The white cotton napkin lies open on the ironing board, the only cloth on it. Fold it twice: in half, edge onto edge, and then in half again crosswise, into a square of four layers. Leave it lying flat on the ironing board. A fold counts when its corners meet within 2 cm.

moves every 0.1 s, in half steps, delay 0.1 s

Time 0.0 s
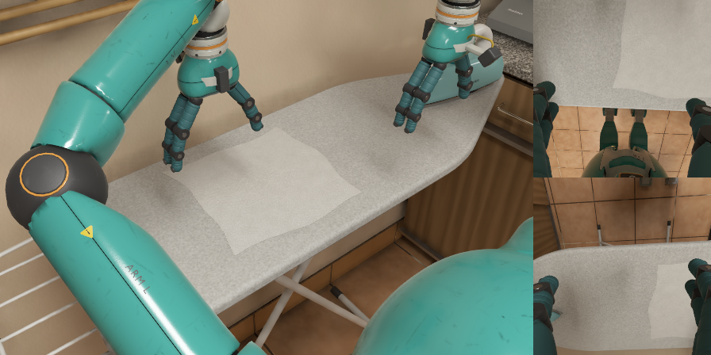C540 R566615430501600500420500440126t500425646i512574647m488574647e636573413 L476612404500600499580500560126t500575645i512426647m488426647e446583344

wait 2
R503500503
R504500507500500503500
R505500512500500506500
R509500516498498507500e513510500
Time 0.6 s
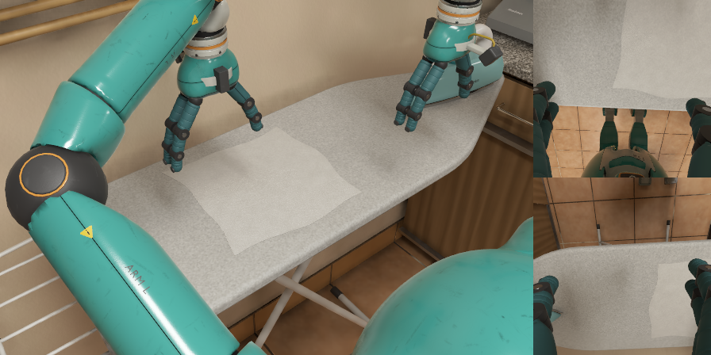C540 R566615431499600500420499440126t500425646i512574647m488574647e637574413 L476612404501600499580500560126t500575645i512426647m488426647e446583344

R513502521497498508500e517512499
R512504524498496510500e520520502
R513506528496496511500e521526506
R514508532496494514500e521530509
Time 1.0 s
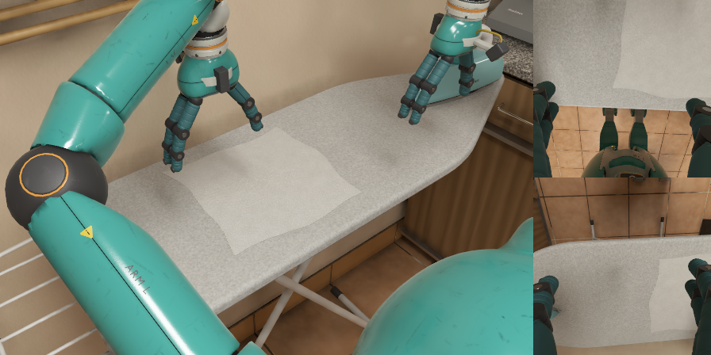C540 R569616436491600497422491439126t500425646i512574647m488574647e641579414 L476612404501600499580500560126t500575645i512426647m488426647e446583344

R513512534496494514500e519534510
R510516533496492514500e516538513
R507520536496488514500e514542517
R501524536495486515500e511544519
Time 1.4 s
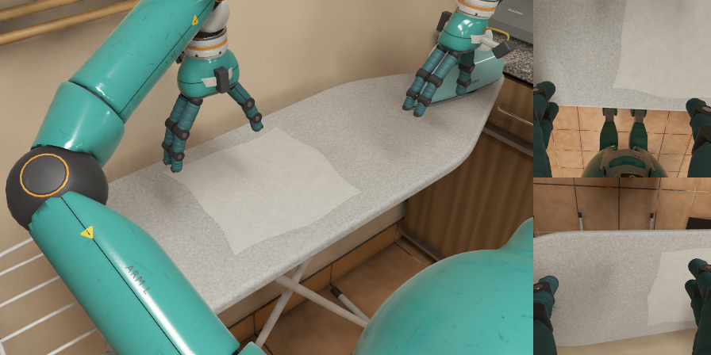C540 R571618442482598493426482435126t500425646i512574647m488574647e645585415 L476612404501600499580500560126t500575645i512426647m488426647e446583344

R496530535495484515500e505546522
R489534533496482517500e500526513
R479538531496480517500e492550531 Le497496497
R471538527497476515500e481562542
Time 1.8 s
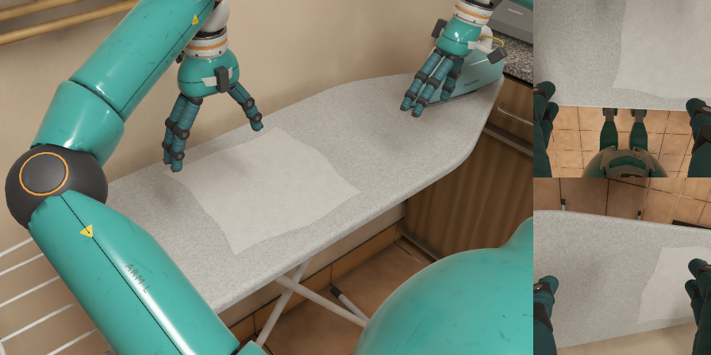C540 R569625450471595486439470427126t500425646i512574647m488574647e646594420 L476612404500600499580500560126t500575645i512426647m488426647e446582343

R451546526497466515500e466570553
R436550526497460515500e453558553
R429546519500462513500e448540547
R433540507502464509500e444526540
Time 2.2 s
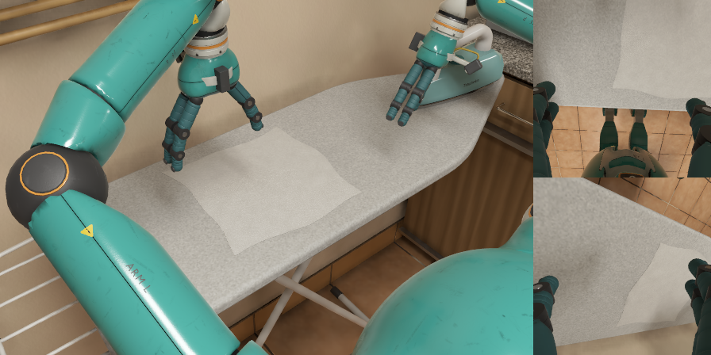C540 R558635455466591476462463415126t500425646i512574647m488574647e637607431 L476612404500600499580500560126t500575645i512426647m488426647e446582344

R433532502505464506500e446516533
R429530500507464505500e439510531
R426526497511462504500e435498529 Le500496497
R427524491511462501500e433492526 Le500502500
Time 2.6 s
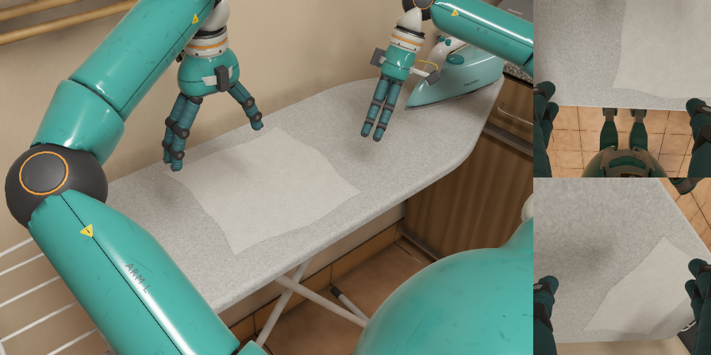C540 R542642454470591471490467406126t500425646i512574647m488574647e624609438 L476612404500600499580500560126t500575645i512426647m488426647e446582344

R430518489513462500500e432484522 Le499502498
R436512489514464498500e434478515
R441510490517464496500e435474510 Le500500500
R445504491519466494500e439466505
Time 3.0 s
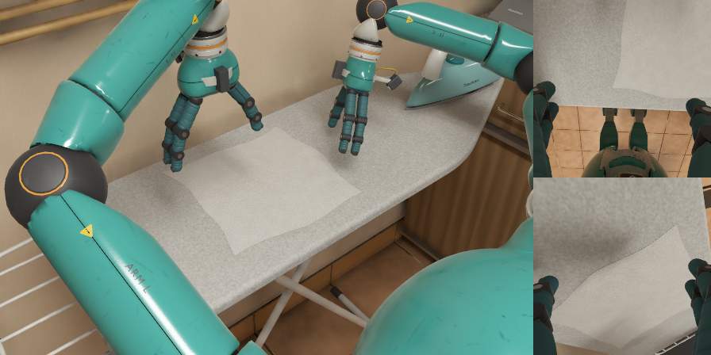C540 R530645453479594473513475404126t500425646i512574647m488574647e612606442 L476612404500600499580500560126t500575645i512426647m488426647e446582344

R451500492519468494500e439464502
R456498495519470494500e448464497
R462496496518474493500e451466495
R467492499518476493500e457466492
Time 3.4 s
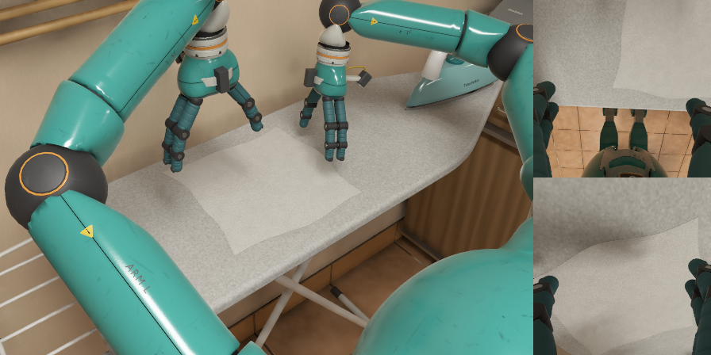C540 R519645452490598484537488408126t500425646i512574647m488574647e596597442 L476612404500600499580500560126t500575645i512426647m488426647e446582344

R474490501518478493500e462464490
R479490503516482494500e467466489
R484490503513486494500e472470489
R487490503512488495500e477476491
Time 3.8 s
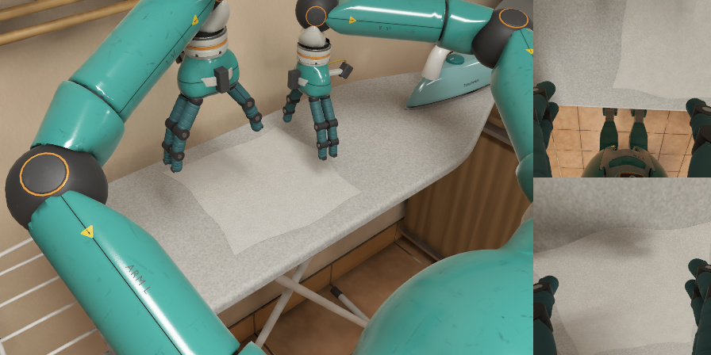C540 R514643453497600494550496413126t500425646i512574647m488574647e589589440 L476612404500600499580500560126t500575645i512426647m488426647e446582344

R490492503510490497500e485480492
R494496502507492496500e492488494
R497496503
R498498501
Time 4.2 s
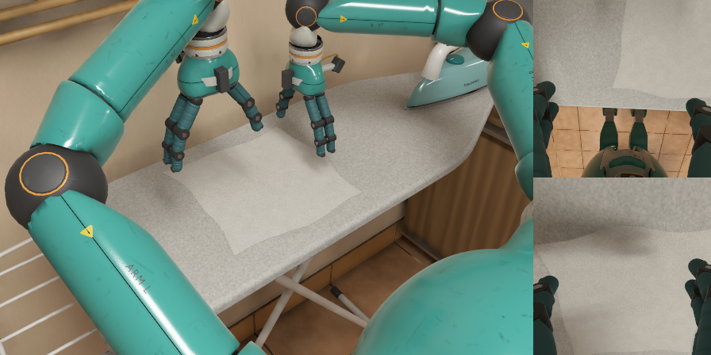C540 R513641453500600500555500416126t500425646i512574647m488574647e586587438 L476612404501600499580500560126t500575645i512426647m488426647e446582344

hold
hold
Rt500502500i500498500m500498500 L498506504500492500500t500497500i500503500m500503500
R500496500t500511500i500489500m500489500 L495512510500484500500t500489500i500511500m500511500e502496499
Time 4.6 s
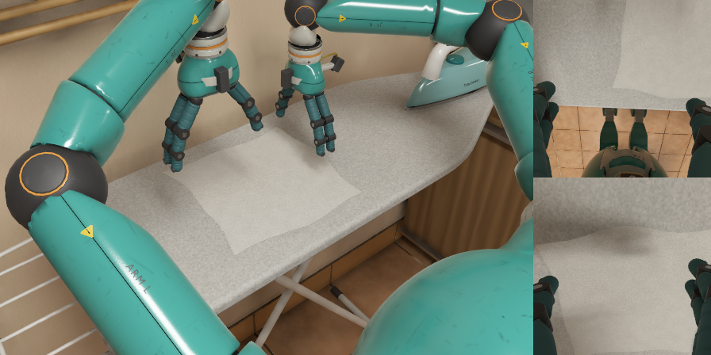C540 R513641453500600499555500416126t500425646i512574647m488574647e586586438 L476612404501600499580500560126t500575645i512426647m488426647e446582344

R500494500t500512500i500488500m500488500 L492518515500476500500t500488500i500512500m500512500e504490499
R500494500t500510499i500489499m500489499 L492520518500470500500t500490500i500511500m500511500e506486498
R500494500t500507499i500490499m500490499 L490524519500466500500t500493500i500511500m500511500e507484496
R500496500t500506500i500489500m500489500 L490524519500466500500t500494500i500511500m500511500
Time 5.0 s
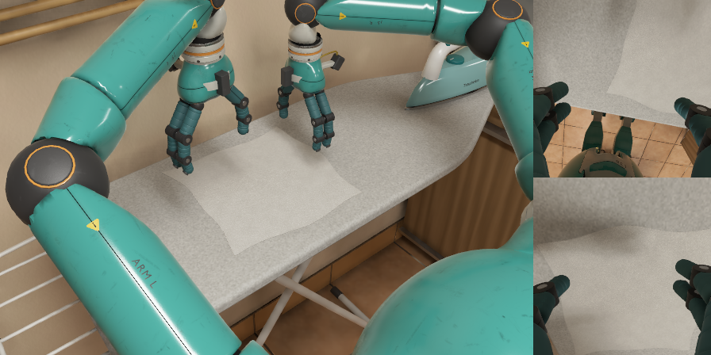C540 R513640453500600499555500416102t500439645i512558647m488558647e586586438 L474617408501600499564500577102t500561646i512442647m488442647e447580343

R500496500t500506500i500488500m500488500 L489524518501464502500t500494500i500511500m500511500
R500494500t500506500i500487500m500487500 L490522519503466500500t500494500i500511500m500511500
Rt500508500i500488500m500488500 L492522518502466499500t500493500i500511500m500511500
R499498498t500508500i500488500m500488500 L490524516500466500500t500492500i500511500m500511500
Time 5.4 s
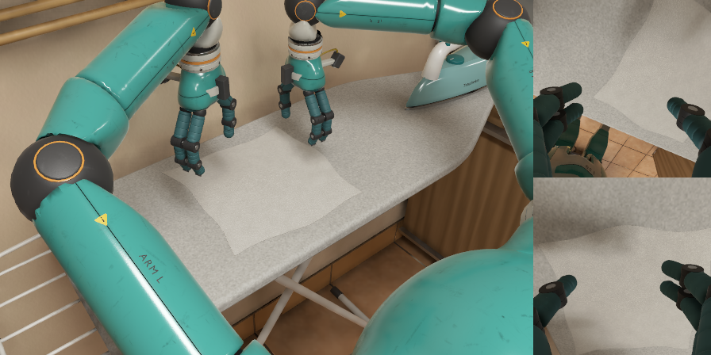C540 R513639453500600499555500416082t500446646i512545646m488545646e586586438 L473621412501600500544500590084t500554646i512454647m488454647e447581344

R500498500502500499500t500509500i500495500m500495500 L490524516500466500500t500491500i500510500m500510500
Rt500509500i500495500m500495500 L493524516500466500500t500491500i500505500m500505500
Rt500509500 L495524515500466500500t500491500i500504500m500504500
Rt500509500 L493522514500466500500t500491500i500502500m500502500
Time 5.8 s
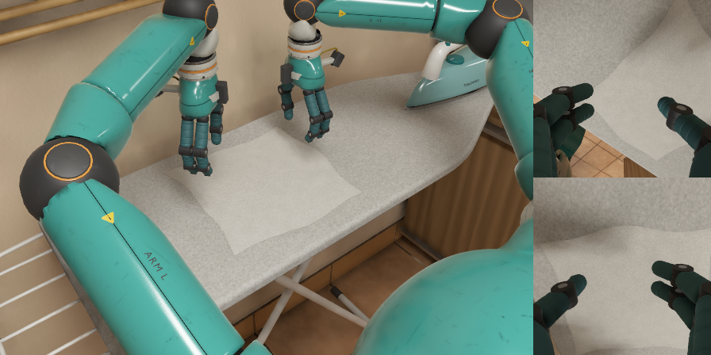C540 R513639453500600500555500416062t500458646i512536647m488536647e585585438 L471627416501600499516501599062t500543646i512464647m488464647e448583347

R500502500t500505499i500493499m500493499 L490522513500464500500t500499499i500504499m500504499
Rt500502500i500499500m500499500 L492524515501466502500t500490498i500510498m500510498
R500504500t500507499i500495499m500495499 L493524514501466502500t500496499i500502499m500502499
R500504500t500501500i500502500m500502500 L495522512500466500500t500498500i500497500m500497500
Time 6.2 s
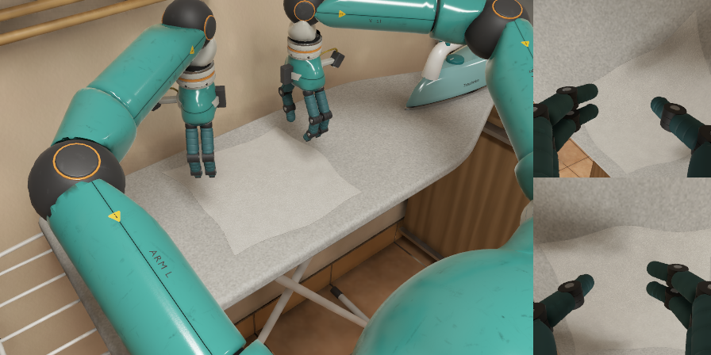C540 R513639453501600500555500416053t500463645i512533646m488533646e585586438 L469632419500600500493500600048t500536645i512470646m488470646e449585348

R500504500 L495522512502466499500
R500504500i500503501m500503501 L495522512502466499500
R500504500 L493522511500466500500
R500506500 L493522511500466500500
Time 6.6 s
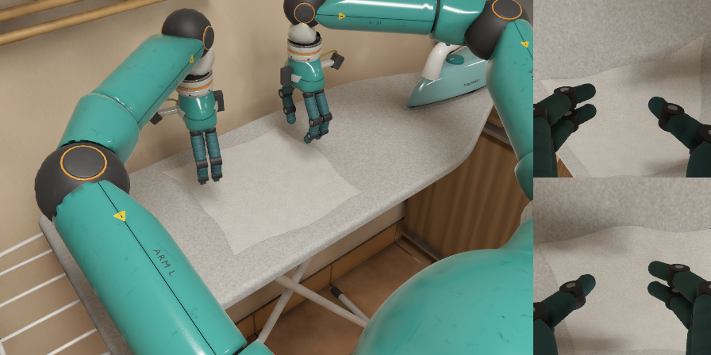C540 R513640453500600500555500416054t500464645i512535647m488535647e586586438 L468637421501600500464500593053t500536645i512466646m488466646e449587350

R500506500 L497518508500470500500
R500504500 L497516505500476500500
R500502500 L498510504501484502500
R500502500 L498506504501488502500
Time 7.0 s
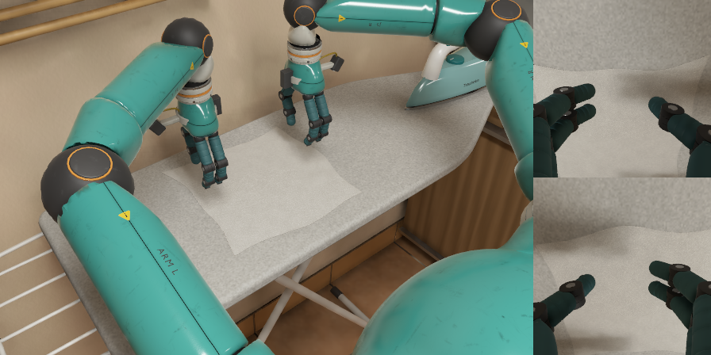C540 R513641453500600500555500416054t500464645i512535647m488535647e586586438 L467641423500600500448500585053t500536645i512465646m488465646e450589351

R500502500 L500502503500494500500
hold
hold
hold
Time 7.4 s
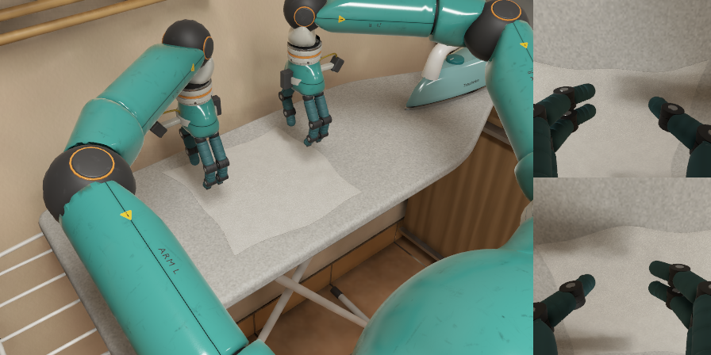C540 R513641453500600500555500416054t500464645i512535647m488535647e586586438 L467641423500600500445500584053t500536645i512465646m488465646e450589351

R504512502501498502500 L503512497
R510524502 L507526496500498500500
R513540502500498500500 L512540495
R513550502500498500500 L513548494500498500500e492512497
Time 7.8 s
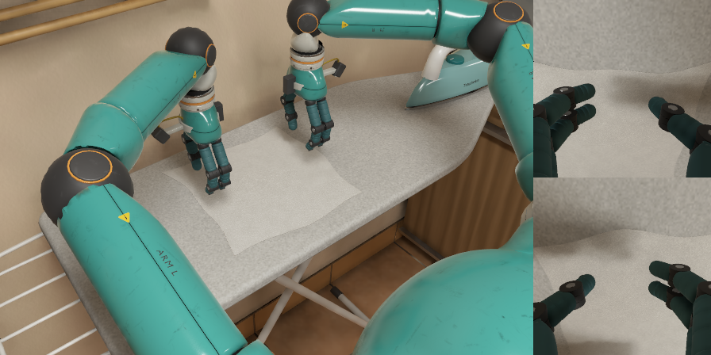C540 R515646454500600501556500417054t500464645i512535647m488535647e588588439 L468646423500600500445500583053t500536645i512465646m488465646e449591351

R510548502498498501500 L509548495500498500500
R508538501498498501500 L507540496502498499500
R503528500 L504530499
R501520502 L502520499
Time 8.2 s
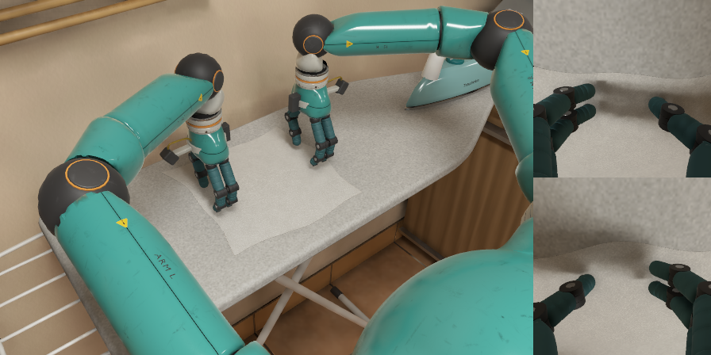C540 R516654454499600500557500418054t500464645i512535647m488535647e590592440 L470654422500600500443500582053t500536645i512465646m488465646e448593351

R500510500 L500510500
hold
Li500500501m500500501
hold
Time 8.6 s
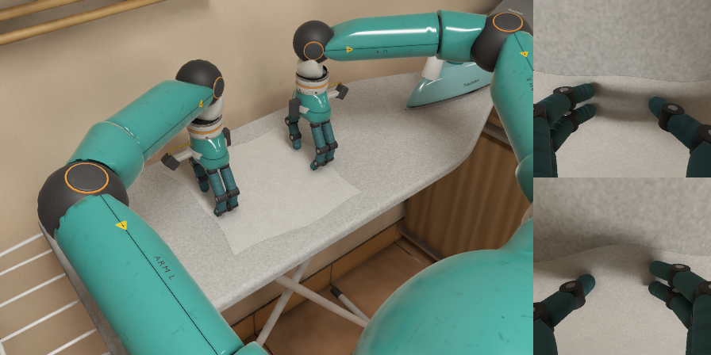C540 R516656454499600500557500418054t500464645i512535647m488535647e590593441 L470656422501600500443500582053t500536645i512465646m488465646e447594351

hold
R500504500 L500504500
R500506500 L500506500i500499500m500499500
R500508500
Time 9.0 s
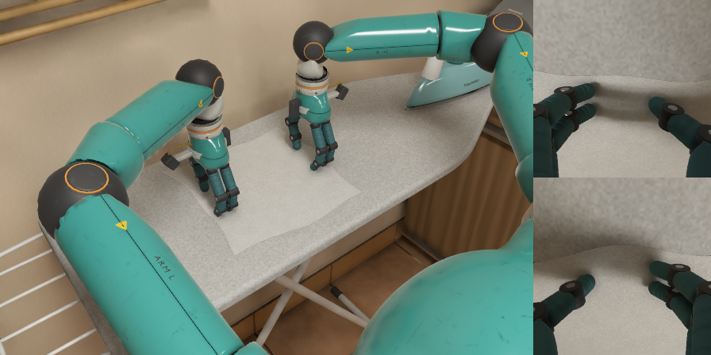C540 R516657454499600500557500418054t500464645i512535647m488535647e590593441 L470656422501600500443500582053t500536645i512466647m488466647e447594351

R498508501 L500508500
R498510501
Li500498501
Lm500498500
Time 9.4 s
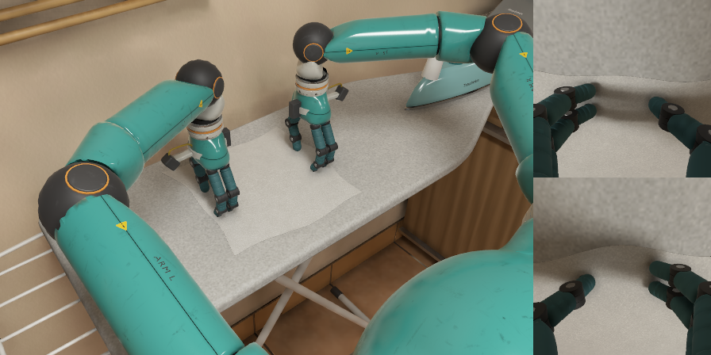C540 R516657454500600500557500418054t500464645i512535646m488535647e590593441 L470656422501600500443500582053t500536645i512466646m488466646e447594351

hold
hold
Rt500505501i500495501m500495500 Lt500495500i500504500m500504500
Ri500495500
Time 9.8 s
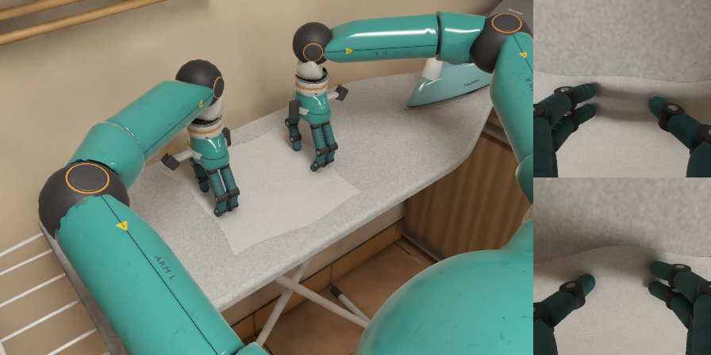C540 R516657454500600499557500418053t500465645i512535646m488535647e590593441 L470656422501600500443500582052t500535645i512466646m488466646e447594351

Rt500505500m500495500 Lt500495500i500505500m500505500
Rt500506500i500495500m500495500 Lt500495500
R498508504t500506500m500495500 Lt500495500i500504500m500505500
Rt500505500m500495500 Lt500495500i500504500
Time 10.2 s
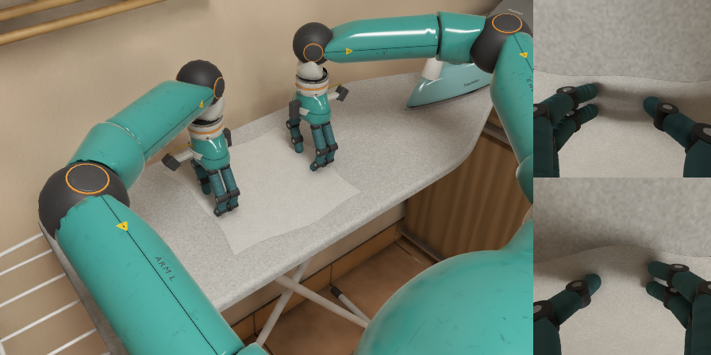C540 R516657453500600499557499418044t500471646i512533646m488532647e590593441 L470656421501600500444501583044t500529645i512468646m488468646e447594351

Rt500506500i500495500m500494500 L497508503t500495500
Rt500506500 Lt500495500i500504500m500505500
Rt500506500m500494500 Lt500495500
R498508504t500506500i500501500 Lt500495500i500499500m500499500
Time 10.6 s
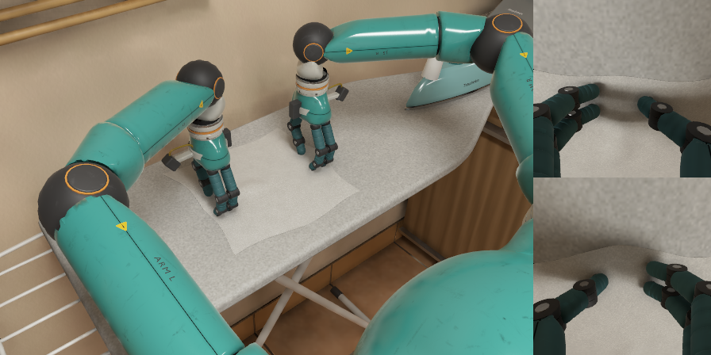C540 R516657453500600499557500418034t500479646i512531646m488529647e590593441 L470656421501600500444500583036t500523645i512470646m488470646e447594351

Rt500506500i500501500m500494500 L495510504t500495500m500499500
Rt500506499m500499499 Lt500495500
Rt500506499 Lt500495500
Rt500505500 L498508501t500495500m500500501
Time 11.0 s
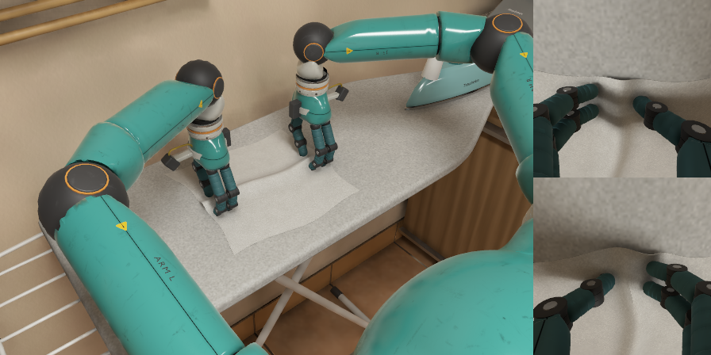C540 R516657453499600499557500418028t500486645i512532646m488529647e590593441 L470656422501600501443500582034t500519646i512468646m488468646e447594351

Rt500504500 Lt500494500i500499501
Rt500504500 Lt500494499
Rt500505500i500500501 Lt500494500
Rt500505500m500501500 Lt500495500
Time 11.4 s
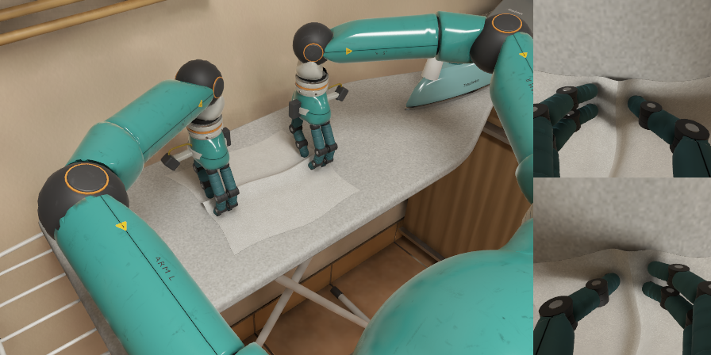C540 R516657454499600500557500418023t500491645i512533646m488528646e590593441 L470656422501600500443500582027t500513645i512468646m488468647e447594351

Rt500505500 Lt500495500
R500510500t500505500 Lt500494500
Rt500505500 Lt500494500
R500508503t500504498i500496500m500496500 Lt500494500
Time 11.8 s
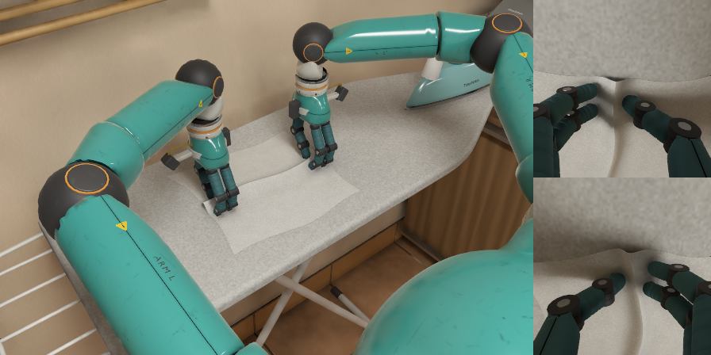C540 R516657454499600500557500418018t500496646i512533646m488529646e590593441 L470656422501600501443500582023t500507646i512468647m488468647e447594351

Rt500514492i500487498m500487497 Lt500494500
Rt500522485i500478495m500479494 Lt500489494i500509498m500510498
Rt500521485i500477494m500480493 Lt500480488i500519496m500519495
R498506501t500516489i500482495m500483494 Lt500476482i500525493m500526492
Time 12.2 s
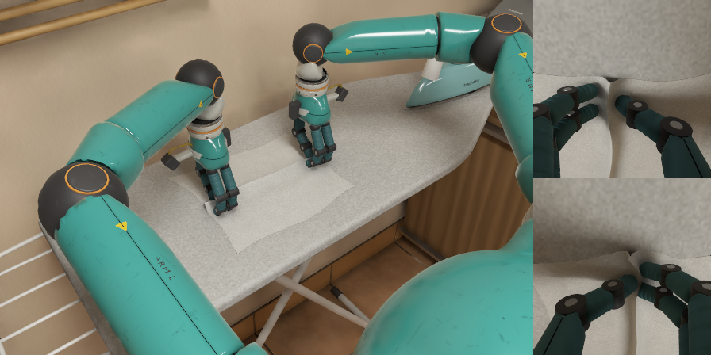C540 R516658454500600499557500418000t500507640i512524645m488520644e590593441 L470656422501600500443500582004t500495641i512474645m488475645e447595351

R500506503t500516490m500483495 Lt500483488m500520494
R500508503 Lt500486491i500515495
Rt500516489m500482494 L498506501i500514496
Ri500482495 Li500515495m500517495
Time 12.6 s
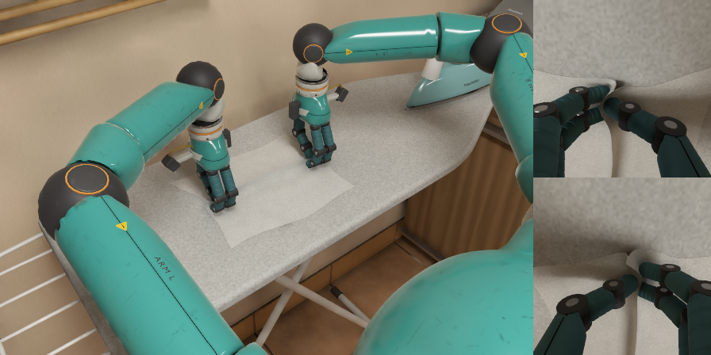C540 R516657454499600500557500418000t500507640i512524645m488521645e590593441 L470657422501600500443500582000t500491640i512481644m488479644e447595351

Rt500517489 L498508501
hold
Rt500517488 Lt500485489i500515495m500517495
Ri500481495m500480493 L498510501
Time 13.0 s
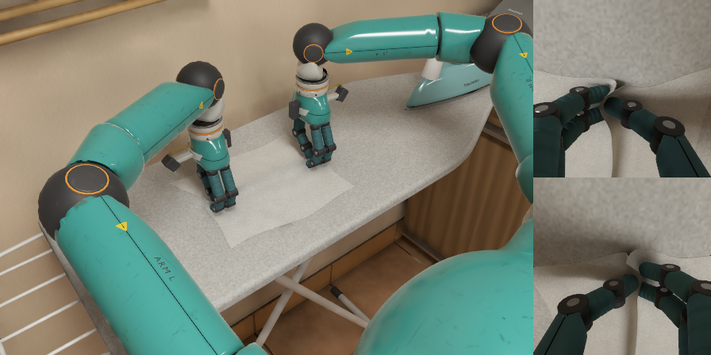C540 R516657454499600500557500418000t500507641i512525645m488521645e590593441 L470657422501600500443500582000t500491640i512481644m488479644e447595351

hold
hold
R501494502i500481494 L498494501
R501474502 L501474502
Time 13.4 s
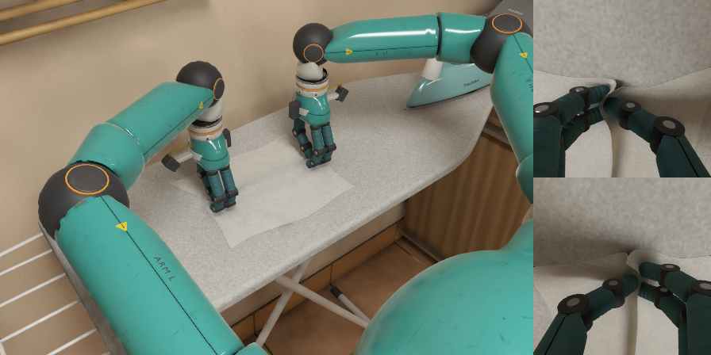C540 R516657454499600500557500418000t500507641i512524645m488521646e590593441 L470657422501600500443500582000t500491640i512481644m488479645e447595351

R505444503 L507442502i500516495m500518494
R513422502501498502500i500481494 L511420501501498502500
R521412506 L521412503
R530414511502498499500 L532414507498496501500m500518494
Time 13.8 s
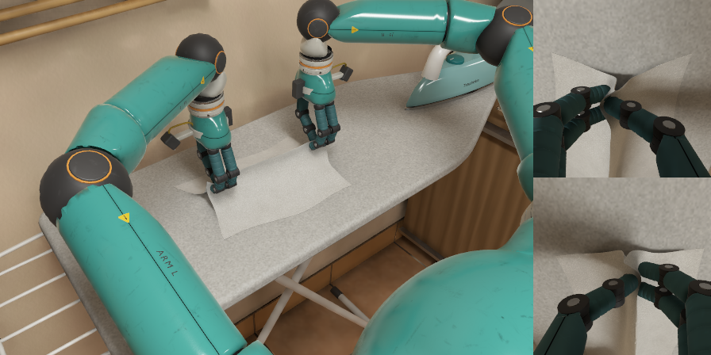C540 R518644454499600500557501418000t500507641i512524646m488521646e591590440 L472643422500600501443499582000t500491640i512482645m488480645e449590351

R540418516500496497500 L543418511
R550424518m500480493e531470487 L553424513500498500500
R554436517500498500500 L556438513500498500500i500516494
R553452516500498500500 L556452513500498500500
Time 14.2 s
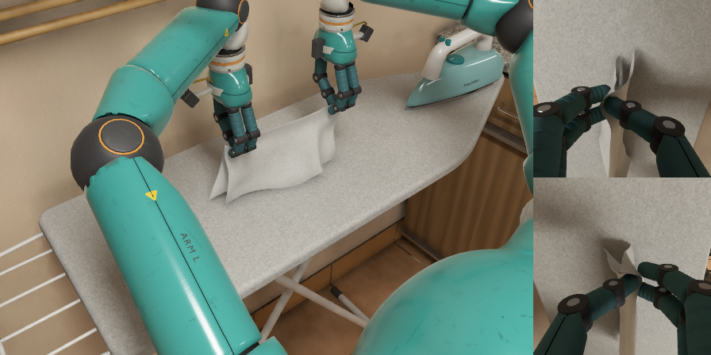C540 R529625458499600500559501419000t500507641i512523646m488520646e599582437 L484624425500600500441500581000t500491640i512482645m488480645e461580355

R544468515 L544468512500498500500
R533478511 L533478508
R518488506 L517488504
R504496502500498500500i500482494
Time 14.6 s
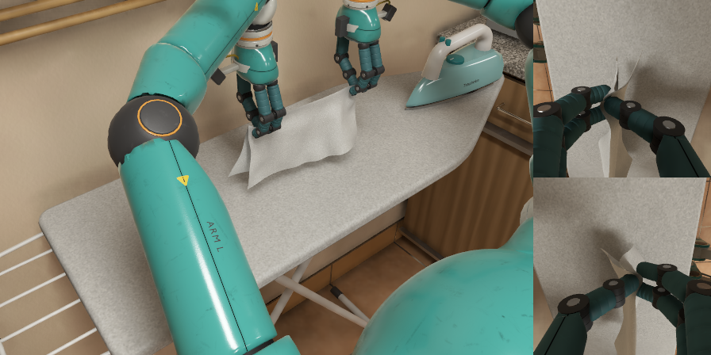C540 R536620460499600500560500420000t500508641i512522646m488519646e604581436 L491619427500600500440500580000t500491640i512482645m488480645e468578358

hold
hold
Rm500481492 L500502500
hold
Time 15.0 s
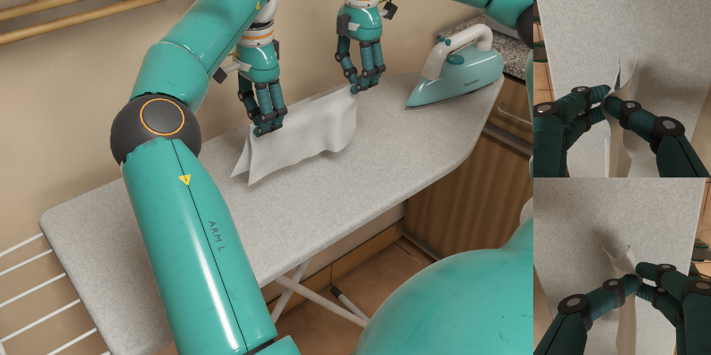C540 R536620460499600500560500420000t500508641i512521645m488519646e604582436 L491619427500600500440500580000t500491640i512482645m488480645e468578358

hold
hold
hold
hold
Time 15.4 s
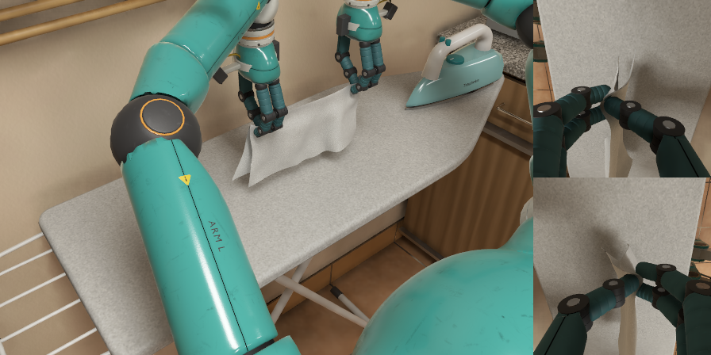C540 R536620460499600500560500420000t500508641i512521645m488519646e604582436 L491619427500600500440500580000t500491640i512482645m488480645e468578358

hold
hold
hold
hold
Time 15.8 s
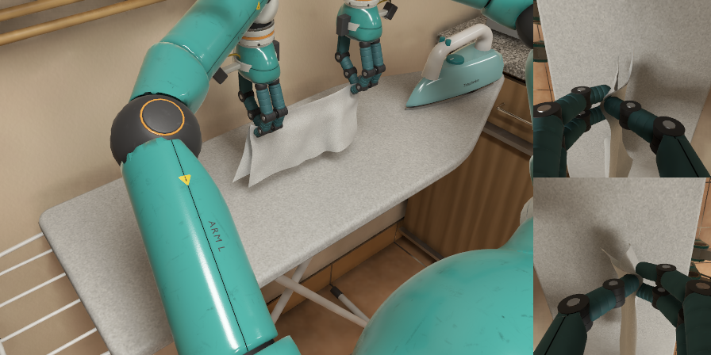C540 R536620460499600500560500420000t500508641i512521645m488519646e604582436 L491619427500600500440500580000t500491640i512482645m488480645e468578358

hold
hold
hold
hold
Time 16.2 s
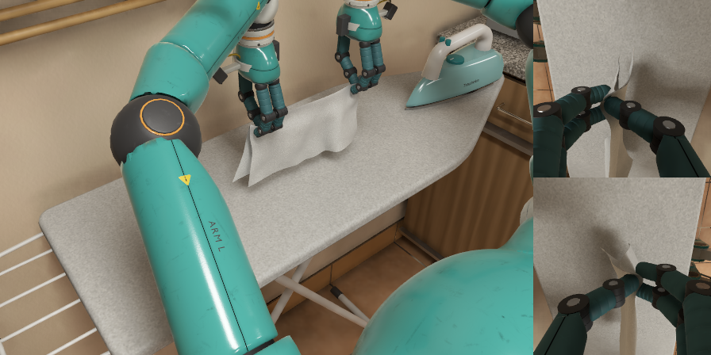C540 R536620460499600500560500420000t500508641i512521645m488519646e604582436 L491619427500600500440500580000t500491640i512482645m488480645e468578358

hold
R508500501500510500500 L504500499500490500500
R515502503500520500500 L508498501500480500500
R520500502500528500500 L515498503500472500500
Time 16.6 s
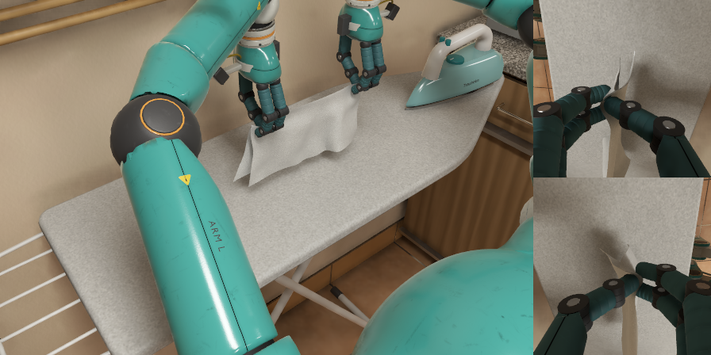C540 R537620460499600500554501416000t500508641i512521645m488519646e605582436 L492619427500600500435500576000t500491640i512482645m488480645e469578358

R523500502500532500500 L518500503500468500500
R521500500500534500500 L520500504500466500500
R517500499500536500500 L520498504500464500500
R513500497499536498500 L522500505500464497500
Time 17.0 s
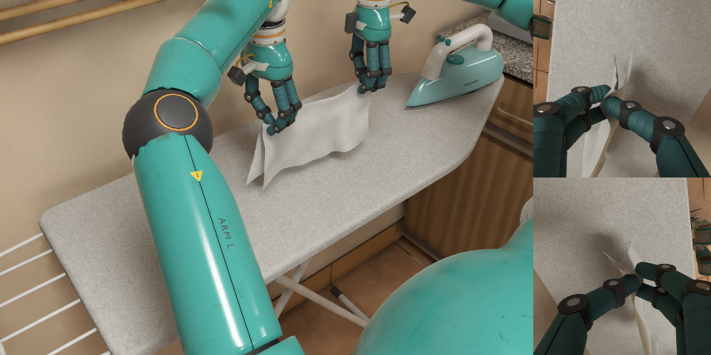C540 R541620460499600501534501406000t500508641i512521645m488519646e609582435 L496619428500600500420500559000t500491640i512482645m488480645e472577359

R512500495496536498500 L524500506499464496500
R509500495493534498500 L521500509498466494500
R508500494487532498500 L521502509497468490500
R505502493483530499500e497498500 L519502507494468484500
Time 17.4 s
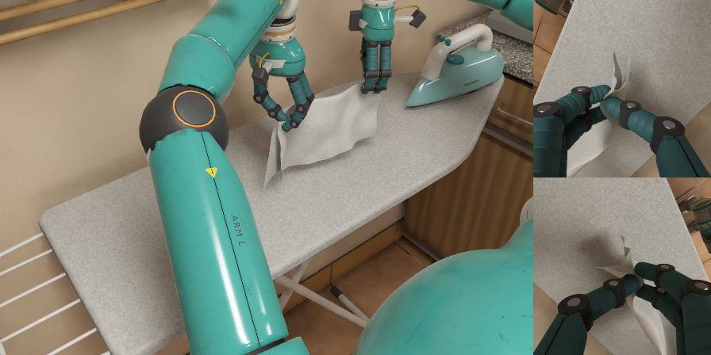C540 R544620459500600495505496400000t500508640i512520645m488519645e610582435 L501619429505600499406505533000t500491640i512482645m488481645e476578361

R502504493480530501500e497496500 L518504508496470480500
R499502493479528503500 L518504508496472477500
R499502493477526504500 L516502507496474477500
R498504491477526504500 L516502507498474476500
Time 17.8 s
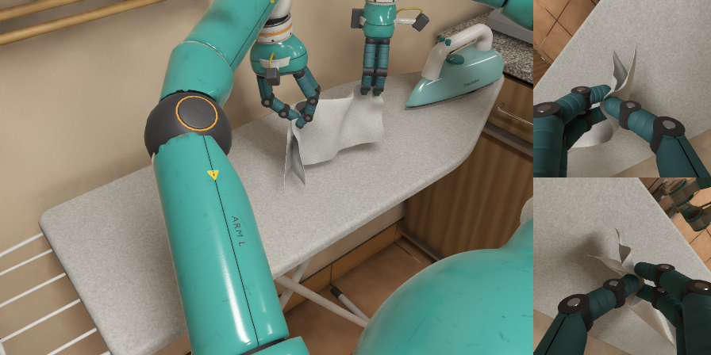C540 R544620457496598480484480403000t500508640i512520645m488519645e610582435 L506619431521598498403521512000t500491640i512482645m488481645e476581362

R499504490475526505500 L515504508499474474500
R498502491474526506500 L516504507500474476500
R497502490475526508500 L518504508500474476500
R495504488478526508500 L518504508502474475500
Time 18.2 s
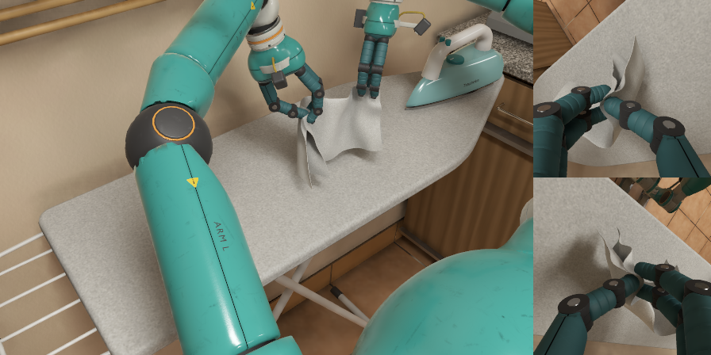C540 R543621454486592464467462414000t500508640i512520645m488518645e612585436 L510620433538592503408538493000t500491641i512482645m488481645e469583361

R494504487479526510500 L518504508503472476500e460504481
R493502485482528510500 L521504509506472479500
R491502484484530509500 L522502510506472482500
R491502484487528509500 L519502510505472485500
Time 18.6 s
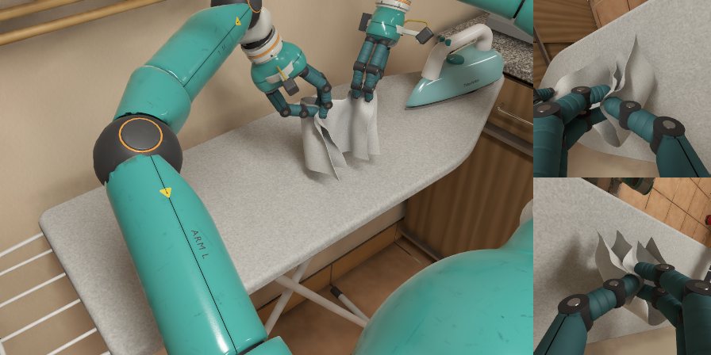C540 R541622451471585457453448429000t500508640i512520645m488518645e618587435 L514621435550585516418552475000t500491641i512482645m488481645e461584357

R491502487491526508500 L515502508504474489500
R492500488495520504500 L512500505502480493500
R494500490498514501500 L512500505502486496500
R496500495498508501500 L505500503502492499500
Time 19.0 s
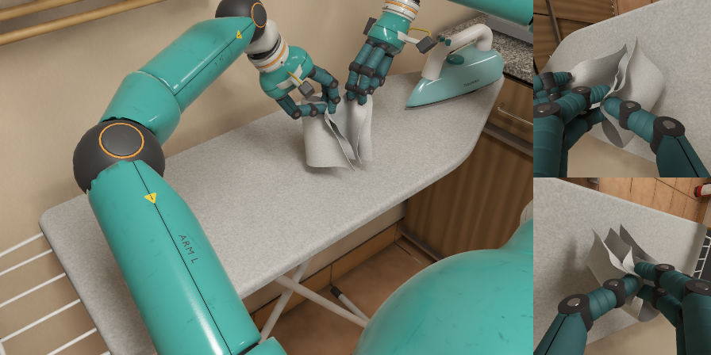C540 R539622448462583458445443438000t500508640i512520645m488518645e623588434 L517621437552582525426557465000t500491641i512482645m488481645e458583355

hold
hold
hold
hold
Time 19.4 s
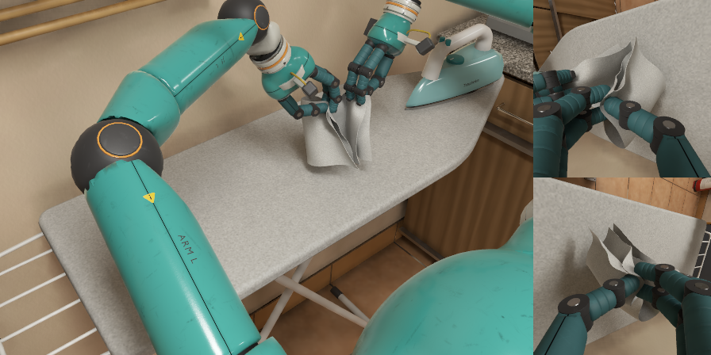C540 R539622448461582459444443440000t500508640i512520645m488518645e624588433 L518621437551582526427558463000t500491641i512482645m488481645e458583355

hold
hold
hold
hold
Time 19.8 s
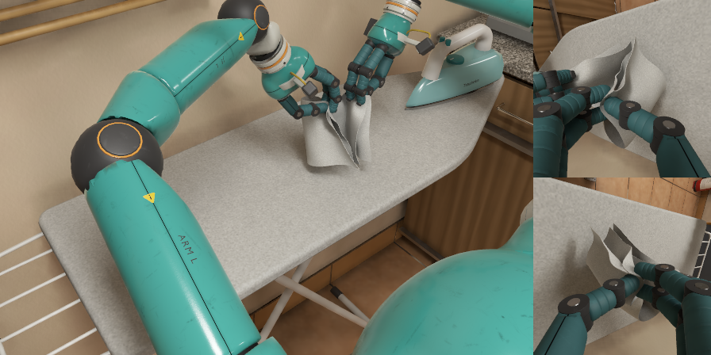C540 R539622448461582459444443440000t500508640i512520645m488518645e624588433 L518621437551582526427558463000t500491641i512482645m488481645e458583355

hold
R487508490503500497500 L489508491
R472516479505500496500 L476518481
R461524470506500495500 L464530473503500497500
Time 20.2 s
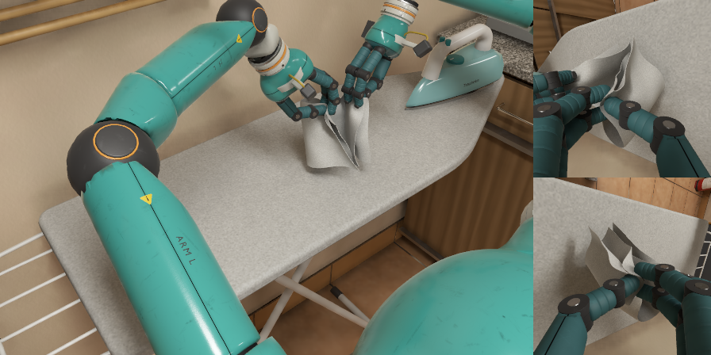C540 R536624446462583460443445439000t500508640i512520645m488518645e622588434 L515623435551582526427557464000t500491641i512482645m488481645e455583353

R457528468506500495500 L458538470502500496500
R454524468506500495500e473488505 L457542468502500496500
R453520469505500496500 L458544470502500496500
R451516468505500496500 L458546470502500496500
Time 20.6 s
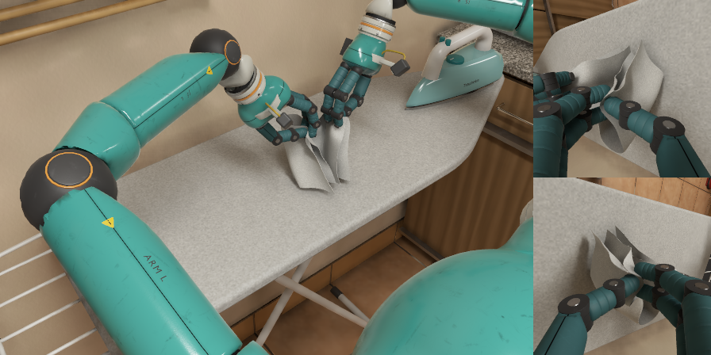C540 R526629439465586464441450437000t500508640i512520645m488518645e616586435 L506632429553580528429560465000t500491641i512482645m488481645e444588345

R451518471506502495500 L458548470
R451518471506502495500 L458548470500500497500
R451518471505500496500 L460546468502500496500
R450522469505500496500 L458544470502500496500
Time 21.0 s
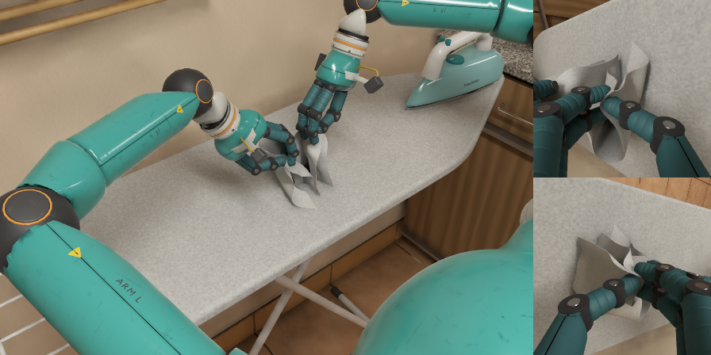C540 R517633434468589467439454435000t500508640i512520645m488518645e609585436 L499641423555578529430562465000t500491641i512482645m488481645e437593339

R451526468505500496500 L457544468502500496500
R450530466505500496500 L457542468
R450530466506500495500 L457540468500500497500
R456528470506500495500 L463532472502500496500
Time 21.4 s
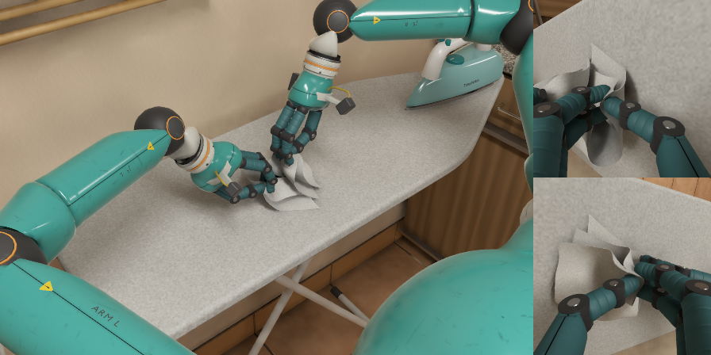C540 R506638427472591470438459433000t500508640i512520645m488518645e598584438 L489650416557577530432564466000t500491641i512482645m488481645e430599330

R462522474e459490495 L466526476
R473516481503500497500e469490495 L475518480
R481510487 L481512484499500498500
R491506492 L491506492
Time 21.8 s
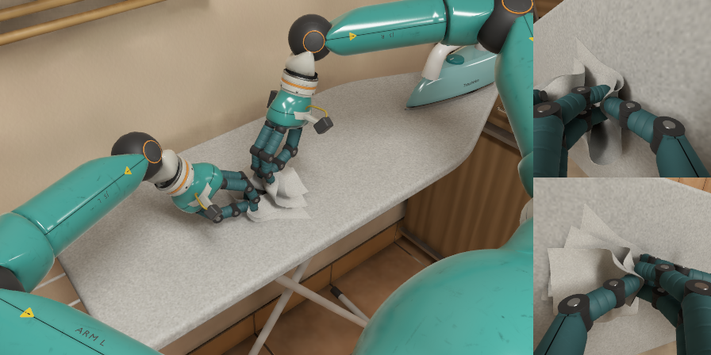C540 R498643421474593473437463432000t500508640i512520645m488518645e587583437 L482655410559575530433566466000t500491641i512482645m488481645e425603323

L496502498
hold
hold
R508488506496496501500 L508492506499506498500
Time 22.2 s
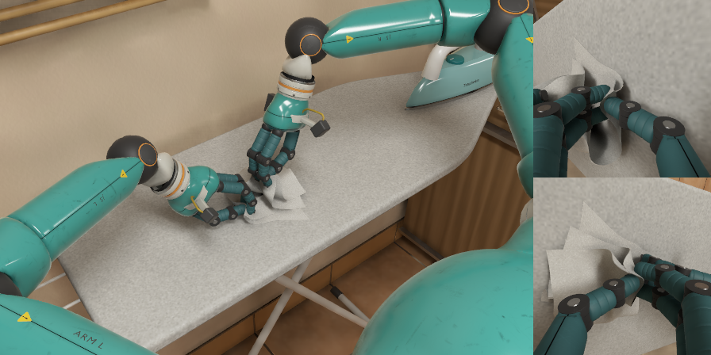C540 R498643421474593473437463432000t500508640i512520645m488518645e587583437 L482656410559575530433566466000t500491641i512482645m488481645e425604322

R522474513492492499500 L518480511496510498500
R538462523484486500500 L531464521493516498500
R550456528482482500500 L541452526492520497500
R556458531479480500500 L546444529490522495500
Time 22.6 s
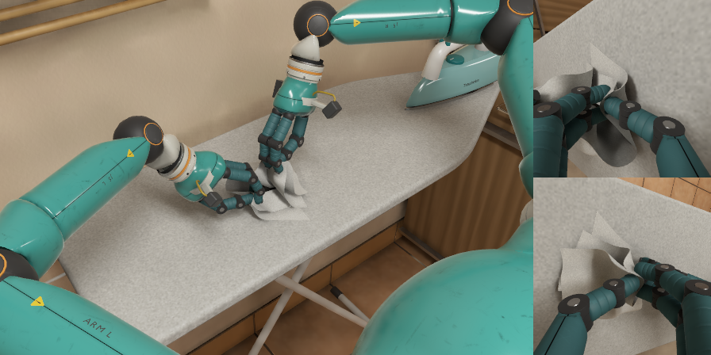C540 R505636425477590462443456430000t500508640i512520645m488518645e593585438 L488649414563575520431566471000t500491641i512482645m488481645e429602331

R554462530479480500500 L545440528490520495500
R553466528479480500500 L543440526490520495500
R553468528480482498500 L543438526492520497500
R549470527480482498500 L543438526492520497500
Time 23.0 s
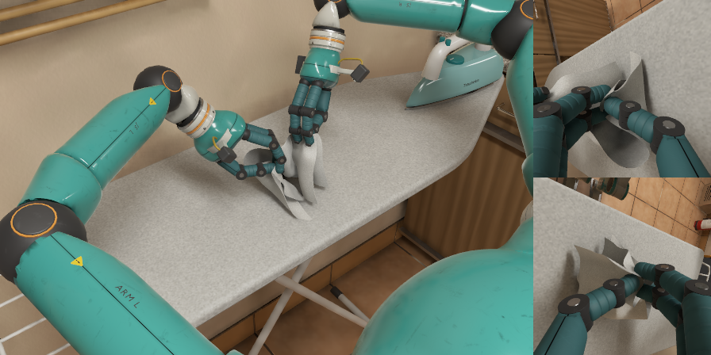C540 R516629430483583447452446431000t500508640i512520645m488518645e596587439 L496637418568573506430567477000t500491641i512482645m488481645e437600342

R548472525480480498500 L541438526490520495500
R542474522482482500500i500484494 L535444523490520495500
R534476518483484499500 L530450517492518497500m500517493
R526480512486486499500 L523462512493514498500
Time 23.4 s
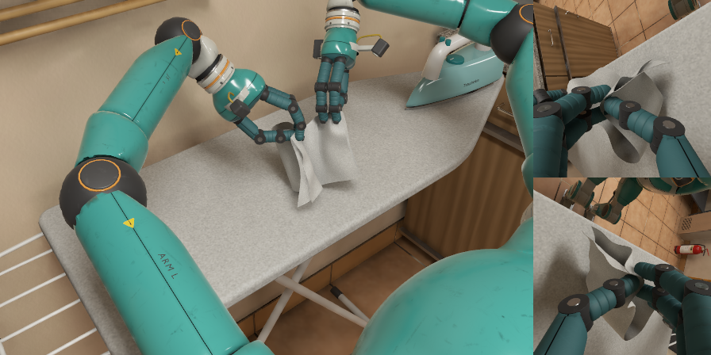C540 R527622436492574433462435434000t500508640i512520645m488518645e597589440 L505623424570571489429568484000t500491641i512482645m488481645e455595358

R516486507492490499500 L515472508496510498500
R507492502494494500500 L507486505
hold
L500500500
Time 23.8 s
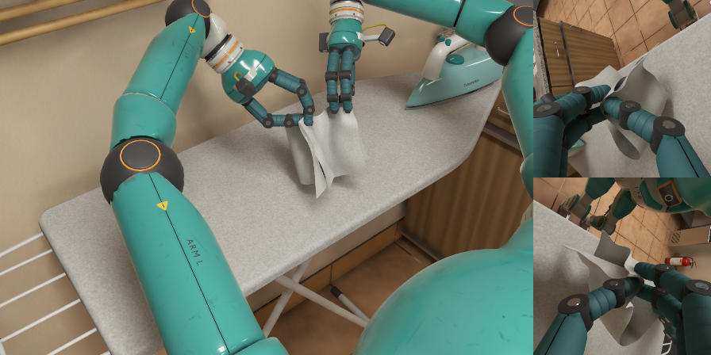C540 R529619436495570429466432435000t500508640i512520645m488518645e595590440 L507619425570570485429568486000t500491641i512482645m488481645e461594361

hold
hold
hold
R500500500
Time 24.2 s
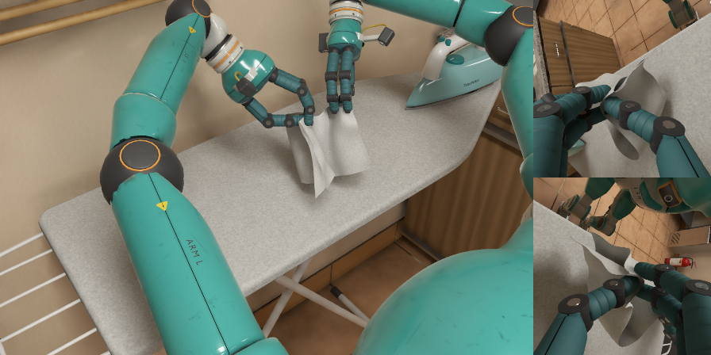C540 R529619436495570429465432435000t500508640i512520645m488518645e595590440 L508619425570570485428568486000t500491641i512482645m488481645e461594361

hold
hold
hold
hold
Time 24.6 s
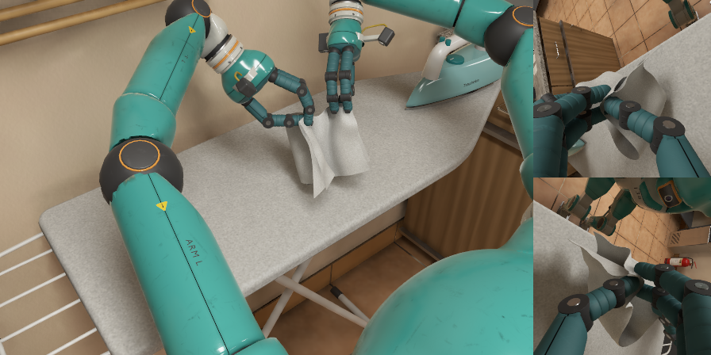C540 R529619436495570429465432435000t500508640i512520645m488518645e595590440 L508619425570570485428568486000t500491641i512482645m488481645e461594361

hold
hold
hold
hold
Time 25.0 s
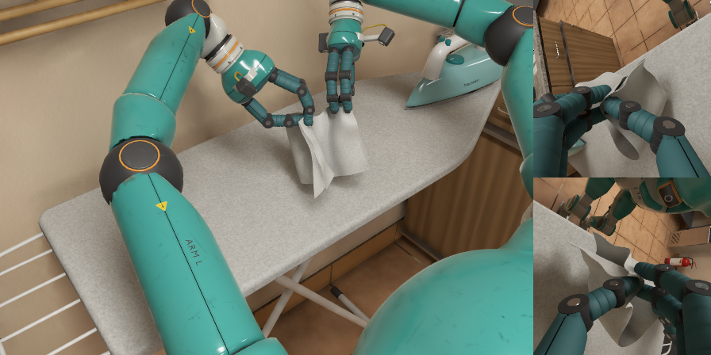C540 R529619436495570429465432435000t500508640i512520645m488518645e595590440 L507619425570570485428568486000t500491641i512482645m488481645e461594361

hold
hold
hold
hold
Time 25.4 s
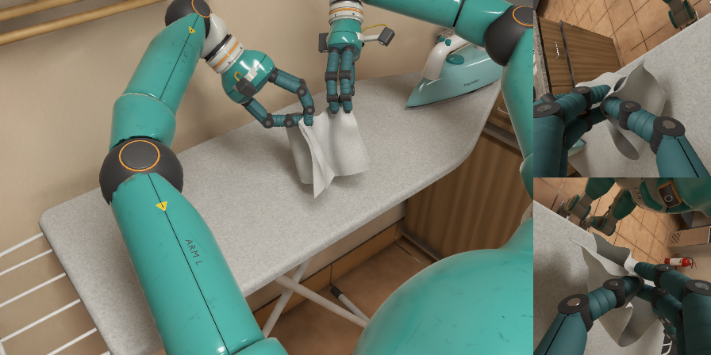C540 R529619436495570429465432435000t500508640i512520645m488518645e595590440 L507619425570570485428568486000t500491641i512482645m488481645e461594361

hold
hold
hold
hold
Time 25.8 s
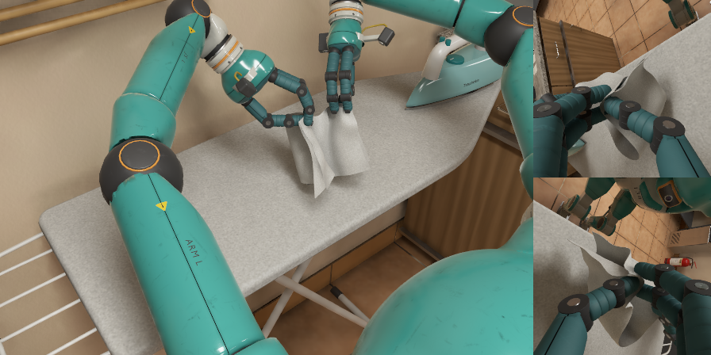C540 R529619436495570429465432435000t500508640i512520645m488518645e595590440 L507619425570570485428568486000t500491641i512482645m488481645e461594361

hold
hold
hold
hold
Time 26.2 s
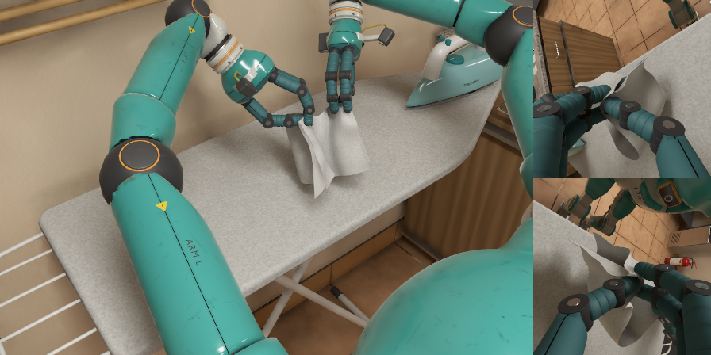C540 R529619436495570429465432435000t500508640i512520645m488518645e595590440 L507619425570570485428568486000t500491641i512482645m488481645e461594361

hold
hold
hold
hold
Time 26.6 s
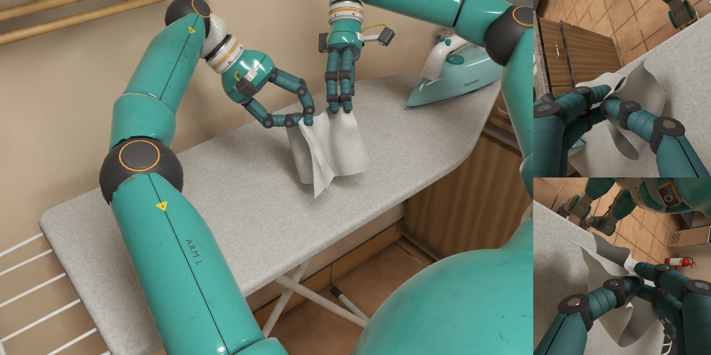C540 R529619436495570429465432435000t500508640i512520645m488518645e595590440 L507619425570570485428568486000t500491641i512482645m488481645e461594361

hold
hold
hold
hold
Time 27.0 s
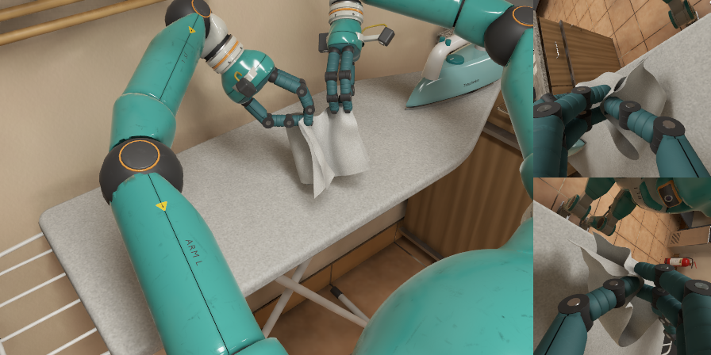C540 R529619436495570429465432435000t500508640i512520645m488518645e595590440 L507619425570570485428568486000t500491641i512482645m488481645e461594361

hold
hold
hold
hold
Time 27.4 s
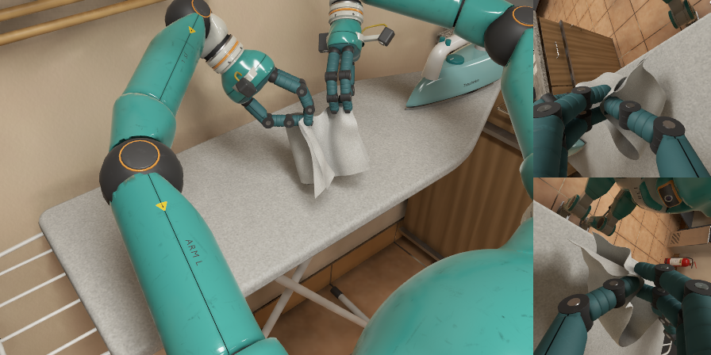C540 R529619436495570429465432435000t500508640i512520645m488518645e595590440 L507619425570570485428568486000t500491641i512482645m488481645e461594361

hold
hold
hold
hold
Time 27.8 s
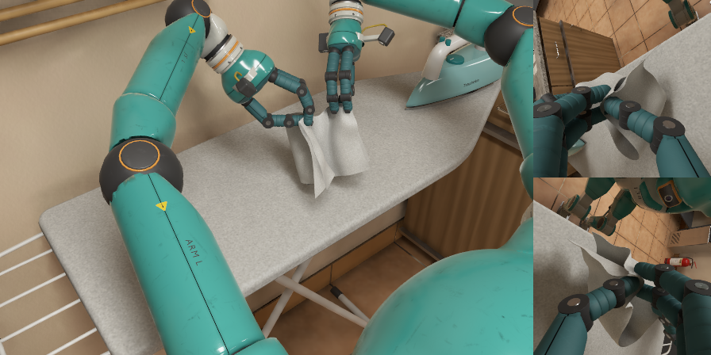C540 R529619436495570429465432435000t500508640i512520645m488518645e595590440 L507619425570570485428568486000t500491641i512482645m488481645e461594361

hold
R488512495503500500500 L485510495501500502500
R471522488508500501500 L468520488504498502500
R456528480511498504500e480494498 L456532482508496501500
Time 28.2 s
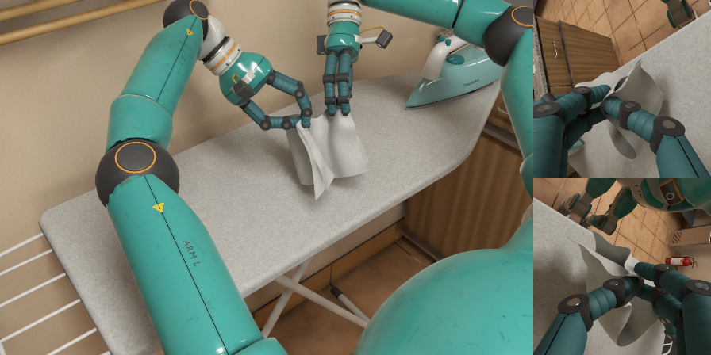C540 R527621436495571430466433434000t500508640i512520645m488518645e595590440 L505620424569571485428568486000t500491641i512482645m488481645e460594360

R446528477512498505500 L452540478511496501500
R444528477514498504500 L451546476513498502500
R442524476511498504500 L449548478513498502500
R442520476511498504500 L451548479511498501500
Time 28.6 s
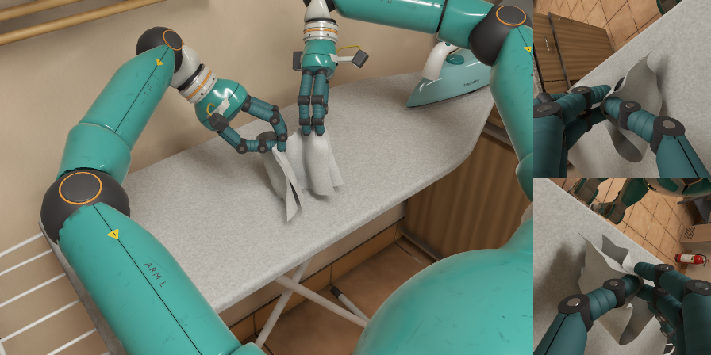C540 R514628430494578438469439427000t500508640i512520645m488518645e587590440 L494631419569573494427568491000t500491641i512482645m488481645e444599349

R442518476511500504500 L452550478511498501500
R441520474512500505500 L452550478511498501500
R441522474512498505500 L452548478511498501500
R440526475511498504500 L452548478511498501500
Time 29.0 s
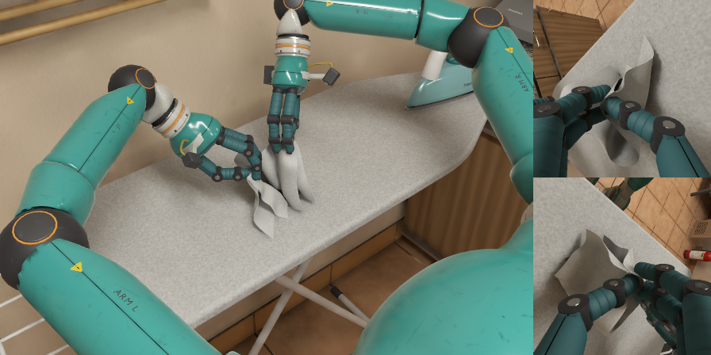C540 R503632426493583444471445422000t500508640i512520645m488518645e580589439 L485640415568573501427568494000t500491641i512482645m488481645e436603342

R440528475511500504500 L452546478511498501500
R441532477511500504500 L452542478510498502500
R444532477511498504500 L451540479510498502500
R449530478511498504500 L453534479510498502500
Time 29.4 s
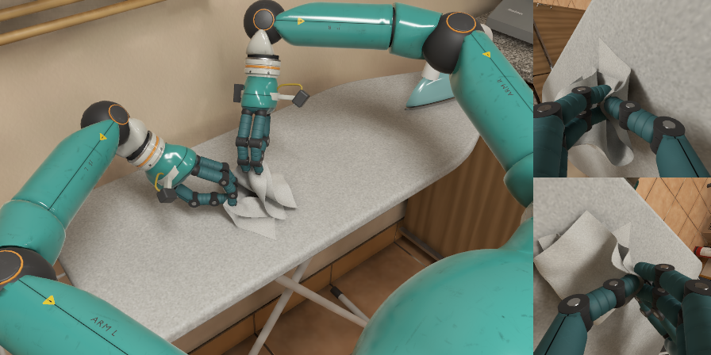C540 R490638421492587451473451417000t500508640i512520645m488518645e569590436 L474650410567573508426568499000t500491641i512482645m488481645e429608333

R456524480511500504500 L460526481508498501500
R467516486508500503500 L470518486507500499500e489504478
R478510490504500502500 L479514491506500500500
R488506495 L489506496
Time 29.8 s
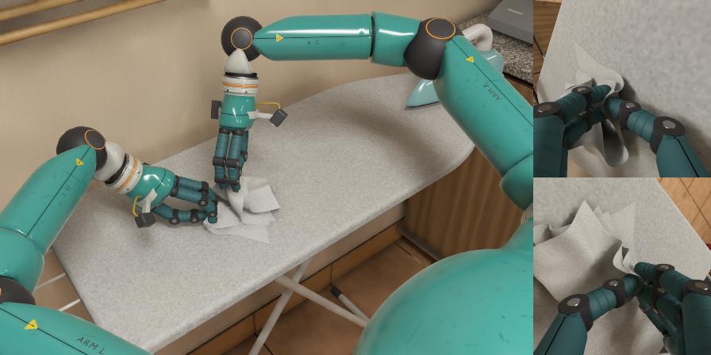C540 R481643417490590457475456414000t500508640i512520645m488518645e561591434 L466655407567573513426568503000t500491641i512482645m488481645e425611325

R496502498501500502500 L497502497
hold
hold
hold
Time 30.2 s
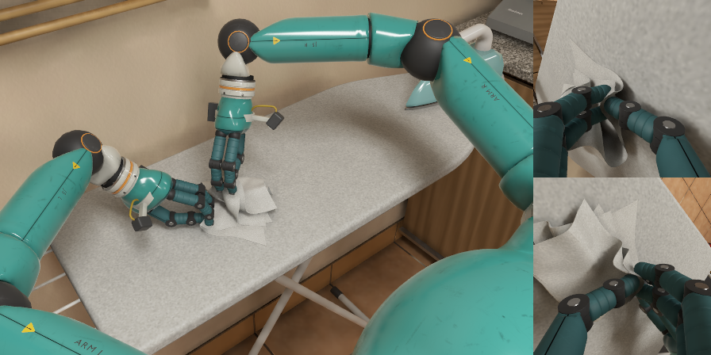C540 R480644417490590458475457413000t500508640i512520645m488518645e560591433 L465656406567573514426567503000t500491641i512482645m488481645e425611324

R503498500 L501498502
R515490508500498500500 L511490507501502502500
R530478517503496500500e524478503 L524478513501506504500
R546466526504494502500e541474507 L541464520501508507500
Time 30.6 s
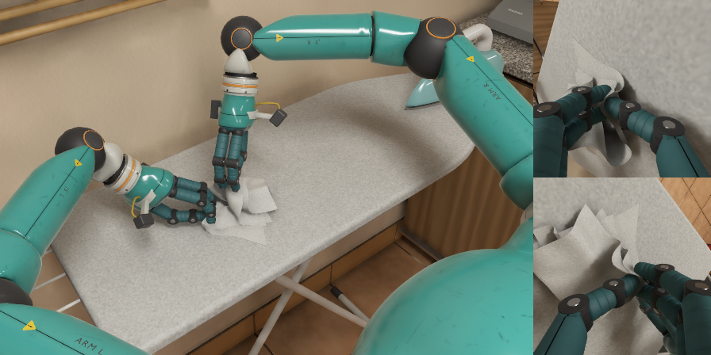C540 R483641419490590458477457413000t500508640i512520645m488518645e563589434 L468654408566574513425566505000t500491641i512482645m488481645e426610326

R563456533506490500500 L552452524502510509500
R569456538506486500500 L559448529503512510500
R569458538507484502500 L560446530505514512500
R572462538510482502500 L562446529505518515500
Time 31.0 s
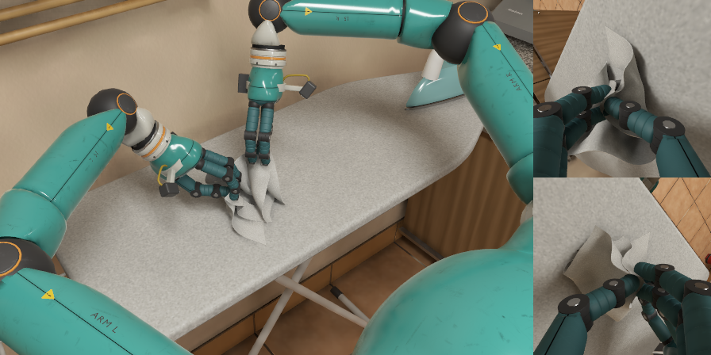C540 R498632426493592462485461409000t500508640i512520645m488518645e575585436 L480643413561578509421560513000t500491641i512482645m488481645e432603335

R572464538511480501500 L563446531504520517500
R572466538513478502500 L563448531506522519500
R572470538513476502500 L560450530507524520500
R568474537513474502500 L559452529505526522500
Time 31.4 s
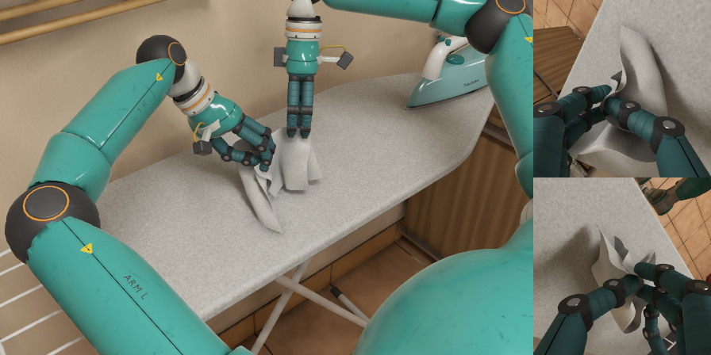C540 R514625435496595469502469405000t500508640i512520645m488518645e588582437 L493631420551586503417548529000t500491641i512483645m488481645e444594348

R561478535513474502500 L555458527505526522500
R557480533515474503500e543488495 L549464524507526520500
R554484530515474503500 L542468522508526522500
R552486530513474502500 L538470520507526523500
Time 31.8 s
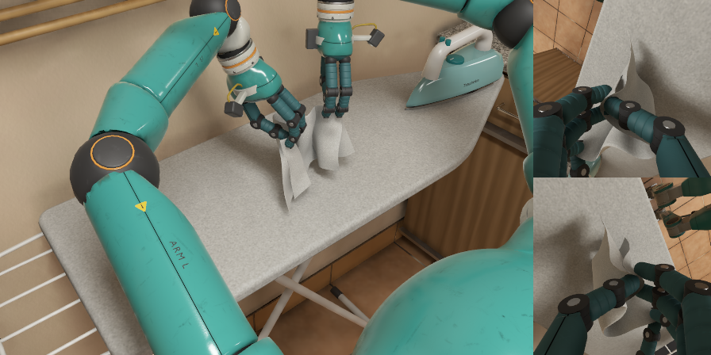C540 R525621441499597478519478404000t500508640i512520645m488518645e595581436 L502624425538592498418535545000t500491640i512483645m488481645e456588356

R550490528513474502500 L536476517507526523500
R547492528513474502500 L531480515505526522500
R545492528514474501500 L525482510505526522500
R544494530515474503500 L516486507507526523500
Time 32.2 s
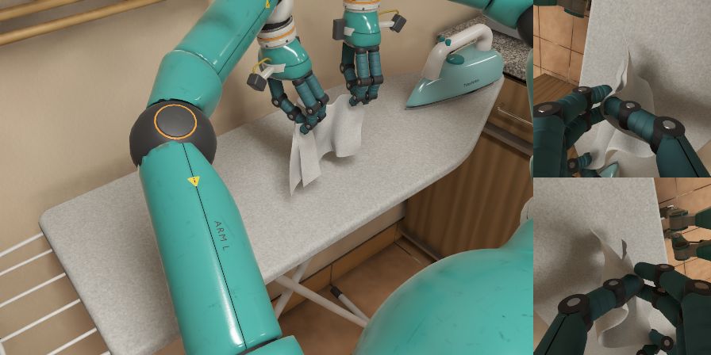C540 R537618449501599488540489409000t500508640i512520645m488518645e606581435 L510619428520598497425517564000t500491640i512483645m488481645e475581362

R546498529514474504500 L510490502508526522500
R543500529513478502500 L500494497506524519500
R539500527511480501500 L492498491504520517500
R534502524508484501500 L483502486503516513500
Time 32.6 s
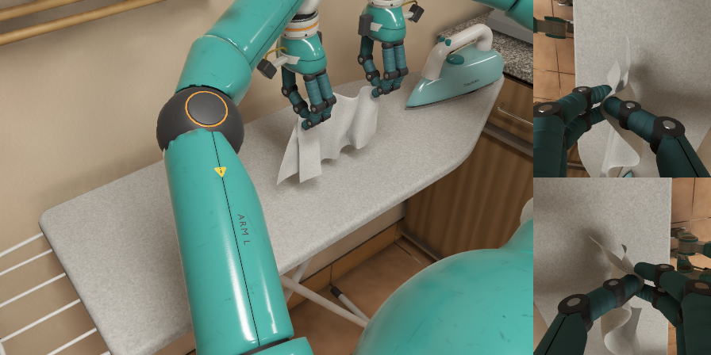C540 R546618454500600497554497416000t500508640i512520645m488518645e612583435 L510617428506600499435505576000t500491640i512483645m488481645e479579363

R528502521506490500500 L479502484502510509500
R516502513 L488502489501506504500
R504500505500498500500
R500500500
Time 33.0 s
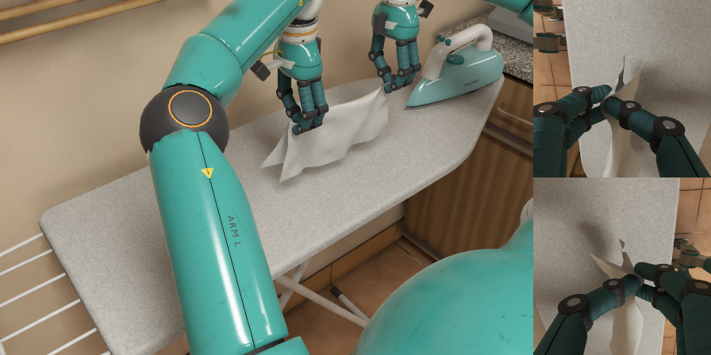C540 R551618458500600500560500420000t500508640i512520645m488518645e617584434 L507618426500600500441500581000t500491640i512483645m488480645e476577361

hold
hold
hold
hold
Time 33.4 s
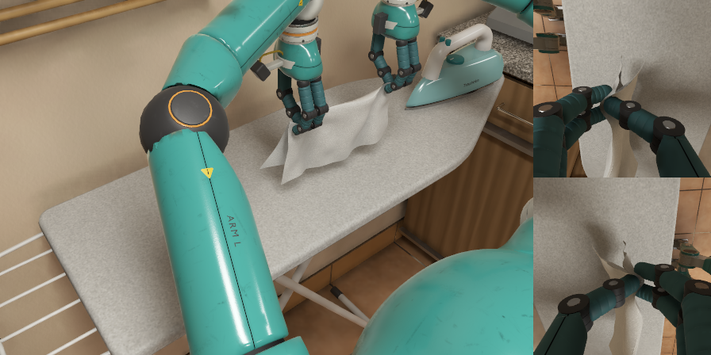C540 R551618458500600500560500420000t500508640i512520645m488518645e617584434 L507618426500600500441500581000t500491640i512483645m488480645e476577361

hold
hold
hold
hold
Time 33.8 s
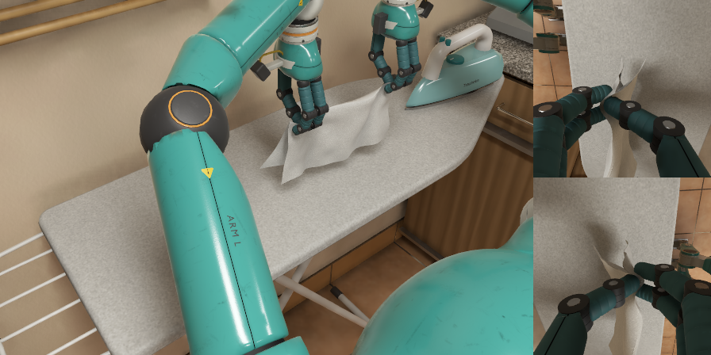C540 R551619458500600500560500420000t500508640i512520645m488518645e617584434 L507618426501600500441500581000t500491640i512483645m488480645e476577361

hold
hold
hold
hold
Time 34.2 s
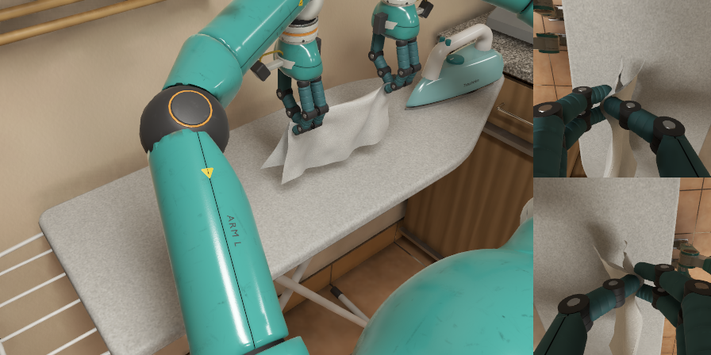C540 R551618458500600500560500420000t500508640i512520645m488518645e617584434 L507618426501600500441500581000t500491640i512483645m488480645e476577361

hold
hold
hold
hold
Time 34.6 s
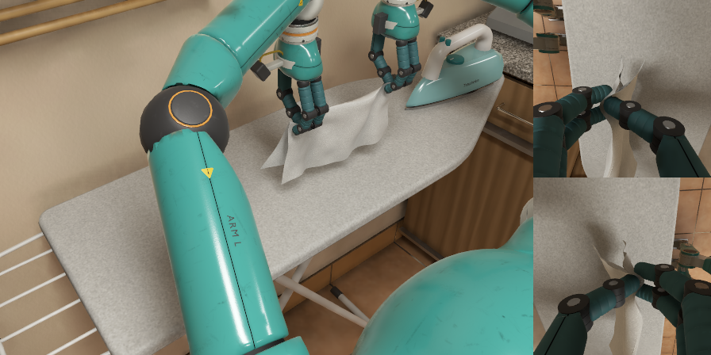C540 R551618458500600500560500420000t500508640i512520645m488518645e617584434 L507618426501600500441500581000t500491640i512483645m488480645e476577361

hold
hold
hold
hold
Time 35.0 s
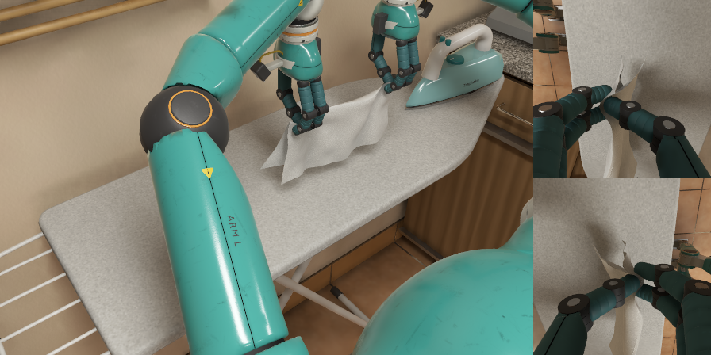C540 R551618458500600500560500420000t500508640i512520645m488518645e617584434 L507618426501600500441500581000t500491640i512483645m488480645e476577361

hold
hold
hold
hold
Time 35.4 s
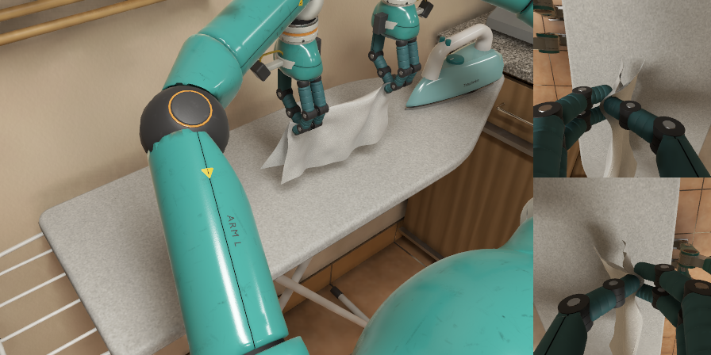C540 R551619458500600500560500420000t500508640i512520645m488518645e617584434 L507618426501600500441500581000t500491640i512483645m488480645e476577361

hold
hold
hold
hold
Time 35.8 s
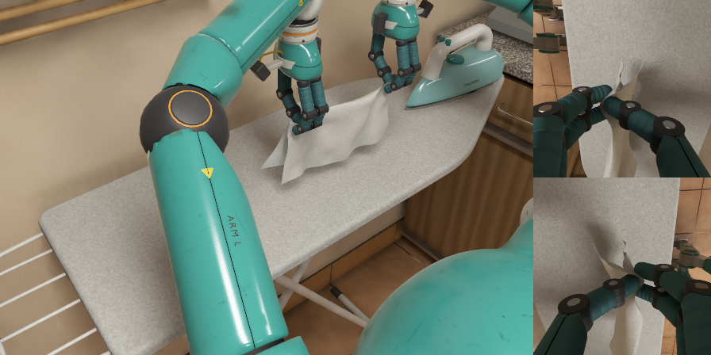C540 R551619458500600500560500420000t500508640i512520645m488518645e617584434 L507618426501600500441500581000t500491640i512483645m488480645e476577361

hold
hold
hold
hold
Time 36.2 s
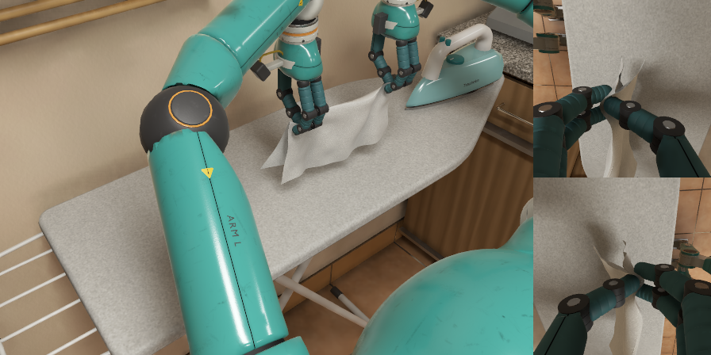C540 R551619458500600500560500420000t500508640i512520645m488518645e617584434 L507618426501600500441500581000t500491640i512483645m488480645e476577361

hold
R501500502500510500500 L497500500500490500500
R503500503501520502500e505494496 L497498500500480500500
R503500503501528502500 L494498500500472500500
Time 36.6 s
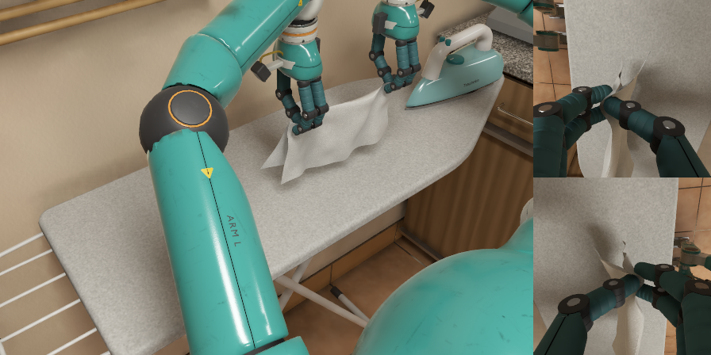C540 R551619458499600500554501416000t500508640i512520645m488518645e618584433 L507618426500600500435500576000t500491640i512483645m488481645e476577360

R504500502500532500500 L494500500500466500500
R503502503499536498500 L494500500500464500500
R501500502497536500500 L496500501500464500500
R500500500496536498500 L498500501497464500500
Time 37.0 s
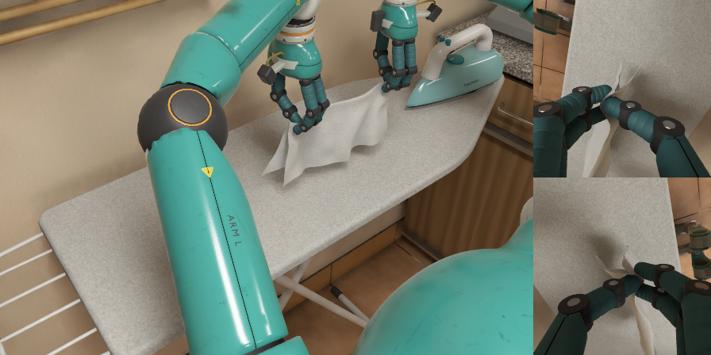C540 R551619458499600500531500405000t500508640i512520645m488518645e618583433 L506618426500600500417500556000t500491640i512483645m488481645e475576360

R499500498495536497500 L501500504495464497500
R496502495490534495500 L502502506495464491500
R493502495486532496500 L504504507494466487500
R489502493482530500500 L505502509497470481500
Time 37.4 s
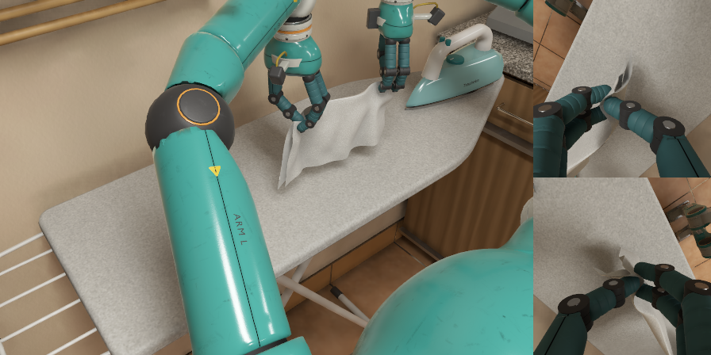C540 R550619457501600493505493400000t500508640i512520645m488518645e615583434 L506618427506600497406507532000t500491640i512482645m488481645e477577361

R491504492477528504500 L509502511499474477500
R489504491475524508500 L509504513501476473500
R485504489472520511500e498502501 L512504514501478470500
R481504487471520512500 L513504515502480469500
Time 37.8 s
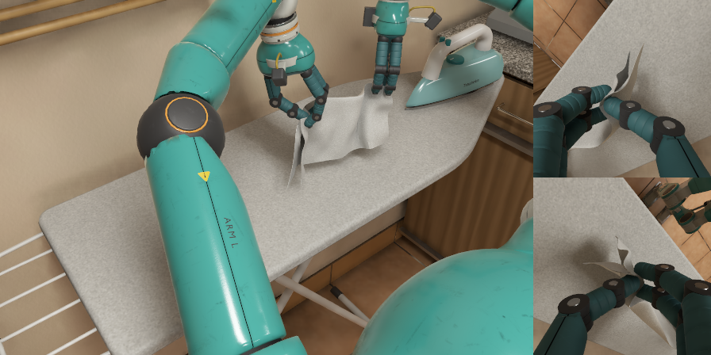C540 R548620455494597478488477403000t500508640i512520645m488518645e614584435 L509618429523597499404523516000t500491640i512482645m488481645e474580362

R480502486471518512500 L516504518504482468500
R477504483472514511500 L521506522504484471500
R473504481477510509500 L524504525502488475500
R474504482484508506500 L524502522500494482500
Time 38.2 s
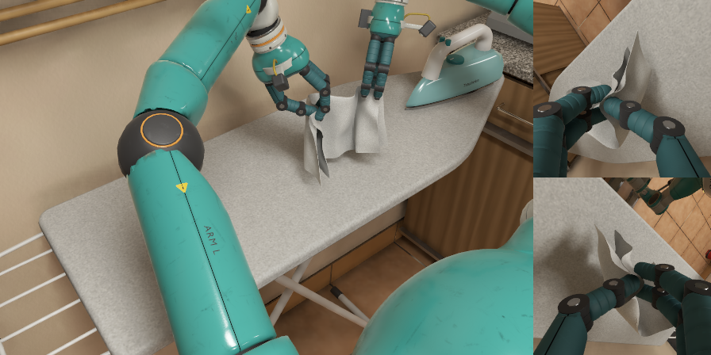C540 R543620451483590459479456412000t500508640i512520645m488518645e614586436 L513619434544590505410543504000t500491640i512482645m488481645e468585361

R479502484488504502500 L520504517499496490500
R488500489 L512502511500498494500
hold
hold
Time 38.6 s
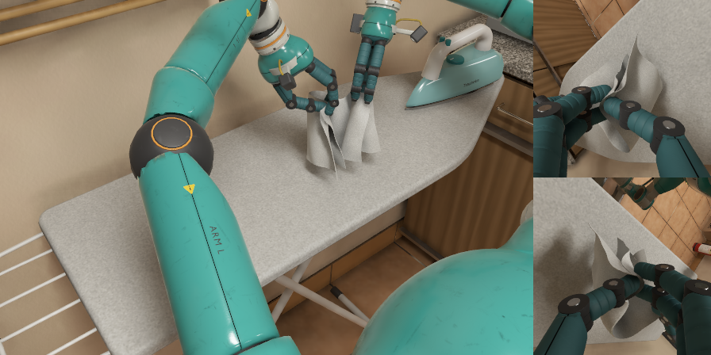C540 R539620449480586454478450416000t500508640i512520645m488518645e612587437 L517620437550586506414550502000t500491640i512482645m488481645e470588364

hold
hold
hold
hold
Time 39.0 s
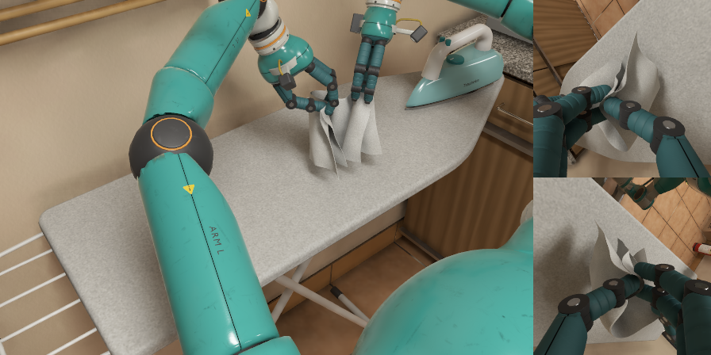C540 R539620449480586454478450416000t500508640i512520645m488518645e612587436 L517620437550586506414550502000t500491640i512482645m488481645e470588363

hold
hold
hold
hold
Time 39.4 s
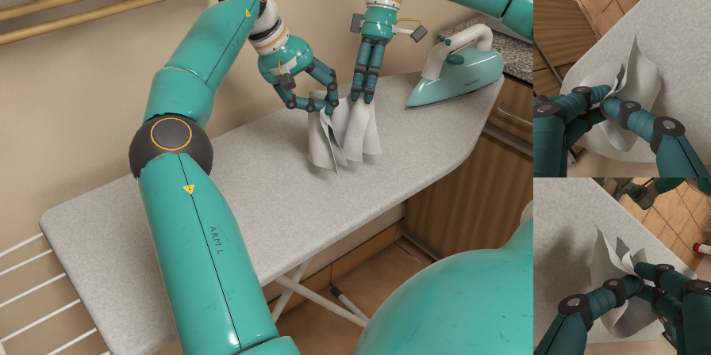C540 R539620449480586454478450416000t500508640i512520645m488518645e612587436 L517620437550586506414550502000t500491640i512482645m488481645e470588363

hold
hold
R487510490503502500500 L488508489502498499500
R475518480504502499500 L475518480503496497500
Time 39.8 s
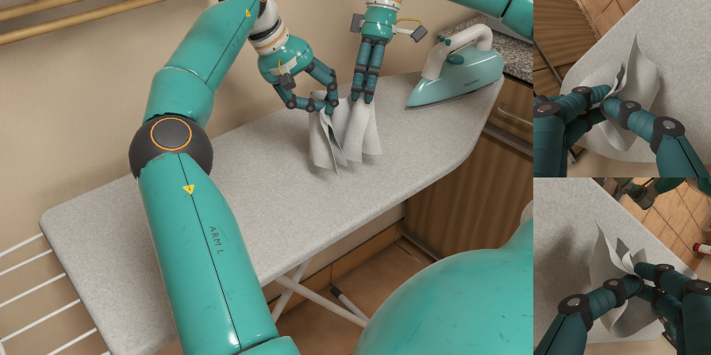C540 R539621448480587454478450416000t500508640i512520645m488518645e612587436 L516620436550586506414550502000t500491640i512482645m488481645e470588363

R460522468504504499500 L461530470505494496500
R450524463504506499500 L455540465506494495500e419510451
R446520462504506499500 L453546464506494495500e422516448
R446512462504506499500 L453546464506492495500
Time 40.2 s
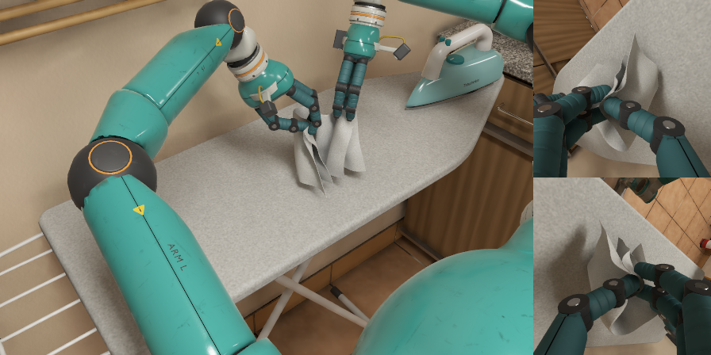C540 R528626441480589458474454415000t500508640i512520645m488518645e608587437 L507628429552584512415553500000t500491640i512482645m488482645e451591353

R445506460506506500500 L455548465506492495500
R444506459504506502500 L455550465505494496500m500517494
R444506459503506500500e462486498 L456548464505494496500
R442510460503504500500 L455548465505494496500
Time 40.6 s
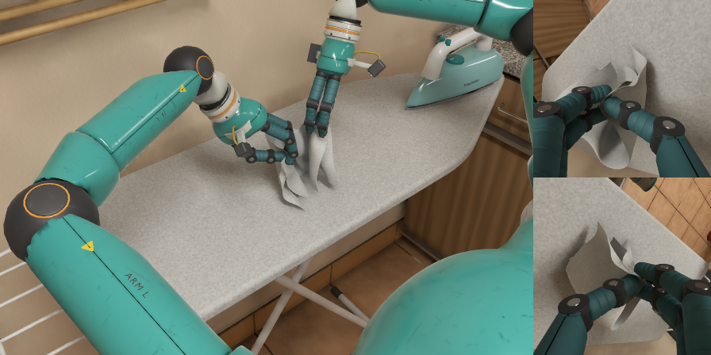C540 R516628432478590462470457415000t500508640i512520645m488518645e601584438 L497639421554582519417555498000t500491640i512482645m488482645e438597342

R441514458504504499500 L455548465506494495500
R442520460504506499500 L455544465506494495500
R445526460503506500500 L455542465505494496500
R448528460503506500500 L456538467505494496500
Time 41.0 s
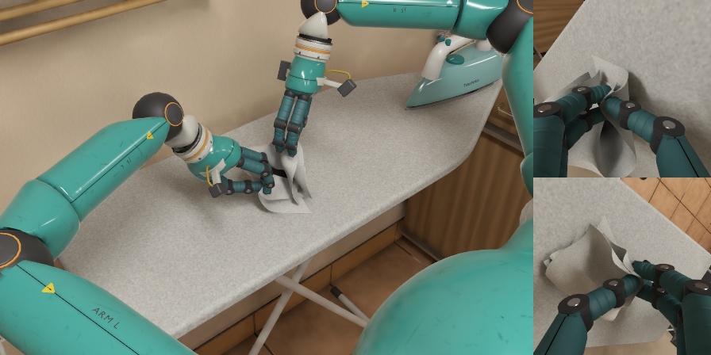C540 R503632423478591466467460415000t500508640i512520645m488518645e591583437 L487649414556579525419558496000t500491640i512482645m488482645e429603330

R452528465503506500500 L460534468505494496500
R460522468503504500500 L464526473505496496500
R471516478503502500500 L472518479503496497500
R480512486503502500500 L480512483504498499500
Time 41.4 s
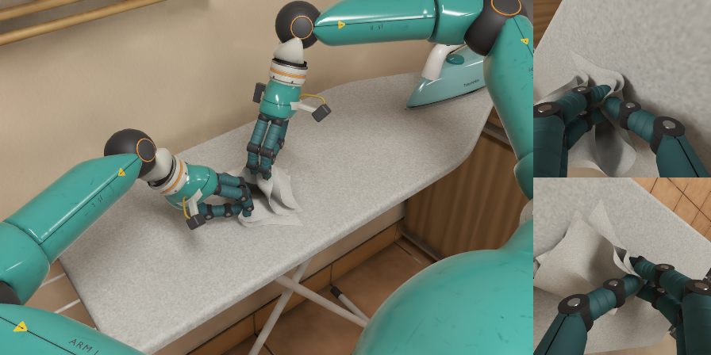C540 R495637417477592468464462415000t500508640i512520645m488518645e584583437 L480654409557577530421561495000t500491640i512482645m488482645e424606322

R491506492501502502500 L489506491503498500500
hold
R500500500
hold
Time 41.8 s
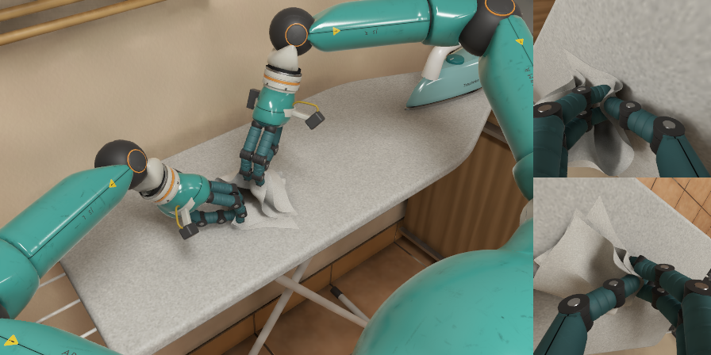C540 R493638416476592469464462415000t500508640i512520645m488518645e581583437 L478655407556576532421561495000t500491640i512482645m488482645e423607318

L500498500
L499492498t500495495i500512496m500513496
L495488497t500511502i500508499m500508500
L487492490t500529505i500496501m500496502
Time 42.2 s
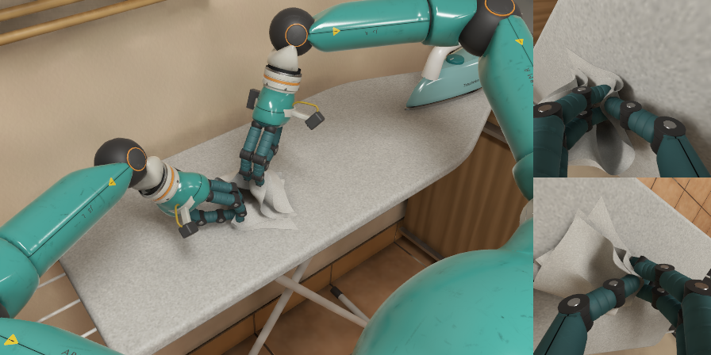C540 R493638416476592469464462415000t500508640i512520645m488518645e581583437 L477654406556576531421561495000t500495641i512484645m488483645e423606317

R500500500499500498500 L476498481500500497500t500534504i500490501m500491501
R497502497503500495500 L464498470t500527502m500489501
R495506494509498489500 L455492465t500512500m500494500
R492510491517498483500 L457490465t500505501i500498500
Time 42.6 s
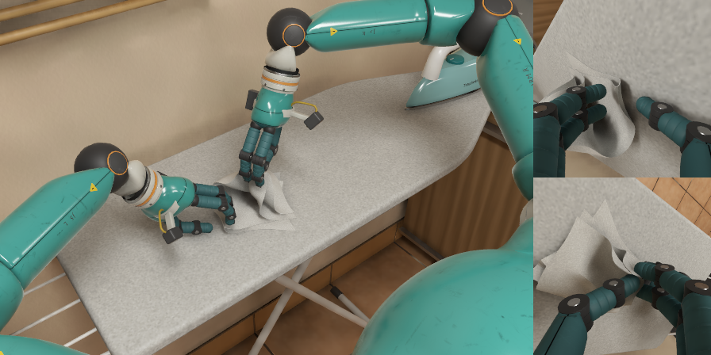C540 R493638415479593471463465414000t500508640i512520645m488518645e580583436 L471653402557576532421561495032t500525644i512475646m488476647e422607312

R490514488522498479500e448472473 L464492470
R488516486523496478500 L471490475t500500501
R489516483523496478500 L473490478t500499500
R489516483525498476500 L477490480
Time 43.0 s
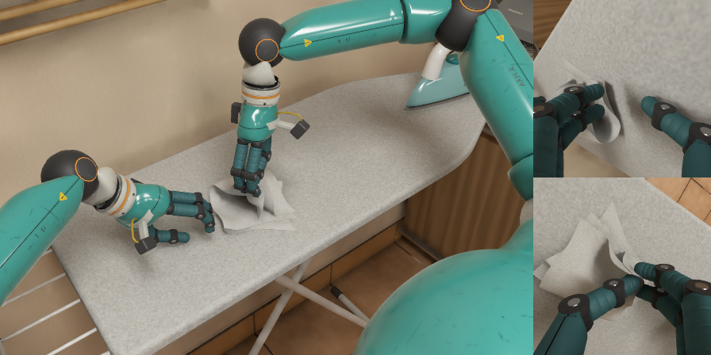C540 R491642413497599488461487409000t500508640i512520645m488518645e566577430 L463651395557576532421562495036t500528646i512474646m488475646e420606303

R488518486525498476500t500515489 L480488480
R488518486525498476500 L482488479
R489518483523498475500 L483488480
R489518483522498476500 L483486480
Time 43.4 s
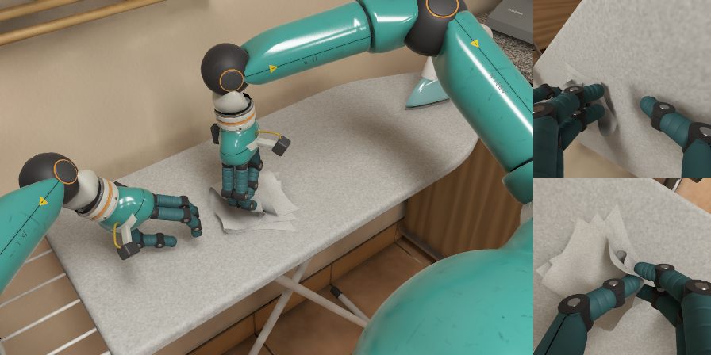C540 R489645410515599506462511408000t500508640i512520645m488518645e552576421 L459648390557576532421562495035t500527645i512474646m488475646e420605298

R489518483523498478500 L485484479
R489518483525498476500 L486482478
R489518483523500478500 L486478475
R491518487520500480500 L488476474
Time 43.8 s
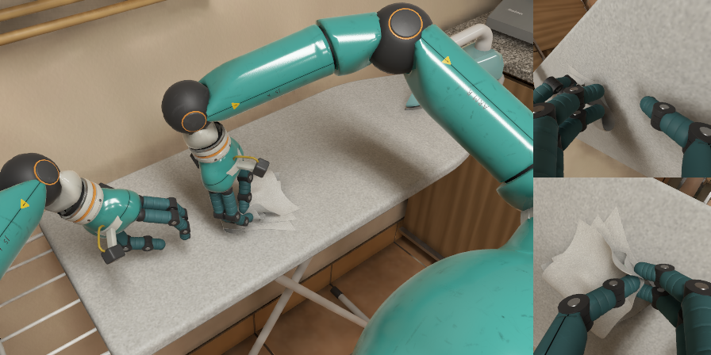C540 R486649407532592523467533412000t500509640i512520645m488518645e539578410 L456644385557576532421562495035t500527645i512474646m488475646e420603293

R492514491515500484500 L491476474
R495510494509500489500 L496478477e504484480
R497504497506500495500 L499482483
hold
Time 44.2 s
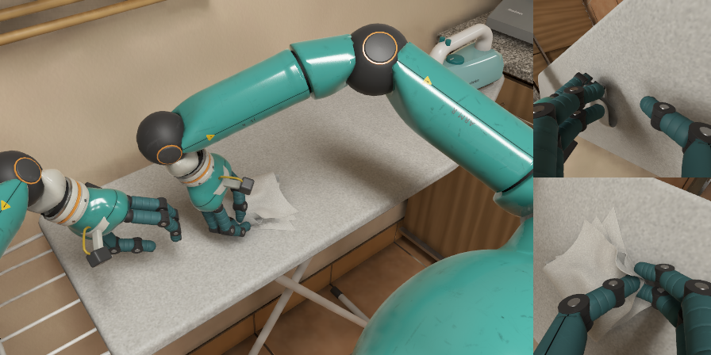C540 R485651406540587530470543415000t500509640i512520645m488518645e532581404 L455639380557576532421562495035t500527645i512474646m488475646e421600288

L500498497
L500500500
hold
R499500498
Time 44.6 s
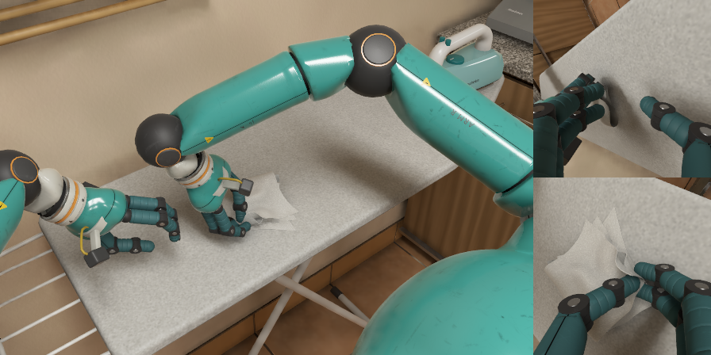C540 R485651406540586531470544415000t500509640i512520645m488518645e532580404 L455639380557576532421562495035t500527645i512474646m488475646e421600288

R493502495
R487504490
R481504487
R480502486
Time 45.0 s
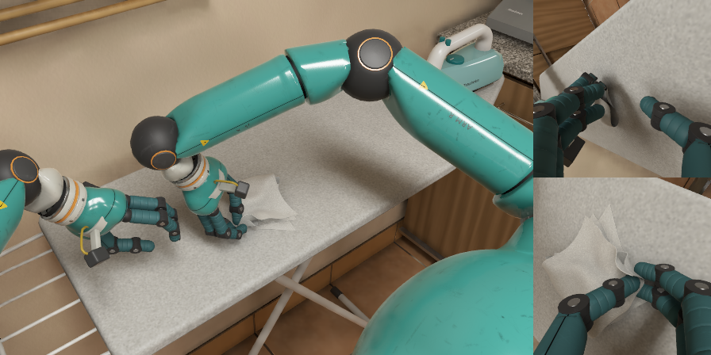C540 R483651405540587531470544415000t500509640i512520645m488518645e530582402 L455639380557576531421562495035t500527645i512474646m488475646e421600288

R481502487
R487502490
R493502495
hold
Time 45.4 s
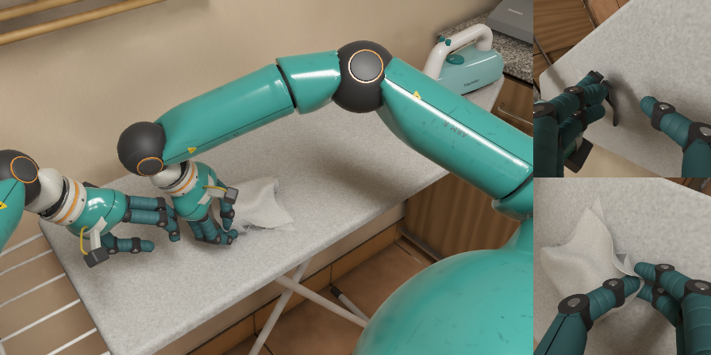C540 R480652403540587531470544415000t500509640i512520645m488518645e528584399 L454639380557576531421562495035t500527645i512474646m488476646e421600288

hold
L501500502498500501500m500498501
hold
hold
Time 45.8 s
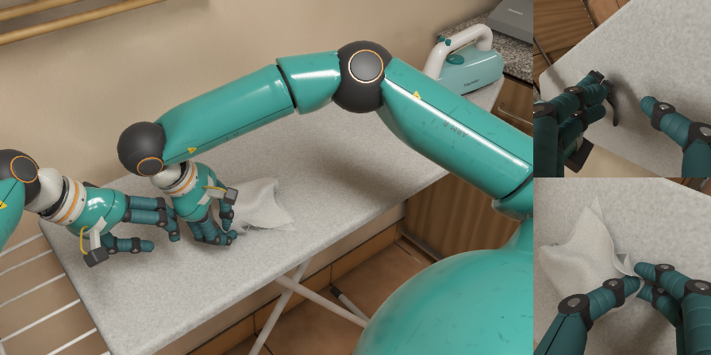C540 R480652403539587530470543415000t500509640i512520645m488518645e528584399 L454639380557576531421561495035t500527645i512474646m488476647e421600288

Rm500482493 Lm500497500
Rt500505495i500488496m500486495
Rt500486503i500495499m500495499
Rt500472505i500500501m500501501 Lm500496501
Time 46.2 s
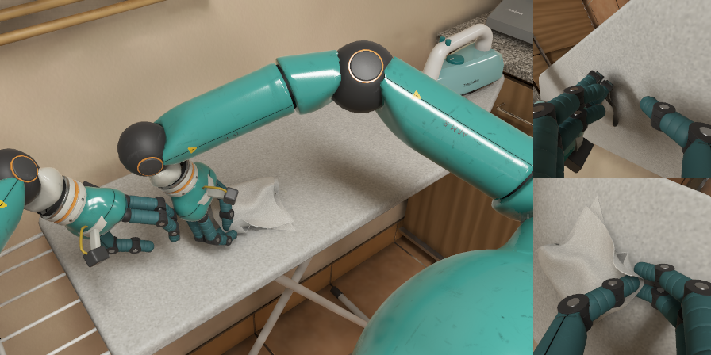C540 R480652403539587530470543415000t500507640i512519645m488517645e528584399 L454639380557576531421561495035t500527645i512474646m488475646e421600288

Rt500472505m500504501
Rt500481503
Rt500493501
hold
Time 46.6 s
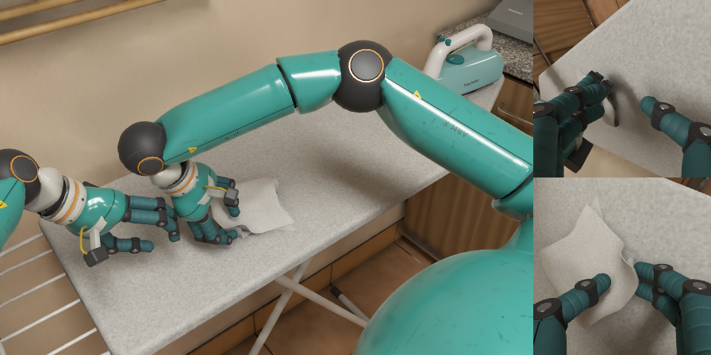C540 R480652403539587530470543415024t500478645i512519646m488520646e528584399 L454639380557576531421561495036t500527645i512474646m488474647e421600288

R497498497t500498500i500504500m500503500 L500498500
R488496489t500498500 L494486490
R477490483t500496500i500505500m500504500 L486474480
R475472480500500497500t500494500i500506500m500506500 L482468476m500495500
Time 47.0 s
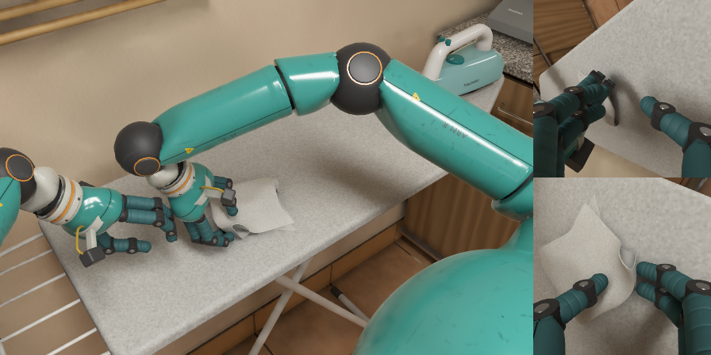C540 R477651401539587530470543415030t500476646i512523646m488523646e526584397 L453637378557576531421561495034t500527645i512474646m488477647e421599286

R477456483t500496500i500504500m500504500 L482466476
R489448491500506503500t500490500i500510500m500511500 L483468477m500492500
R504450502497512508500 L483470477
R520458517495518515500 L488482486m500499500
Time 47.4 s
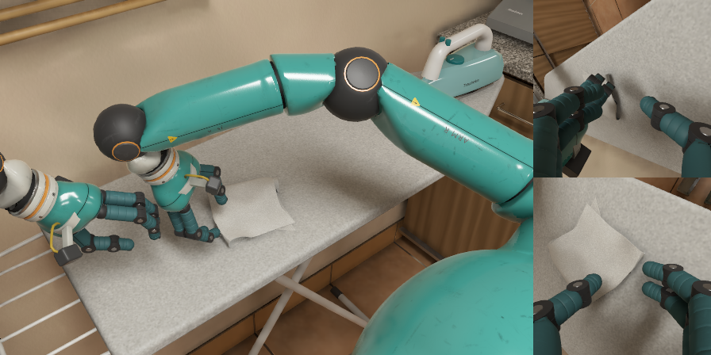C540 R474642398537588528467541415045t500469646i512530646m488530646e525583393 L449630373557576531421561495037t500527645i512474646m488471647e422598283

R535470525493522519500t500497500 L496494495m500503500
R546480532490526522500
R552488537490526522500 Lm500503500
R556494541490526522500e591466570
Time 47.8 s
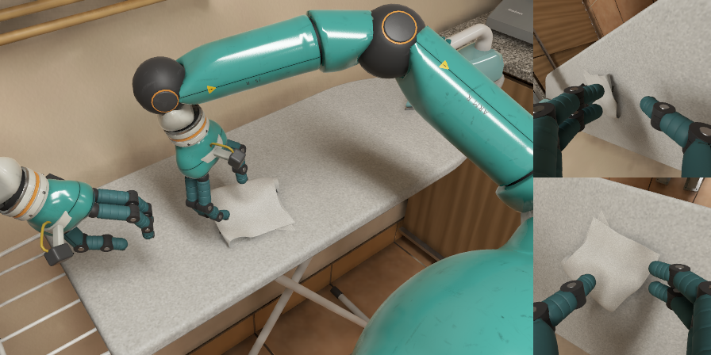C540 R484636405526595516445528421053t500464646i512534646m488535646e542572409 L448629372557576531421561495036t500527645i512474646m488473646e422597281

R559498544491524523500e597472564
R560504543491524523500e600484562
R559508542490524522500e598494556
R548506535490522519500
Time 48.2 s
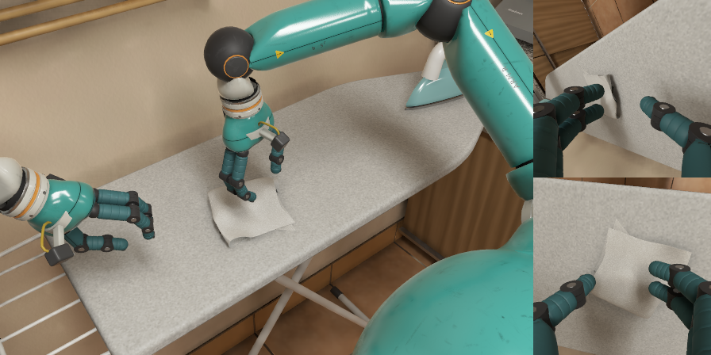C540 R497637414510599505428511432053t500464646i512534646m488535646e563568422 L448629372557576531421561495036t500527645i512474646m488474646e422597281

R536506527492518515500
R523506517493512511500
R513504512497508508500
hold
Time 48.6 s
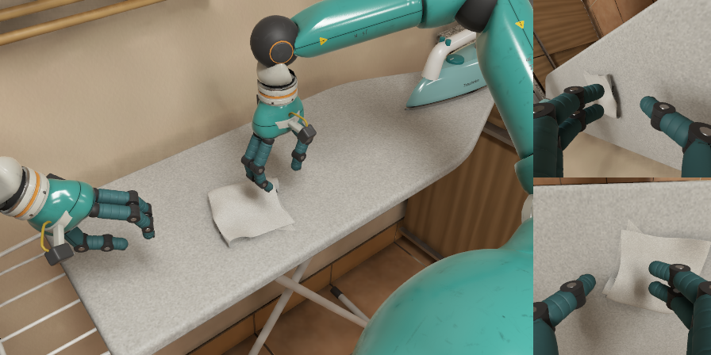C540 R502638418502600500421501439053t500464646i512534646m488535646e573569426 L448629372557576531421561495036t500527645i512474646m488474646e422597281

R503500500
hold
R500500500
R497500500
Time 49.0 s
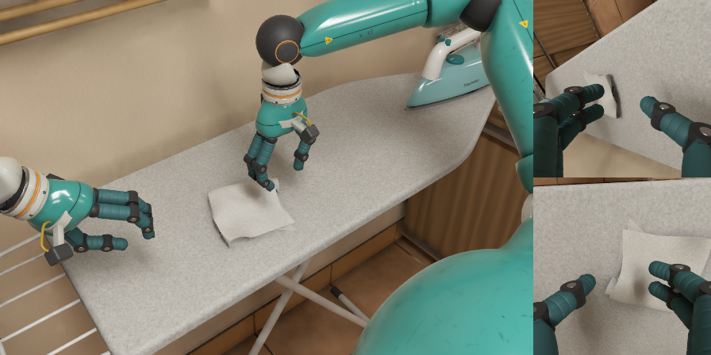C540 R503638418501600500420501439053t500464646i512534646m488535646e575569427 L448629372557576531421561495036t500527645i512474646m488474646e422597281

R485500486
R468500469
R446502452
R431504438500502500500
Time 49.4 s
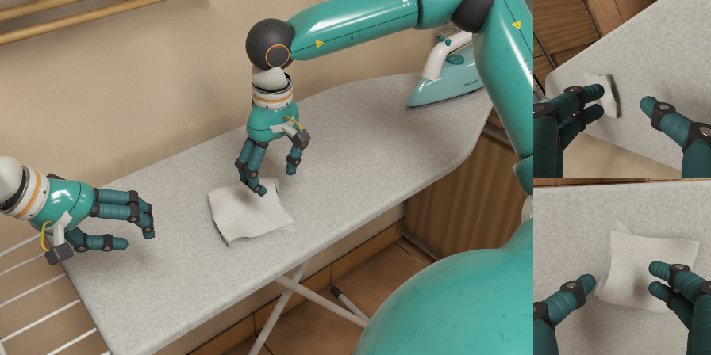C540 R496638412501600500420501439053t500464646i512534646m488535646e568569424 L448629372557576531421561495036t500527645i512474646m488474646e422597281

R426508432
R427514430498500501500
R431528435
R438542443
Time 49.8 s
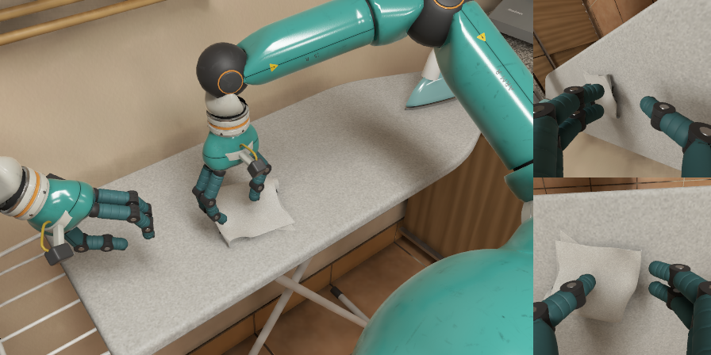C540 R480642397501600500420501440053t500464646i512534646m488535646e550571416 L448629372557576531421561495036t500527645i512474646m488474646e422597281

R456552461
R477556480
R492548494
R499534498
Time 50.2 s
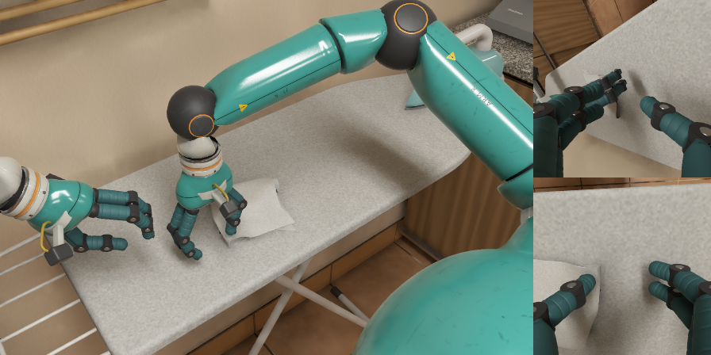C540 R473653392501600500420500440053t500464646i512534646m488535646e542576413 L448629372557576531421561495036t500527645i512474646m488474646e422597281

R500518500
hold
hold
hold
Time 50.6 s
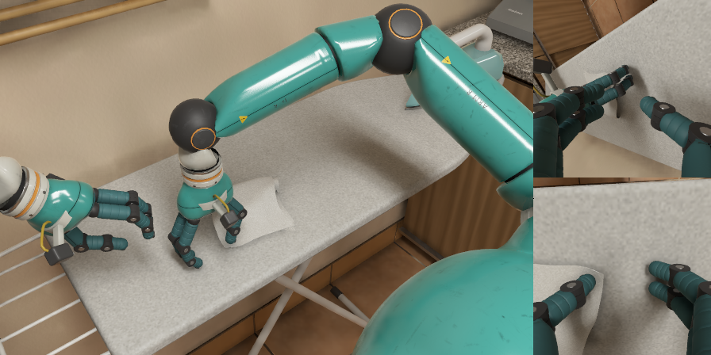C540 R473656392500600500420500440053t500464646i512534646m488535646e542577413 L448629372557576531421561495036t500527645i512474646m488474646e422597281

hold
R500502500
R500502500500502500500
R500502500
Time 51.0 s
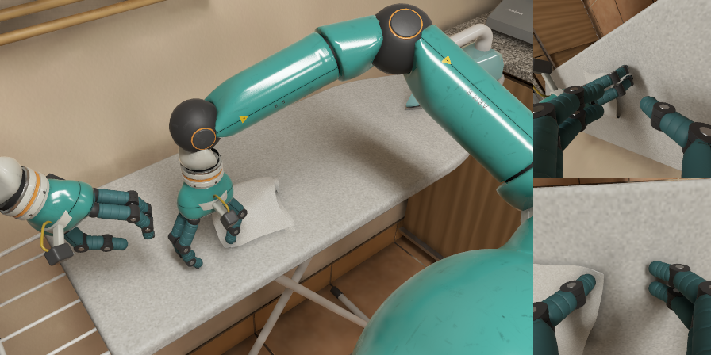C540 R473656392500600500420500440053t500464646i512534646m488535646e542577413 L448629372557576531421561495036t500527645i512474646m488474646e422597281

R500502500
hold
hold
hold
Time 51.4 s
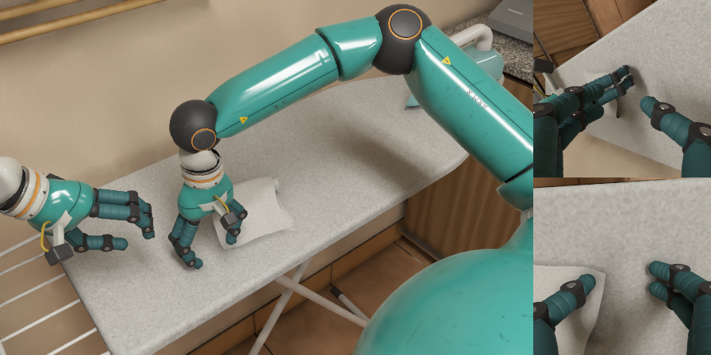C540 R473656392500600500420500441053t500464646i512534646m488535646e542578413 L448629372557576531421561495036t500527645i512474646m488474646e422597281

hold
R500502500
R500504500
hold
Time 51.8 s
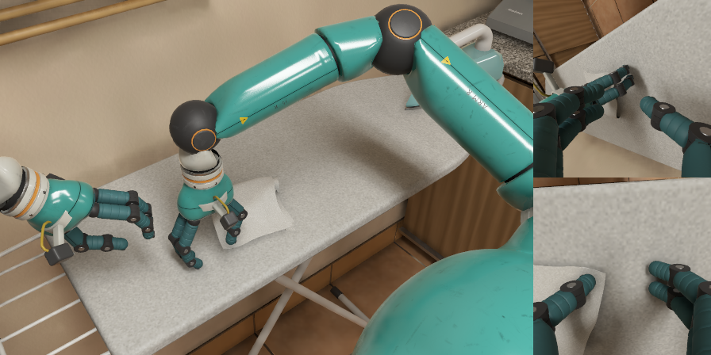C540 R473656392500600500420500440053t500464646i512534646m488535646e542578413 L448629372557576531421561495036t500527645i512474646m488474646e422597281

R500502500
hold
hold
hold
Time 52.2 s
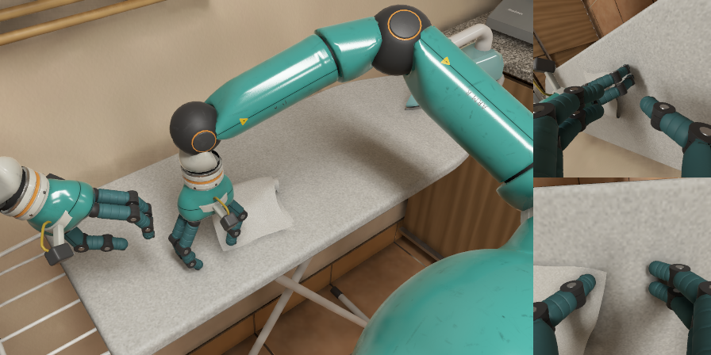C540 R473657392500600500420500440053t500464646i512534646m488535646e542578413 L448629372557576531421561495036t500527645i512474646m488474646e422597281

hold
R500502500
hold
R500504500
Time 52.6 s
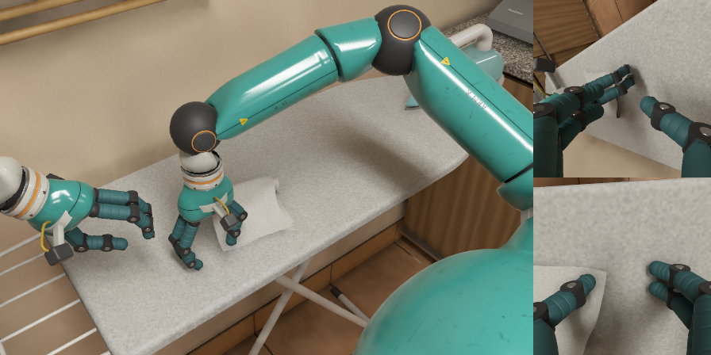C540 R473657392500600500420500440053t500464646i512534646m488535646e542578413 L448629372557576531421561495036t500527645i512474646m488474646e422597281

hold
hold
R498502504
R495502512
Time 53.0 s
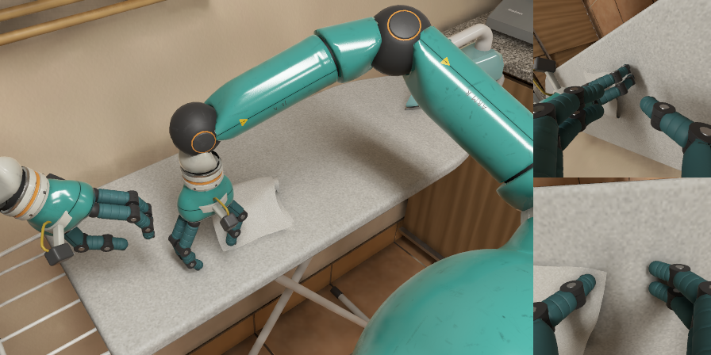C540 R473657392500600500420501440053t500464645i512534646m488535646e542578413 L448629372557576531421561495036t500527645i512474646m488474646e422597281

R492502518t500499500
R491502521
R491502521
R491502521
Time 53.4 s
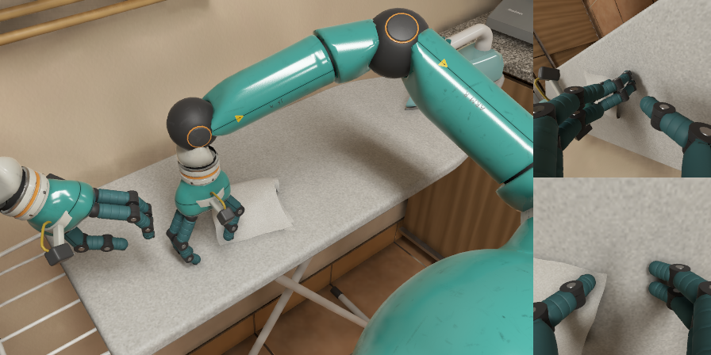C540 R472657396501600500420500441054t500464645i512534646m488535646e541580414 L448629372557576531421561495036t500527645i512474646m488474646e422597281

R492502515
hold
hold
hold
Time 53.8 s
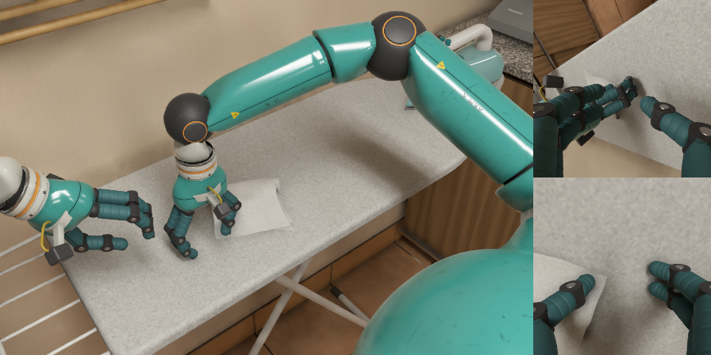C540 R471657398501600500420501441054t500464645i512534646m488535646e541580414 L448629372557576531421561495036t500527645i512474646m488474646e422597281

R501486502
R503468503
R505444506498498501500
R512430514
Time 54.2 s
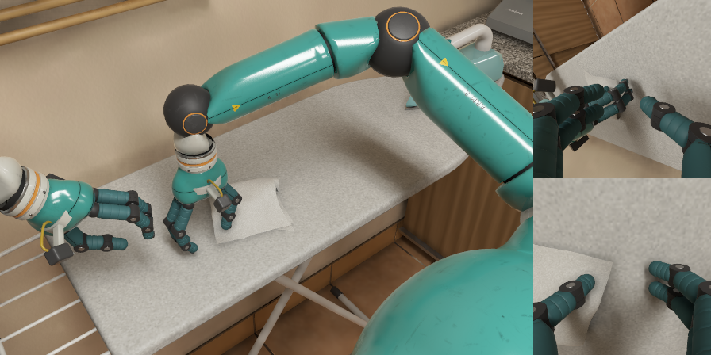C540 R471652398500600500420500440054t500463645i512534646m488535646e542579414 L448629372557576531421561495036t500527645i512474646m488474646e422597281

R529430531
R543442545
R555464555500500500500
R561484559
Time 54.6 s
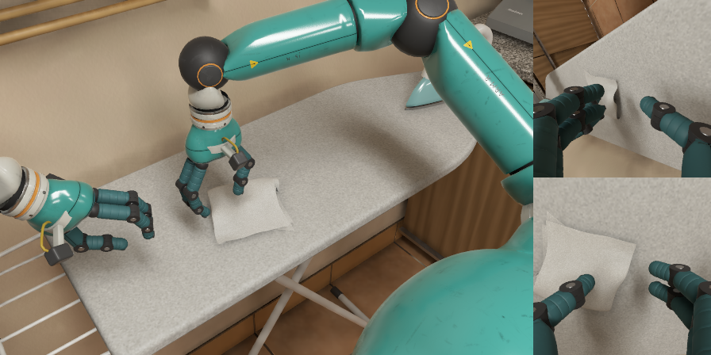C540 R478639406500600499420499440054t500463645i512534646m488535646e550573417 L448629372557576531421561495036t500527645i512474646m488474646e422597281

R557496554
R546500545500500500500
R534502531
R524502522
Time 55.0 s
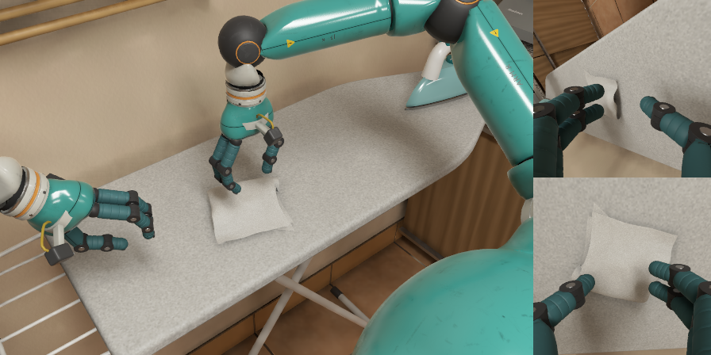C540 R490638417499600499420499440054t500463645i512534646m488535646e565571425 L448629372557576531421561495036t500527645i512474646m488474646e422597281

R512502511
hold
hold
R479500497
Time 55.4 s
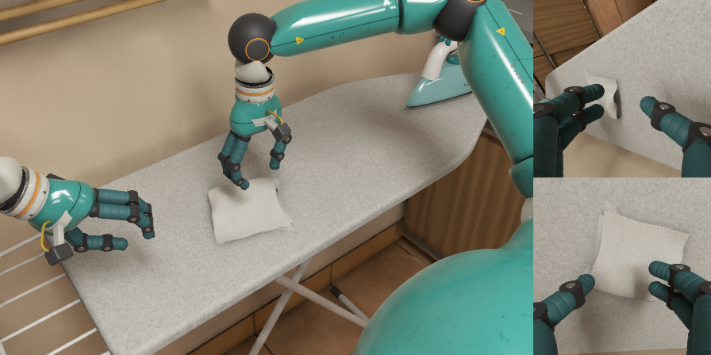C540 R492638418499600499420499440054t500463645i512534646m488535646e566572426 L448629372557576531421561495036t500527645i512474646m488474646e422597281

R456502495
R430508492
R414514489
R414530489
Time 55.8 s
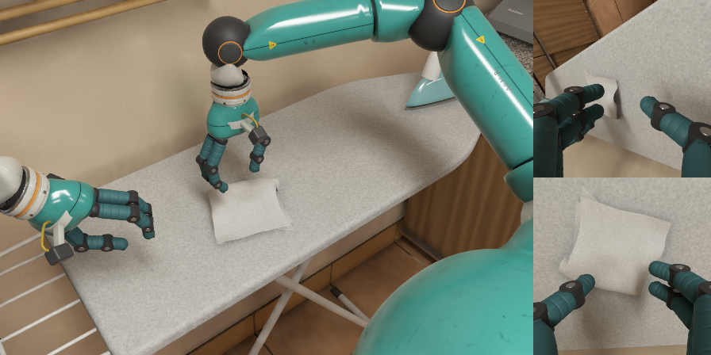C540 R478639417500600499420499440054t500463645i512534646m488535646e553575421 L448629372557576531421561495036t500527645i512474646m488474646e422597281

R424546491502500499500
R451556495
R477558498
R493548501
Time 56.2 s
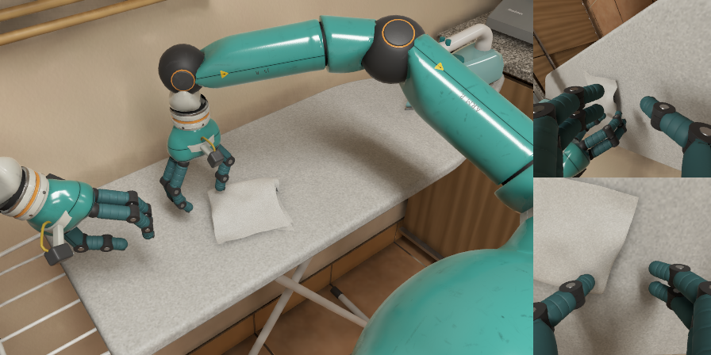C540 R467650416501600500420501440054t500463645i512534646m488535646e541584417 L448629372557576531421561495036t500527645i512474646m488474646e422597281

R497534500
R500516500
R500504500t500501500
hold
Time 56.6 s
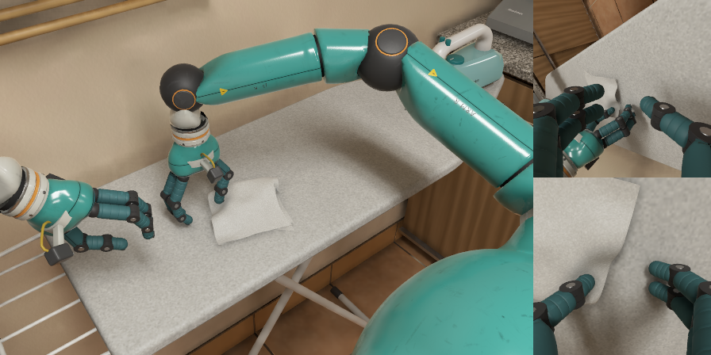C540 R467655416501600500420501440054t500463645i512534646m488535646e540586417 L448629372557576531421561495036t500527645i512474646m488474646e422597281

R500500500
hold
R500502500
hold
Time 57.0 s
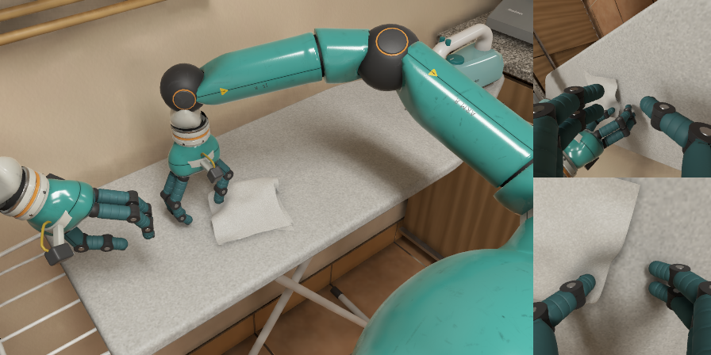C540 R467655416500600500420500440054t500464645i512534646m488535646e540586417 L448629372557576531421561495036t500527645i512474646m488474646e422597281

R500502500
R500502500
R500502500
hold
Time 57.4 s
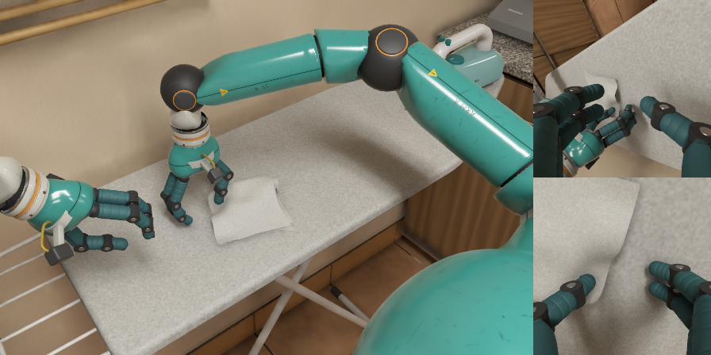C540 R467655416500600500420500440053t500464645i512534646m488535646e540586417 L448629372557576531421561495036t500527645i512474646m488474646e422597281

hold
R500502500
hold
R500502500
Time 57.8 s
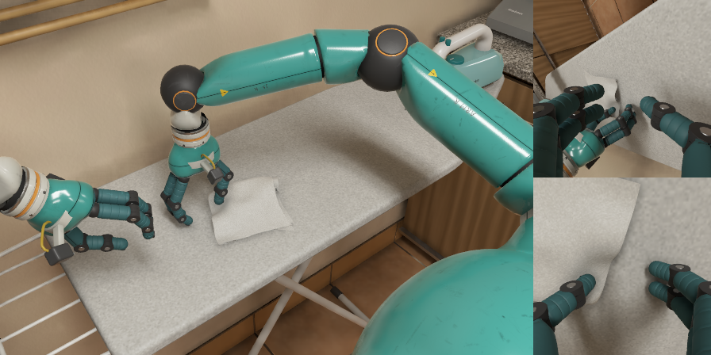C540 R467656416500600500420500440053t500464645i512534646m488535646e540586417 L448629372557576531421561495036t500527645i512474646m488474646e422597281

R500502500
hold
hold
hold
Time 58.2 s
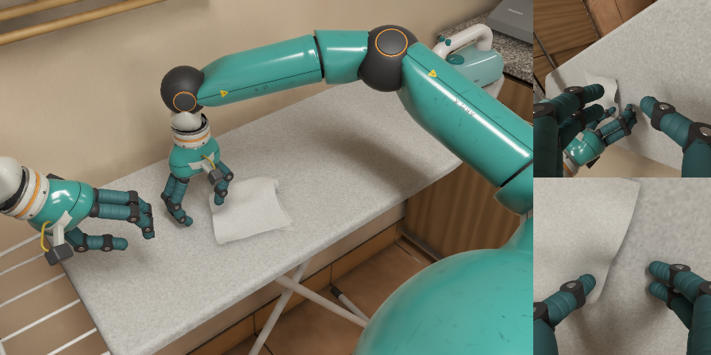C540 R467656416500600500420500440053t500464645i512534646m488535646e540587417 L448629372557576531421561495036t500527645i512474646m488474646e422597281

R500502500
hold
R500502500
R500502500
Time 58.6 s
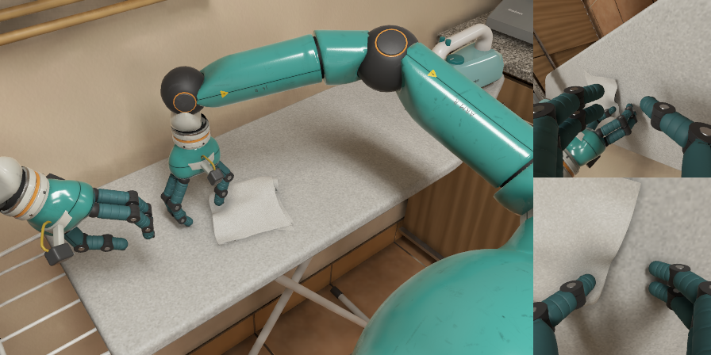C540 R467656416500600500420500440053t500464645i512534646m488535646e540587417 L448629372557576531421561495036t500527645i512474646m488474646e422597281

hold
Rt500499500
hold
hold
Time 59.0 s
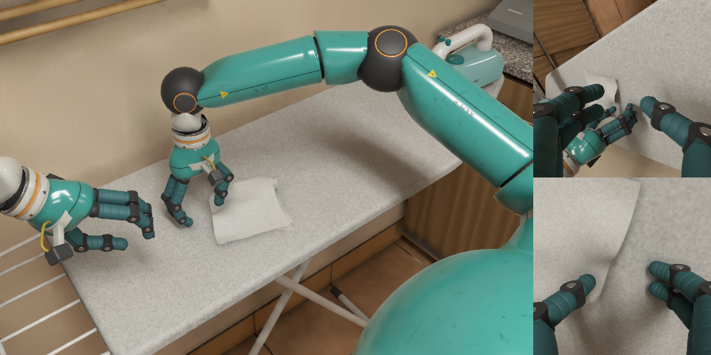C540 R467656416500600500420500440054t500464645i512534646m488535646e540587417 L448629372557576531421561495036t500527645i512474646m488474646e422597281

R500502500
hold
hold
hold
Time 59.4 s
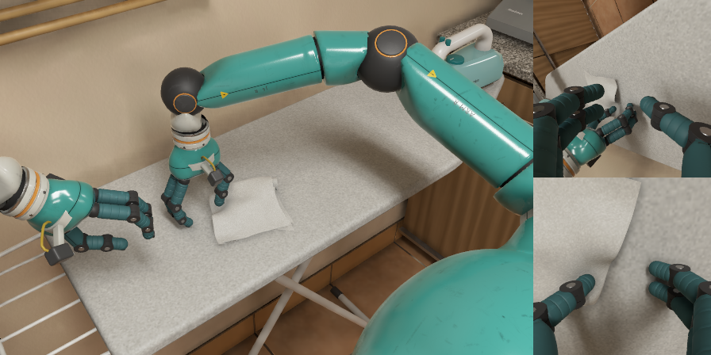C540 R467656416500600500420500440054t500464645i512534646m488535646e540587417 L448629372557576531421561495036t500527645i512474646m488474646e422597281

R500502500
hold
hold
hold
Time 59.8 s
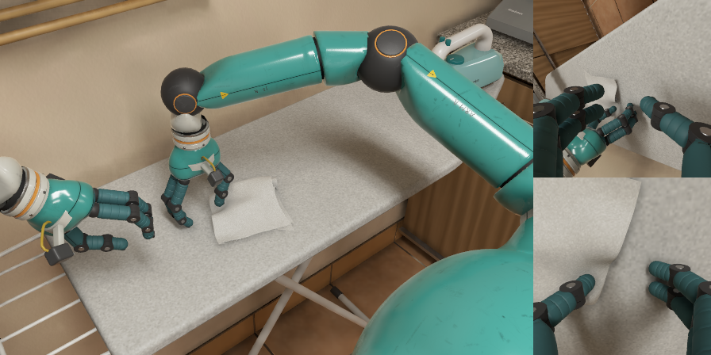C540 R467657416500600500420501440054t500464645i512534646m488535646e540587417 L448629372557576531421561495036t500527645i512474646m488474646e422597281

hold
R498502507
R495502515
R494502521t500500501
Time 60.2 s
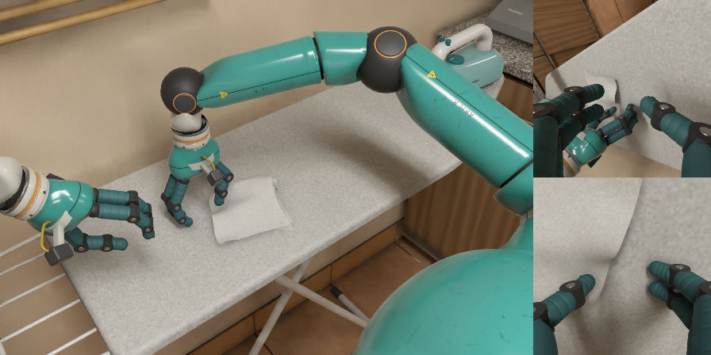C540 R466657417501600500420501440054t500464645i512534646m488535646e540587417 L448629372557576531421561495036t500527645i512474646m488474646e422597281

R494502521
R493502519
R493504519
R494504521t500499500
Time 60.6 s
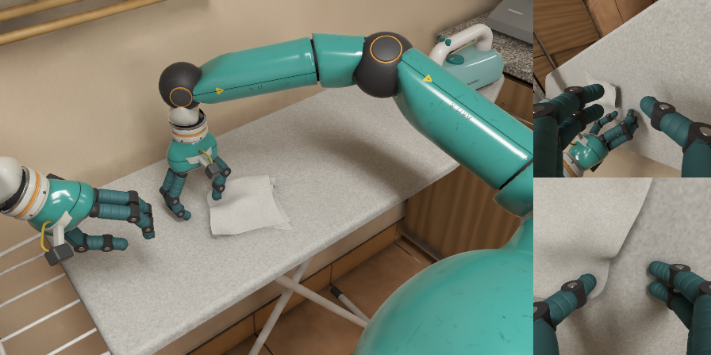C540 R465657421501600500420501440053t500465646i512534646m488535646e539589417 L448629372557576531421561495036t500527645i512474646m488474646e422597281

R494502521
R496502514
R498502507t500498500
hold
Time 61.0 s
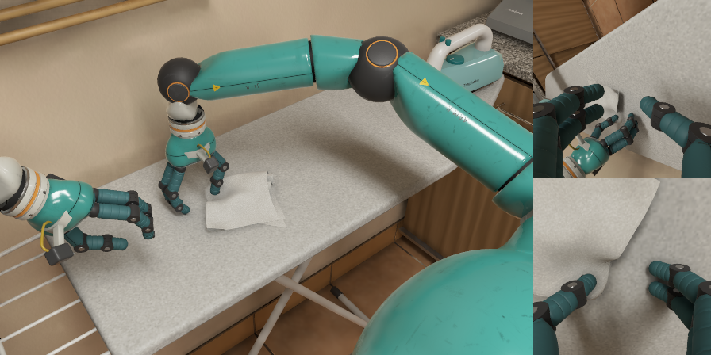C540 R464656424501600500420501440053t500465646i512534646m488535646e538591417 L448629372557576531421561495036t500527645i512474646m488474646e422597281

Rt500498500
R500500500
R500488500t500498500
R501472502t500498500
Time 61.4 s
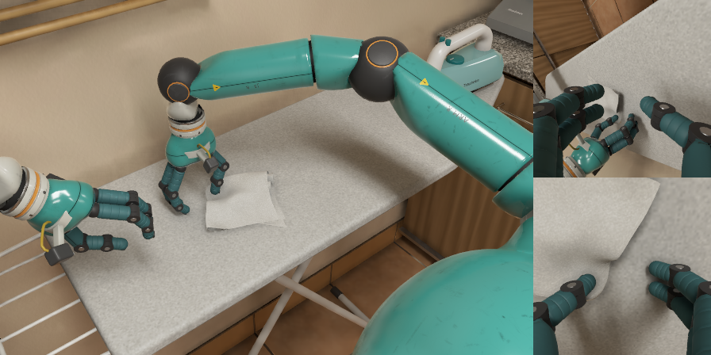C540 R464656424501600500420501440054t500464646i512534646m488535646e538590417 L448629372557576531421561495036t500527645i512474646m488474646e422597281

R507446499t500499500
R517426496t500501500
R538424489
R561436485501500502500
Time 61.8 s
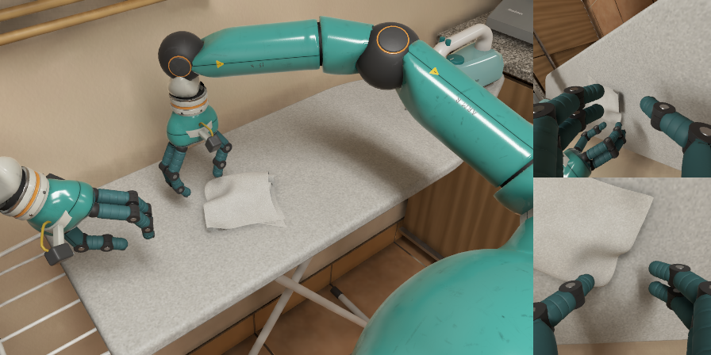C540 R467644423500600500420500440054t500463646i512534646m488535646e540585416 L448629372557576531421561495036t500527645i512474646m488474646e422597281

R580460479
R589484474
R581498475
R567504480
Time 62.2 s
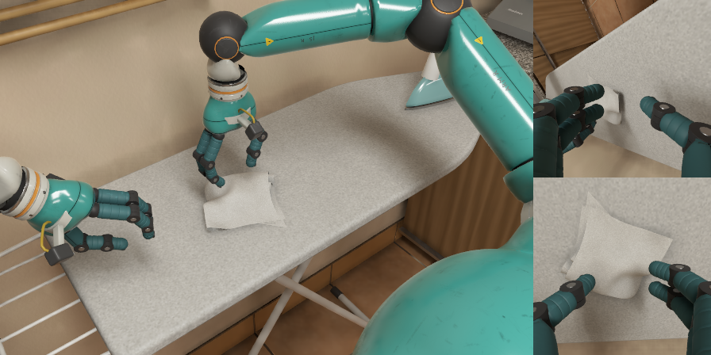C540 R486637418499600501420500440054t500464646i512534646m488535646e561573424 L448629372557576531421561495036t500527645i512474646m488474646e422597281

R549506484
R535506489
R519502494
R506500498
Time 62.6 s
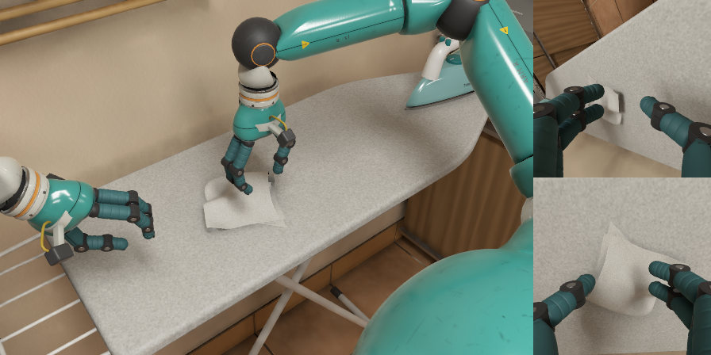C540 R494638415499600501420500440054t500464646i512534646m488535646e567571426 L448629372557576531421561495036t500527645i512474646m488474646e422597281

hold
hold
R490504485
R480512470
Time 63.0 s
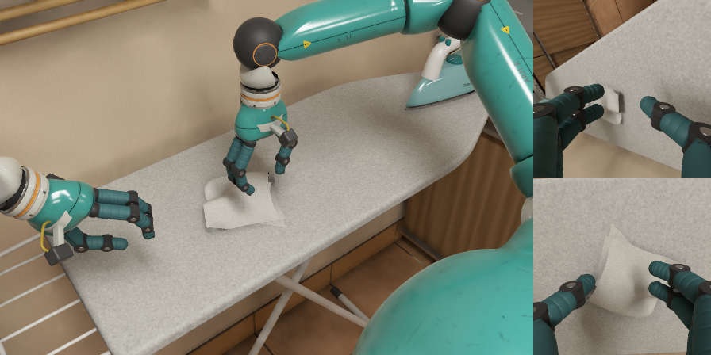C540 R494638415500600500420500440054t500464646i512534646m488535646e568571426 L448629372557576531421561495036t500527645i512474646m488474646e422597281

R473534462
R476556465
R486564478e472518498
R495560491e484518503
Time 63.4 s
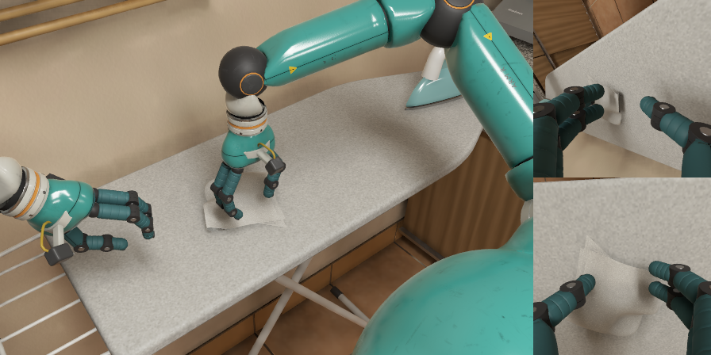C540 R489648407500600500420500440054t500464646i512534646m488535646e560574424 L448629372557576531421561495036t500527645i512474646m488474646e422597281

R499544498498500501500e491516505
R500530500
R499514498
hold
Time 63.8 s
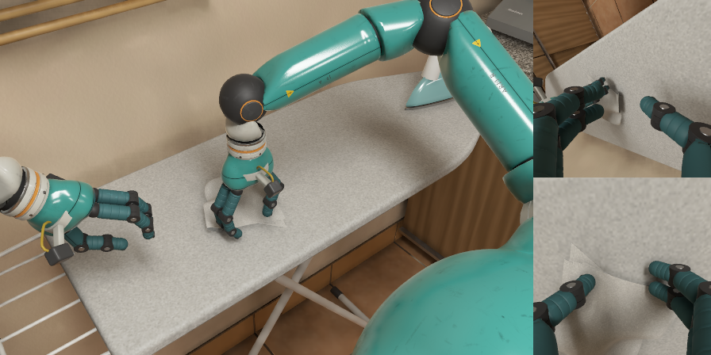C540 R489656407500600500420500440054t500464646i512534646m488535646e558577425 L448629372557576531421561495036t500527645i512474646m488474646e422597281

R500500500
hold
hold
R500502500
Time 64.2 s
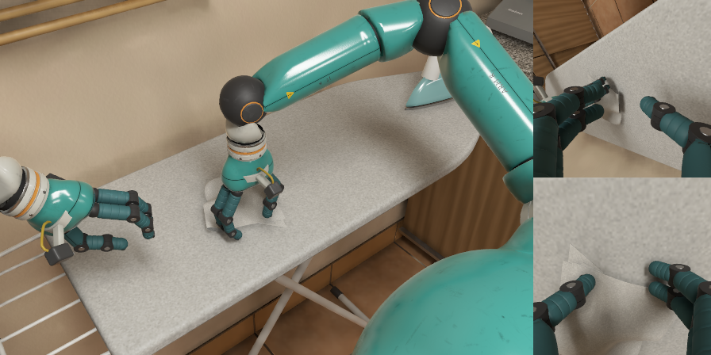C540 R489656407500600500420500440054t500464646i512534646m488535646e558577425 L448629372557576531421561495036t500527645i512474646m488474646e422597281

hold
R500504500
hold
hold
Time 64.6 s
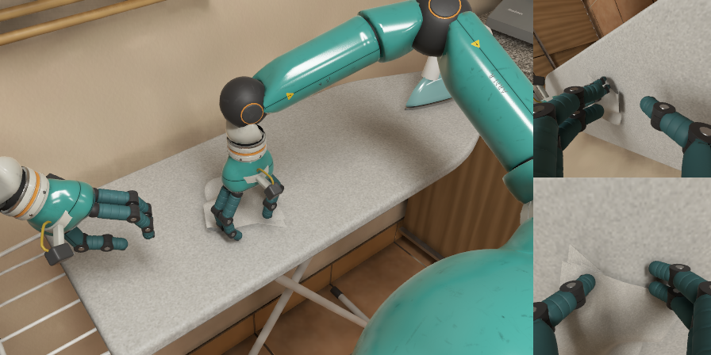C540 R489656407500600500420500440054t500464646i512534646m488535646e558577425 L448629372557576531421561495036t500527645i512474646m488474646e422597281

hold
hold
R500502500
hold
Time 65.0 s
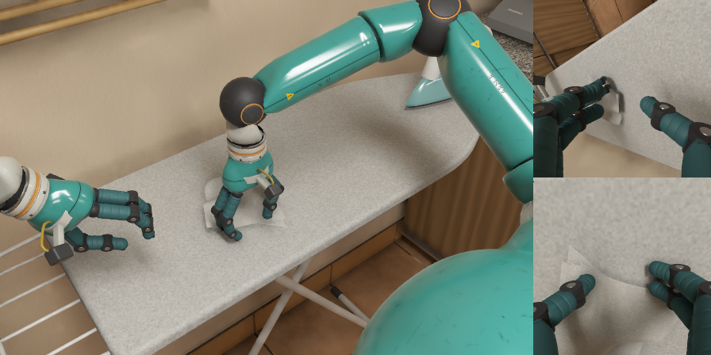C540 R489656407500600500420500440054t500464646i512534646m488535646e558577425 L448629372557576531421561495036t500527645i512474646m488474646e422597281

R500504500
hold
hold
hold
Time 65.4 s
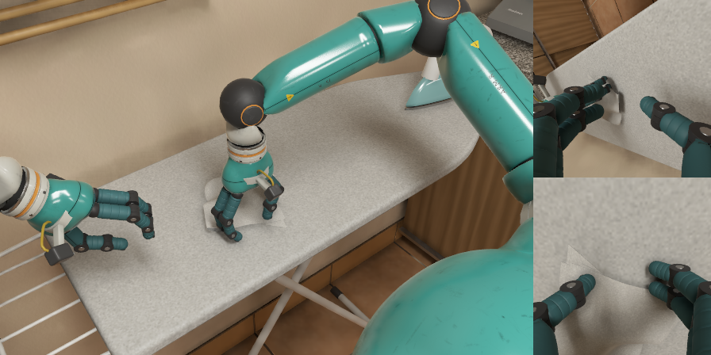C540 R489657407500600500420500440054t500464646i512534646m488535646e558577425 L448629372557576531421561495036t500527645i512474646m488474646e422597281

hold
R500502500
hold
hold
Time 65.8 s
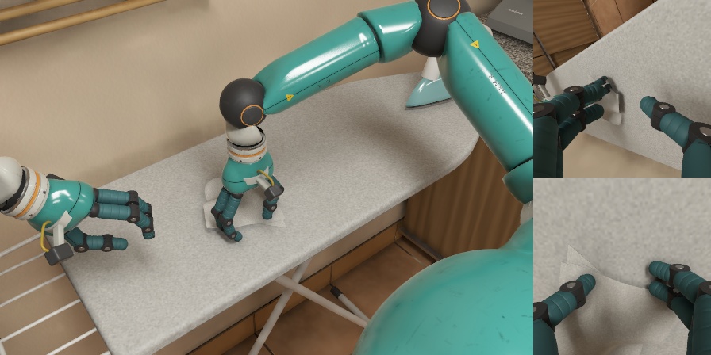C540 R489657407500600500420500440054t500464645i512534646m488535646e558577425 L448629372557576531421561495036t500527645i512474646m488474646e422597281

hold
R500502500
hold
hold
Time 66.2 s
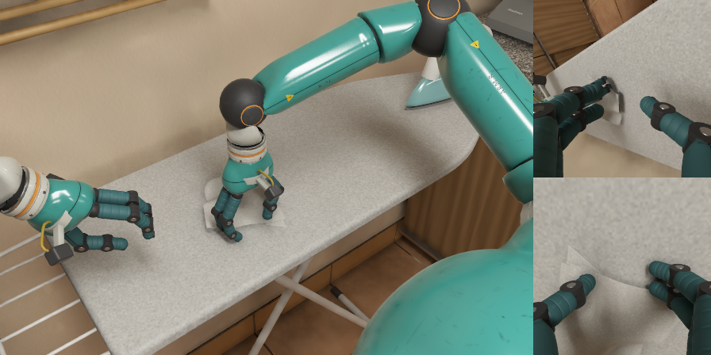C540 R489657407500600500420500440053t500464645i512534646m488535646e558577425 L448629372557576531421561495036t500527645i512474646m488474646e422597281

R502502496
R503502492
R508502488t500499500
R508502485
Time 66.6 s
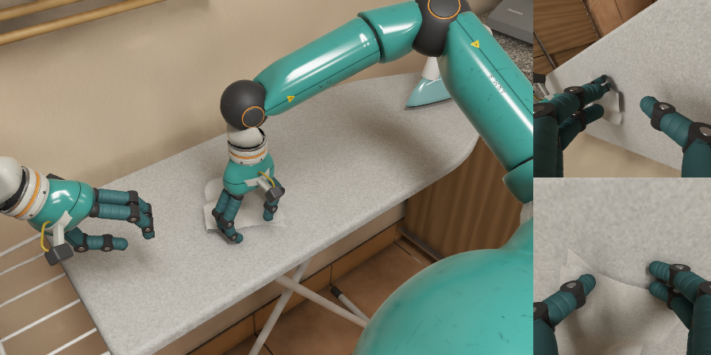C540 R490657405500600500420500440053t500464645i512534646m488535646e558577425 L448629372557576531421561495036t500527645i512474646m488474646e422597281

R508502485
R508502485
R507502489
hold
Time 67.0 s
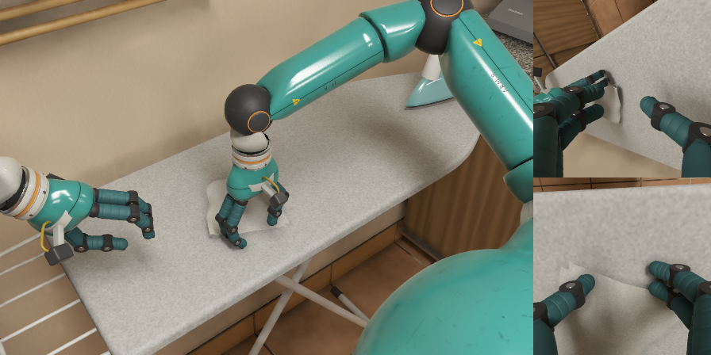C540 R491657403500600500420500440054t500463645i512534646m488535646e559576425 L448629372557576531421561495036t500527645i512474646m488474646e422597281

hold
R502502499
hold
R504502499
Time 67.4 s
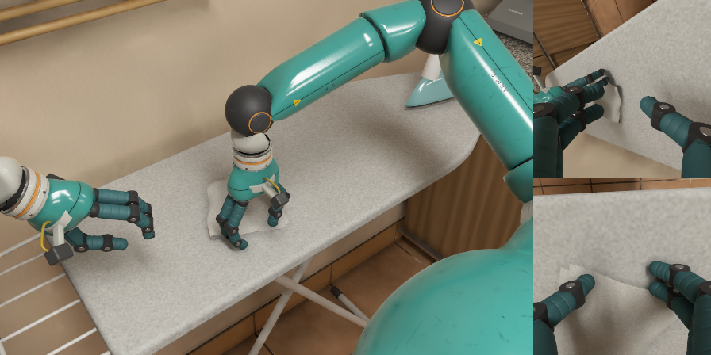C540 R491657402500600500420500440054t500463645i512534646m488535646e559576425 L448629372557576531421561495036t500527645i512474646m488474646e422597281

R507500502t500501500
R511502504
R512502505
R511502504t500499501
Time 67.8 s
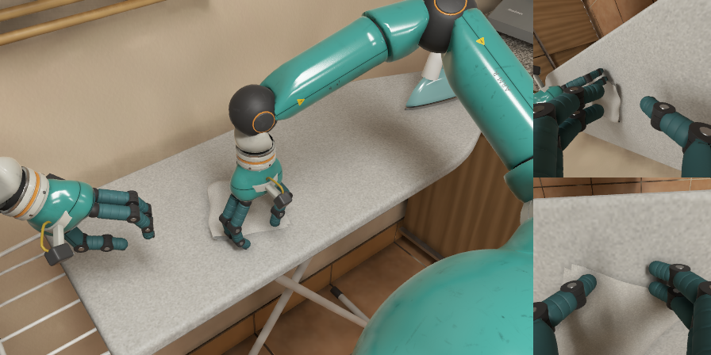C540 R493657403500600500420500440052t500466645i512534646m488535646e560576426 L448629372557576531421561495036t500527645i512474646m488474646e422597281

Rt500498501
Rt500497501
R501502502
Rt500496501
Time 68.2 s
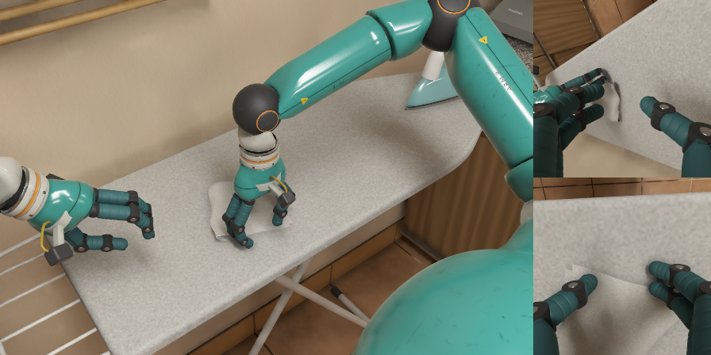C540 R494657403500600500420500440052t500466645i512534646m488535646e561575426 L448629372557576531421561495036t500527645i512474646m488474646e422597281

R500494500
R500482500
R500462503
R498440504t500500499
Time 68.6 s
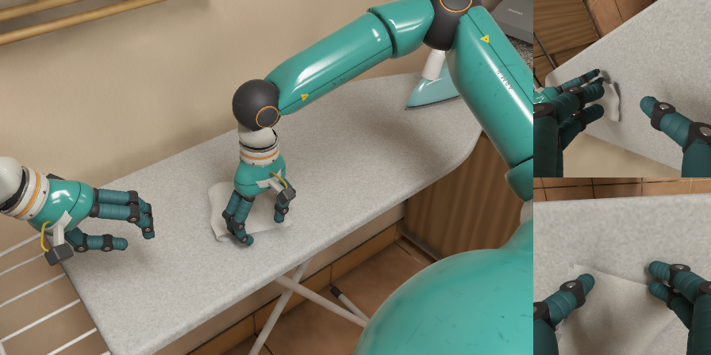C540 R494654403500600500420500440055t500463646i512534646m488535646e561575426 L448629372557576531421561495036t500527645i512474646m488474646e422597281

R493430511t500501499
R488430523
R482446534500500497500
R481472542
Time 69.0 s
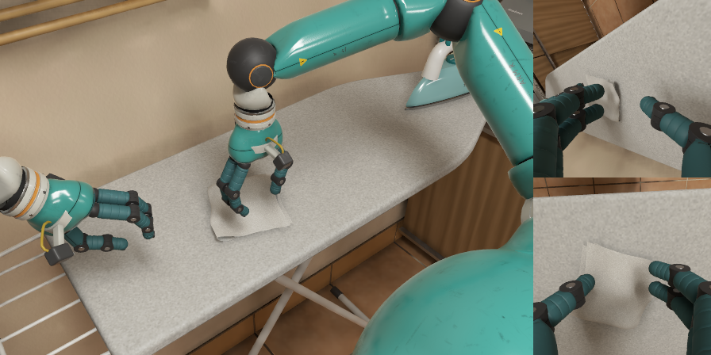C540 R492639407500600500420499440054t500463645i512534646m488535646e564571424 L448629372557576531421561495036t500527645i512474646m488474646e422597281

R481492540
R486500533
R493502519
R498502507
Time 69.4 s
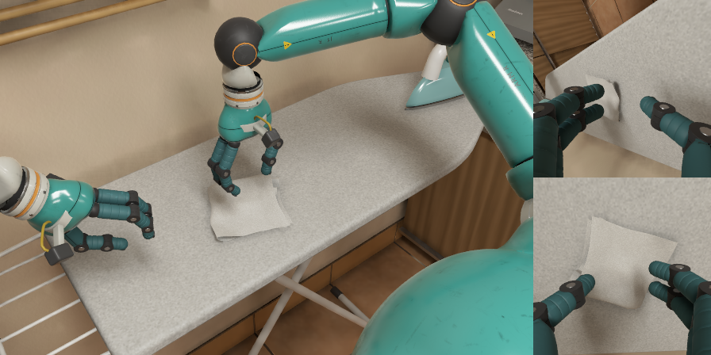C540 R488637415501600500420500440054t500464645i512534646m488535646e562572424 L448629372557576531421561495036t500527645i512474646m488474646e422597281

hold
hold
R483502501500494500500t500499500i500502500m500502500
R463502503500484500500
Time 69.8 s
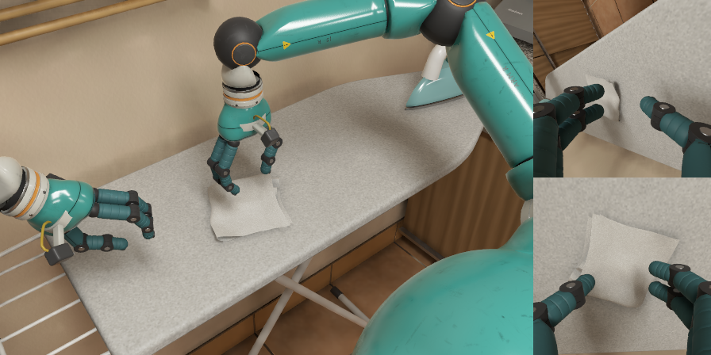C540 R487638415501600500421500439054t500463645i512535646m488535646e560573424 L448629372557576531421561495036t500527645i512474646m488474646e422597281

R447508503500474500500
R443514504500466503500
R450520503500464503500
R460524503501464502500
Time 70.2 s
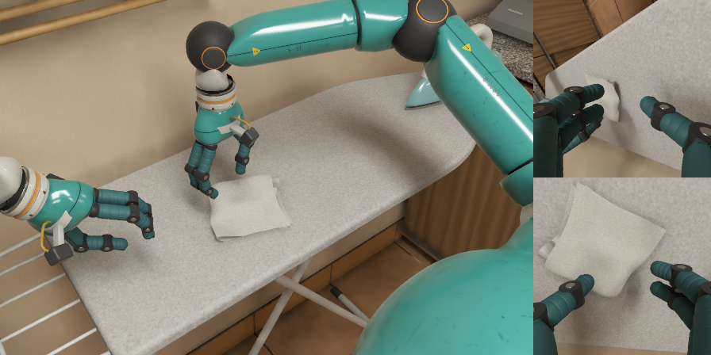C540 R476640416500600500437500422056t500463645i512536646m488537646e550579421 L448629372557576531421561495036t500527645i512474646m488474646e422597281

R470530502501464502500
R479536503500466503500
R486544502500476503500
R491550502501486502500
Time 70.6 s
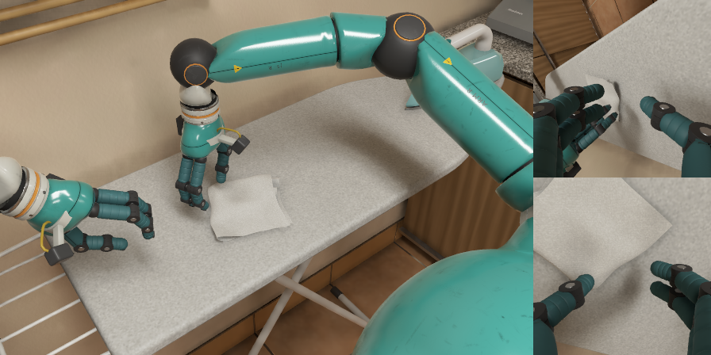C540 R470648416500600500458500409056t500463645i512536646m488537646e545585421 L448629372557576531421561495036t500527645i512474646m488474646e422597281

R496544501
R500534500
R500518500500500500500
hold
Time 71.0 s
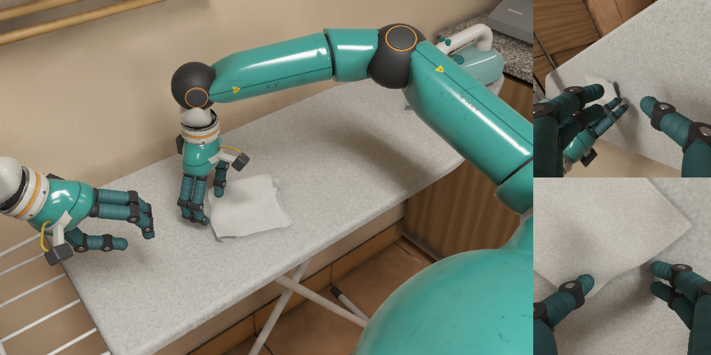C540 R470656417500600500460500408056t500463645i512536646m488537646e544588422 L448629372557576531421561495036t500527645i512474646m488474646e422597281

hold
R503502497500494500500
R505504496500486500500
R507502496500482500500
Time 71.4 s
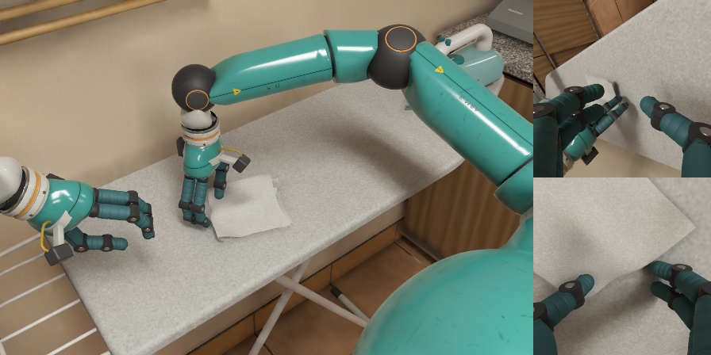C540 R470656416500600500465500406056t500463645i512536646m488537646e544588422 L448629372557576531421561495036t500527645i512474646m488474646e422597281

R507500499500480500500
R507500499500480500500
R506500498500480500500
R504500499500482500500
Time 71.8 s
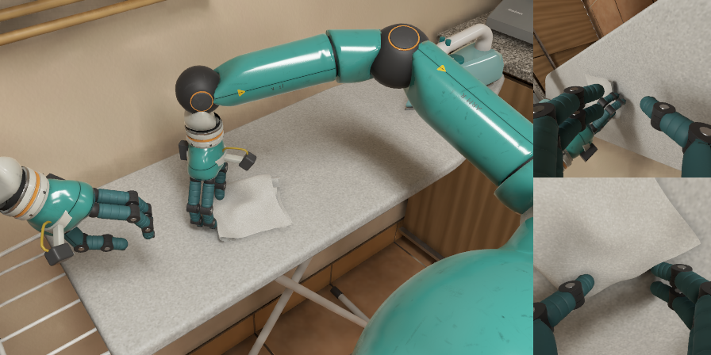C540 R472656416500600500480500402057t500463645i512536646m488537646e546589423 L448629372557576531421561495036t500527645i512474646m488474646e422597281

R504500499500484500500
R504500499500488500500
R503500500500492500500
R503500500500496500500
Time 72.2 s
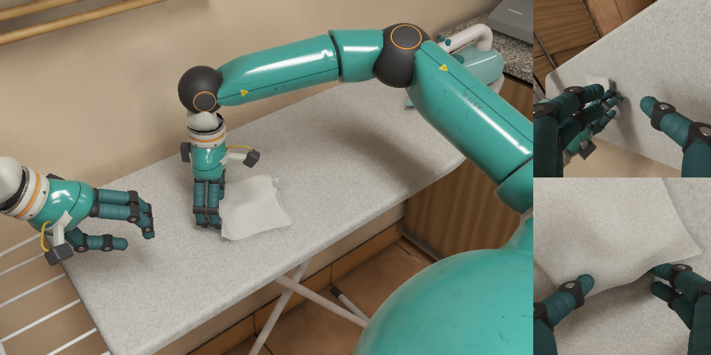C540 R473656416500600500489500401056t500463645i512536646m488537646e546589424 L448629372557576531421561495036t500527645i512474646m488474646e422597281

hold
hold
hold
hold
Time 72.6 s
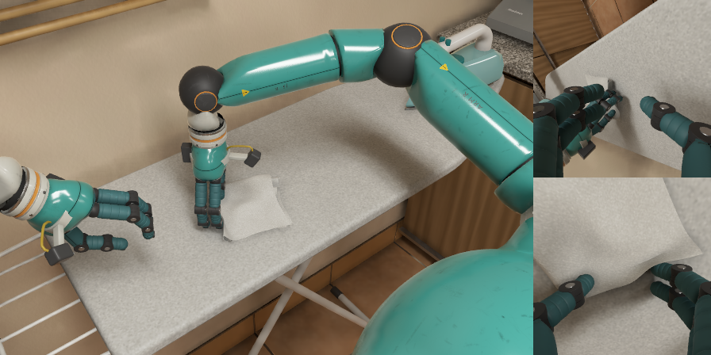C540 R473656416500600500489500401056t500463645i512536646m488537646e547589424 L448629372557576531421561495036t500527645i512474646m488474646e422597281

hold
R500502500
R500504500
R500504500
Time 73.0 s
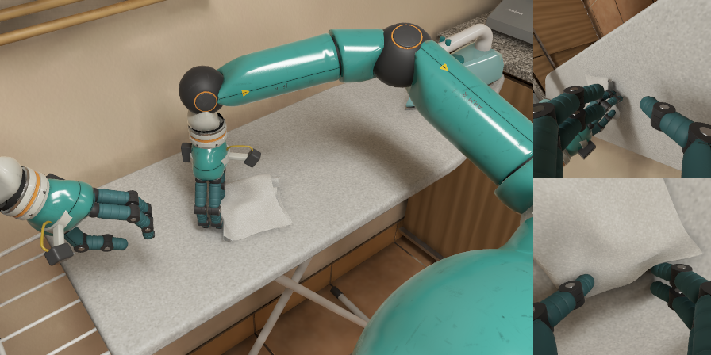C540 R473656416500600500489500401057t500463645i512536646m488537646e547589424 L448629372557576531421561495036t500527645i512474646m488474646e422597281

R500504500
hold
hold
R499504498499498498500t500497500i500503500m500502500
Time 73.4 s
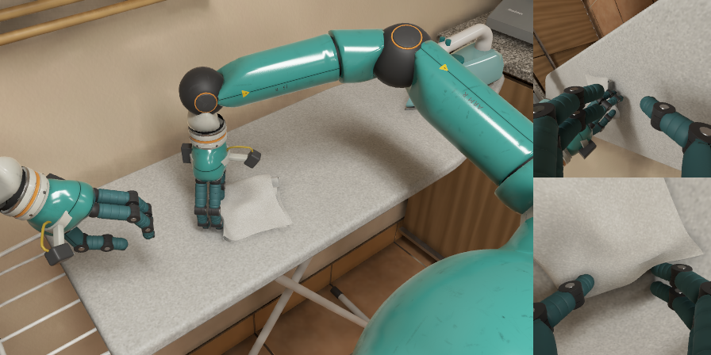C540 R473657416500600500489500401057t500463645i512536646m488537646e547589424 L448629372557576531421561495036t500527645i512474646m488474646e422597281

R500502497499496498500t500496500
R500504494497496500500t500493500i500505500m500504500
R500504494498496501500
R500502494500496500500t500492500i500505500m500505500
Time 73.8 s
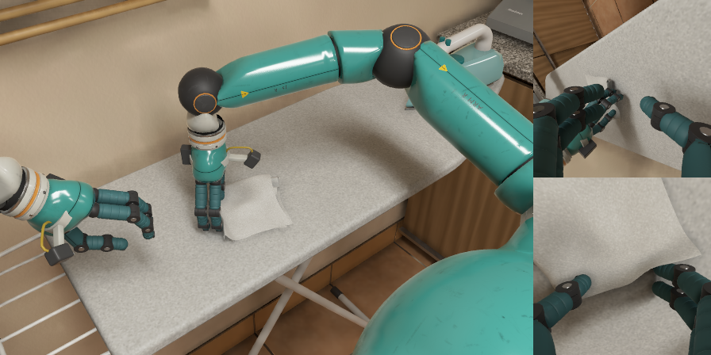C540 R473657414500600500492500400065t500458645i512540646m488540646e546589424 L448629372557576531421561495036t500527645i512474646m488474646e422597281

R502502496500496500500
R502504496t500492500i500505500m500505500
R500502497500496500500t500493500
R499502496499496498500t500492500i500505500m500505500
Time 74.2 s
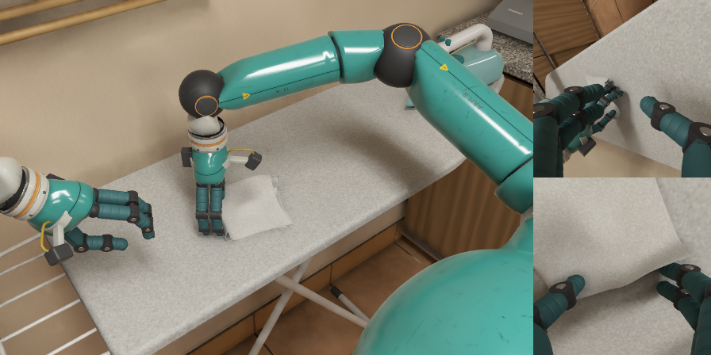C540 R473657413500600500494500400075t500452645i512544646m488544646e547589424 L448629372557576531421561495036t500527645i512474646m488474646e422597281

R500502494
R500504494498498501500t500493500i500504500m500505500
R500504494498496501500i500503500
Rt500497500
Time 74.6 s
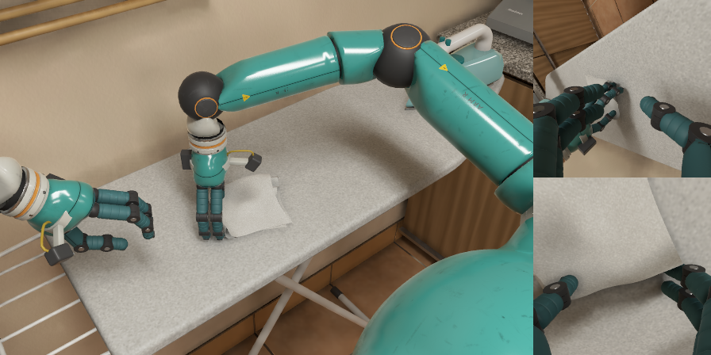C540 R473657412500600500497500400088t500444645i512549646m488550646e546589424 L448629372557576531421561495036t500527645i512474646m488474646e422597281

hold
Rt500500501
R500502500t500501501
Rt500502500
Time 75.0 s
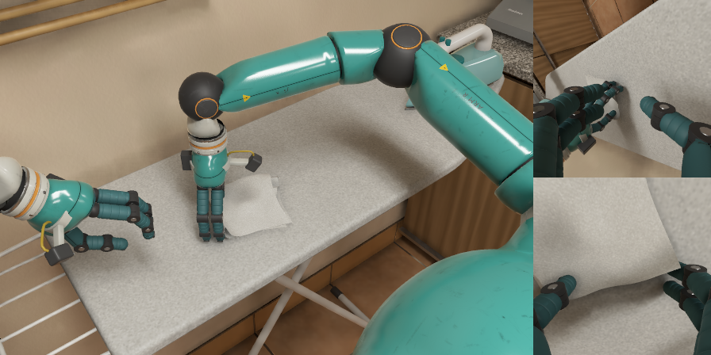C540 R473657412500600500497500400089t500444646i512550646m488550646e546589424 L448629372557576531421561495036t500527645i512474646m488474646e422597281

Rt500503500
R500500500500500500500i500501500m500501500
R500496503
R498494504500500500500t500504500i500498500m500498500
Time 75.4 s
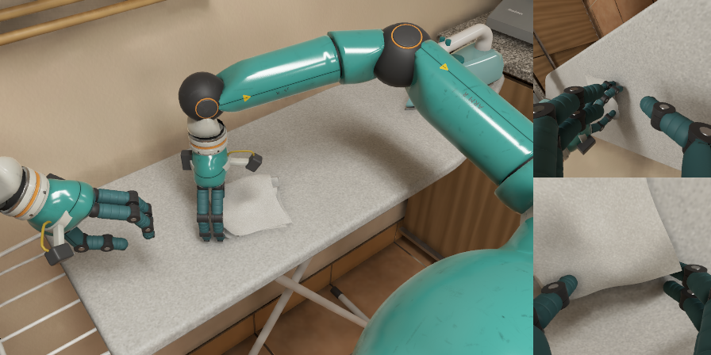C540 R474656412500600500497500400087t500446645i512551646m488551646e546588424 L448629372557576531421561495036t500527645i512474646m488474646e422597281

R500496506503502500500t500513500i500490500m500490500
R500498506t500524499i500481500m500481500
R498500507500504500500t500532495i500475498m500475498
R498500507500504500500t500525495i500479497m500479497
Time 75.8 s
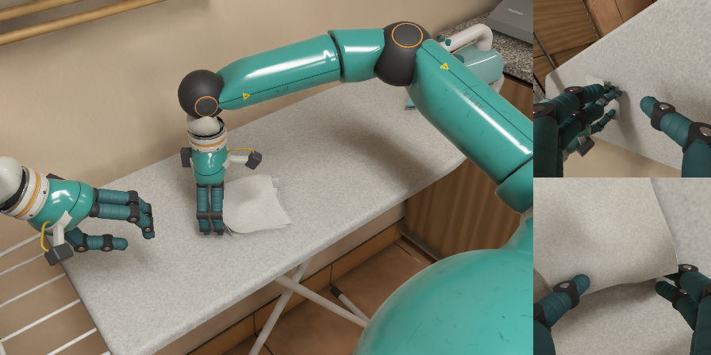C540 R473656413500600502496502400057t500463645i512538646m488538646e546588423 L448629372557576531421561495036t500527645i512474646m488474646e422597281

R498500507500504500500t500522493i500478495m500478495
R498500507500504500500t500511497i500487497m500486497
R500500506500504500500t500496502i500500501m500500501
R500500506500504500500t500485506i500511504m500512504
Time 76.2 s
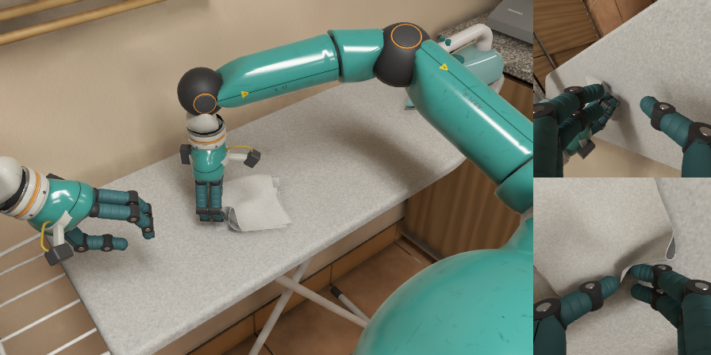C540 R473656415500600501492501400012t500487640i512516643m488515643e546588423 L448629372557576531421561495036t500527645i512474646m488474646e422597281

R499500508500506500500t500476506i500520504m500521504
R498502507i500516502
R500504503500502500500t500489501
R500504500
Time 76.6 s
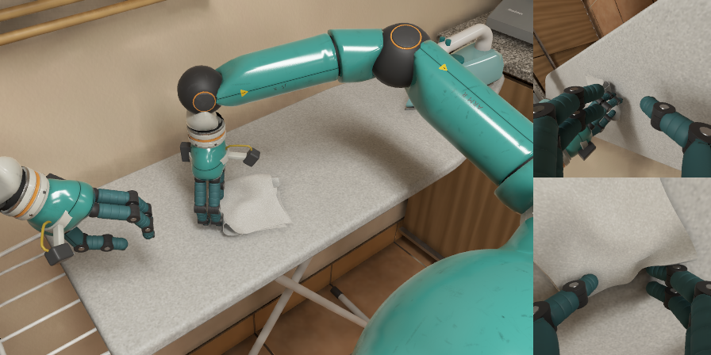C540 R473656416500600501489501401053t500464646i512534646m488535647e546589424 L448629372557576531421561495036t500527645i512474646m488474646e422597281

hold
hold
hold
R500502500
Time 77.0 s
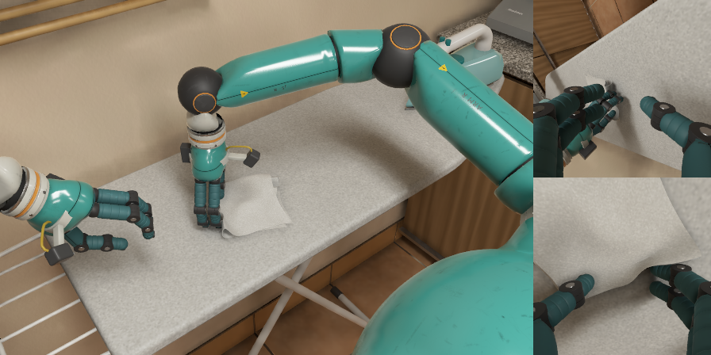C540 R473656416500600501489501401056t500463646i512536646m488536647e546589424 L448629372557576531421561495036t500527645i512474646m488474646e422597281

R500504500
R500506500
R500506500
hold
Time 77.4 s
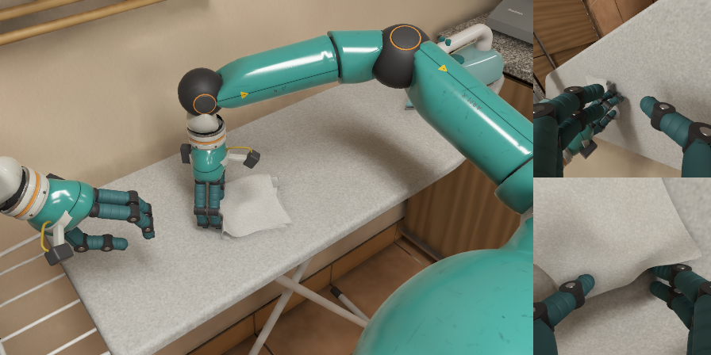C540 R473657416500600502489502401056t500463645i512536646m488536647e546589424 L448629372557576531421561495036t500527645i512474646m488474646e422597281

hold
Rt500497500i500503500m500502500
R500504503502498499500t500496500i500504501
R498504504502496499500t500494500i500507501m500504500
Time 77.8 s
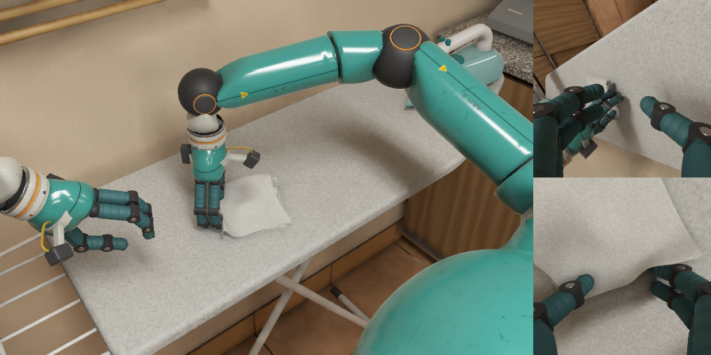C540 R473657416500600502490502401058t500462645i512536646m488537647e546589424 L448629372557576531421561495036t500527645i512474646m488474646e422597281

R497506505500494500500t500494500i500507501
R498506504500494500500t500493500i500509500m500505500
R498504504500494500500t500494500i500509500
R497504505500494500500t500492500i500511500m500505500
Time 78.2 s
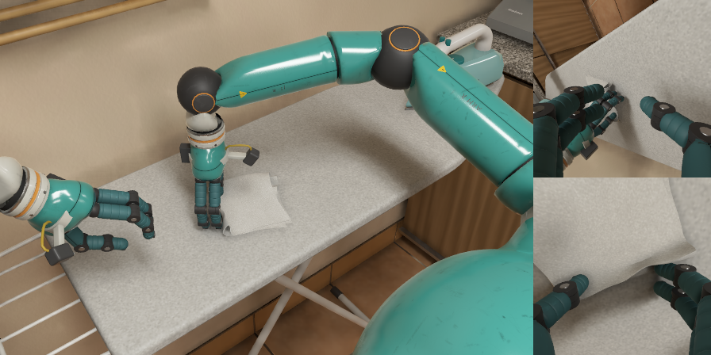C540 R472657417501600502494502400069t500455645i512542646m488542647e546590424 L448629372557576531421561495036t500527645i512474646m488474646e422597281

R497504505500494500500
R498506504500496500500t500493500i500510500m500505500
R498506504500496500500i500509500
R498504504500494500500t500494500i500511500m500504500
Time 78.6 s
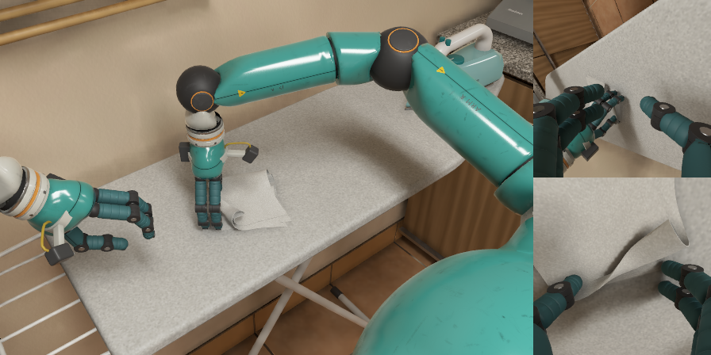C540 R472657418500600502498502400081t500449645i512548646m488546647e546590424 L448629372557576531421561495036t500527645i512474646m488474646e422597281

R498504504m500503500
R498506504500496500500
hold
Rt500499500i500504500
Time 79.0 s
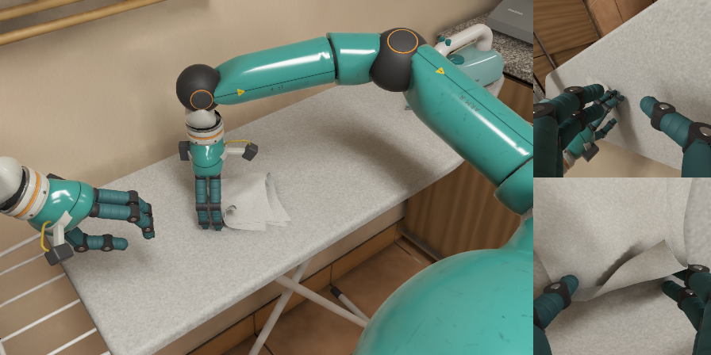C540 R472657419500600502501502400088t500446645i512553646m488549647e546591424 L448629372557576531421561495036t500527645i512474646m488474646e422597281

Rt500501500i500504500
Rt500507500i500497500m500496500
Rt500513500i500492501m500492500
R500504497t500518500i500487501m500488500
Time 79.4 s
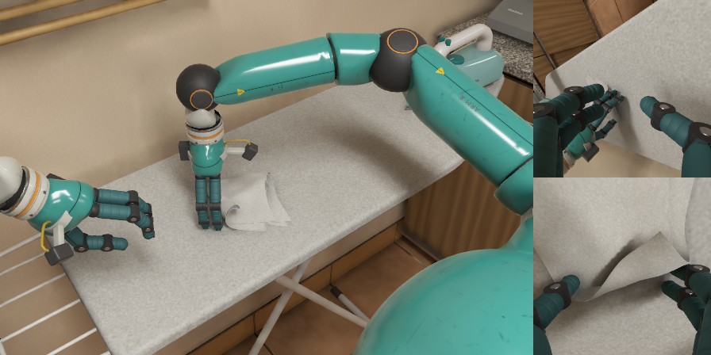C540 R472657419500600501501501400081t500451645i512552646m488546647e545591424 L448629372557576531421561495036t500527645i512474646m488474646e422597281

Rt500515499i500487500m500490499
Rt500507500i500491500m500495500
Rt500507499i500488499m500493499
Rt500504500m500494500
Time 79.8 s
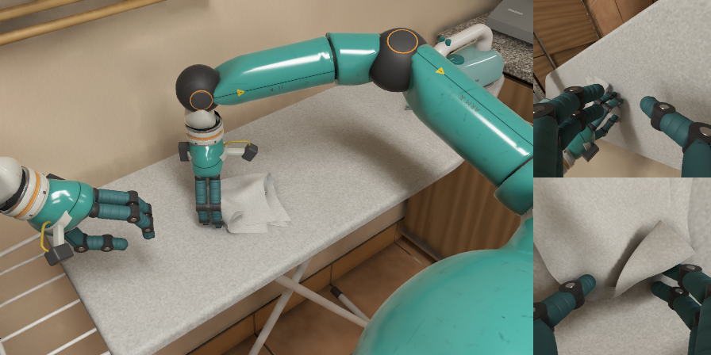C540 R472657419500600501501501400058t500465645i512544646m488536646e545591424 L448629372557576531421561495036t500527645i512474646m488474646e422597281

Rt500503500
Rt500501500i500494500m500497500
hold
R500500500500500500500
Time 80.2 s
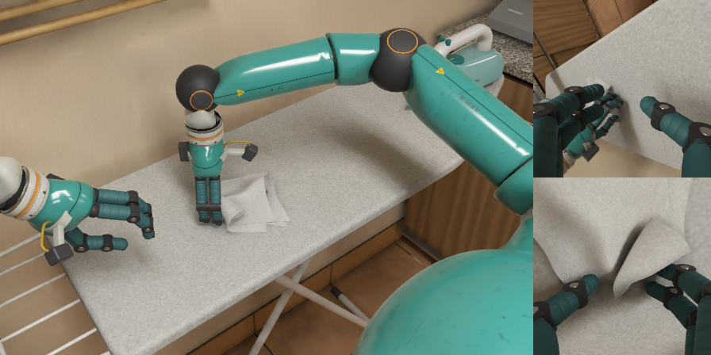C540 R472657419500600501501501400050t500468645i512539646m488531646e545591424 L448629372557576531421561495036t500527645i512474646m488474646e422597281

Rt500498501i500497501m500501501
R500496500503502500500t500497501m500503501
R495494497503512500500t500490500i500505500m500510500
R486492493501526502500t500488500i500507500m500511500
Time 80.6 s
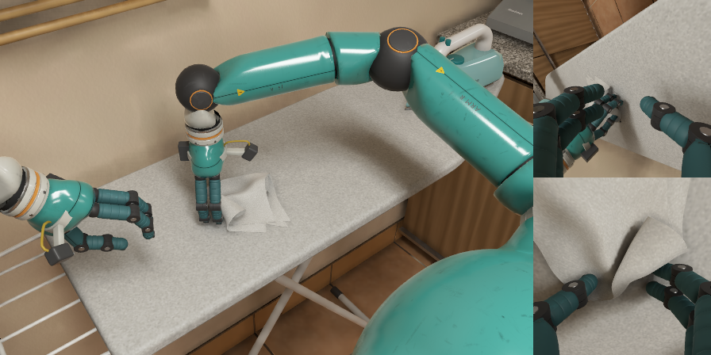C540 R471656418500600502497502400055t500464646i512537647m488534647e545590423 L448629372557576531421561495036t500527645i512474646m488474646e422597281

R482486494500534500500t500492500i500506500
R480478496500538500500t500493500i500504500m500506500
R483466496500532500500t500494500i500506500m500507500
R489454496500522500500t500492500i500505500m500505500
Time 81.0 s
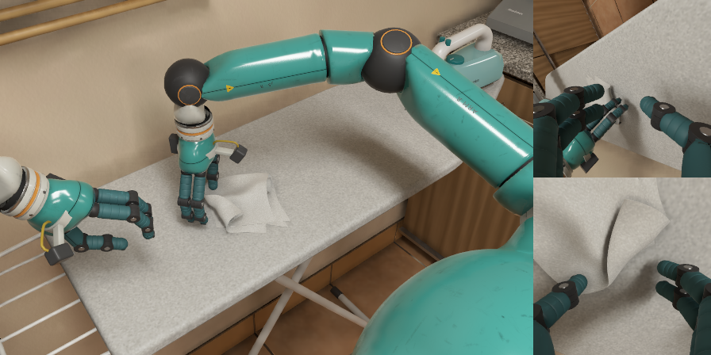C540 R467651417500600503472503404074t500453646i512544647m488544647e542588419 L448629372557576531421561495036t500527645i512474646m488474646e422597281

R499448496500520500500t500508500i500495500m500495500
R507448496500524500500t500509500i500494500
R525454495498526501500t500510500i500494500m500494500
R540464492498528501500t500502500i500497500m500497500
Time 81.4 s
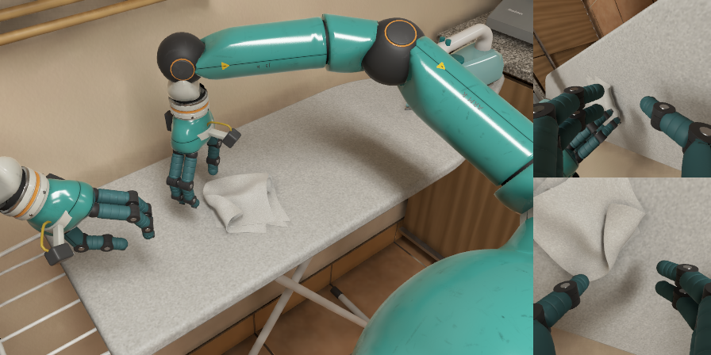C540 R469640416500600502455502411064t500459646i512541647m488541647e544582418 L448629372557576531421561495036t500527645i512474646m488474646e422597281

R551474488497526500500t500504500i500495500m500495500
R553486489497522500500t500504500i500495500m500495500
R546494489500518500500t500506499
R536498493499512498500t500517496i500487498m500487498
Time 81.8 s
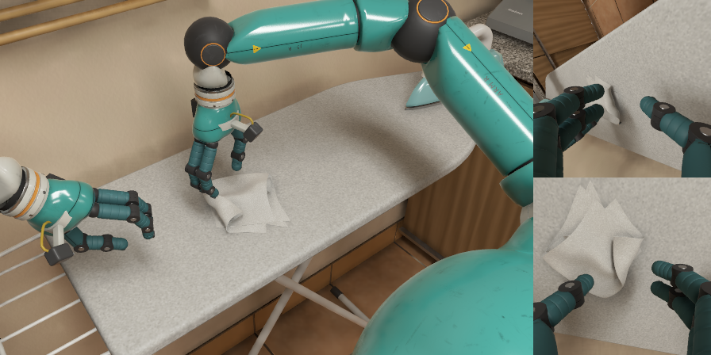C540 R480637414500600501440501420055t500464646i512536647m488536647e554576423 L448629372557576531421561495036t500527645i512474646m488474646e422597281

R520500496499506498500t500506499i500495499m500495499
Rt500496501i500501500m500502500
Rm500506501
R500500500
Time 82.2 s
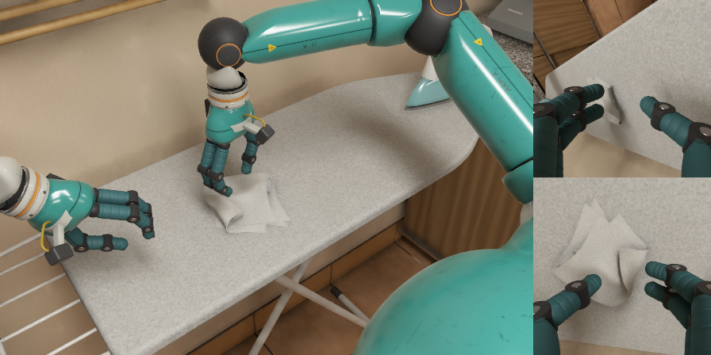C540 R483637413500600501438501422050t500467645i512533646m488533646e556576423 L448629372557576531421561495036t500527645i512474646m488474646e422597281

Rt500498500i500501500m500501500
R498502494500504500500t500491500i500509500m500508500
R493506485498510501500t500489500i500511500m500511500
R489524481498516501500i500510500
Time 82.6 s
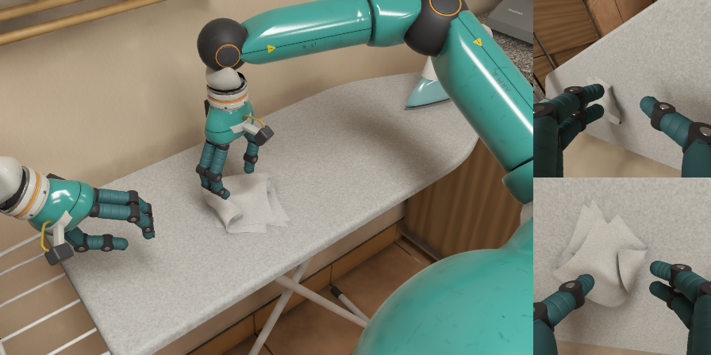C540 R482637412500600500435500424065t500458646i512540646m488540647e556576423 L448629372557576531421561495036t500527645i512474646m488474646e422597281

R490548482499522498500
R492560488499520498500
R496560493498512501500
R500548497
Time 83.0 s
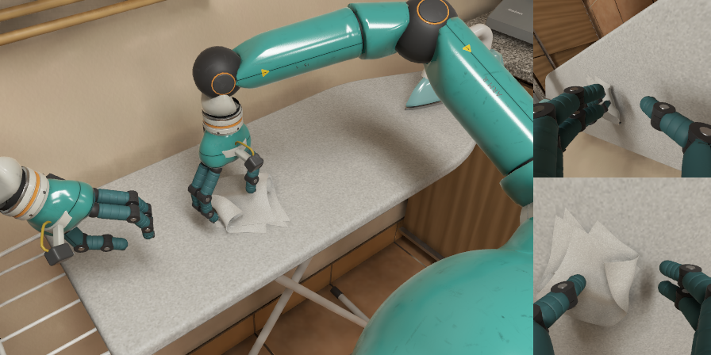C540 R480649409500600500426500433074t500454646i512545646m488545647e553580424 L448629372557576531421561495036t500527645i512474646m488474646e422597281

R500536500500502500500
R493522498
R488508495
R481502490
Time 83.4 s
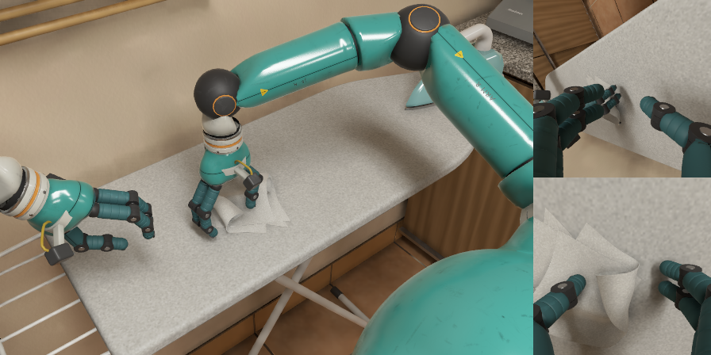C540 R479654408500600500425500434074t500454645i512545646m488545647e551582424 L448629372557576531421561495036t500527645i512474646m488474646e422597281

R477500483
R473500478
R469498476
R468498475
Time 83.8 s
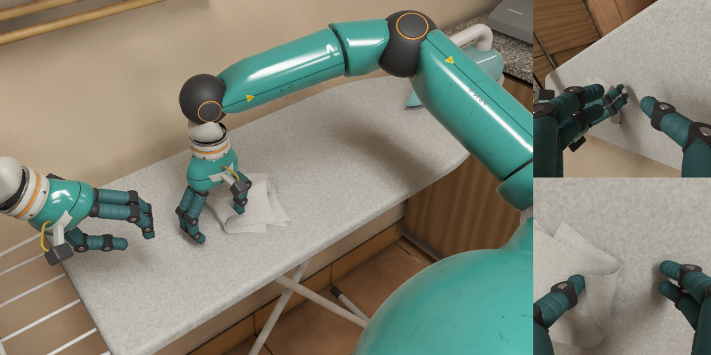C540 R474654405500600500425500433074t500454645i512545646m488545647e547583421 L448629372557576531421561495036t500527645i512474646m488474646e422597281

R468498475
R468498475
R468496475
R468496475
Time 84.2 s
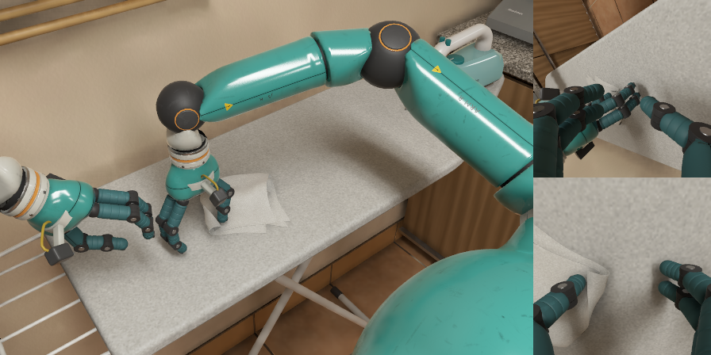C540 R466653399500600500425500433074t500454645i512545646m488545647e538585414 L448629372557576531421561495036t500527645i512474646m488474646e422597281

R469496476
R472490479
R476482481
R483470486
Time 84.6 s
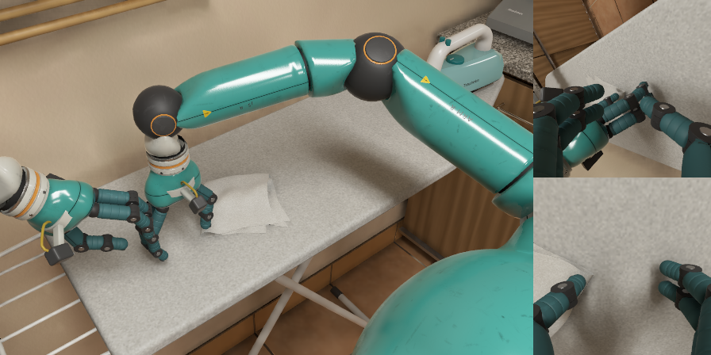C540 R460652395500600500425500433074t500454645i512545646m488545647e534586410 L448629372557576531421561495036t500527645i512474646m488474646e422597281

R491458492t500501500i500499500m500499500
R507450505t500505500i500495500m500491500
R524450519m500490500
R544456533t500505500i500495500m500495500
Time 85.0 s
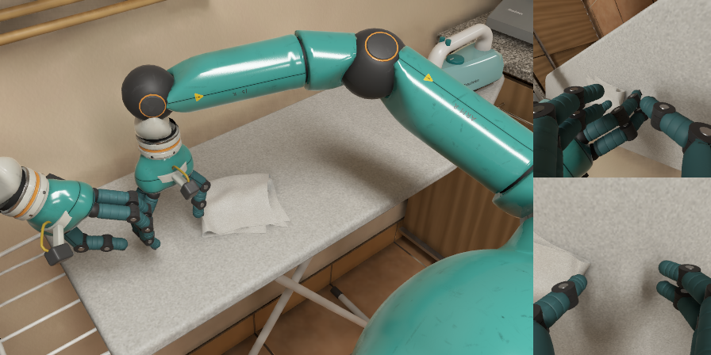C540 R461641395500600500425500434066t500457646i512542646m488539647e535581408 L448629372557576531421561495036t500527645i512474646m488474646e422597281

R563468543t500505500i500495500m500496500e560464543
R571480550t500505500i500495500
R574490553t500501500i500499500m500499500
R567496548t500509499i500493500m500492499
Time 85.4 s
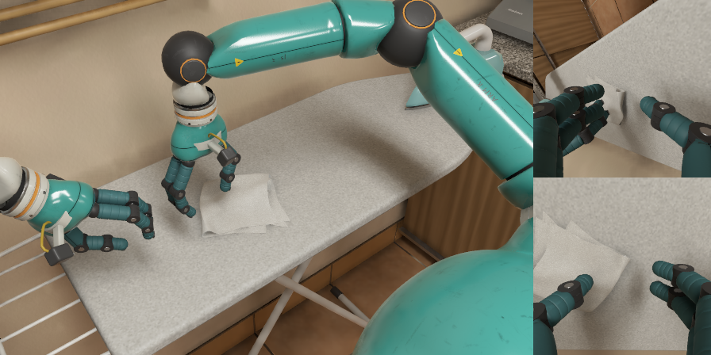C540 R476636405499600500425500434057t500462646i512537646m488536647e549575418 L448629372557576531421561495036t500527645i512474646m488474646e422597281

R557498539t500501500i500499500m500499500
R543500529t500509498i500493499m500494499
R531502521t500498500i500501500m500503500
R519502513i500501500
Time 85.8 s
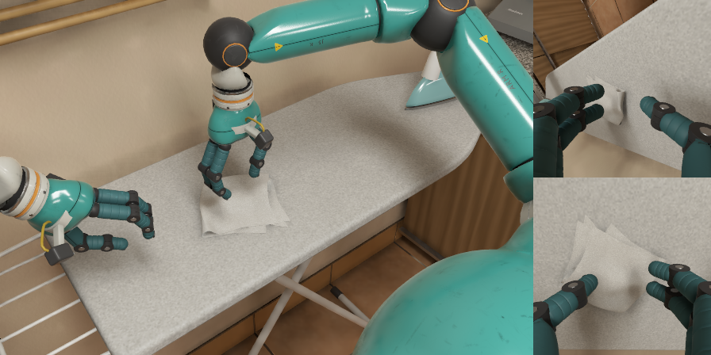C540 R486636412500600500425499434047t500468644i512533646m488532646e560574424 L448629372557576531421561495036t500527645i512474646m488474646e422597281

hold
hold
hold
R502502499
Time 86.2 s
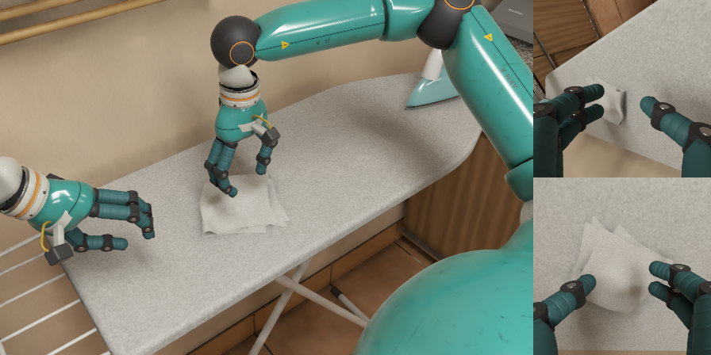C540 R487636412500600500425500434053t500465645i512535646m488535646e560574425 L448629372557576531421561495036t500527645i512474646m488474646e422597281

R519504494
R541512489500504500500
R561530485501508502500
R567550483503510500500
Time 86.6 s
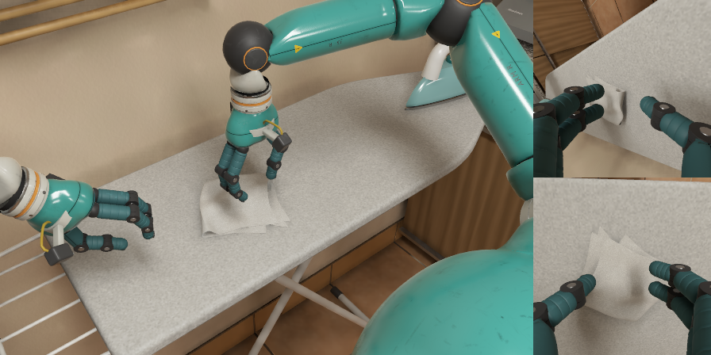C540 R495640410500600500423500436053t500465645i512535646m488535646e567573427 L448629372557576531421561495036t500527645i512474646m488474646e422597281

R548562488502510499500
R523562493
R509550498499504498500
R503534500
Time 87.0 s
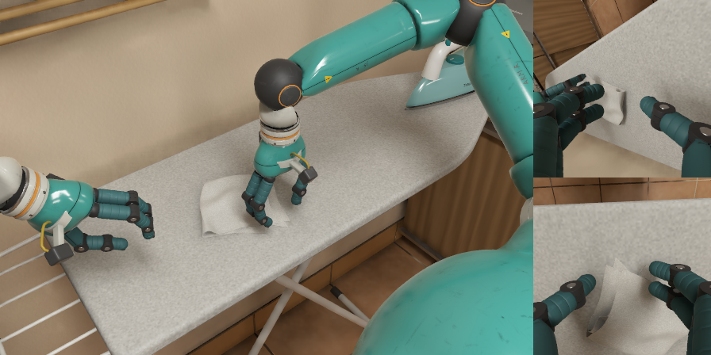C540 R502652408500600501420501440053t500465645i512535646m488535646e571576430 L448629372557576531421561495036t500527645i512474646m488474646e422597281

R500518500
hold
hold
R500500500
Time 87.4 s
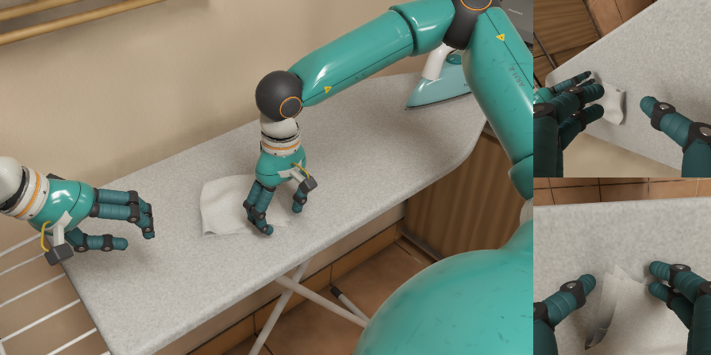C540 R502655408500600500420501440053t500465645i512535646m488535646e570577431 L448629372557576531421561495036t500527645i512474646m488474646e422597281

R502500499e503492497
R505504496
R508506494500500503500
R505508496
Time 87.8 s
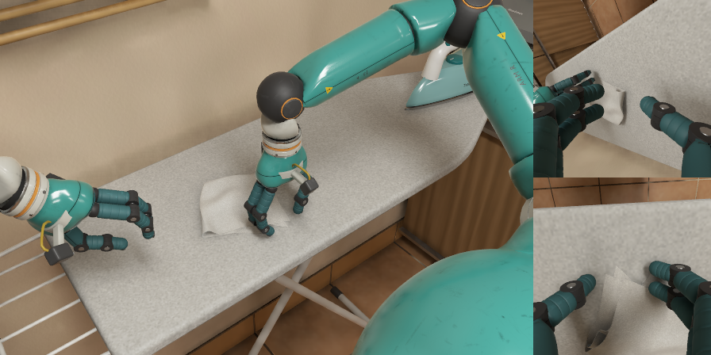C540 R503655407500600500420500440053t500465645i512535646m488535646e571576431 L448629372557576531421561495036t500527645i512474646m488474646e422597281

R503506500
R500504500
hold
hold
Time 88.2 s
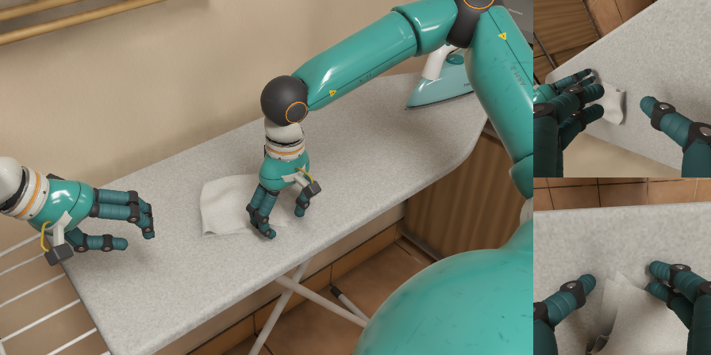C540 R503656407499600500420500440053t500465645i512535646m488535646e571577431 L448629372557576531421561495036t500527645i512474646m488474646e422597281

hold
R500502500
hold
R500504500
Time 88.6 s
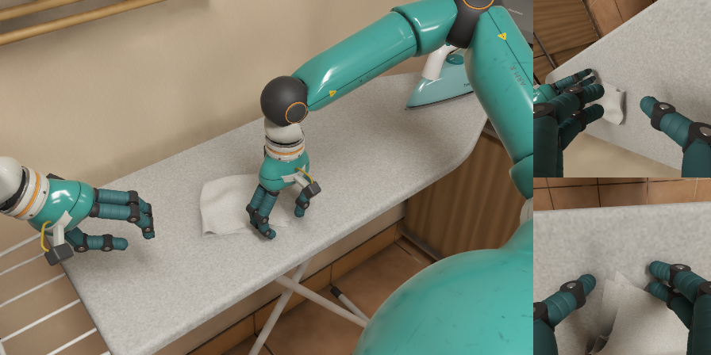C540 R503656407499600500420499440053t500465645i512535646m488535646e571577431 L448629372557576531421561495036t500527645i512474646m488474646e422597281

hold
R500502500
hold
hold
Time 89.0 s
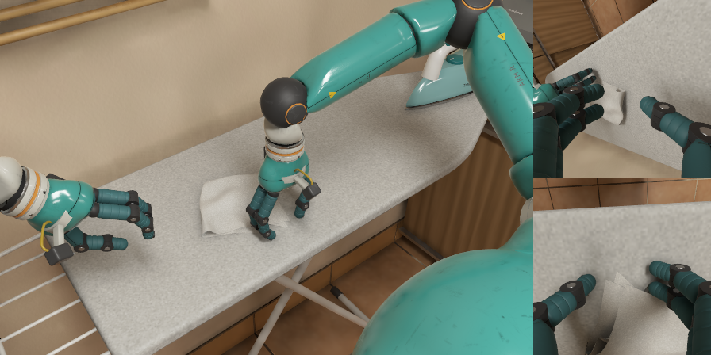C540 R503657407499600500420499440053t500465645i512535646m488535646e571577431 L448629372557576531421561495036t500527645i512474646m488474646e422597281

R500502500
hold
R500502500
R500504500
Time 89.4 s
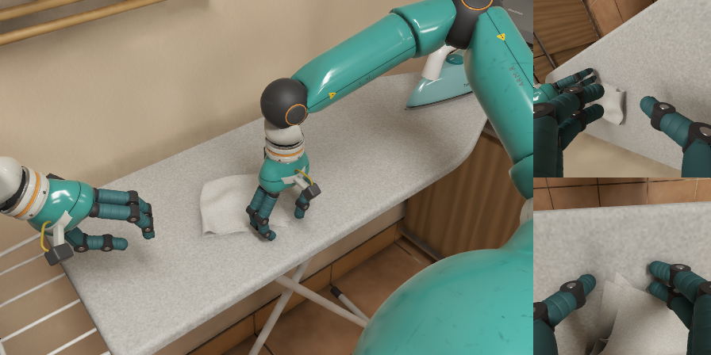C540 R503657407499600500420499440053t500465645i512535646m488535646e571577431 L448629372557576531421561495036t500527645i512474646m488474646e422597281

hold
Rm500500501
hold
Rt500499501
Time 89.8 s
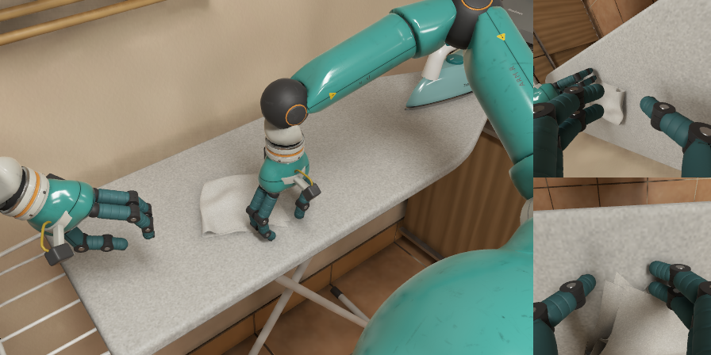C540 R503657407499600500420499440053t500464645i512535646m488535646e571577431 L448629372557576531421561495036t500527645i512474646m488474646e422597281

hold
R505504503
R514504507
R521504509
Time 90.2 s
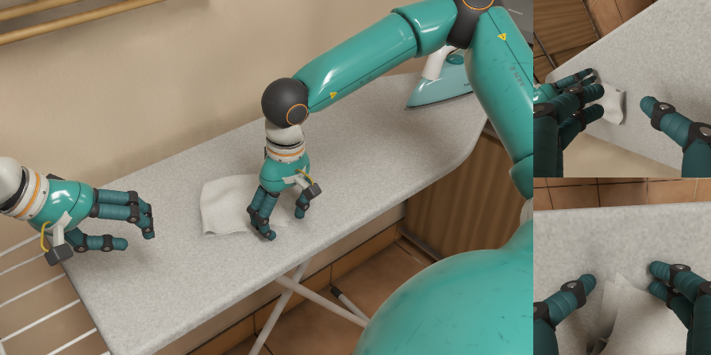C540 R503657407499600500420499440053t500465646i512535646m488536647e571577431 L448629372557576531421561495036t500527645i512474646m488474646e422597281

R523504509m500499500
R523504509t500498500
R523504509m500498500
R519504507
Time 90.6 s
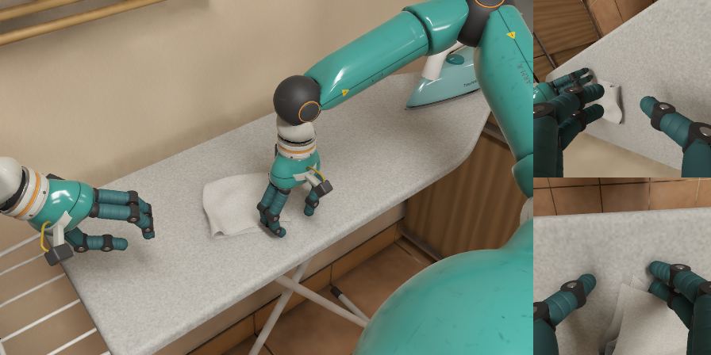C540 R508657409499600500420499440054t500464646i512535646m488537647e576577432 L448629372557576531421561495036t500527645i512474646m488474646e422597281

hold
R504504502m500497500
hold
Rm500496500
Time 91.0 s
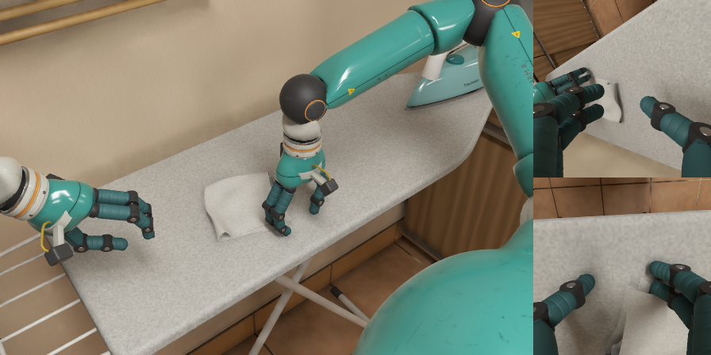C540 R510657409499600500420499440055t500464646i512535646m488537647e578577433 L448629372557576531421561495036t500527645i512474646m488474646e422597281

L504502507498498501500t500504500i500496500m500496500
L514504520494494505500
Rm500496499 L526508533489488509500
L536512545486484515500
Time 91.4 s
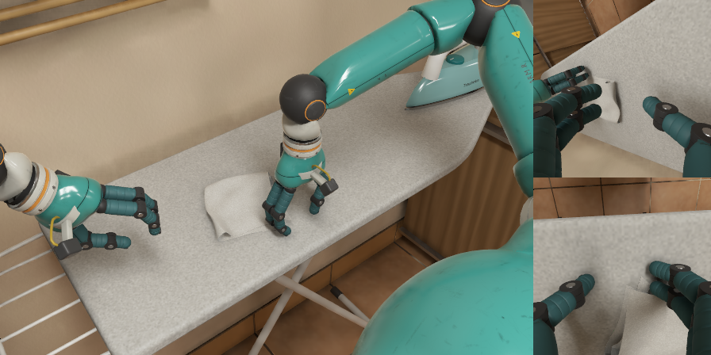C540 R510657409499600500420499440055t500463646i512535646m488536647e578577433 L451630376553579530419558489043t500531645i512471647m488470647e422597286

L541516552483482517500
L543516553483482517500
L542516549483482517500
L540518544483482517500
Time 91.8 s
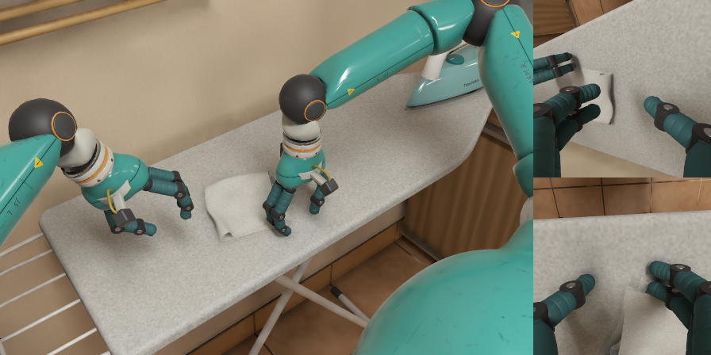C540 R510657409499600500420499440053t500464645i512535646m488534646e578577433 L458633386540588526416546473044t500531645i512470647m488470647e422595297

Rt500499500 L539520543483480517500
Rt500499500m500499501 L538522538482480518500
Rt500499500m500500501 L537522537482482518500e528476576
Rt500499500 L535522535484482519500
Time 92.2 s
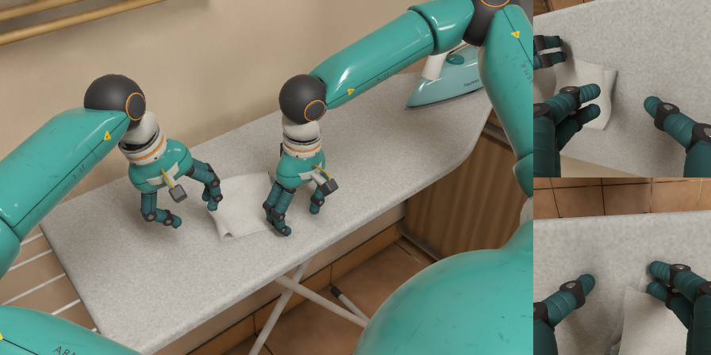C540 R510657409499600500420499440054t500463645i512535646m488534646e578577433 L467638394524595518416530456044t500531645i512470647m488470647e425592313

Rt500501500 L532522528485482516500
Rt500501500 L527520522488486513500
L519514516491490511500
Rm500501500 L513512510492492506500
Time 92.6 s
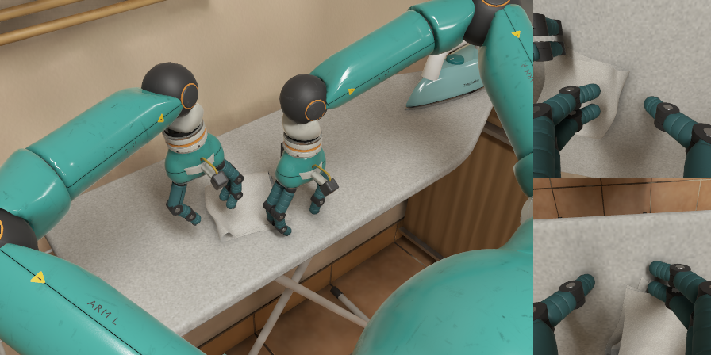C540 R510657410499600500420499440054t500463645i512535646m488534647e578577433 L473643400511599508419514443044t500531645i512470647m488470647e433588329

L508508506495494504500
hold
hold
hold
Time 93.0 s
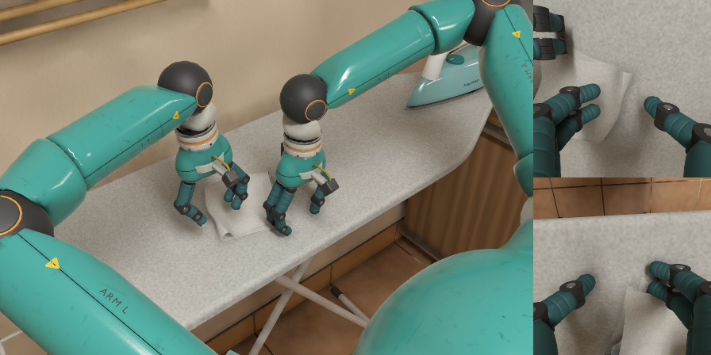C540 R510657410499600500420499440054t500464645i512535646m488534646e578577433 L474644401509599507421511440044t500531645i512470647m488470647e434587332

L504514499
L507528499
L509538498
Rm500501500 L506540498500502500500
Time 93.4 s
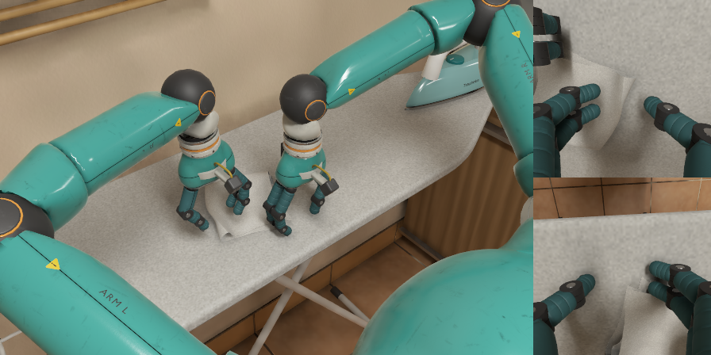C540 R510657410499600500420499440054t500464645i512535646m488534646e578577433 L475648401509599507421511440044t500531645i512470647m488470647e434588332

L504534499
Rm500502501 L503524500
L500514500
hold
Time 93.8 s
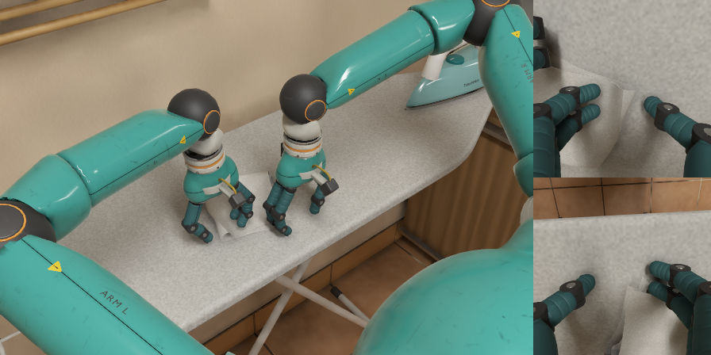C540 R510657410499600500420499440054t500464645i512535646m488535646e578577433 L476654400509599506420511441044t500531645i512470647m488470647e433592333

hold
Lt500496500i500504500m500504500
Lt500495500i500505500m500505500
Lt500495500i500505500m500505500
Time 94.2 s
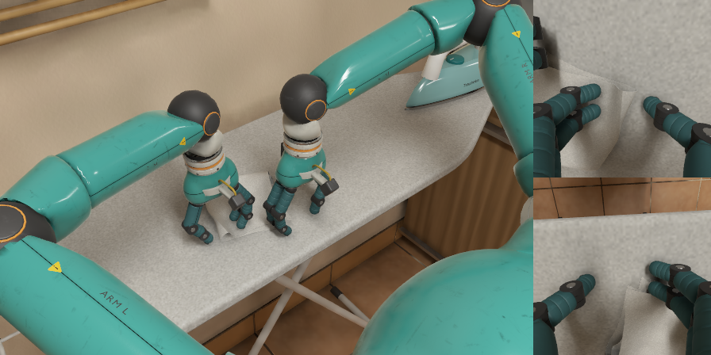C540 R510657410499600500420499440054t500464645i512535646m488534647e578577433 L476654400509599506420511441038t500528645i512473647m488473646e433592333

Lt500495500i500505500m500505500
Lt500495500i500505500m500505500
Lt500495500i500505500m500505500
Lt500495500i500505500m500505500
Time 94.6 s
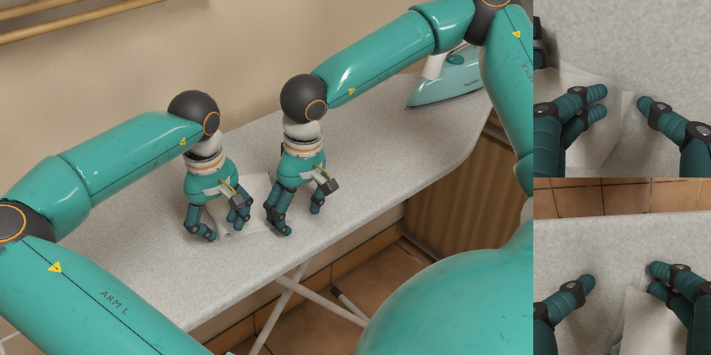C540 R510657410499600500420499440054t500464645i512535646m488534647e578577433 L476654400509599507420511441026t500522645i512479647m488478646e433592333

Lt500495500i500505500m500505500
Rm500503500 Lt500495500i500505500m500505500
Lt500495500i500505500m500505500
Lt500495500i500505500m500505500
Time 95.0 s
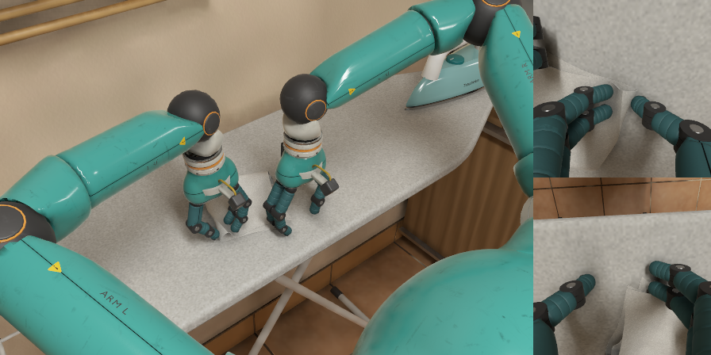C540 R510657410499600500420499440054t500464645i512535646m488535646e578577433 L476654400509599507420511441015t500516645i512484647m488484647e433592333

Rm500503501 Lt500495500i500505500m500505500
Lt500495500i500505500m500505500
Lt500495500i500505500m500505500
Lt500495500i500505500m500505500
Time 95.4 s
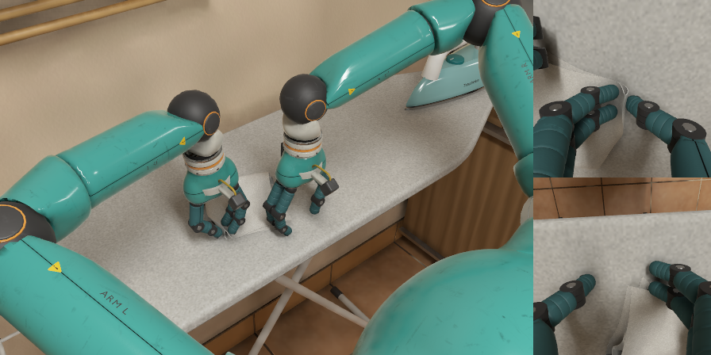C540 R510657410499600500420499440054t500464645i512535646m488535647e578577433 L476654400509599507420511441003t500510645i512490647m488489647e433592333

Lt500495500i500505500m500505500
Lt500495500i500505500m500506500
Lt500494499i500506499m500507499
Lt500498499i500507499m500508499
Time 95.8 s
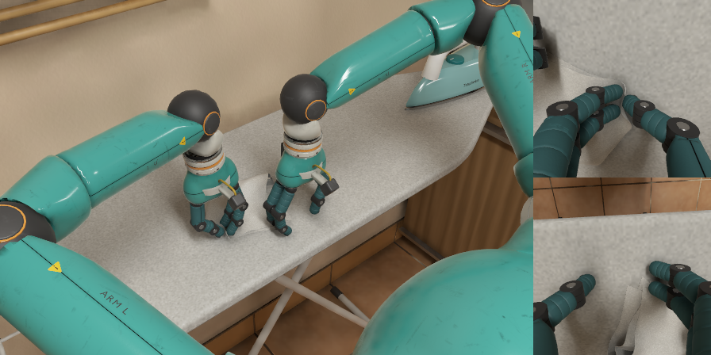C540 R510657410499600500420499440054t500464645i512535646m488535647e578577433 L476654400509599507420511441000t500509647i512493648m488492648e433592333

Lt500492496i500506497m500508497
Lt500480490i500515493m500516492
Lt500470483i500521488m500522487
Lt500468480i500524487m500525486
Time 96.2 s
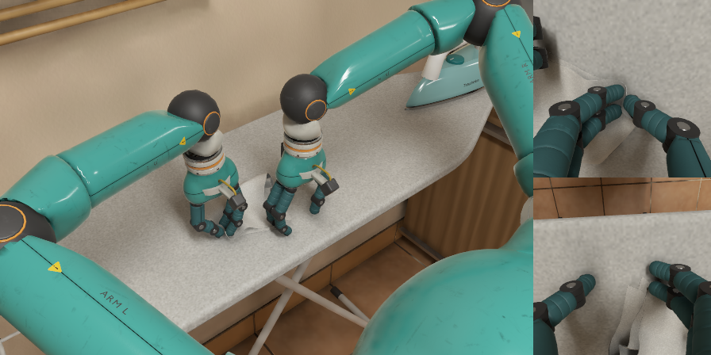C540 R510657410499600500420499440054t500464645i512535646m488535647e578577433 L476654400509599507420511441000t500509647i512494648m488493648e433592333

hold
hold
L500492500500506497500
L500484503503512492500
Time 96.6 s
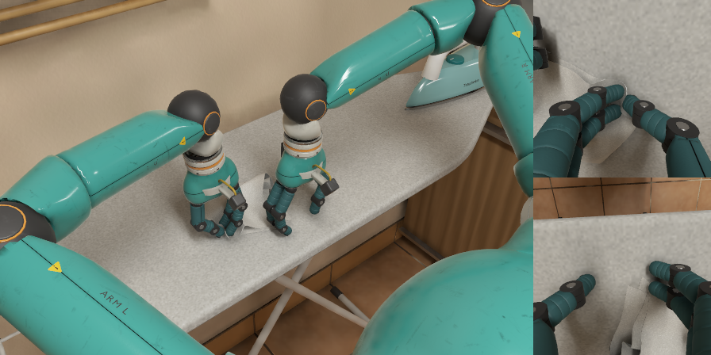C540 R510657410499600500420499440054t500464645i512535646m488535647e578577433 L476654400509599506420511441000t500508647i512494647m488493648e433592333

L500476506505518488500
Rt500499501 L501472507508524485500
L502472509510528484500
L502472512508528482500
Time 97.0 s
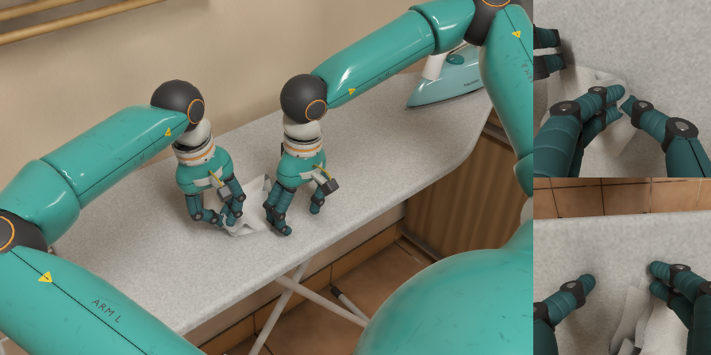C540 R510657410499600500420499440054t500464646i512535646m488536647e578577433 L476648402522597510412524458000t500507646i512495647m488494647e431594330

Rt500499500 L502474514508526482500
L503478516507526484500
Rm500501500 L504480517505524485500
L505486515505520488500
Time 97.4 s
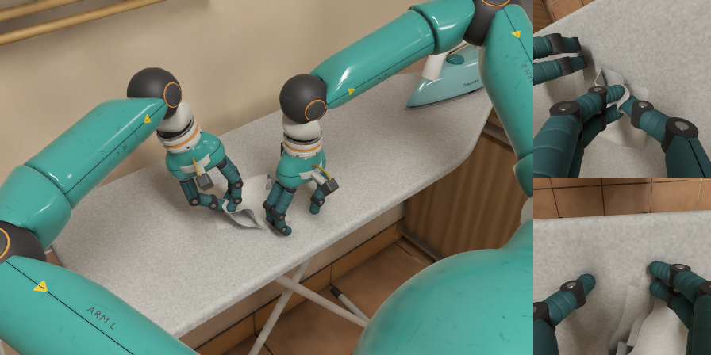C540 R510657410499600500420499440054t500464646i512535646m488536647e578577433 L477643405534594509410535475000t500507646i512495647m488494647e431596330

L502490512505514490500
L502494509503508495500
Rm500500501
L501500502502502499500
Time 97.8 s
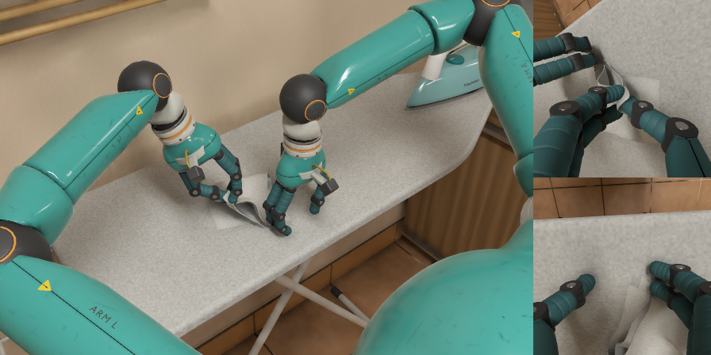C540 R510657410499600500420499440054t500464646i512535646m488536647e578577433 L478641407541591509410541484000t500507646i512495647m488494647e431598332

hold
hold
Rm500500499 L494504505506498498500
L487510509510498494500
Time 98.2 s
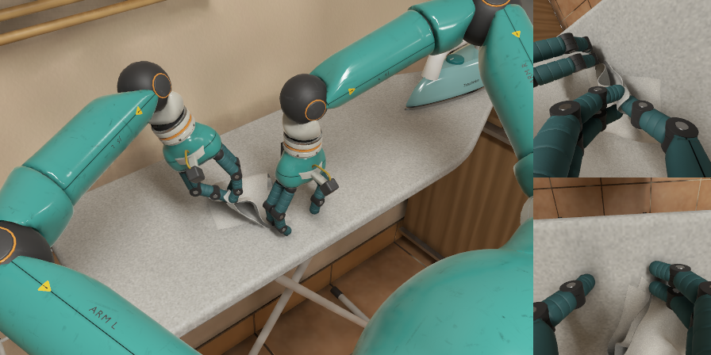C540 R510657410499600500420499440054t500464646i512535646m488535647e578577433 L478641408542590511411543485000t500507646i512495647m488494647e431599332

L482518510511500491500
Rt500500499 L482522510508502488500
L484526509500500487500
Rm500500501 L484528503490500488500
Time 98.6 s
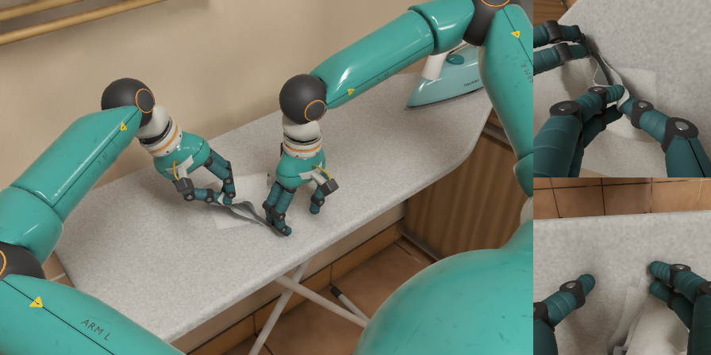C540 R510657410499600500420499440054t500464645i512535646m488536646e578577433 L474646410549586514415551488000t500507646i512495647m488494647e428604330

L487528500484500487500
Rm500499501 L490528498484500487500
Rt500500501 L493524495487500490500
L496520495489500493500
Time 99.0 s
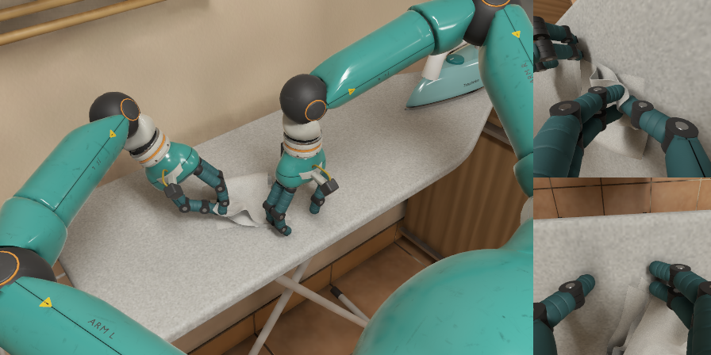C540 R510657410499600500420499440054t500464645i512535646m488535647e578577433 L472651409557582505420556482000t500507646i512495647m488494647e429609333

L499510498
hold
hold
R505504503 L503502503
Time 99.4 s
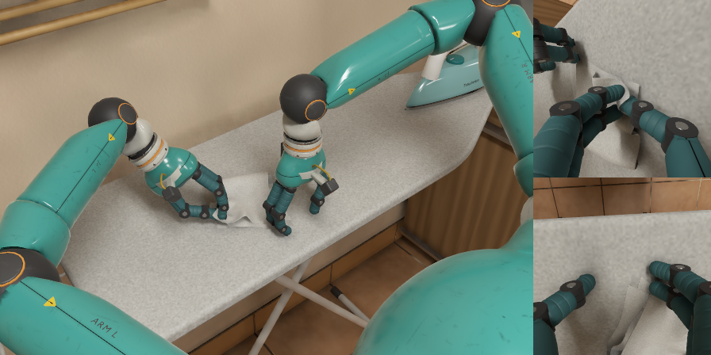C540 R510657410499600500420499440054t500464646i512535646m488535647e578577433 L472652408558582503420557480000t500507646i512495647m488494647e429609333

R508504506 L508500506
R509506508 L511500509
R512506508m500497500 L511498509
R512506508m500496500 L509498508
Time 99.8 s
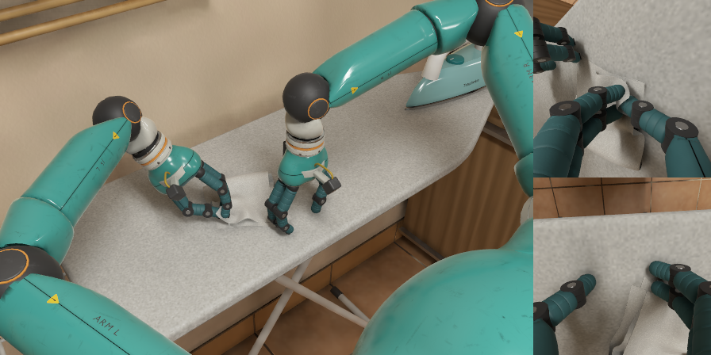C540 R511657411498600500420499440054t500465646i512535646m488538647e580577433 L474652410558582503420557480000t500507646i512495647m488494647e430609335

R512506508t500499500m500495500 L505498506
R508506506 L503500503
Rm500494500
Rt500498500
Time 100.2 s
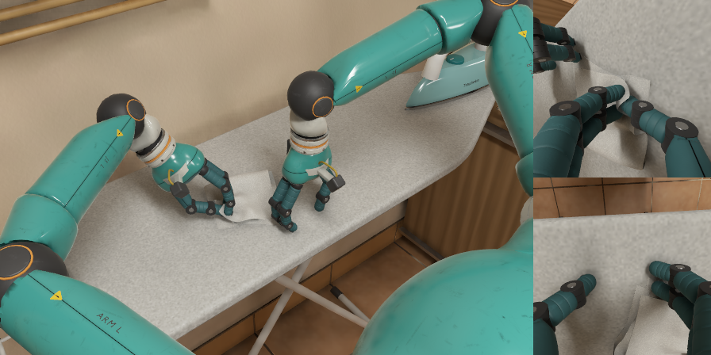C540 R512657411498600500420499440055t500465645i512535646m488538647e581578434 L475652410558582503420557480000t500507646i512495647m488494647e431609336

Rm500493499
Lt500471482i500523487m500523487
Rm500492499 L498496501t500480488i500514491m500515491
L494492500t500492495i500506496m500506496
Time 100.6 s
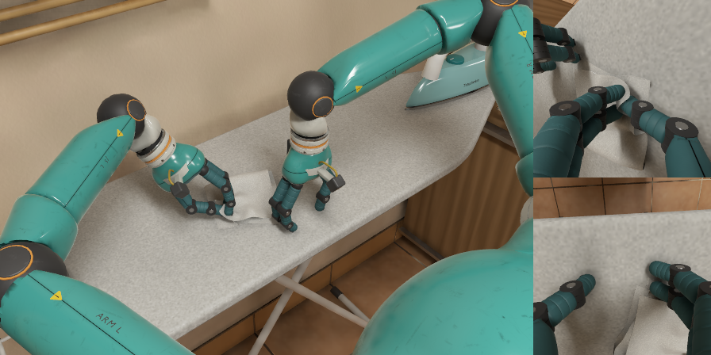C540 R512657412498600500420499440054t500464645i512535646m488536646e581578434 L475652410558582503420557480000t500507646i512494647m488494647e431609336

L487494498502500509500t500510499i500490499m500490499
L480498496504500520500t500504500i500497500m500497500
L475500495501502526500t500513500i500488500m500488500
Rm500497500 L471502493498502525500t500506501i500494501m500495501
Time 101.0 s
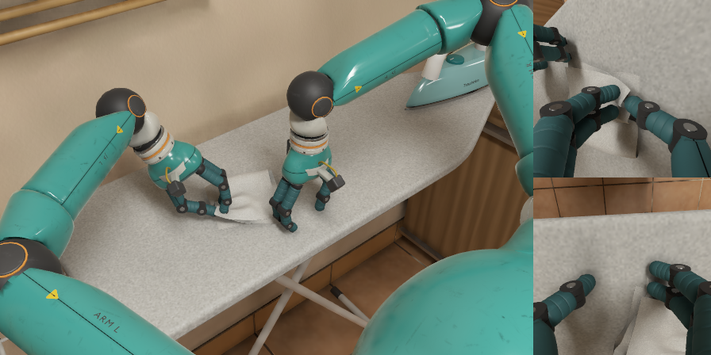C540 R512657412499600500420499440052t500464645i512535646m488533646e581578434 L472651410550587504415550481005t500512645i512489646m488489646e431607335

L468500493496502520500t500511500i500489500m500489500e503476500
L464496491496502511500t500504500i500496500m500496500e502482496
Rm500498500 L459486493499500498500t500508500i500491500m500491500
Rm500499501 L455476491504498489500t500503500i500496500m500496500
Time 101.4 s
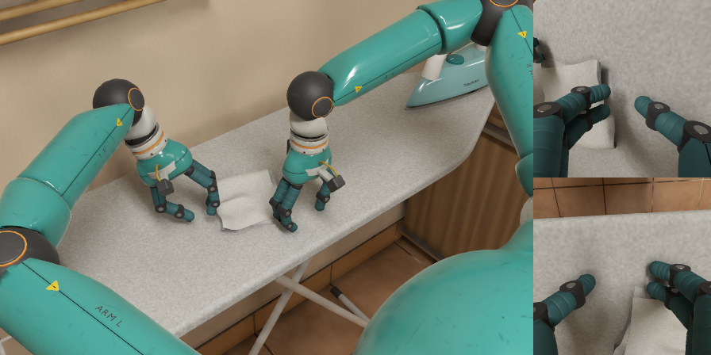C540 R512657412499600500420499440052t500464645i512535646m488533646e581578434 L463650408540591502410540482026t500522645i512479646m488479647e431602333

L455464478514498488500t500511500i500489500m500489500
Rm500500501 L458456463522496492500t500510500i500490500m500490500
L462452446525496492500t500508500
L465454435525496492500
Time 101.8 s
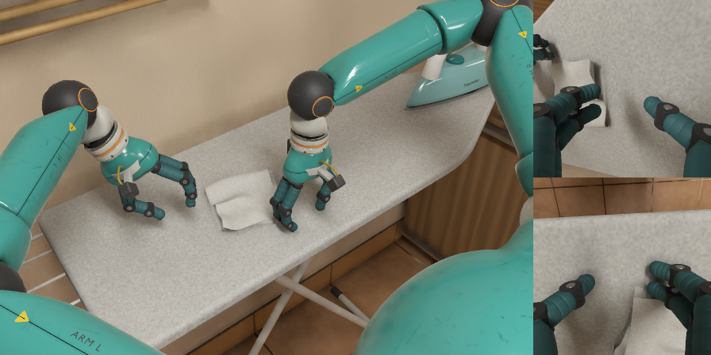C540 R512657412498600500420499440053t500463645i512535646m488533647e581578434 L455642402546588513414548485046t500532645i512469647m488469647e426602324

Rm500501501 L472458427523496493500
L478464424522496495500
L484472432516498494500
Rm500502500 L490480442513498494500
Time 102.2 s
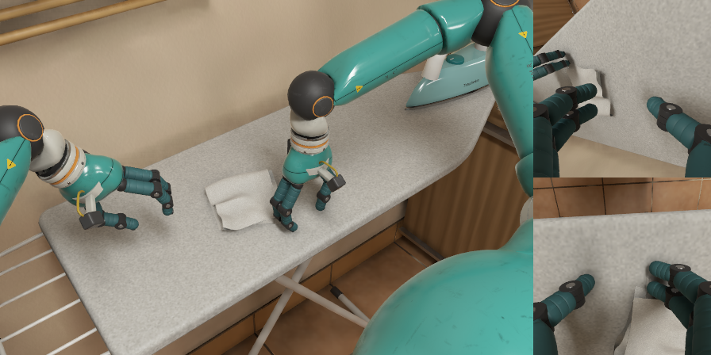C540 R512657412498600500420499440054t500463645i512535646m488533647e582578434 L449633385549581531416554492050t500534645i512467647m488467647e420600294

Rt500501500 L493488458510498497500
L495492473
Rm500502500 L500496487502500499500
Rm500503501 L500498497
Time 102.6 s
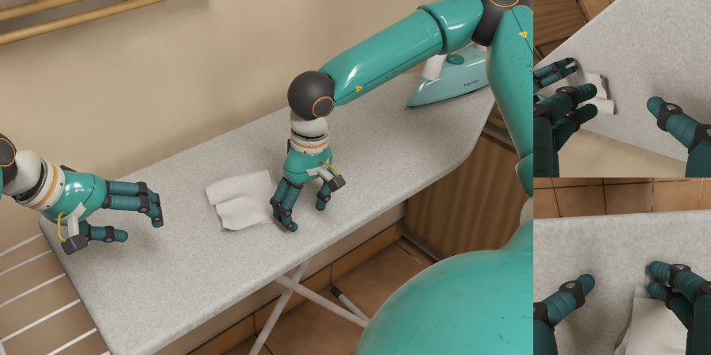C540 R513657412499600500420499440054t500464645i512535646m488534646e582578434 L448631378550579535417556493050t500534645i512467647m488467647e421599286

hold
L498500501
Rm500503501
hold
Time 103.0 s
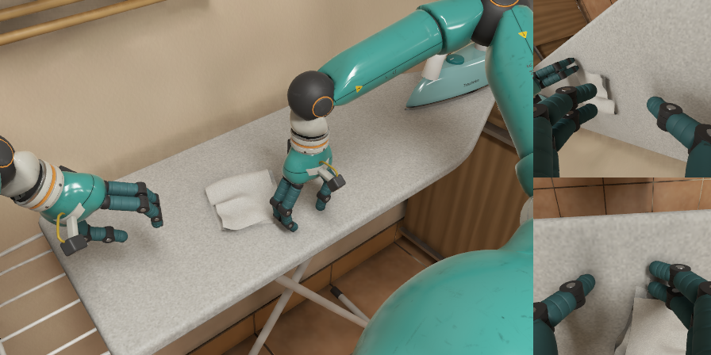C540 R513657412499600500420499440053t500464645i512535646m488534646e581578434 L448631378550579536417556493050t500534645i512467647m488467647e421599285

L504502507500504503500
L515502521500510506500
Rm500504501 L528502539501518510500
L538502554502524514500
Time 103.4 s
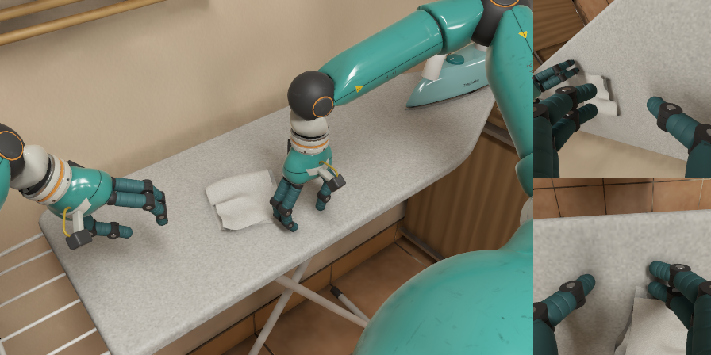C540 R513657412499600500420499440053t500464645i512535646m488534646e582578434 L451631383550581532415552500050t500534645i512467647m488467647e421600292

L544506557500530518500e506490590
L544508557500530518500
L541506554500530518500
L539510548500530518500
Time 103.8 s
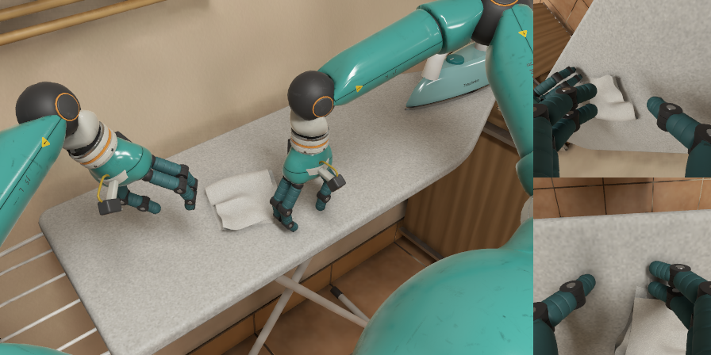C540 R513657412499600500420499440053t500464645i512535646m488534646e581578434 L460632395545587521411541520050t500534645i512467647m488467647e423598311

Rm500504501 L536510545503530519500
Rm500505501 L534512542501530517500
L532512538500530518500
L530514535501530520500
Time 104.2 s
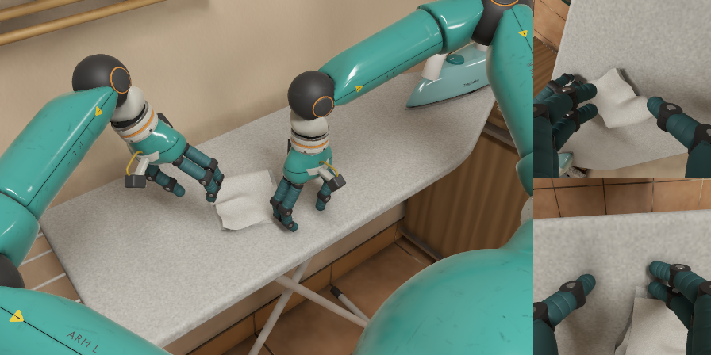C540 R513657412499600500420499440053t500464645i512535646m488534646e581578434 L467635403538592513413530538050t500534645i512467647m488467647e427598323

L527514532503530519500
L525516529501530517500
Rm500505502 L522516526500530518500
L519516523500530518500
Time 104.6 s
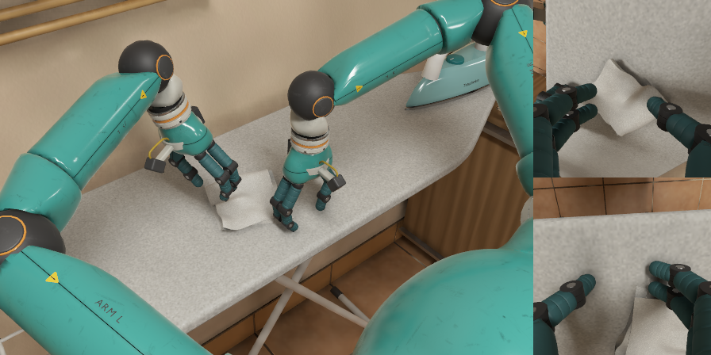C540 R513657412499600500420499440053t500464645i512535646m488535646e581578434 L473638410525597505422517560050t500534645i512467647m488467647e435597338

L518518518500530518500
R500506500 L517520517500530518500
L516520515503530519500
L513522512503530519500
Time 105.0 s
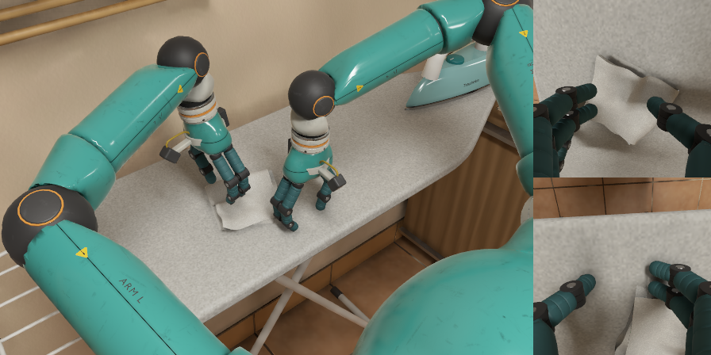C540 R513657412498600500420499440053t500464645i512535646m488535647e582578434 L477643414512599502436507577050t500534645i512467647m488467647e441596345

L509522508501528517500
Rm500505500 L506518508500526516500
L505518506499520511500
Rm500506500 L503522503501512507500
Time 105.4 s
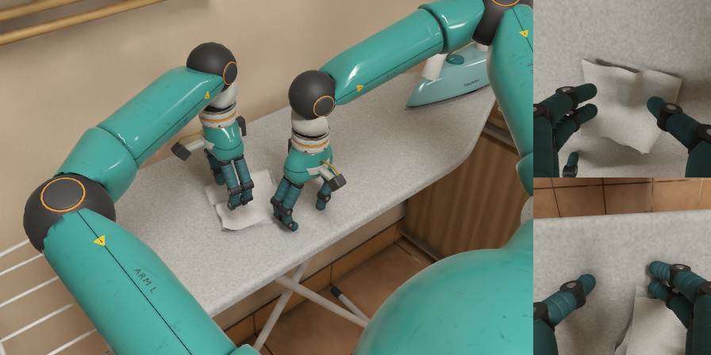C540 R513657412498600500420499440054t500464645i512535646m488535647e582578434 L478647415501600501452500588050t500534645i512467647m488467647e444597349

L500526503501506504500
Rm500505501 L497524503
Rm500504501 L493520504
Rt500499500 L488518505
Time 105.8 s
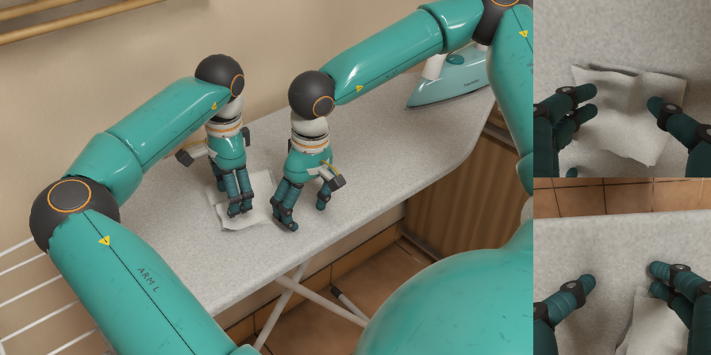C540 R513657412499600500420499440054t500464645i512535646m488536646e582578434 L477652416499600501454499589050t500534645i512467647m488467647e444599350

L487516506
Rm500503501 L488514505
L493510504
hold
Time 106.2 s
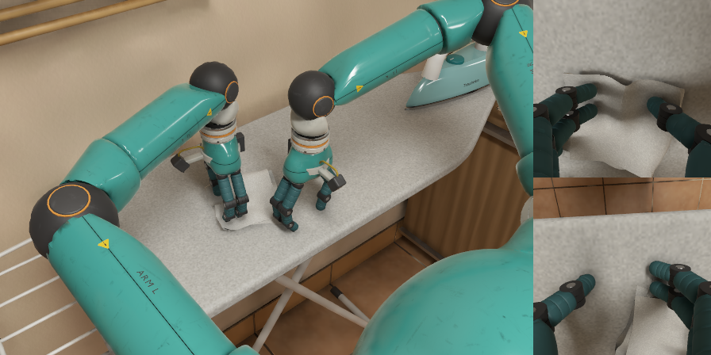C540 R513657412499600500420499440054t500464645i512535646m488536646e582578434 L475655417500600501454499589050t500534645i512467647m488467647e443601350

Rm500503501
hold
hold
L497502500
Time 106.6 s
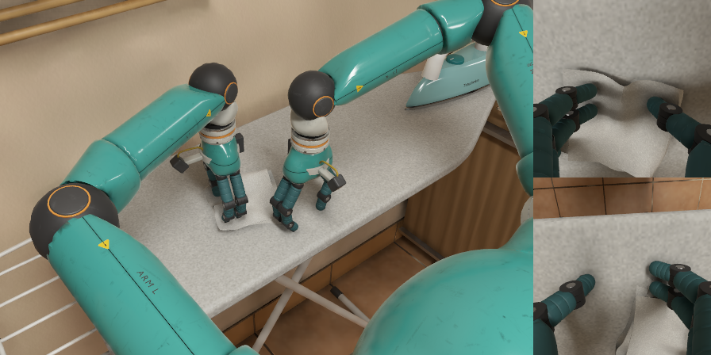C540 R513657412499600500420499440054t500464645i512535646m488536647e582578434 L475655417500600501454499589050t500534645i512467647m488467647e443601350

Rm500502501 L497504500
L500506500
hold
L500504500
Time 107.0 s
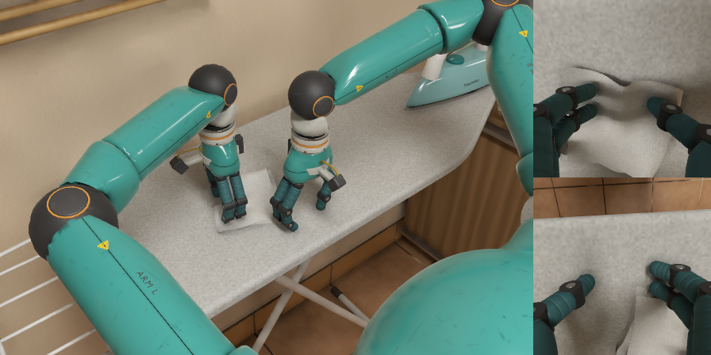C540 R513657412498600500420499440054t500464645i512535646m488536647e582578434 L475655417500600501454499589050t500534645i512467647m488467647e443601349

hold
hold
Rm500502501 L498504501t500503500i500498500m500497500
Rt500500501 L498504504i500497500
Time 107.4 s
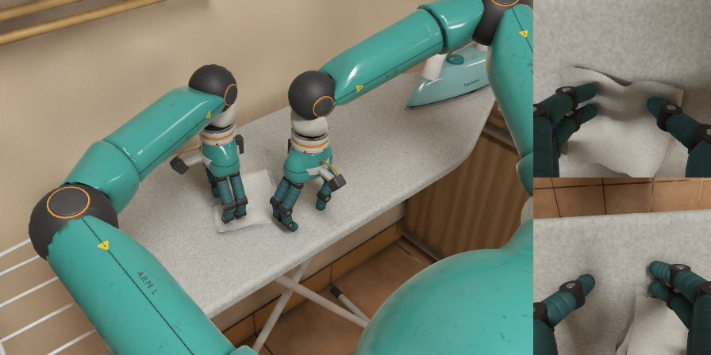C540 R513657412498600500420499440054t500464645i512535646m488536647e582578434 L475655417500600501454499589050t500534645i512467646m488467647e443601349

L500506506499502498500t500505500i500495500m500495500
Rt500501500 L500504506t500506500i500495500m500495500
L497504505498502501500t500507500i500494500m500494500
L497504505t500507500i500494500m500493500
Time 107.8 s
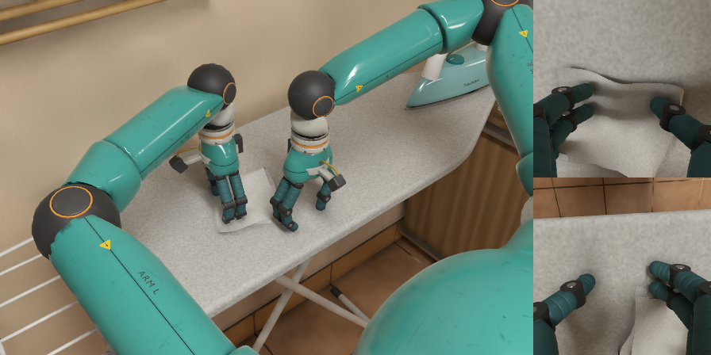C540 R513657412499600500420499440054t500464646i512535646m488536647e582578434 L475656418500600500455500589059t500538645i512462646m488463646e444601350

Rm500501501 L497504505500502500500t500508500i500493500m500492500
L497504505t500509500i500493500m500492500
L497504505t500508501
Rt500499500 L498504504i500495501
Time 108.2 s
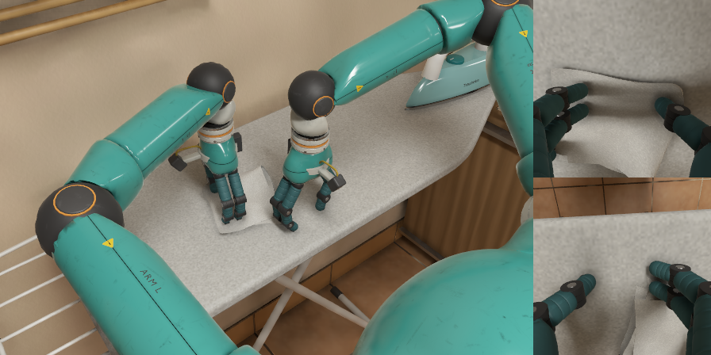C540 R513657412498600500420499440053t500464646i512535646m488535647e582578434 L474656418500600500456500590069t500543645i512457646m488456646e444601351

Rm500501500 Lm500497501
Lt500503500i500499500m500499500
Lt500495499i500505500m500505500
L498500501500500500500t500488498i500510499m500510499
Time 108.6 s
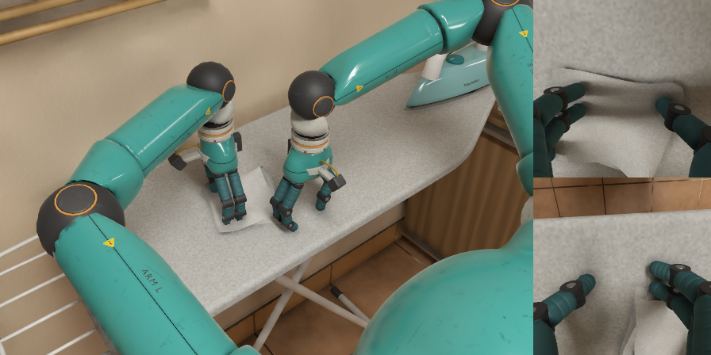C540 R513657412498600500420499440054t500464645i512535646m488535647e582578434 L474656419500600500456500590068t500542645i512457646m488456646e445601351

L500500500497500500500t500488499i500511500m500511500
L500500500496502498500t500493500m500508500
L502500499493502495500t500501500i500501500m500501500
L502498496492502497500t500505501i500498500m500498500
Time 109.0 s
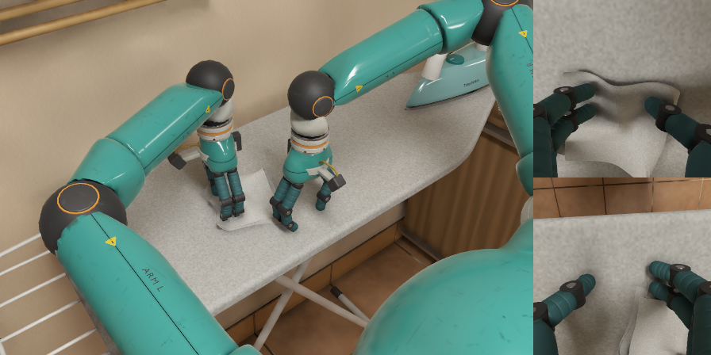C540 R513657412499600500420499440054t500464645i512535646m488535646e581578434 L474655418502600497457504590049t500532645i512466646m488466646e445602352

L502498496t500516501i500488500m500488500
L502498496499502498500t500506501i500497501m500497501
L500500494t500510500i500491500m500491500
L500500494500502500500t500504500i500497500m500497500
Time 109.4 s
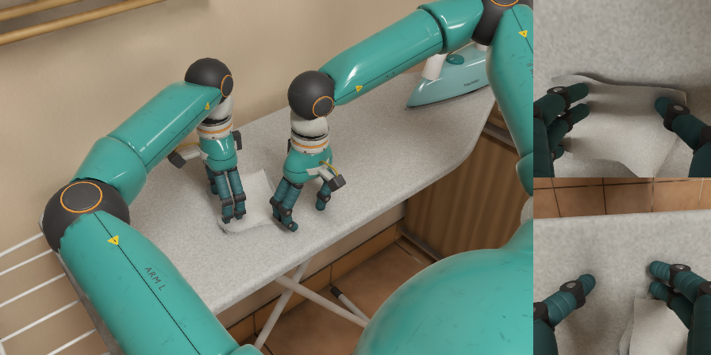C540 R513657412499600500420499440054t500464645i512535646m488535646e581578434 L475655417503600494458506591067t500542646i512459647m488459647e445602352

L502500493t500512500i500488500m500488500
Rm500500501 L502500493500502500500t500512500i500489500m500490500
L502504496504502502500t500511500
L502506499508502503500t500507499m500496500
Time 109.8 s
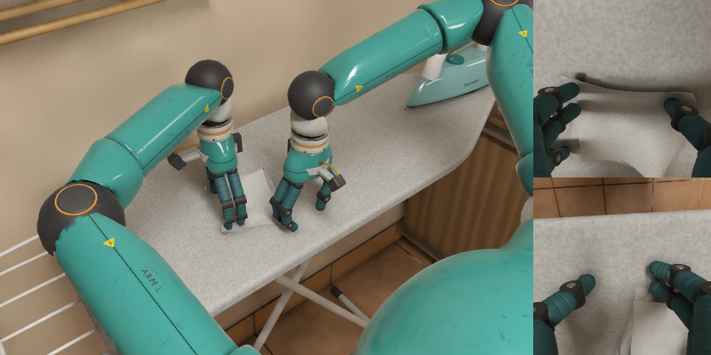C540 R513657412499600500420499440054t500464645i512535646m488535647e581578434 L475655416502600496459505591090t500555646i512447647m488448647e444601351

L500506500510500505500
L500506500510500505500t500503499
L500504500507500502500
hold
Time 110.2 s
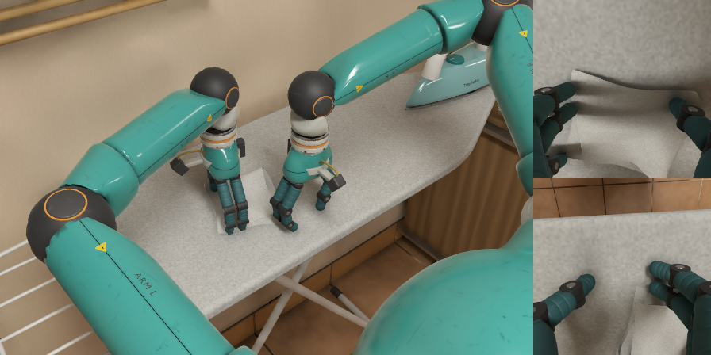C540 R513657412498600500420499440054t500464645i512535646m488535647e582578434 L475656416499600502460498592094t500557645i512446647m488446647e443601349

Lt500501500
hold
hold
L500504500
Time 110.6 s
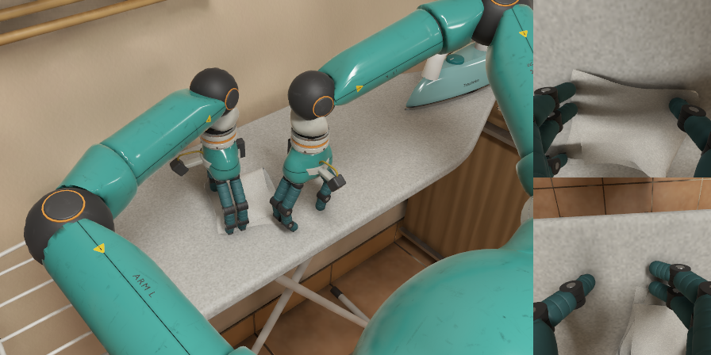C540 R513657412498600500420499440054t500464645i512535646m488535647e582578434 L475656416499600502460498591094t500557645i512446647m488446647e442601348

Lt500500501
L498506501
hold
Lt500500499i500499500
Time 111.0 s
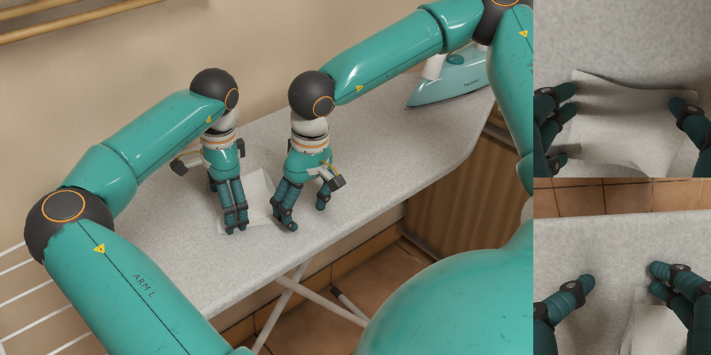C540 R513657412498600500420499440054t500464645i512535646m488535647e582578434 L475656416499600502460498591093t500556646i512446647m488446647e442601348

hold
hold
hold
L500494500i500499500
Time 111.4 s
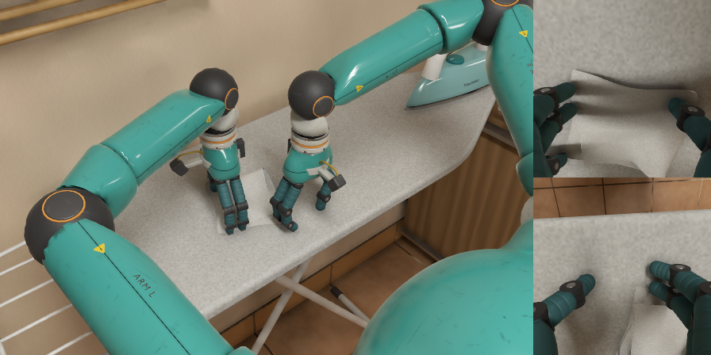C540 R513657412498600500420499440054t500464645i512535646m488535647e582578434 L475656416499600502460498591093t500556645i512446647m488446647e442601348

L500486500t500499501i500501500
L500472500t500494501i500504500m500504500
L500458503t500487501i500509501m500509501
L499454514501502502500t500478499i500517500m500517500
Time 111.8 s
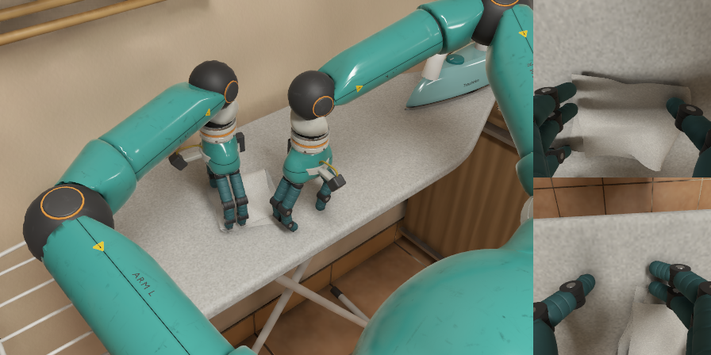C540 R513657412498600500420499440054t500464645i512535646m488535647e582578434 L475651415499600502460498591088t500552646i512448647m488447647e442600348

L499458530501506502500t500470495i500524498m500524498
L502472533t500504499i500503499m500502499
Rt500500501 L503488519500502500500t500505501i500503500m500503500
Lt500500502i500504501m500504501
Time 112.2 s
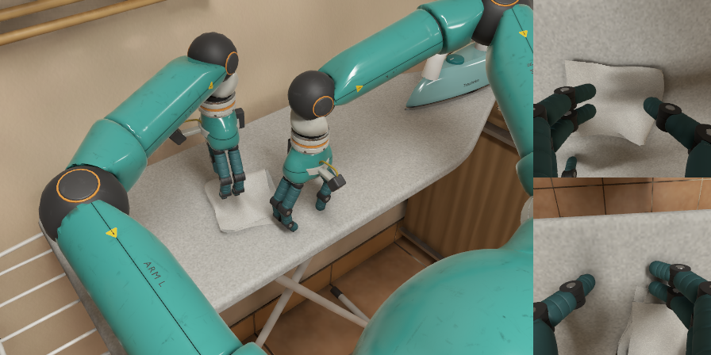C540 R513657412498600500420499440054t500464646i512535646m488535647e582578434 L476644421499600503462497593059t500539645i512463646m488462646e447596352

Lt500493500i500505500m500507500
R500500500500500500500m500500499 Lt500495500i500505500
Lt500498500i500501500
Rt500500499 Lt500488497i500510498m500509498
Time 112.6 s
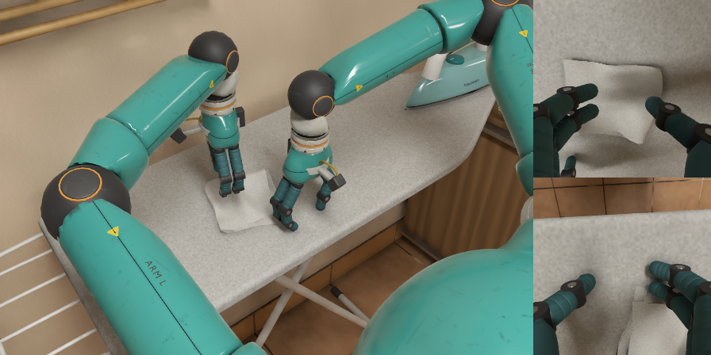C540 R513657412498600500420499440054t500464646i512535646m488535646e582578434 L476644421499600503462497593046t500532645i512469646m488469646e447596352

L500500500t500477493i500518496m500518496
Lt500471489i500523493m500523493
Rm500500501 L504500505t500510503i500493502m500493502
R500502500 L509496516500502500500t500520506
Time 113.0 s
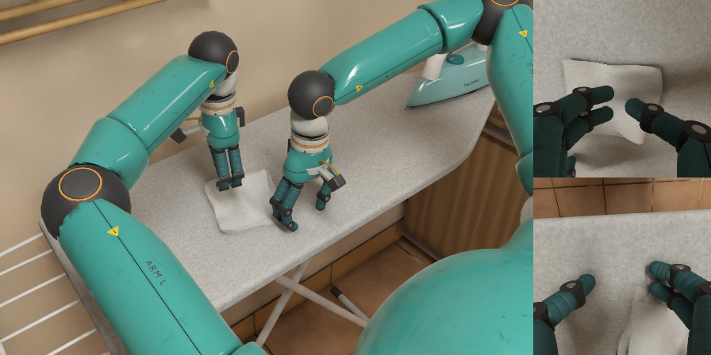C540 R513657412499600500420499440054t500464645i512535646m488535646e582578434 L476644421499600503462497593008t500510639i512485643m488485643e448596352

L516494531
L526492549500504500500
L531492561500508500500
L533496566500510500500
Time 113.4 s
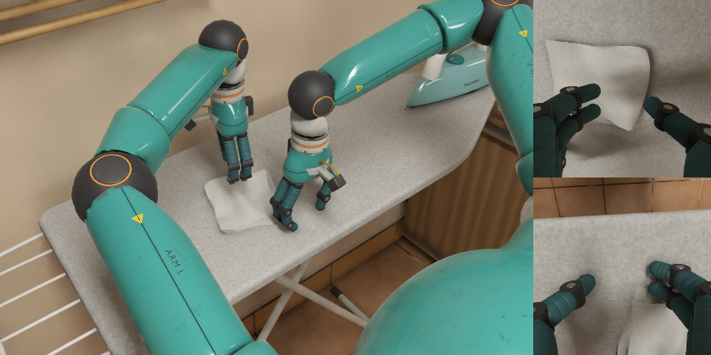C540 R513657412498600500420499440054t500464645i512535646m488535647e582578434 L481642431500600503466497594044t500531645i512470647m488470647e458596360

L530504563498510501500
L525514555498510501500
L519522541500510500500
L509526526502508499500
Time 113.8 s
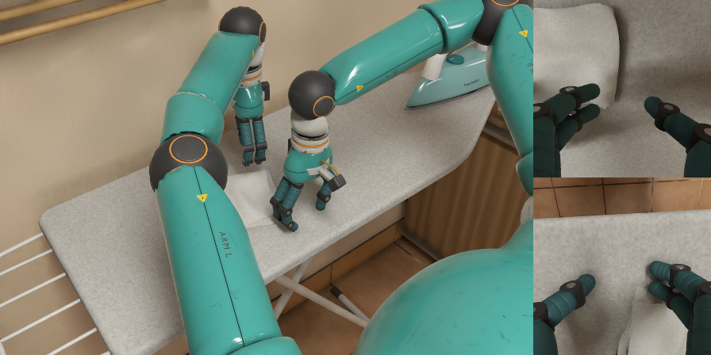C540 R513657412498600500420499440054t500464645i512535646m488535647e582578434 L486644442500600501472499596044t500531645i512470647m488470647e473597368

L503526513500506500500
L501526502498504501500
L503524495
L502520490
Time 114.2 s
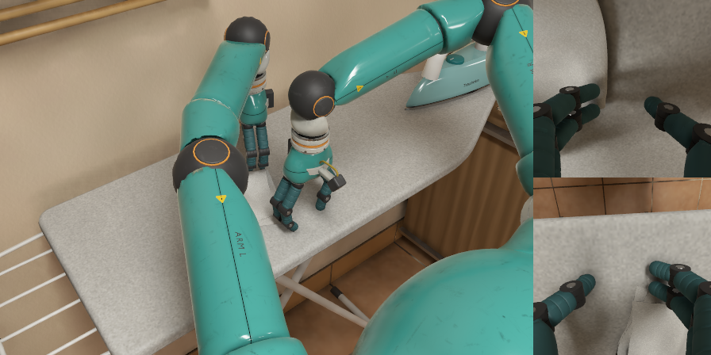C540 R513657412498600500420498440054t500464645i512535646m488535647e582578434 L487650444500600500476500597044t500531645i512470647m488470647e478601370

L504518486499500498500
L505516485
L507514486
L505510488
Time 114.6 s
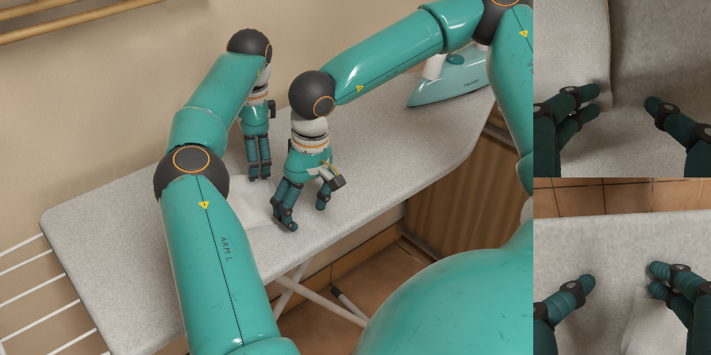C540 R513657412498600500420498440054t500464645i512535646m488535647e582578434 L489654441500600500476500597044t500531645i512470647m488469647e472603368

L504508489
hold
Li500499500
Rm500501499 L500502500
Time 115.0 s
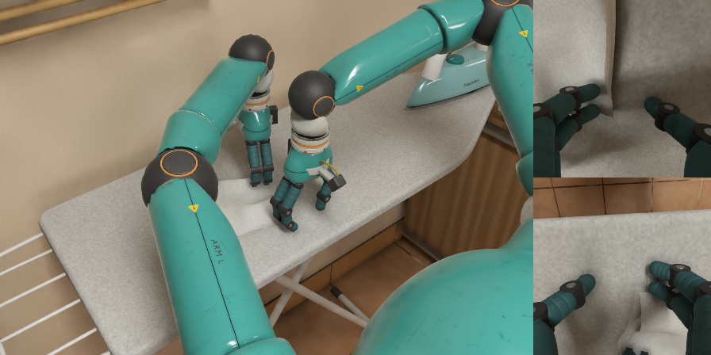C540 R513657412498600500420499440054t500464645i512535646m488535647e582578434 L489654439500600500476500597044t500531645i512470647m488469647e470603368

hold
L498502501
R501502504 L497502505
R502504506m500500501 L499502508
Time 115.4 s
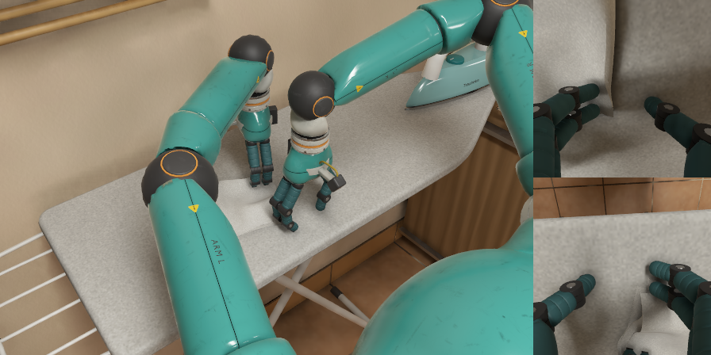C540 R513657412499600500420499440054t500464645i512535646m488536646e582578434 L489655439501600500476500597045t500531645i512469647m488469647e470603368

R505504506 L499502511
R505504506t500499501m500499501 L499502511
R504504507 L498502510
R504504507m500497500 L498502507
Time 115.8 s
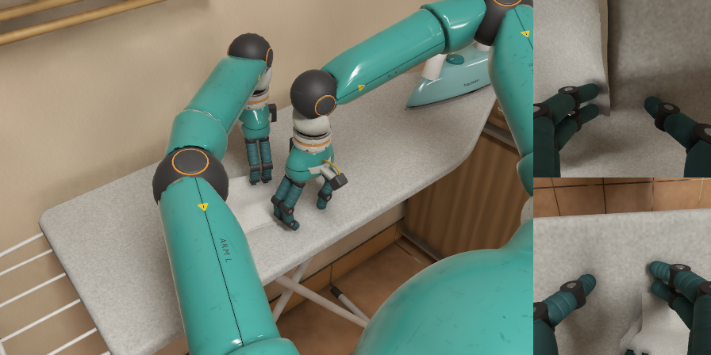C540 R513657413498600500420498440054t500465645i512535646m488538647e583578434 L489655441501600500476501597045t500531645i512469647m488469647e474604369

Rm500496500 L498502504i500500499m500501499
Rt500498500m500496500 L500502503
Rt500497500m500496500
Rm500496500 Lm500501500
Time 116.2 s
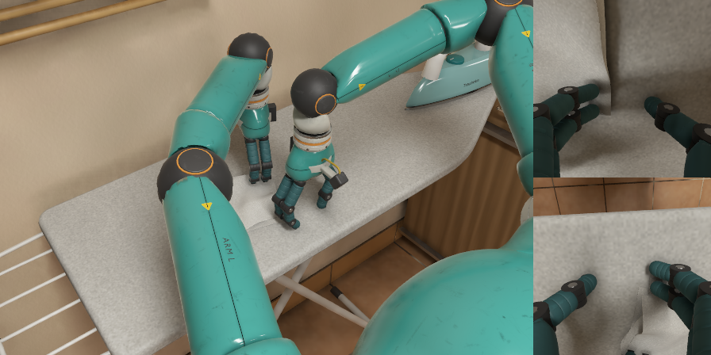C540 R514657413498600500420499440054t500465645i512535646m488537647e583578434 L489655442501600500476501597045t500531645i512469646m488469646e474604369

Rm500495500
Li500500501
L498496501
L498488501
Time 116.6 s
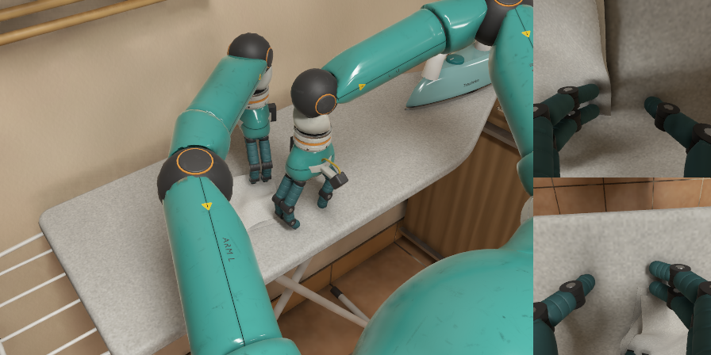C540 R513657413498600500420498440054t500464645i512535646m488536647e583578434 L488655442501600500476500597045t500531645i512469646m488469646e474603369

L500478500501500502500
L499472498
L496470498
L496476498
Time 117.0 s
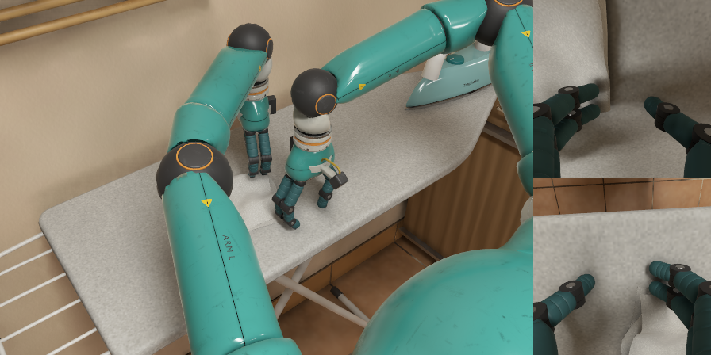C540 R513657413498600500420498440054t500464645i512535646m488535647e583578434 L488649442500600500476500597045t500531645i512469647m488470646e475600369

Rm500496499 L499482498
L499486498
hold
L500498500
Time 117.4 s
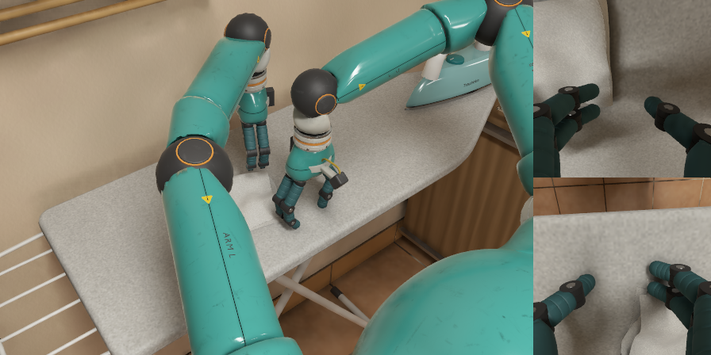C540 R514657413498600500420499440053t500464645i512535646m488533646e583578434 L488646441500600500476500597045t500531645i512469647m488470646e475599369

hold
Rm500499501
hold
R501492502t500499501m500500501
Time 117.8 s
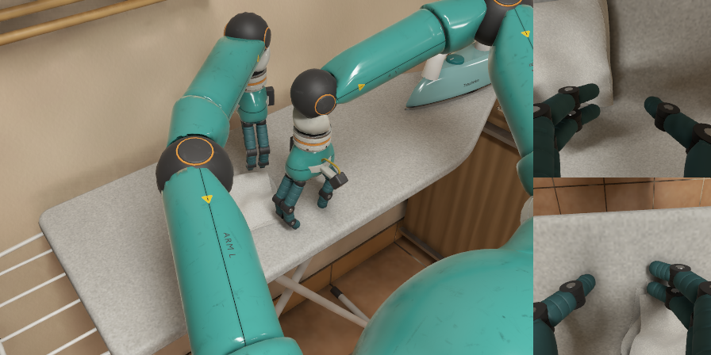C540 R514657413498600500420499440053t500464645i512535646m488533646e583578434 L488646441500600500476500597045t500531645i512469647m488470646e475599369

R498476501t500499501
R496468501m500501500
R494470500t500501500m500502500
R494480500t500501499
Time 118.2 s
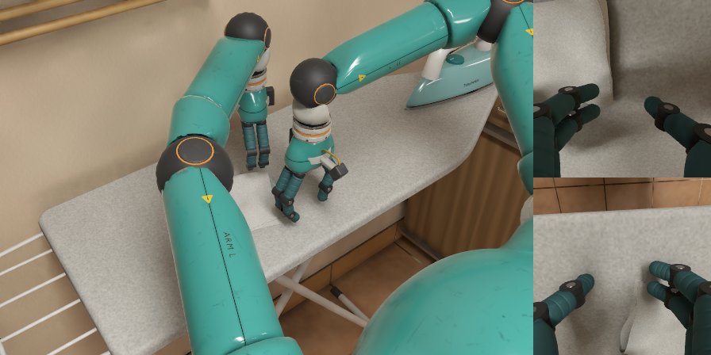C540 R513652414498600500420499440054t500463646i512535646m488533647e584577434 L488646441500600500476500597045t500531645i512469647m488470646e475599369

hold
hold
R501502507500492500500
R503504513500484500500
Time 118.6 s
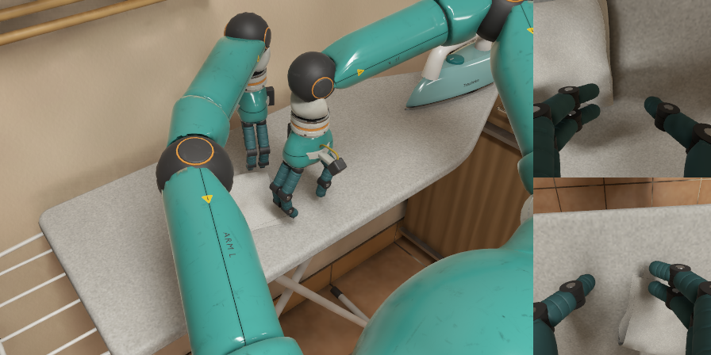C540 R513651414499600500421499438054t500464645i512535646m488535647e584576433 L488646441500600500476500597045t500531645i512469647m488470646e475599369

R506506519500476500500
R507508520502470499500
R504510517502470499500
R503510513502474499500
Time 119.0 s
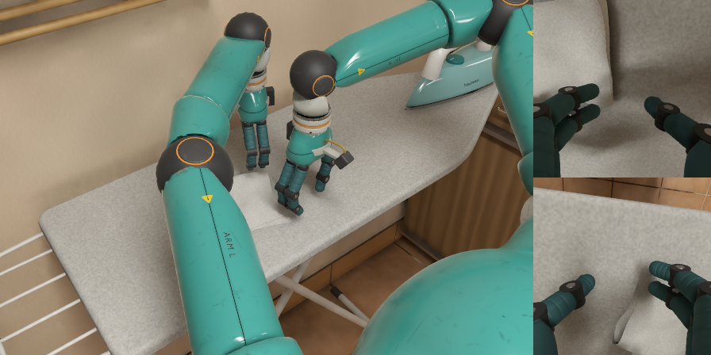C540 R514652418499600500435500424054t500464645i512535646m488535647e585579435 L488646441500600500476500597045t500531645i512469647m488470646e475599369

R502516509499482498500
R502518506500492500500
R501512504500496500500
hold
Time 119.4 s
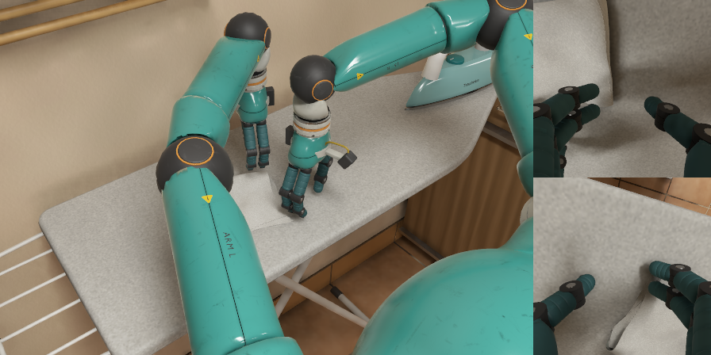C540 R514655419500600500443500418054t500464645i512535646m488535647e585581436 L488646441500600500476500597045t500531645i512469647m488470646e475599369

hold
hold
R500502500
hold
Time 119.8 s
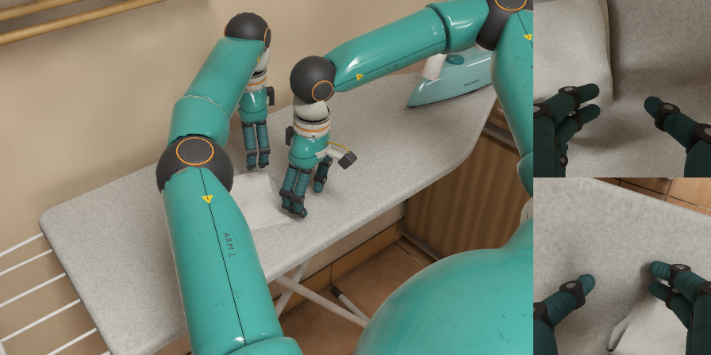C540 R514655419500600500443500418054t500464645i512535646m488535647e585581436 L488646441500600500476500597045t500531645i512469647m488470646e475599369

R500502500
R500502500
hold
R500502500
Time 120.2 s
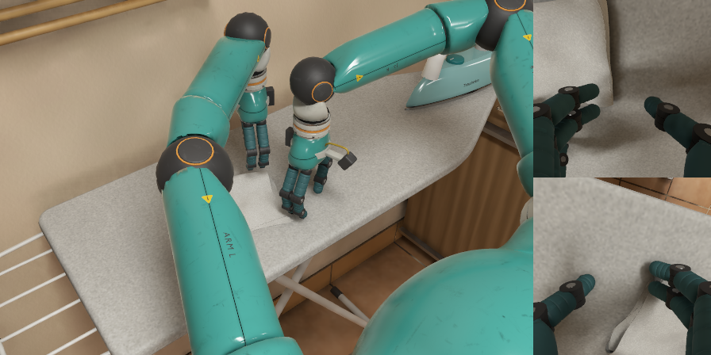C540 R514656419500600500443500418054t500464645i512535646m488535647e585581436 L488646441500600500476500597045t500531645i512469647m488470646e475599369

hold
hold
hold
hold
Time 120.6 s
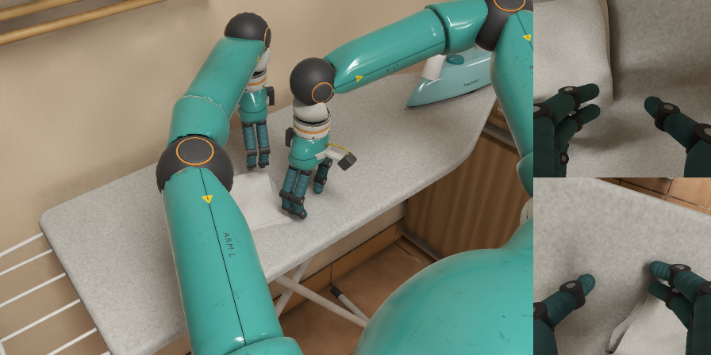C540 R514656419500600500443500418054t500464645i512535646m488535647e585581436 L488646441500600500476500597045t500531645i512469647m488470646e475599369

R500502500
hold
R500502500
R500502500
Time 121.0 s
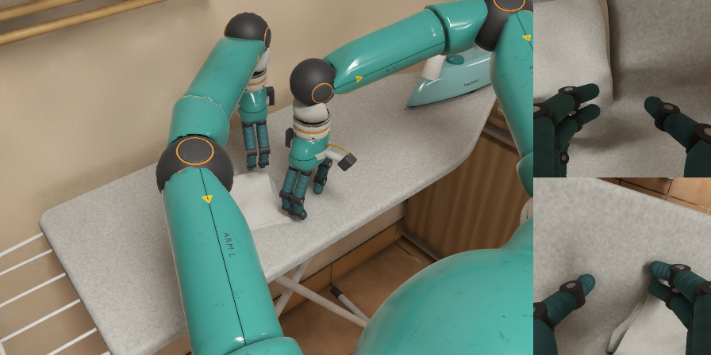C540 R514656419500600500443500418054t500464645i512535646m488535647e585581436 L488646441500600500476500597045t500531645i512469647m488470646e475599369

hold
hold
hold
hold
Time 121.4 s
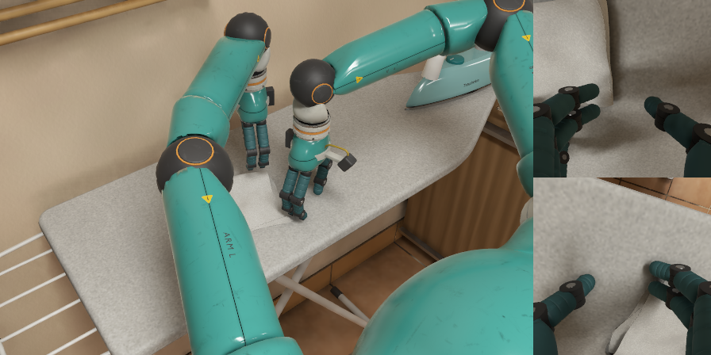C540 R514656419500600500443500418054t500464645i512535646m488535647e585581436 L488646441500600500476500597045t500531645i512469647m488470646e475599369

R500502500
hold
R500504500
hold
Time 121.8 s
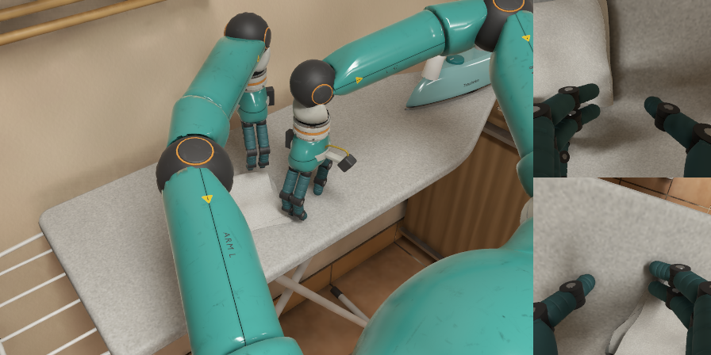C540 R514657419500600500443500418054t500464645i512535646m488535647e585581436 L488646441500600500476500597045t500531645i512469647m488470646e475599369

hold
hold
R500502497
R499502493
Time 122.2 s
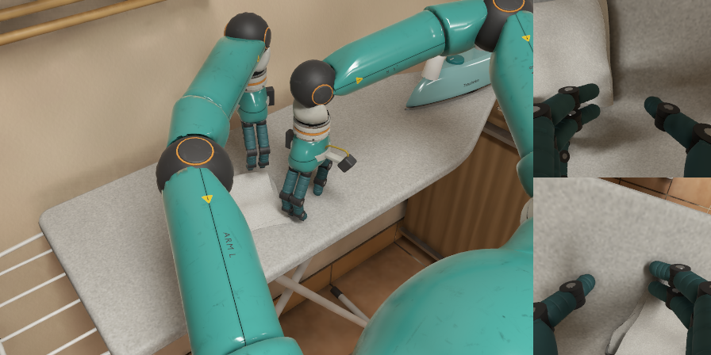C540 R514657419500600500443499418054t500464645i512535646m488534647e585582436 L488646441500600500476500597045t500531645i512469647m488470646e475599369

R499502490m500501500
R499502490m500502500
R499502490
R498500491m500503500
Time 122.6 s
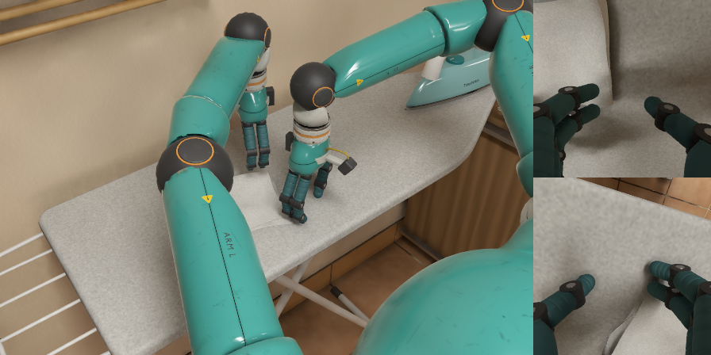C540 R514657417500600500443499418053t500464645i512535646m488534646e585581436 L488646441500600500476500597045t500531645i512469647m488470646e475599369

R499500496
Rm500503500
hold
hold
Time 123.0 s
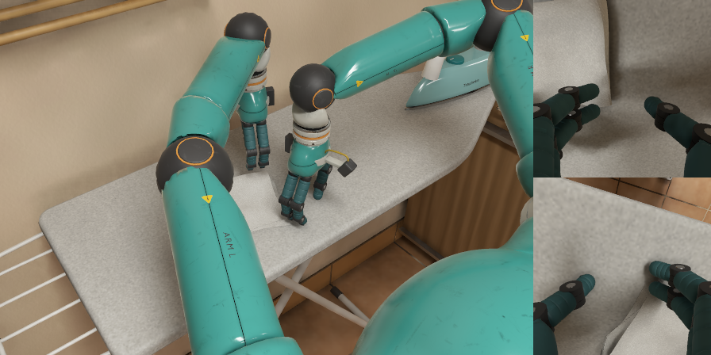C540 R514657417500600500443500418054t500464645i512535646m488536646e584581436 L488646441500600500476500597045t500531645i512469647m488470646e475599369

R502490499500504500500m500501501
R500480497500508500500
R502476496500518500500m500499500
R502480496502528499500
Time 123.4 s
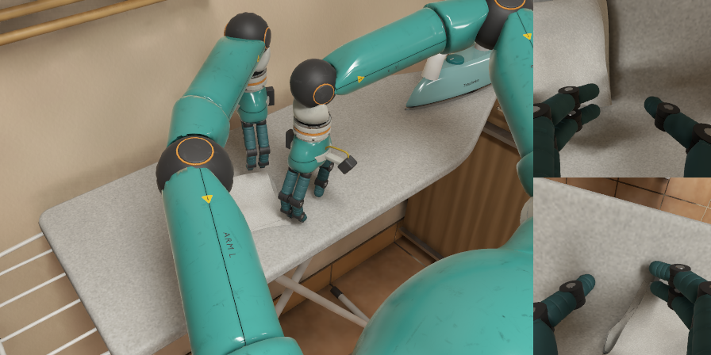C540 R514654416500600500437500422055t500464645i512535646m488537647e585580435 L488646441500600500476500597045t500531645i512469647m488470646e475599369

R503484495502528499500
R503486495500524500500m500499500
R503490497500518500500
R502494499500512500500
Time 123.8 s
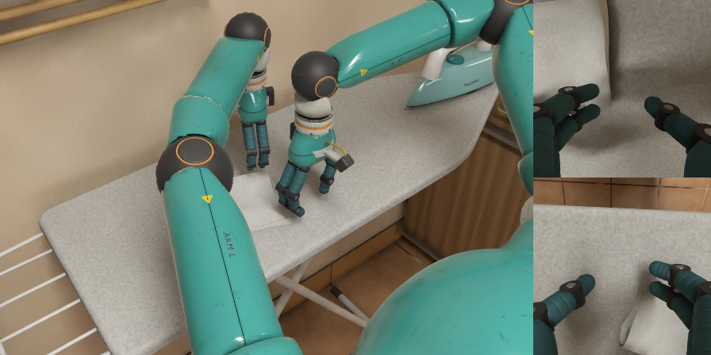C540 R515651415500600500425500434054t500464645i512535646m488535646e585578434 L488646441500600500476500597045t500531645i512469647m488470646e475599369

R502498499500506500500
hold
hold
R505506506496500495500
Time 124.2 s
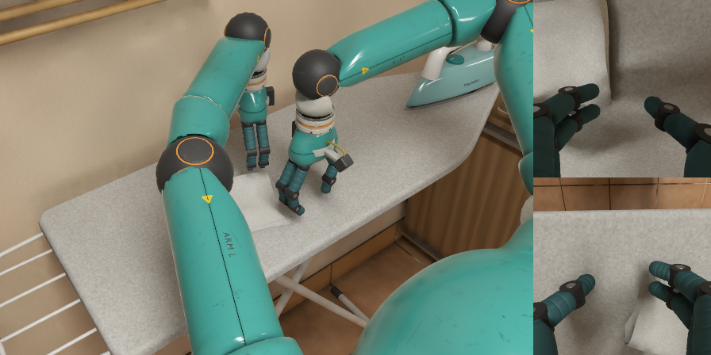C540 R515650415500600501422500437054t500464645i512535646m488535646e586577434 L488646441500600500476500597045t500531645i512469647m488470646e475599369

R509514511492500491500
R508522509492500491500
R505524506495500494500
R504516502
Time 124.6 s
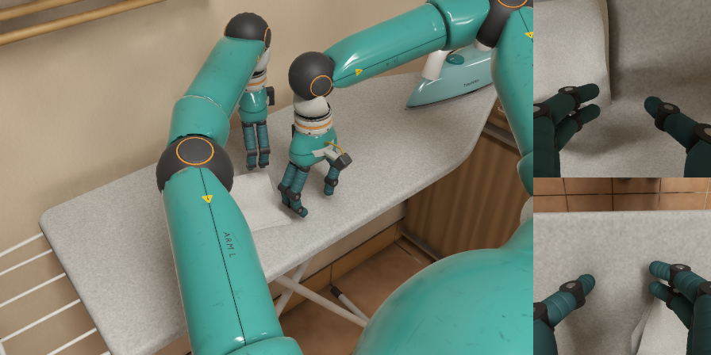C540 R517654417505600496422502437054t500464645i512535646m488535646e585579435 L488646441500600500476500597045t500531645i512469647m488470646e475599369

hold
hold
hold
hold
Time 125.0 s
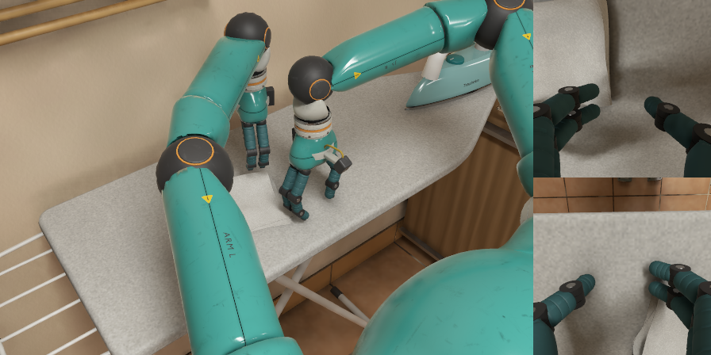C540 R517655417506600495422502437054t500464645i512535646m488535646e585580436 L488646441500600500476500597045t500531645i512469647m488470646e475599369

R500502500
R500504500
R500504500
hold
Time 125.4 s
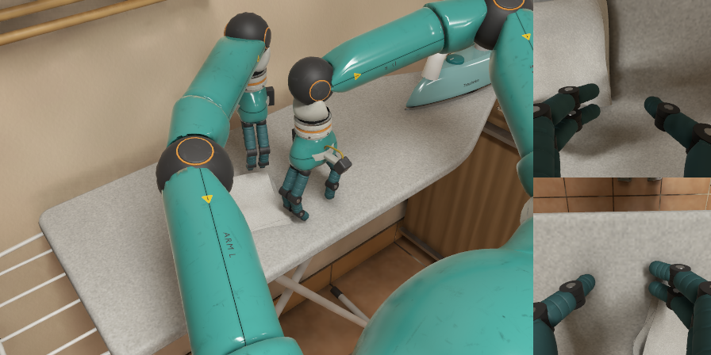C540 R517656417506600495422502437054t500464645i512535646m488535646e585580436 L488646441500600500476500597045t500531645i512469647m488470646e475599369

hold
hold
R500502500
R500504500
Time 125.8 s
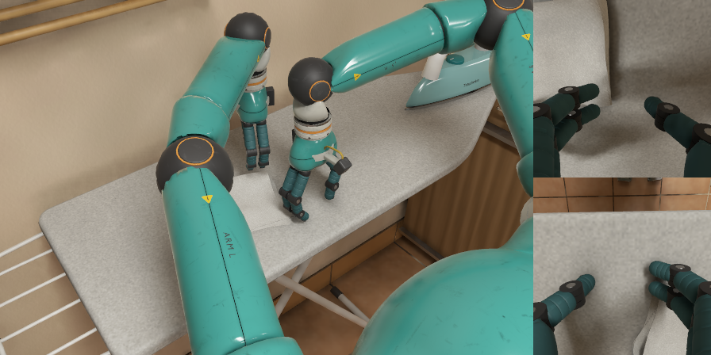C540 R517656417506600495422502437054t500464645i512535646m488535646e584580436 L488646441500600500476500597045t500531645i512469647m488470646e475599369

R500504500
hold
R500502500
hold
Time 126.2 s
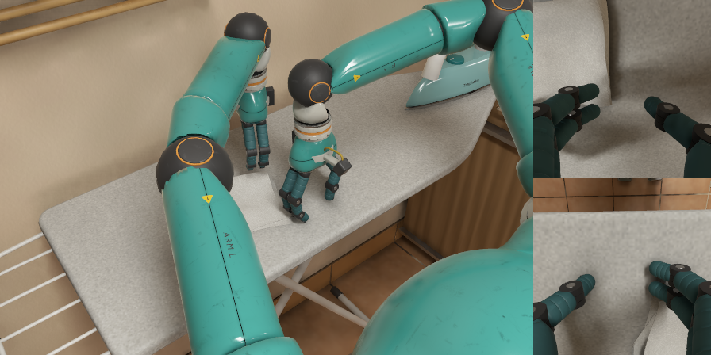C540 R517656417506600495422502437054t500464645i512535646m488535646e584581436 L488646441500600500476500597045t500531645i512469647m488470646e475599369

hold
hold
hold
R500502500
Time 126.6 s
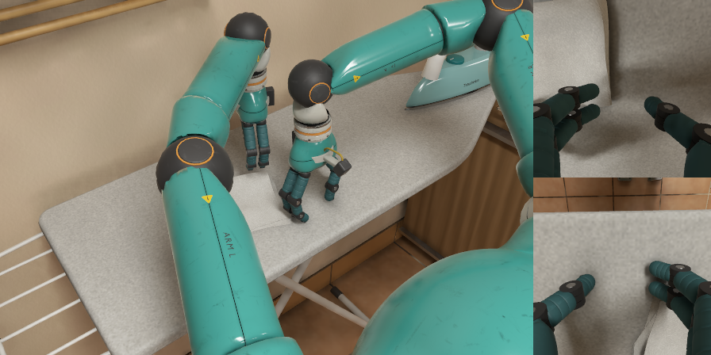C540 R517656417506600495422502437054t500464645i512535646m488535646e584581436 L488646441500600500476500597045t500531645i512469647m488470646e475599369

hold
R500504500
hold
hold
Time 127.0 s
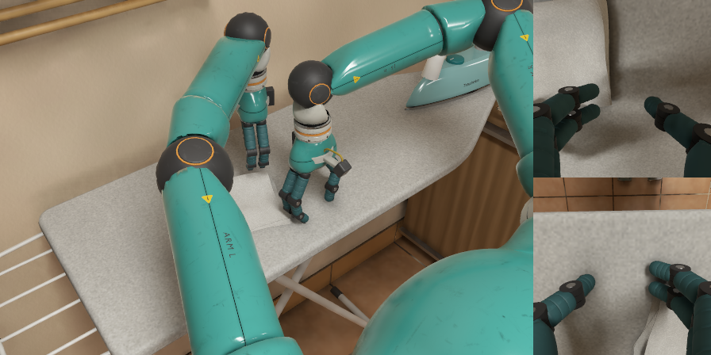C540 R517657417506600495422502437054t500464645i512535646m488535646e584581436 L488646441500600500476500597045t500531645i512469647m488470646e475599369

hold
R500502497
R499502493
R499502490
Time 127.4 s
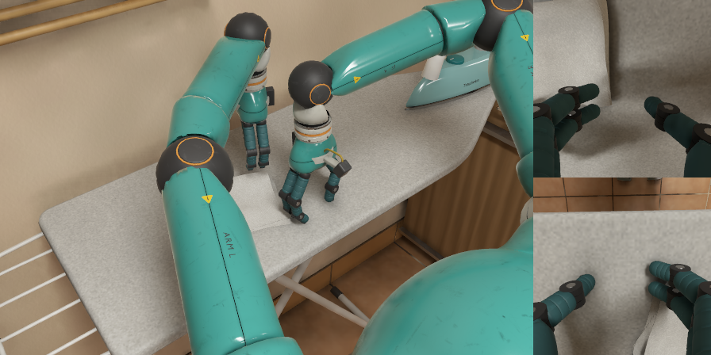C540 R517657416506600495422501437053t500464645i512535646m488534646e584581436 L488646441500600500476500597045t500531645i512469647m488470646e475599369

R498502491
R498502491m500502501
R498502491
Rm500503501
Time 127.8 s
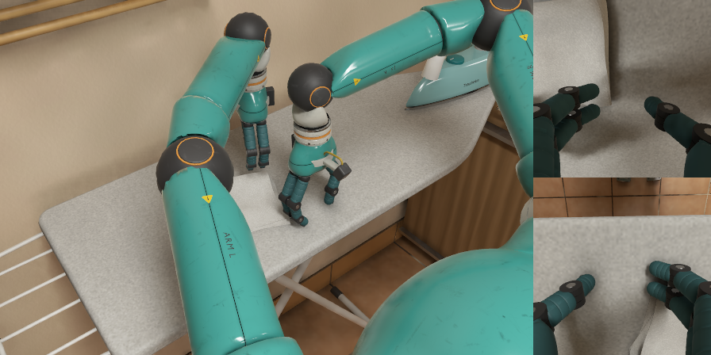C540 R517657415506600495422501437053t500464645i512535646m488533646e583581436 L488646441500600500476500597045t500531645i512469647m488470646e475599369

Rm500504501
hold
hold
R498490501m500505501
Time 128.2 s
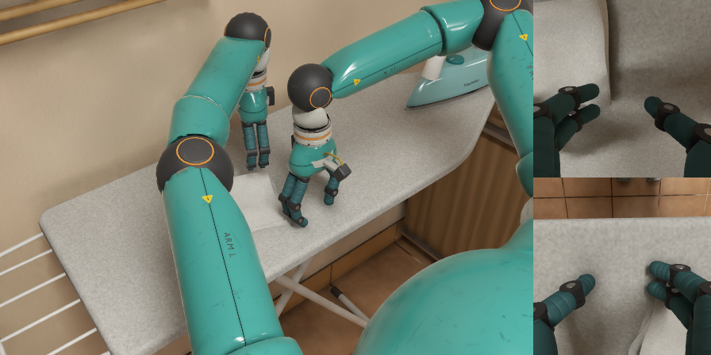C540 R517657414506600495422501437053t500464645i512535646m488533646e583581436 L488646441500600500476500597045t500531645i512469647m488470646e475599369

R498478504500504500500
R493474514503510503500m500501500
R491478521504518505500m500498499
R490490522505520506500
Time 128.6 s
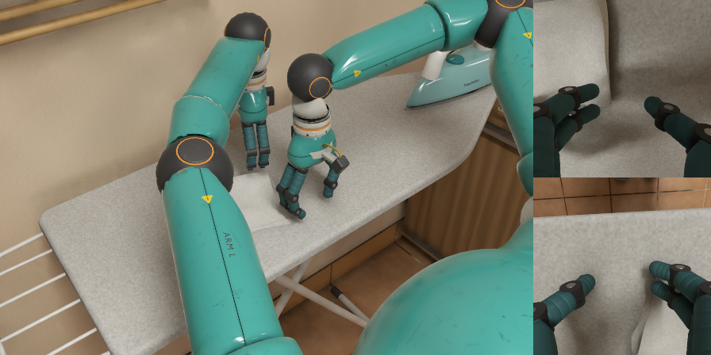C540 R515652417503600497418501443055t500464645i512535646m488537647e585579435 L488646441500600500476500597045t500531645i512469647m488470646e475599369

R490506522505518506500
R493518516
R497524508
R498516504
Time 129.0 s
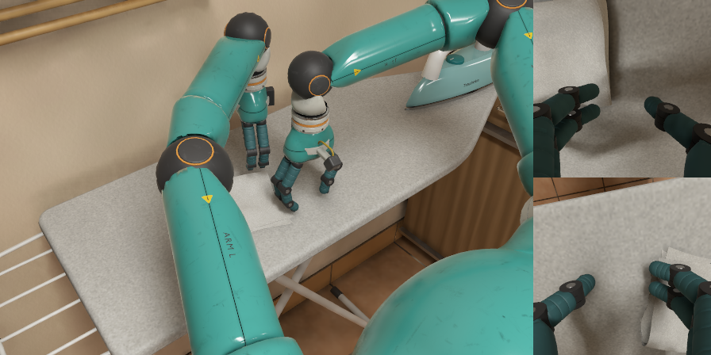C540 R514655420501600499413500450054t500464645i512535646m488535646e585580436 L488646441500600500476500597045t500531645i512469647m488470646e475599369

hold
hold
R500500500500502500500
R500502500
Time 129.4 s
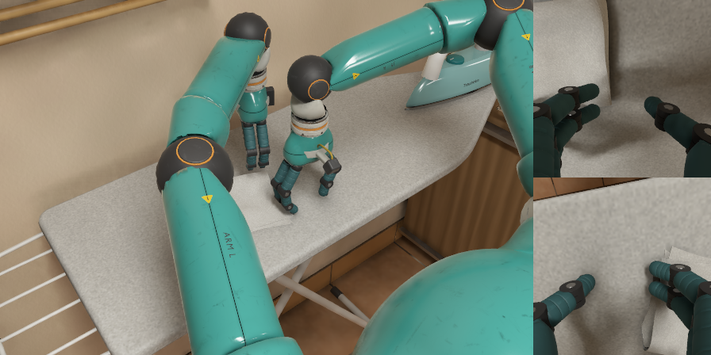C540 R514656421501600499413500450054t500464645i512535646m488535646e585580436 L488646441500600500476500597045t500531645i512469647m488470646e475599369

R499504498
R499504498
R500504500
hold
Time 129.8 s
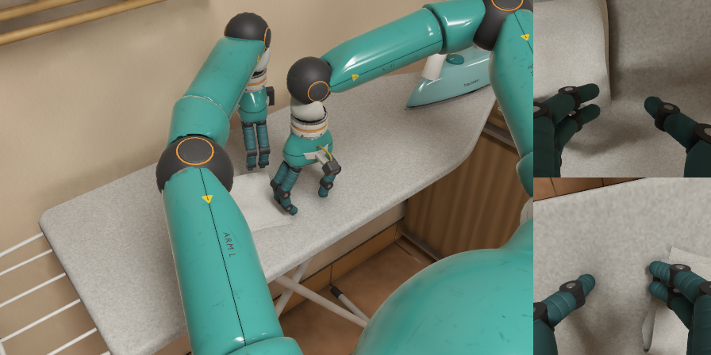C540 R514657421501600499413500451054t500464645i512535646m488535646e584581436 L488646441500600500476500597045t500531645i512469647m488470646e475599369

hold
hold
R500502500
R500504500
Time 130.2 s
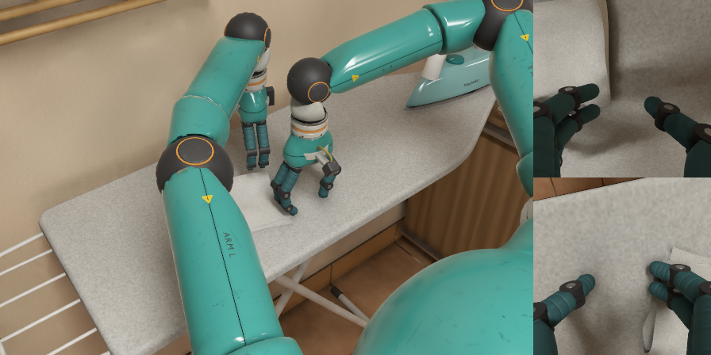C540 R514657421501600499413500451054t500464645i512535646m488535646e584581436 L488646441500600500476500597045t500531645i512469647m488470646e475599369

R500504500
R500504500
hold
R500504500m500500501
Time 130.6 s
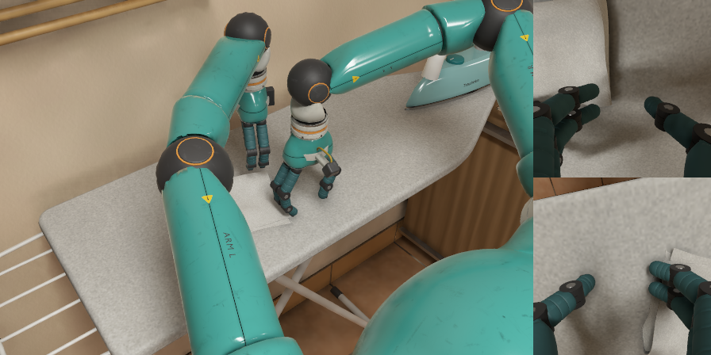C540 R514657421500600499413500451054t500464645i512535646m488535646e584581436 L488646441500600500476500597045t500531645i512469647m488470646e475599369

hold
hold
hold
R499504496
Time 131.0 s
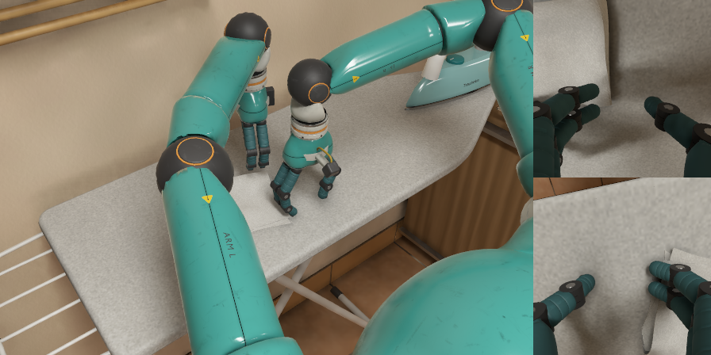C540 R514657420500600499413499451054t500464645i512535646m488534646e585581436 L488646441500600500476500597045t500531645i512469647m488470646e475599369

R498504494m500501501
R498504491
R497504490
R497504490m500503501
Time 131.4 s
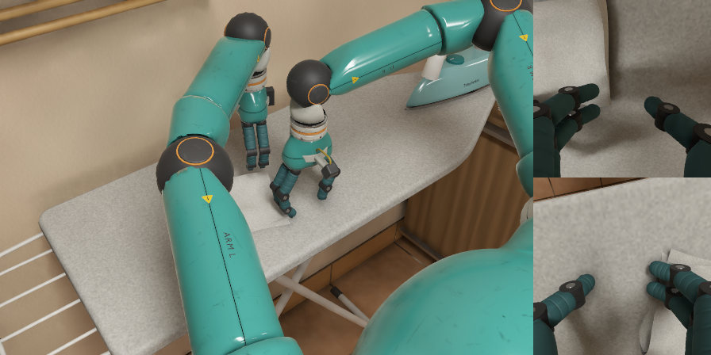C540 R513657419500600499413499451053t500464645i512535646m488533646e584581436 L488646441500600500476500597045t500531645i512469647m488470646e475599369

R496504493m500504501
Rm500505501
Rm500506501
Rm500507501
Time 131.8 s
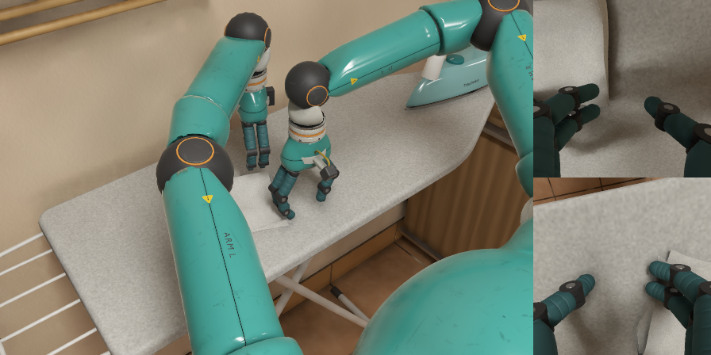C540 R513657418500600499413499451052t500464645i512535646m488532646e583581436 L488646441500600500476500597045t500531645i512469647m488470646e475599369

Rm500508501
R500492497
R499478493502496499500m500508501
R499472480502490499500m500502500
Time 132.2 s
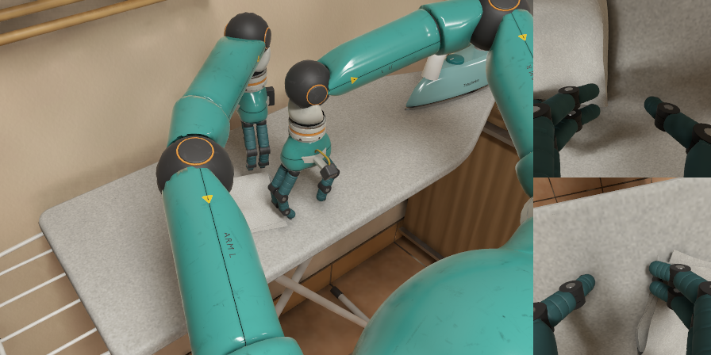C540 R512655418500600499413500450056t500464645i512535646m488539647e583580435 L488646441500600500476500597045t500531645i512469647m488470646e475599369

R499478462502482499500m500497499
R496494459500480500500
R497516471500486500500
R500524487m500498500
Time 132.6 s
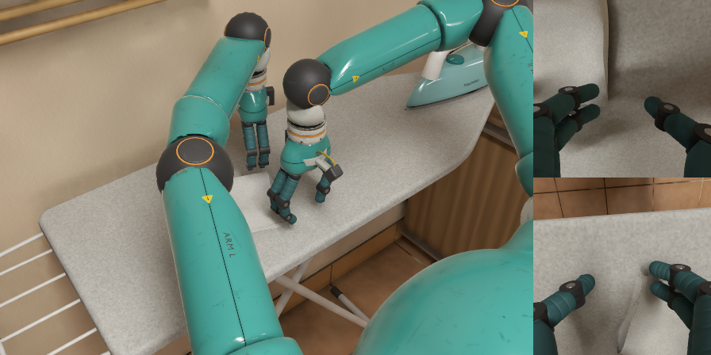C540 R512654410501600500420500440055t500464645i512535646m488536646e580578434 L488646441500600500476500597045t500531645i512469647m488470646e475599369

R502514496
hold
hold
hold
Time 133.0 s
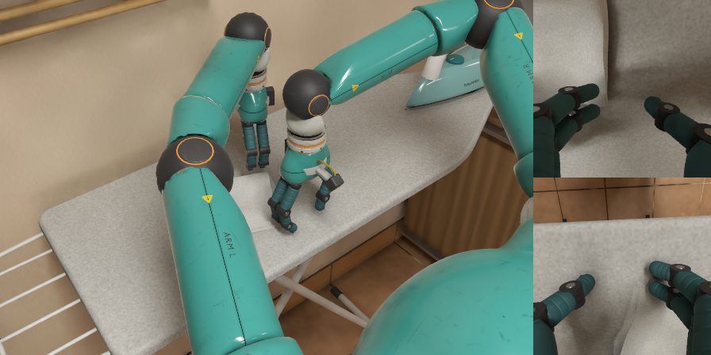C540 R512655410501600500420501440054t500464645i512535646m488535646e580579434 L488646441500600500476500597045t500531645i512469647m488470646e475599369

R500502500
R500504500
R500504500
R500504500
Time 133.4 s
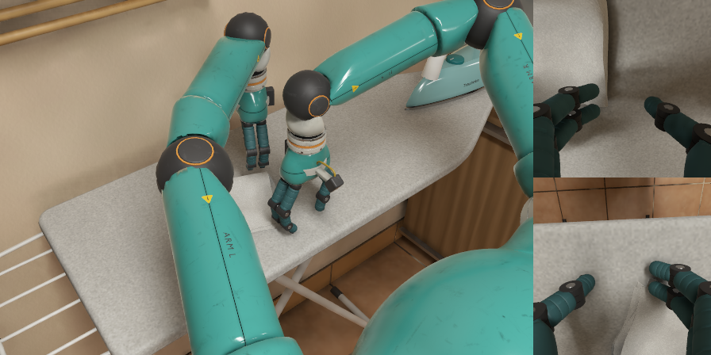C540 R512656410501600500420501440054t500464645i512535646m488535646e580579434 L488646441500600500476500597045t500531645i512469647m488470646e475599369

hold
hold
hold
hold
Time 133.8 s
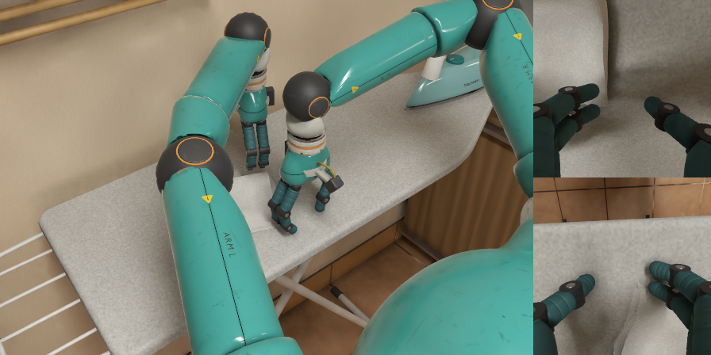C540 R512656410501600500420501440054t500464645i512535646m488535646e580579435 L488646441500600500476500597045t500531645i512469647m488470646e475599369

R500502500
R500504500
R500504500
R500504500
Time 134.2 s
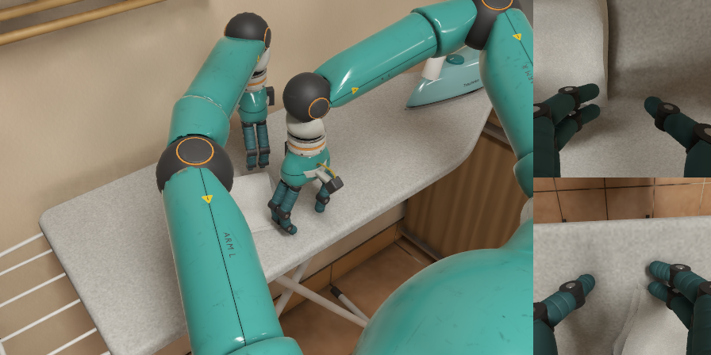C540 R512657410501600500420500440054t500464645i512535646m488535646e579580435 L488646441500600500476500597045t500531645i512469647m488470646e475599369

hold
hold
hold
hold
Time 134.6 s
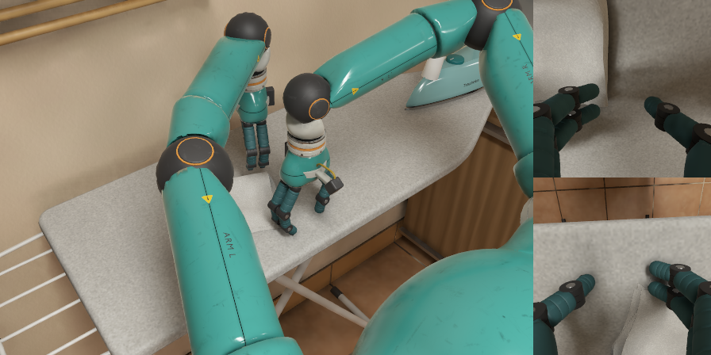C540 R512657410501600500420500440054t500464645i512535646m488535646e580580435 L488646441500600500476500597045t500531645i512469647m488470646e475599369

R500504500
Rm500501500
Rm500501501
hold
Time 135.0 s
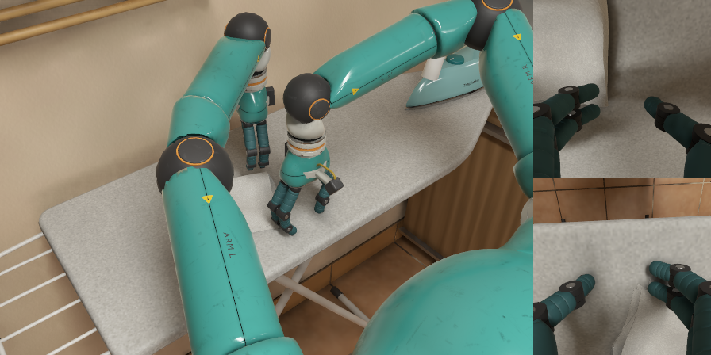C540 R512657410500600500420500440054t500464645i512535646m488534646e580580435 L488646441500600500476500597045t500531645i512469647m488470646e475599369

hold
R501504502m500502501
R502504506
R505504509
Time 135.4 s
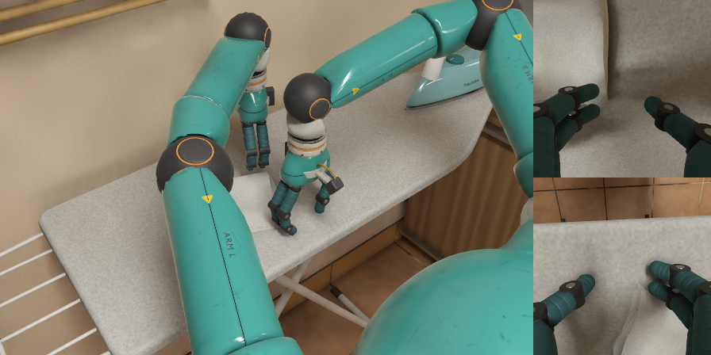C540 R512657410500600500420500440054t500464645i512535646m488535646e580580435 L488646441500600500476500597045t500531645i512469647m488470646e475599369

R505504512
R505504512
R505504512
Rm500497500
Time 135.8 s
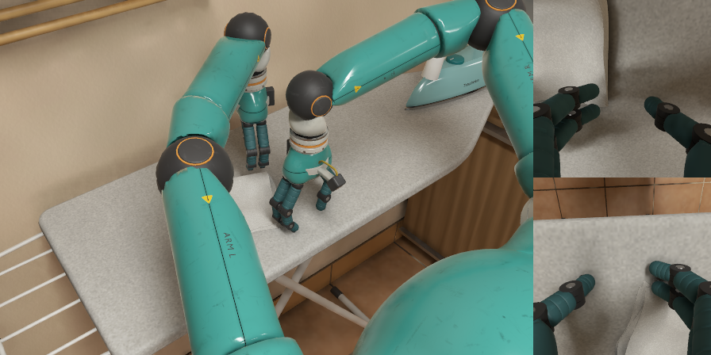C540 R513657412500600499421500439056t500464645i512535646m488539647e582580435 L488646441500600500476500597045t500531645i512469647m488470646e475599369

Rm500496500
Rm500495500
hold
R503504503m500494500
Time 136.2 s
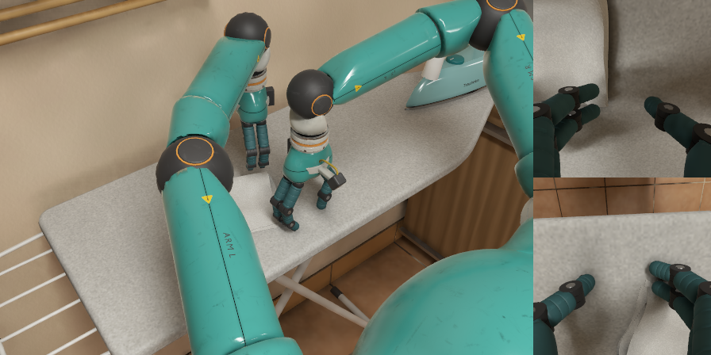C540 R513657412500600499420500439056t500464645i512535646m488538647e582580435 L488646441500600500476500597045t500531645i512469647m488470646e475599369

Rm500493500
R505504506
R508504506
R508504506m500494499
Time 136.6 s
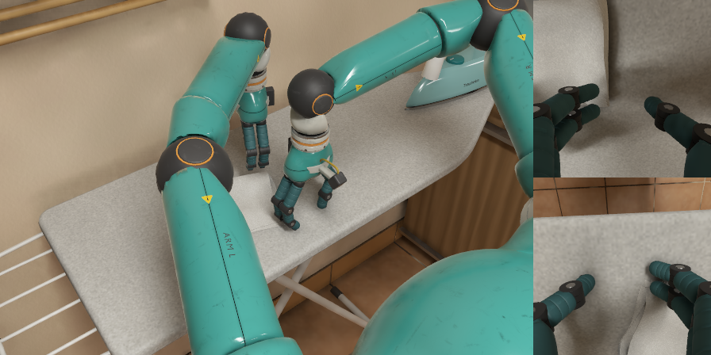C540 R514657413500600500420500439055t500464645i512535646m488536647e583580435 L488646441500600500476500597045t500531645i512469647m488470646e475599369

R507504505m500494499
hold
hold
hold
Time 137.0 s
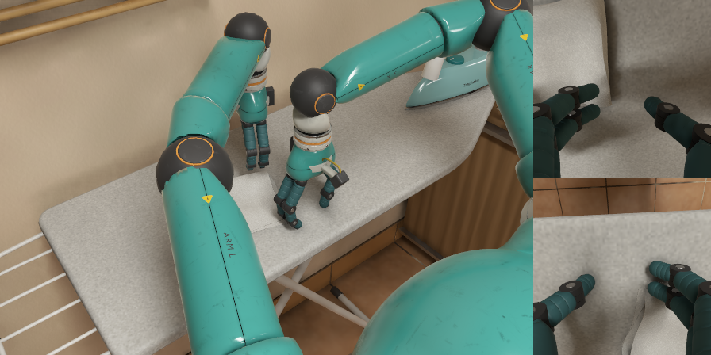C540 R514657413500600500420500440053t500464645i512535646m488534646e583581436 L488646441500600500476500597045t500531645i512469647m488470646e475599369

R500486500 L498482494500498500500t500505500i500496500m500495500
R499468498 L492464488499496498500
R495460497m500501500 L487462482499486493500
R493468495m500503500 L483470477500474487500
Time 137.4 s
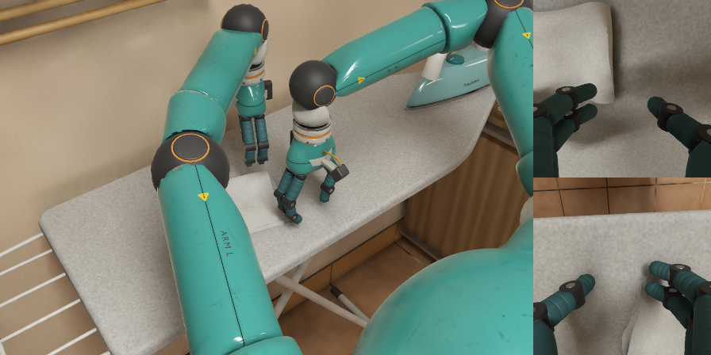C540 R514653413501600500420500440052t500464645i512535646m488531646e583579435 L487641440501600500474500596052t500535645i512466647m488466646e474597368

R493482495m500504500 L479476473499470483500
L478478468499468483500
R500500500 L476480463497468484500
L473484460497468484500
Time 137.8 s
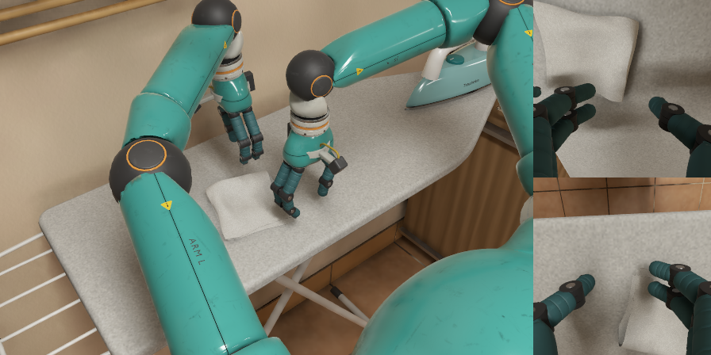C540 R513649412501600500420500440054t500464645i512535646m488535646e583578434 L482635432514599501450506586053t500536645i512466647m488465646e460595361

L471486457499468483500
L468486454499470483500
L467488449499470483500
L466490448499468483500
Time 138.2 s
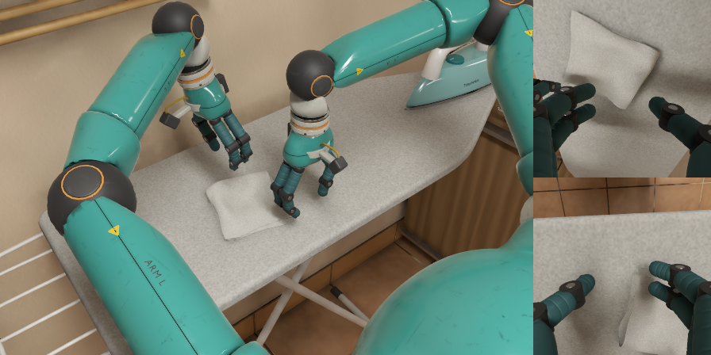C540 R513649413501600500420500440054t500464645i512535646m488535646e583578434 L476632423523597504434513574053t500536645i512466647m488465646e449595353

L463492445499468483500
L463494445497470481500
L463494442496470483500
L463496442497470484500
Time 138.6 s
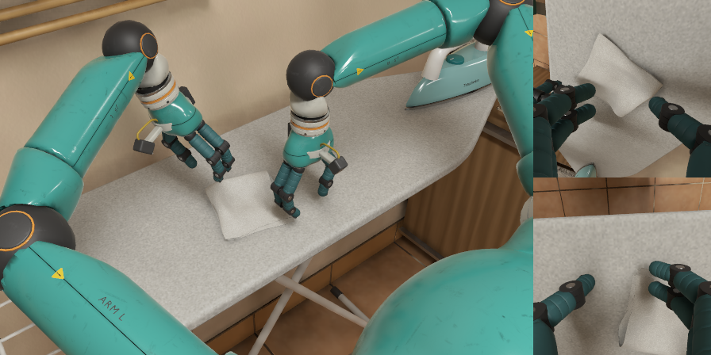C540 R513649413501600500420500440054t500464645i512535646m488535646e583578434 L469631411534594510420523556053t500536645i512466647m488465646e435598338

L463496442499470483500
L463498442499468483500
L462498443499468483500
L463500445497470484500
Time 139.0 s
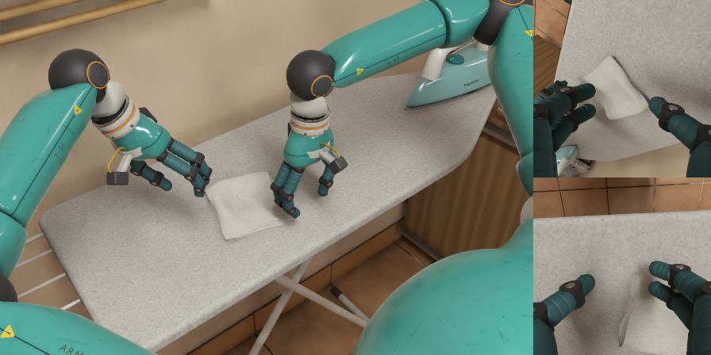C540 R513649413501600500420500440054t500464645i512535646m488535646e583578434 L460630397542588519412535533053t500536645i512466647m488465646e424601316

L466500445497470484500
L467502446499470483500
L467502449499470483500
L471502454497470484500
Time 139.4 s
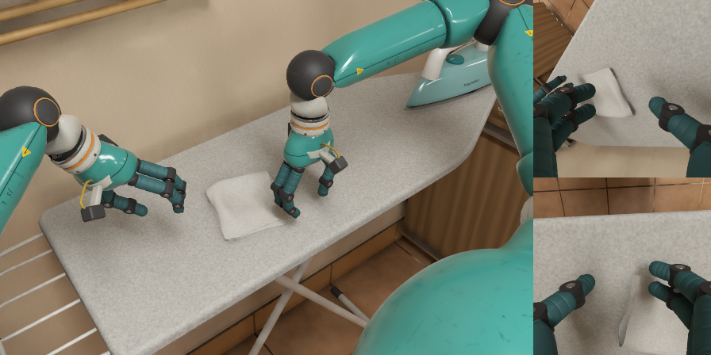C540 R513649413501600500420500440054t500464645i512535646m488535646e583578434 L453630386547583529412546512053t500536645i512466647m488465646e420602298

L476502463498472486500
L482502470500478487500
L487502479498486491500
L491502487499490496500
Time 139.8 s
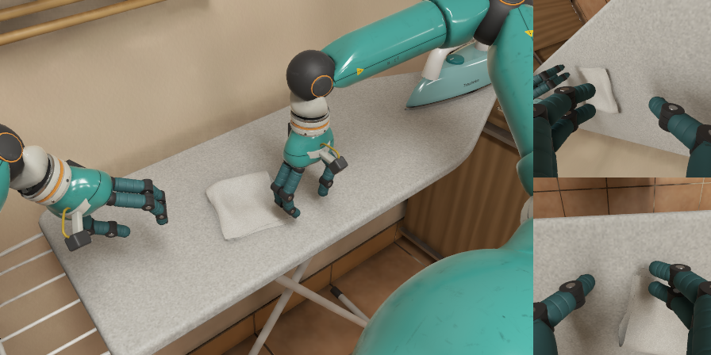C540 R513649412501600500420500440054t500464645i512535646m488535646e583578434 L449630379549579536416554496053t500536645i512466647m488465646e420601286

L495502494500494497500
hold
L500500500
hold
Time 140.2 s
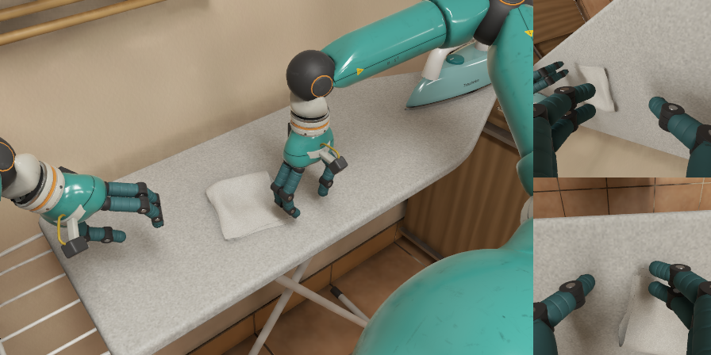C540 R513649413501600500420500440054t500464645i512535646m488535646e583578434 L448631378549579537417555494053t500536645i512466647m488465646e421601284

L501500502t500504500i500495500m500496500
L506500508500506503500t500511500i500489500m500489500
L513502515501514507500e498498531
L521504527502524512500e498496547
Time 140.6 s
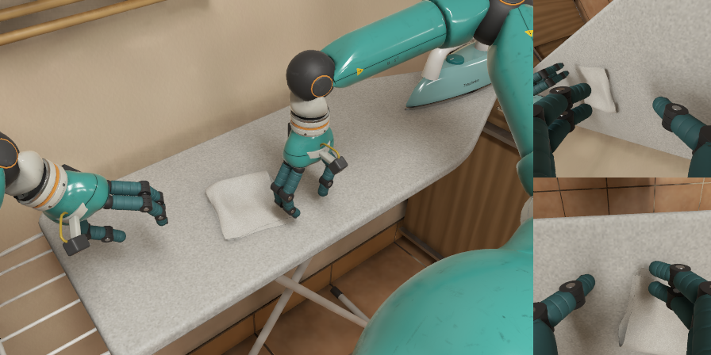C540 R513649413501600500420501440054t500464645i512535646m488535646e583578434 L449631380549580535415553498070t500544645i512457647m488457646e420601287

L526506533503530516500m500497500e498498559
L527508535503530519500e499506567
L527508535501530517500e502506564
L526508533501532517500e506500566
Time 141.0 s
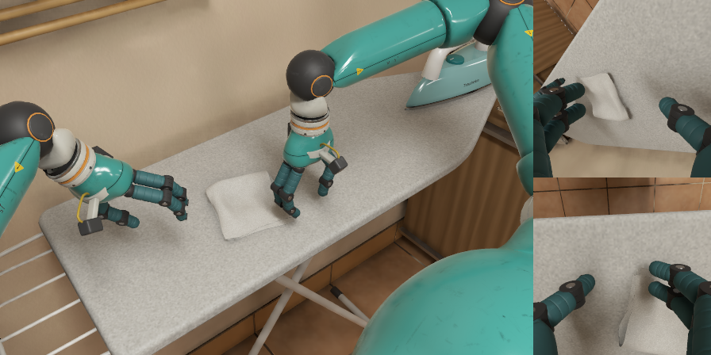C540 R513649413501600500420501440054t500464645i512535646m488535646e583578434 L454632386546585527411543516075t500547645i512455647m488455646e420602297

L526508530501532517500
L525508529503530516500
L525508529504532517500
L523508527503532519500
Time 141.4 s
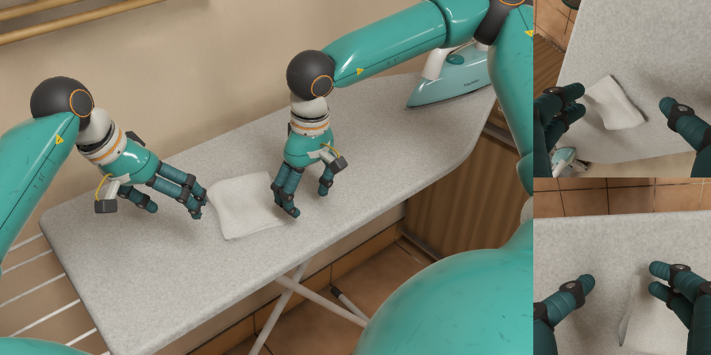C540 R513649413501600500420501440054t500464645i512535646m488535646e583578434 L460634393540590517414530541075t500547645i512455647m488455646e423602314

L522508526501530517500
L521510524503530516500
L521510524503532516500
L519512523501532517500
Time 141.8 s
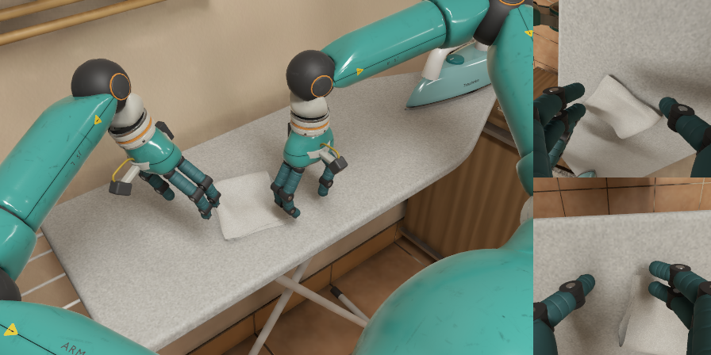C540 R513649413501600500420501440054t500464645i512535646m488535646e583578434 L465636399532594510423519561075t500547645i512455647m488455646e426601324

L520512520503532519500
L520510520504530517500
L518510518503530516500
L516512518501532517500
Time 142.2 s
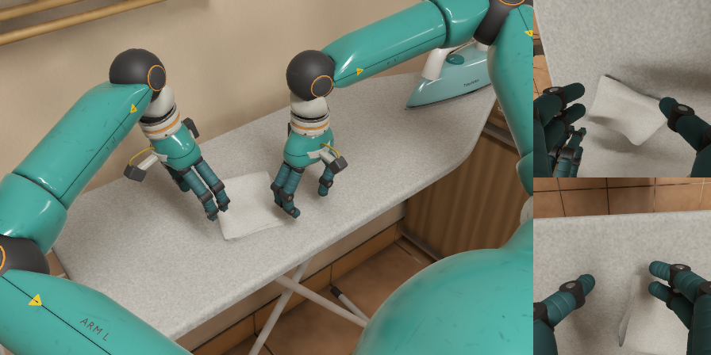C540 R513649413501600500420501440054t500464645i512535646m488535646e583578434 L468639402522597506436510576075t500547645i512455647m488455646e430601331

L514512517501532517500
L516512515503530516500
L515514514504530517500
L513514512503532519500
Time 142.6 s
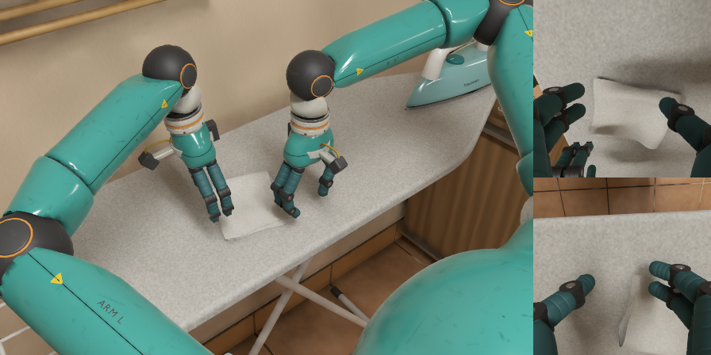C540 R513649413501600500420501440054t500464645i512535646m488535646e583578434 L471641406511599503456502590075t500547645i512455647m488455646e434600338

L512512511501530517500
L511514509502526514500
L511516509502520509500
L511520509501510504500
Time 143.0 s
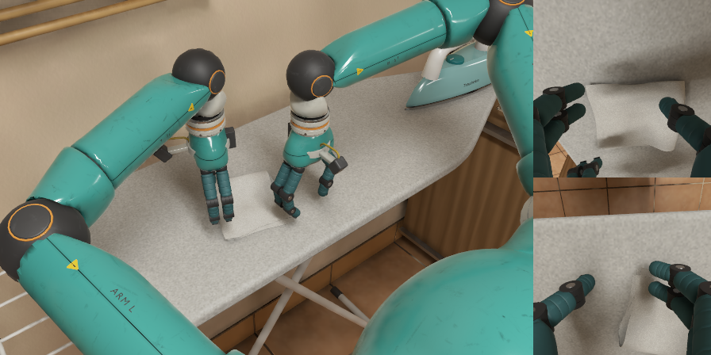C540 R513649413501600500420501440054t500464645i512535646m488535646e583578434 L474645409500600504477496597075t500547645i512455647m488455646e438600343

L512522508
L507516505
L501506502
hold
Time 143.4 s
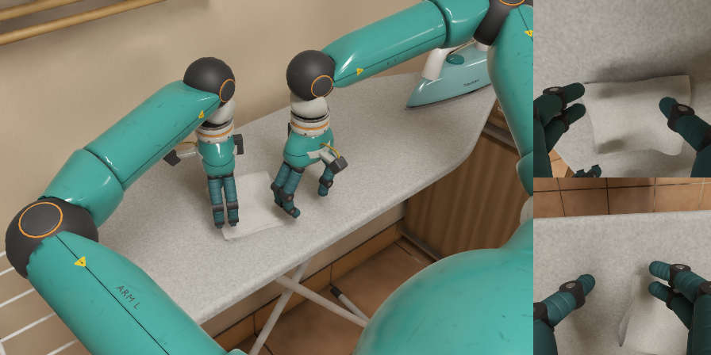C540 R513649413501600500420501440054t500464645i512535646m488535646e583578434 L475648410499600504478496598075t500547645i512455647m488455646e439601344

hold
L496512501
L492524499
L493528498501500502500
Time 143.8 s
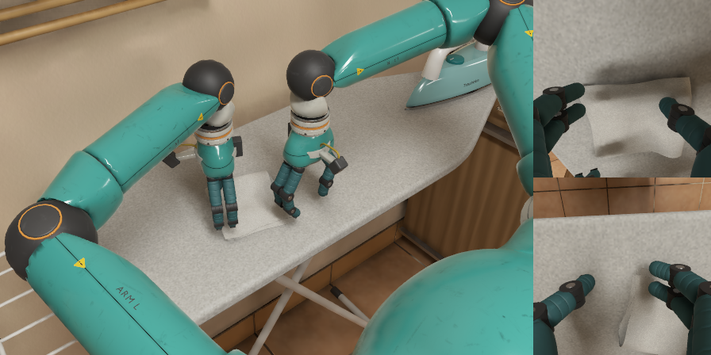C540 R513649413501600500420500440054t500464645i512535646m488535646e583578434 L474651410499600504478496597075t500547645i512455647m488455646e438603344

L496524498
L497516500
L500506500
hold
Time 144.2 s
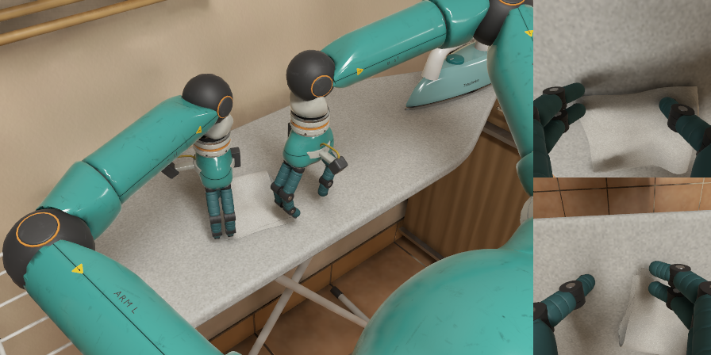C540 R513649413501600500420500440054t500464645i512535646m488535646e583578434 L473654410498600505478495597075t500547645i512455647m488455646e437605343

hold
hold
hold
L500502500
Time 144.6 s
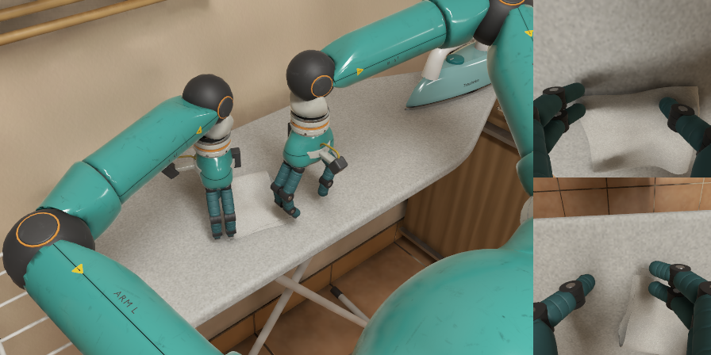C540 R513649413501600500420500440054t500464645i512535646m488535646e583578434 L474654410498600505478495597075t500547645i512455647m488455646e437605343

L500504500
hold
hold
hold
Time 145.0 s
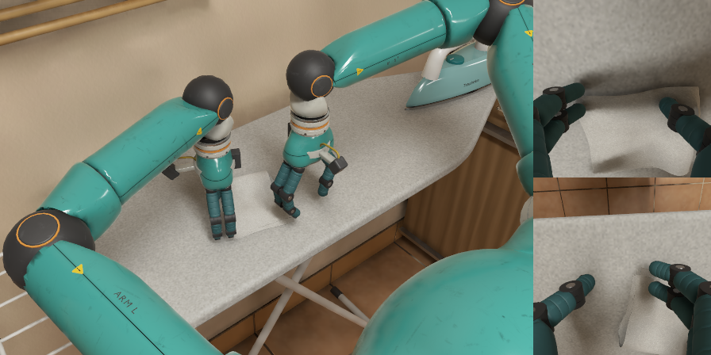C540 R513649413501600500420500440054t500464645i512535646m488535646e583578434 L474655410498600505478495597075t500547645i512455647m488455646e437605344

L500502500
hold
L500504500
hold
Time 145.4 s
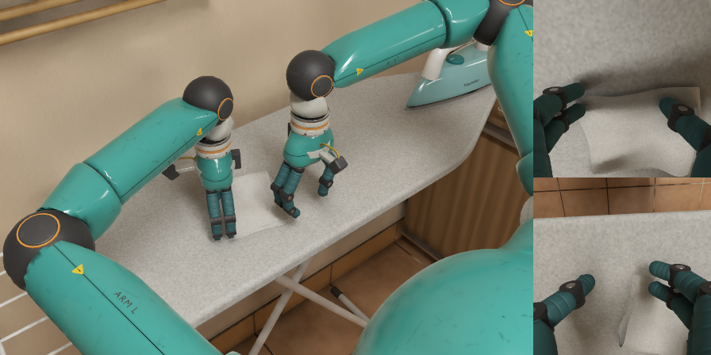C540 R513649413501600500420500440054t500464645i512535646m488535646e583578434 L474655410498600505478495597075t500547645i512455647m488455646e437605344

L500502500
hold
hold
hold
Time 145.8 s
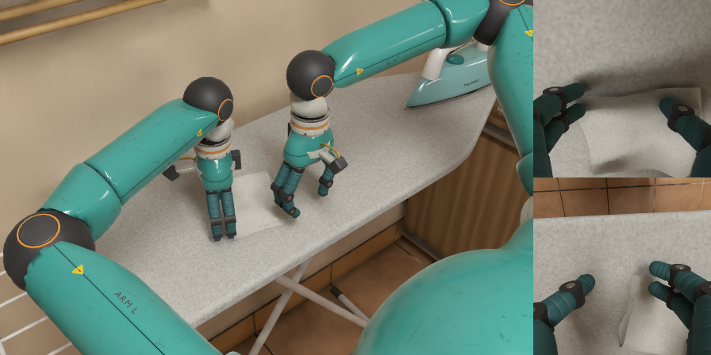C540 R513649413501600500420500440054t500464645i512535646m488535646e583578434 L474655410498600505478495597075t500547645i512455647m488455646e437605344

L500502500m500501500
L500504500
hold
Lm500500501
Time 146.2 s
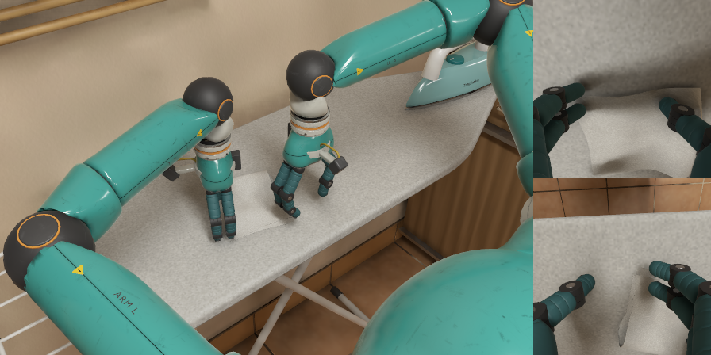C540 R513649413501600500420501440054t500464645i512535646m488535646e583578434 L474656410499600504478495597075t500547645i512455647m488455646e437605344

hold
hold
L500504503
L498504507
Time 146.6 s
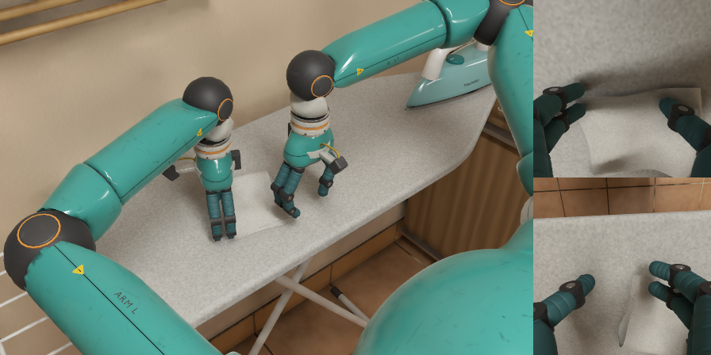C540 R513649413501600500420501440054t500464645i512535646m488535646e583578434 L474655410499600504478496598075t500547645i512455647m488454647e437605344

L497504508
L497504508m500502500
L495502510m500504500
L495502510t500499500i500501500m500502500
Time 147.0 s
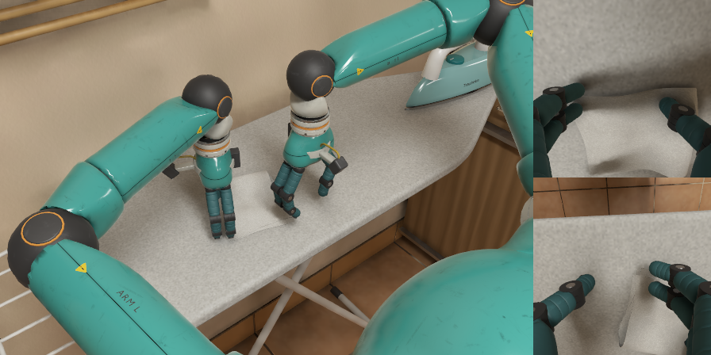C540 R513649412501600500420501440054t500464645i512535646m488535646e583578434 L473655411499600504478496598076t500547645i512455647m488452647e438605345

L495502510t500494500i500504500m500504500
L495504510t500490500i500507500m500507500
L497504508t500489499i500509499m500510500
Lm500509500
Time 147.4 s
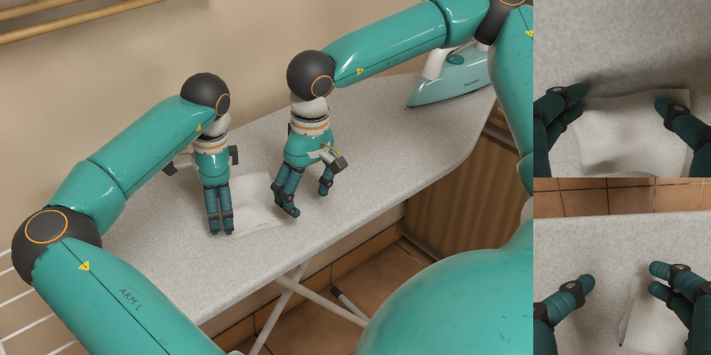C540 R513649412501600500420501440054t500464645i512535646m488535646e583578434 L472656413499600504478496598064t500538645i512461646m488453646e439605345

Lt500496500i500505500m500509500
hold
Lm500507500
Li500502500
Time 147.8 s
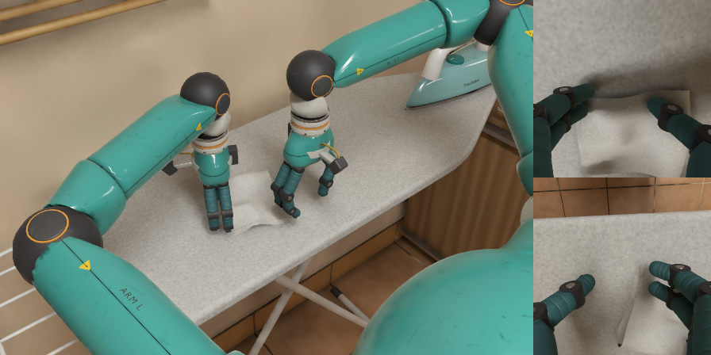C540 R513649412501600500420501440054t500464645i512535646m488535646e583578434 L472656413499600504478496598055t500534645i512466646m488458646e439606346

Li500501500
hold
hold
L498502501503498500500t500501500
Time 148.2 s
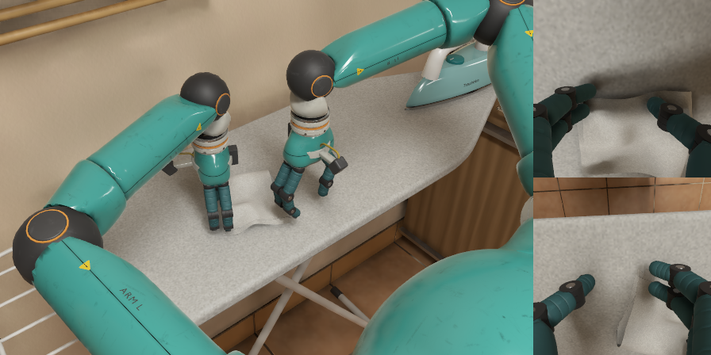C540 R513649412501600500420501440054t500464645i512535646m488535646e583578434 L472656413499600504478496598054t500534645i512466646m488459646e439606346

hold
L498502501503500500500
hold
L500502500503500500500
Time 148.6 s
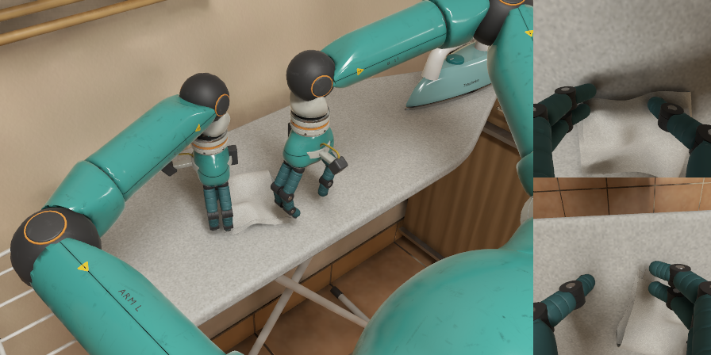C540 R513649413501600500420500440054t500464645i512535646m488535646e583578434 L472655413499600505478495597055t500535645i512466646m488460646e438606345

hold
L500502503
hold
hold
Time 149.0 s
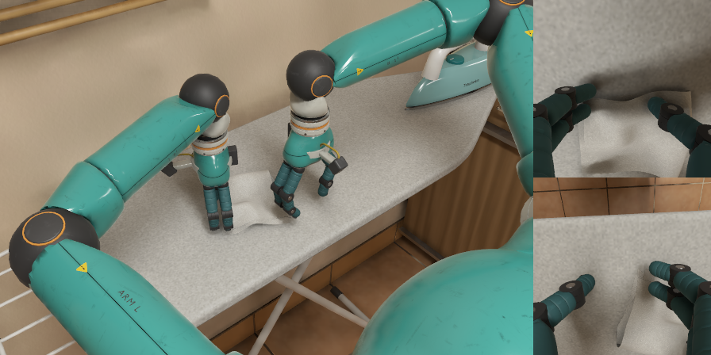C540 R513649413501600500420500440054t500464645i512535646m488535646e583578434 L472655413499600506478494597054t500535645i512466646m488460646e438606345

L500502500503500500500
L500502500504500502500t500501500i500499500m500502500
Lt500504500i500496500m500501500
Lt500505500i500494500m500500501
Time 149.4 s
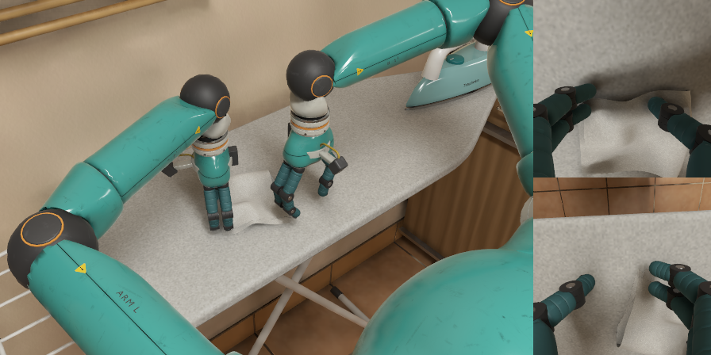C540 R513649412501600500420501440054t500464645i512535646m488535646e583578434 L472655413498600507478493597055t500535645i512466646m488460646e438606344

L498502504503500500500t500508500i500492500m500497500
Lt500505501i500495501m500498501
L498502504t500506500i500494500m500495500
L498502507m500495501
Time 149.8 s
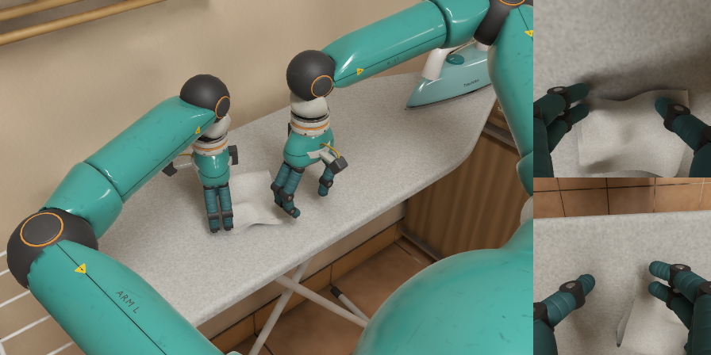C540 R513649413501600500420500440054t500464645i512535646m488535646e583578434 L472655413498600508478492597067t500543646i512459647m488458646e438605344

L498502507t500505500i500495500m500493501
L498502504m500494501
Lm500495500
L498504501
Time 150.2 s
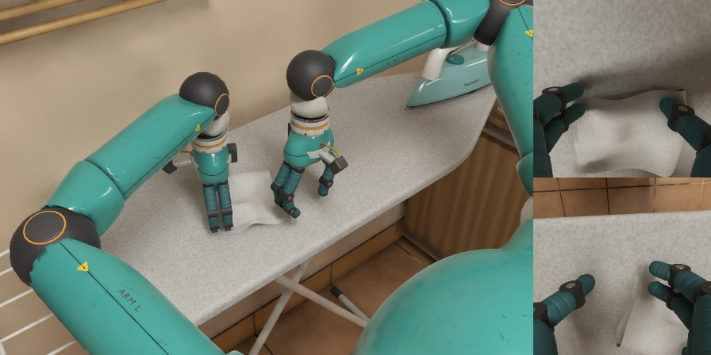C540 R513649413501600500420500440054t500464645i512535646m488535646e583578434 L472655415498600508478492597077t500548646i512454647m488453647e438605345

Lm500496500
L500504500
hold
Lt500501500
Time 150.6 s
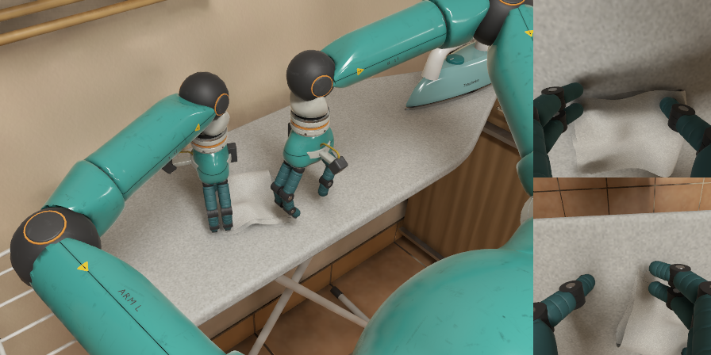C540 R513649413501600500420500440054t500464645i512535646m488535646e583578434 L472655415498600508478492597078t500548646i512453647m488452647e438605345

hold
L500506500498500501500m500498500
L500506500497500500500t500501500
L500506500496500498500
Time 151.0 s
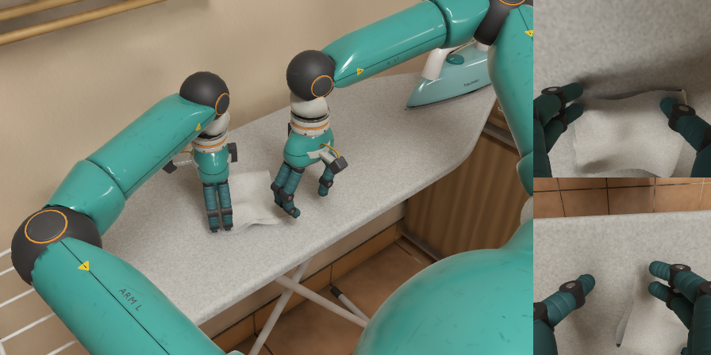C540 R513649413501600500420500440054t500464645i512535646m488535646e583578434 L472655415498600507478492597078t500548646i512453647m488452647e438605345

L500506500496500498500t500504500i500497500m500495500
L500506503497500500500t500505500
L498506504t500507500i500496500m500492500
L497504505t500507500i500496500m500493500
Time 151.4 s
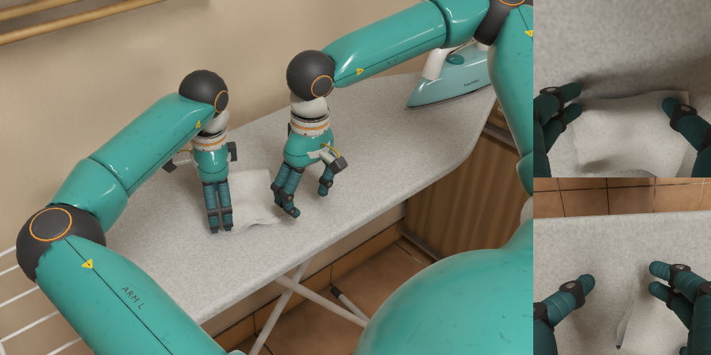C540 R513649412501600500420501440054t500464645i512535646m488535646e583578434 L472655415499600505478495597084t500551646i512451647m488450646e439606346

L498504507498500501500t500506499m500493500
hold
Lt500503499
hold
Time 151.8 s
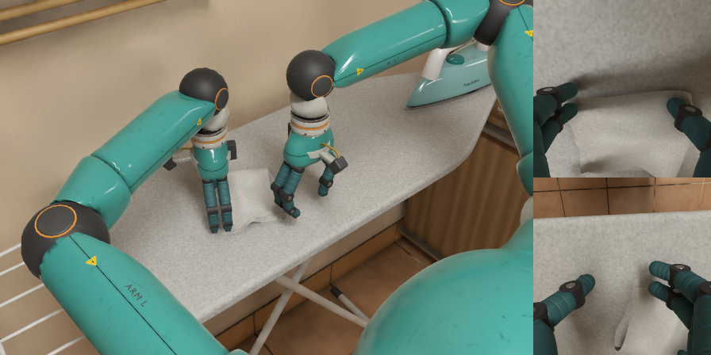C540 R513649413501600500420501440054t500464645i512535646m488535646e583578434 L472655416499600504478496597090t500555645i512448647m488446647e440606347

Lt500502500m500497500
Lm500498500
Lt500501500
L500502500t500500501m500497500
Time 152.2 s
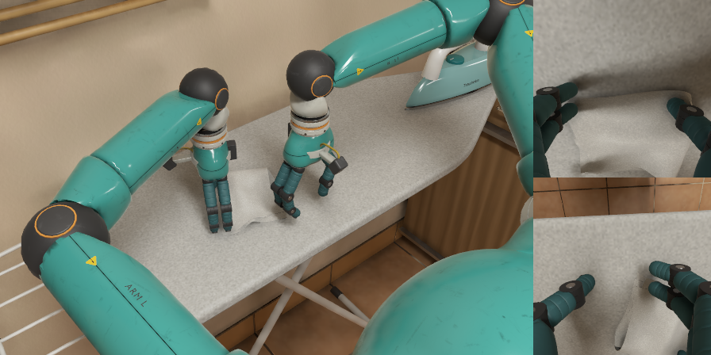C540 R513649413501600500420500440054t500464645i512535646m488535646e583578434 L472655416499600504478496597090t500555645i512448647m488446647e440606347

L499486498m500499500
L499468498502498499500m500501500
L496460498502488493500i500499500
L493464495500480487500t500499500
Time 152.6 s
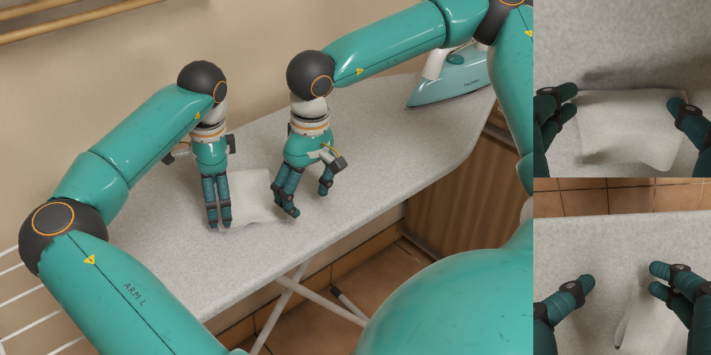C540 R513649413501600500420500440054t500464645i512535646m488535646e583578434 L471650416501600505474495597091t500555646i512448647m488446647e440603346

L492472494499474483500
L491476492499470480500
L489480491500468479500
L490480488500468479500
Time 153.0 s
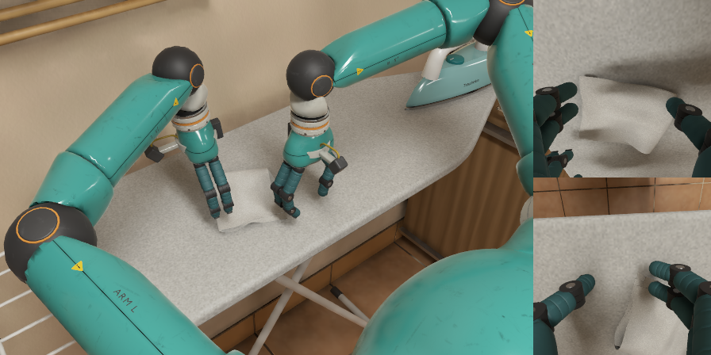C540 R513649413501600500420500440054t500464645i512535646m488535646e583578434 L470644414514599506454501589090t500554646i512447647m488447647e437603343

L487482485500470479500
L486484483502470480500
L485488479499470480500
L483488477499470480500
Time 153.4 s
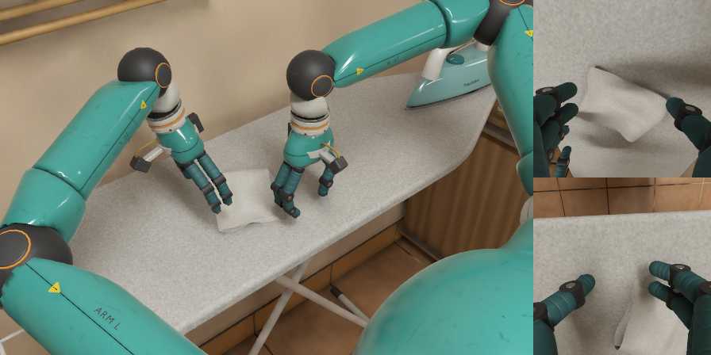C540 R513649413501600500420500440054t500464645i512535646m488535646e583578434 L467641411525596510437508578090t500554646i512447647m488447647e433604337

L481488474500470479500
L478490468500470479500
L476492465499470480500
L476492463499470480500
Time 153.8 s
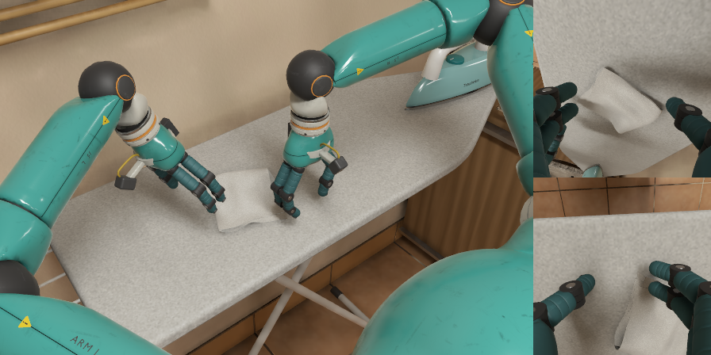C540 R513649413501600500420500440054t500464645i512535646m488535646e583578434 L463638404537591518422520559090t500554646i512447647m488447647e425606324

L474494457500470479500
L471494454500470479500
L467496449500470479500
L467496446500470482500
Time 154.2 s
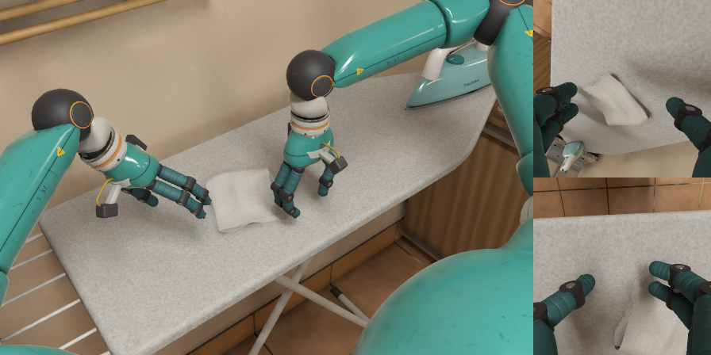C540 R513649413501600500420500440054t500464645i512535646m488535646e583578434 L457637394546584528414533540090t500554646i512447647m488447647e420608307

L469498448499474483500
L475498455500480484500
L480500467501484489500
L486500478499490493500e503486461
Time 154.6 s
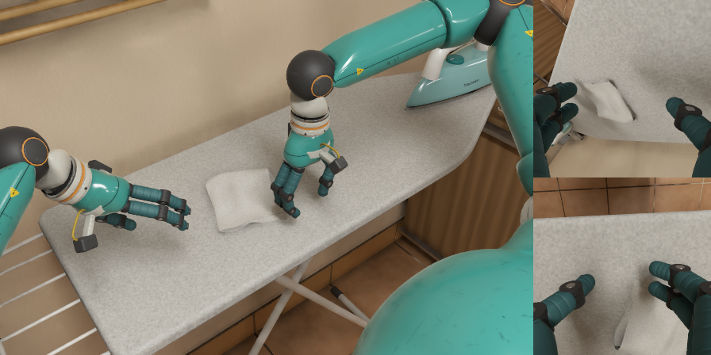C540 R513649413501600500420500440054t500464645i512535646m488535646e583578434 L451636385549579536413542525090t500554646i512447647m488447647e419607292

L492500488499496496500e502492480
hold
hold
hold
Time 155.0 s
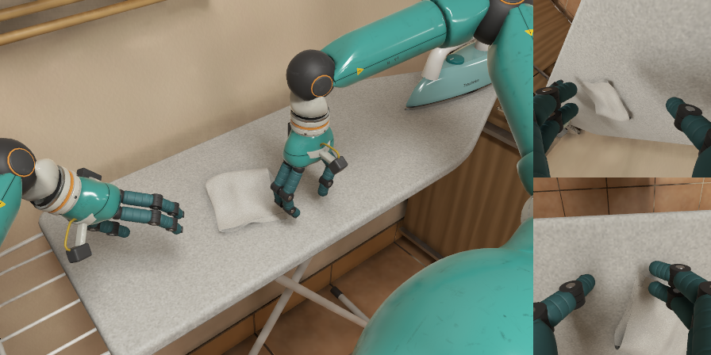C540 R513649413501600500420500440054t500464645i512535646m488535646e583577434 L450636383550578537413544523090t500554646i512447647m488447647e419606289

L508500512500506506500t500496500i500503500m500504500
L515498524501514510500i500504500m500505500
L524498537500522516500t500496500m500505500
L529498543501526520500i500504500m500504500
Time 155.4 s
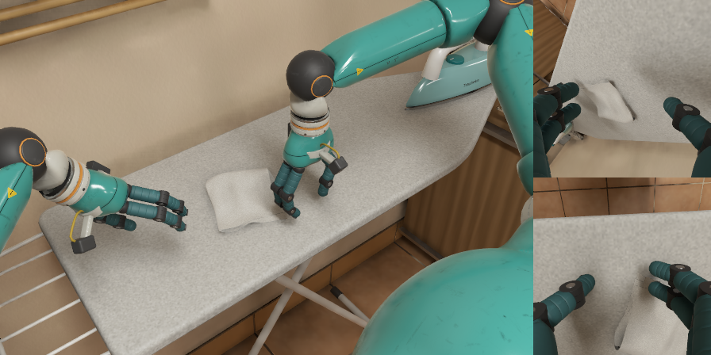C540 R513649413501600500420501440054t500464645i512535646m488535646e583577434 L453636388548582532413538532083t500550646i512450647m488451647e419607297

L530500545500528521500t500498500m500503500
L528500542500530521500t500498500i500503500
L527502540501530523500m500503500
L525504539501530523500t500489500i500509500m500510500
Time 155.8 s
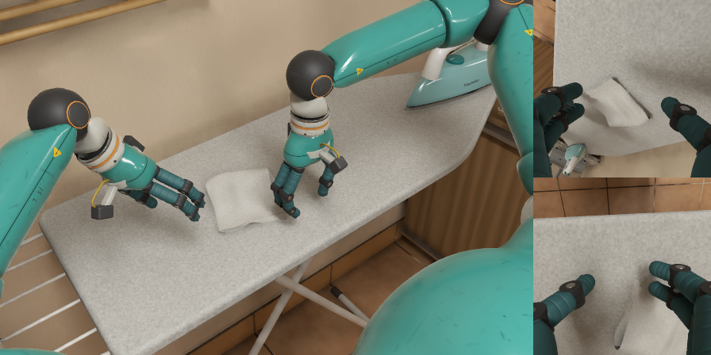C540 R513649413501600500420501440054t500464645i512535646m488535646e583577434 L458636396541588524417526549078t500549646i512453647m488453647e421607310

L524504535500530521500t500498500i500502500m500503500
L522504532501530520500t500501500i500499500m500498500
L521506527503530521500m500495500
L519506526501530523500
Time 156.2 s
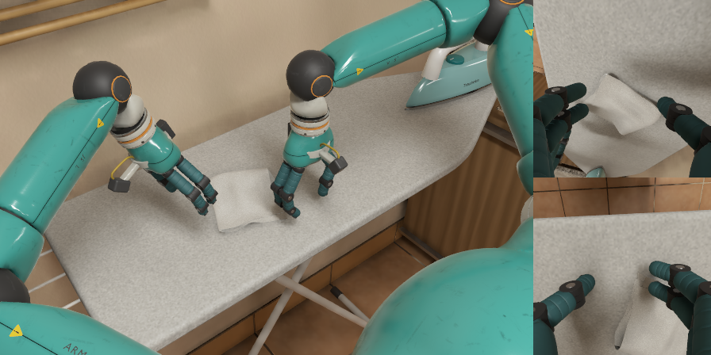C540 R513649413501600500420501440054t500464645i512535646m488535646e583577434 L464638404530594515429511569074t500546646i512455647m488456647e427605327

L518508524500530521500
L517508523500528521500
L516510518503528521500
L514512517503530521500
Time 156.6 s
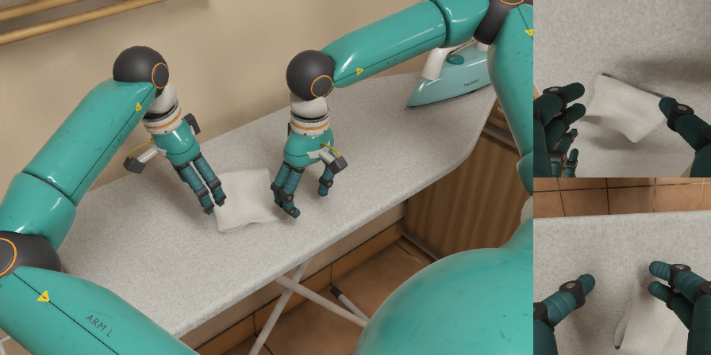C540 R513649413501600500420501440054t500464645i512535646m488535646e583577434 L467640408517598510445501583075t500547646i512455647m488454647e432603336

L513512515500530521500
L513514512500530521500
L512514511501530520500
L511518509501528520500
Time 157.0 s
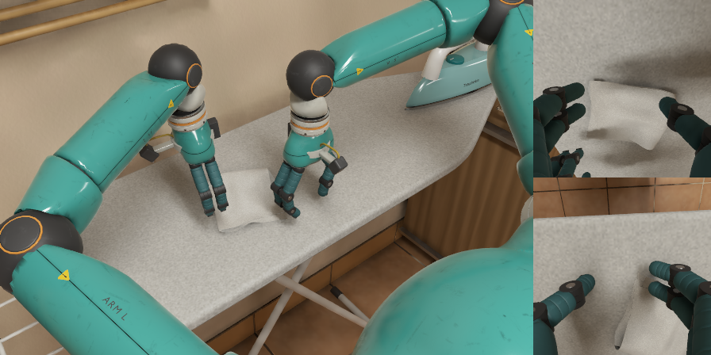C540 R513649413501600500420501440054t500464645i512535646m488535646e583577434 L469643411504600508466494594075t500547646i512455647m488454647e436602341

L512532511500520516500
L510544512499512508500
L506546508
L503538503
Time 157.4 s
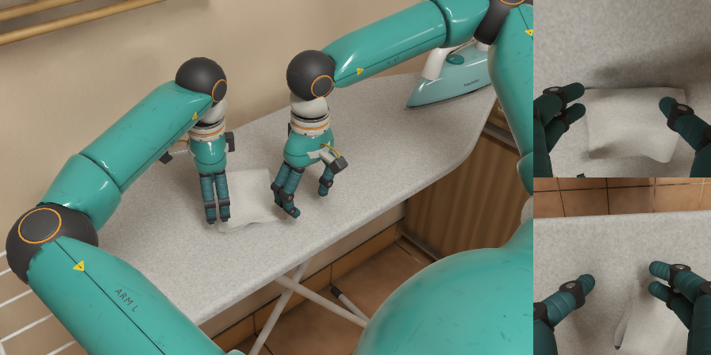C540 R513649413501600500420501440054t500464645i512535646m488535646e583578434 L471651414497600508477492597075t500547646i512455647m488454647e438605345

L502524499
hold
hold
hold
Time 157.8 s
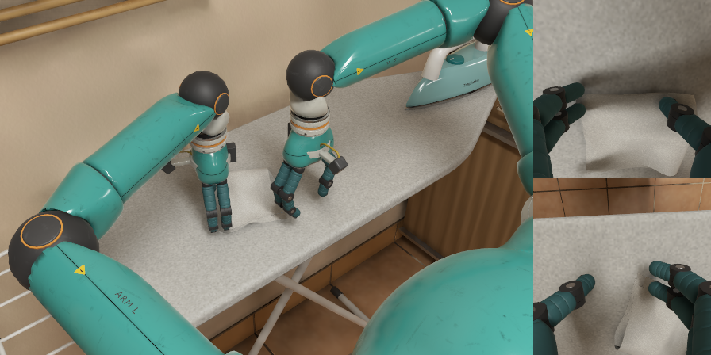C540 R513649413501600500420500440054t500464645i512535646m488535646e583577434 L471654413497600508477492597075t500547646i512455647m488454647e438606344

hold
L500502500
hold
L498504501
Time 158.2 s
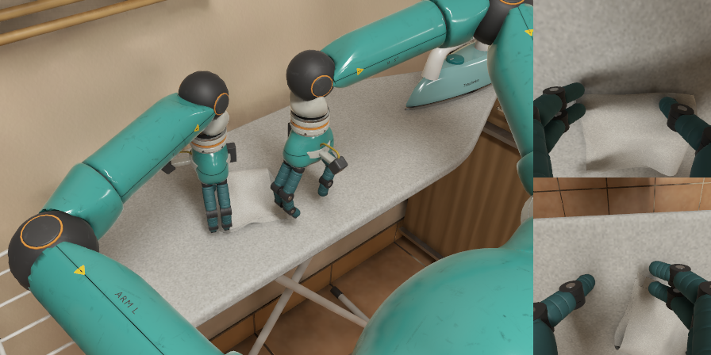C540 R513649413501600500420500440054t500464645i512535646m488535646e583578434 L471654413498600508477492597075t500547646i512455647m488454647e438606344

hold
hold
hold
hold
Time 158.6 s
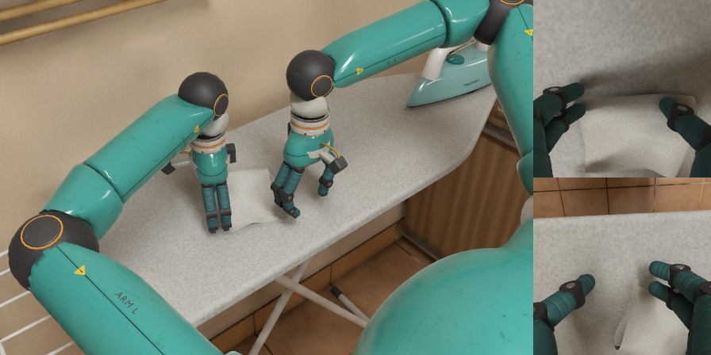C540 R513649413501600500420500440054t500464645i512535646m488535646e583578434 L471654414498600508477492597075t500547646i512455647m488454647e438607344

hold
L501502502
L501504502
L500504500
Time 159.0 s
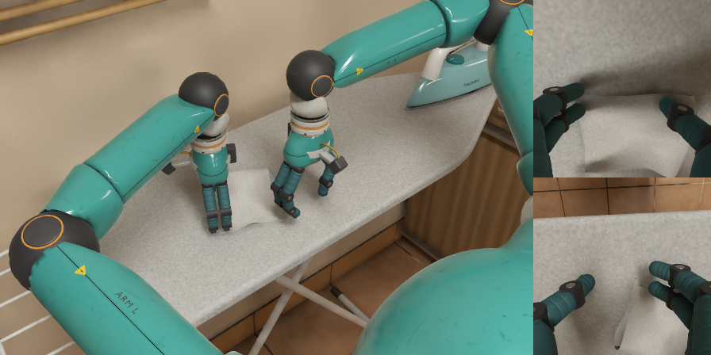C540 R513649413501600500420500440054t500464645i512535646m488535646e583578434 L471655414498600508477492597075t500547646i512455647m488454647e438607345

hold
hold
hold
L500502500m500499500
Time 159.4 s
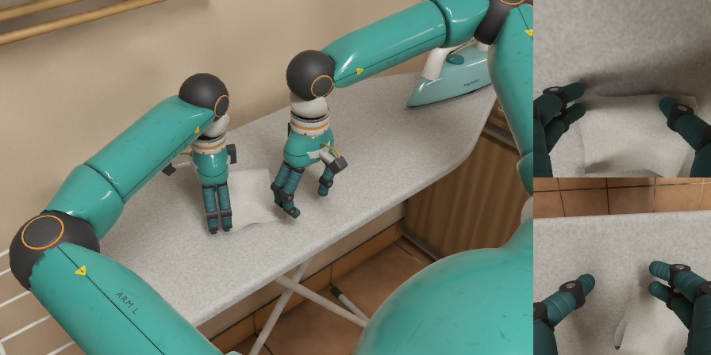C540 R513649413501600500420500440054t500464645i512535646m488535646e583577434 L471655414498600508477492597075t500547646i512455647m488454647e438607345

hold
L500504500
hold
hold
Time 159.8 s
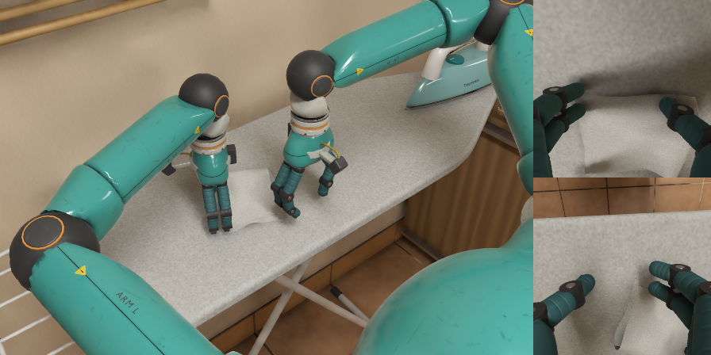C540 R513649413501600500420500440054t500464645i512535646m488535646e583577434 L471655414498600508477492597075t500547646i512455647m488454646e438607345

L500504503
L500504506
L498504507m500499501
L499504508
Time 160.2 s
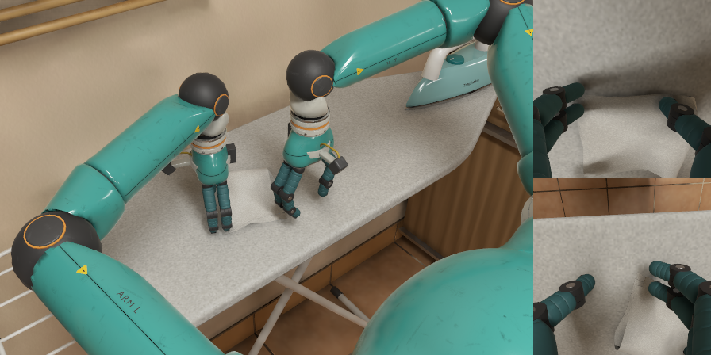C540 R513649412501600500420501440054t500464645i512535646m488535646e583578434 L471655414498600507477492597076t500547646i512455647m488452646e438607345

L499504508
L499504508
L498504507m500504501
Lt500497499i500502499m500503500
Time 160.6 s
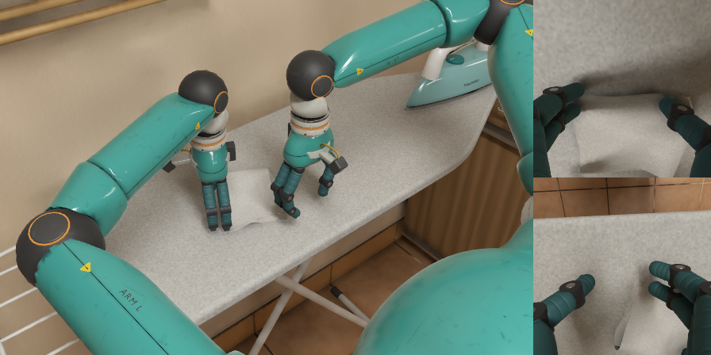C540 R513649412501600500420501440054t500464645i512535646m488535646e583578434 L471655416498600507477493597078t500547646i512455647m488449647e439607346

L500504503t500492499i500506499m500508500
Lt500486499i500510499m500513500
Lt500487499i500511500m500514500
Lt500492499
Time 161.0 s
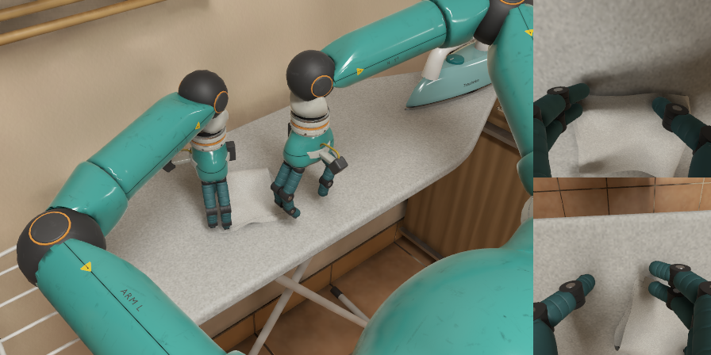C540 R513649412501600500420501440054t500464645i512535646m488535646e583578434 L471655416498600507477493597062t500537645i512462646m488453646e439607346

Lt500496500i500506500m500510500
Li500504500m500508500
hold
hold
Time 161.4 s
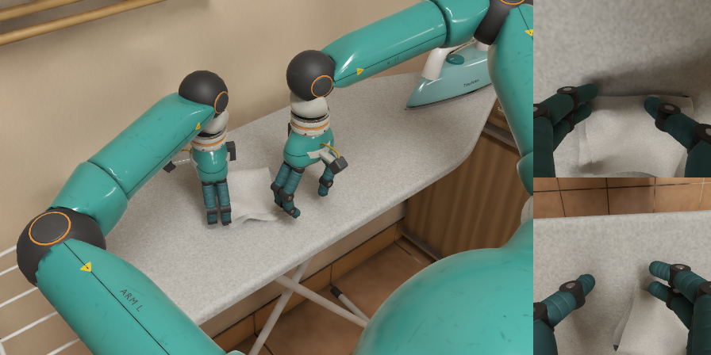C540 R513649412501600500420501440054t500464645i512535646m488535646e583578434 L471655416498600507477492597048t500531645i512469646m488462646e439607346

Li500501500
hold
Lt500501500
Lt500503500i500497500m500503500
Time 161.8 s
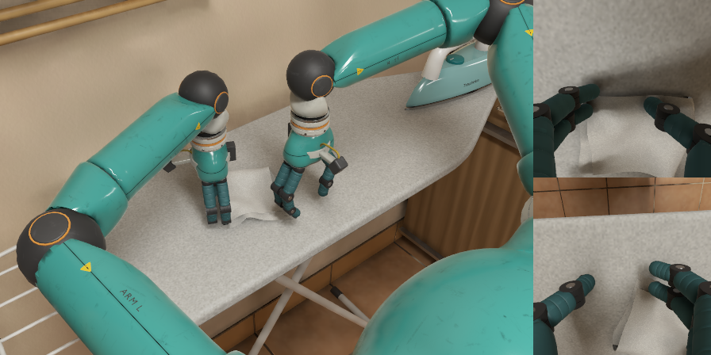C540 R513649413501600500420501440054t500464645i512535646m488535646e583577434 L471655416498600508477492597047t500531645i512470646m488462646e439607346

Lt500506500i500495500m500502500
Lt500506501i500494501
Lt500504501
Li500498500
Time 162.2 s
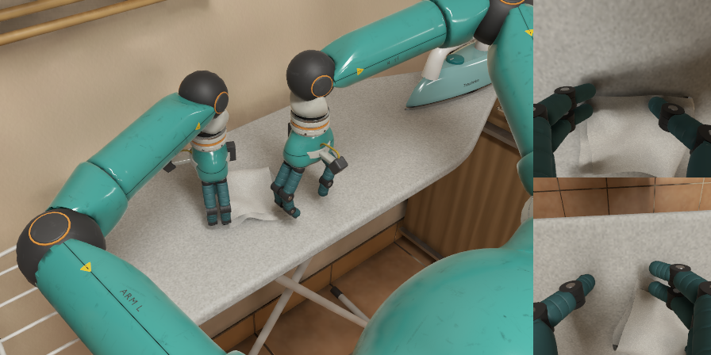C540 R513649413501600500420501440054t500464645i512535646m488535646e583577434 L471655416498600508477492597056t500537645i512465647m488462646e439607346

Lt500503500i500497500m500500501
hold
L500502503
hold
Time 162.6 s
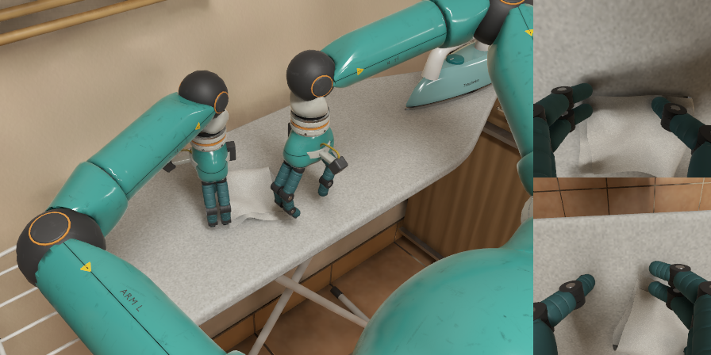C540 R513649413501600500420500440054t500464645i512535646m488535646e583577434 L471655416498600508477492597060t500539645i512462647m488461647e439607346

Lt500503500i500497500m500497500
L498504504
Lm500497500
Lm500497500
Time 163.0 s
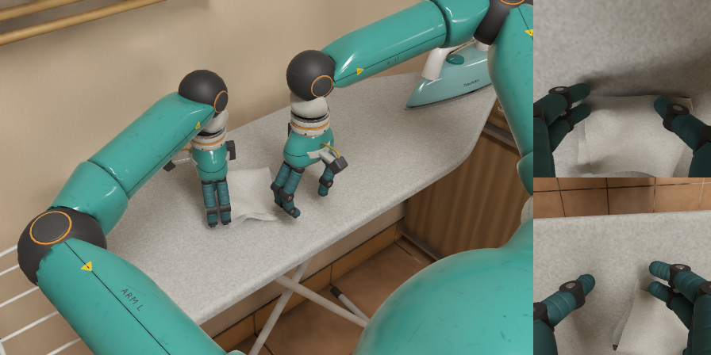C540 R513649413501600500420500440054t500464645i512535646m488535646e583578434 L471655416498600508477492597065t500542645i512460647m488459646e439607346

hold
hold
R498500507500492500500
R497502515500484500500
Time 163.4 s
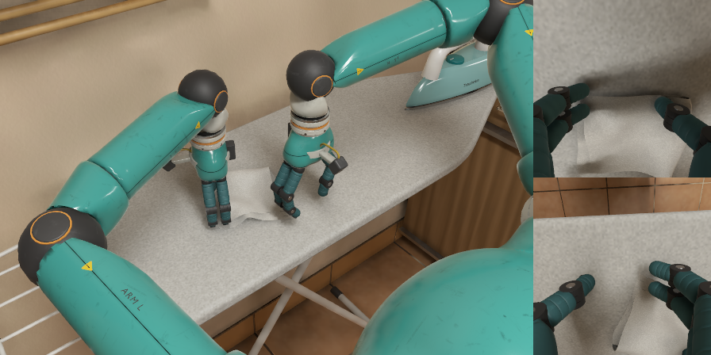C540 R513649413501600500421501439054t500464645i512535646m488535646e583578434 L471655417498600508477492597066t500542645i512460647m488459646e439607347

R495504525500474500500 Lm500498501
R495506528500468500500
R495506525500466500500
R495508522500464500500
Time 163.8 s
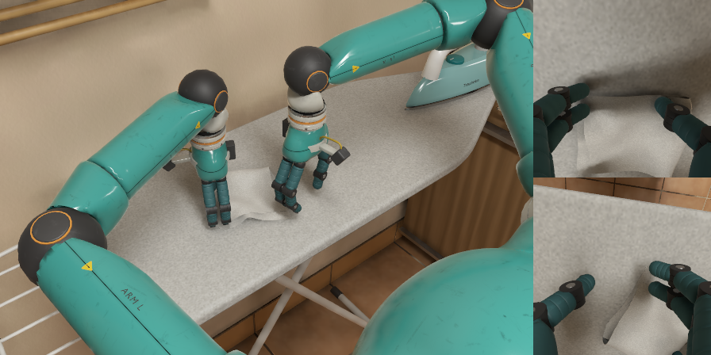C540 R512651418501600500437500422054t500464645i512535646m488535646e583581436 L471655417498600508477492597066t500542645i512460647m488459647e439607346

R496508520500466500500
R497512515500474500500
R498518510500482500500
R498520510500490500500
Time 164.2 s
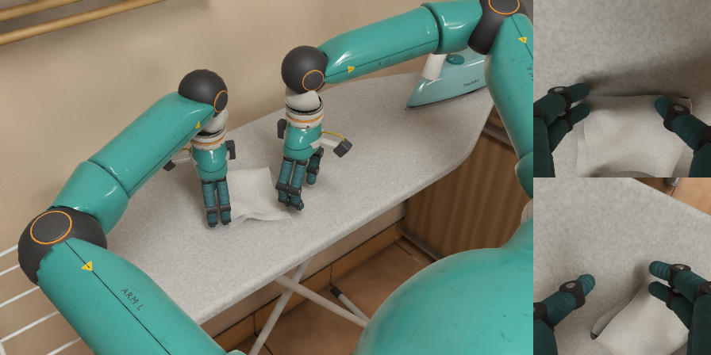C540 R512653422501600499455500411054t500464645i512535646m488535646e583584437 L471655417498600508476492597066t500542645i512460647m488459647e439607346

R498514507
hold
hold
hold
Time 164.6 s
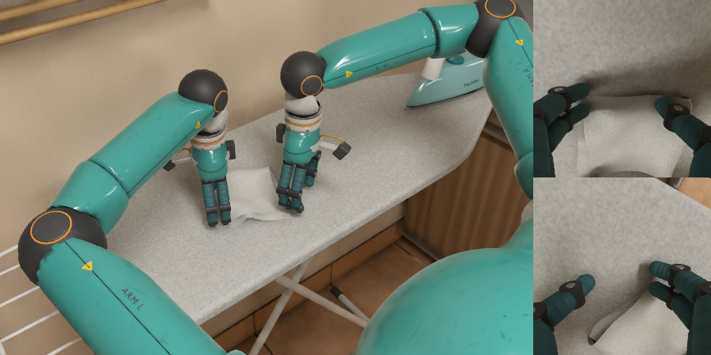C540 R512655423501600499456500410054t500464645i512535646m488535646e583585437 L471655417498600508477492597066t500542645i512460647m488459647e439607347

R500502500
hold
R500504500
hold
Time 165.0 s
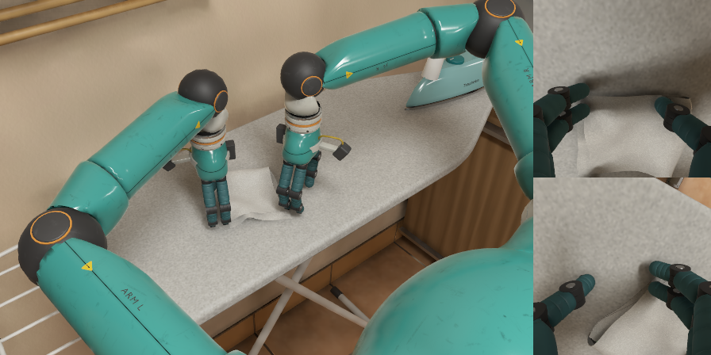C540 R512655422501600499456500410054t500464645i512535646m488535646e583585438 L471655417498600508477492597066t500542645i512460647m488459647e439607347

R500502500
hold
hold
R500502500
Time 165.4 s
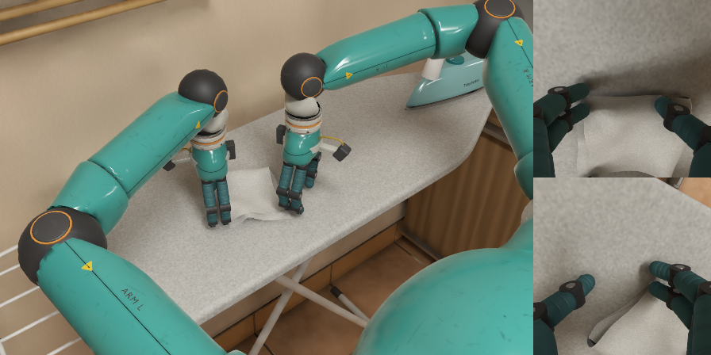C540 R512656422501600499456500410054t500464645i512535646m488535646e583585438 L471655417498600508477492597066t500542645i512460647m488459647e439607347

hold
R500504500
hold
hold
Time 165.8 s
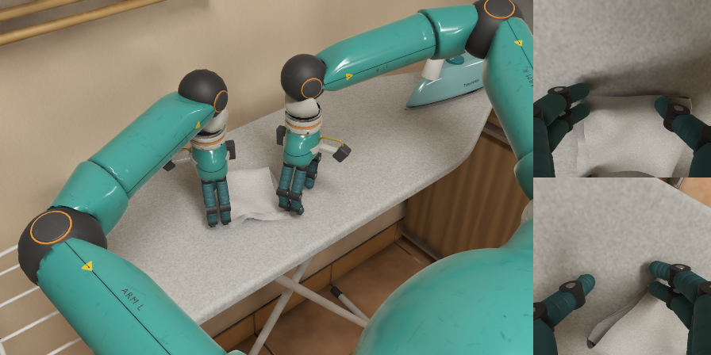C540 R512656422501600499456500410054t500464645i512535646m488535646e583585438 L471655417498600508477492597066t500542645i512460647m488459647e439607347

R500502500
hold
hold
hold
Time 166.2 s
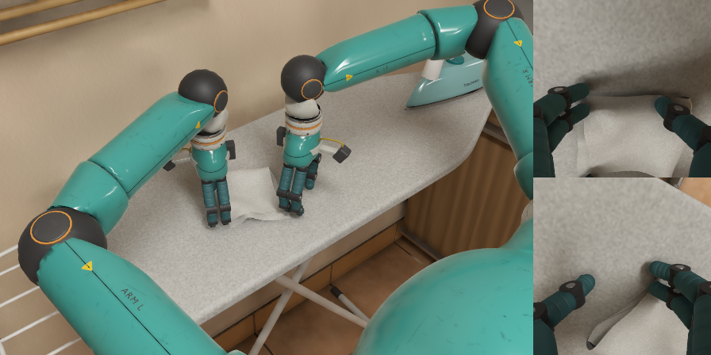C540 R512656422501600499456500410054t500464645i512535646m488535646e583585438 L471655417498600508477492597066t500542645i512460647m488459647e439607347

hold
R498502501
hold
R500504500
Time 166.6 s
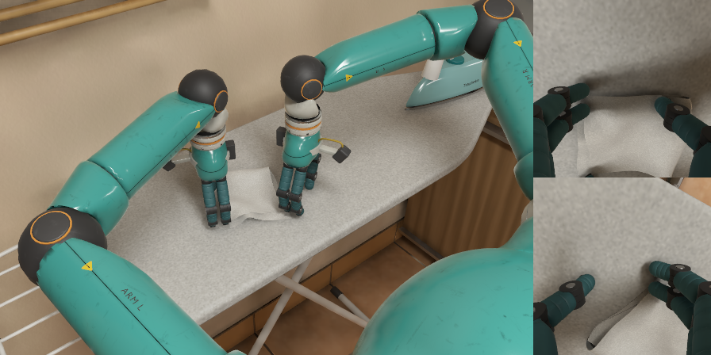C540 R512657422501600499456500410054t500464645i512535646m488535646e583585438 L471655417498600508477492597066t500542645i512460647m488459647e439607347

hold
hold
hold
Rm500501501 Lm500498500
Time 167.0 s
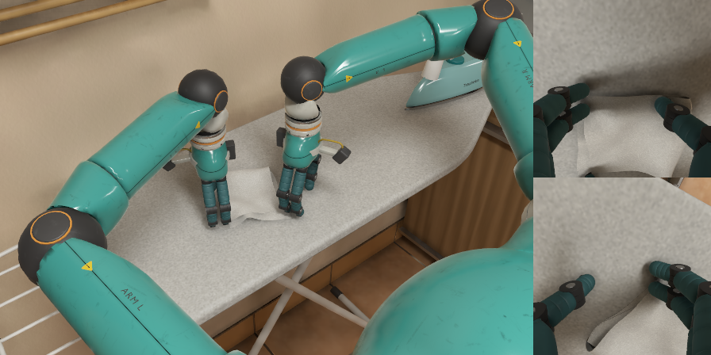C540 R512657422501600499456500410054t500464645i512535646m488535646e583585438 L471655417498600508477492597066t500542645i512460647m488459647e439607347

R500502500
hold
R500504500
hold
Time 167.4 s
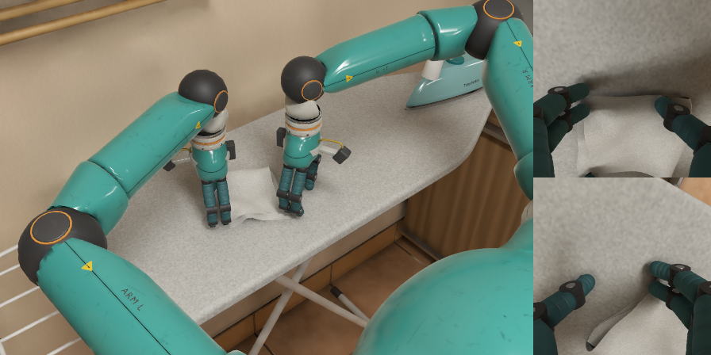C540 R512657422501600499456500410054t500464645i512535646m488535646e583585438 L471655417498600508477492597066t500542645i512460647m488459646e439607347

hold
hold
R502504496 Lm500498501
R503502492
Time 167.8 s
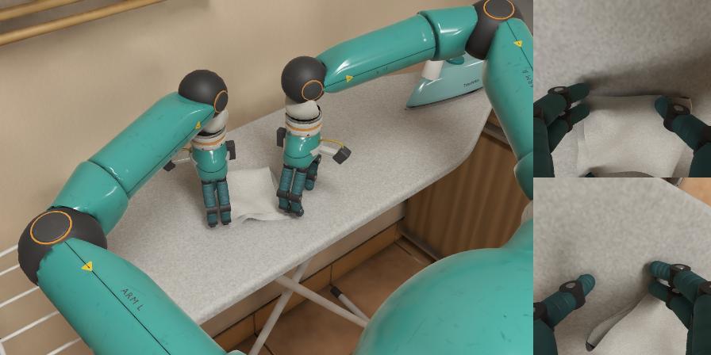C540 R512657422501600499456500410054t500464645i512535646m488534646e583585438 L471655417498600508477492597066t500542645i512460647m488459646e439607346

R504502489m500502501
R504502489
R502502490
R502504493
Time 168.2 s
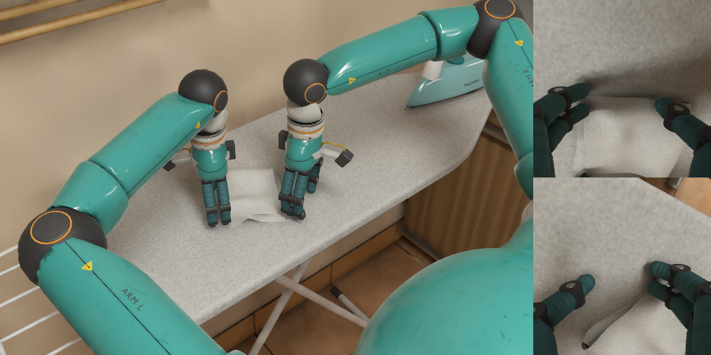C540 R512657420501600499456500410053t500464645i512535646m488534647e583585438 L471655417498600508477492597066t500542645i512460647m488459647e439607347

R500504494m500503500
hold
Rm500504500
Rm500505501
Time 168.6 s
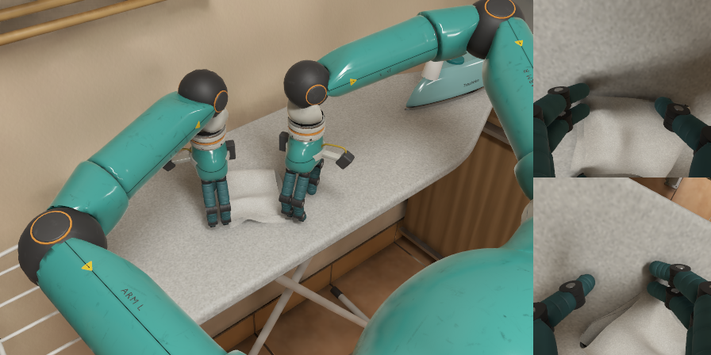C540 R513657419501600499456500410053t500464645i512535646m488533646e583585438 L471655417498600508477492597066t500542645i512460647m488459647e439607347

R500496500500500500500
R500486497500502500500m500505501
R499480493500506500500m500502500
R499480493500516500500m500499499
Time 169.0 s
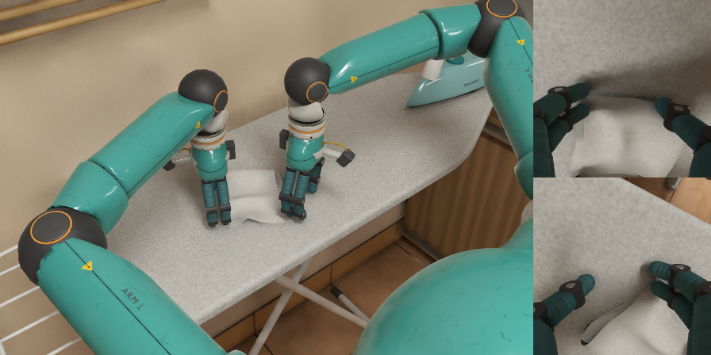C540 R513655419501600499454500411055t500464645i512535646m488538647e583584437 L471655417498600508477492597066t500542645i512460647m488459647e439607347

R498484491500524500500m500497499
R498486488500528500500m500498500
R497488487500528500500 Lm500499500
R498488486500528500500
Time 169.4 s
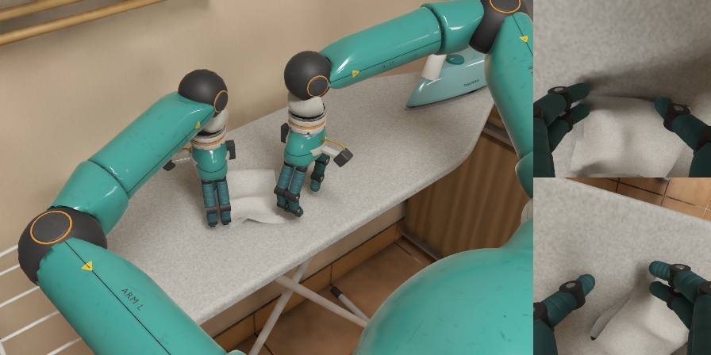C540 R512652417500600499439500421054t500464645i512535646m488536646e583582436 L471655417498600508477492597066t500542645i512460647m488459647e439607347

R499490483500528500500
R499494483500524500500
R497496487500518500500
R498496491500512500500
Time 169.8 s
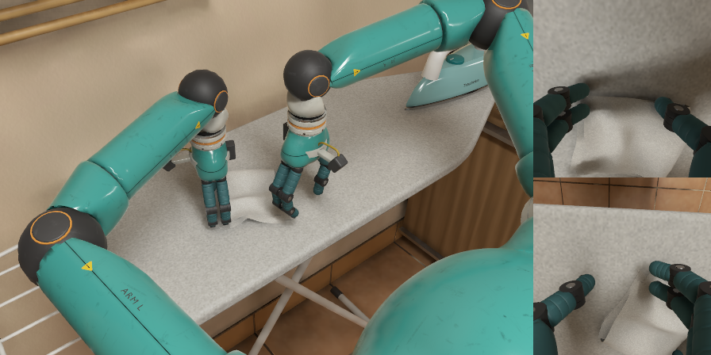C540 R512650413500600500425500434054t500464645i512535646m488535647e582580435 L471655417498600508477492597066t500542645i512460647m488459646e439607347

R500498494500508500500
hold
hold
hold
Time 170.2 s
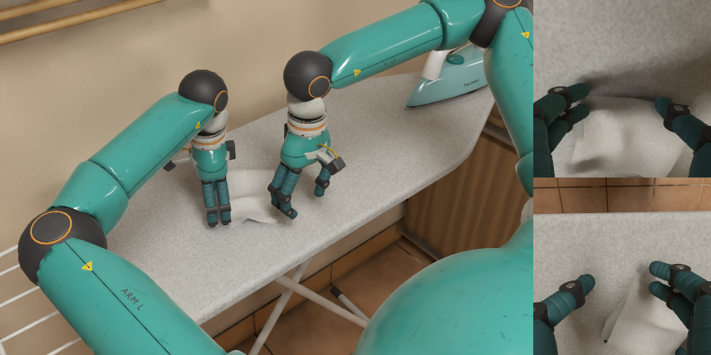C540 R512649412500600500422500437054t500464645i512535646m488535647e582579435 L471655417498600508477492597066t500542645i512460647m488459646e439607347

L500484500m500499501
L499468498502498499500
L496460498502490493500
L493464495500480487500m500501500
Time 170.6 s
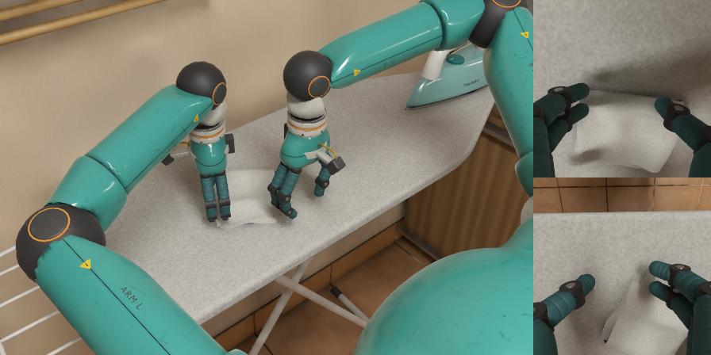C540 R512649412500600500422500437054t500464645i512535646m488535647e582579435 L471650416500600508473492596066t500542645i512459647m488458647e439605346

L492470494499474483500
L491476492500472482500t500505500i500495500m500497499
L489480491500470479500t500512500i500488500m500489500
L490480488500470479500m500489500
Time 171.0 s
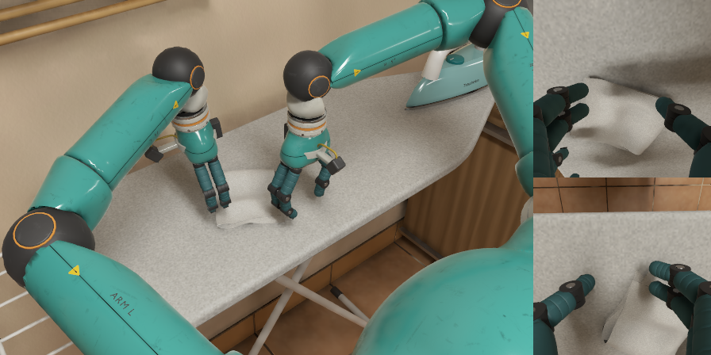C540 R512649412500600500422500437054t500464645i512535646m488535647e582579435 L469644415512599509453497588075t500547646i512455647m488455647e436604342

L488484486500470479500
L487484482500470479500
L485486479499470477500
L482488476499472477500i500499500
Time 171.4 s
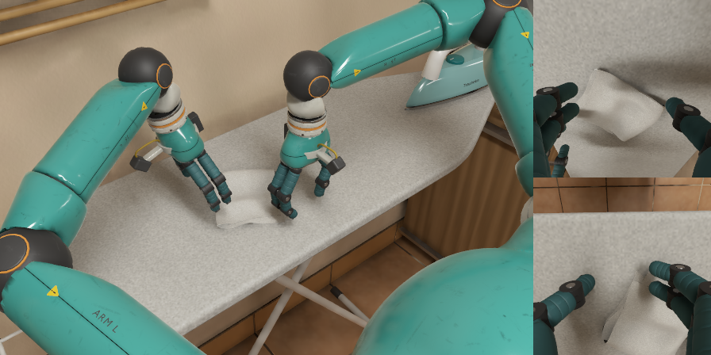C540 R512649412500600500422500437054t500464645i512535646m488535647e582579435 L466640411525596513434507575089t500554646i512448647m488447647e431605335

L481490474500470479500
L480490470499470480500
L479492466500472479500
L476494460500472479500
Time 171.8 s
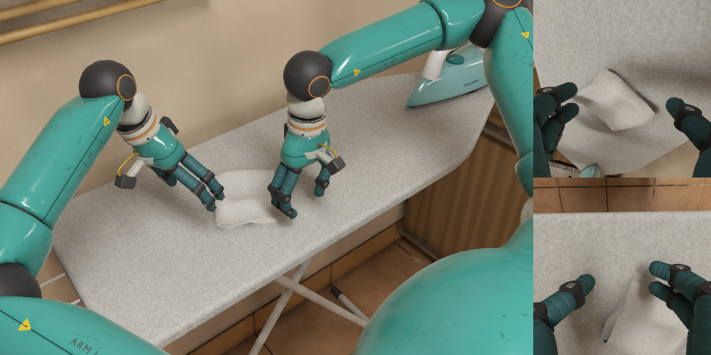C540 R512649412500600500422500437054t500464645i512535646m488535647e582579435 L462638405536591520421518559089t500554646i512447647m488447647e425608324

L474494457499470477500
L471494454499470477500
L469496448500470479500
L469498445499472480500
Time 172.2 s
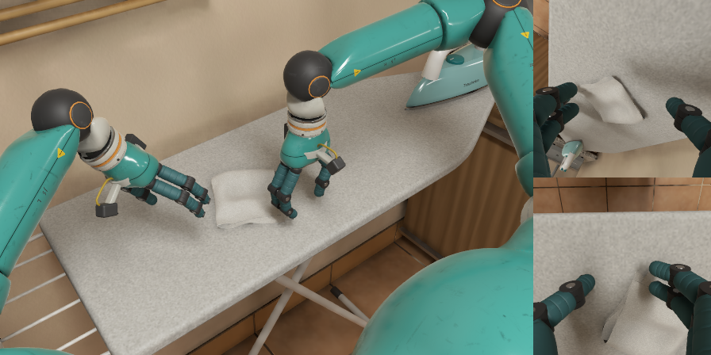C540 R512649412500600500422500437054t500464645i512535646m488535647e582579435 L457637396544585528414530542089t500554646i512447647m488447647e421609312

L471498448499476480500
L475498455500480484500
L481500466499486490500
L486500475499490493500
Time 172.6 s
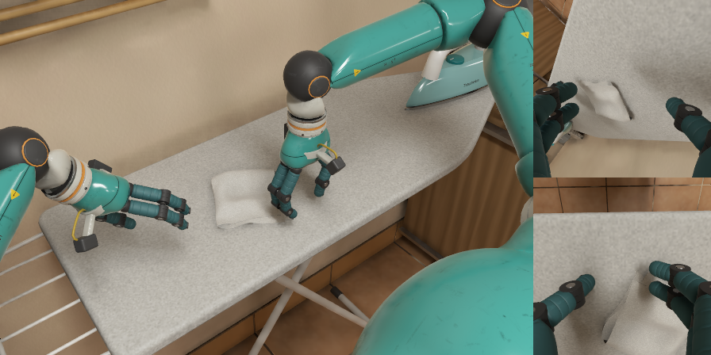C540 R512649412500600500422500437054t500464645i512535646m488535647e582579435 L452636386548580536413541527089t500554646i512447647m488447647e419609295

hold
L497500497
hold
hold
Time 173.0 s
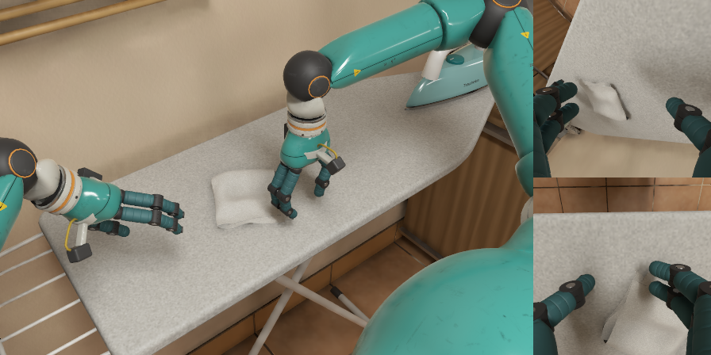C540 R512649412500600500422500437054t500464645i512535646m488535647e582579435 L450636383549579537413543524089t500554646i512447647m488447647e419609290

R499512498500504500500
R496526498499506498500
R496530498499506498500
R499524498
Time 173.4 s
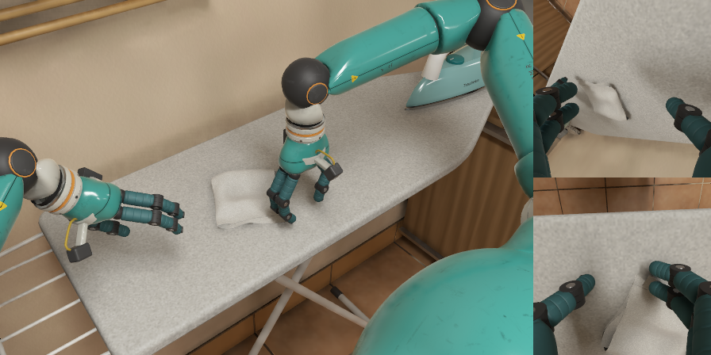C540 R511653412501600499420500440054t500464645i512535646m488535647e581580435 L450636383549579537413543524089t500554645i512447647m488447647e419609290

R502514499
hold
hold
hold
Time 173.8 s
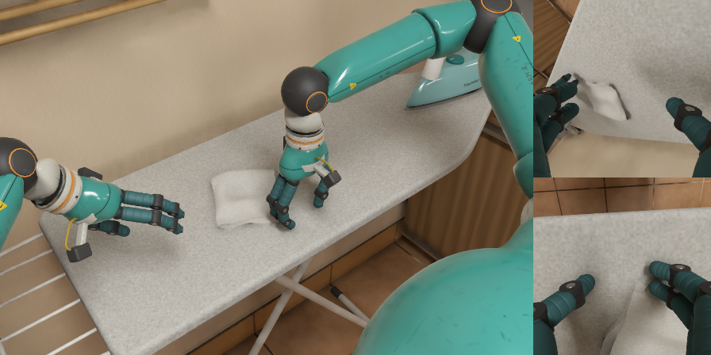C540 R511656412501600499420500440054t500464645i512535646m488535647e580582436 L450636383549579537413543524089t500554646i512447647m488447647e419609290

hold
R500502500
hold
R500504500
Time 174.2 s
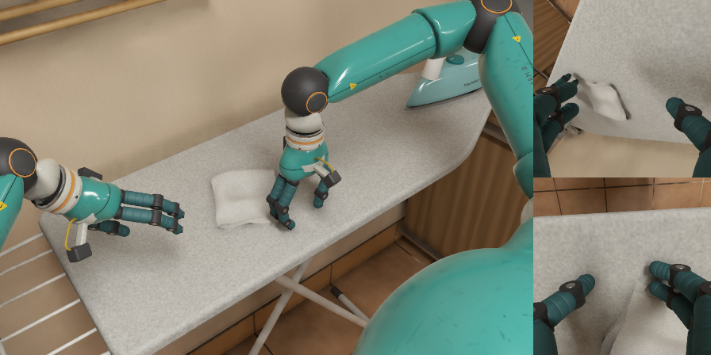C540 R511656412501600499420500440054t500464645i512535646m488535647e580582436 L450636383549579537413543524089t500554646i512447647m488447647e419609290

hold
hold
hold
hold
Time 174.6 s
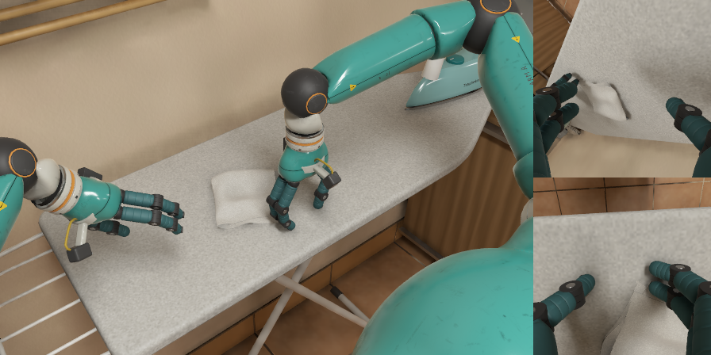C540 R511656412501600499420500440054t500464645i512535646m488535647e580582436 L450636383549579537413543524089t500554646i512447647m488447647e419609290

R500502500
R500504500
R500506500
hold
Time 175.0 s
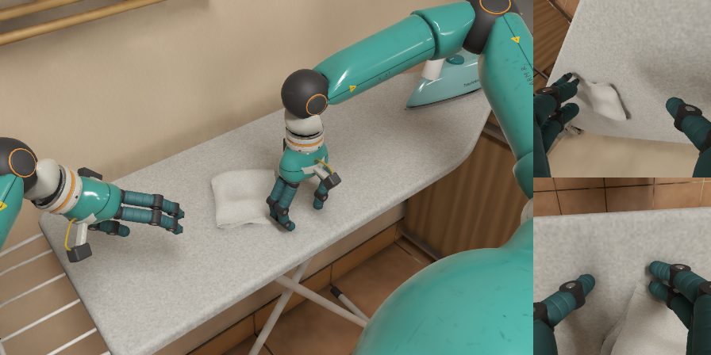C540 R511657412501600499420500440054t500464645i512535646m488535647e580582436 L450636383549579537413543524089t500554646i512447647m488447647e419609290

hold
hold
hold
R500502500
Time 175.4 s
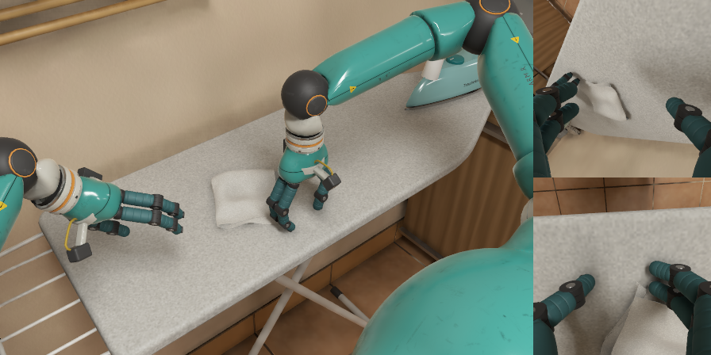C540 R511657412501600499420500440054t500464645i512535646m488535647e580582436 L450636383549579537413543524089t500554646i512447647m488447647e419609290

hold
R500504500
hold
hold
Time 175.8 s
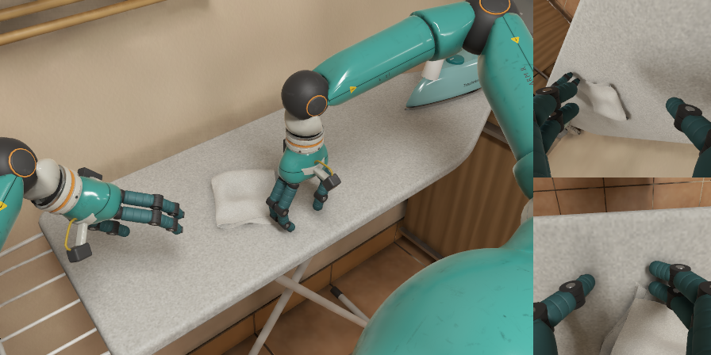C540 R511657412500600499420500440054t500464645i512535646m488535646e580582436 L450636383549579537413543524089t500554646i512447647m488447647e419609290

hold
R504502505
R507504505
R508504506m500499500
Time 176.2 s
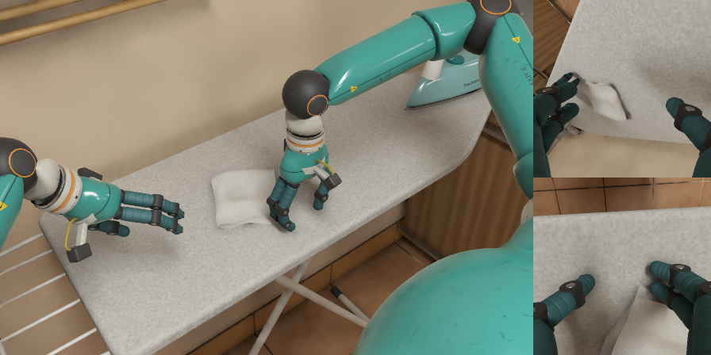C540 R512657412500600499420500440055t500464645i512535646m488537647e581582436 L450636383549579537413543524089t500554646i512447647m488447647e419609290

R508504506
R509504508m500497500
R508504509m500496500
R505504506
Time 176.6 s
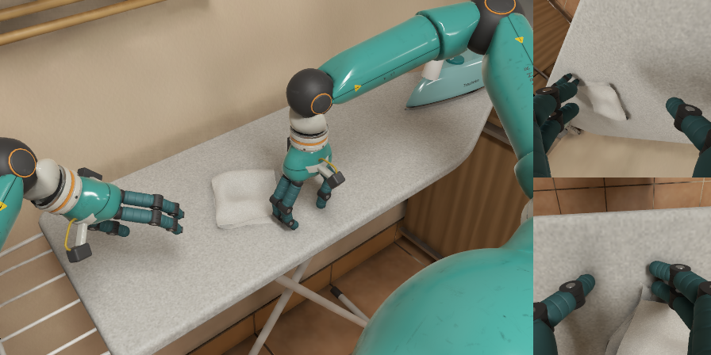C540 R513657413500600499420499440055t500464645i512535646m488538647e582583437 L450636383549579537413543524089t500554645i512447647m488447647e419609290

Rm500495500
Rm500494500
hold
R500498500500500500500m500494500
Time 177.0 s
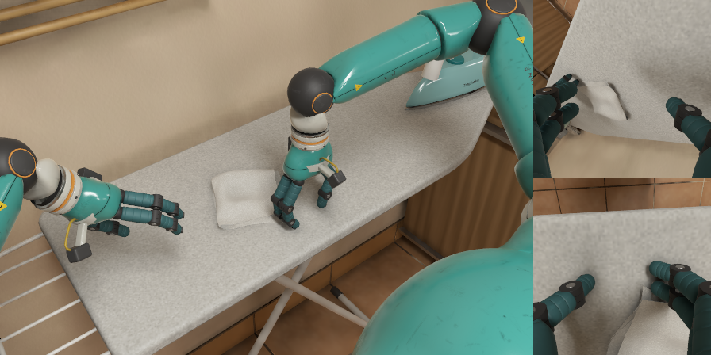C540 R513657413500600499420499440055t500464645i512535646m488537647e583583437 L450636383549579537413543524089t500554646i512447647m488447647e419609290

R501492502m500494500
R501484502502500499500
R499474498m500501500
R496468493502500499500m500503500
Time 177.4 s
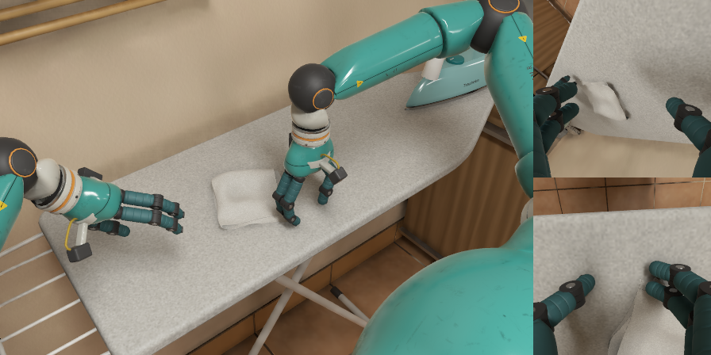C540 R513654413500600500420500440052t500464645i512535646m488532647e583581436 L450636383549579537413543524089t500554646i512447647m488447647e419609290

R496472493
R496482495
R497492497
hold
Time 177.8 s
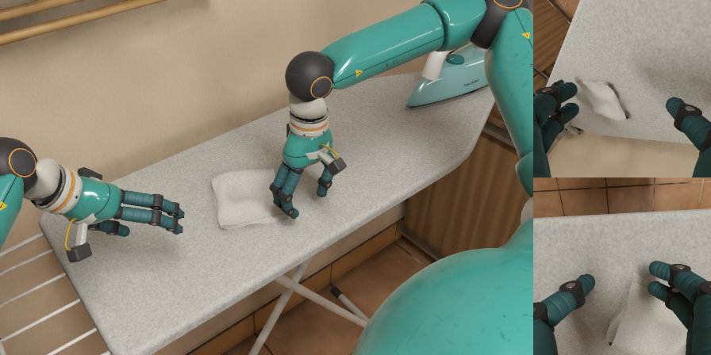C540 R513649412501600500420500440054t500464645i512535646m488534647e582579435 L450636383549579537413543524089t500554646i512447647m488447647e419609290

hold
hold
R503502510500496500500
R506504519500490500500
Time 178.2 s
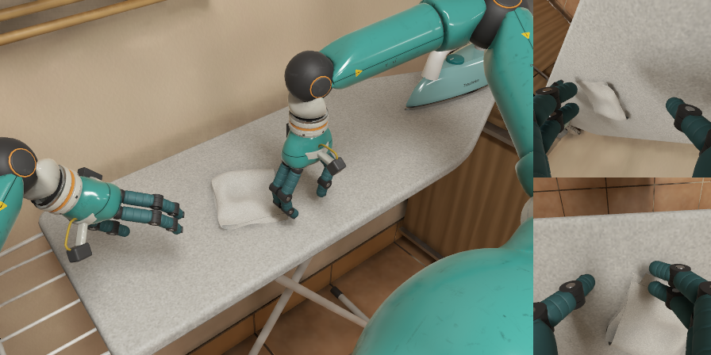C540 R513650413501600500421501439054t500464645i512535646m488534647e583580435 L450636383549579537413543524089t500554646i512447647m488447647e419609290

R508510525500484500500
R509516526500480500500
R508520522500482500500
R506520516500488500500
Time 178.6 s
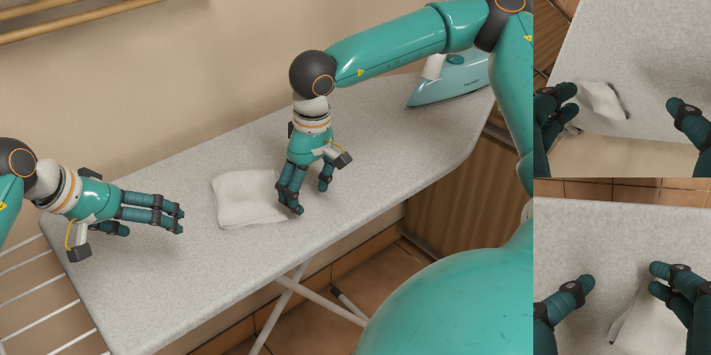C540 R515653418501600500429500429054t500464645i512535646m488534647e586583437 L450636383549579537413543524089t500554646i512447647m488447647e419609290

R503520510500494500500
R501518504
R501510502
R500504500
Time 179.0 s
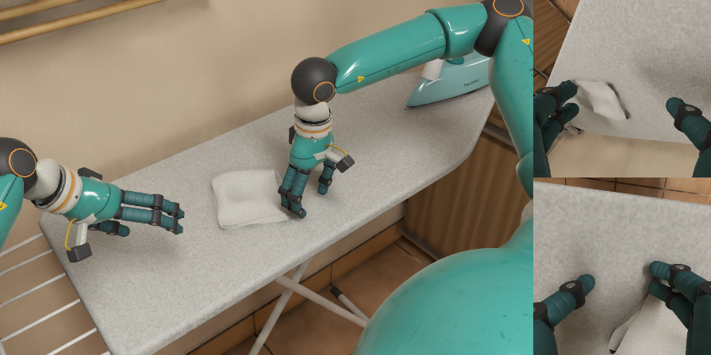C540 R515656419501600500431500427054t500464645i512535646m488534647e586584438 L450636383549579537413543524089t500554646i512447647m488447647e419609290

hold
hold
hold
R500502497
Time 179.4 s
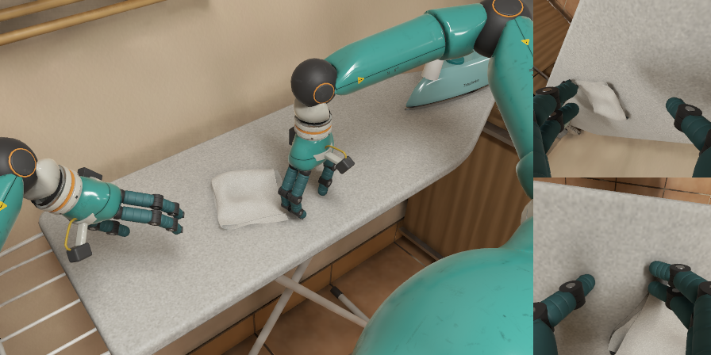C540 R515656419501600500431500427054t500464645i512535646m488534647e586585438 L450636383549579537413543524089t500554646i512447647m488447647e419609290

R500502494
R502500493
R502500490
R502500487
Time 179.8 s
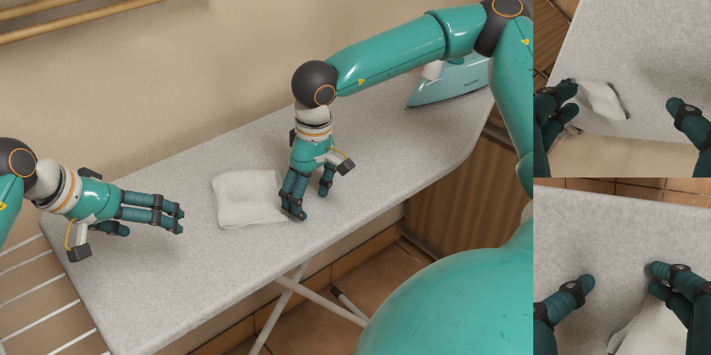C540 R515656418501600500431500427054t500464645i512535646m488534647e586584438 L450636383549579537413543524089t500554646i512447647m488447647e419609290

R501500489
R501498492
hold
R502500499
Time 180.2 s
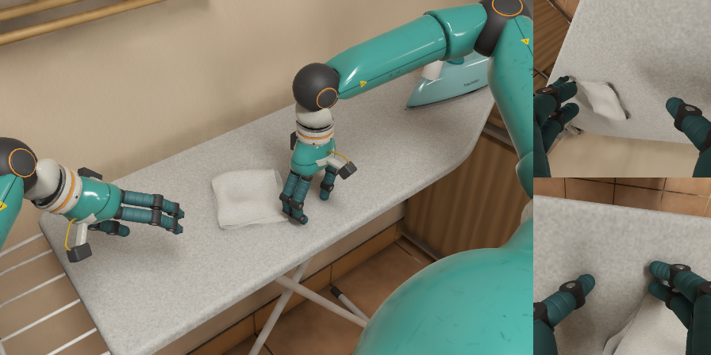C540 R516656416501600500431500427054t500464645i512535646m488534647e585584438 L450636383549579537413543524089t500554646i512447647m488447647e419609290

hold
hold
R498488501
R498480504500498500500
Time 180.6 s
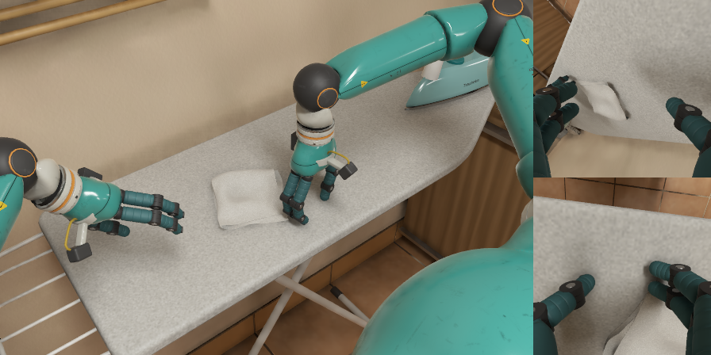C540 R516656416501600500431500427054t500464645i512535646m488534647e586584437 L450636383549579537413543524089t500554646i512447647m488447647e419609290

R496488514
R494504521
R496514517
R498518507
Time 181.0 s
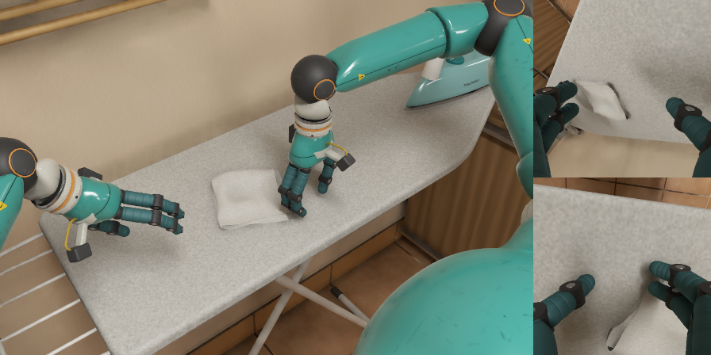C540 R515655419501600500432500427054t500464645i512535646m488534647e586584438 L450636383549579537413543524089t500554646i512447647m488447647e419609290

hold
hold
hold
R500502500
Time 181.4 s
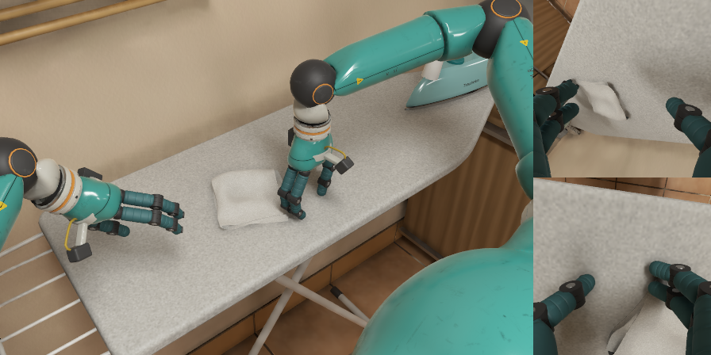C540 R515657419501600500432500427054t500464645i512535646m488534647e586585438 L450636383549579537413543524089t500554646i512447647m488447647e419609290

Rm500501500
hold
R500502497e500492497
R500502494
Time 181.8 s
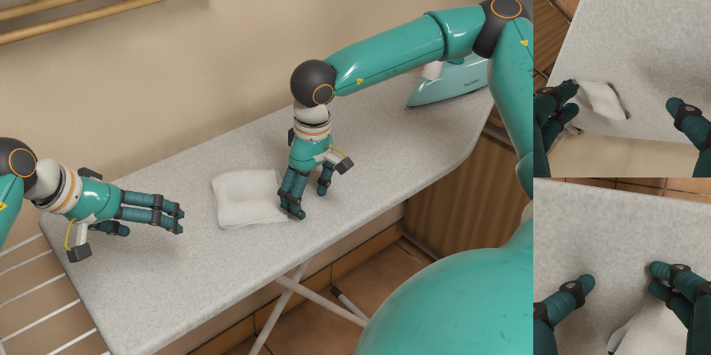C540 R515657419501600500432500427054t500464645i512535646m488534646e586585438 L450636383549579537413543524089t500554646i512447647m488447647e419609290

R502502490
R504502489m500502500
R502500490
R501500489
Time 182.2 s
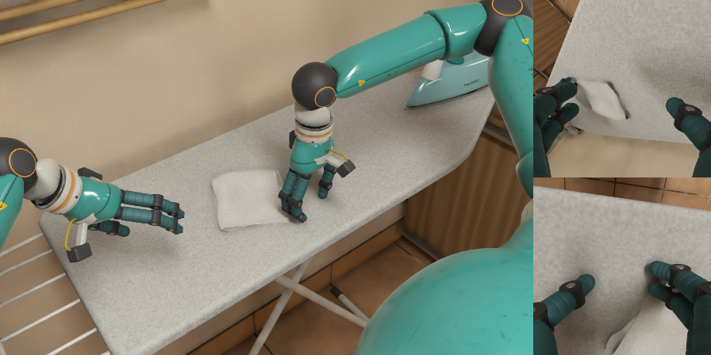C540 R515657418500600500432500427053t500464645i512535646m488534646e585584438 L450636383549579537413543524089t500554646i512447647m488447647e419609290

R502500490m500503501
hold
hold
R500502500
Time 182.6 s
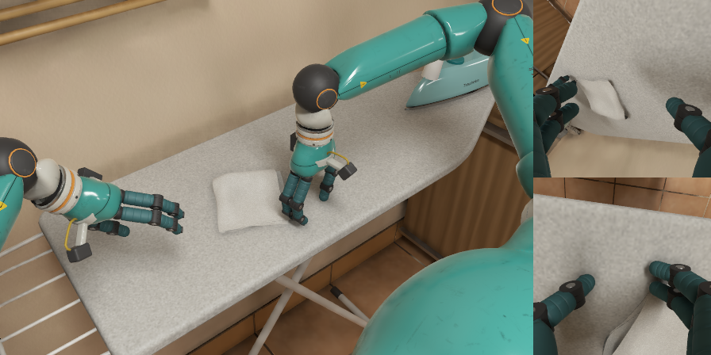C540 R516657416501600500432500427055t500464645i512535646m488536647e585584437 L450636383549579537413543524089t500554646i512447647m488447647e419609290

hold
Rm500501500
hold
R499496498m500501500
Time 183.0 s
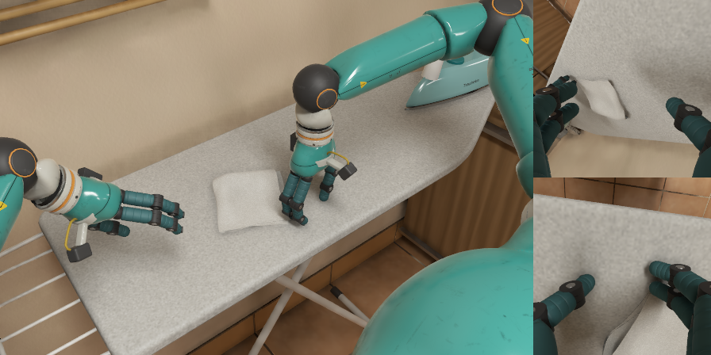C540 R516657416500600500432500427054t500464645i512535646m488536647e585584437 L450636383549579537413543524089t500554646i512447647m488447647e419609290

R497484497500502500500
R495472494500506500500m500500501
R490468485500514500500m500499500
R485472479500518500500
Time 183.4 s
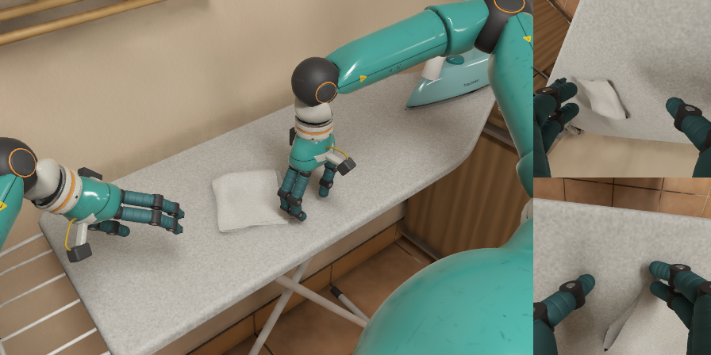C540 R515653415500600500429500429055t500464645i512535646m488536647e585582437 L450636383549579537413543524089t500554646i512447647m488447647e419609290

R485480479500516500500
R489490483500512500500
R494496492
hold
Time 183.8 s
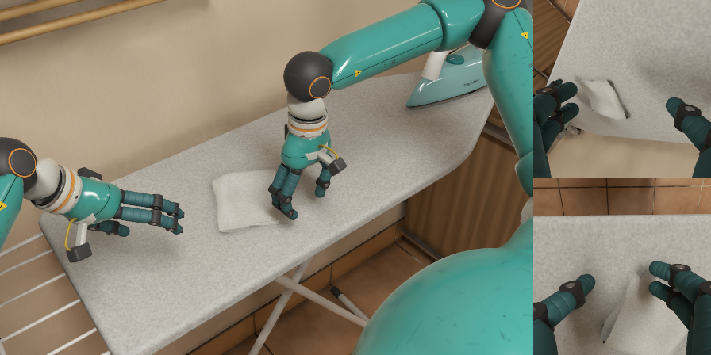C540 R512649411500600500422500437054t500464645i512535646m488535647e581579435 L450636383549579537413543524089t500554645i512447647m488447647e419609290

hold
R493498514498506501500
R486498527498516501500
R483498541500524500500
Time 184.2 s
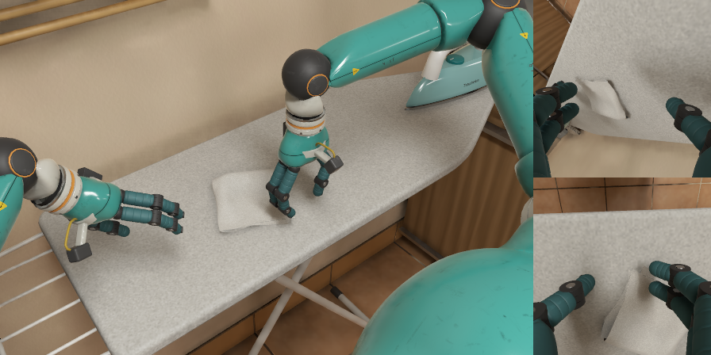C540 R510649414500600499419499442054t500464645i512535646m488535647e581580435 L450636383549579537413543524089t500554646i512447647m488447647e419609290

R479498547500530500500
R480502544500534500500
R481510537499534498500e487486490
R485514529499530498500e484458475
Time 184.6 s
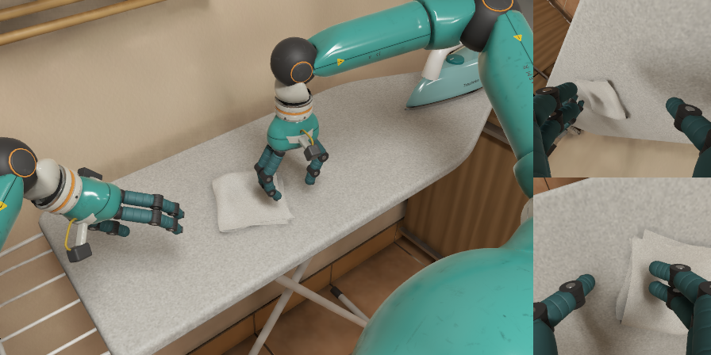C540 R506650423500600499407500463054t500464645i512535646m488535647e579580435 L450636383549579537413543524089t500554646i512447647m488447647e419609290

R488514520500524500500e483448467
R492522515501514502500e486472480
R495530512e489498496
R497524508e494506502
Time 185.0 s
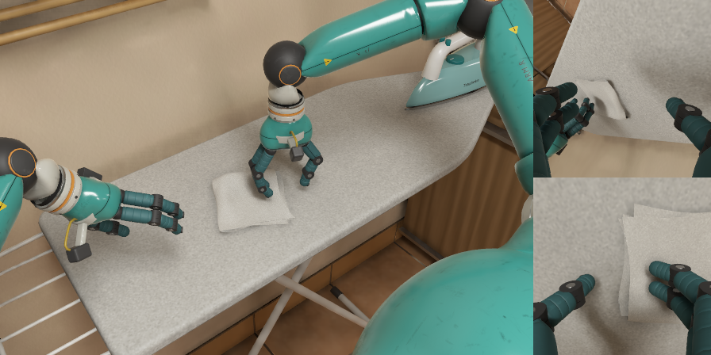C540 R504654427500600499403500474054t500464645i512535646m488535647e576574430 L450636383549579537413543524089t500554645i512447647m488447647e419609290

Re497506503
hold
hold
hold
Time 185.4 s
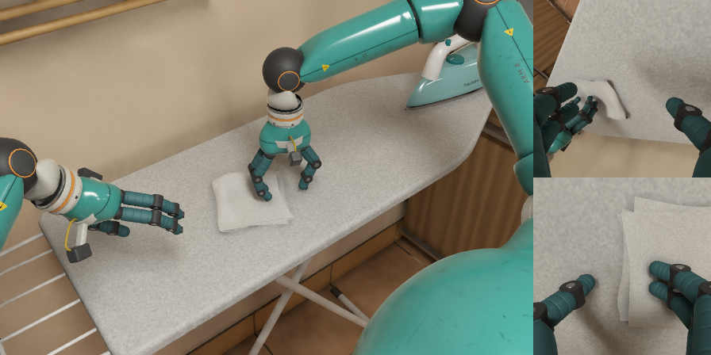C540 R504655428500600499403500474054t500464645i512535646m488535647e575574431 L450636383549579537413543524089t500554646i512447647m488447647e419609290

R500502500
R502504499
R502506499
hold
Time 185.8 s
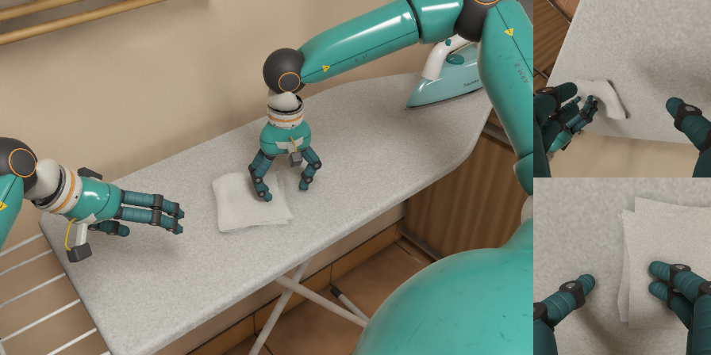C540 R504656427500600499403499474054t500464645i512535646m488535647e575574431 L450636383549579537413543524089t500554645i512447647m488447647e419609290

R500502500
hold
hold
hold
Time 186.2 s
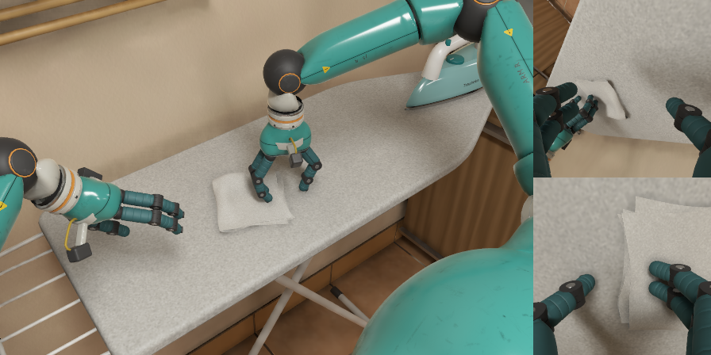C540 R504656427500600499403499474054t500464645i512535646m488535647e575575431 L450636383549579537413543524089t500554646i512447647m488447647e419609290

R500502500
R500504500
R500506500
R500506500
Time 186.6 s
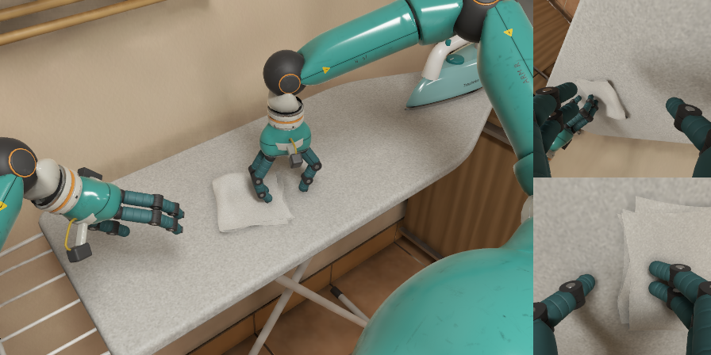C540 R504657427499600499403499474054t500464645i512535646m488535646e575575431 L450636383549579537413543524089t500554646i512447647m488447647e419609290

hold
hold
R501506502i500501501
R500504506
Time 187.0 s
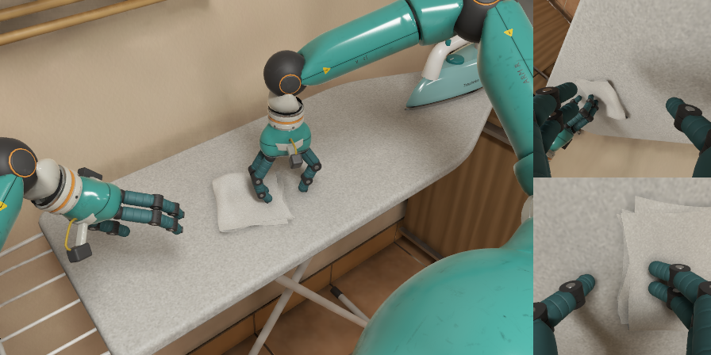C540 R504657427499600499403499474054t500464645i512534646m488535646e575575431 L450636383549579537413543524089t500554646i512447647m488447647e419609290

R499504508
R499504508
R499506508i500501501
R499506508
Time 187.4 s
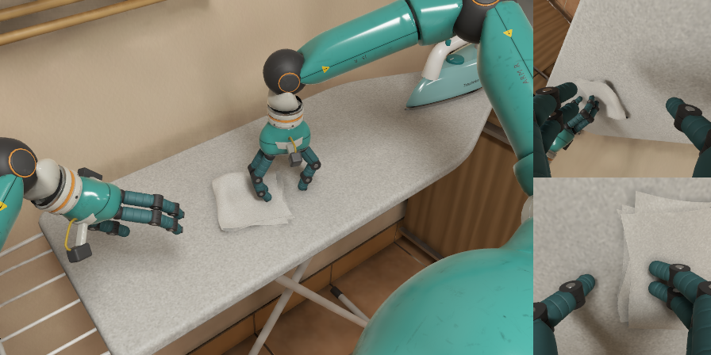C540 R504657429499600499404499474054t500464645i512535647m488535646e575575431 L450636383549579537413543524089t500554646i512447647m488447647e419609290

R498504510
R498504510
R498506507i500501500
hold
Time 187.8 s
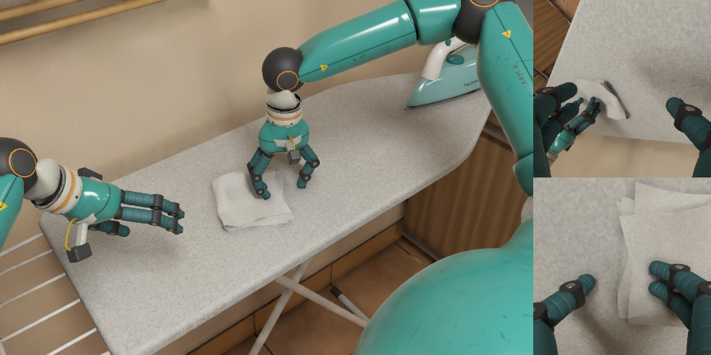C540 R503657430499600499404499474054t500464645i512535647m488535646e575576431 L450636383549579537413543524089t500554646i512447647m488447647e419609290

Rm500500501
hold
hold
hold
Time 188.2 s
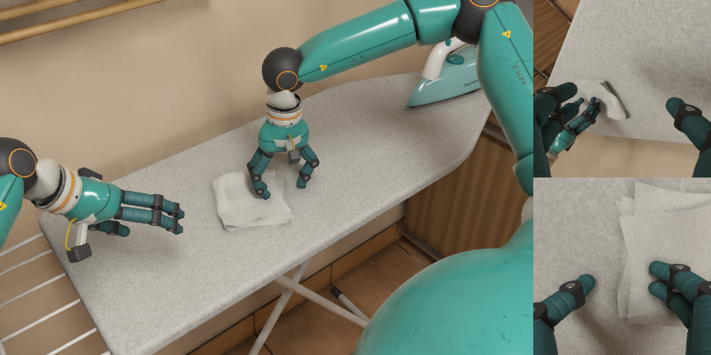C540 R503657430499600499404499474054t500464645i512535647m488535647e575576432 L450636383549579537413543524089t500554645i512447647m488447647e419609290

R503504500
R503504497m500501500
R502504496
R502504493
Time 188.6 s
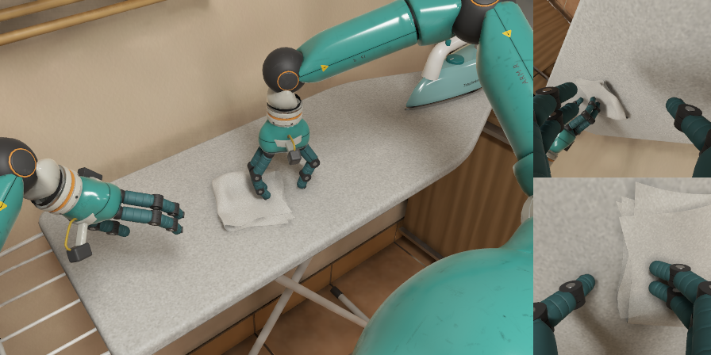C540 R504657430499600499403499474054t500464645i512535647m488535647e575575431 L450636383549579537413543524089t500554646i512447647m488447647e419609290

R503504492
R503504492
R503504492
R502504493
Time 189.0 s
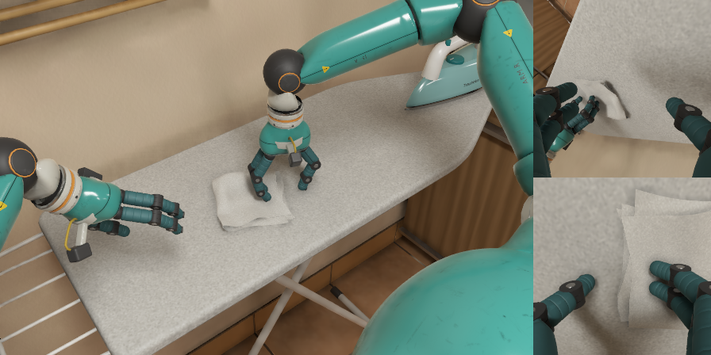C540 R504657428499600499403499474055t500464645i512536647m488536647e575575431 L450636383549579537413543524089t500554646i512447647m488447647e419609290

R502504496m500499500
hold
hold
hold
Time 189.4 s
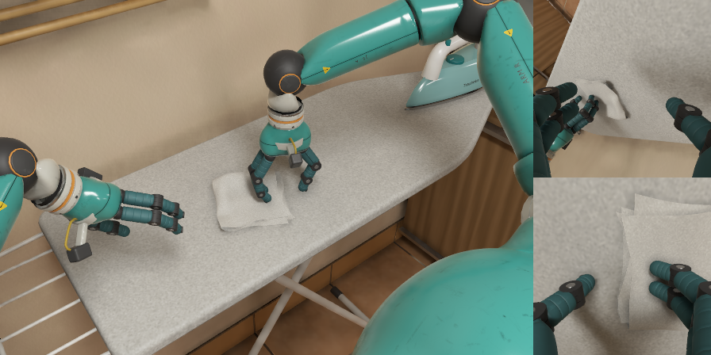C540 R504657428499600499403499474055t500464645i512535647m488535647e575575431 L450636383549579537413543524089t500554646i512447647m488447647e419609290

R503488500
R507474502500502497500
R518462508500510497500i500499500e518472487
R530462517500518497500e525456476
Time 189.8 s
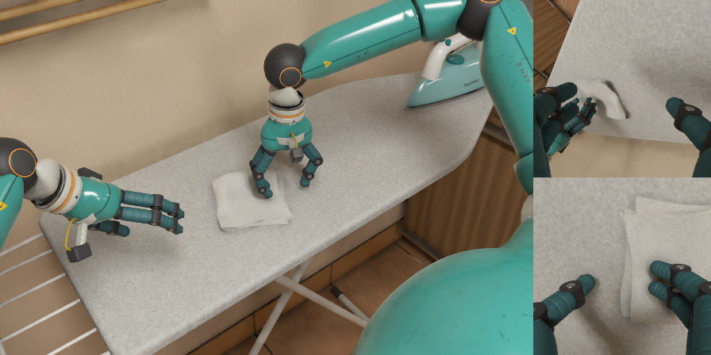C540 R505653428500600499403500476055t500464645i512536647m488535647e576574431 L450636383549579537413543524089t500554646i512447647m488447647e419609290

R532488520499520498500e519454473
R528520518499518498500e505466478
R516534513502510499500e495484488
R507532505502504499500e492498497
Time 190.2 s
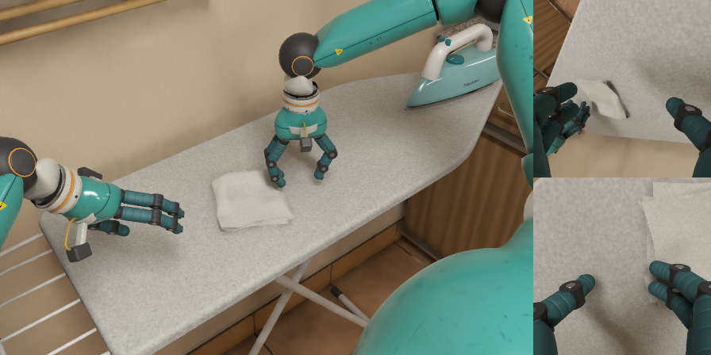C540 R512653432501600499401501489054t500464645i512535647m488535647e579565425 L450636383549579537413543524089t500554646i512447647m488447647e419609290

R503520500e494502500
hold
hold
hold
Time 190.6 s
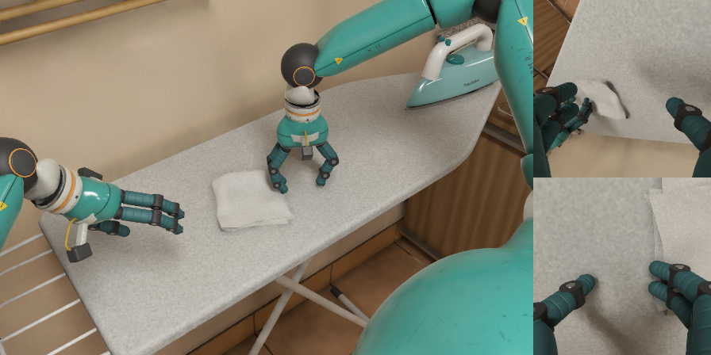C540 R512656432501600499401501490054t500464645i512535647m488535647e578565425 L450636383549579537413543524089t500554646i512447647m488447647e419609290

R500502500
hold
R500504500
R500506500
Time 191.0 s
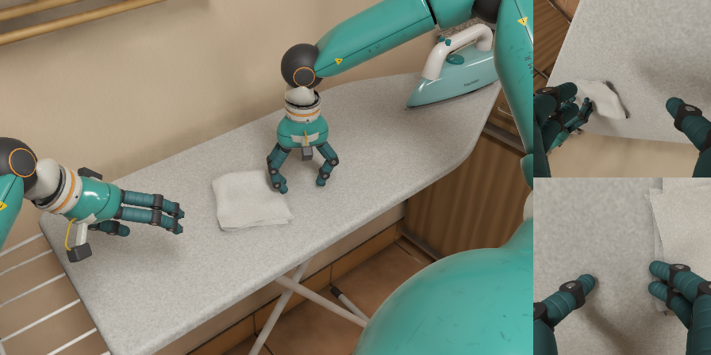C540 R512656432501600499401501490054t500464645i512535647m488535647e578565426 L450636383549579537413543524089t500554646i512447647m488447647e419609290

hold
hold
Rm500501500
R498504504
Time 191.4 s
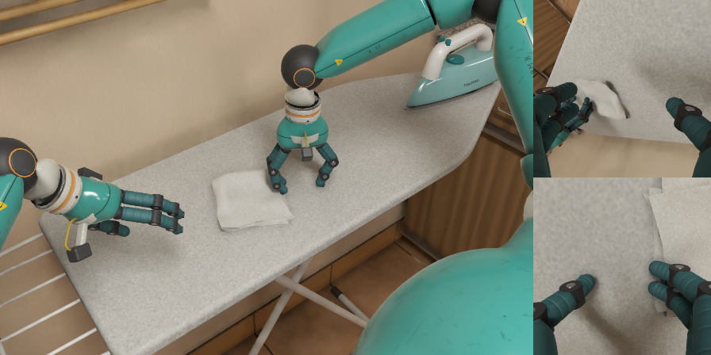C540 R512657432501600499401501490054t500464645i512535647m488535646e578565426 L450636383549579537413543524089t500554646i512447647m488447647e419609290

R498504507
R498504510i500501500
R498504510
R498504510
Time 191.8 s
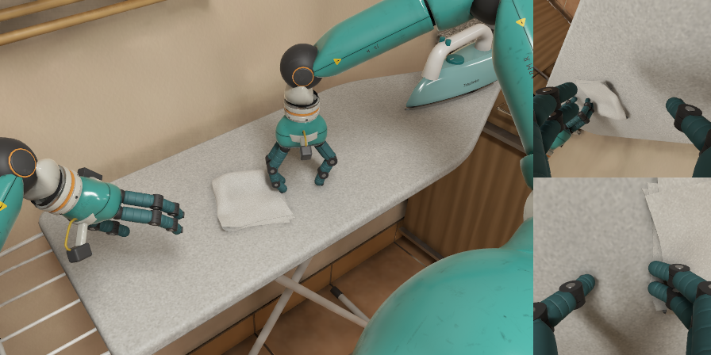C540 R512657434501600499401501490053t500464645i512534646m488534646e578566426 L450636383549579537413543524089t500554646i512447647m488447647e419609290

R499504508
R500504506i500502500m500502501
hold
hold
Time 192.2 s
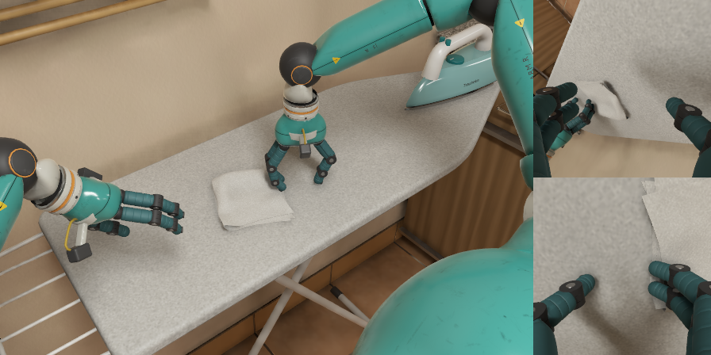C540 R511657434501600499401501490054t500464645i512535646m488534646e578566426 L450636383549579537413543524089t500554646i512447647m488447647e419609290

R500504503 L505502515495496504500t500495500i500503500m500503500
L512504529491492508500t500488500i500511500m500511500
L519508544485488513500i500511500
Ri500501501 L524510553480484517500t500492500i500511500m500511500
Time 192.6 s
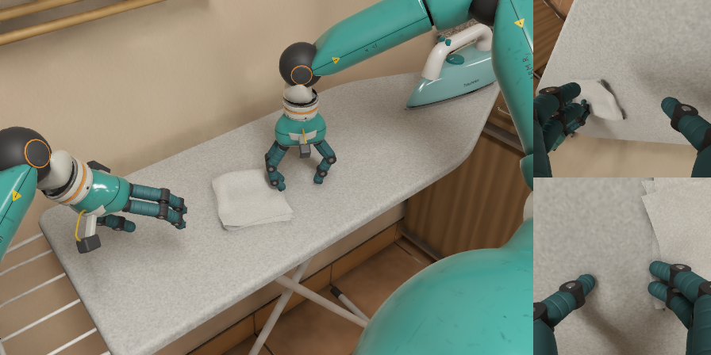C540 R511657434501600499401501490054t500464645i512535646m488534646e578566426 L452637387544582535410540518076t500546646i512453647m488453647e419609294

Rm500502501 L525510555479482518500t500496500i500505500m500510500
Rm500503501 L524512550479482518500t500496500i500505500m500505500
L523514546477484519500i500505500m500504500
L521514543478484521500t500496500
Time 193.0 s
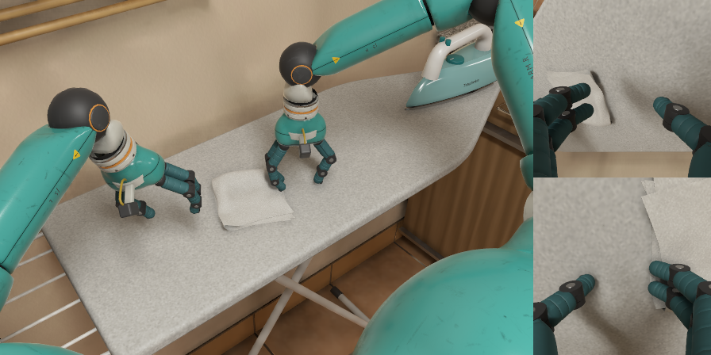C540 R511657434501600499401501490054t500464645i512535647m488535647e578566426 L457640399526593524404527499060t500540646i512462647m488463647e423605317

L520514538480482520500t500496499i500503499m500504499
L519514534479482518500t500487498i500509498m500511498
L516516531479484518500t500496500i500503500m500503500
Rm500503500 L516518528479484518500t500502501i500498501m500497501
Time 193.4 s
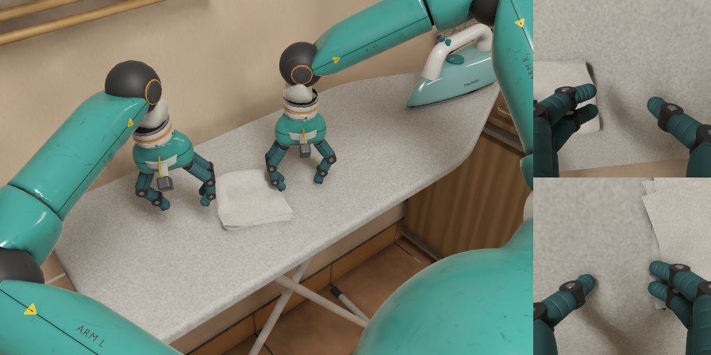C540 R511657435501600499401501490054t500464645i512535647m488535647e578566426 L461643407510599510402512483044t500531644i512469646m488470646e430602333

L513516521482486516500i500496501
L509516516488488513500
L508518512494494508500m500499500
L509520511497498503500
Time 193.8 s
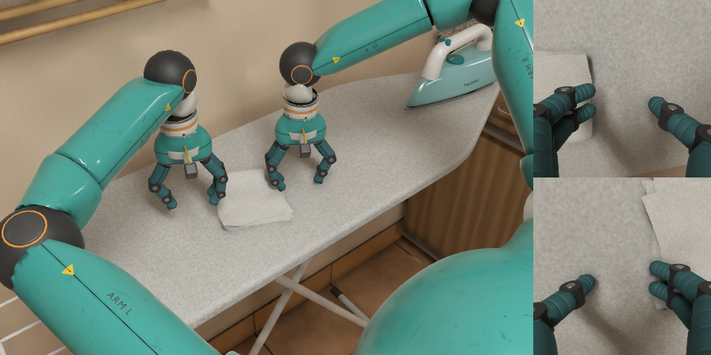C540 R511657435501600499401501490054t500464645i512535647m488535647e578566426 L463647410500600500403500474053t500536646i512465647m488465647e437601342

L506514508
hold
Ri500502500
hold
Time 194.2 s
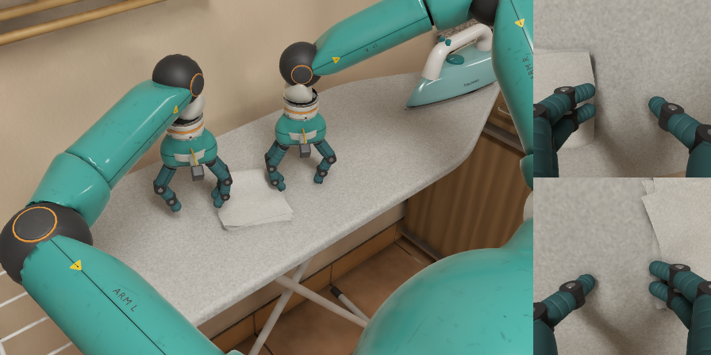C540 R511657435501600499401501490054t500464645i512535647m488535647e578566426 L464649411500600500404500474054t500536646i512465647m488465647e437602343

L500502503
Ri500501500 L498502513500502500500
L500506524500504500500
L500514531500506500500
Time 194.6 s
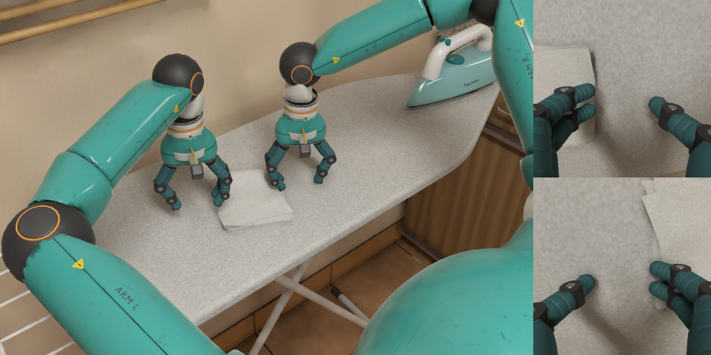C540 R511657435501600499401501490054t500464645i512535646m488535646e578566426 L464649413500600500403500475054t500536646i512465647m488465647e439602345

L499522533500506500500
Rm500502501 L498524523500506500500
L501522510
L500514503501502502500
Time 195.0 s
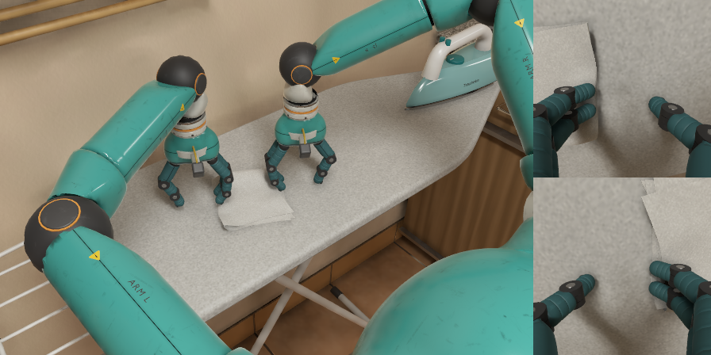C540 R511657435501600499401501490054t500464645i512535646m488535646e578566426 L464653418501600500402501479054t500536646i512465647m488465647e441604348

hold
hold
hold
hold
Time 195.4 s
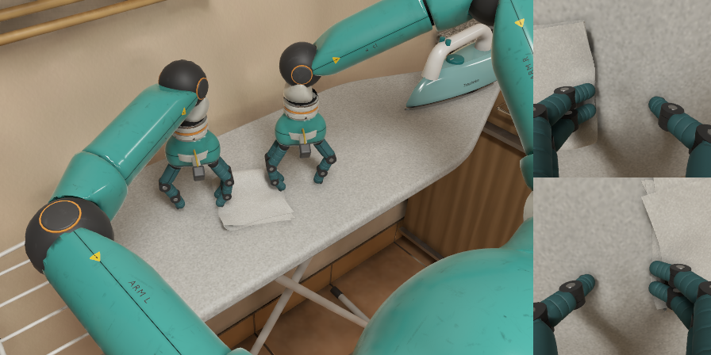C540 R511657435501600499401501490054t500464645i512535646m488535647e578566426 L464654418500600500402500479054t500536646i512465647m488465647e441605348

L498504501
L498506501
L500506500
L500504500
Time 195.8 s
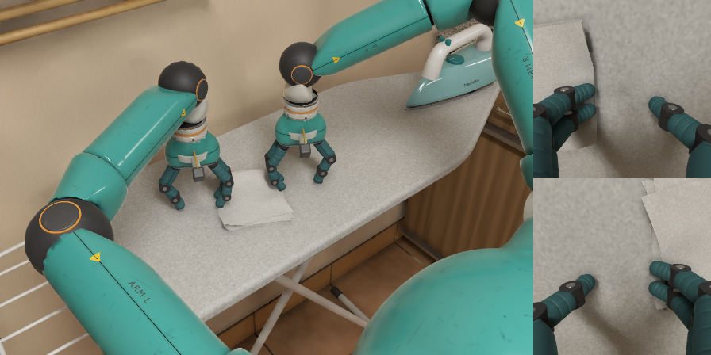C540 R511657435501600499401501490054t500464645i512535646m488535647e578566426 L464655418500600500402500479054t500536646i512465647m488465647e441605348

hold
hold
hold
L500502500
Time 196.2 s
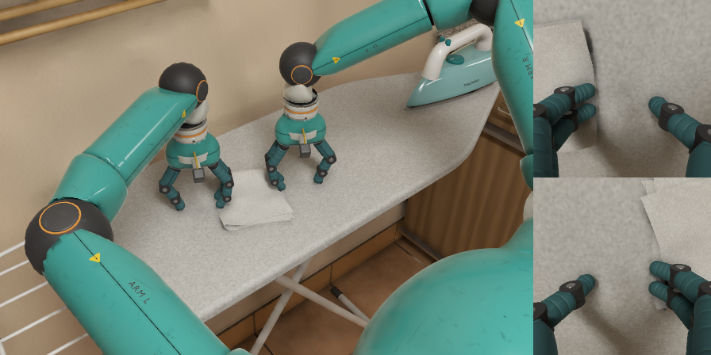C540 R511657435501600499401501490054t500464645i512535646m488535647e578566426 L464655418500600500402500479054t500536646i512465647m488465647e441605348

L500504500
L500506500
L500506500
hold
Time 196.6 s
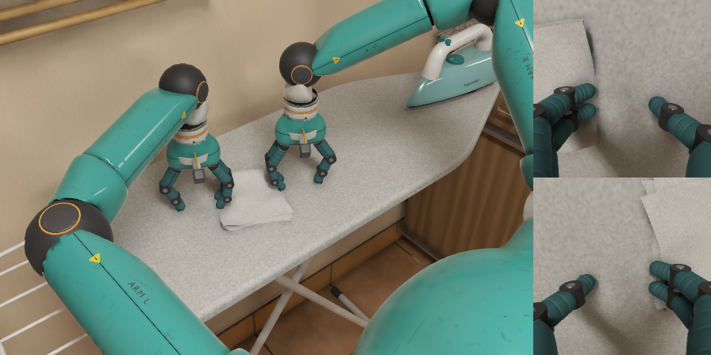C540 R511657435501600499401501490054t500464645i512535646m488535647e578566426 L464656418500600501402500479053t500536646i512465647m488465647e441606348

Rm500501500 L498506501
Ri500500501 Li500499500
Lm500499499
hold
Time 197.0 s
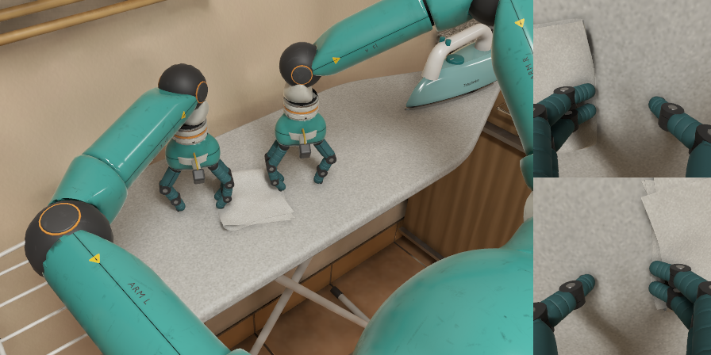C540 R511657435501600499401501490054t500464645i512535647m488535646e578566426 L464656418500600501402500479053t500536646i512465646m488465647e441606348

hold
L500506506
L498506510i500499501m500500501
Rm500501501 L496506511498500501500
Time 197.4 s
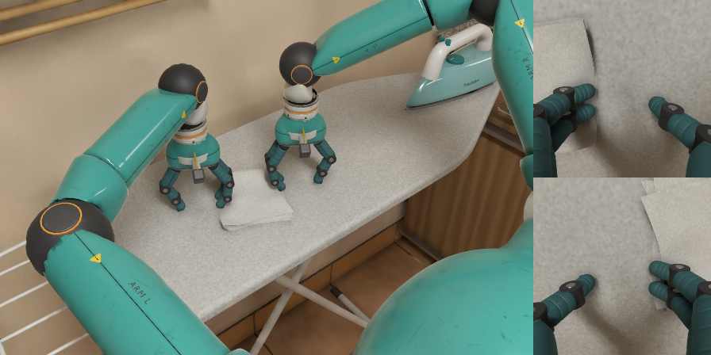C540 R511657435501600499401501490054t500464645i512535647m488535646e578566426 L464656419501600500402501480054t500536646i512465646m488465646e441606349

L498506510
L498506510
Ri500501500 L496506511
L496506511
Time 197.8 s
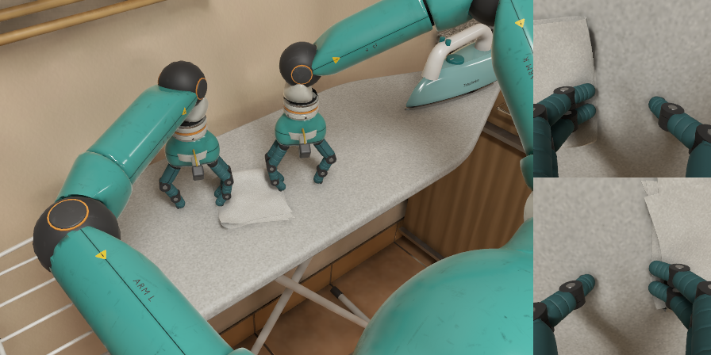C540 R511656435501600499401501490054t500464645i512535647m488535647e578566426 L464656420501600500402501480054t500536646i512465647m488465647e443606350

L497506508
hold
L498506504
hold
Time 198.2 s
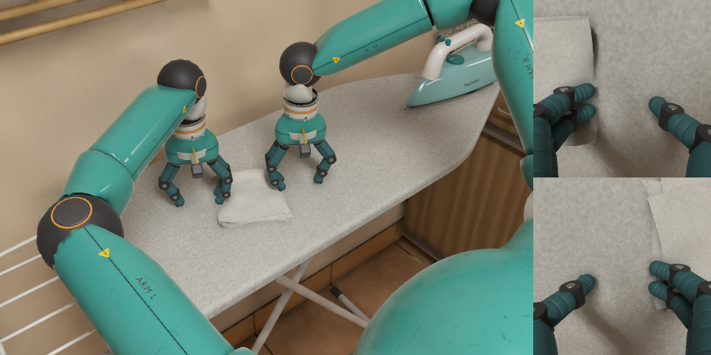C540 R511656435501600499401501490054t500464645i512535647m488535647e578566426 L463656421501600500402501480054t500536646i512465647m488465647e443606351

Rm500502500
L500506506
L498506507
Ri500501499 L498506510
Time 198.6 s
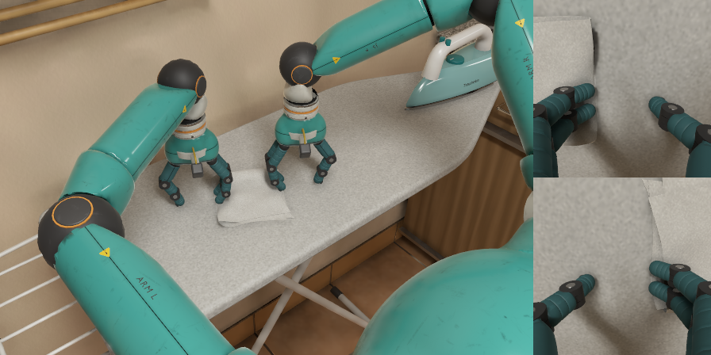C540 R511657435501600499401501490054t500464645i512535647m488535647e578566426 L463656422501600500402501480054t500536646i512465647m488465647e444606351

Rm500501500 L496506511
L496504511
Ri500500501 L496506511
L498506510
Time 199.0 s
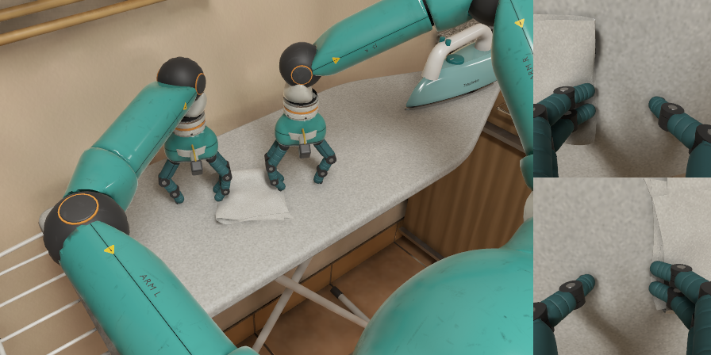C540 R511657435501600499401501490055t500464645i512536646m488535646e578566426 L463656424501600500402501480054t500536646i512465647m488465647e445606352

hold
hold
hold
L498486501
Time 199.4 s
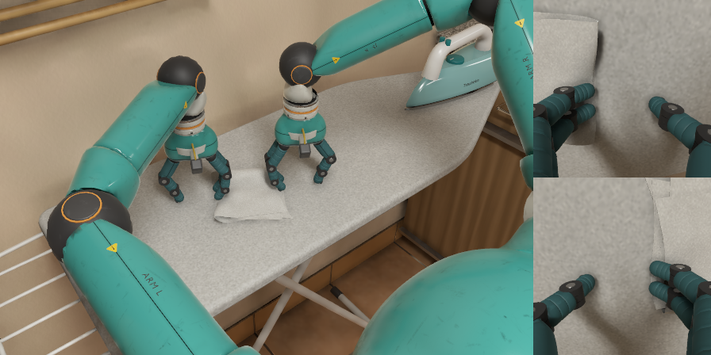C540 R511657435501600499401501490054t500464645i512535647m488535646e578566426 L463656424501600500402501480054t500536646i512465647m488465647e445606353

L499468498500500500500
L498456494508506494500
L494454487515510487500i500501500
L489458478521514482500
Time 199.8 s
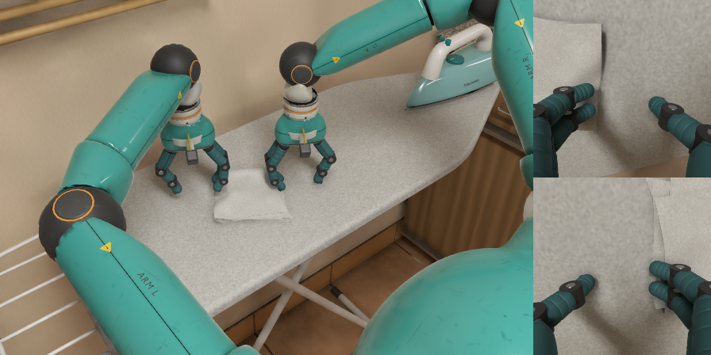C540 R511657435501600499401501490054t500464645i512535647m488535646e578566426 L462649423504600504402504483054t500536646i512464647m488465647e444603351

Ri500499500 L488464471523516478500
L485470460523516478500
L481474450523516478500
L478480437523516478500
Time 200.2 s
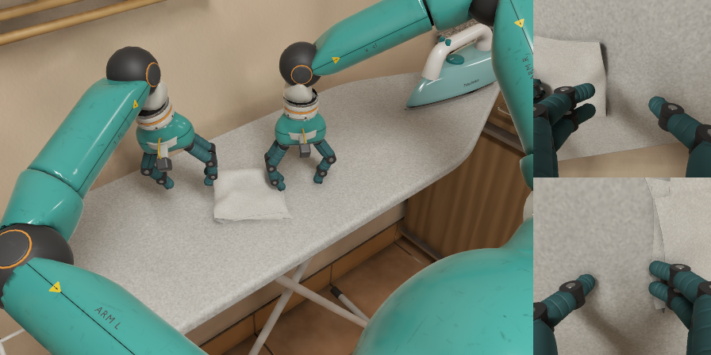C540 R511657435501600499401501490054t500464645i512535647m488535646e578566426 L459640415523595521403523498054t500536646i512465647m488465647e430605333

Rm500501501 L475484424522516476500
L470486413522516476500
Rm500501501 L469490405522516479500
L474494414517514483500
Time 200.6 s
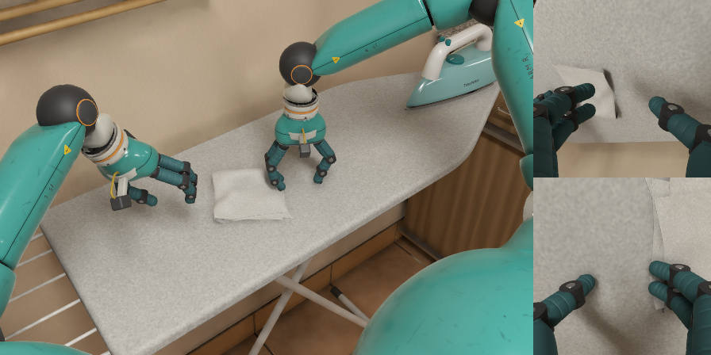C540 R511657435501600499401500490054t500464645i512535647m488535647e578566426 L454637399539586532408536513054t500536646i512465647m488465647e422609314

L480496430512510487500
L484498451508506491500
L489500465505504493500
Ri500501500 L493500482
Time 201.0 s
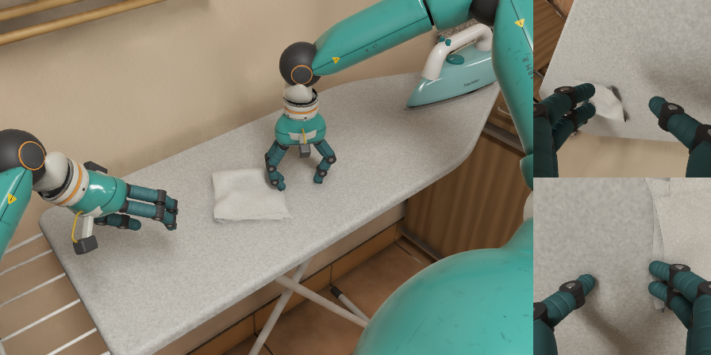C540 R511657435501600499401500490054t500464645i512535647m488535647e578566426 L451636385548580537412542522054t500536646i512465647m488465647e419611294

hold
hold
L501502502
R500498500500500500500
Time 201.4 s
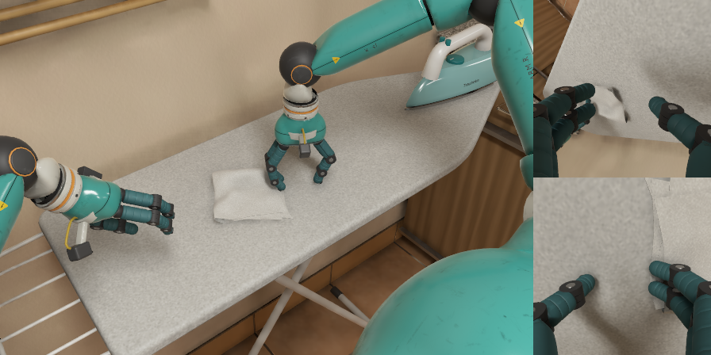C540 R511657435501600499401500490054t500464645i512535647m488535647e578566426 L450636384549579537413543523054t500536646i512465647m488465647e419611291

R503488500e507504505
R503474497499500498500m500501500e515506508
R502462490499494498500m500500499
R502458480500486500500m500499499
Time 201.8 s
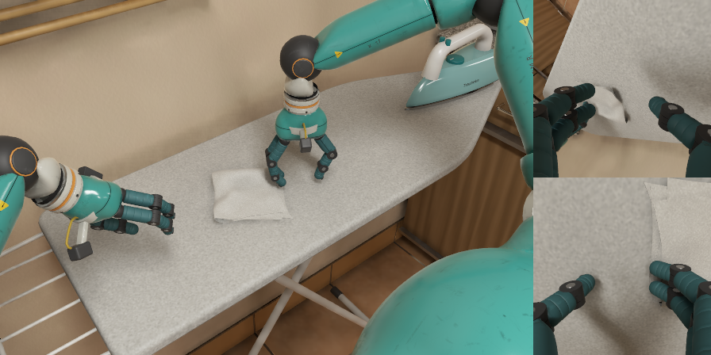C540 R512652434501600499401501488055t500464645i512535647m488536647e580567427 L450636384549579537413543523054t500536646i512465647m488465647e419611291

R500466469502478499500e510494497
R497476466500474500500e507506505
R497488463500472500500e503504503
R496492459500470500500
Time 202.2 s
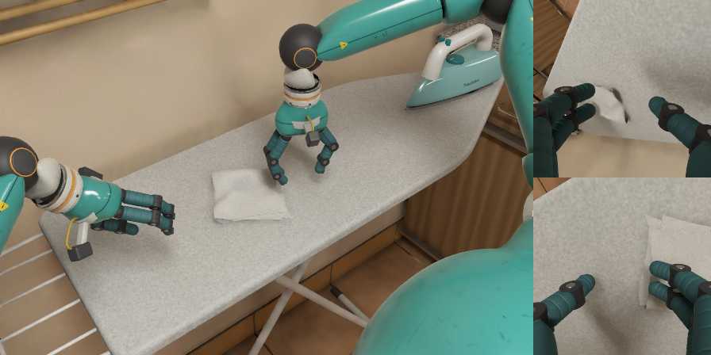C540 R511646427501600499405501470054t500464645i512535647m488535646e582566427 L450636384549579537413543523054t500536646i512465647m488465647e419611291

R495498451500470500500
R495504451500470500500
R495508457500474500500
R496508464500480500500
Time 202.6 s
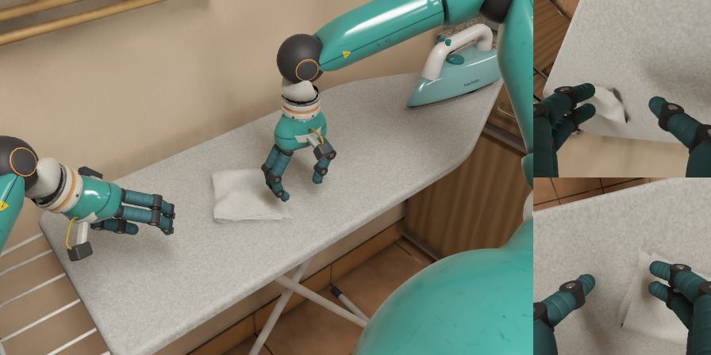C540 R510646418501600500412501452054t500464645i512535647m488535646e581565426 L450636384549579537413543523054t500536646i512465647m488465647e419611291

R498506473500486500500
R500506482498490501500
hold
R499502498500498500500
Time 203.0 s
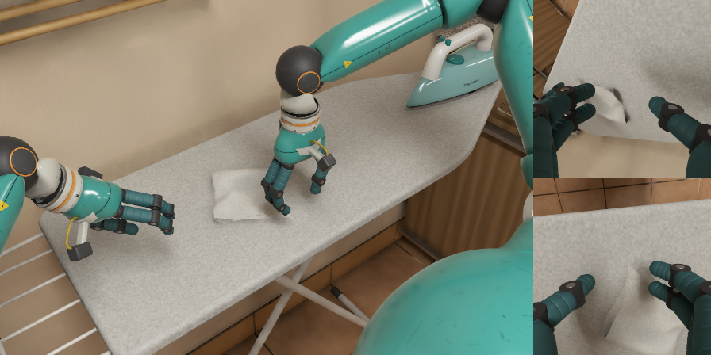C540 R510648412501600500418500443054t500464645i512535647m488535646e579565425 L450636384549579537413543523054t500536646i512465647m488465647e419611291

R500500500
hold
R501502502
R501516510498498501500
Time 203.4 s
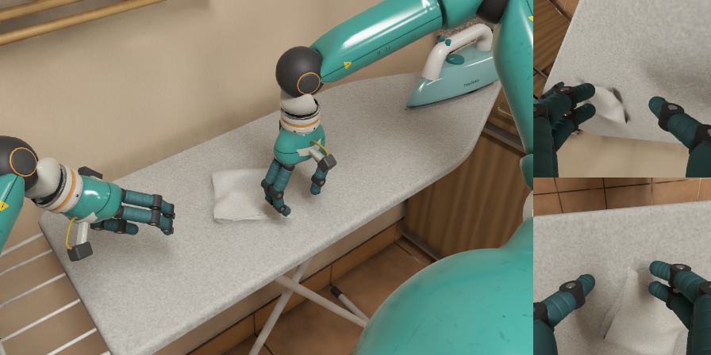C540 R510648412501600500418501443054t500464645i512535647m488535646e579565425 L450636384549579537413543523054t500536646i512465647m488465647e419611291

R501530517498494501500
R503534516
R502532509500498500500
R501520502
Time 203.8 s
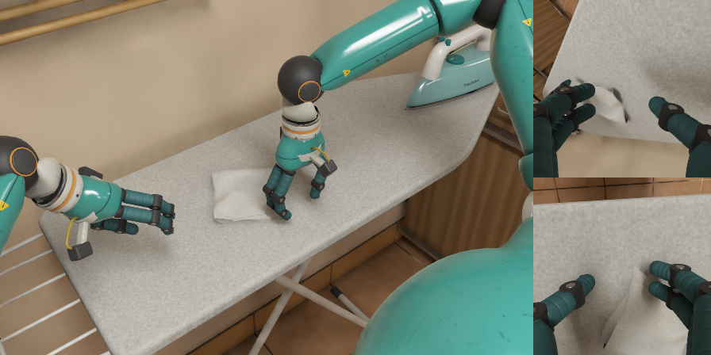C540 R510654415500600499420500440054t500464645i512535647m488535646e578569428 L450636384549579537413543523054t500536646i512465647m488465647e419611291

hold
hold
hold
R498500501
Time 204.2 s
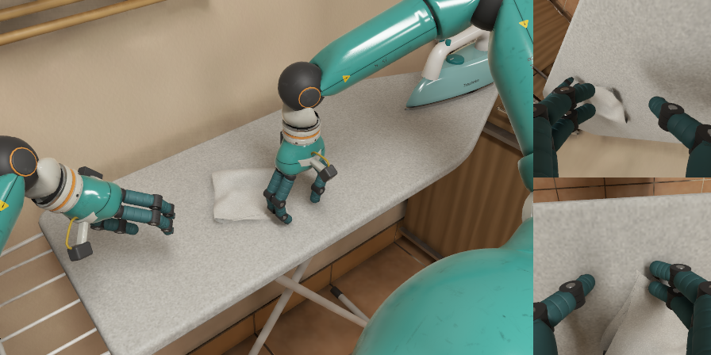C540 R510655415500600499420500440054t500464645i512535647m488535646e578569428 L450636384549579537413543523054t500536646i512465647m488465647e419611291

R498502501
R500504500
hold
R500502500
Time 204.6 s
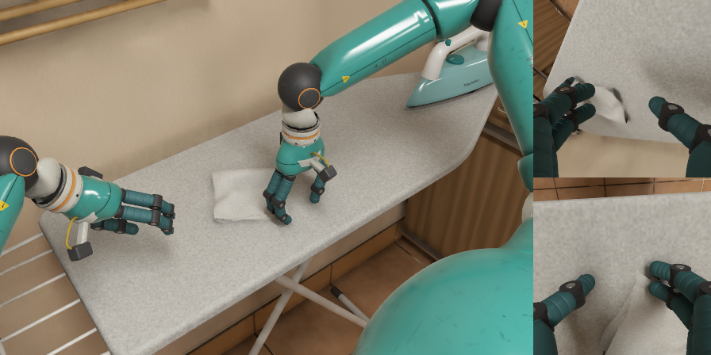C540 R510656415500600499420500440054t500464645i512535647m488535646e578569428 L450636384549579537413543523054t500536646i512465647m488465647e419611291

hold
hold
hold
hold
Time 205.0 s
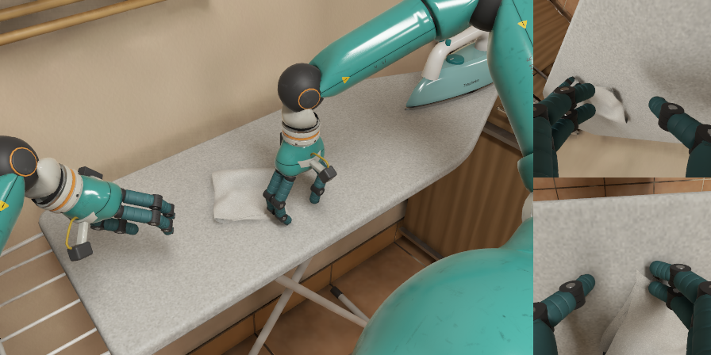C540 R510656415500600499420500440054t500464645i512535647m488535646e578569428 L450636384549579537413543523054t500536646i512465647m488465647e419611291

R500502500
R500504500
hold
R502502499
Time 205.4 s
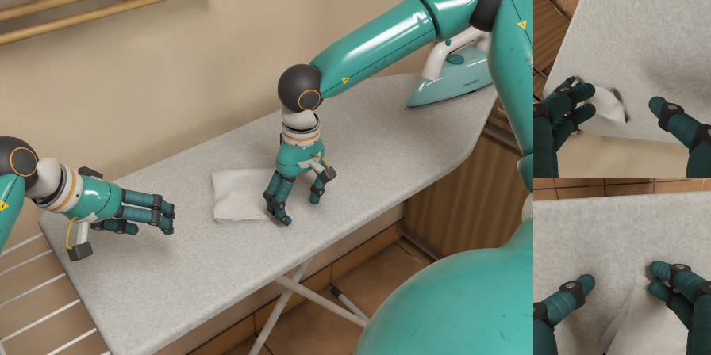C540 R510656415500600499420500440054t500464645i512535647m488535646e578569428 L450636384549579537413543523054t500536646i512465647m488465647e419611291

hold
hold
hold
hold
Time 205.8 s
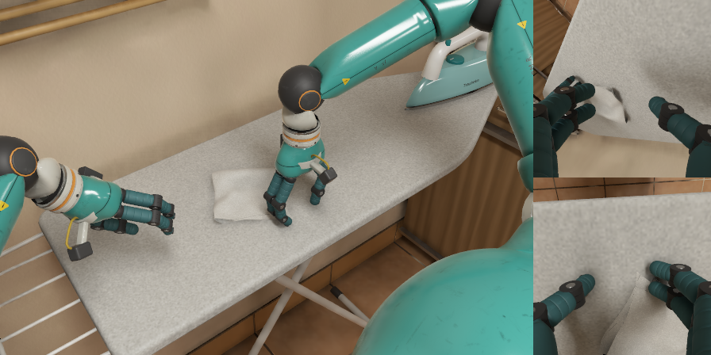C540 R510657415500600499420500440054t500464645i512535647m488535646e578569428 L450636384549579537413543523054t500536646i512465647m488465647e419611291

R498502501
R498504501
R500504500
hold
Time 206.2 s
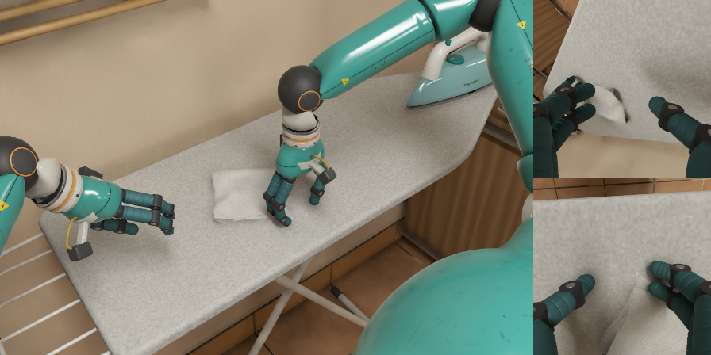C540 R510657415500600499420500440054t500464645i512535647m488535646e578570428 L450636384549579537413543523054t500536646i512465647m488465647e419611291

hold
R501504502m500501501
R504504502
R507502502
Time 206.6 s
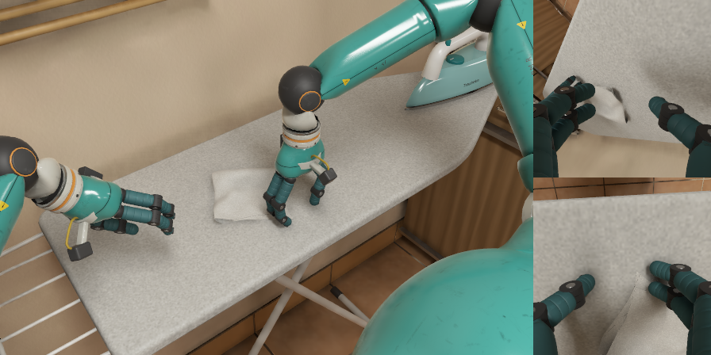C540 R510657415500600499420499440054t500464645i512535647m488535646e578570429 L450636384549579537413543523054t500536646i512465647m488465647e419611291

R508504501
R508504501
R510504502m500498500
R510504502
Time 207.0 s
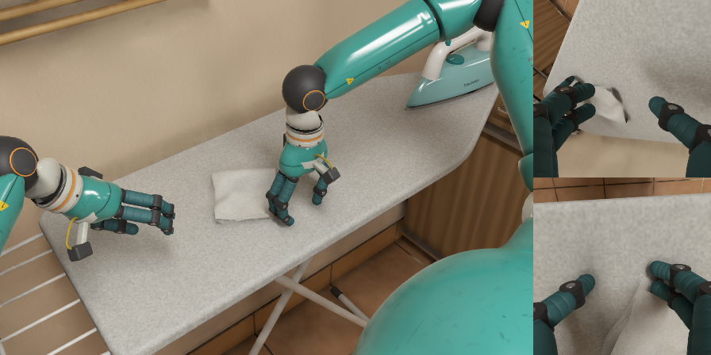C540 R512657415500600499420499440056t500464645i512535647m488538647e580570429 L450636384549579537413543523054t500536646i512465647m488465647e419611291

Rm500496500
hold
Rm500495500
hold
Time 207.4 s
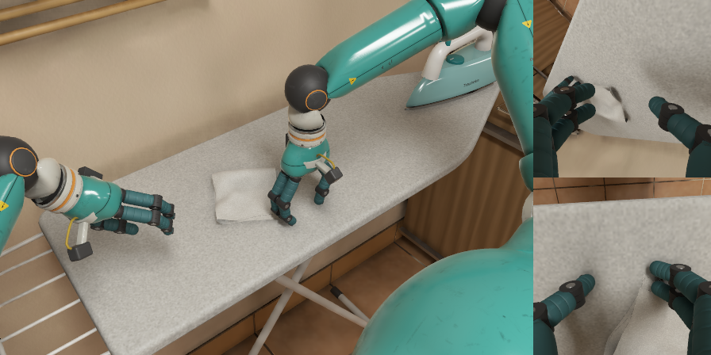C540 R512657416499600499420499440056t500464645i512535647m488538647e580570429 L450636384549579537413543523054t500536646i512465647m488465647e419611291

Rm500494500
R501494502500500500500
R500480503502500499500
R497468505502504499500
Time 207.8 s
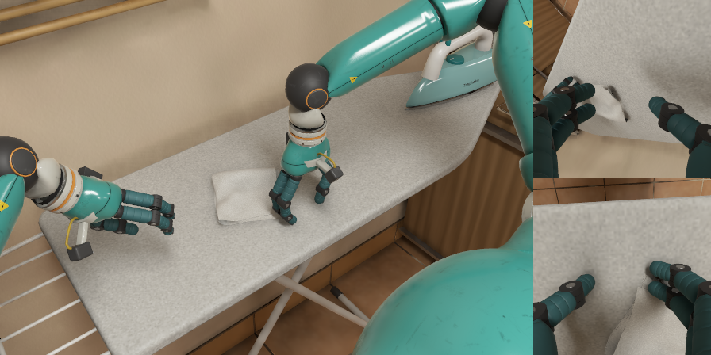C540 R512655416500600499420499440053t500464645i512535647m488533647e581569429 L450636384549579537413543523054t500536646i512465647m488465647e419611291

R492464512500514497500m500501500
R487468519499524498500m500503500
R484478524500530500500
R482488528502532499500
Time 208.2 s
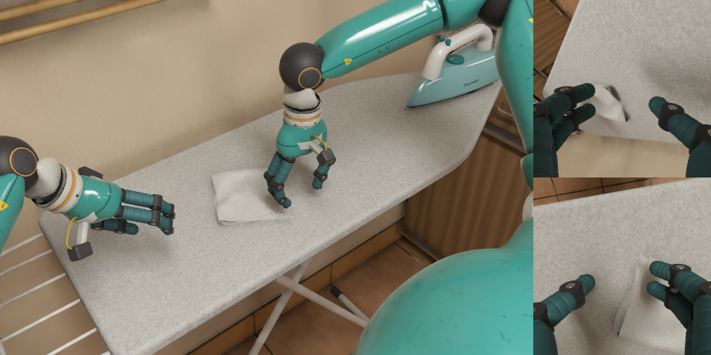C540 R510648420500600499411500454054t500464645i512535647m488534647e580567427 L450636384549579537413543523054t500536646i512465647m488465647e419611291

R479498528500532497500
R480512525500528500500
R485522523500524500500
R490530519500518500500
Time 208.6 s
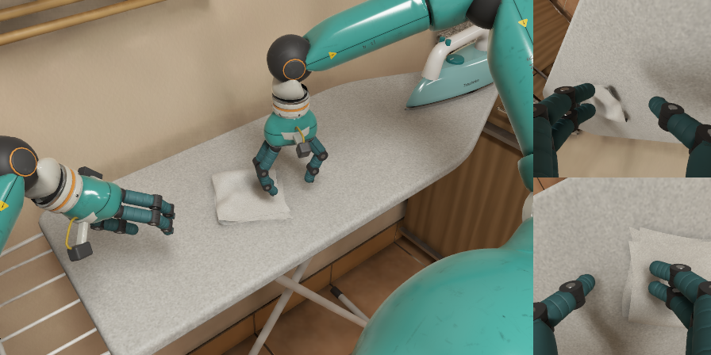C540 R506650425501600499403501474054t500464645i512535647m488535647e576568427 L450636384549579537413543523054t500536646i512465647m488465647e419611291

R493534511
R495528504
R498516501
hold
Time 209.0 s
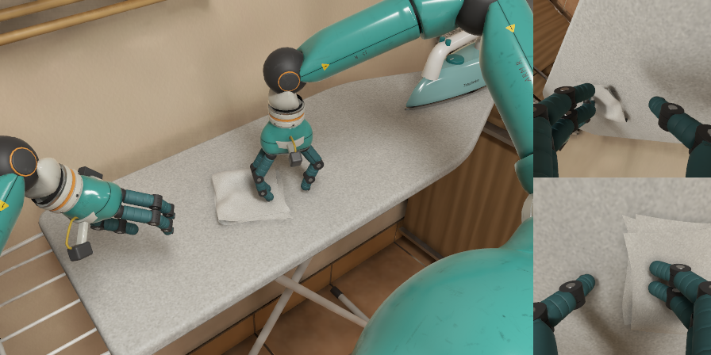C540 R505656427501600499403501478054t500464645i512535647m488535647e574571428 L450636384549579537413543523054t500536646i512465647m488465647e419611291

hold
hold
R500500500
R500502500
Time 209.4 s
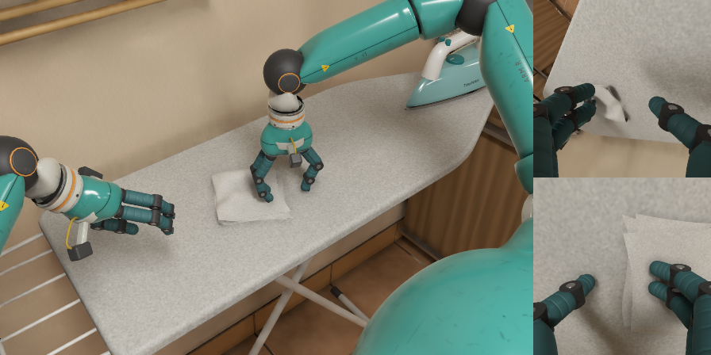C540 R505656427501600499403501477054t500464645i512535647m488535647e574571428 L450636384549579537413543523054t500536646i512465647m488465647e419611291

R500504500
R500506500
hold
hold
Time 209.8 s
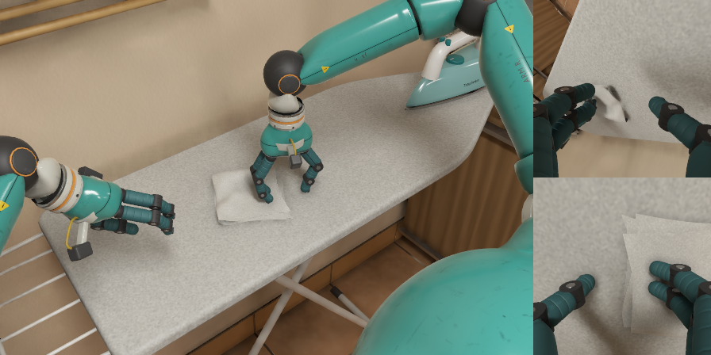C540 R505656427501600499403500477054t500464645i512535647m488535647e574571428 L450636384549579537413543523054t500536646i512465647m488465647e419611291

hold
R502502499
R502504496
R500504494i500499500
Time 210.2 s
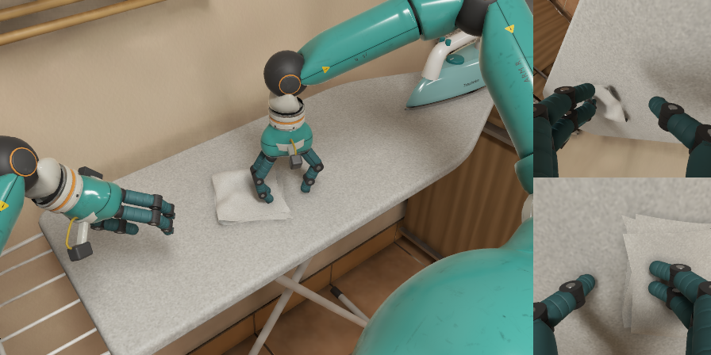C540 R505656427500600499403500478054t500464645i512535646m488535647e574571428 L450636384549579537413543523054t500536646i512465647m488465647e419611291

R501504492
R502504490
R502504490
R501504492
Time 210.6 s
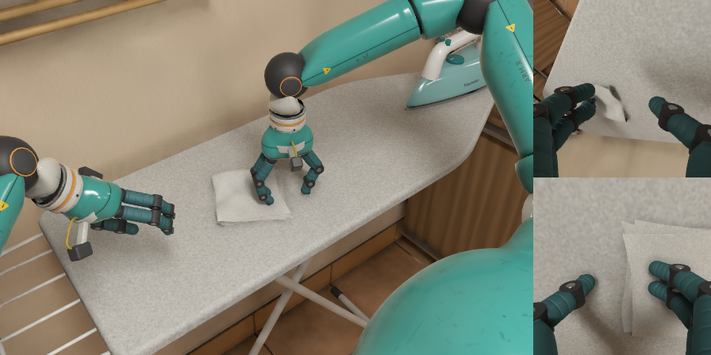C540 R505656426500600500403500478054t500464645i512535646m488535647e574570428 L450636384549579537413543523054t500536646i512465647m488465647e419611291

Ri500501500
Rm500501500
Ri500501501
hold
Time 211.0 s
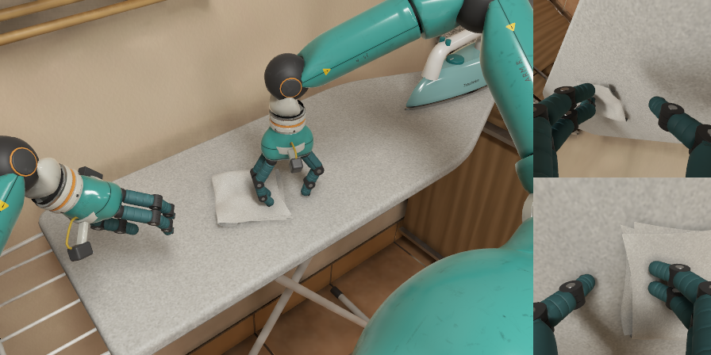C540 R505656425500600500403500478054t500464645i512534646m488535646e574569427 L450636384549579537413543523054t500536646i512465647m488465647e419611291

Re492490491 L502500506498500501500
L509502523494496505500
Rm500501500 L518508543488492510500
Ri500502500 L525512560485490516500
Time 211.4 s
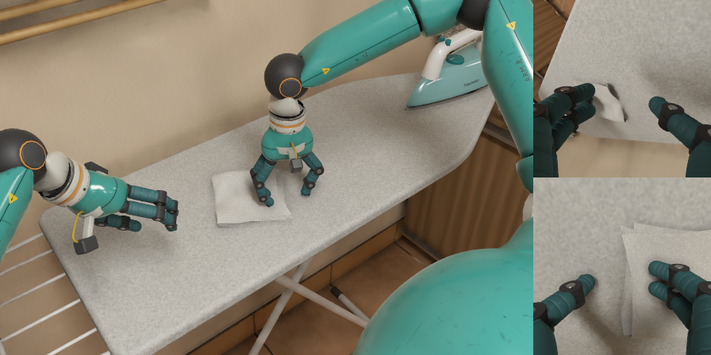C540 R505656425500600500403500478054t500464645i512534647m488535646e573568426 L452637388545583535411541518054t500536646i512465647m488465647e419611298

L529514568480486520500
L529514562478484521500
L525514555480486520500
L522516547480486520500
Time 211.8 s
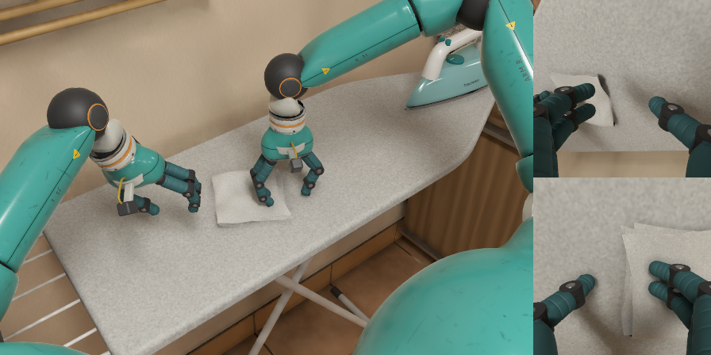C540 R505656425500600499403500478054t500464645i512535646m488535646e573568426 L458640401529592525404529504054t500536646i512465647m488465647e423608319

L519518541480484520500
L520518536478484521500
L516518531478486521500
L514520525481486521500
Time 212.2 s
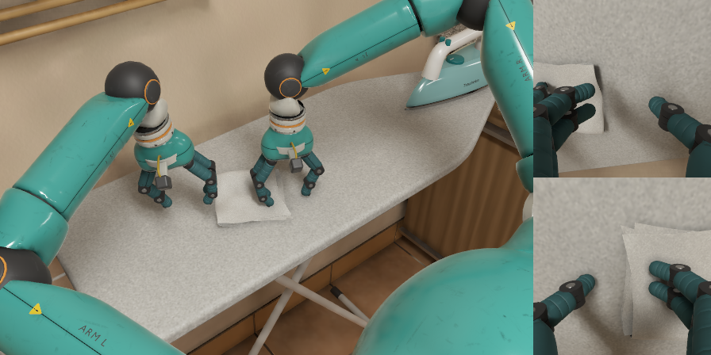C540 R505656425500600499403500478054t500464645i512535646m488535646e573568426 L461644408514598513402516491054t500536646i512465647m488465647e429605331

Ri500502501 L511522519482486518500
Rm500501501 L510526515485490516500
L509530513491494511500
L505536509495496504500
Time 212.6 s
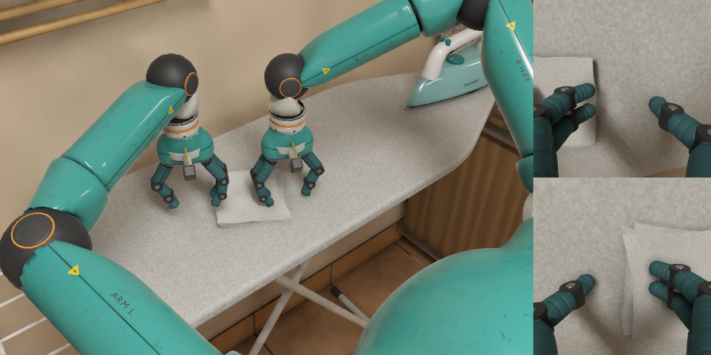C540 R505656425500600499403500478054t500464645i512535647m488535647e573568426 L464650413500600500402500481054t500536646i512465647m488465647e438604344

L501532504
L501518502
hold
hold
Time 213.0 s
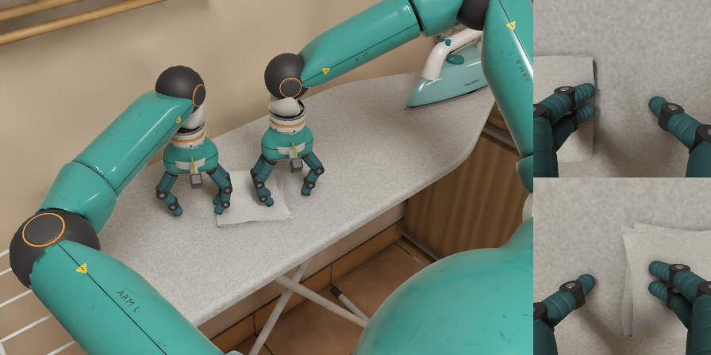C540 R505656425500600499403500478054t500464645i512535647m488535647e573568426 L464654413500600500402500480054t500536646i512465647m488465647e438606345

hold
Ri500502500
L500502500
L500504500
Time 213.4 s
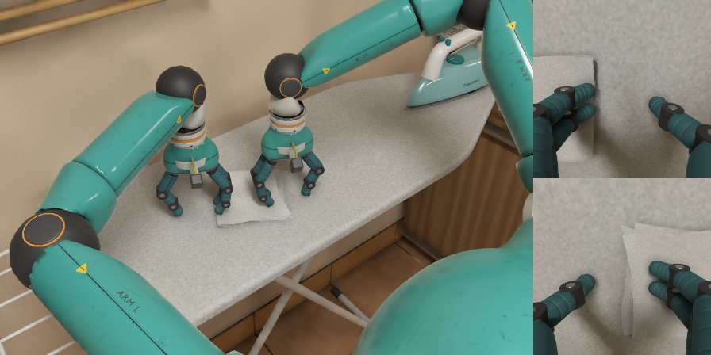C540 R505656425500600499403500478054t500464645i512535647m488535647e573568426 L464654413500600500402500480054t500536646i512465647m488465647e438606345

Rm500500499 L500506500
L500506500
hold
hold
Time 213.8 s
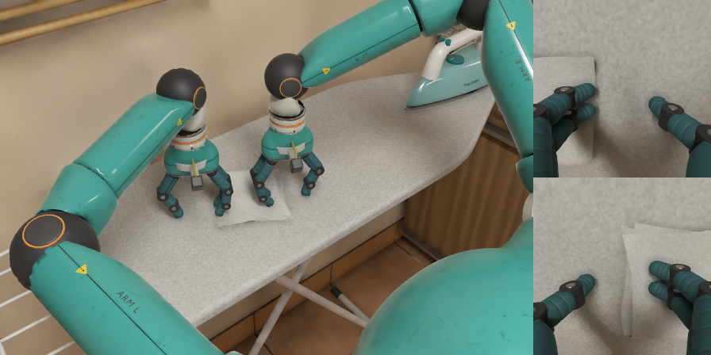C540 R505656425500600499403500478054t500464645i512535646m488535646e573568426 L464655413500600500402500480054t500536646i512465647m488465647e438607345

hold
hold
L498502501
L498504501
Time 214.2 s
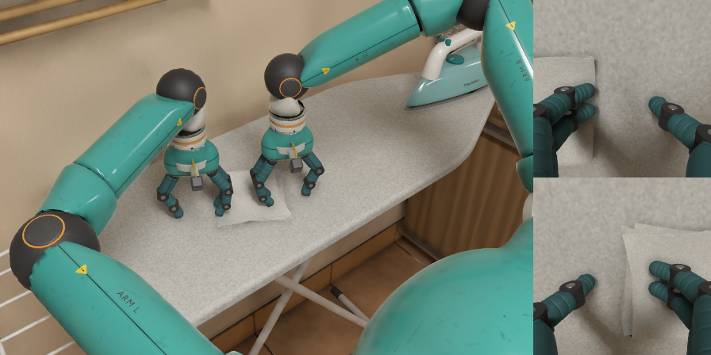C540 R505656425500600499403500478054t500464645i512535646m488535646e573568426 L464656413500600500402500480054t500536646i512465647m488465647e438607345

Rm500500501 L500504500
Ri500503501 L500506500
hold
hold
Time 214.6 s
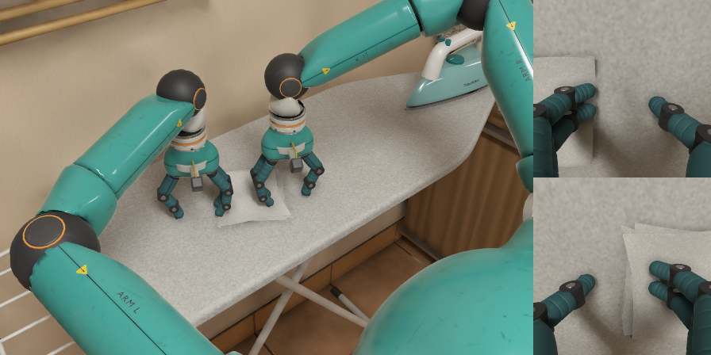C540 R505656425500600499403500478054t500464645i512535647m488535647e573568426 L464656413500600500402500480054t500536646i512465647m488465647e438607345

Li500499500
hold
L498506504
Ri500502500 L498506507i500499500
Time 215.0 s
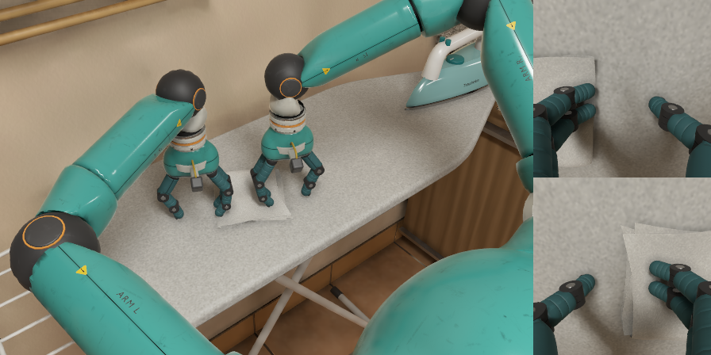C540 R505656425500600500403500478054t500464645i512535647m488535647e573568426 L464656414501600500402501480054t500536646i512465646m488465647e438607345

L497504508
L497504508m500499500
L498506510m500499499
L498504510
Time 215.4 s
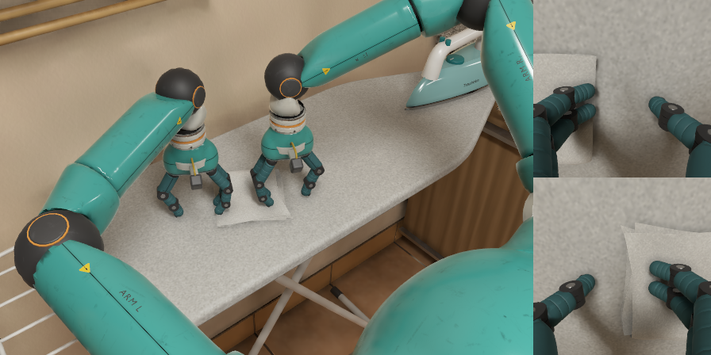C540 R505656425500600500403500478054t500464645i512535646m488535647e573568426 L464656415501600500402501480054t500536646i512465646m488465647e438607346

L498504510
L497504508
Lm500500501
hold
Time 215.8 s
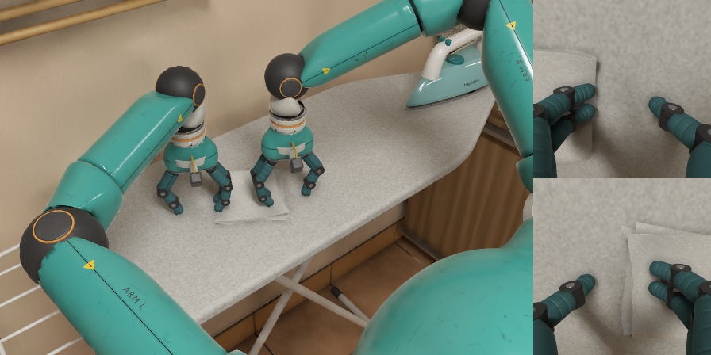C540 R505656425500600500403500478054t500464645i512535646m488535647e573568426 L463656416501600500402501480054t500536646i512465646m488464646e440607347

hold
Ri500501501
L498500501i500498501
L500486500m500501500
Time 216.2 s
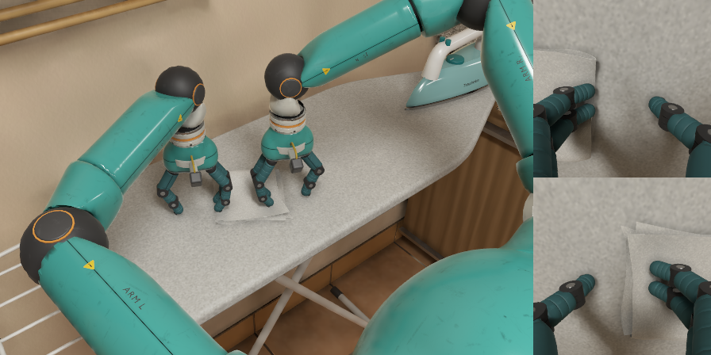C540 R505656425500600500403500478054t500464645i512535647m488535647e573568426 L463656416501600500402501480054t500536646i512465646m488465647e440607347

Rm500500499 L499470498503502500500
L496460493508506494500i500501500
R502500499 L494460487514510485500
R502490499 L489464481520514480500
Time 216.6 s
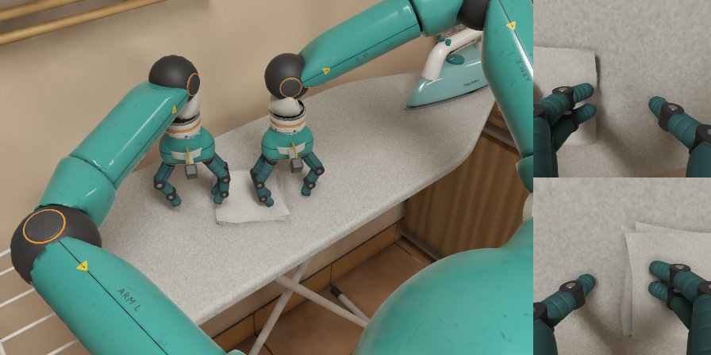C540 R505656425500600499403500478054t500464645i512535647m488535646e573568426 L463648415506600506401506484054t500536646i512464647m488465647e437605343

R503474497i500501500m500500501 L486468475522516479500
R505456493500494500500 L486470468522514479500
R510446487500488500500i500499499 L483472462522514479500
R513450476502482499500 L480478452522516479500
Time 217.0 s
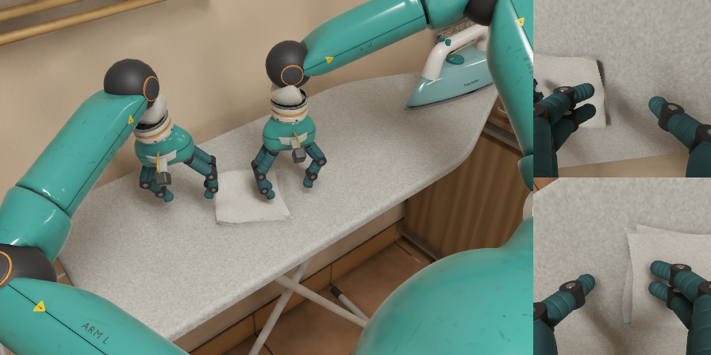C540 R506648423500600499404500473055t500464645i512536647m488535647e576565424 L460642409522595521403523498054t500536646i512464647m488465647e427607328

R515458469502476499500 L473482441523516478500
R517470467500478500500 L470484431523516478500
R515480469500482500500e517498501 L470484425522514479500
R512488474500486500500e512504505 L472488430517512483500
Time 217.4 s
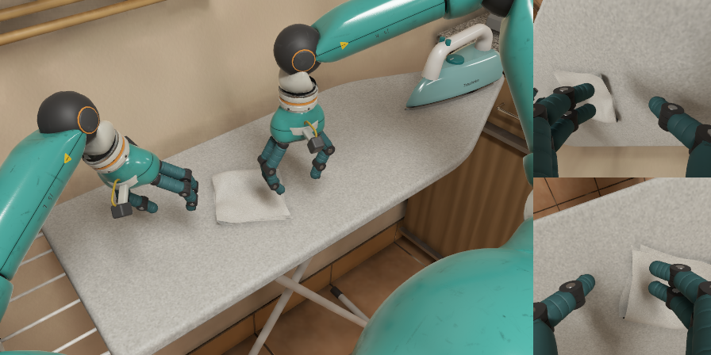C540 R509641417500600500408500460054t500464645i512535646m488535647e580562423 L455638397538587532407536512054t500536646i512465647m488465647e421610312

R508494482500492500500e508506506 L475492440512510487500
R503496492499496498500 L482496455509508489500
R502500499 L487498469506506492500
L493498485
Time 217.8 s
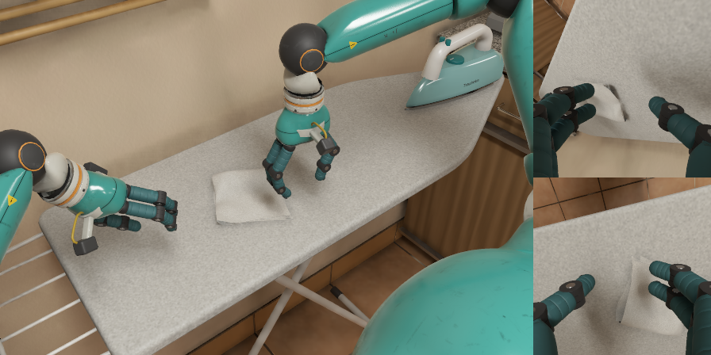C540 R511640414501600500411501455054t500464645i512535646m488535647e582563424 L451636384548579537412543523054t500536646i512465647m488465647e419612292

hold
hold
R500500500
R504498502
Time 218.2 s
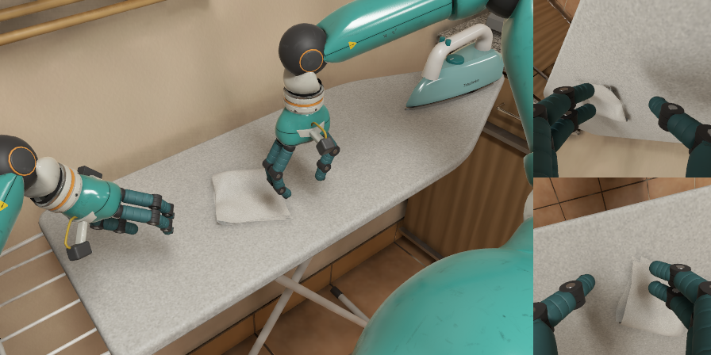C540 R511640414501600500411501455054t500464645i512535646m488535647e582563424 L450636384549579537413543523054t500536646i512465647m488465647e419612291

R516492510
R535484520e543512516
R557476533e569524525
R570472542e580532526
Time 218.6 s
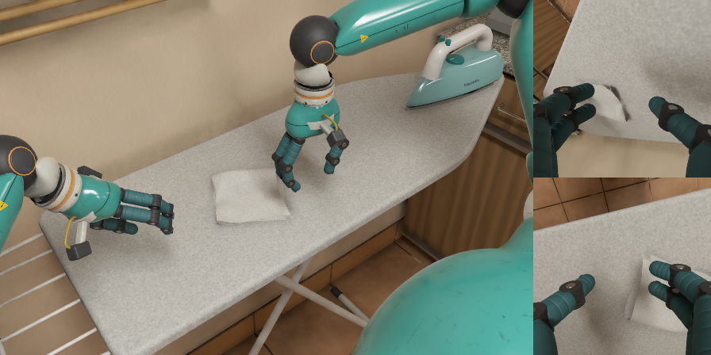C540 R518637418501600499411500455054t500464645i512535646m488535647e591565427 L450636384549579537413543523054t500536646i512465647m488465647e419612291

R565474539e573532521
R553478531e558530516
R537484521502500499500e541518507
R526490515e525508502
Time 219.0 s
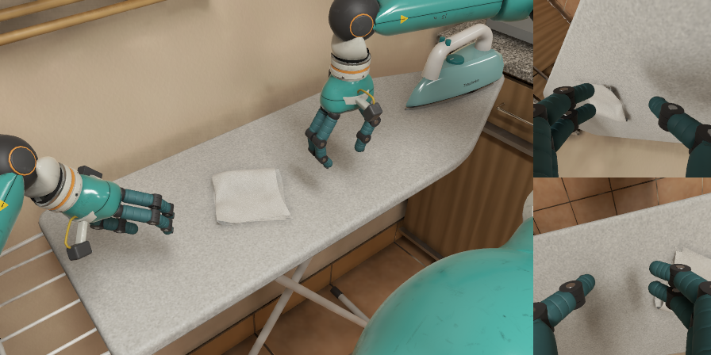C540 R530632425500600499411500455054t500464645i512535646m488535647e604571430 L450636384549579537413543523054t500536646i512465647m488465647e419612291

hold
hold
R500500500 L500502500
hold
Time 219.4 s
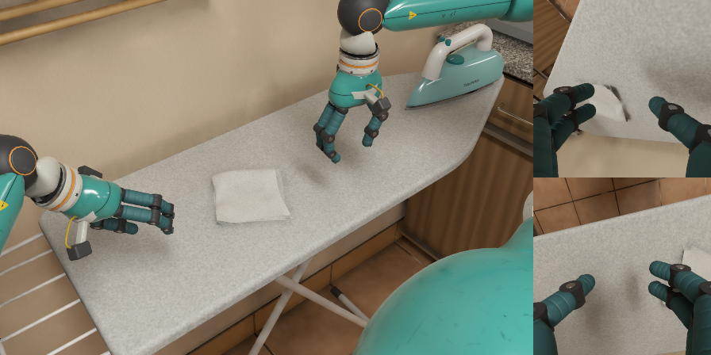C540 R532631425501600500411501455054t500464645i512535646m488535647e606572430 L450636384549579537413543523054t500536646i512465647m488465647e419612291

hold
hold
hold
hold
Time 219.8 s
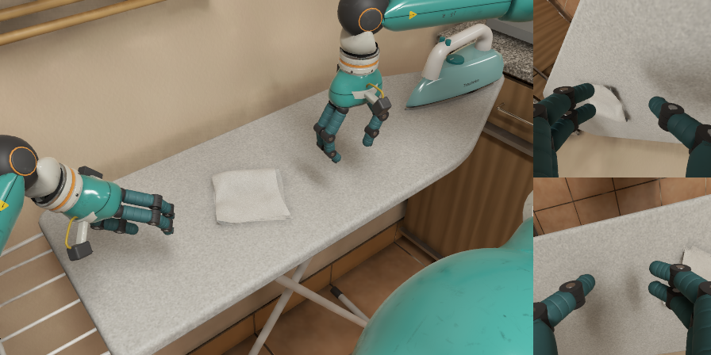C540 R532631425501600500411501455054t500464645i512535646m488535647e606572430 L450636384549579537413543523054t500536646i512465647m488465647e419612291

hold
hold
hold
hold
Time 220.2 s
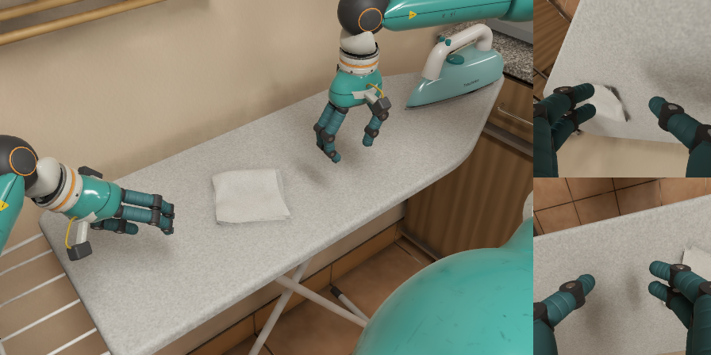C540 R532631425501600500411501455054t500464645i512535646m488535647e606572430 L450636384549579537413543523054t500536646i512465647m488465647e419612291

hold
hold
hold
hold
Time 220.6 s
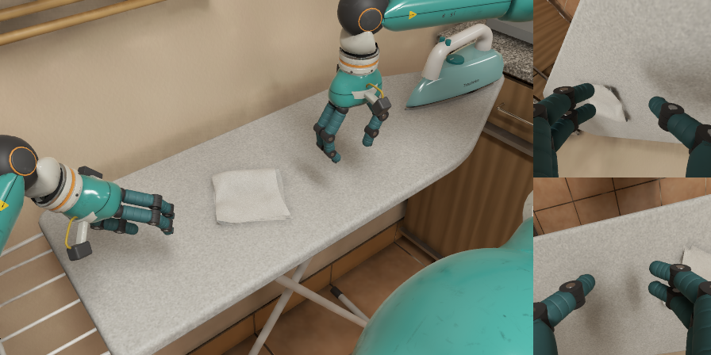C540 R532631425501600500411501455054t500464645i512535646m488535647e606572430 L450636384549579537413543523054t500536646i512465647m488465647e419612291

done
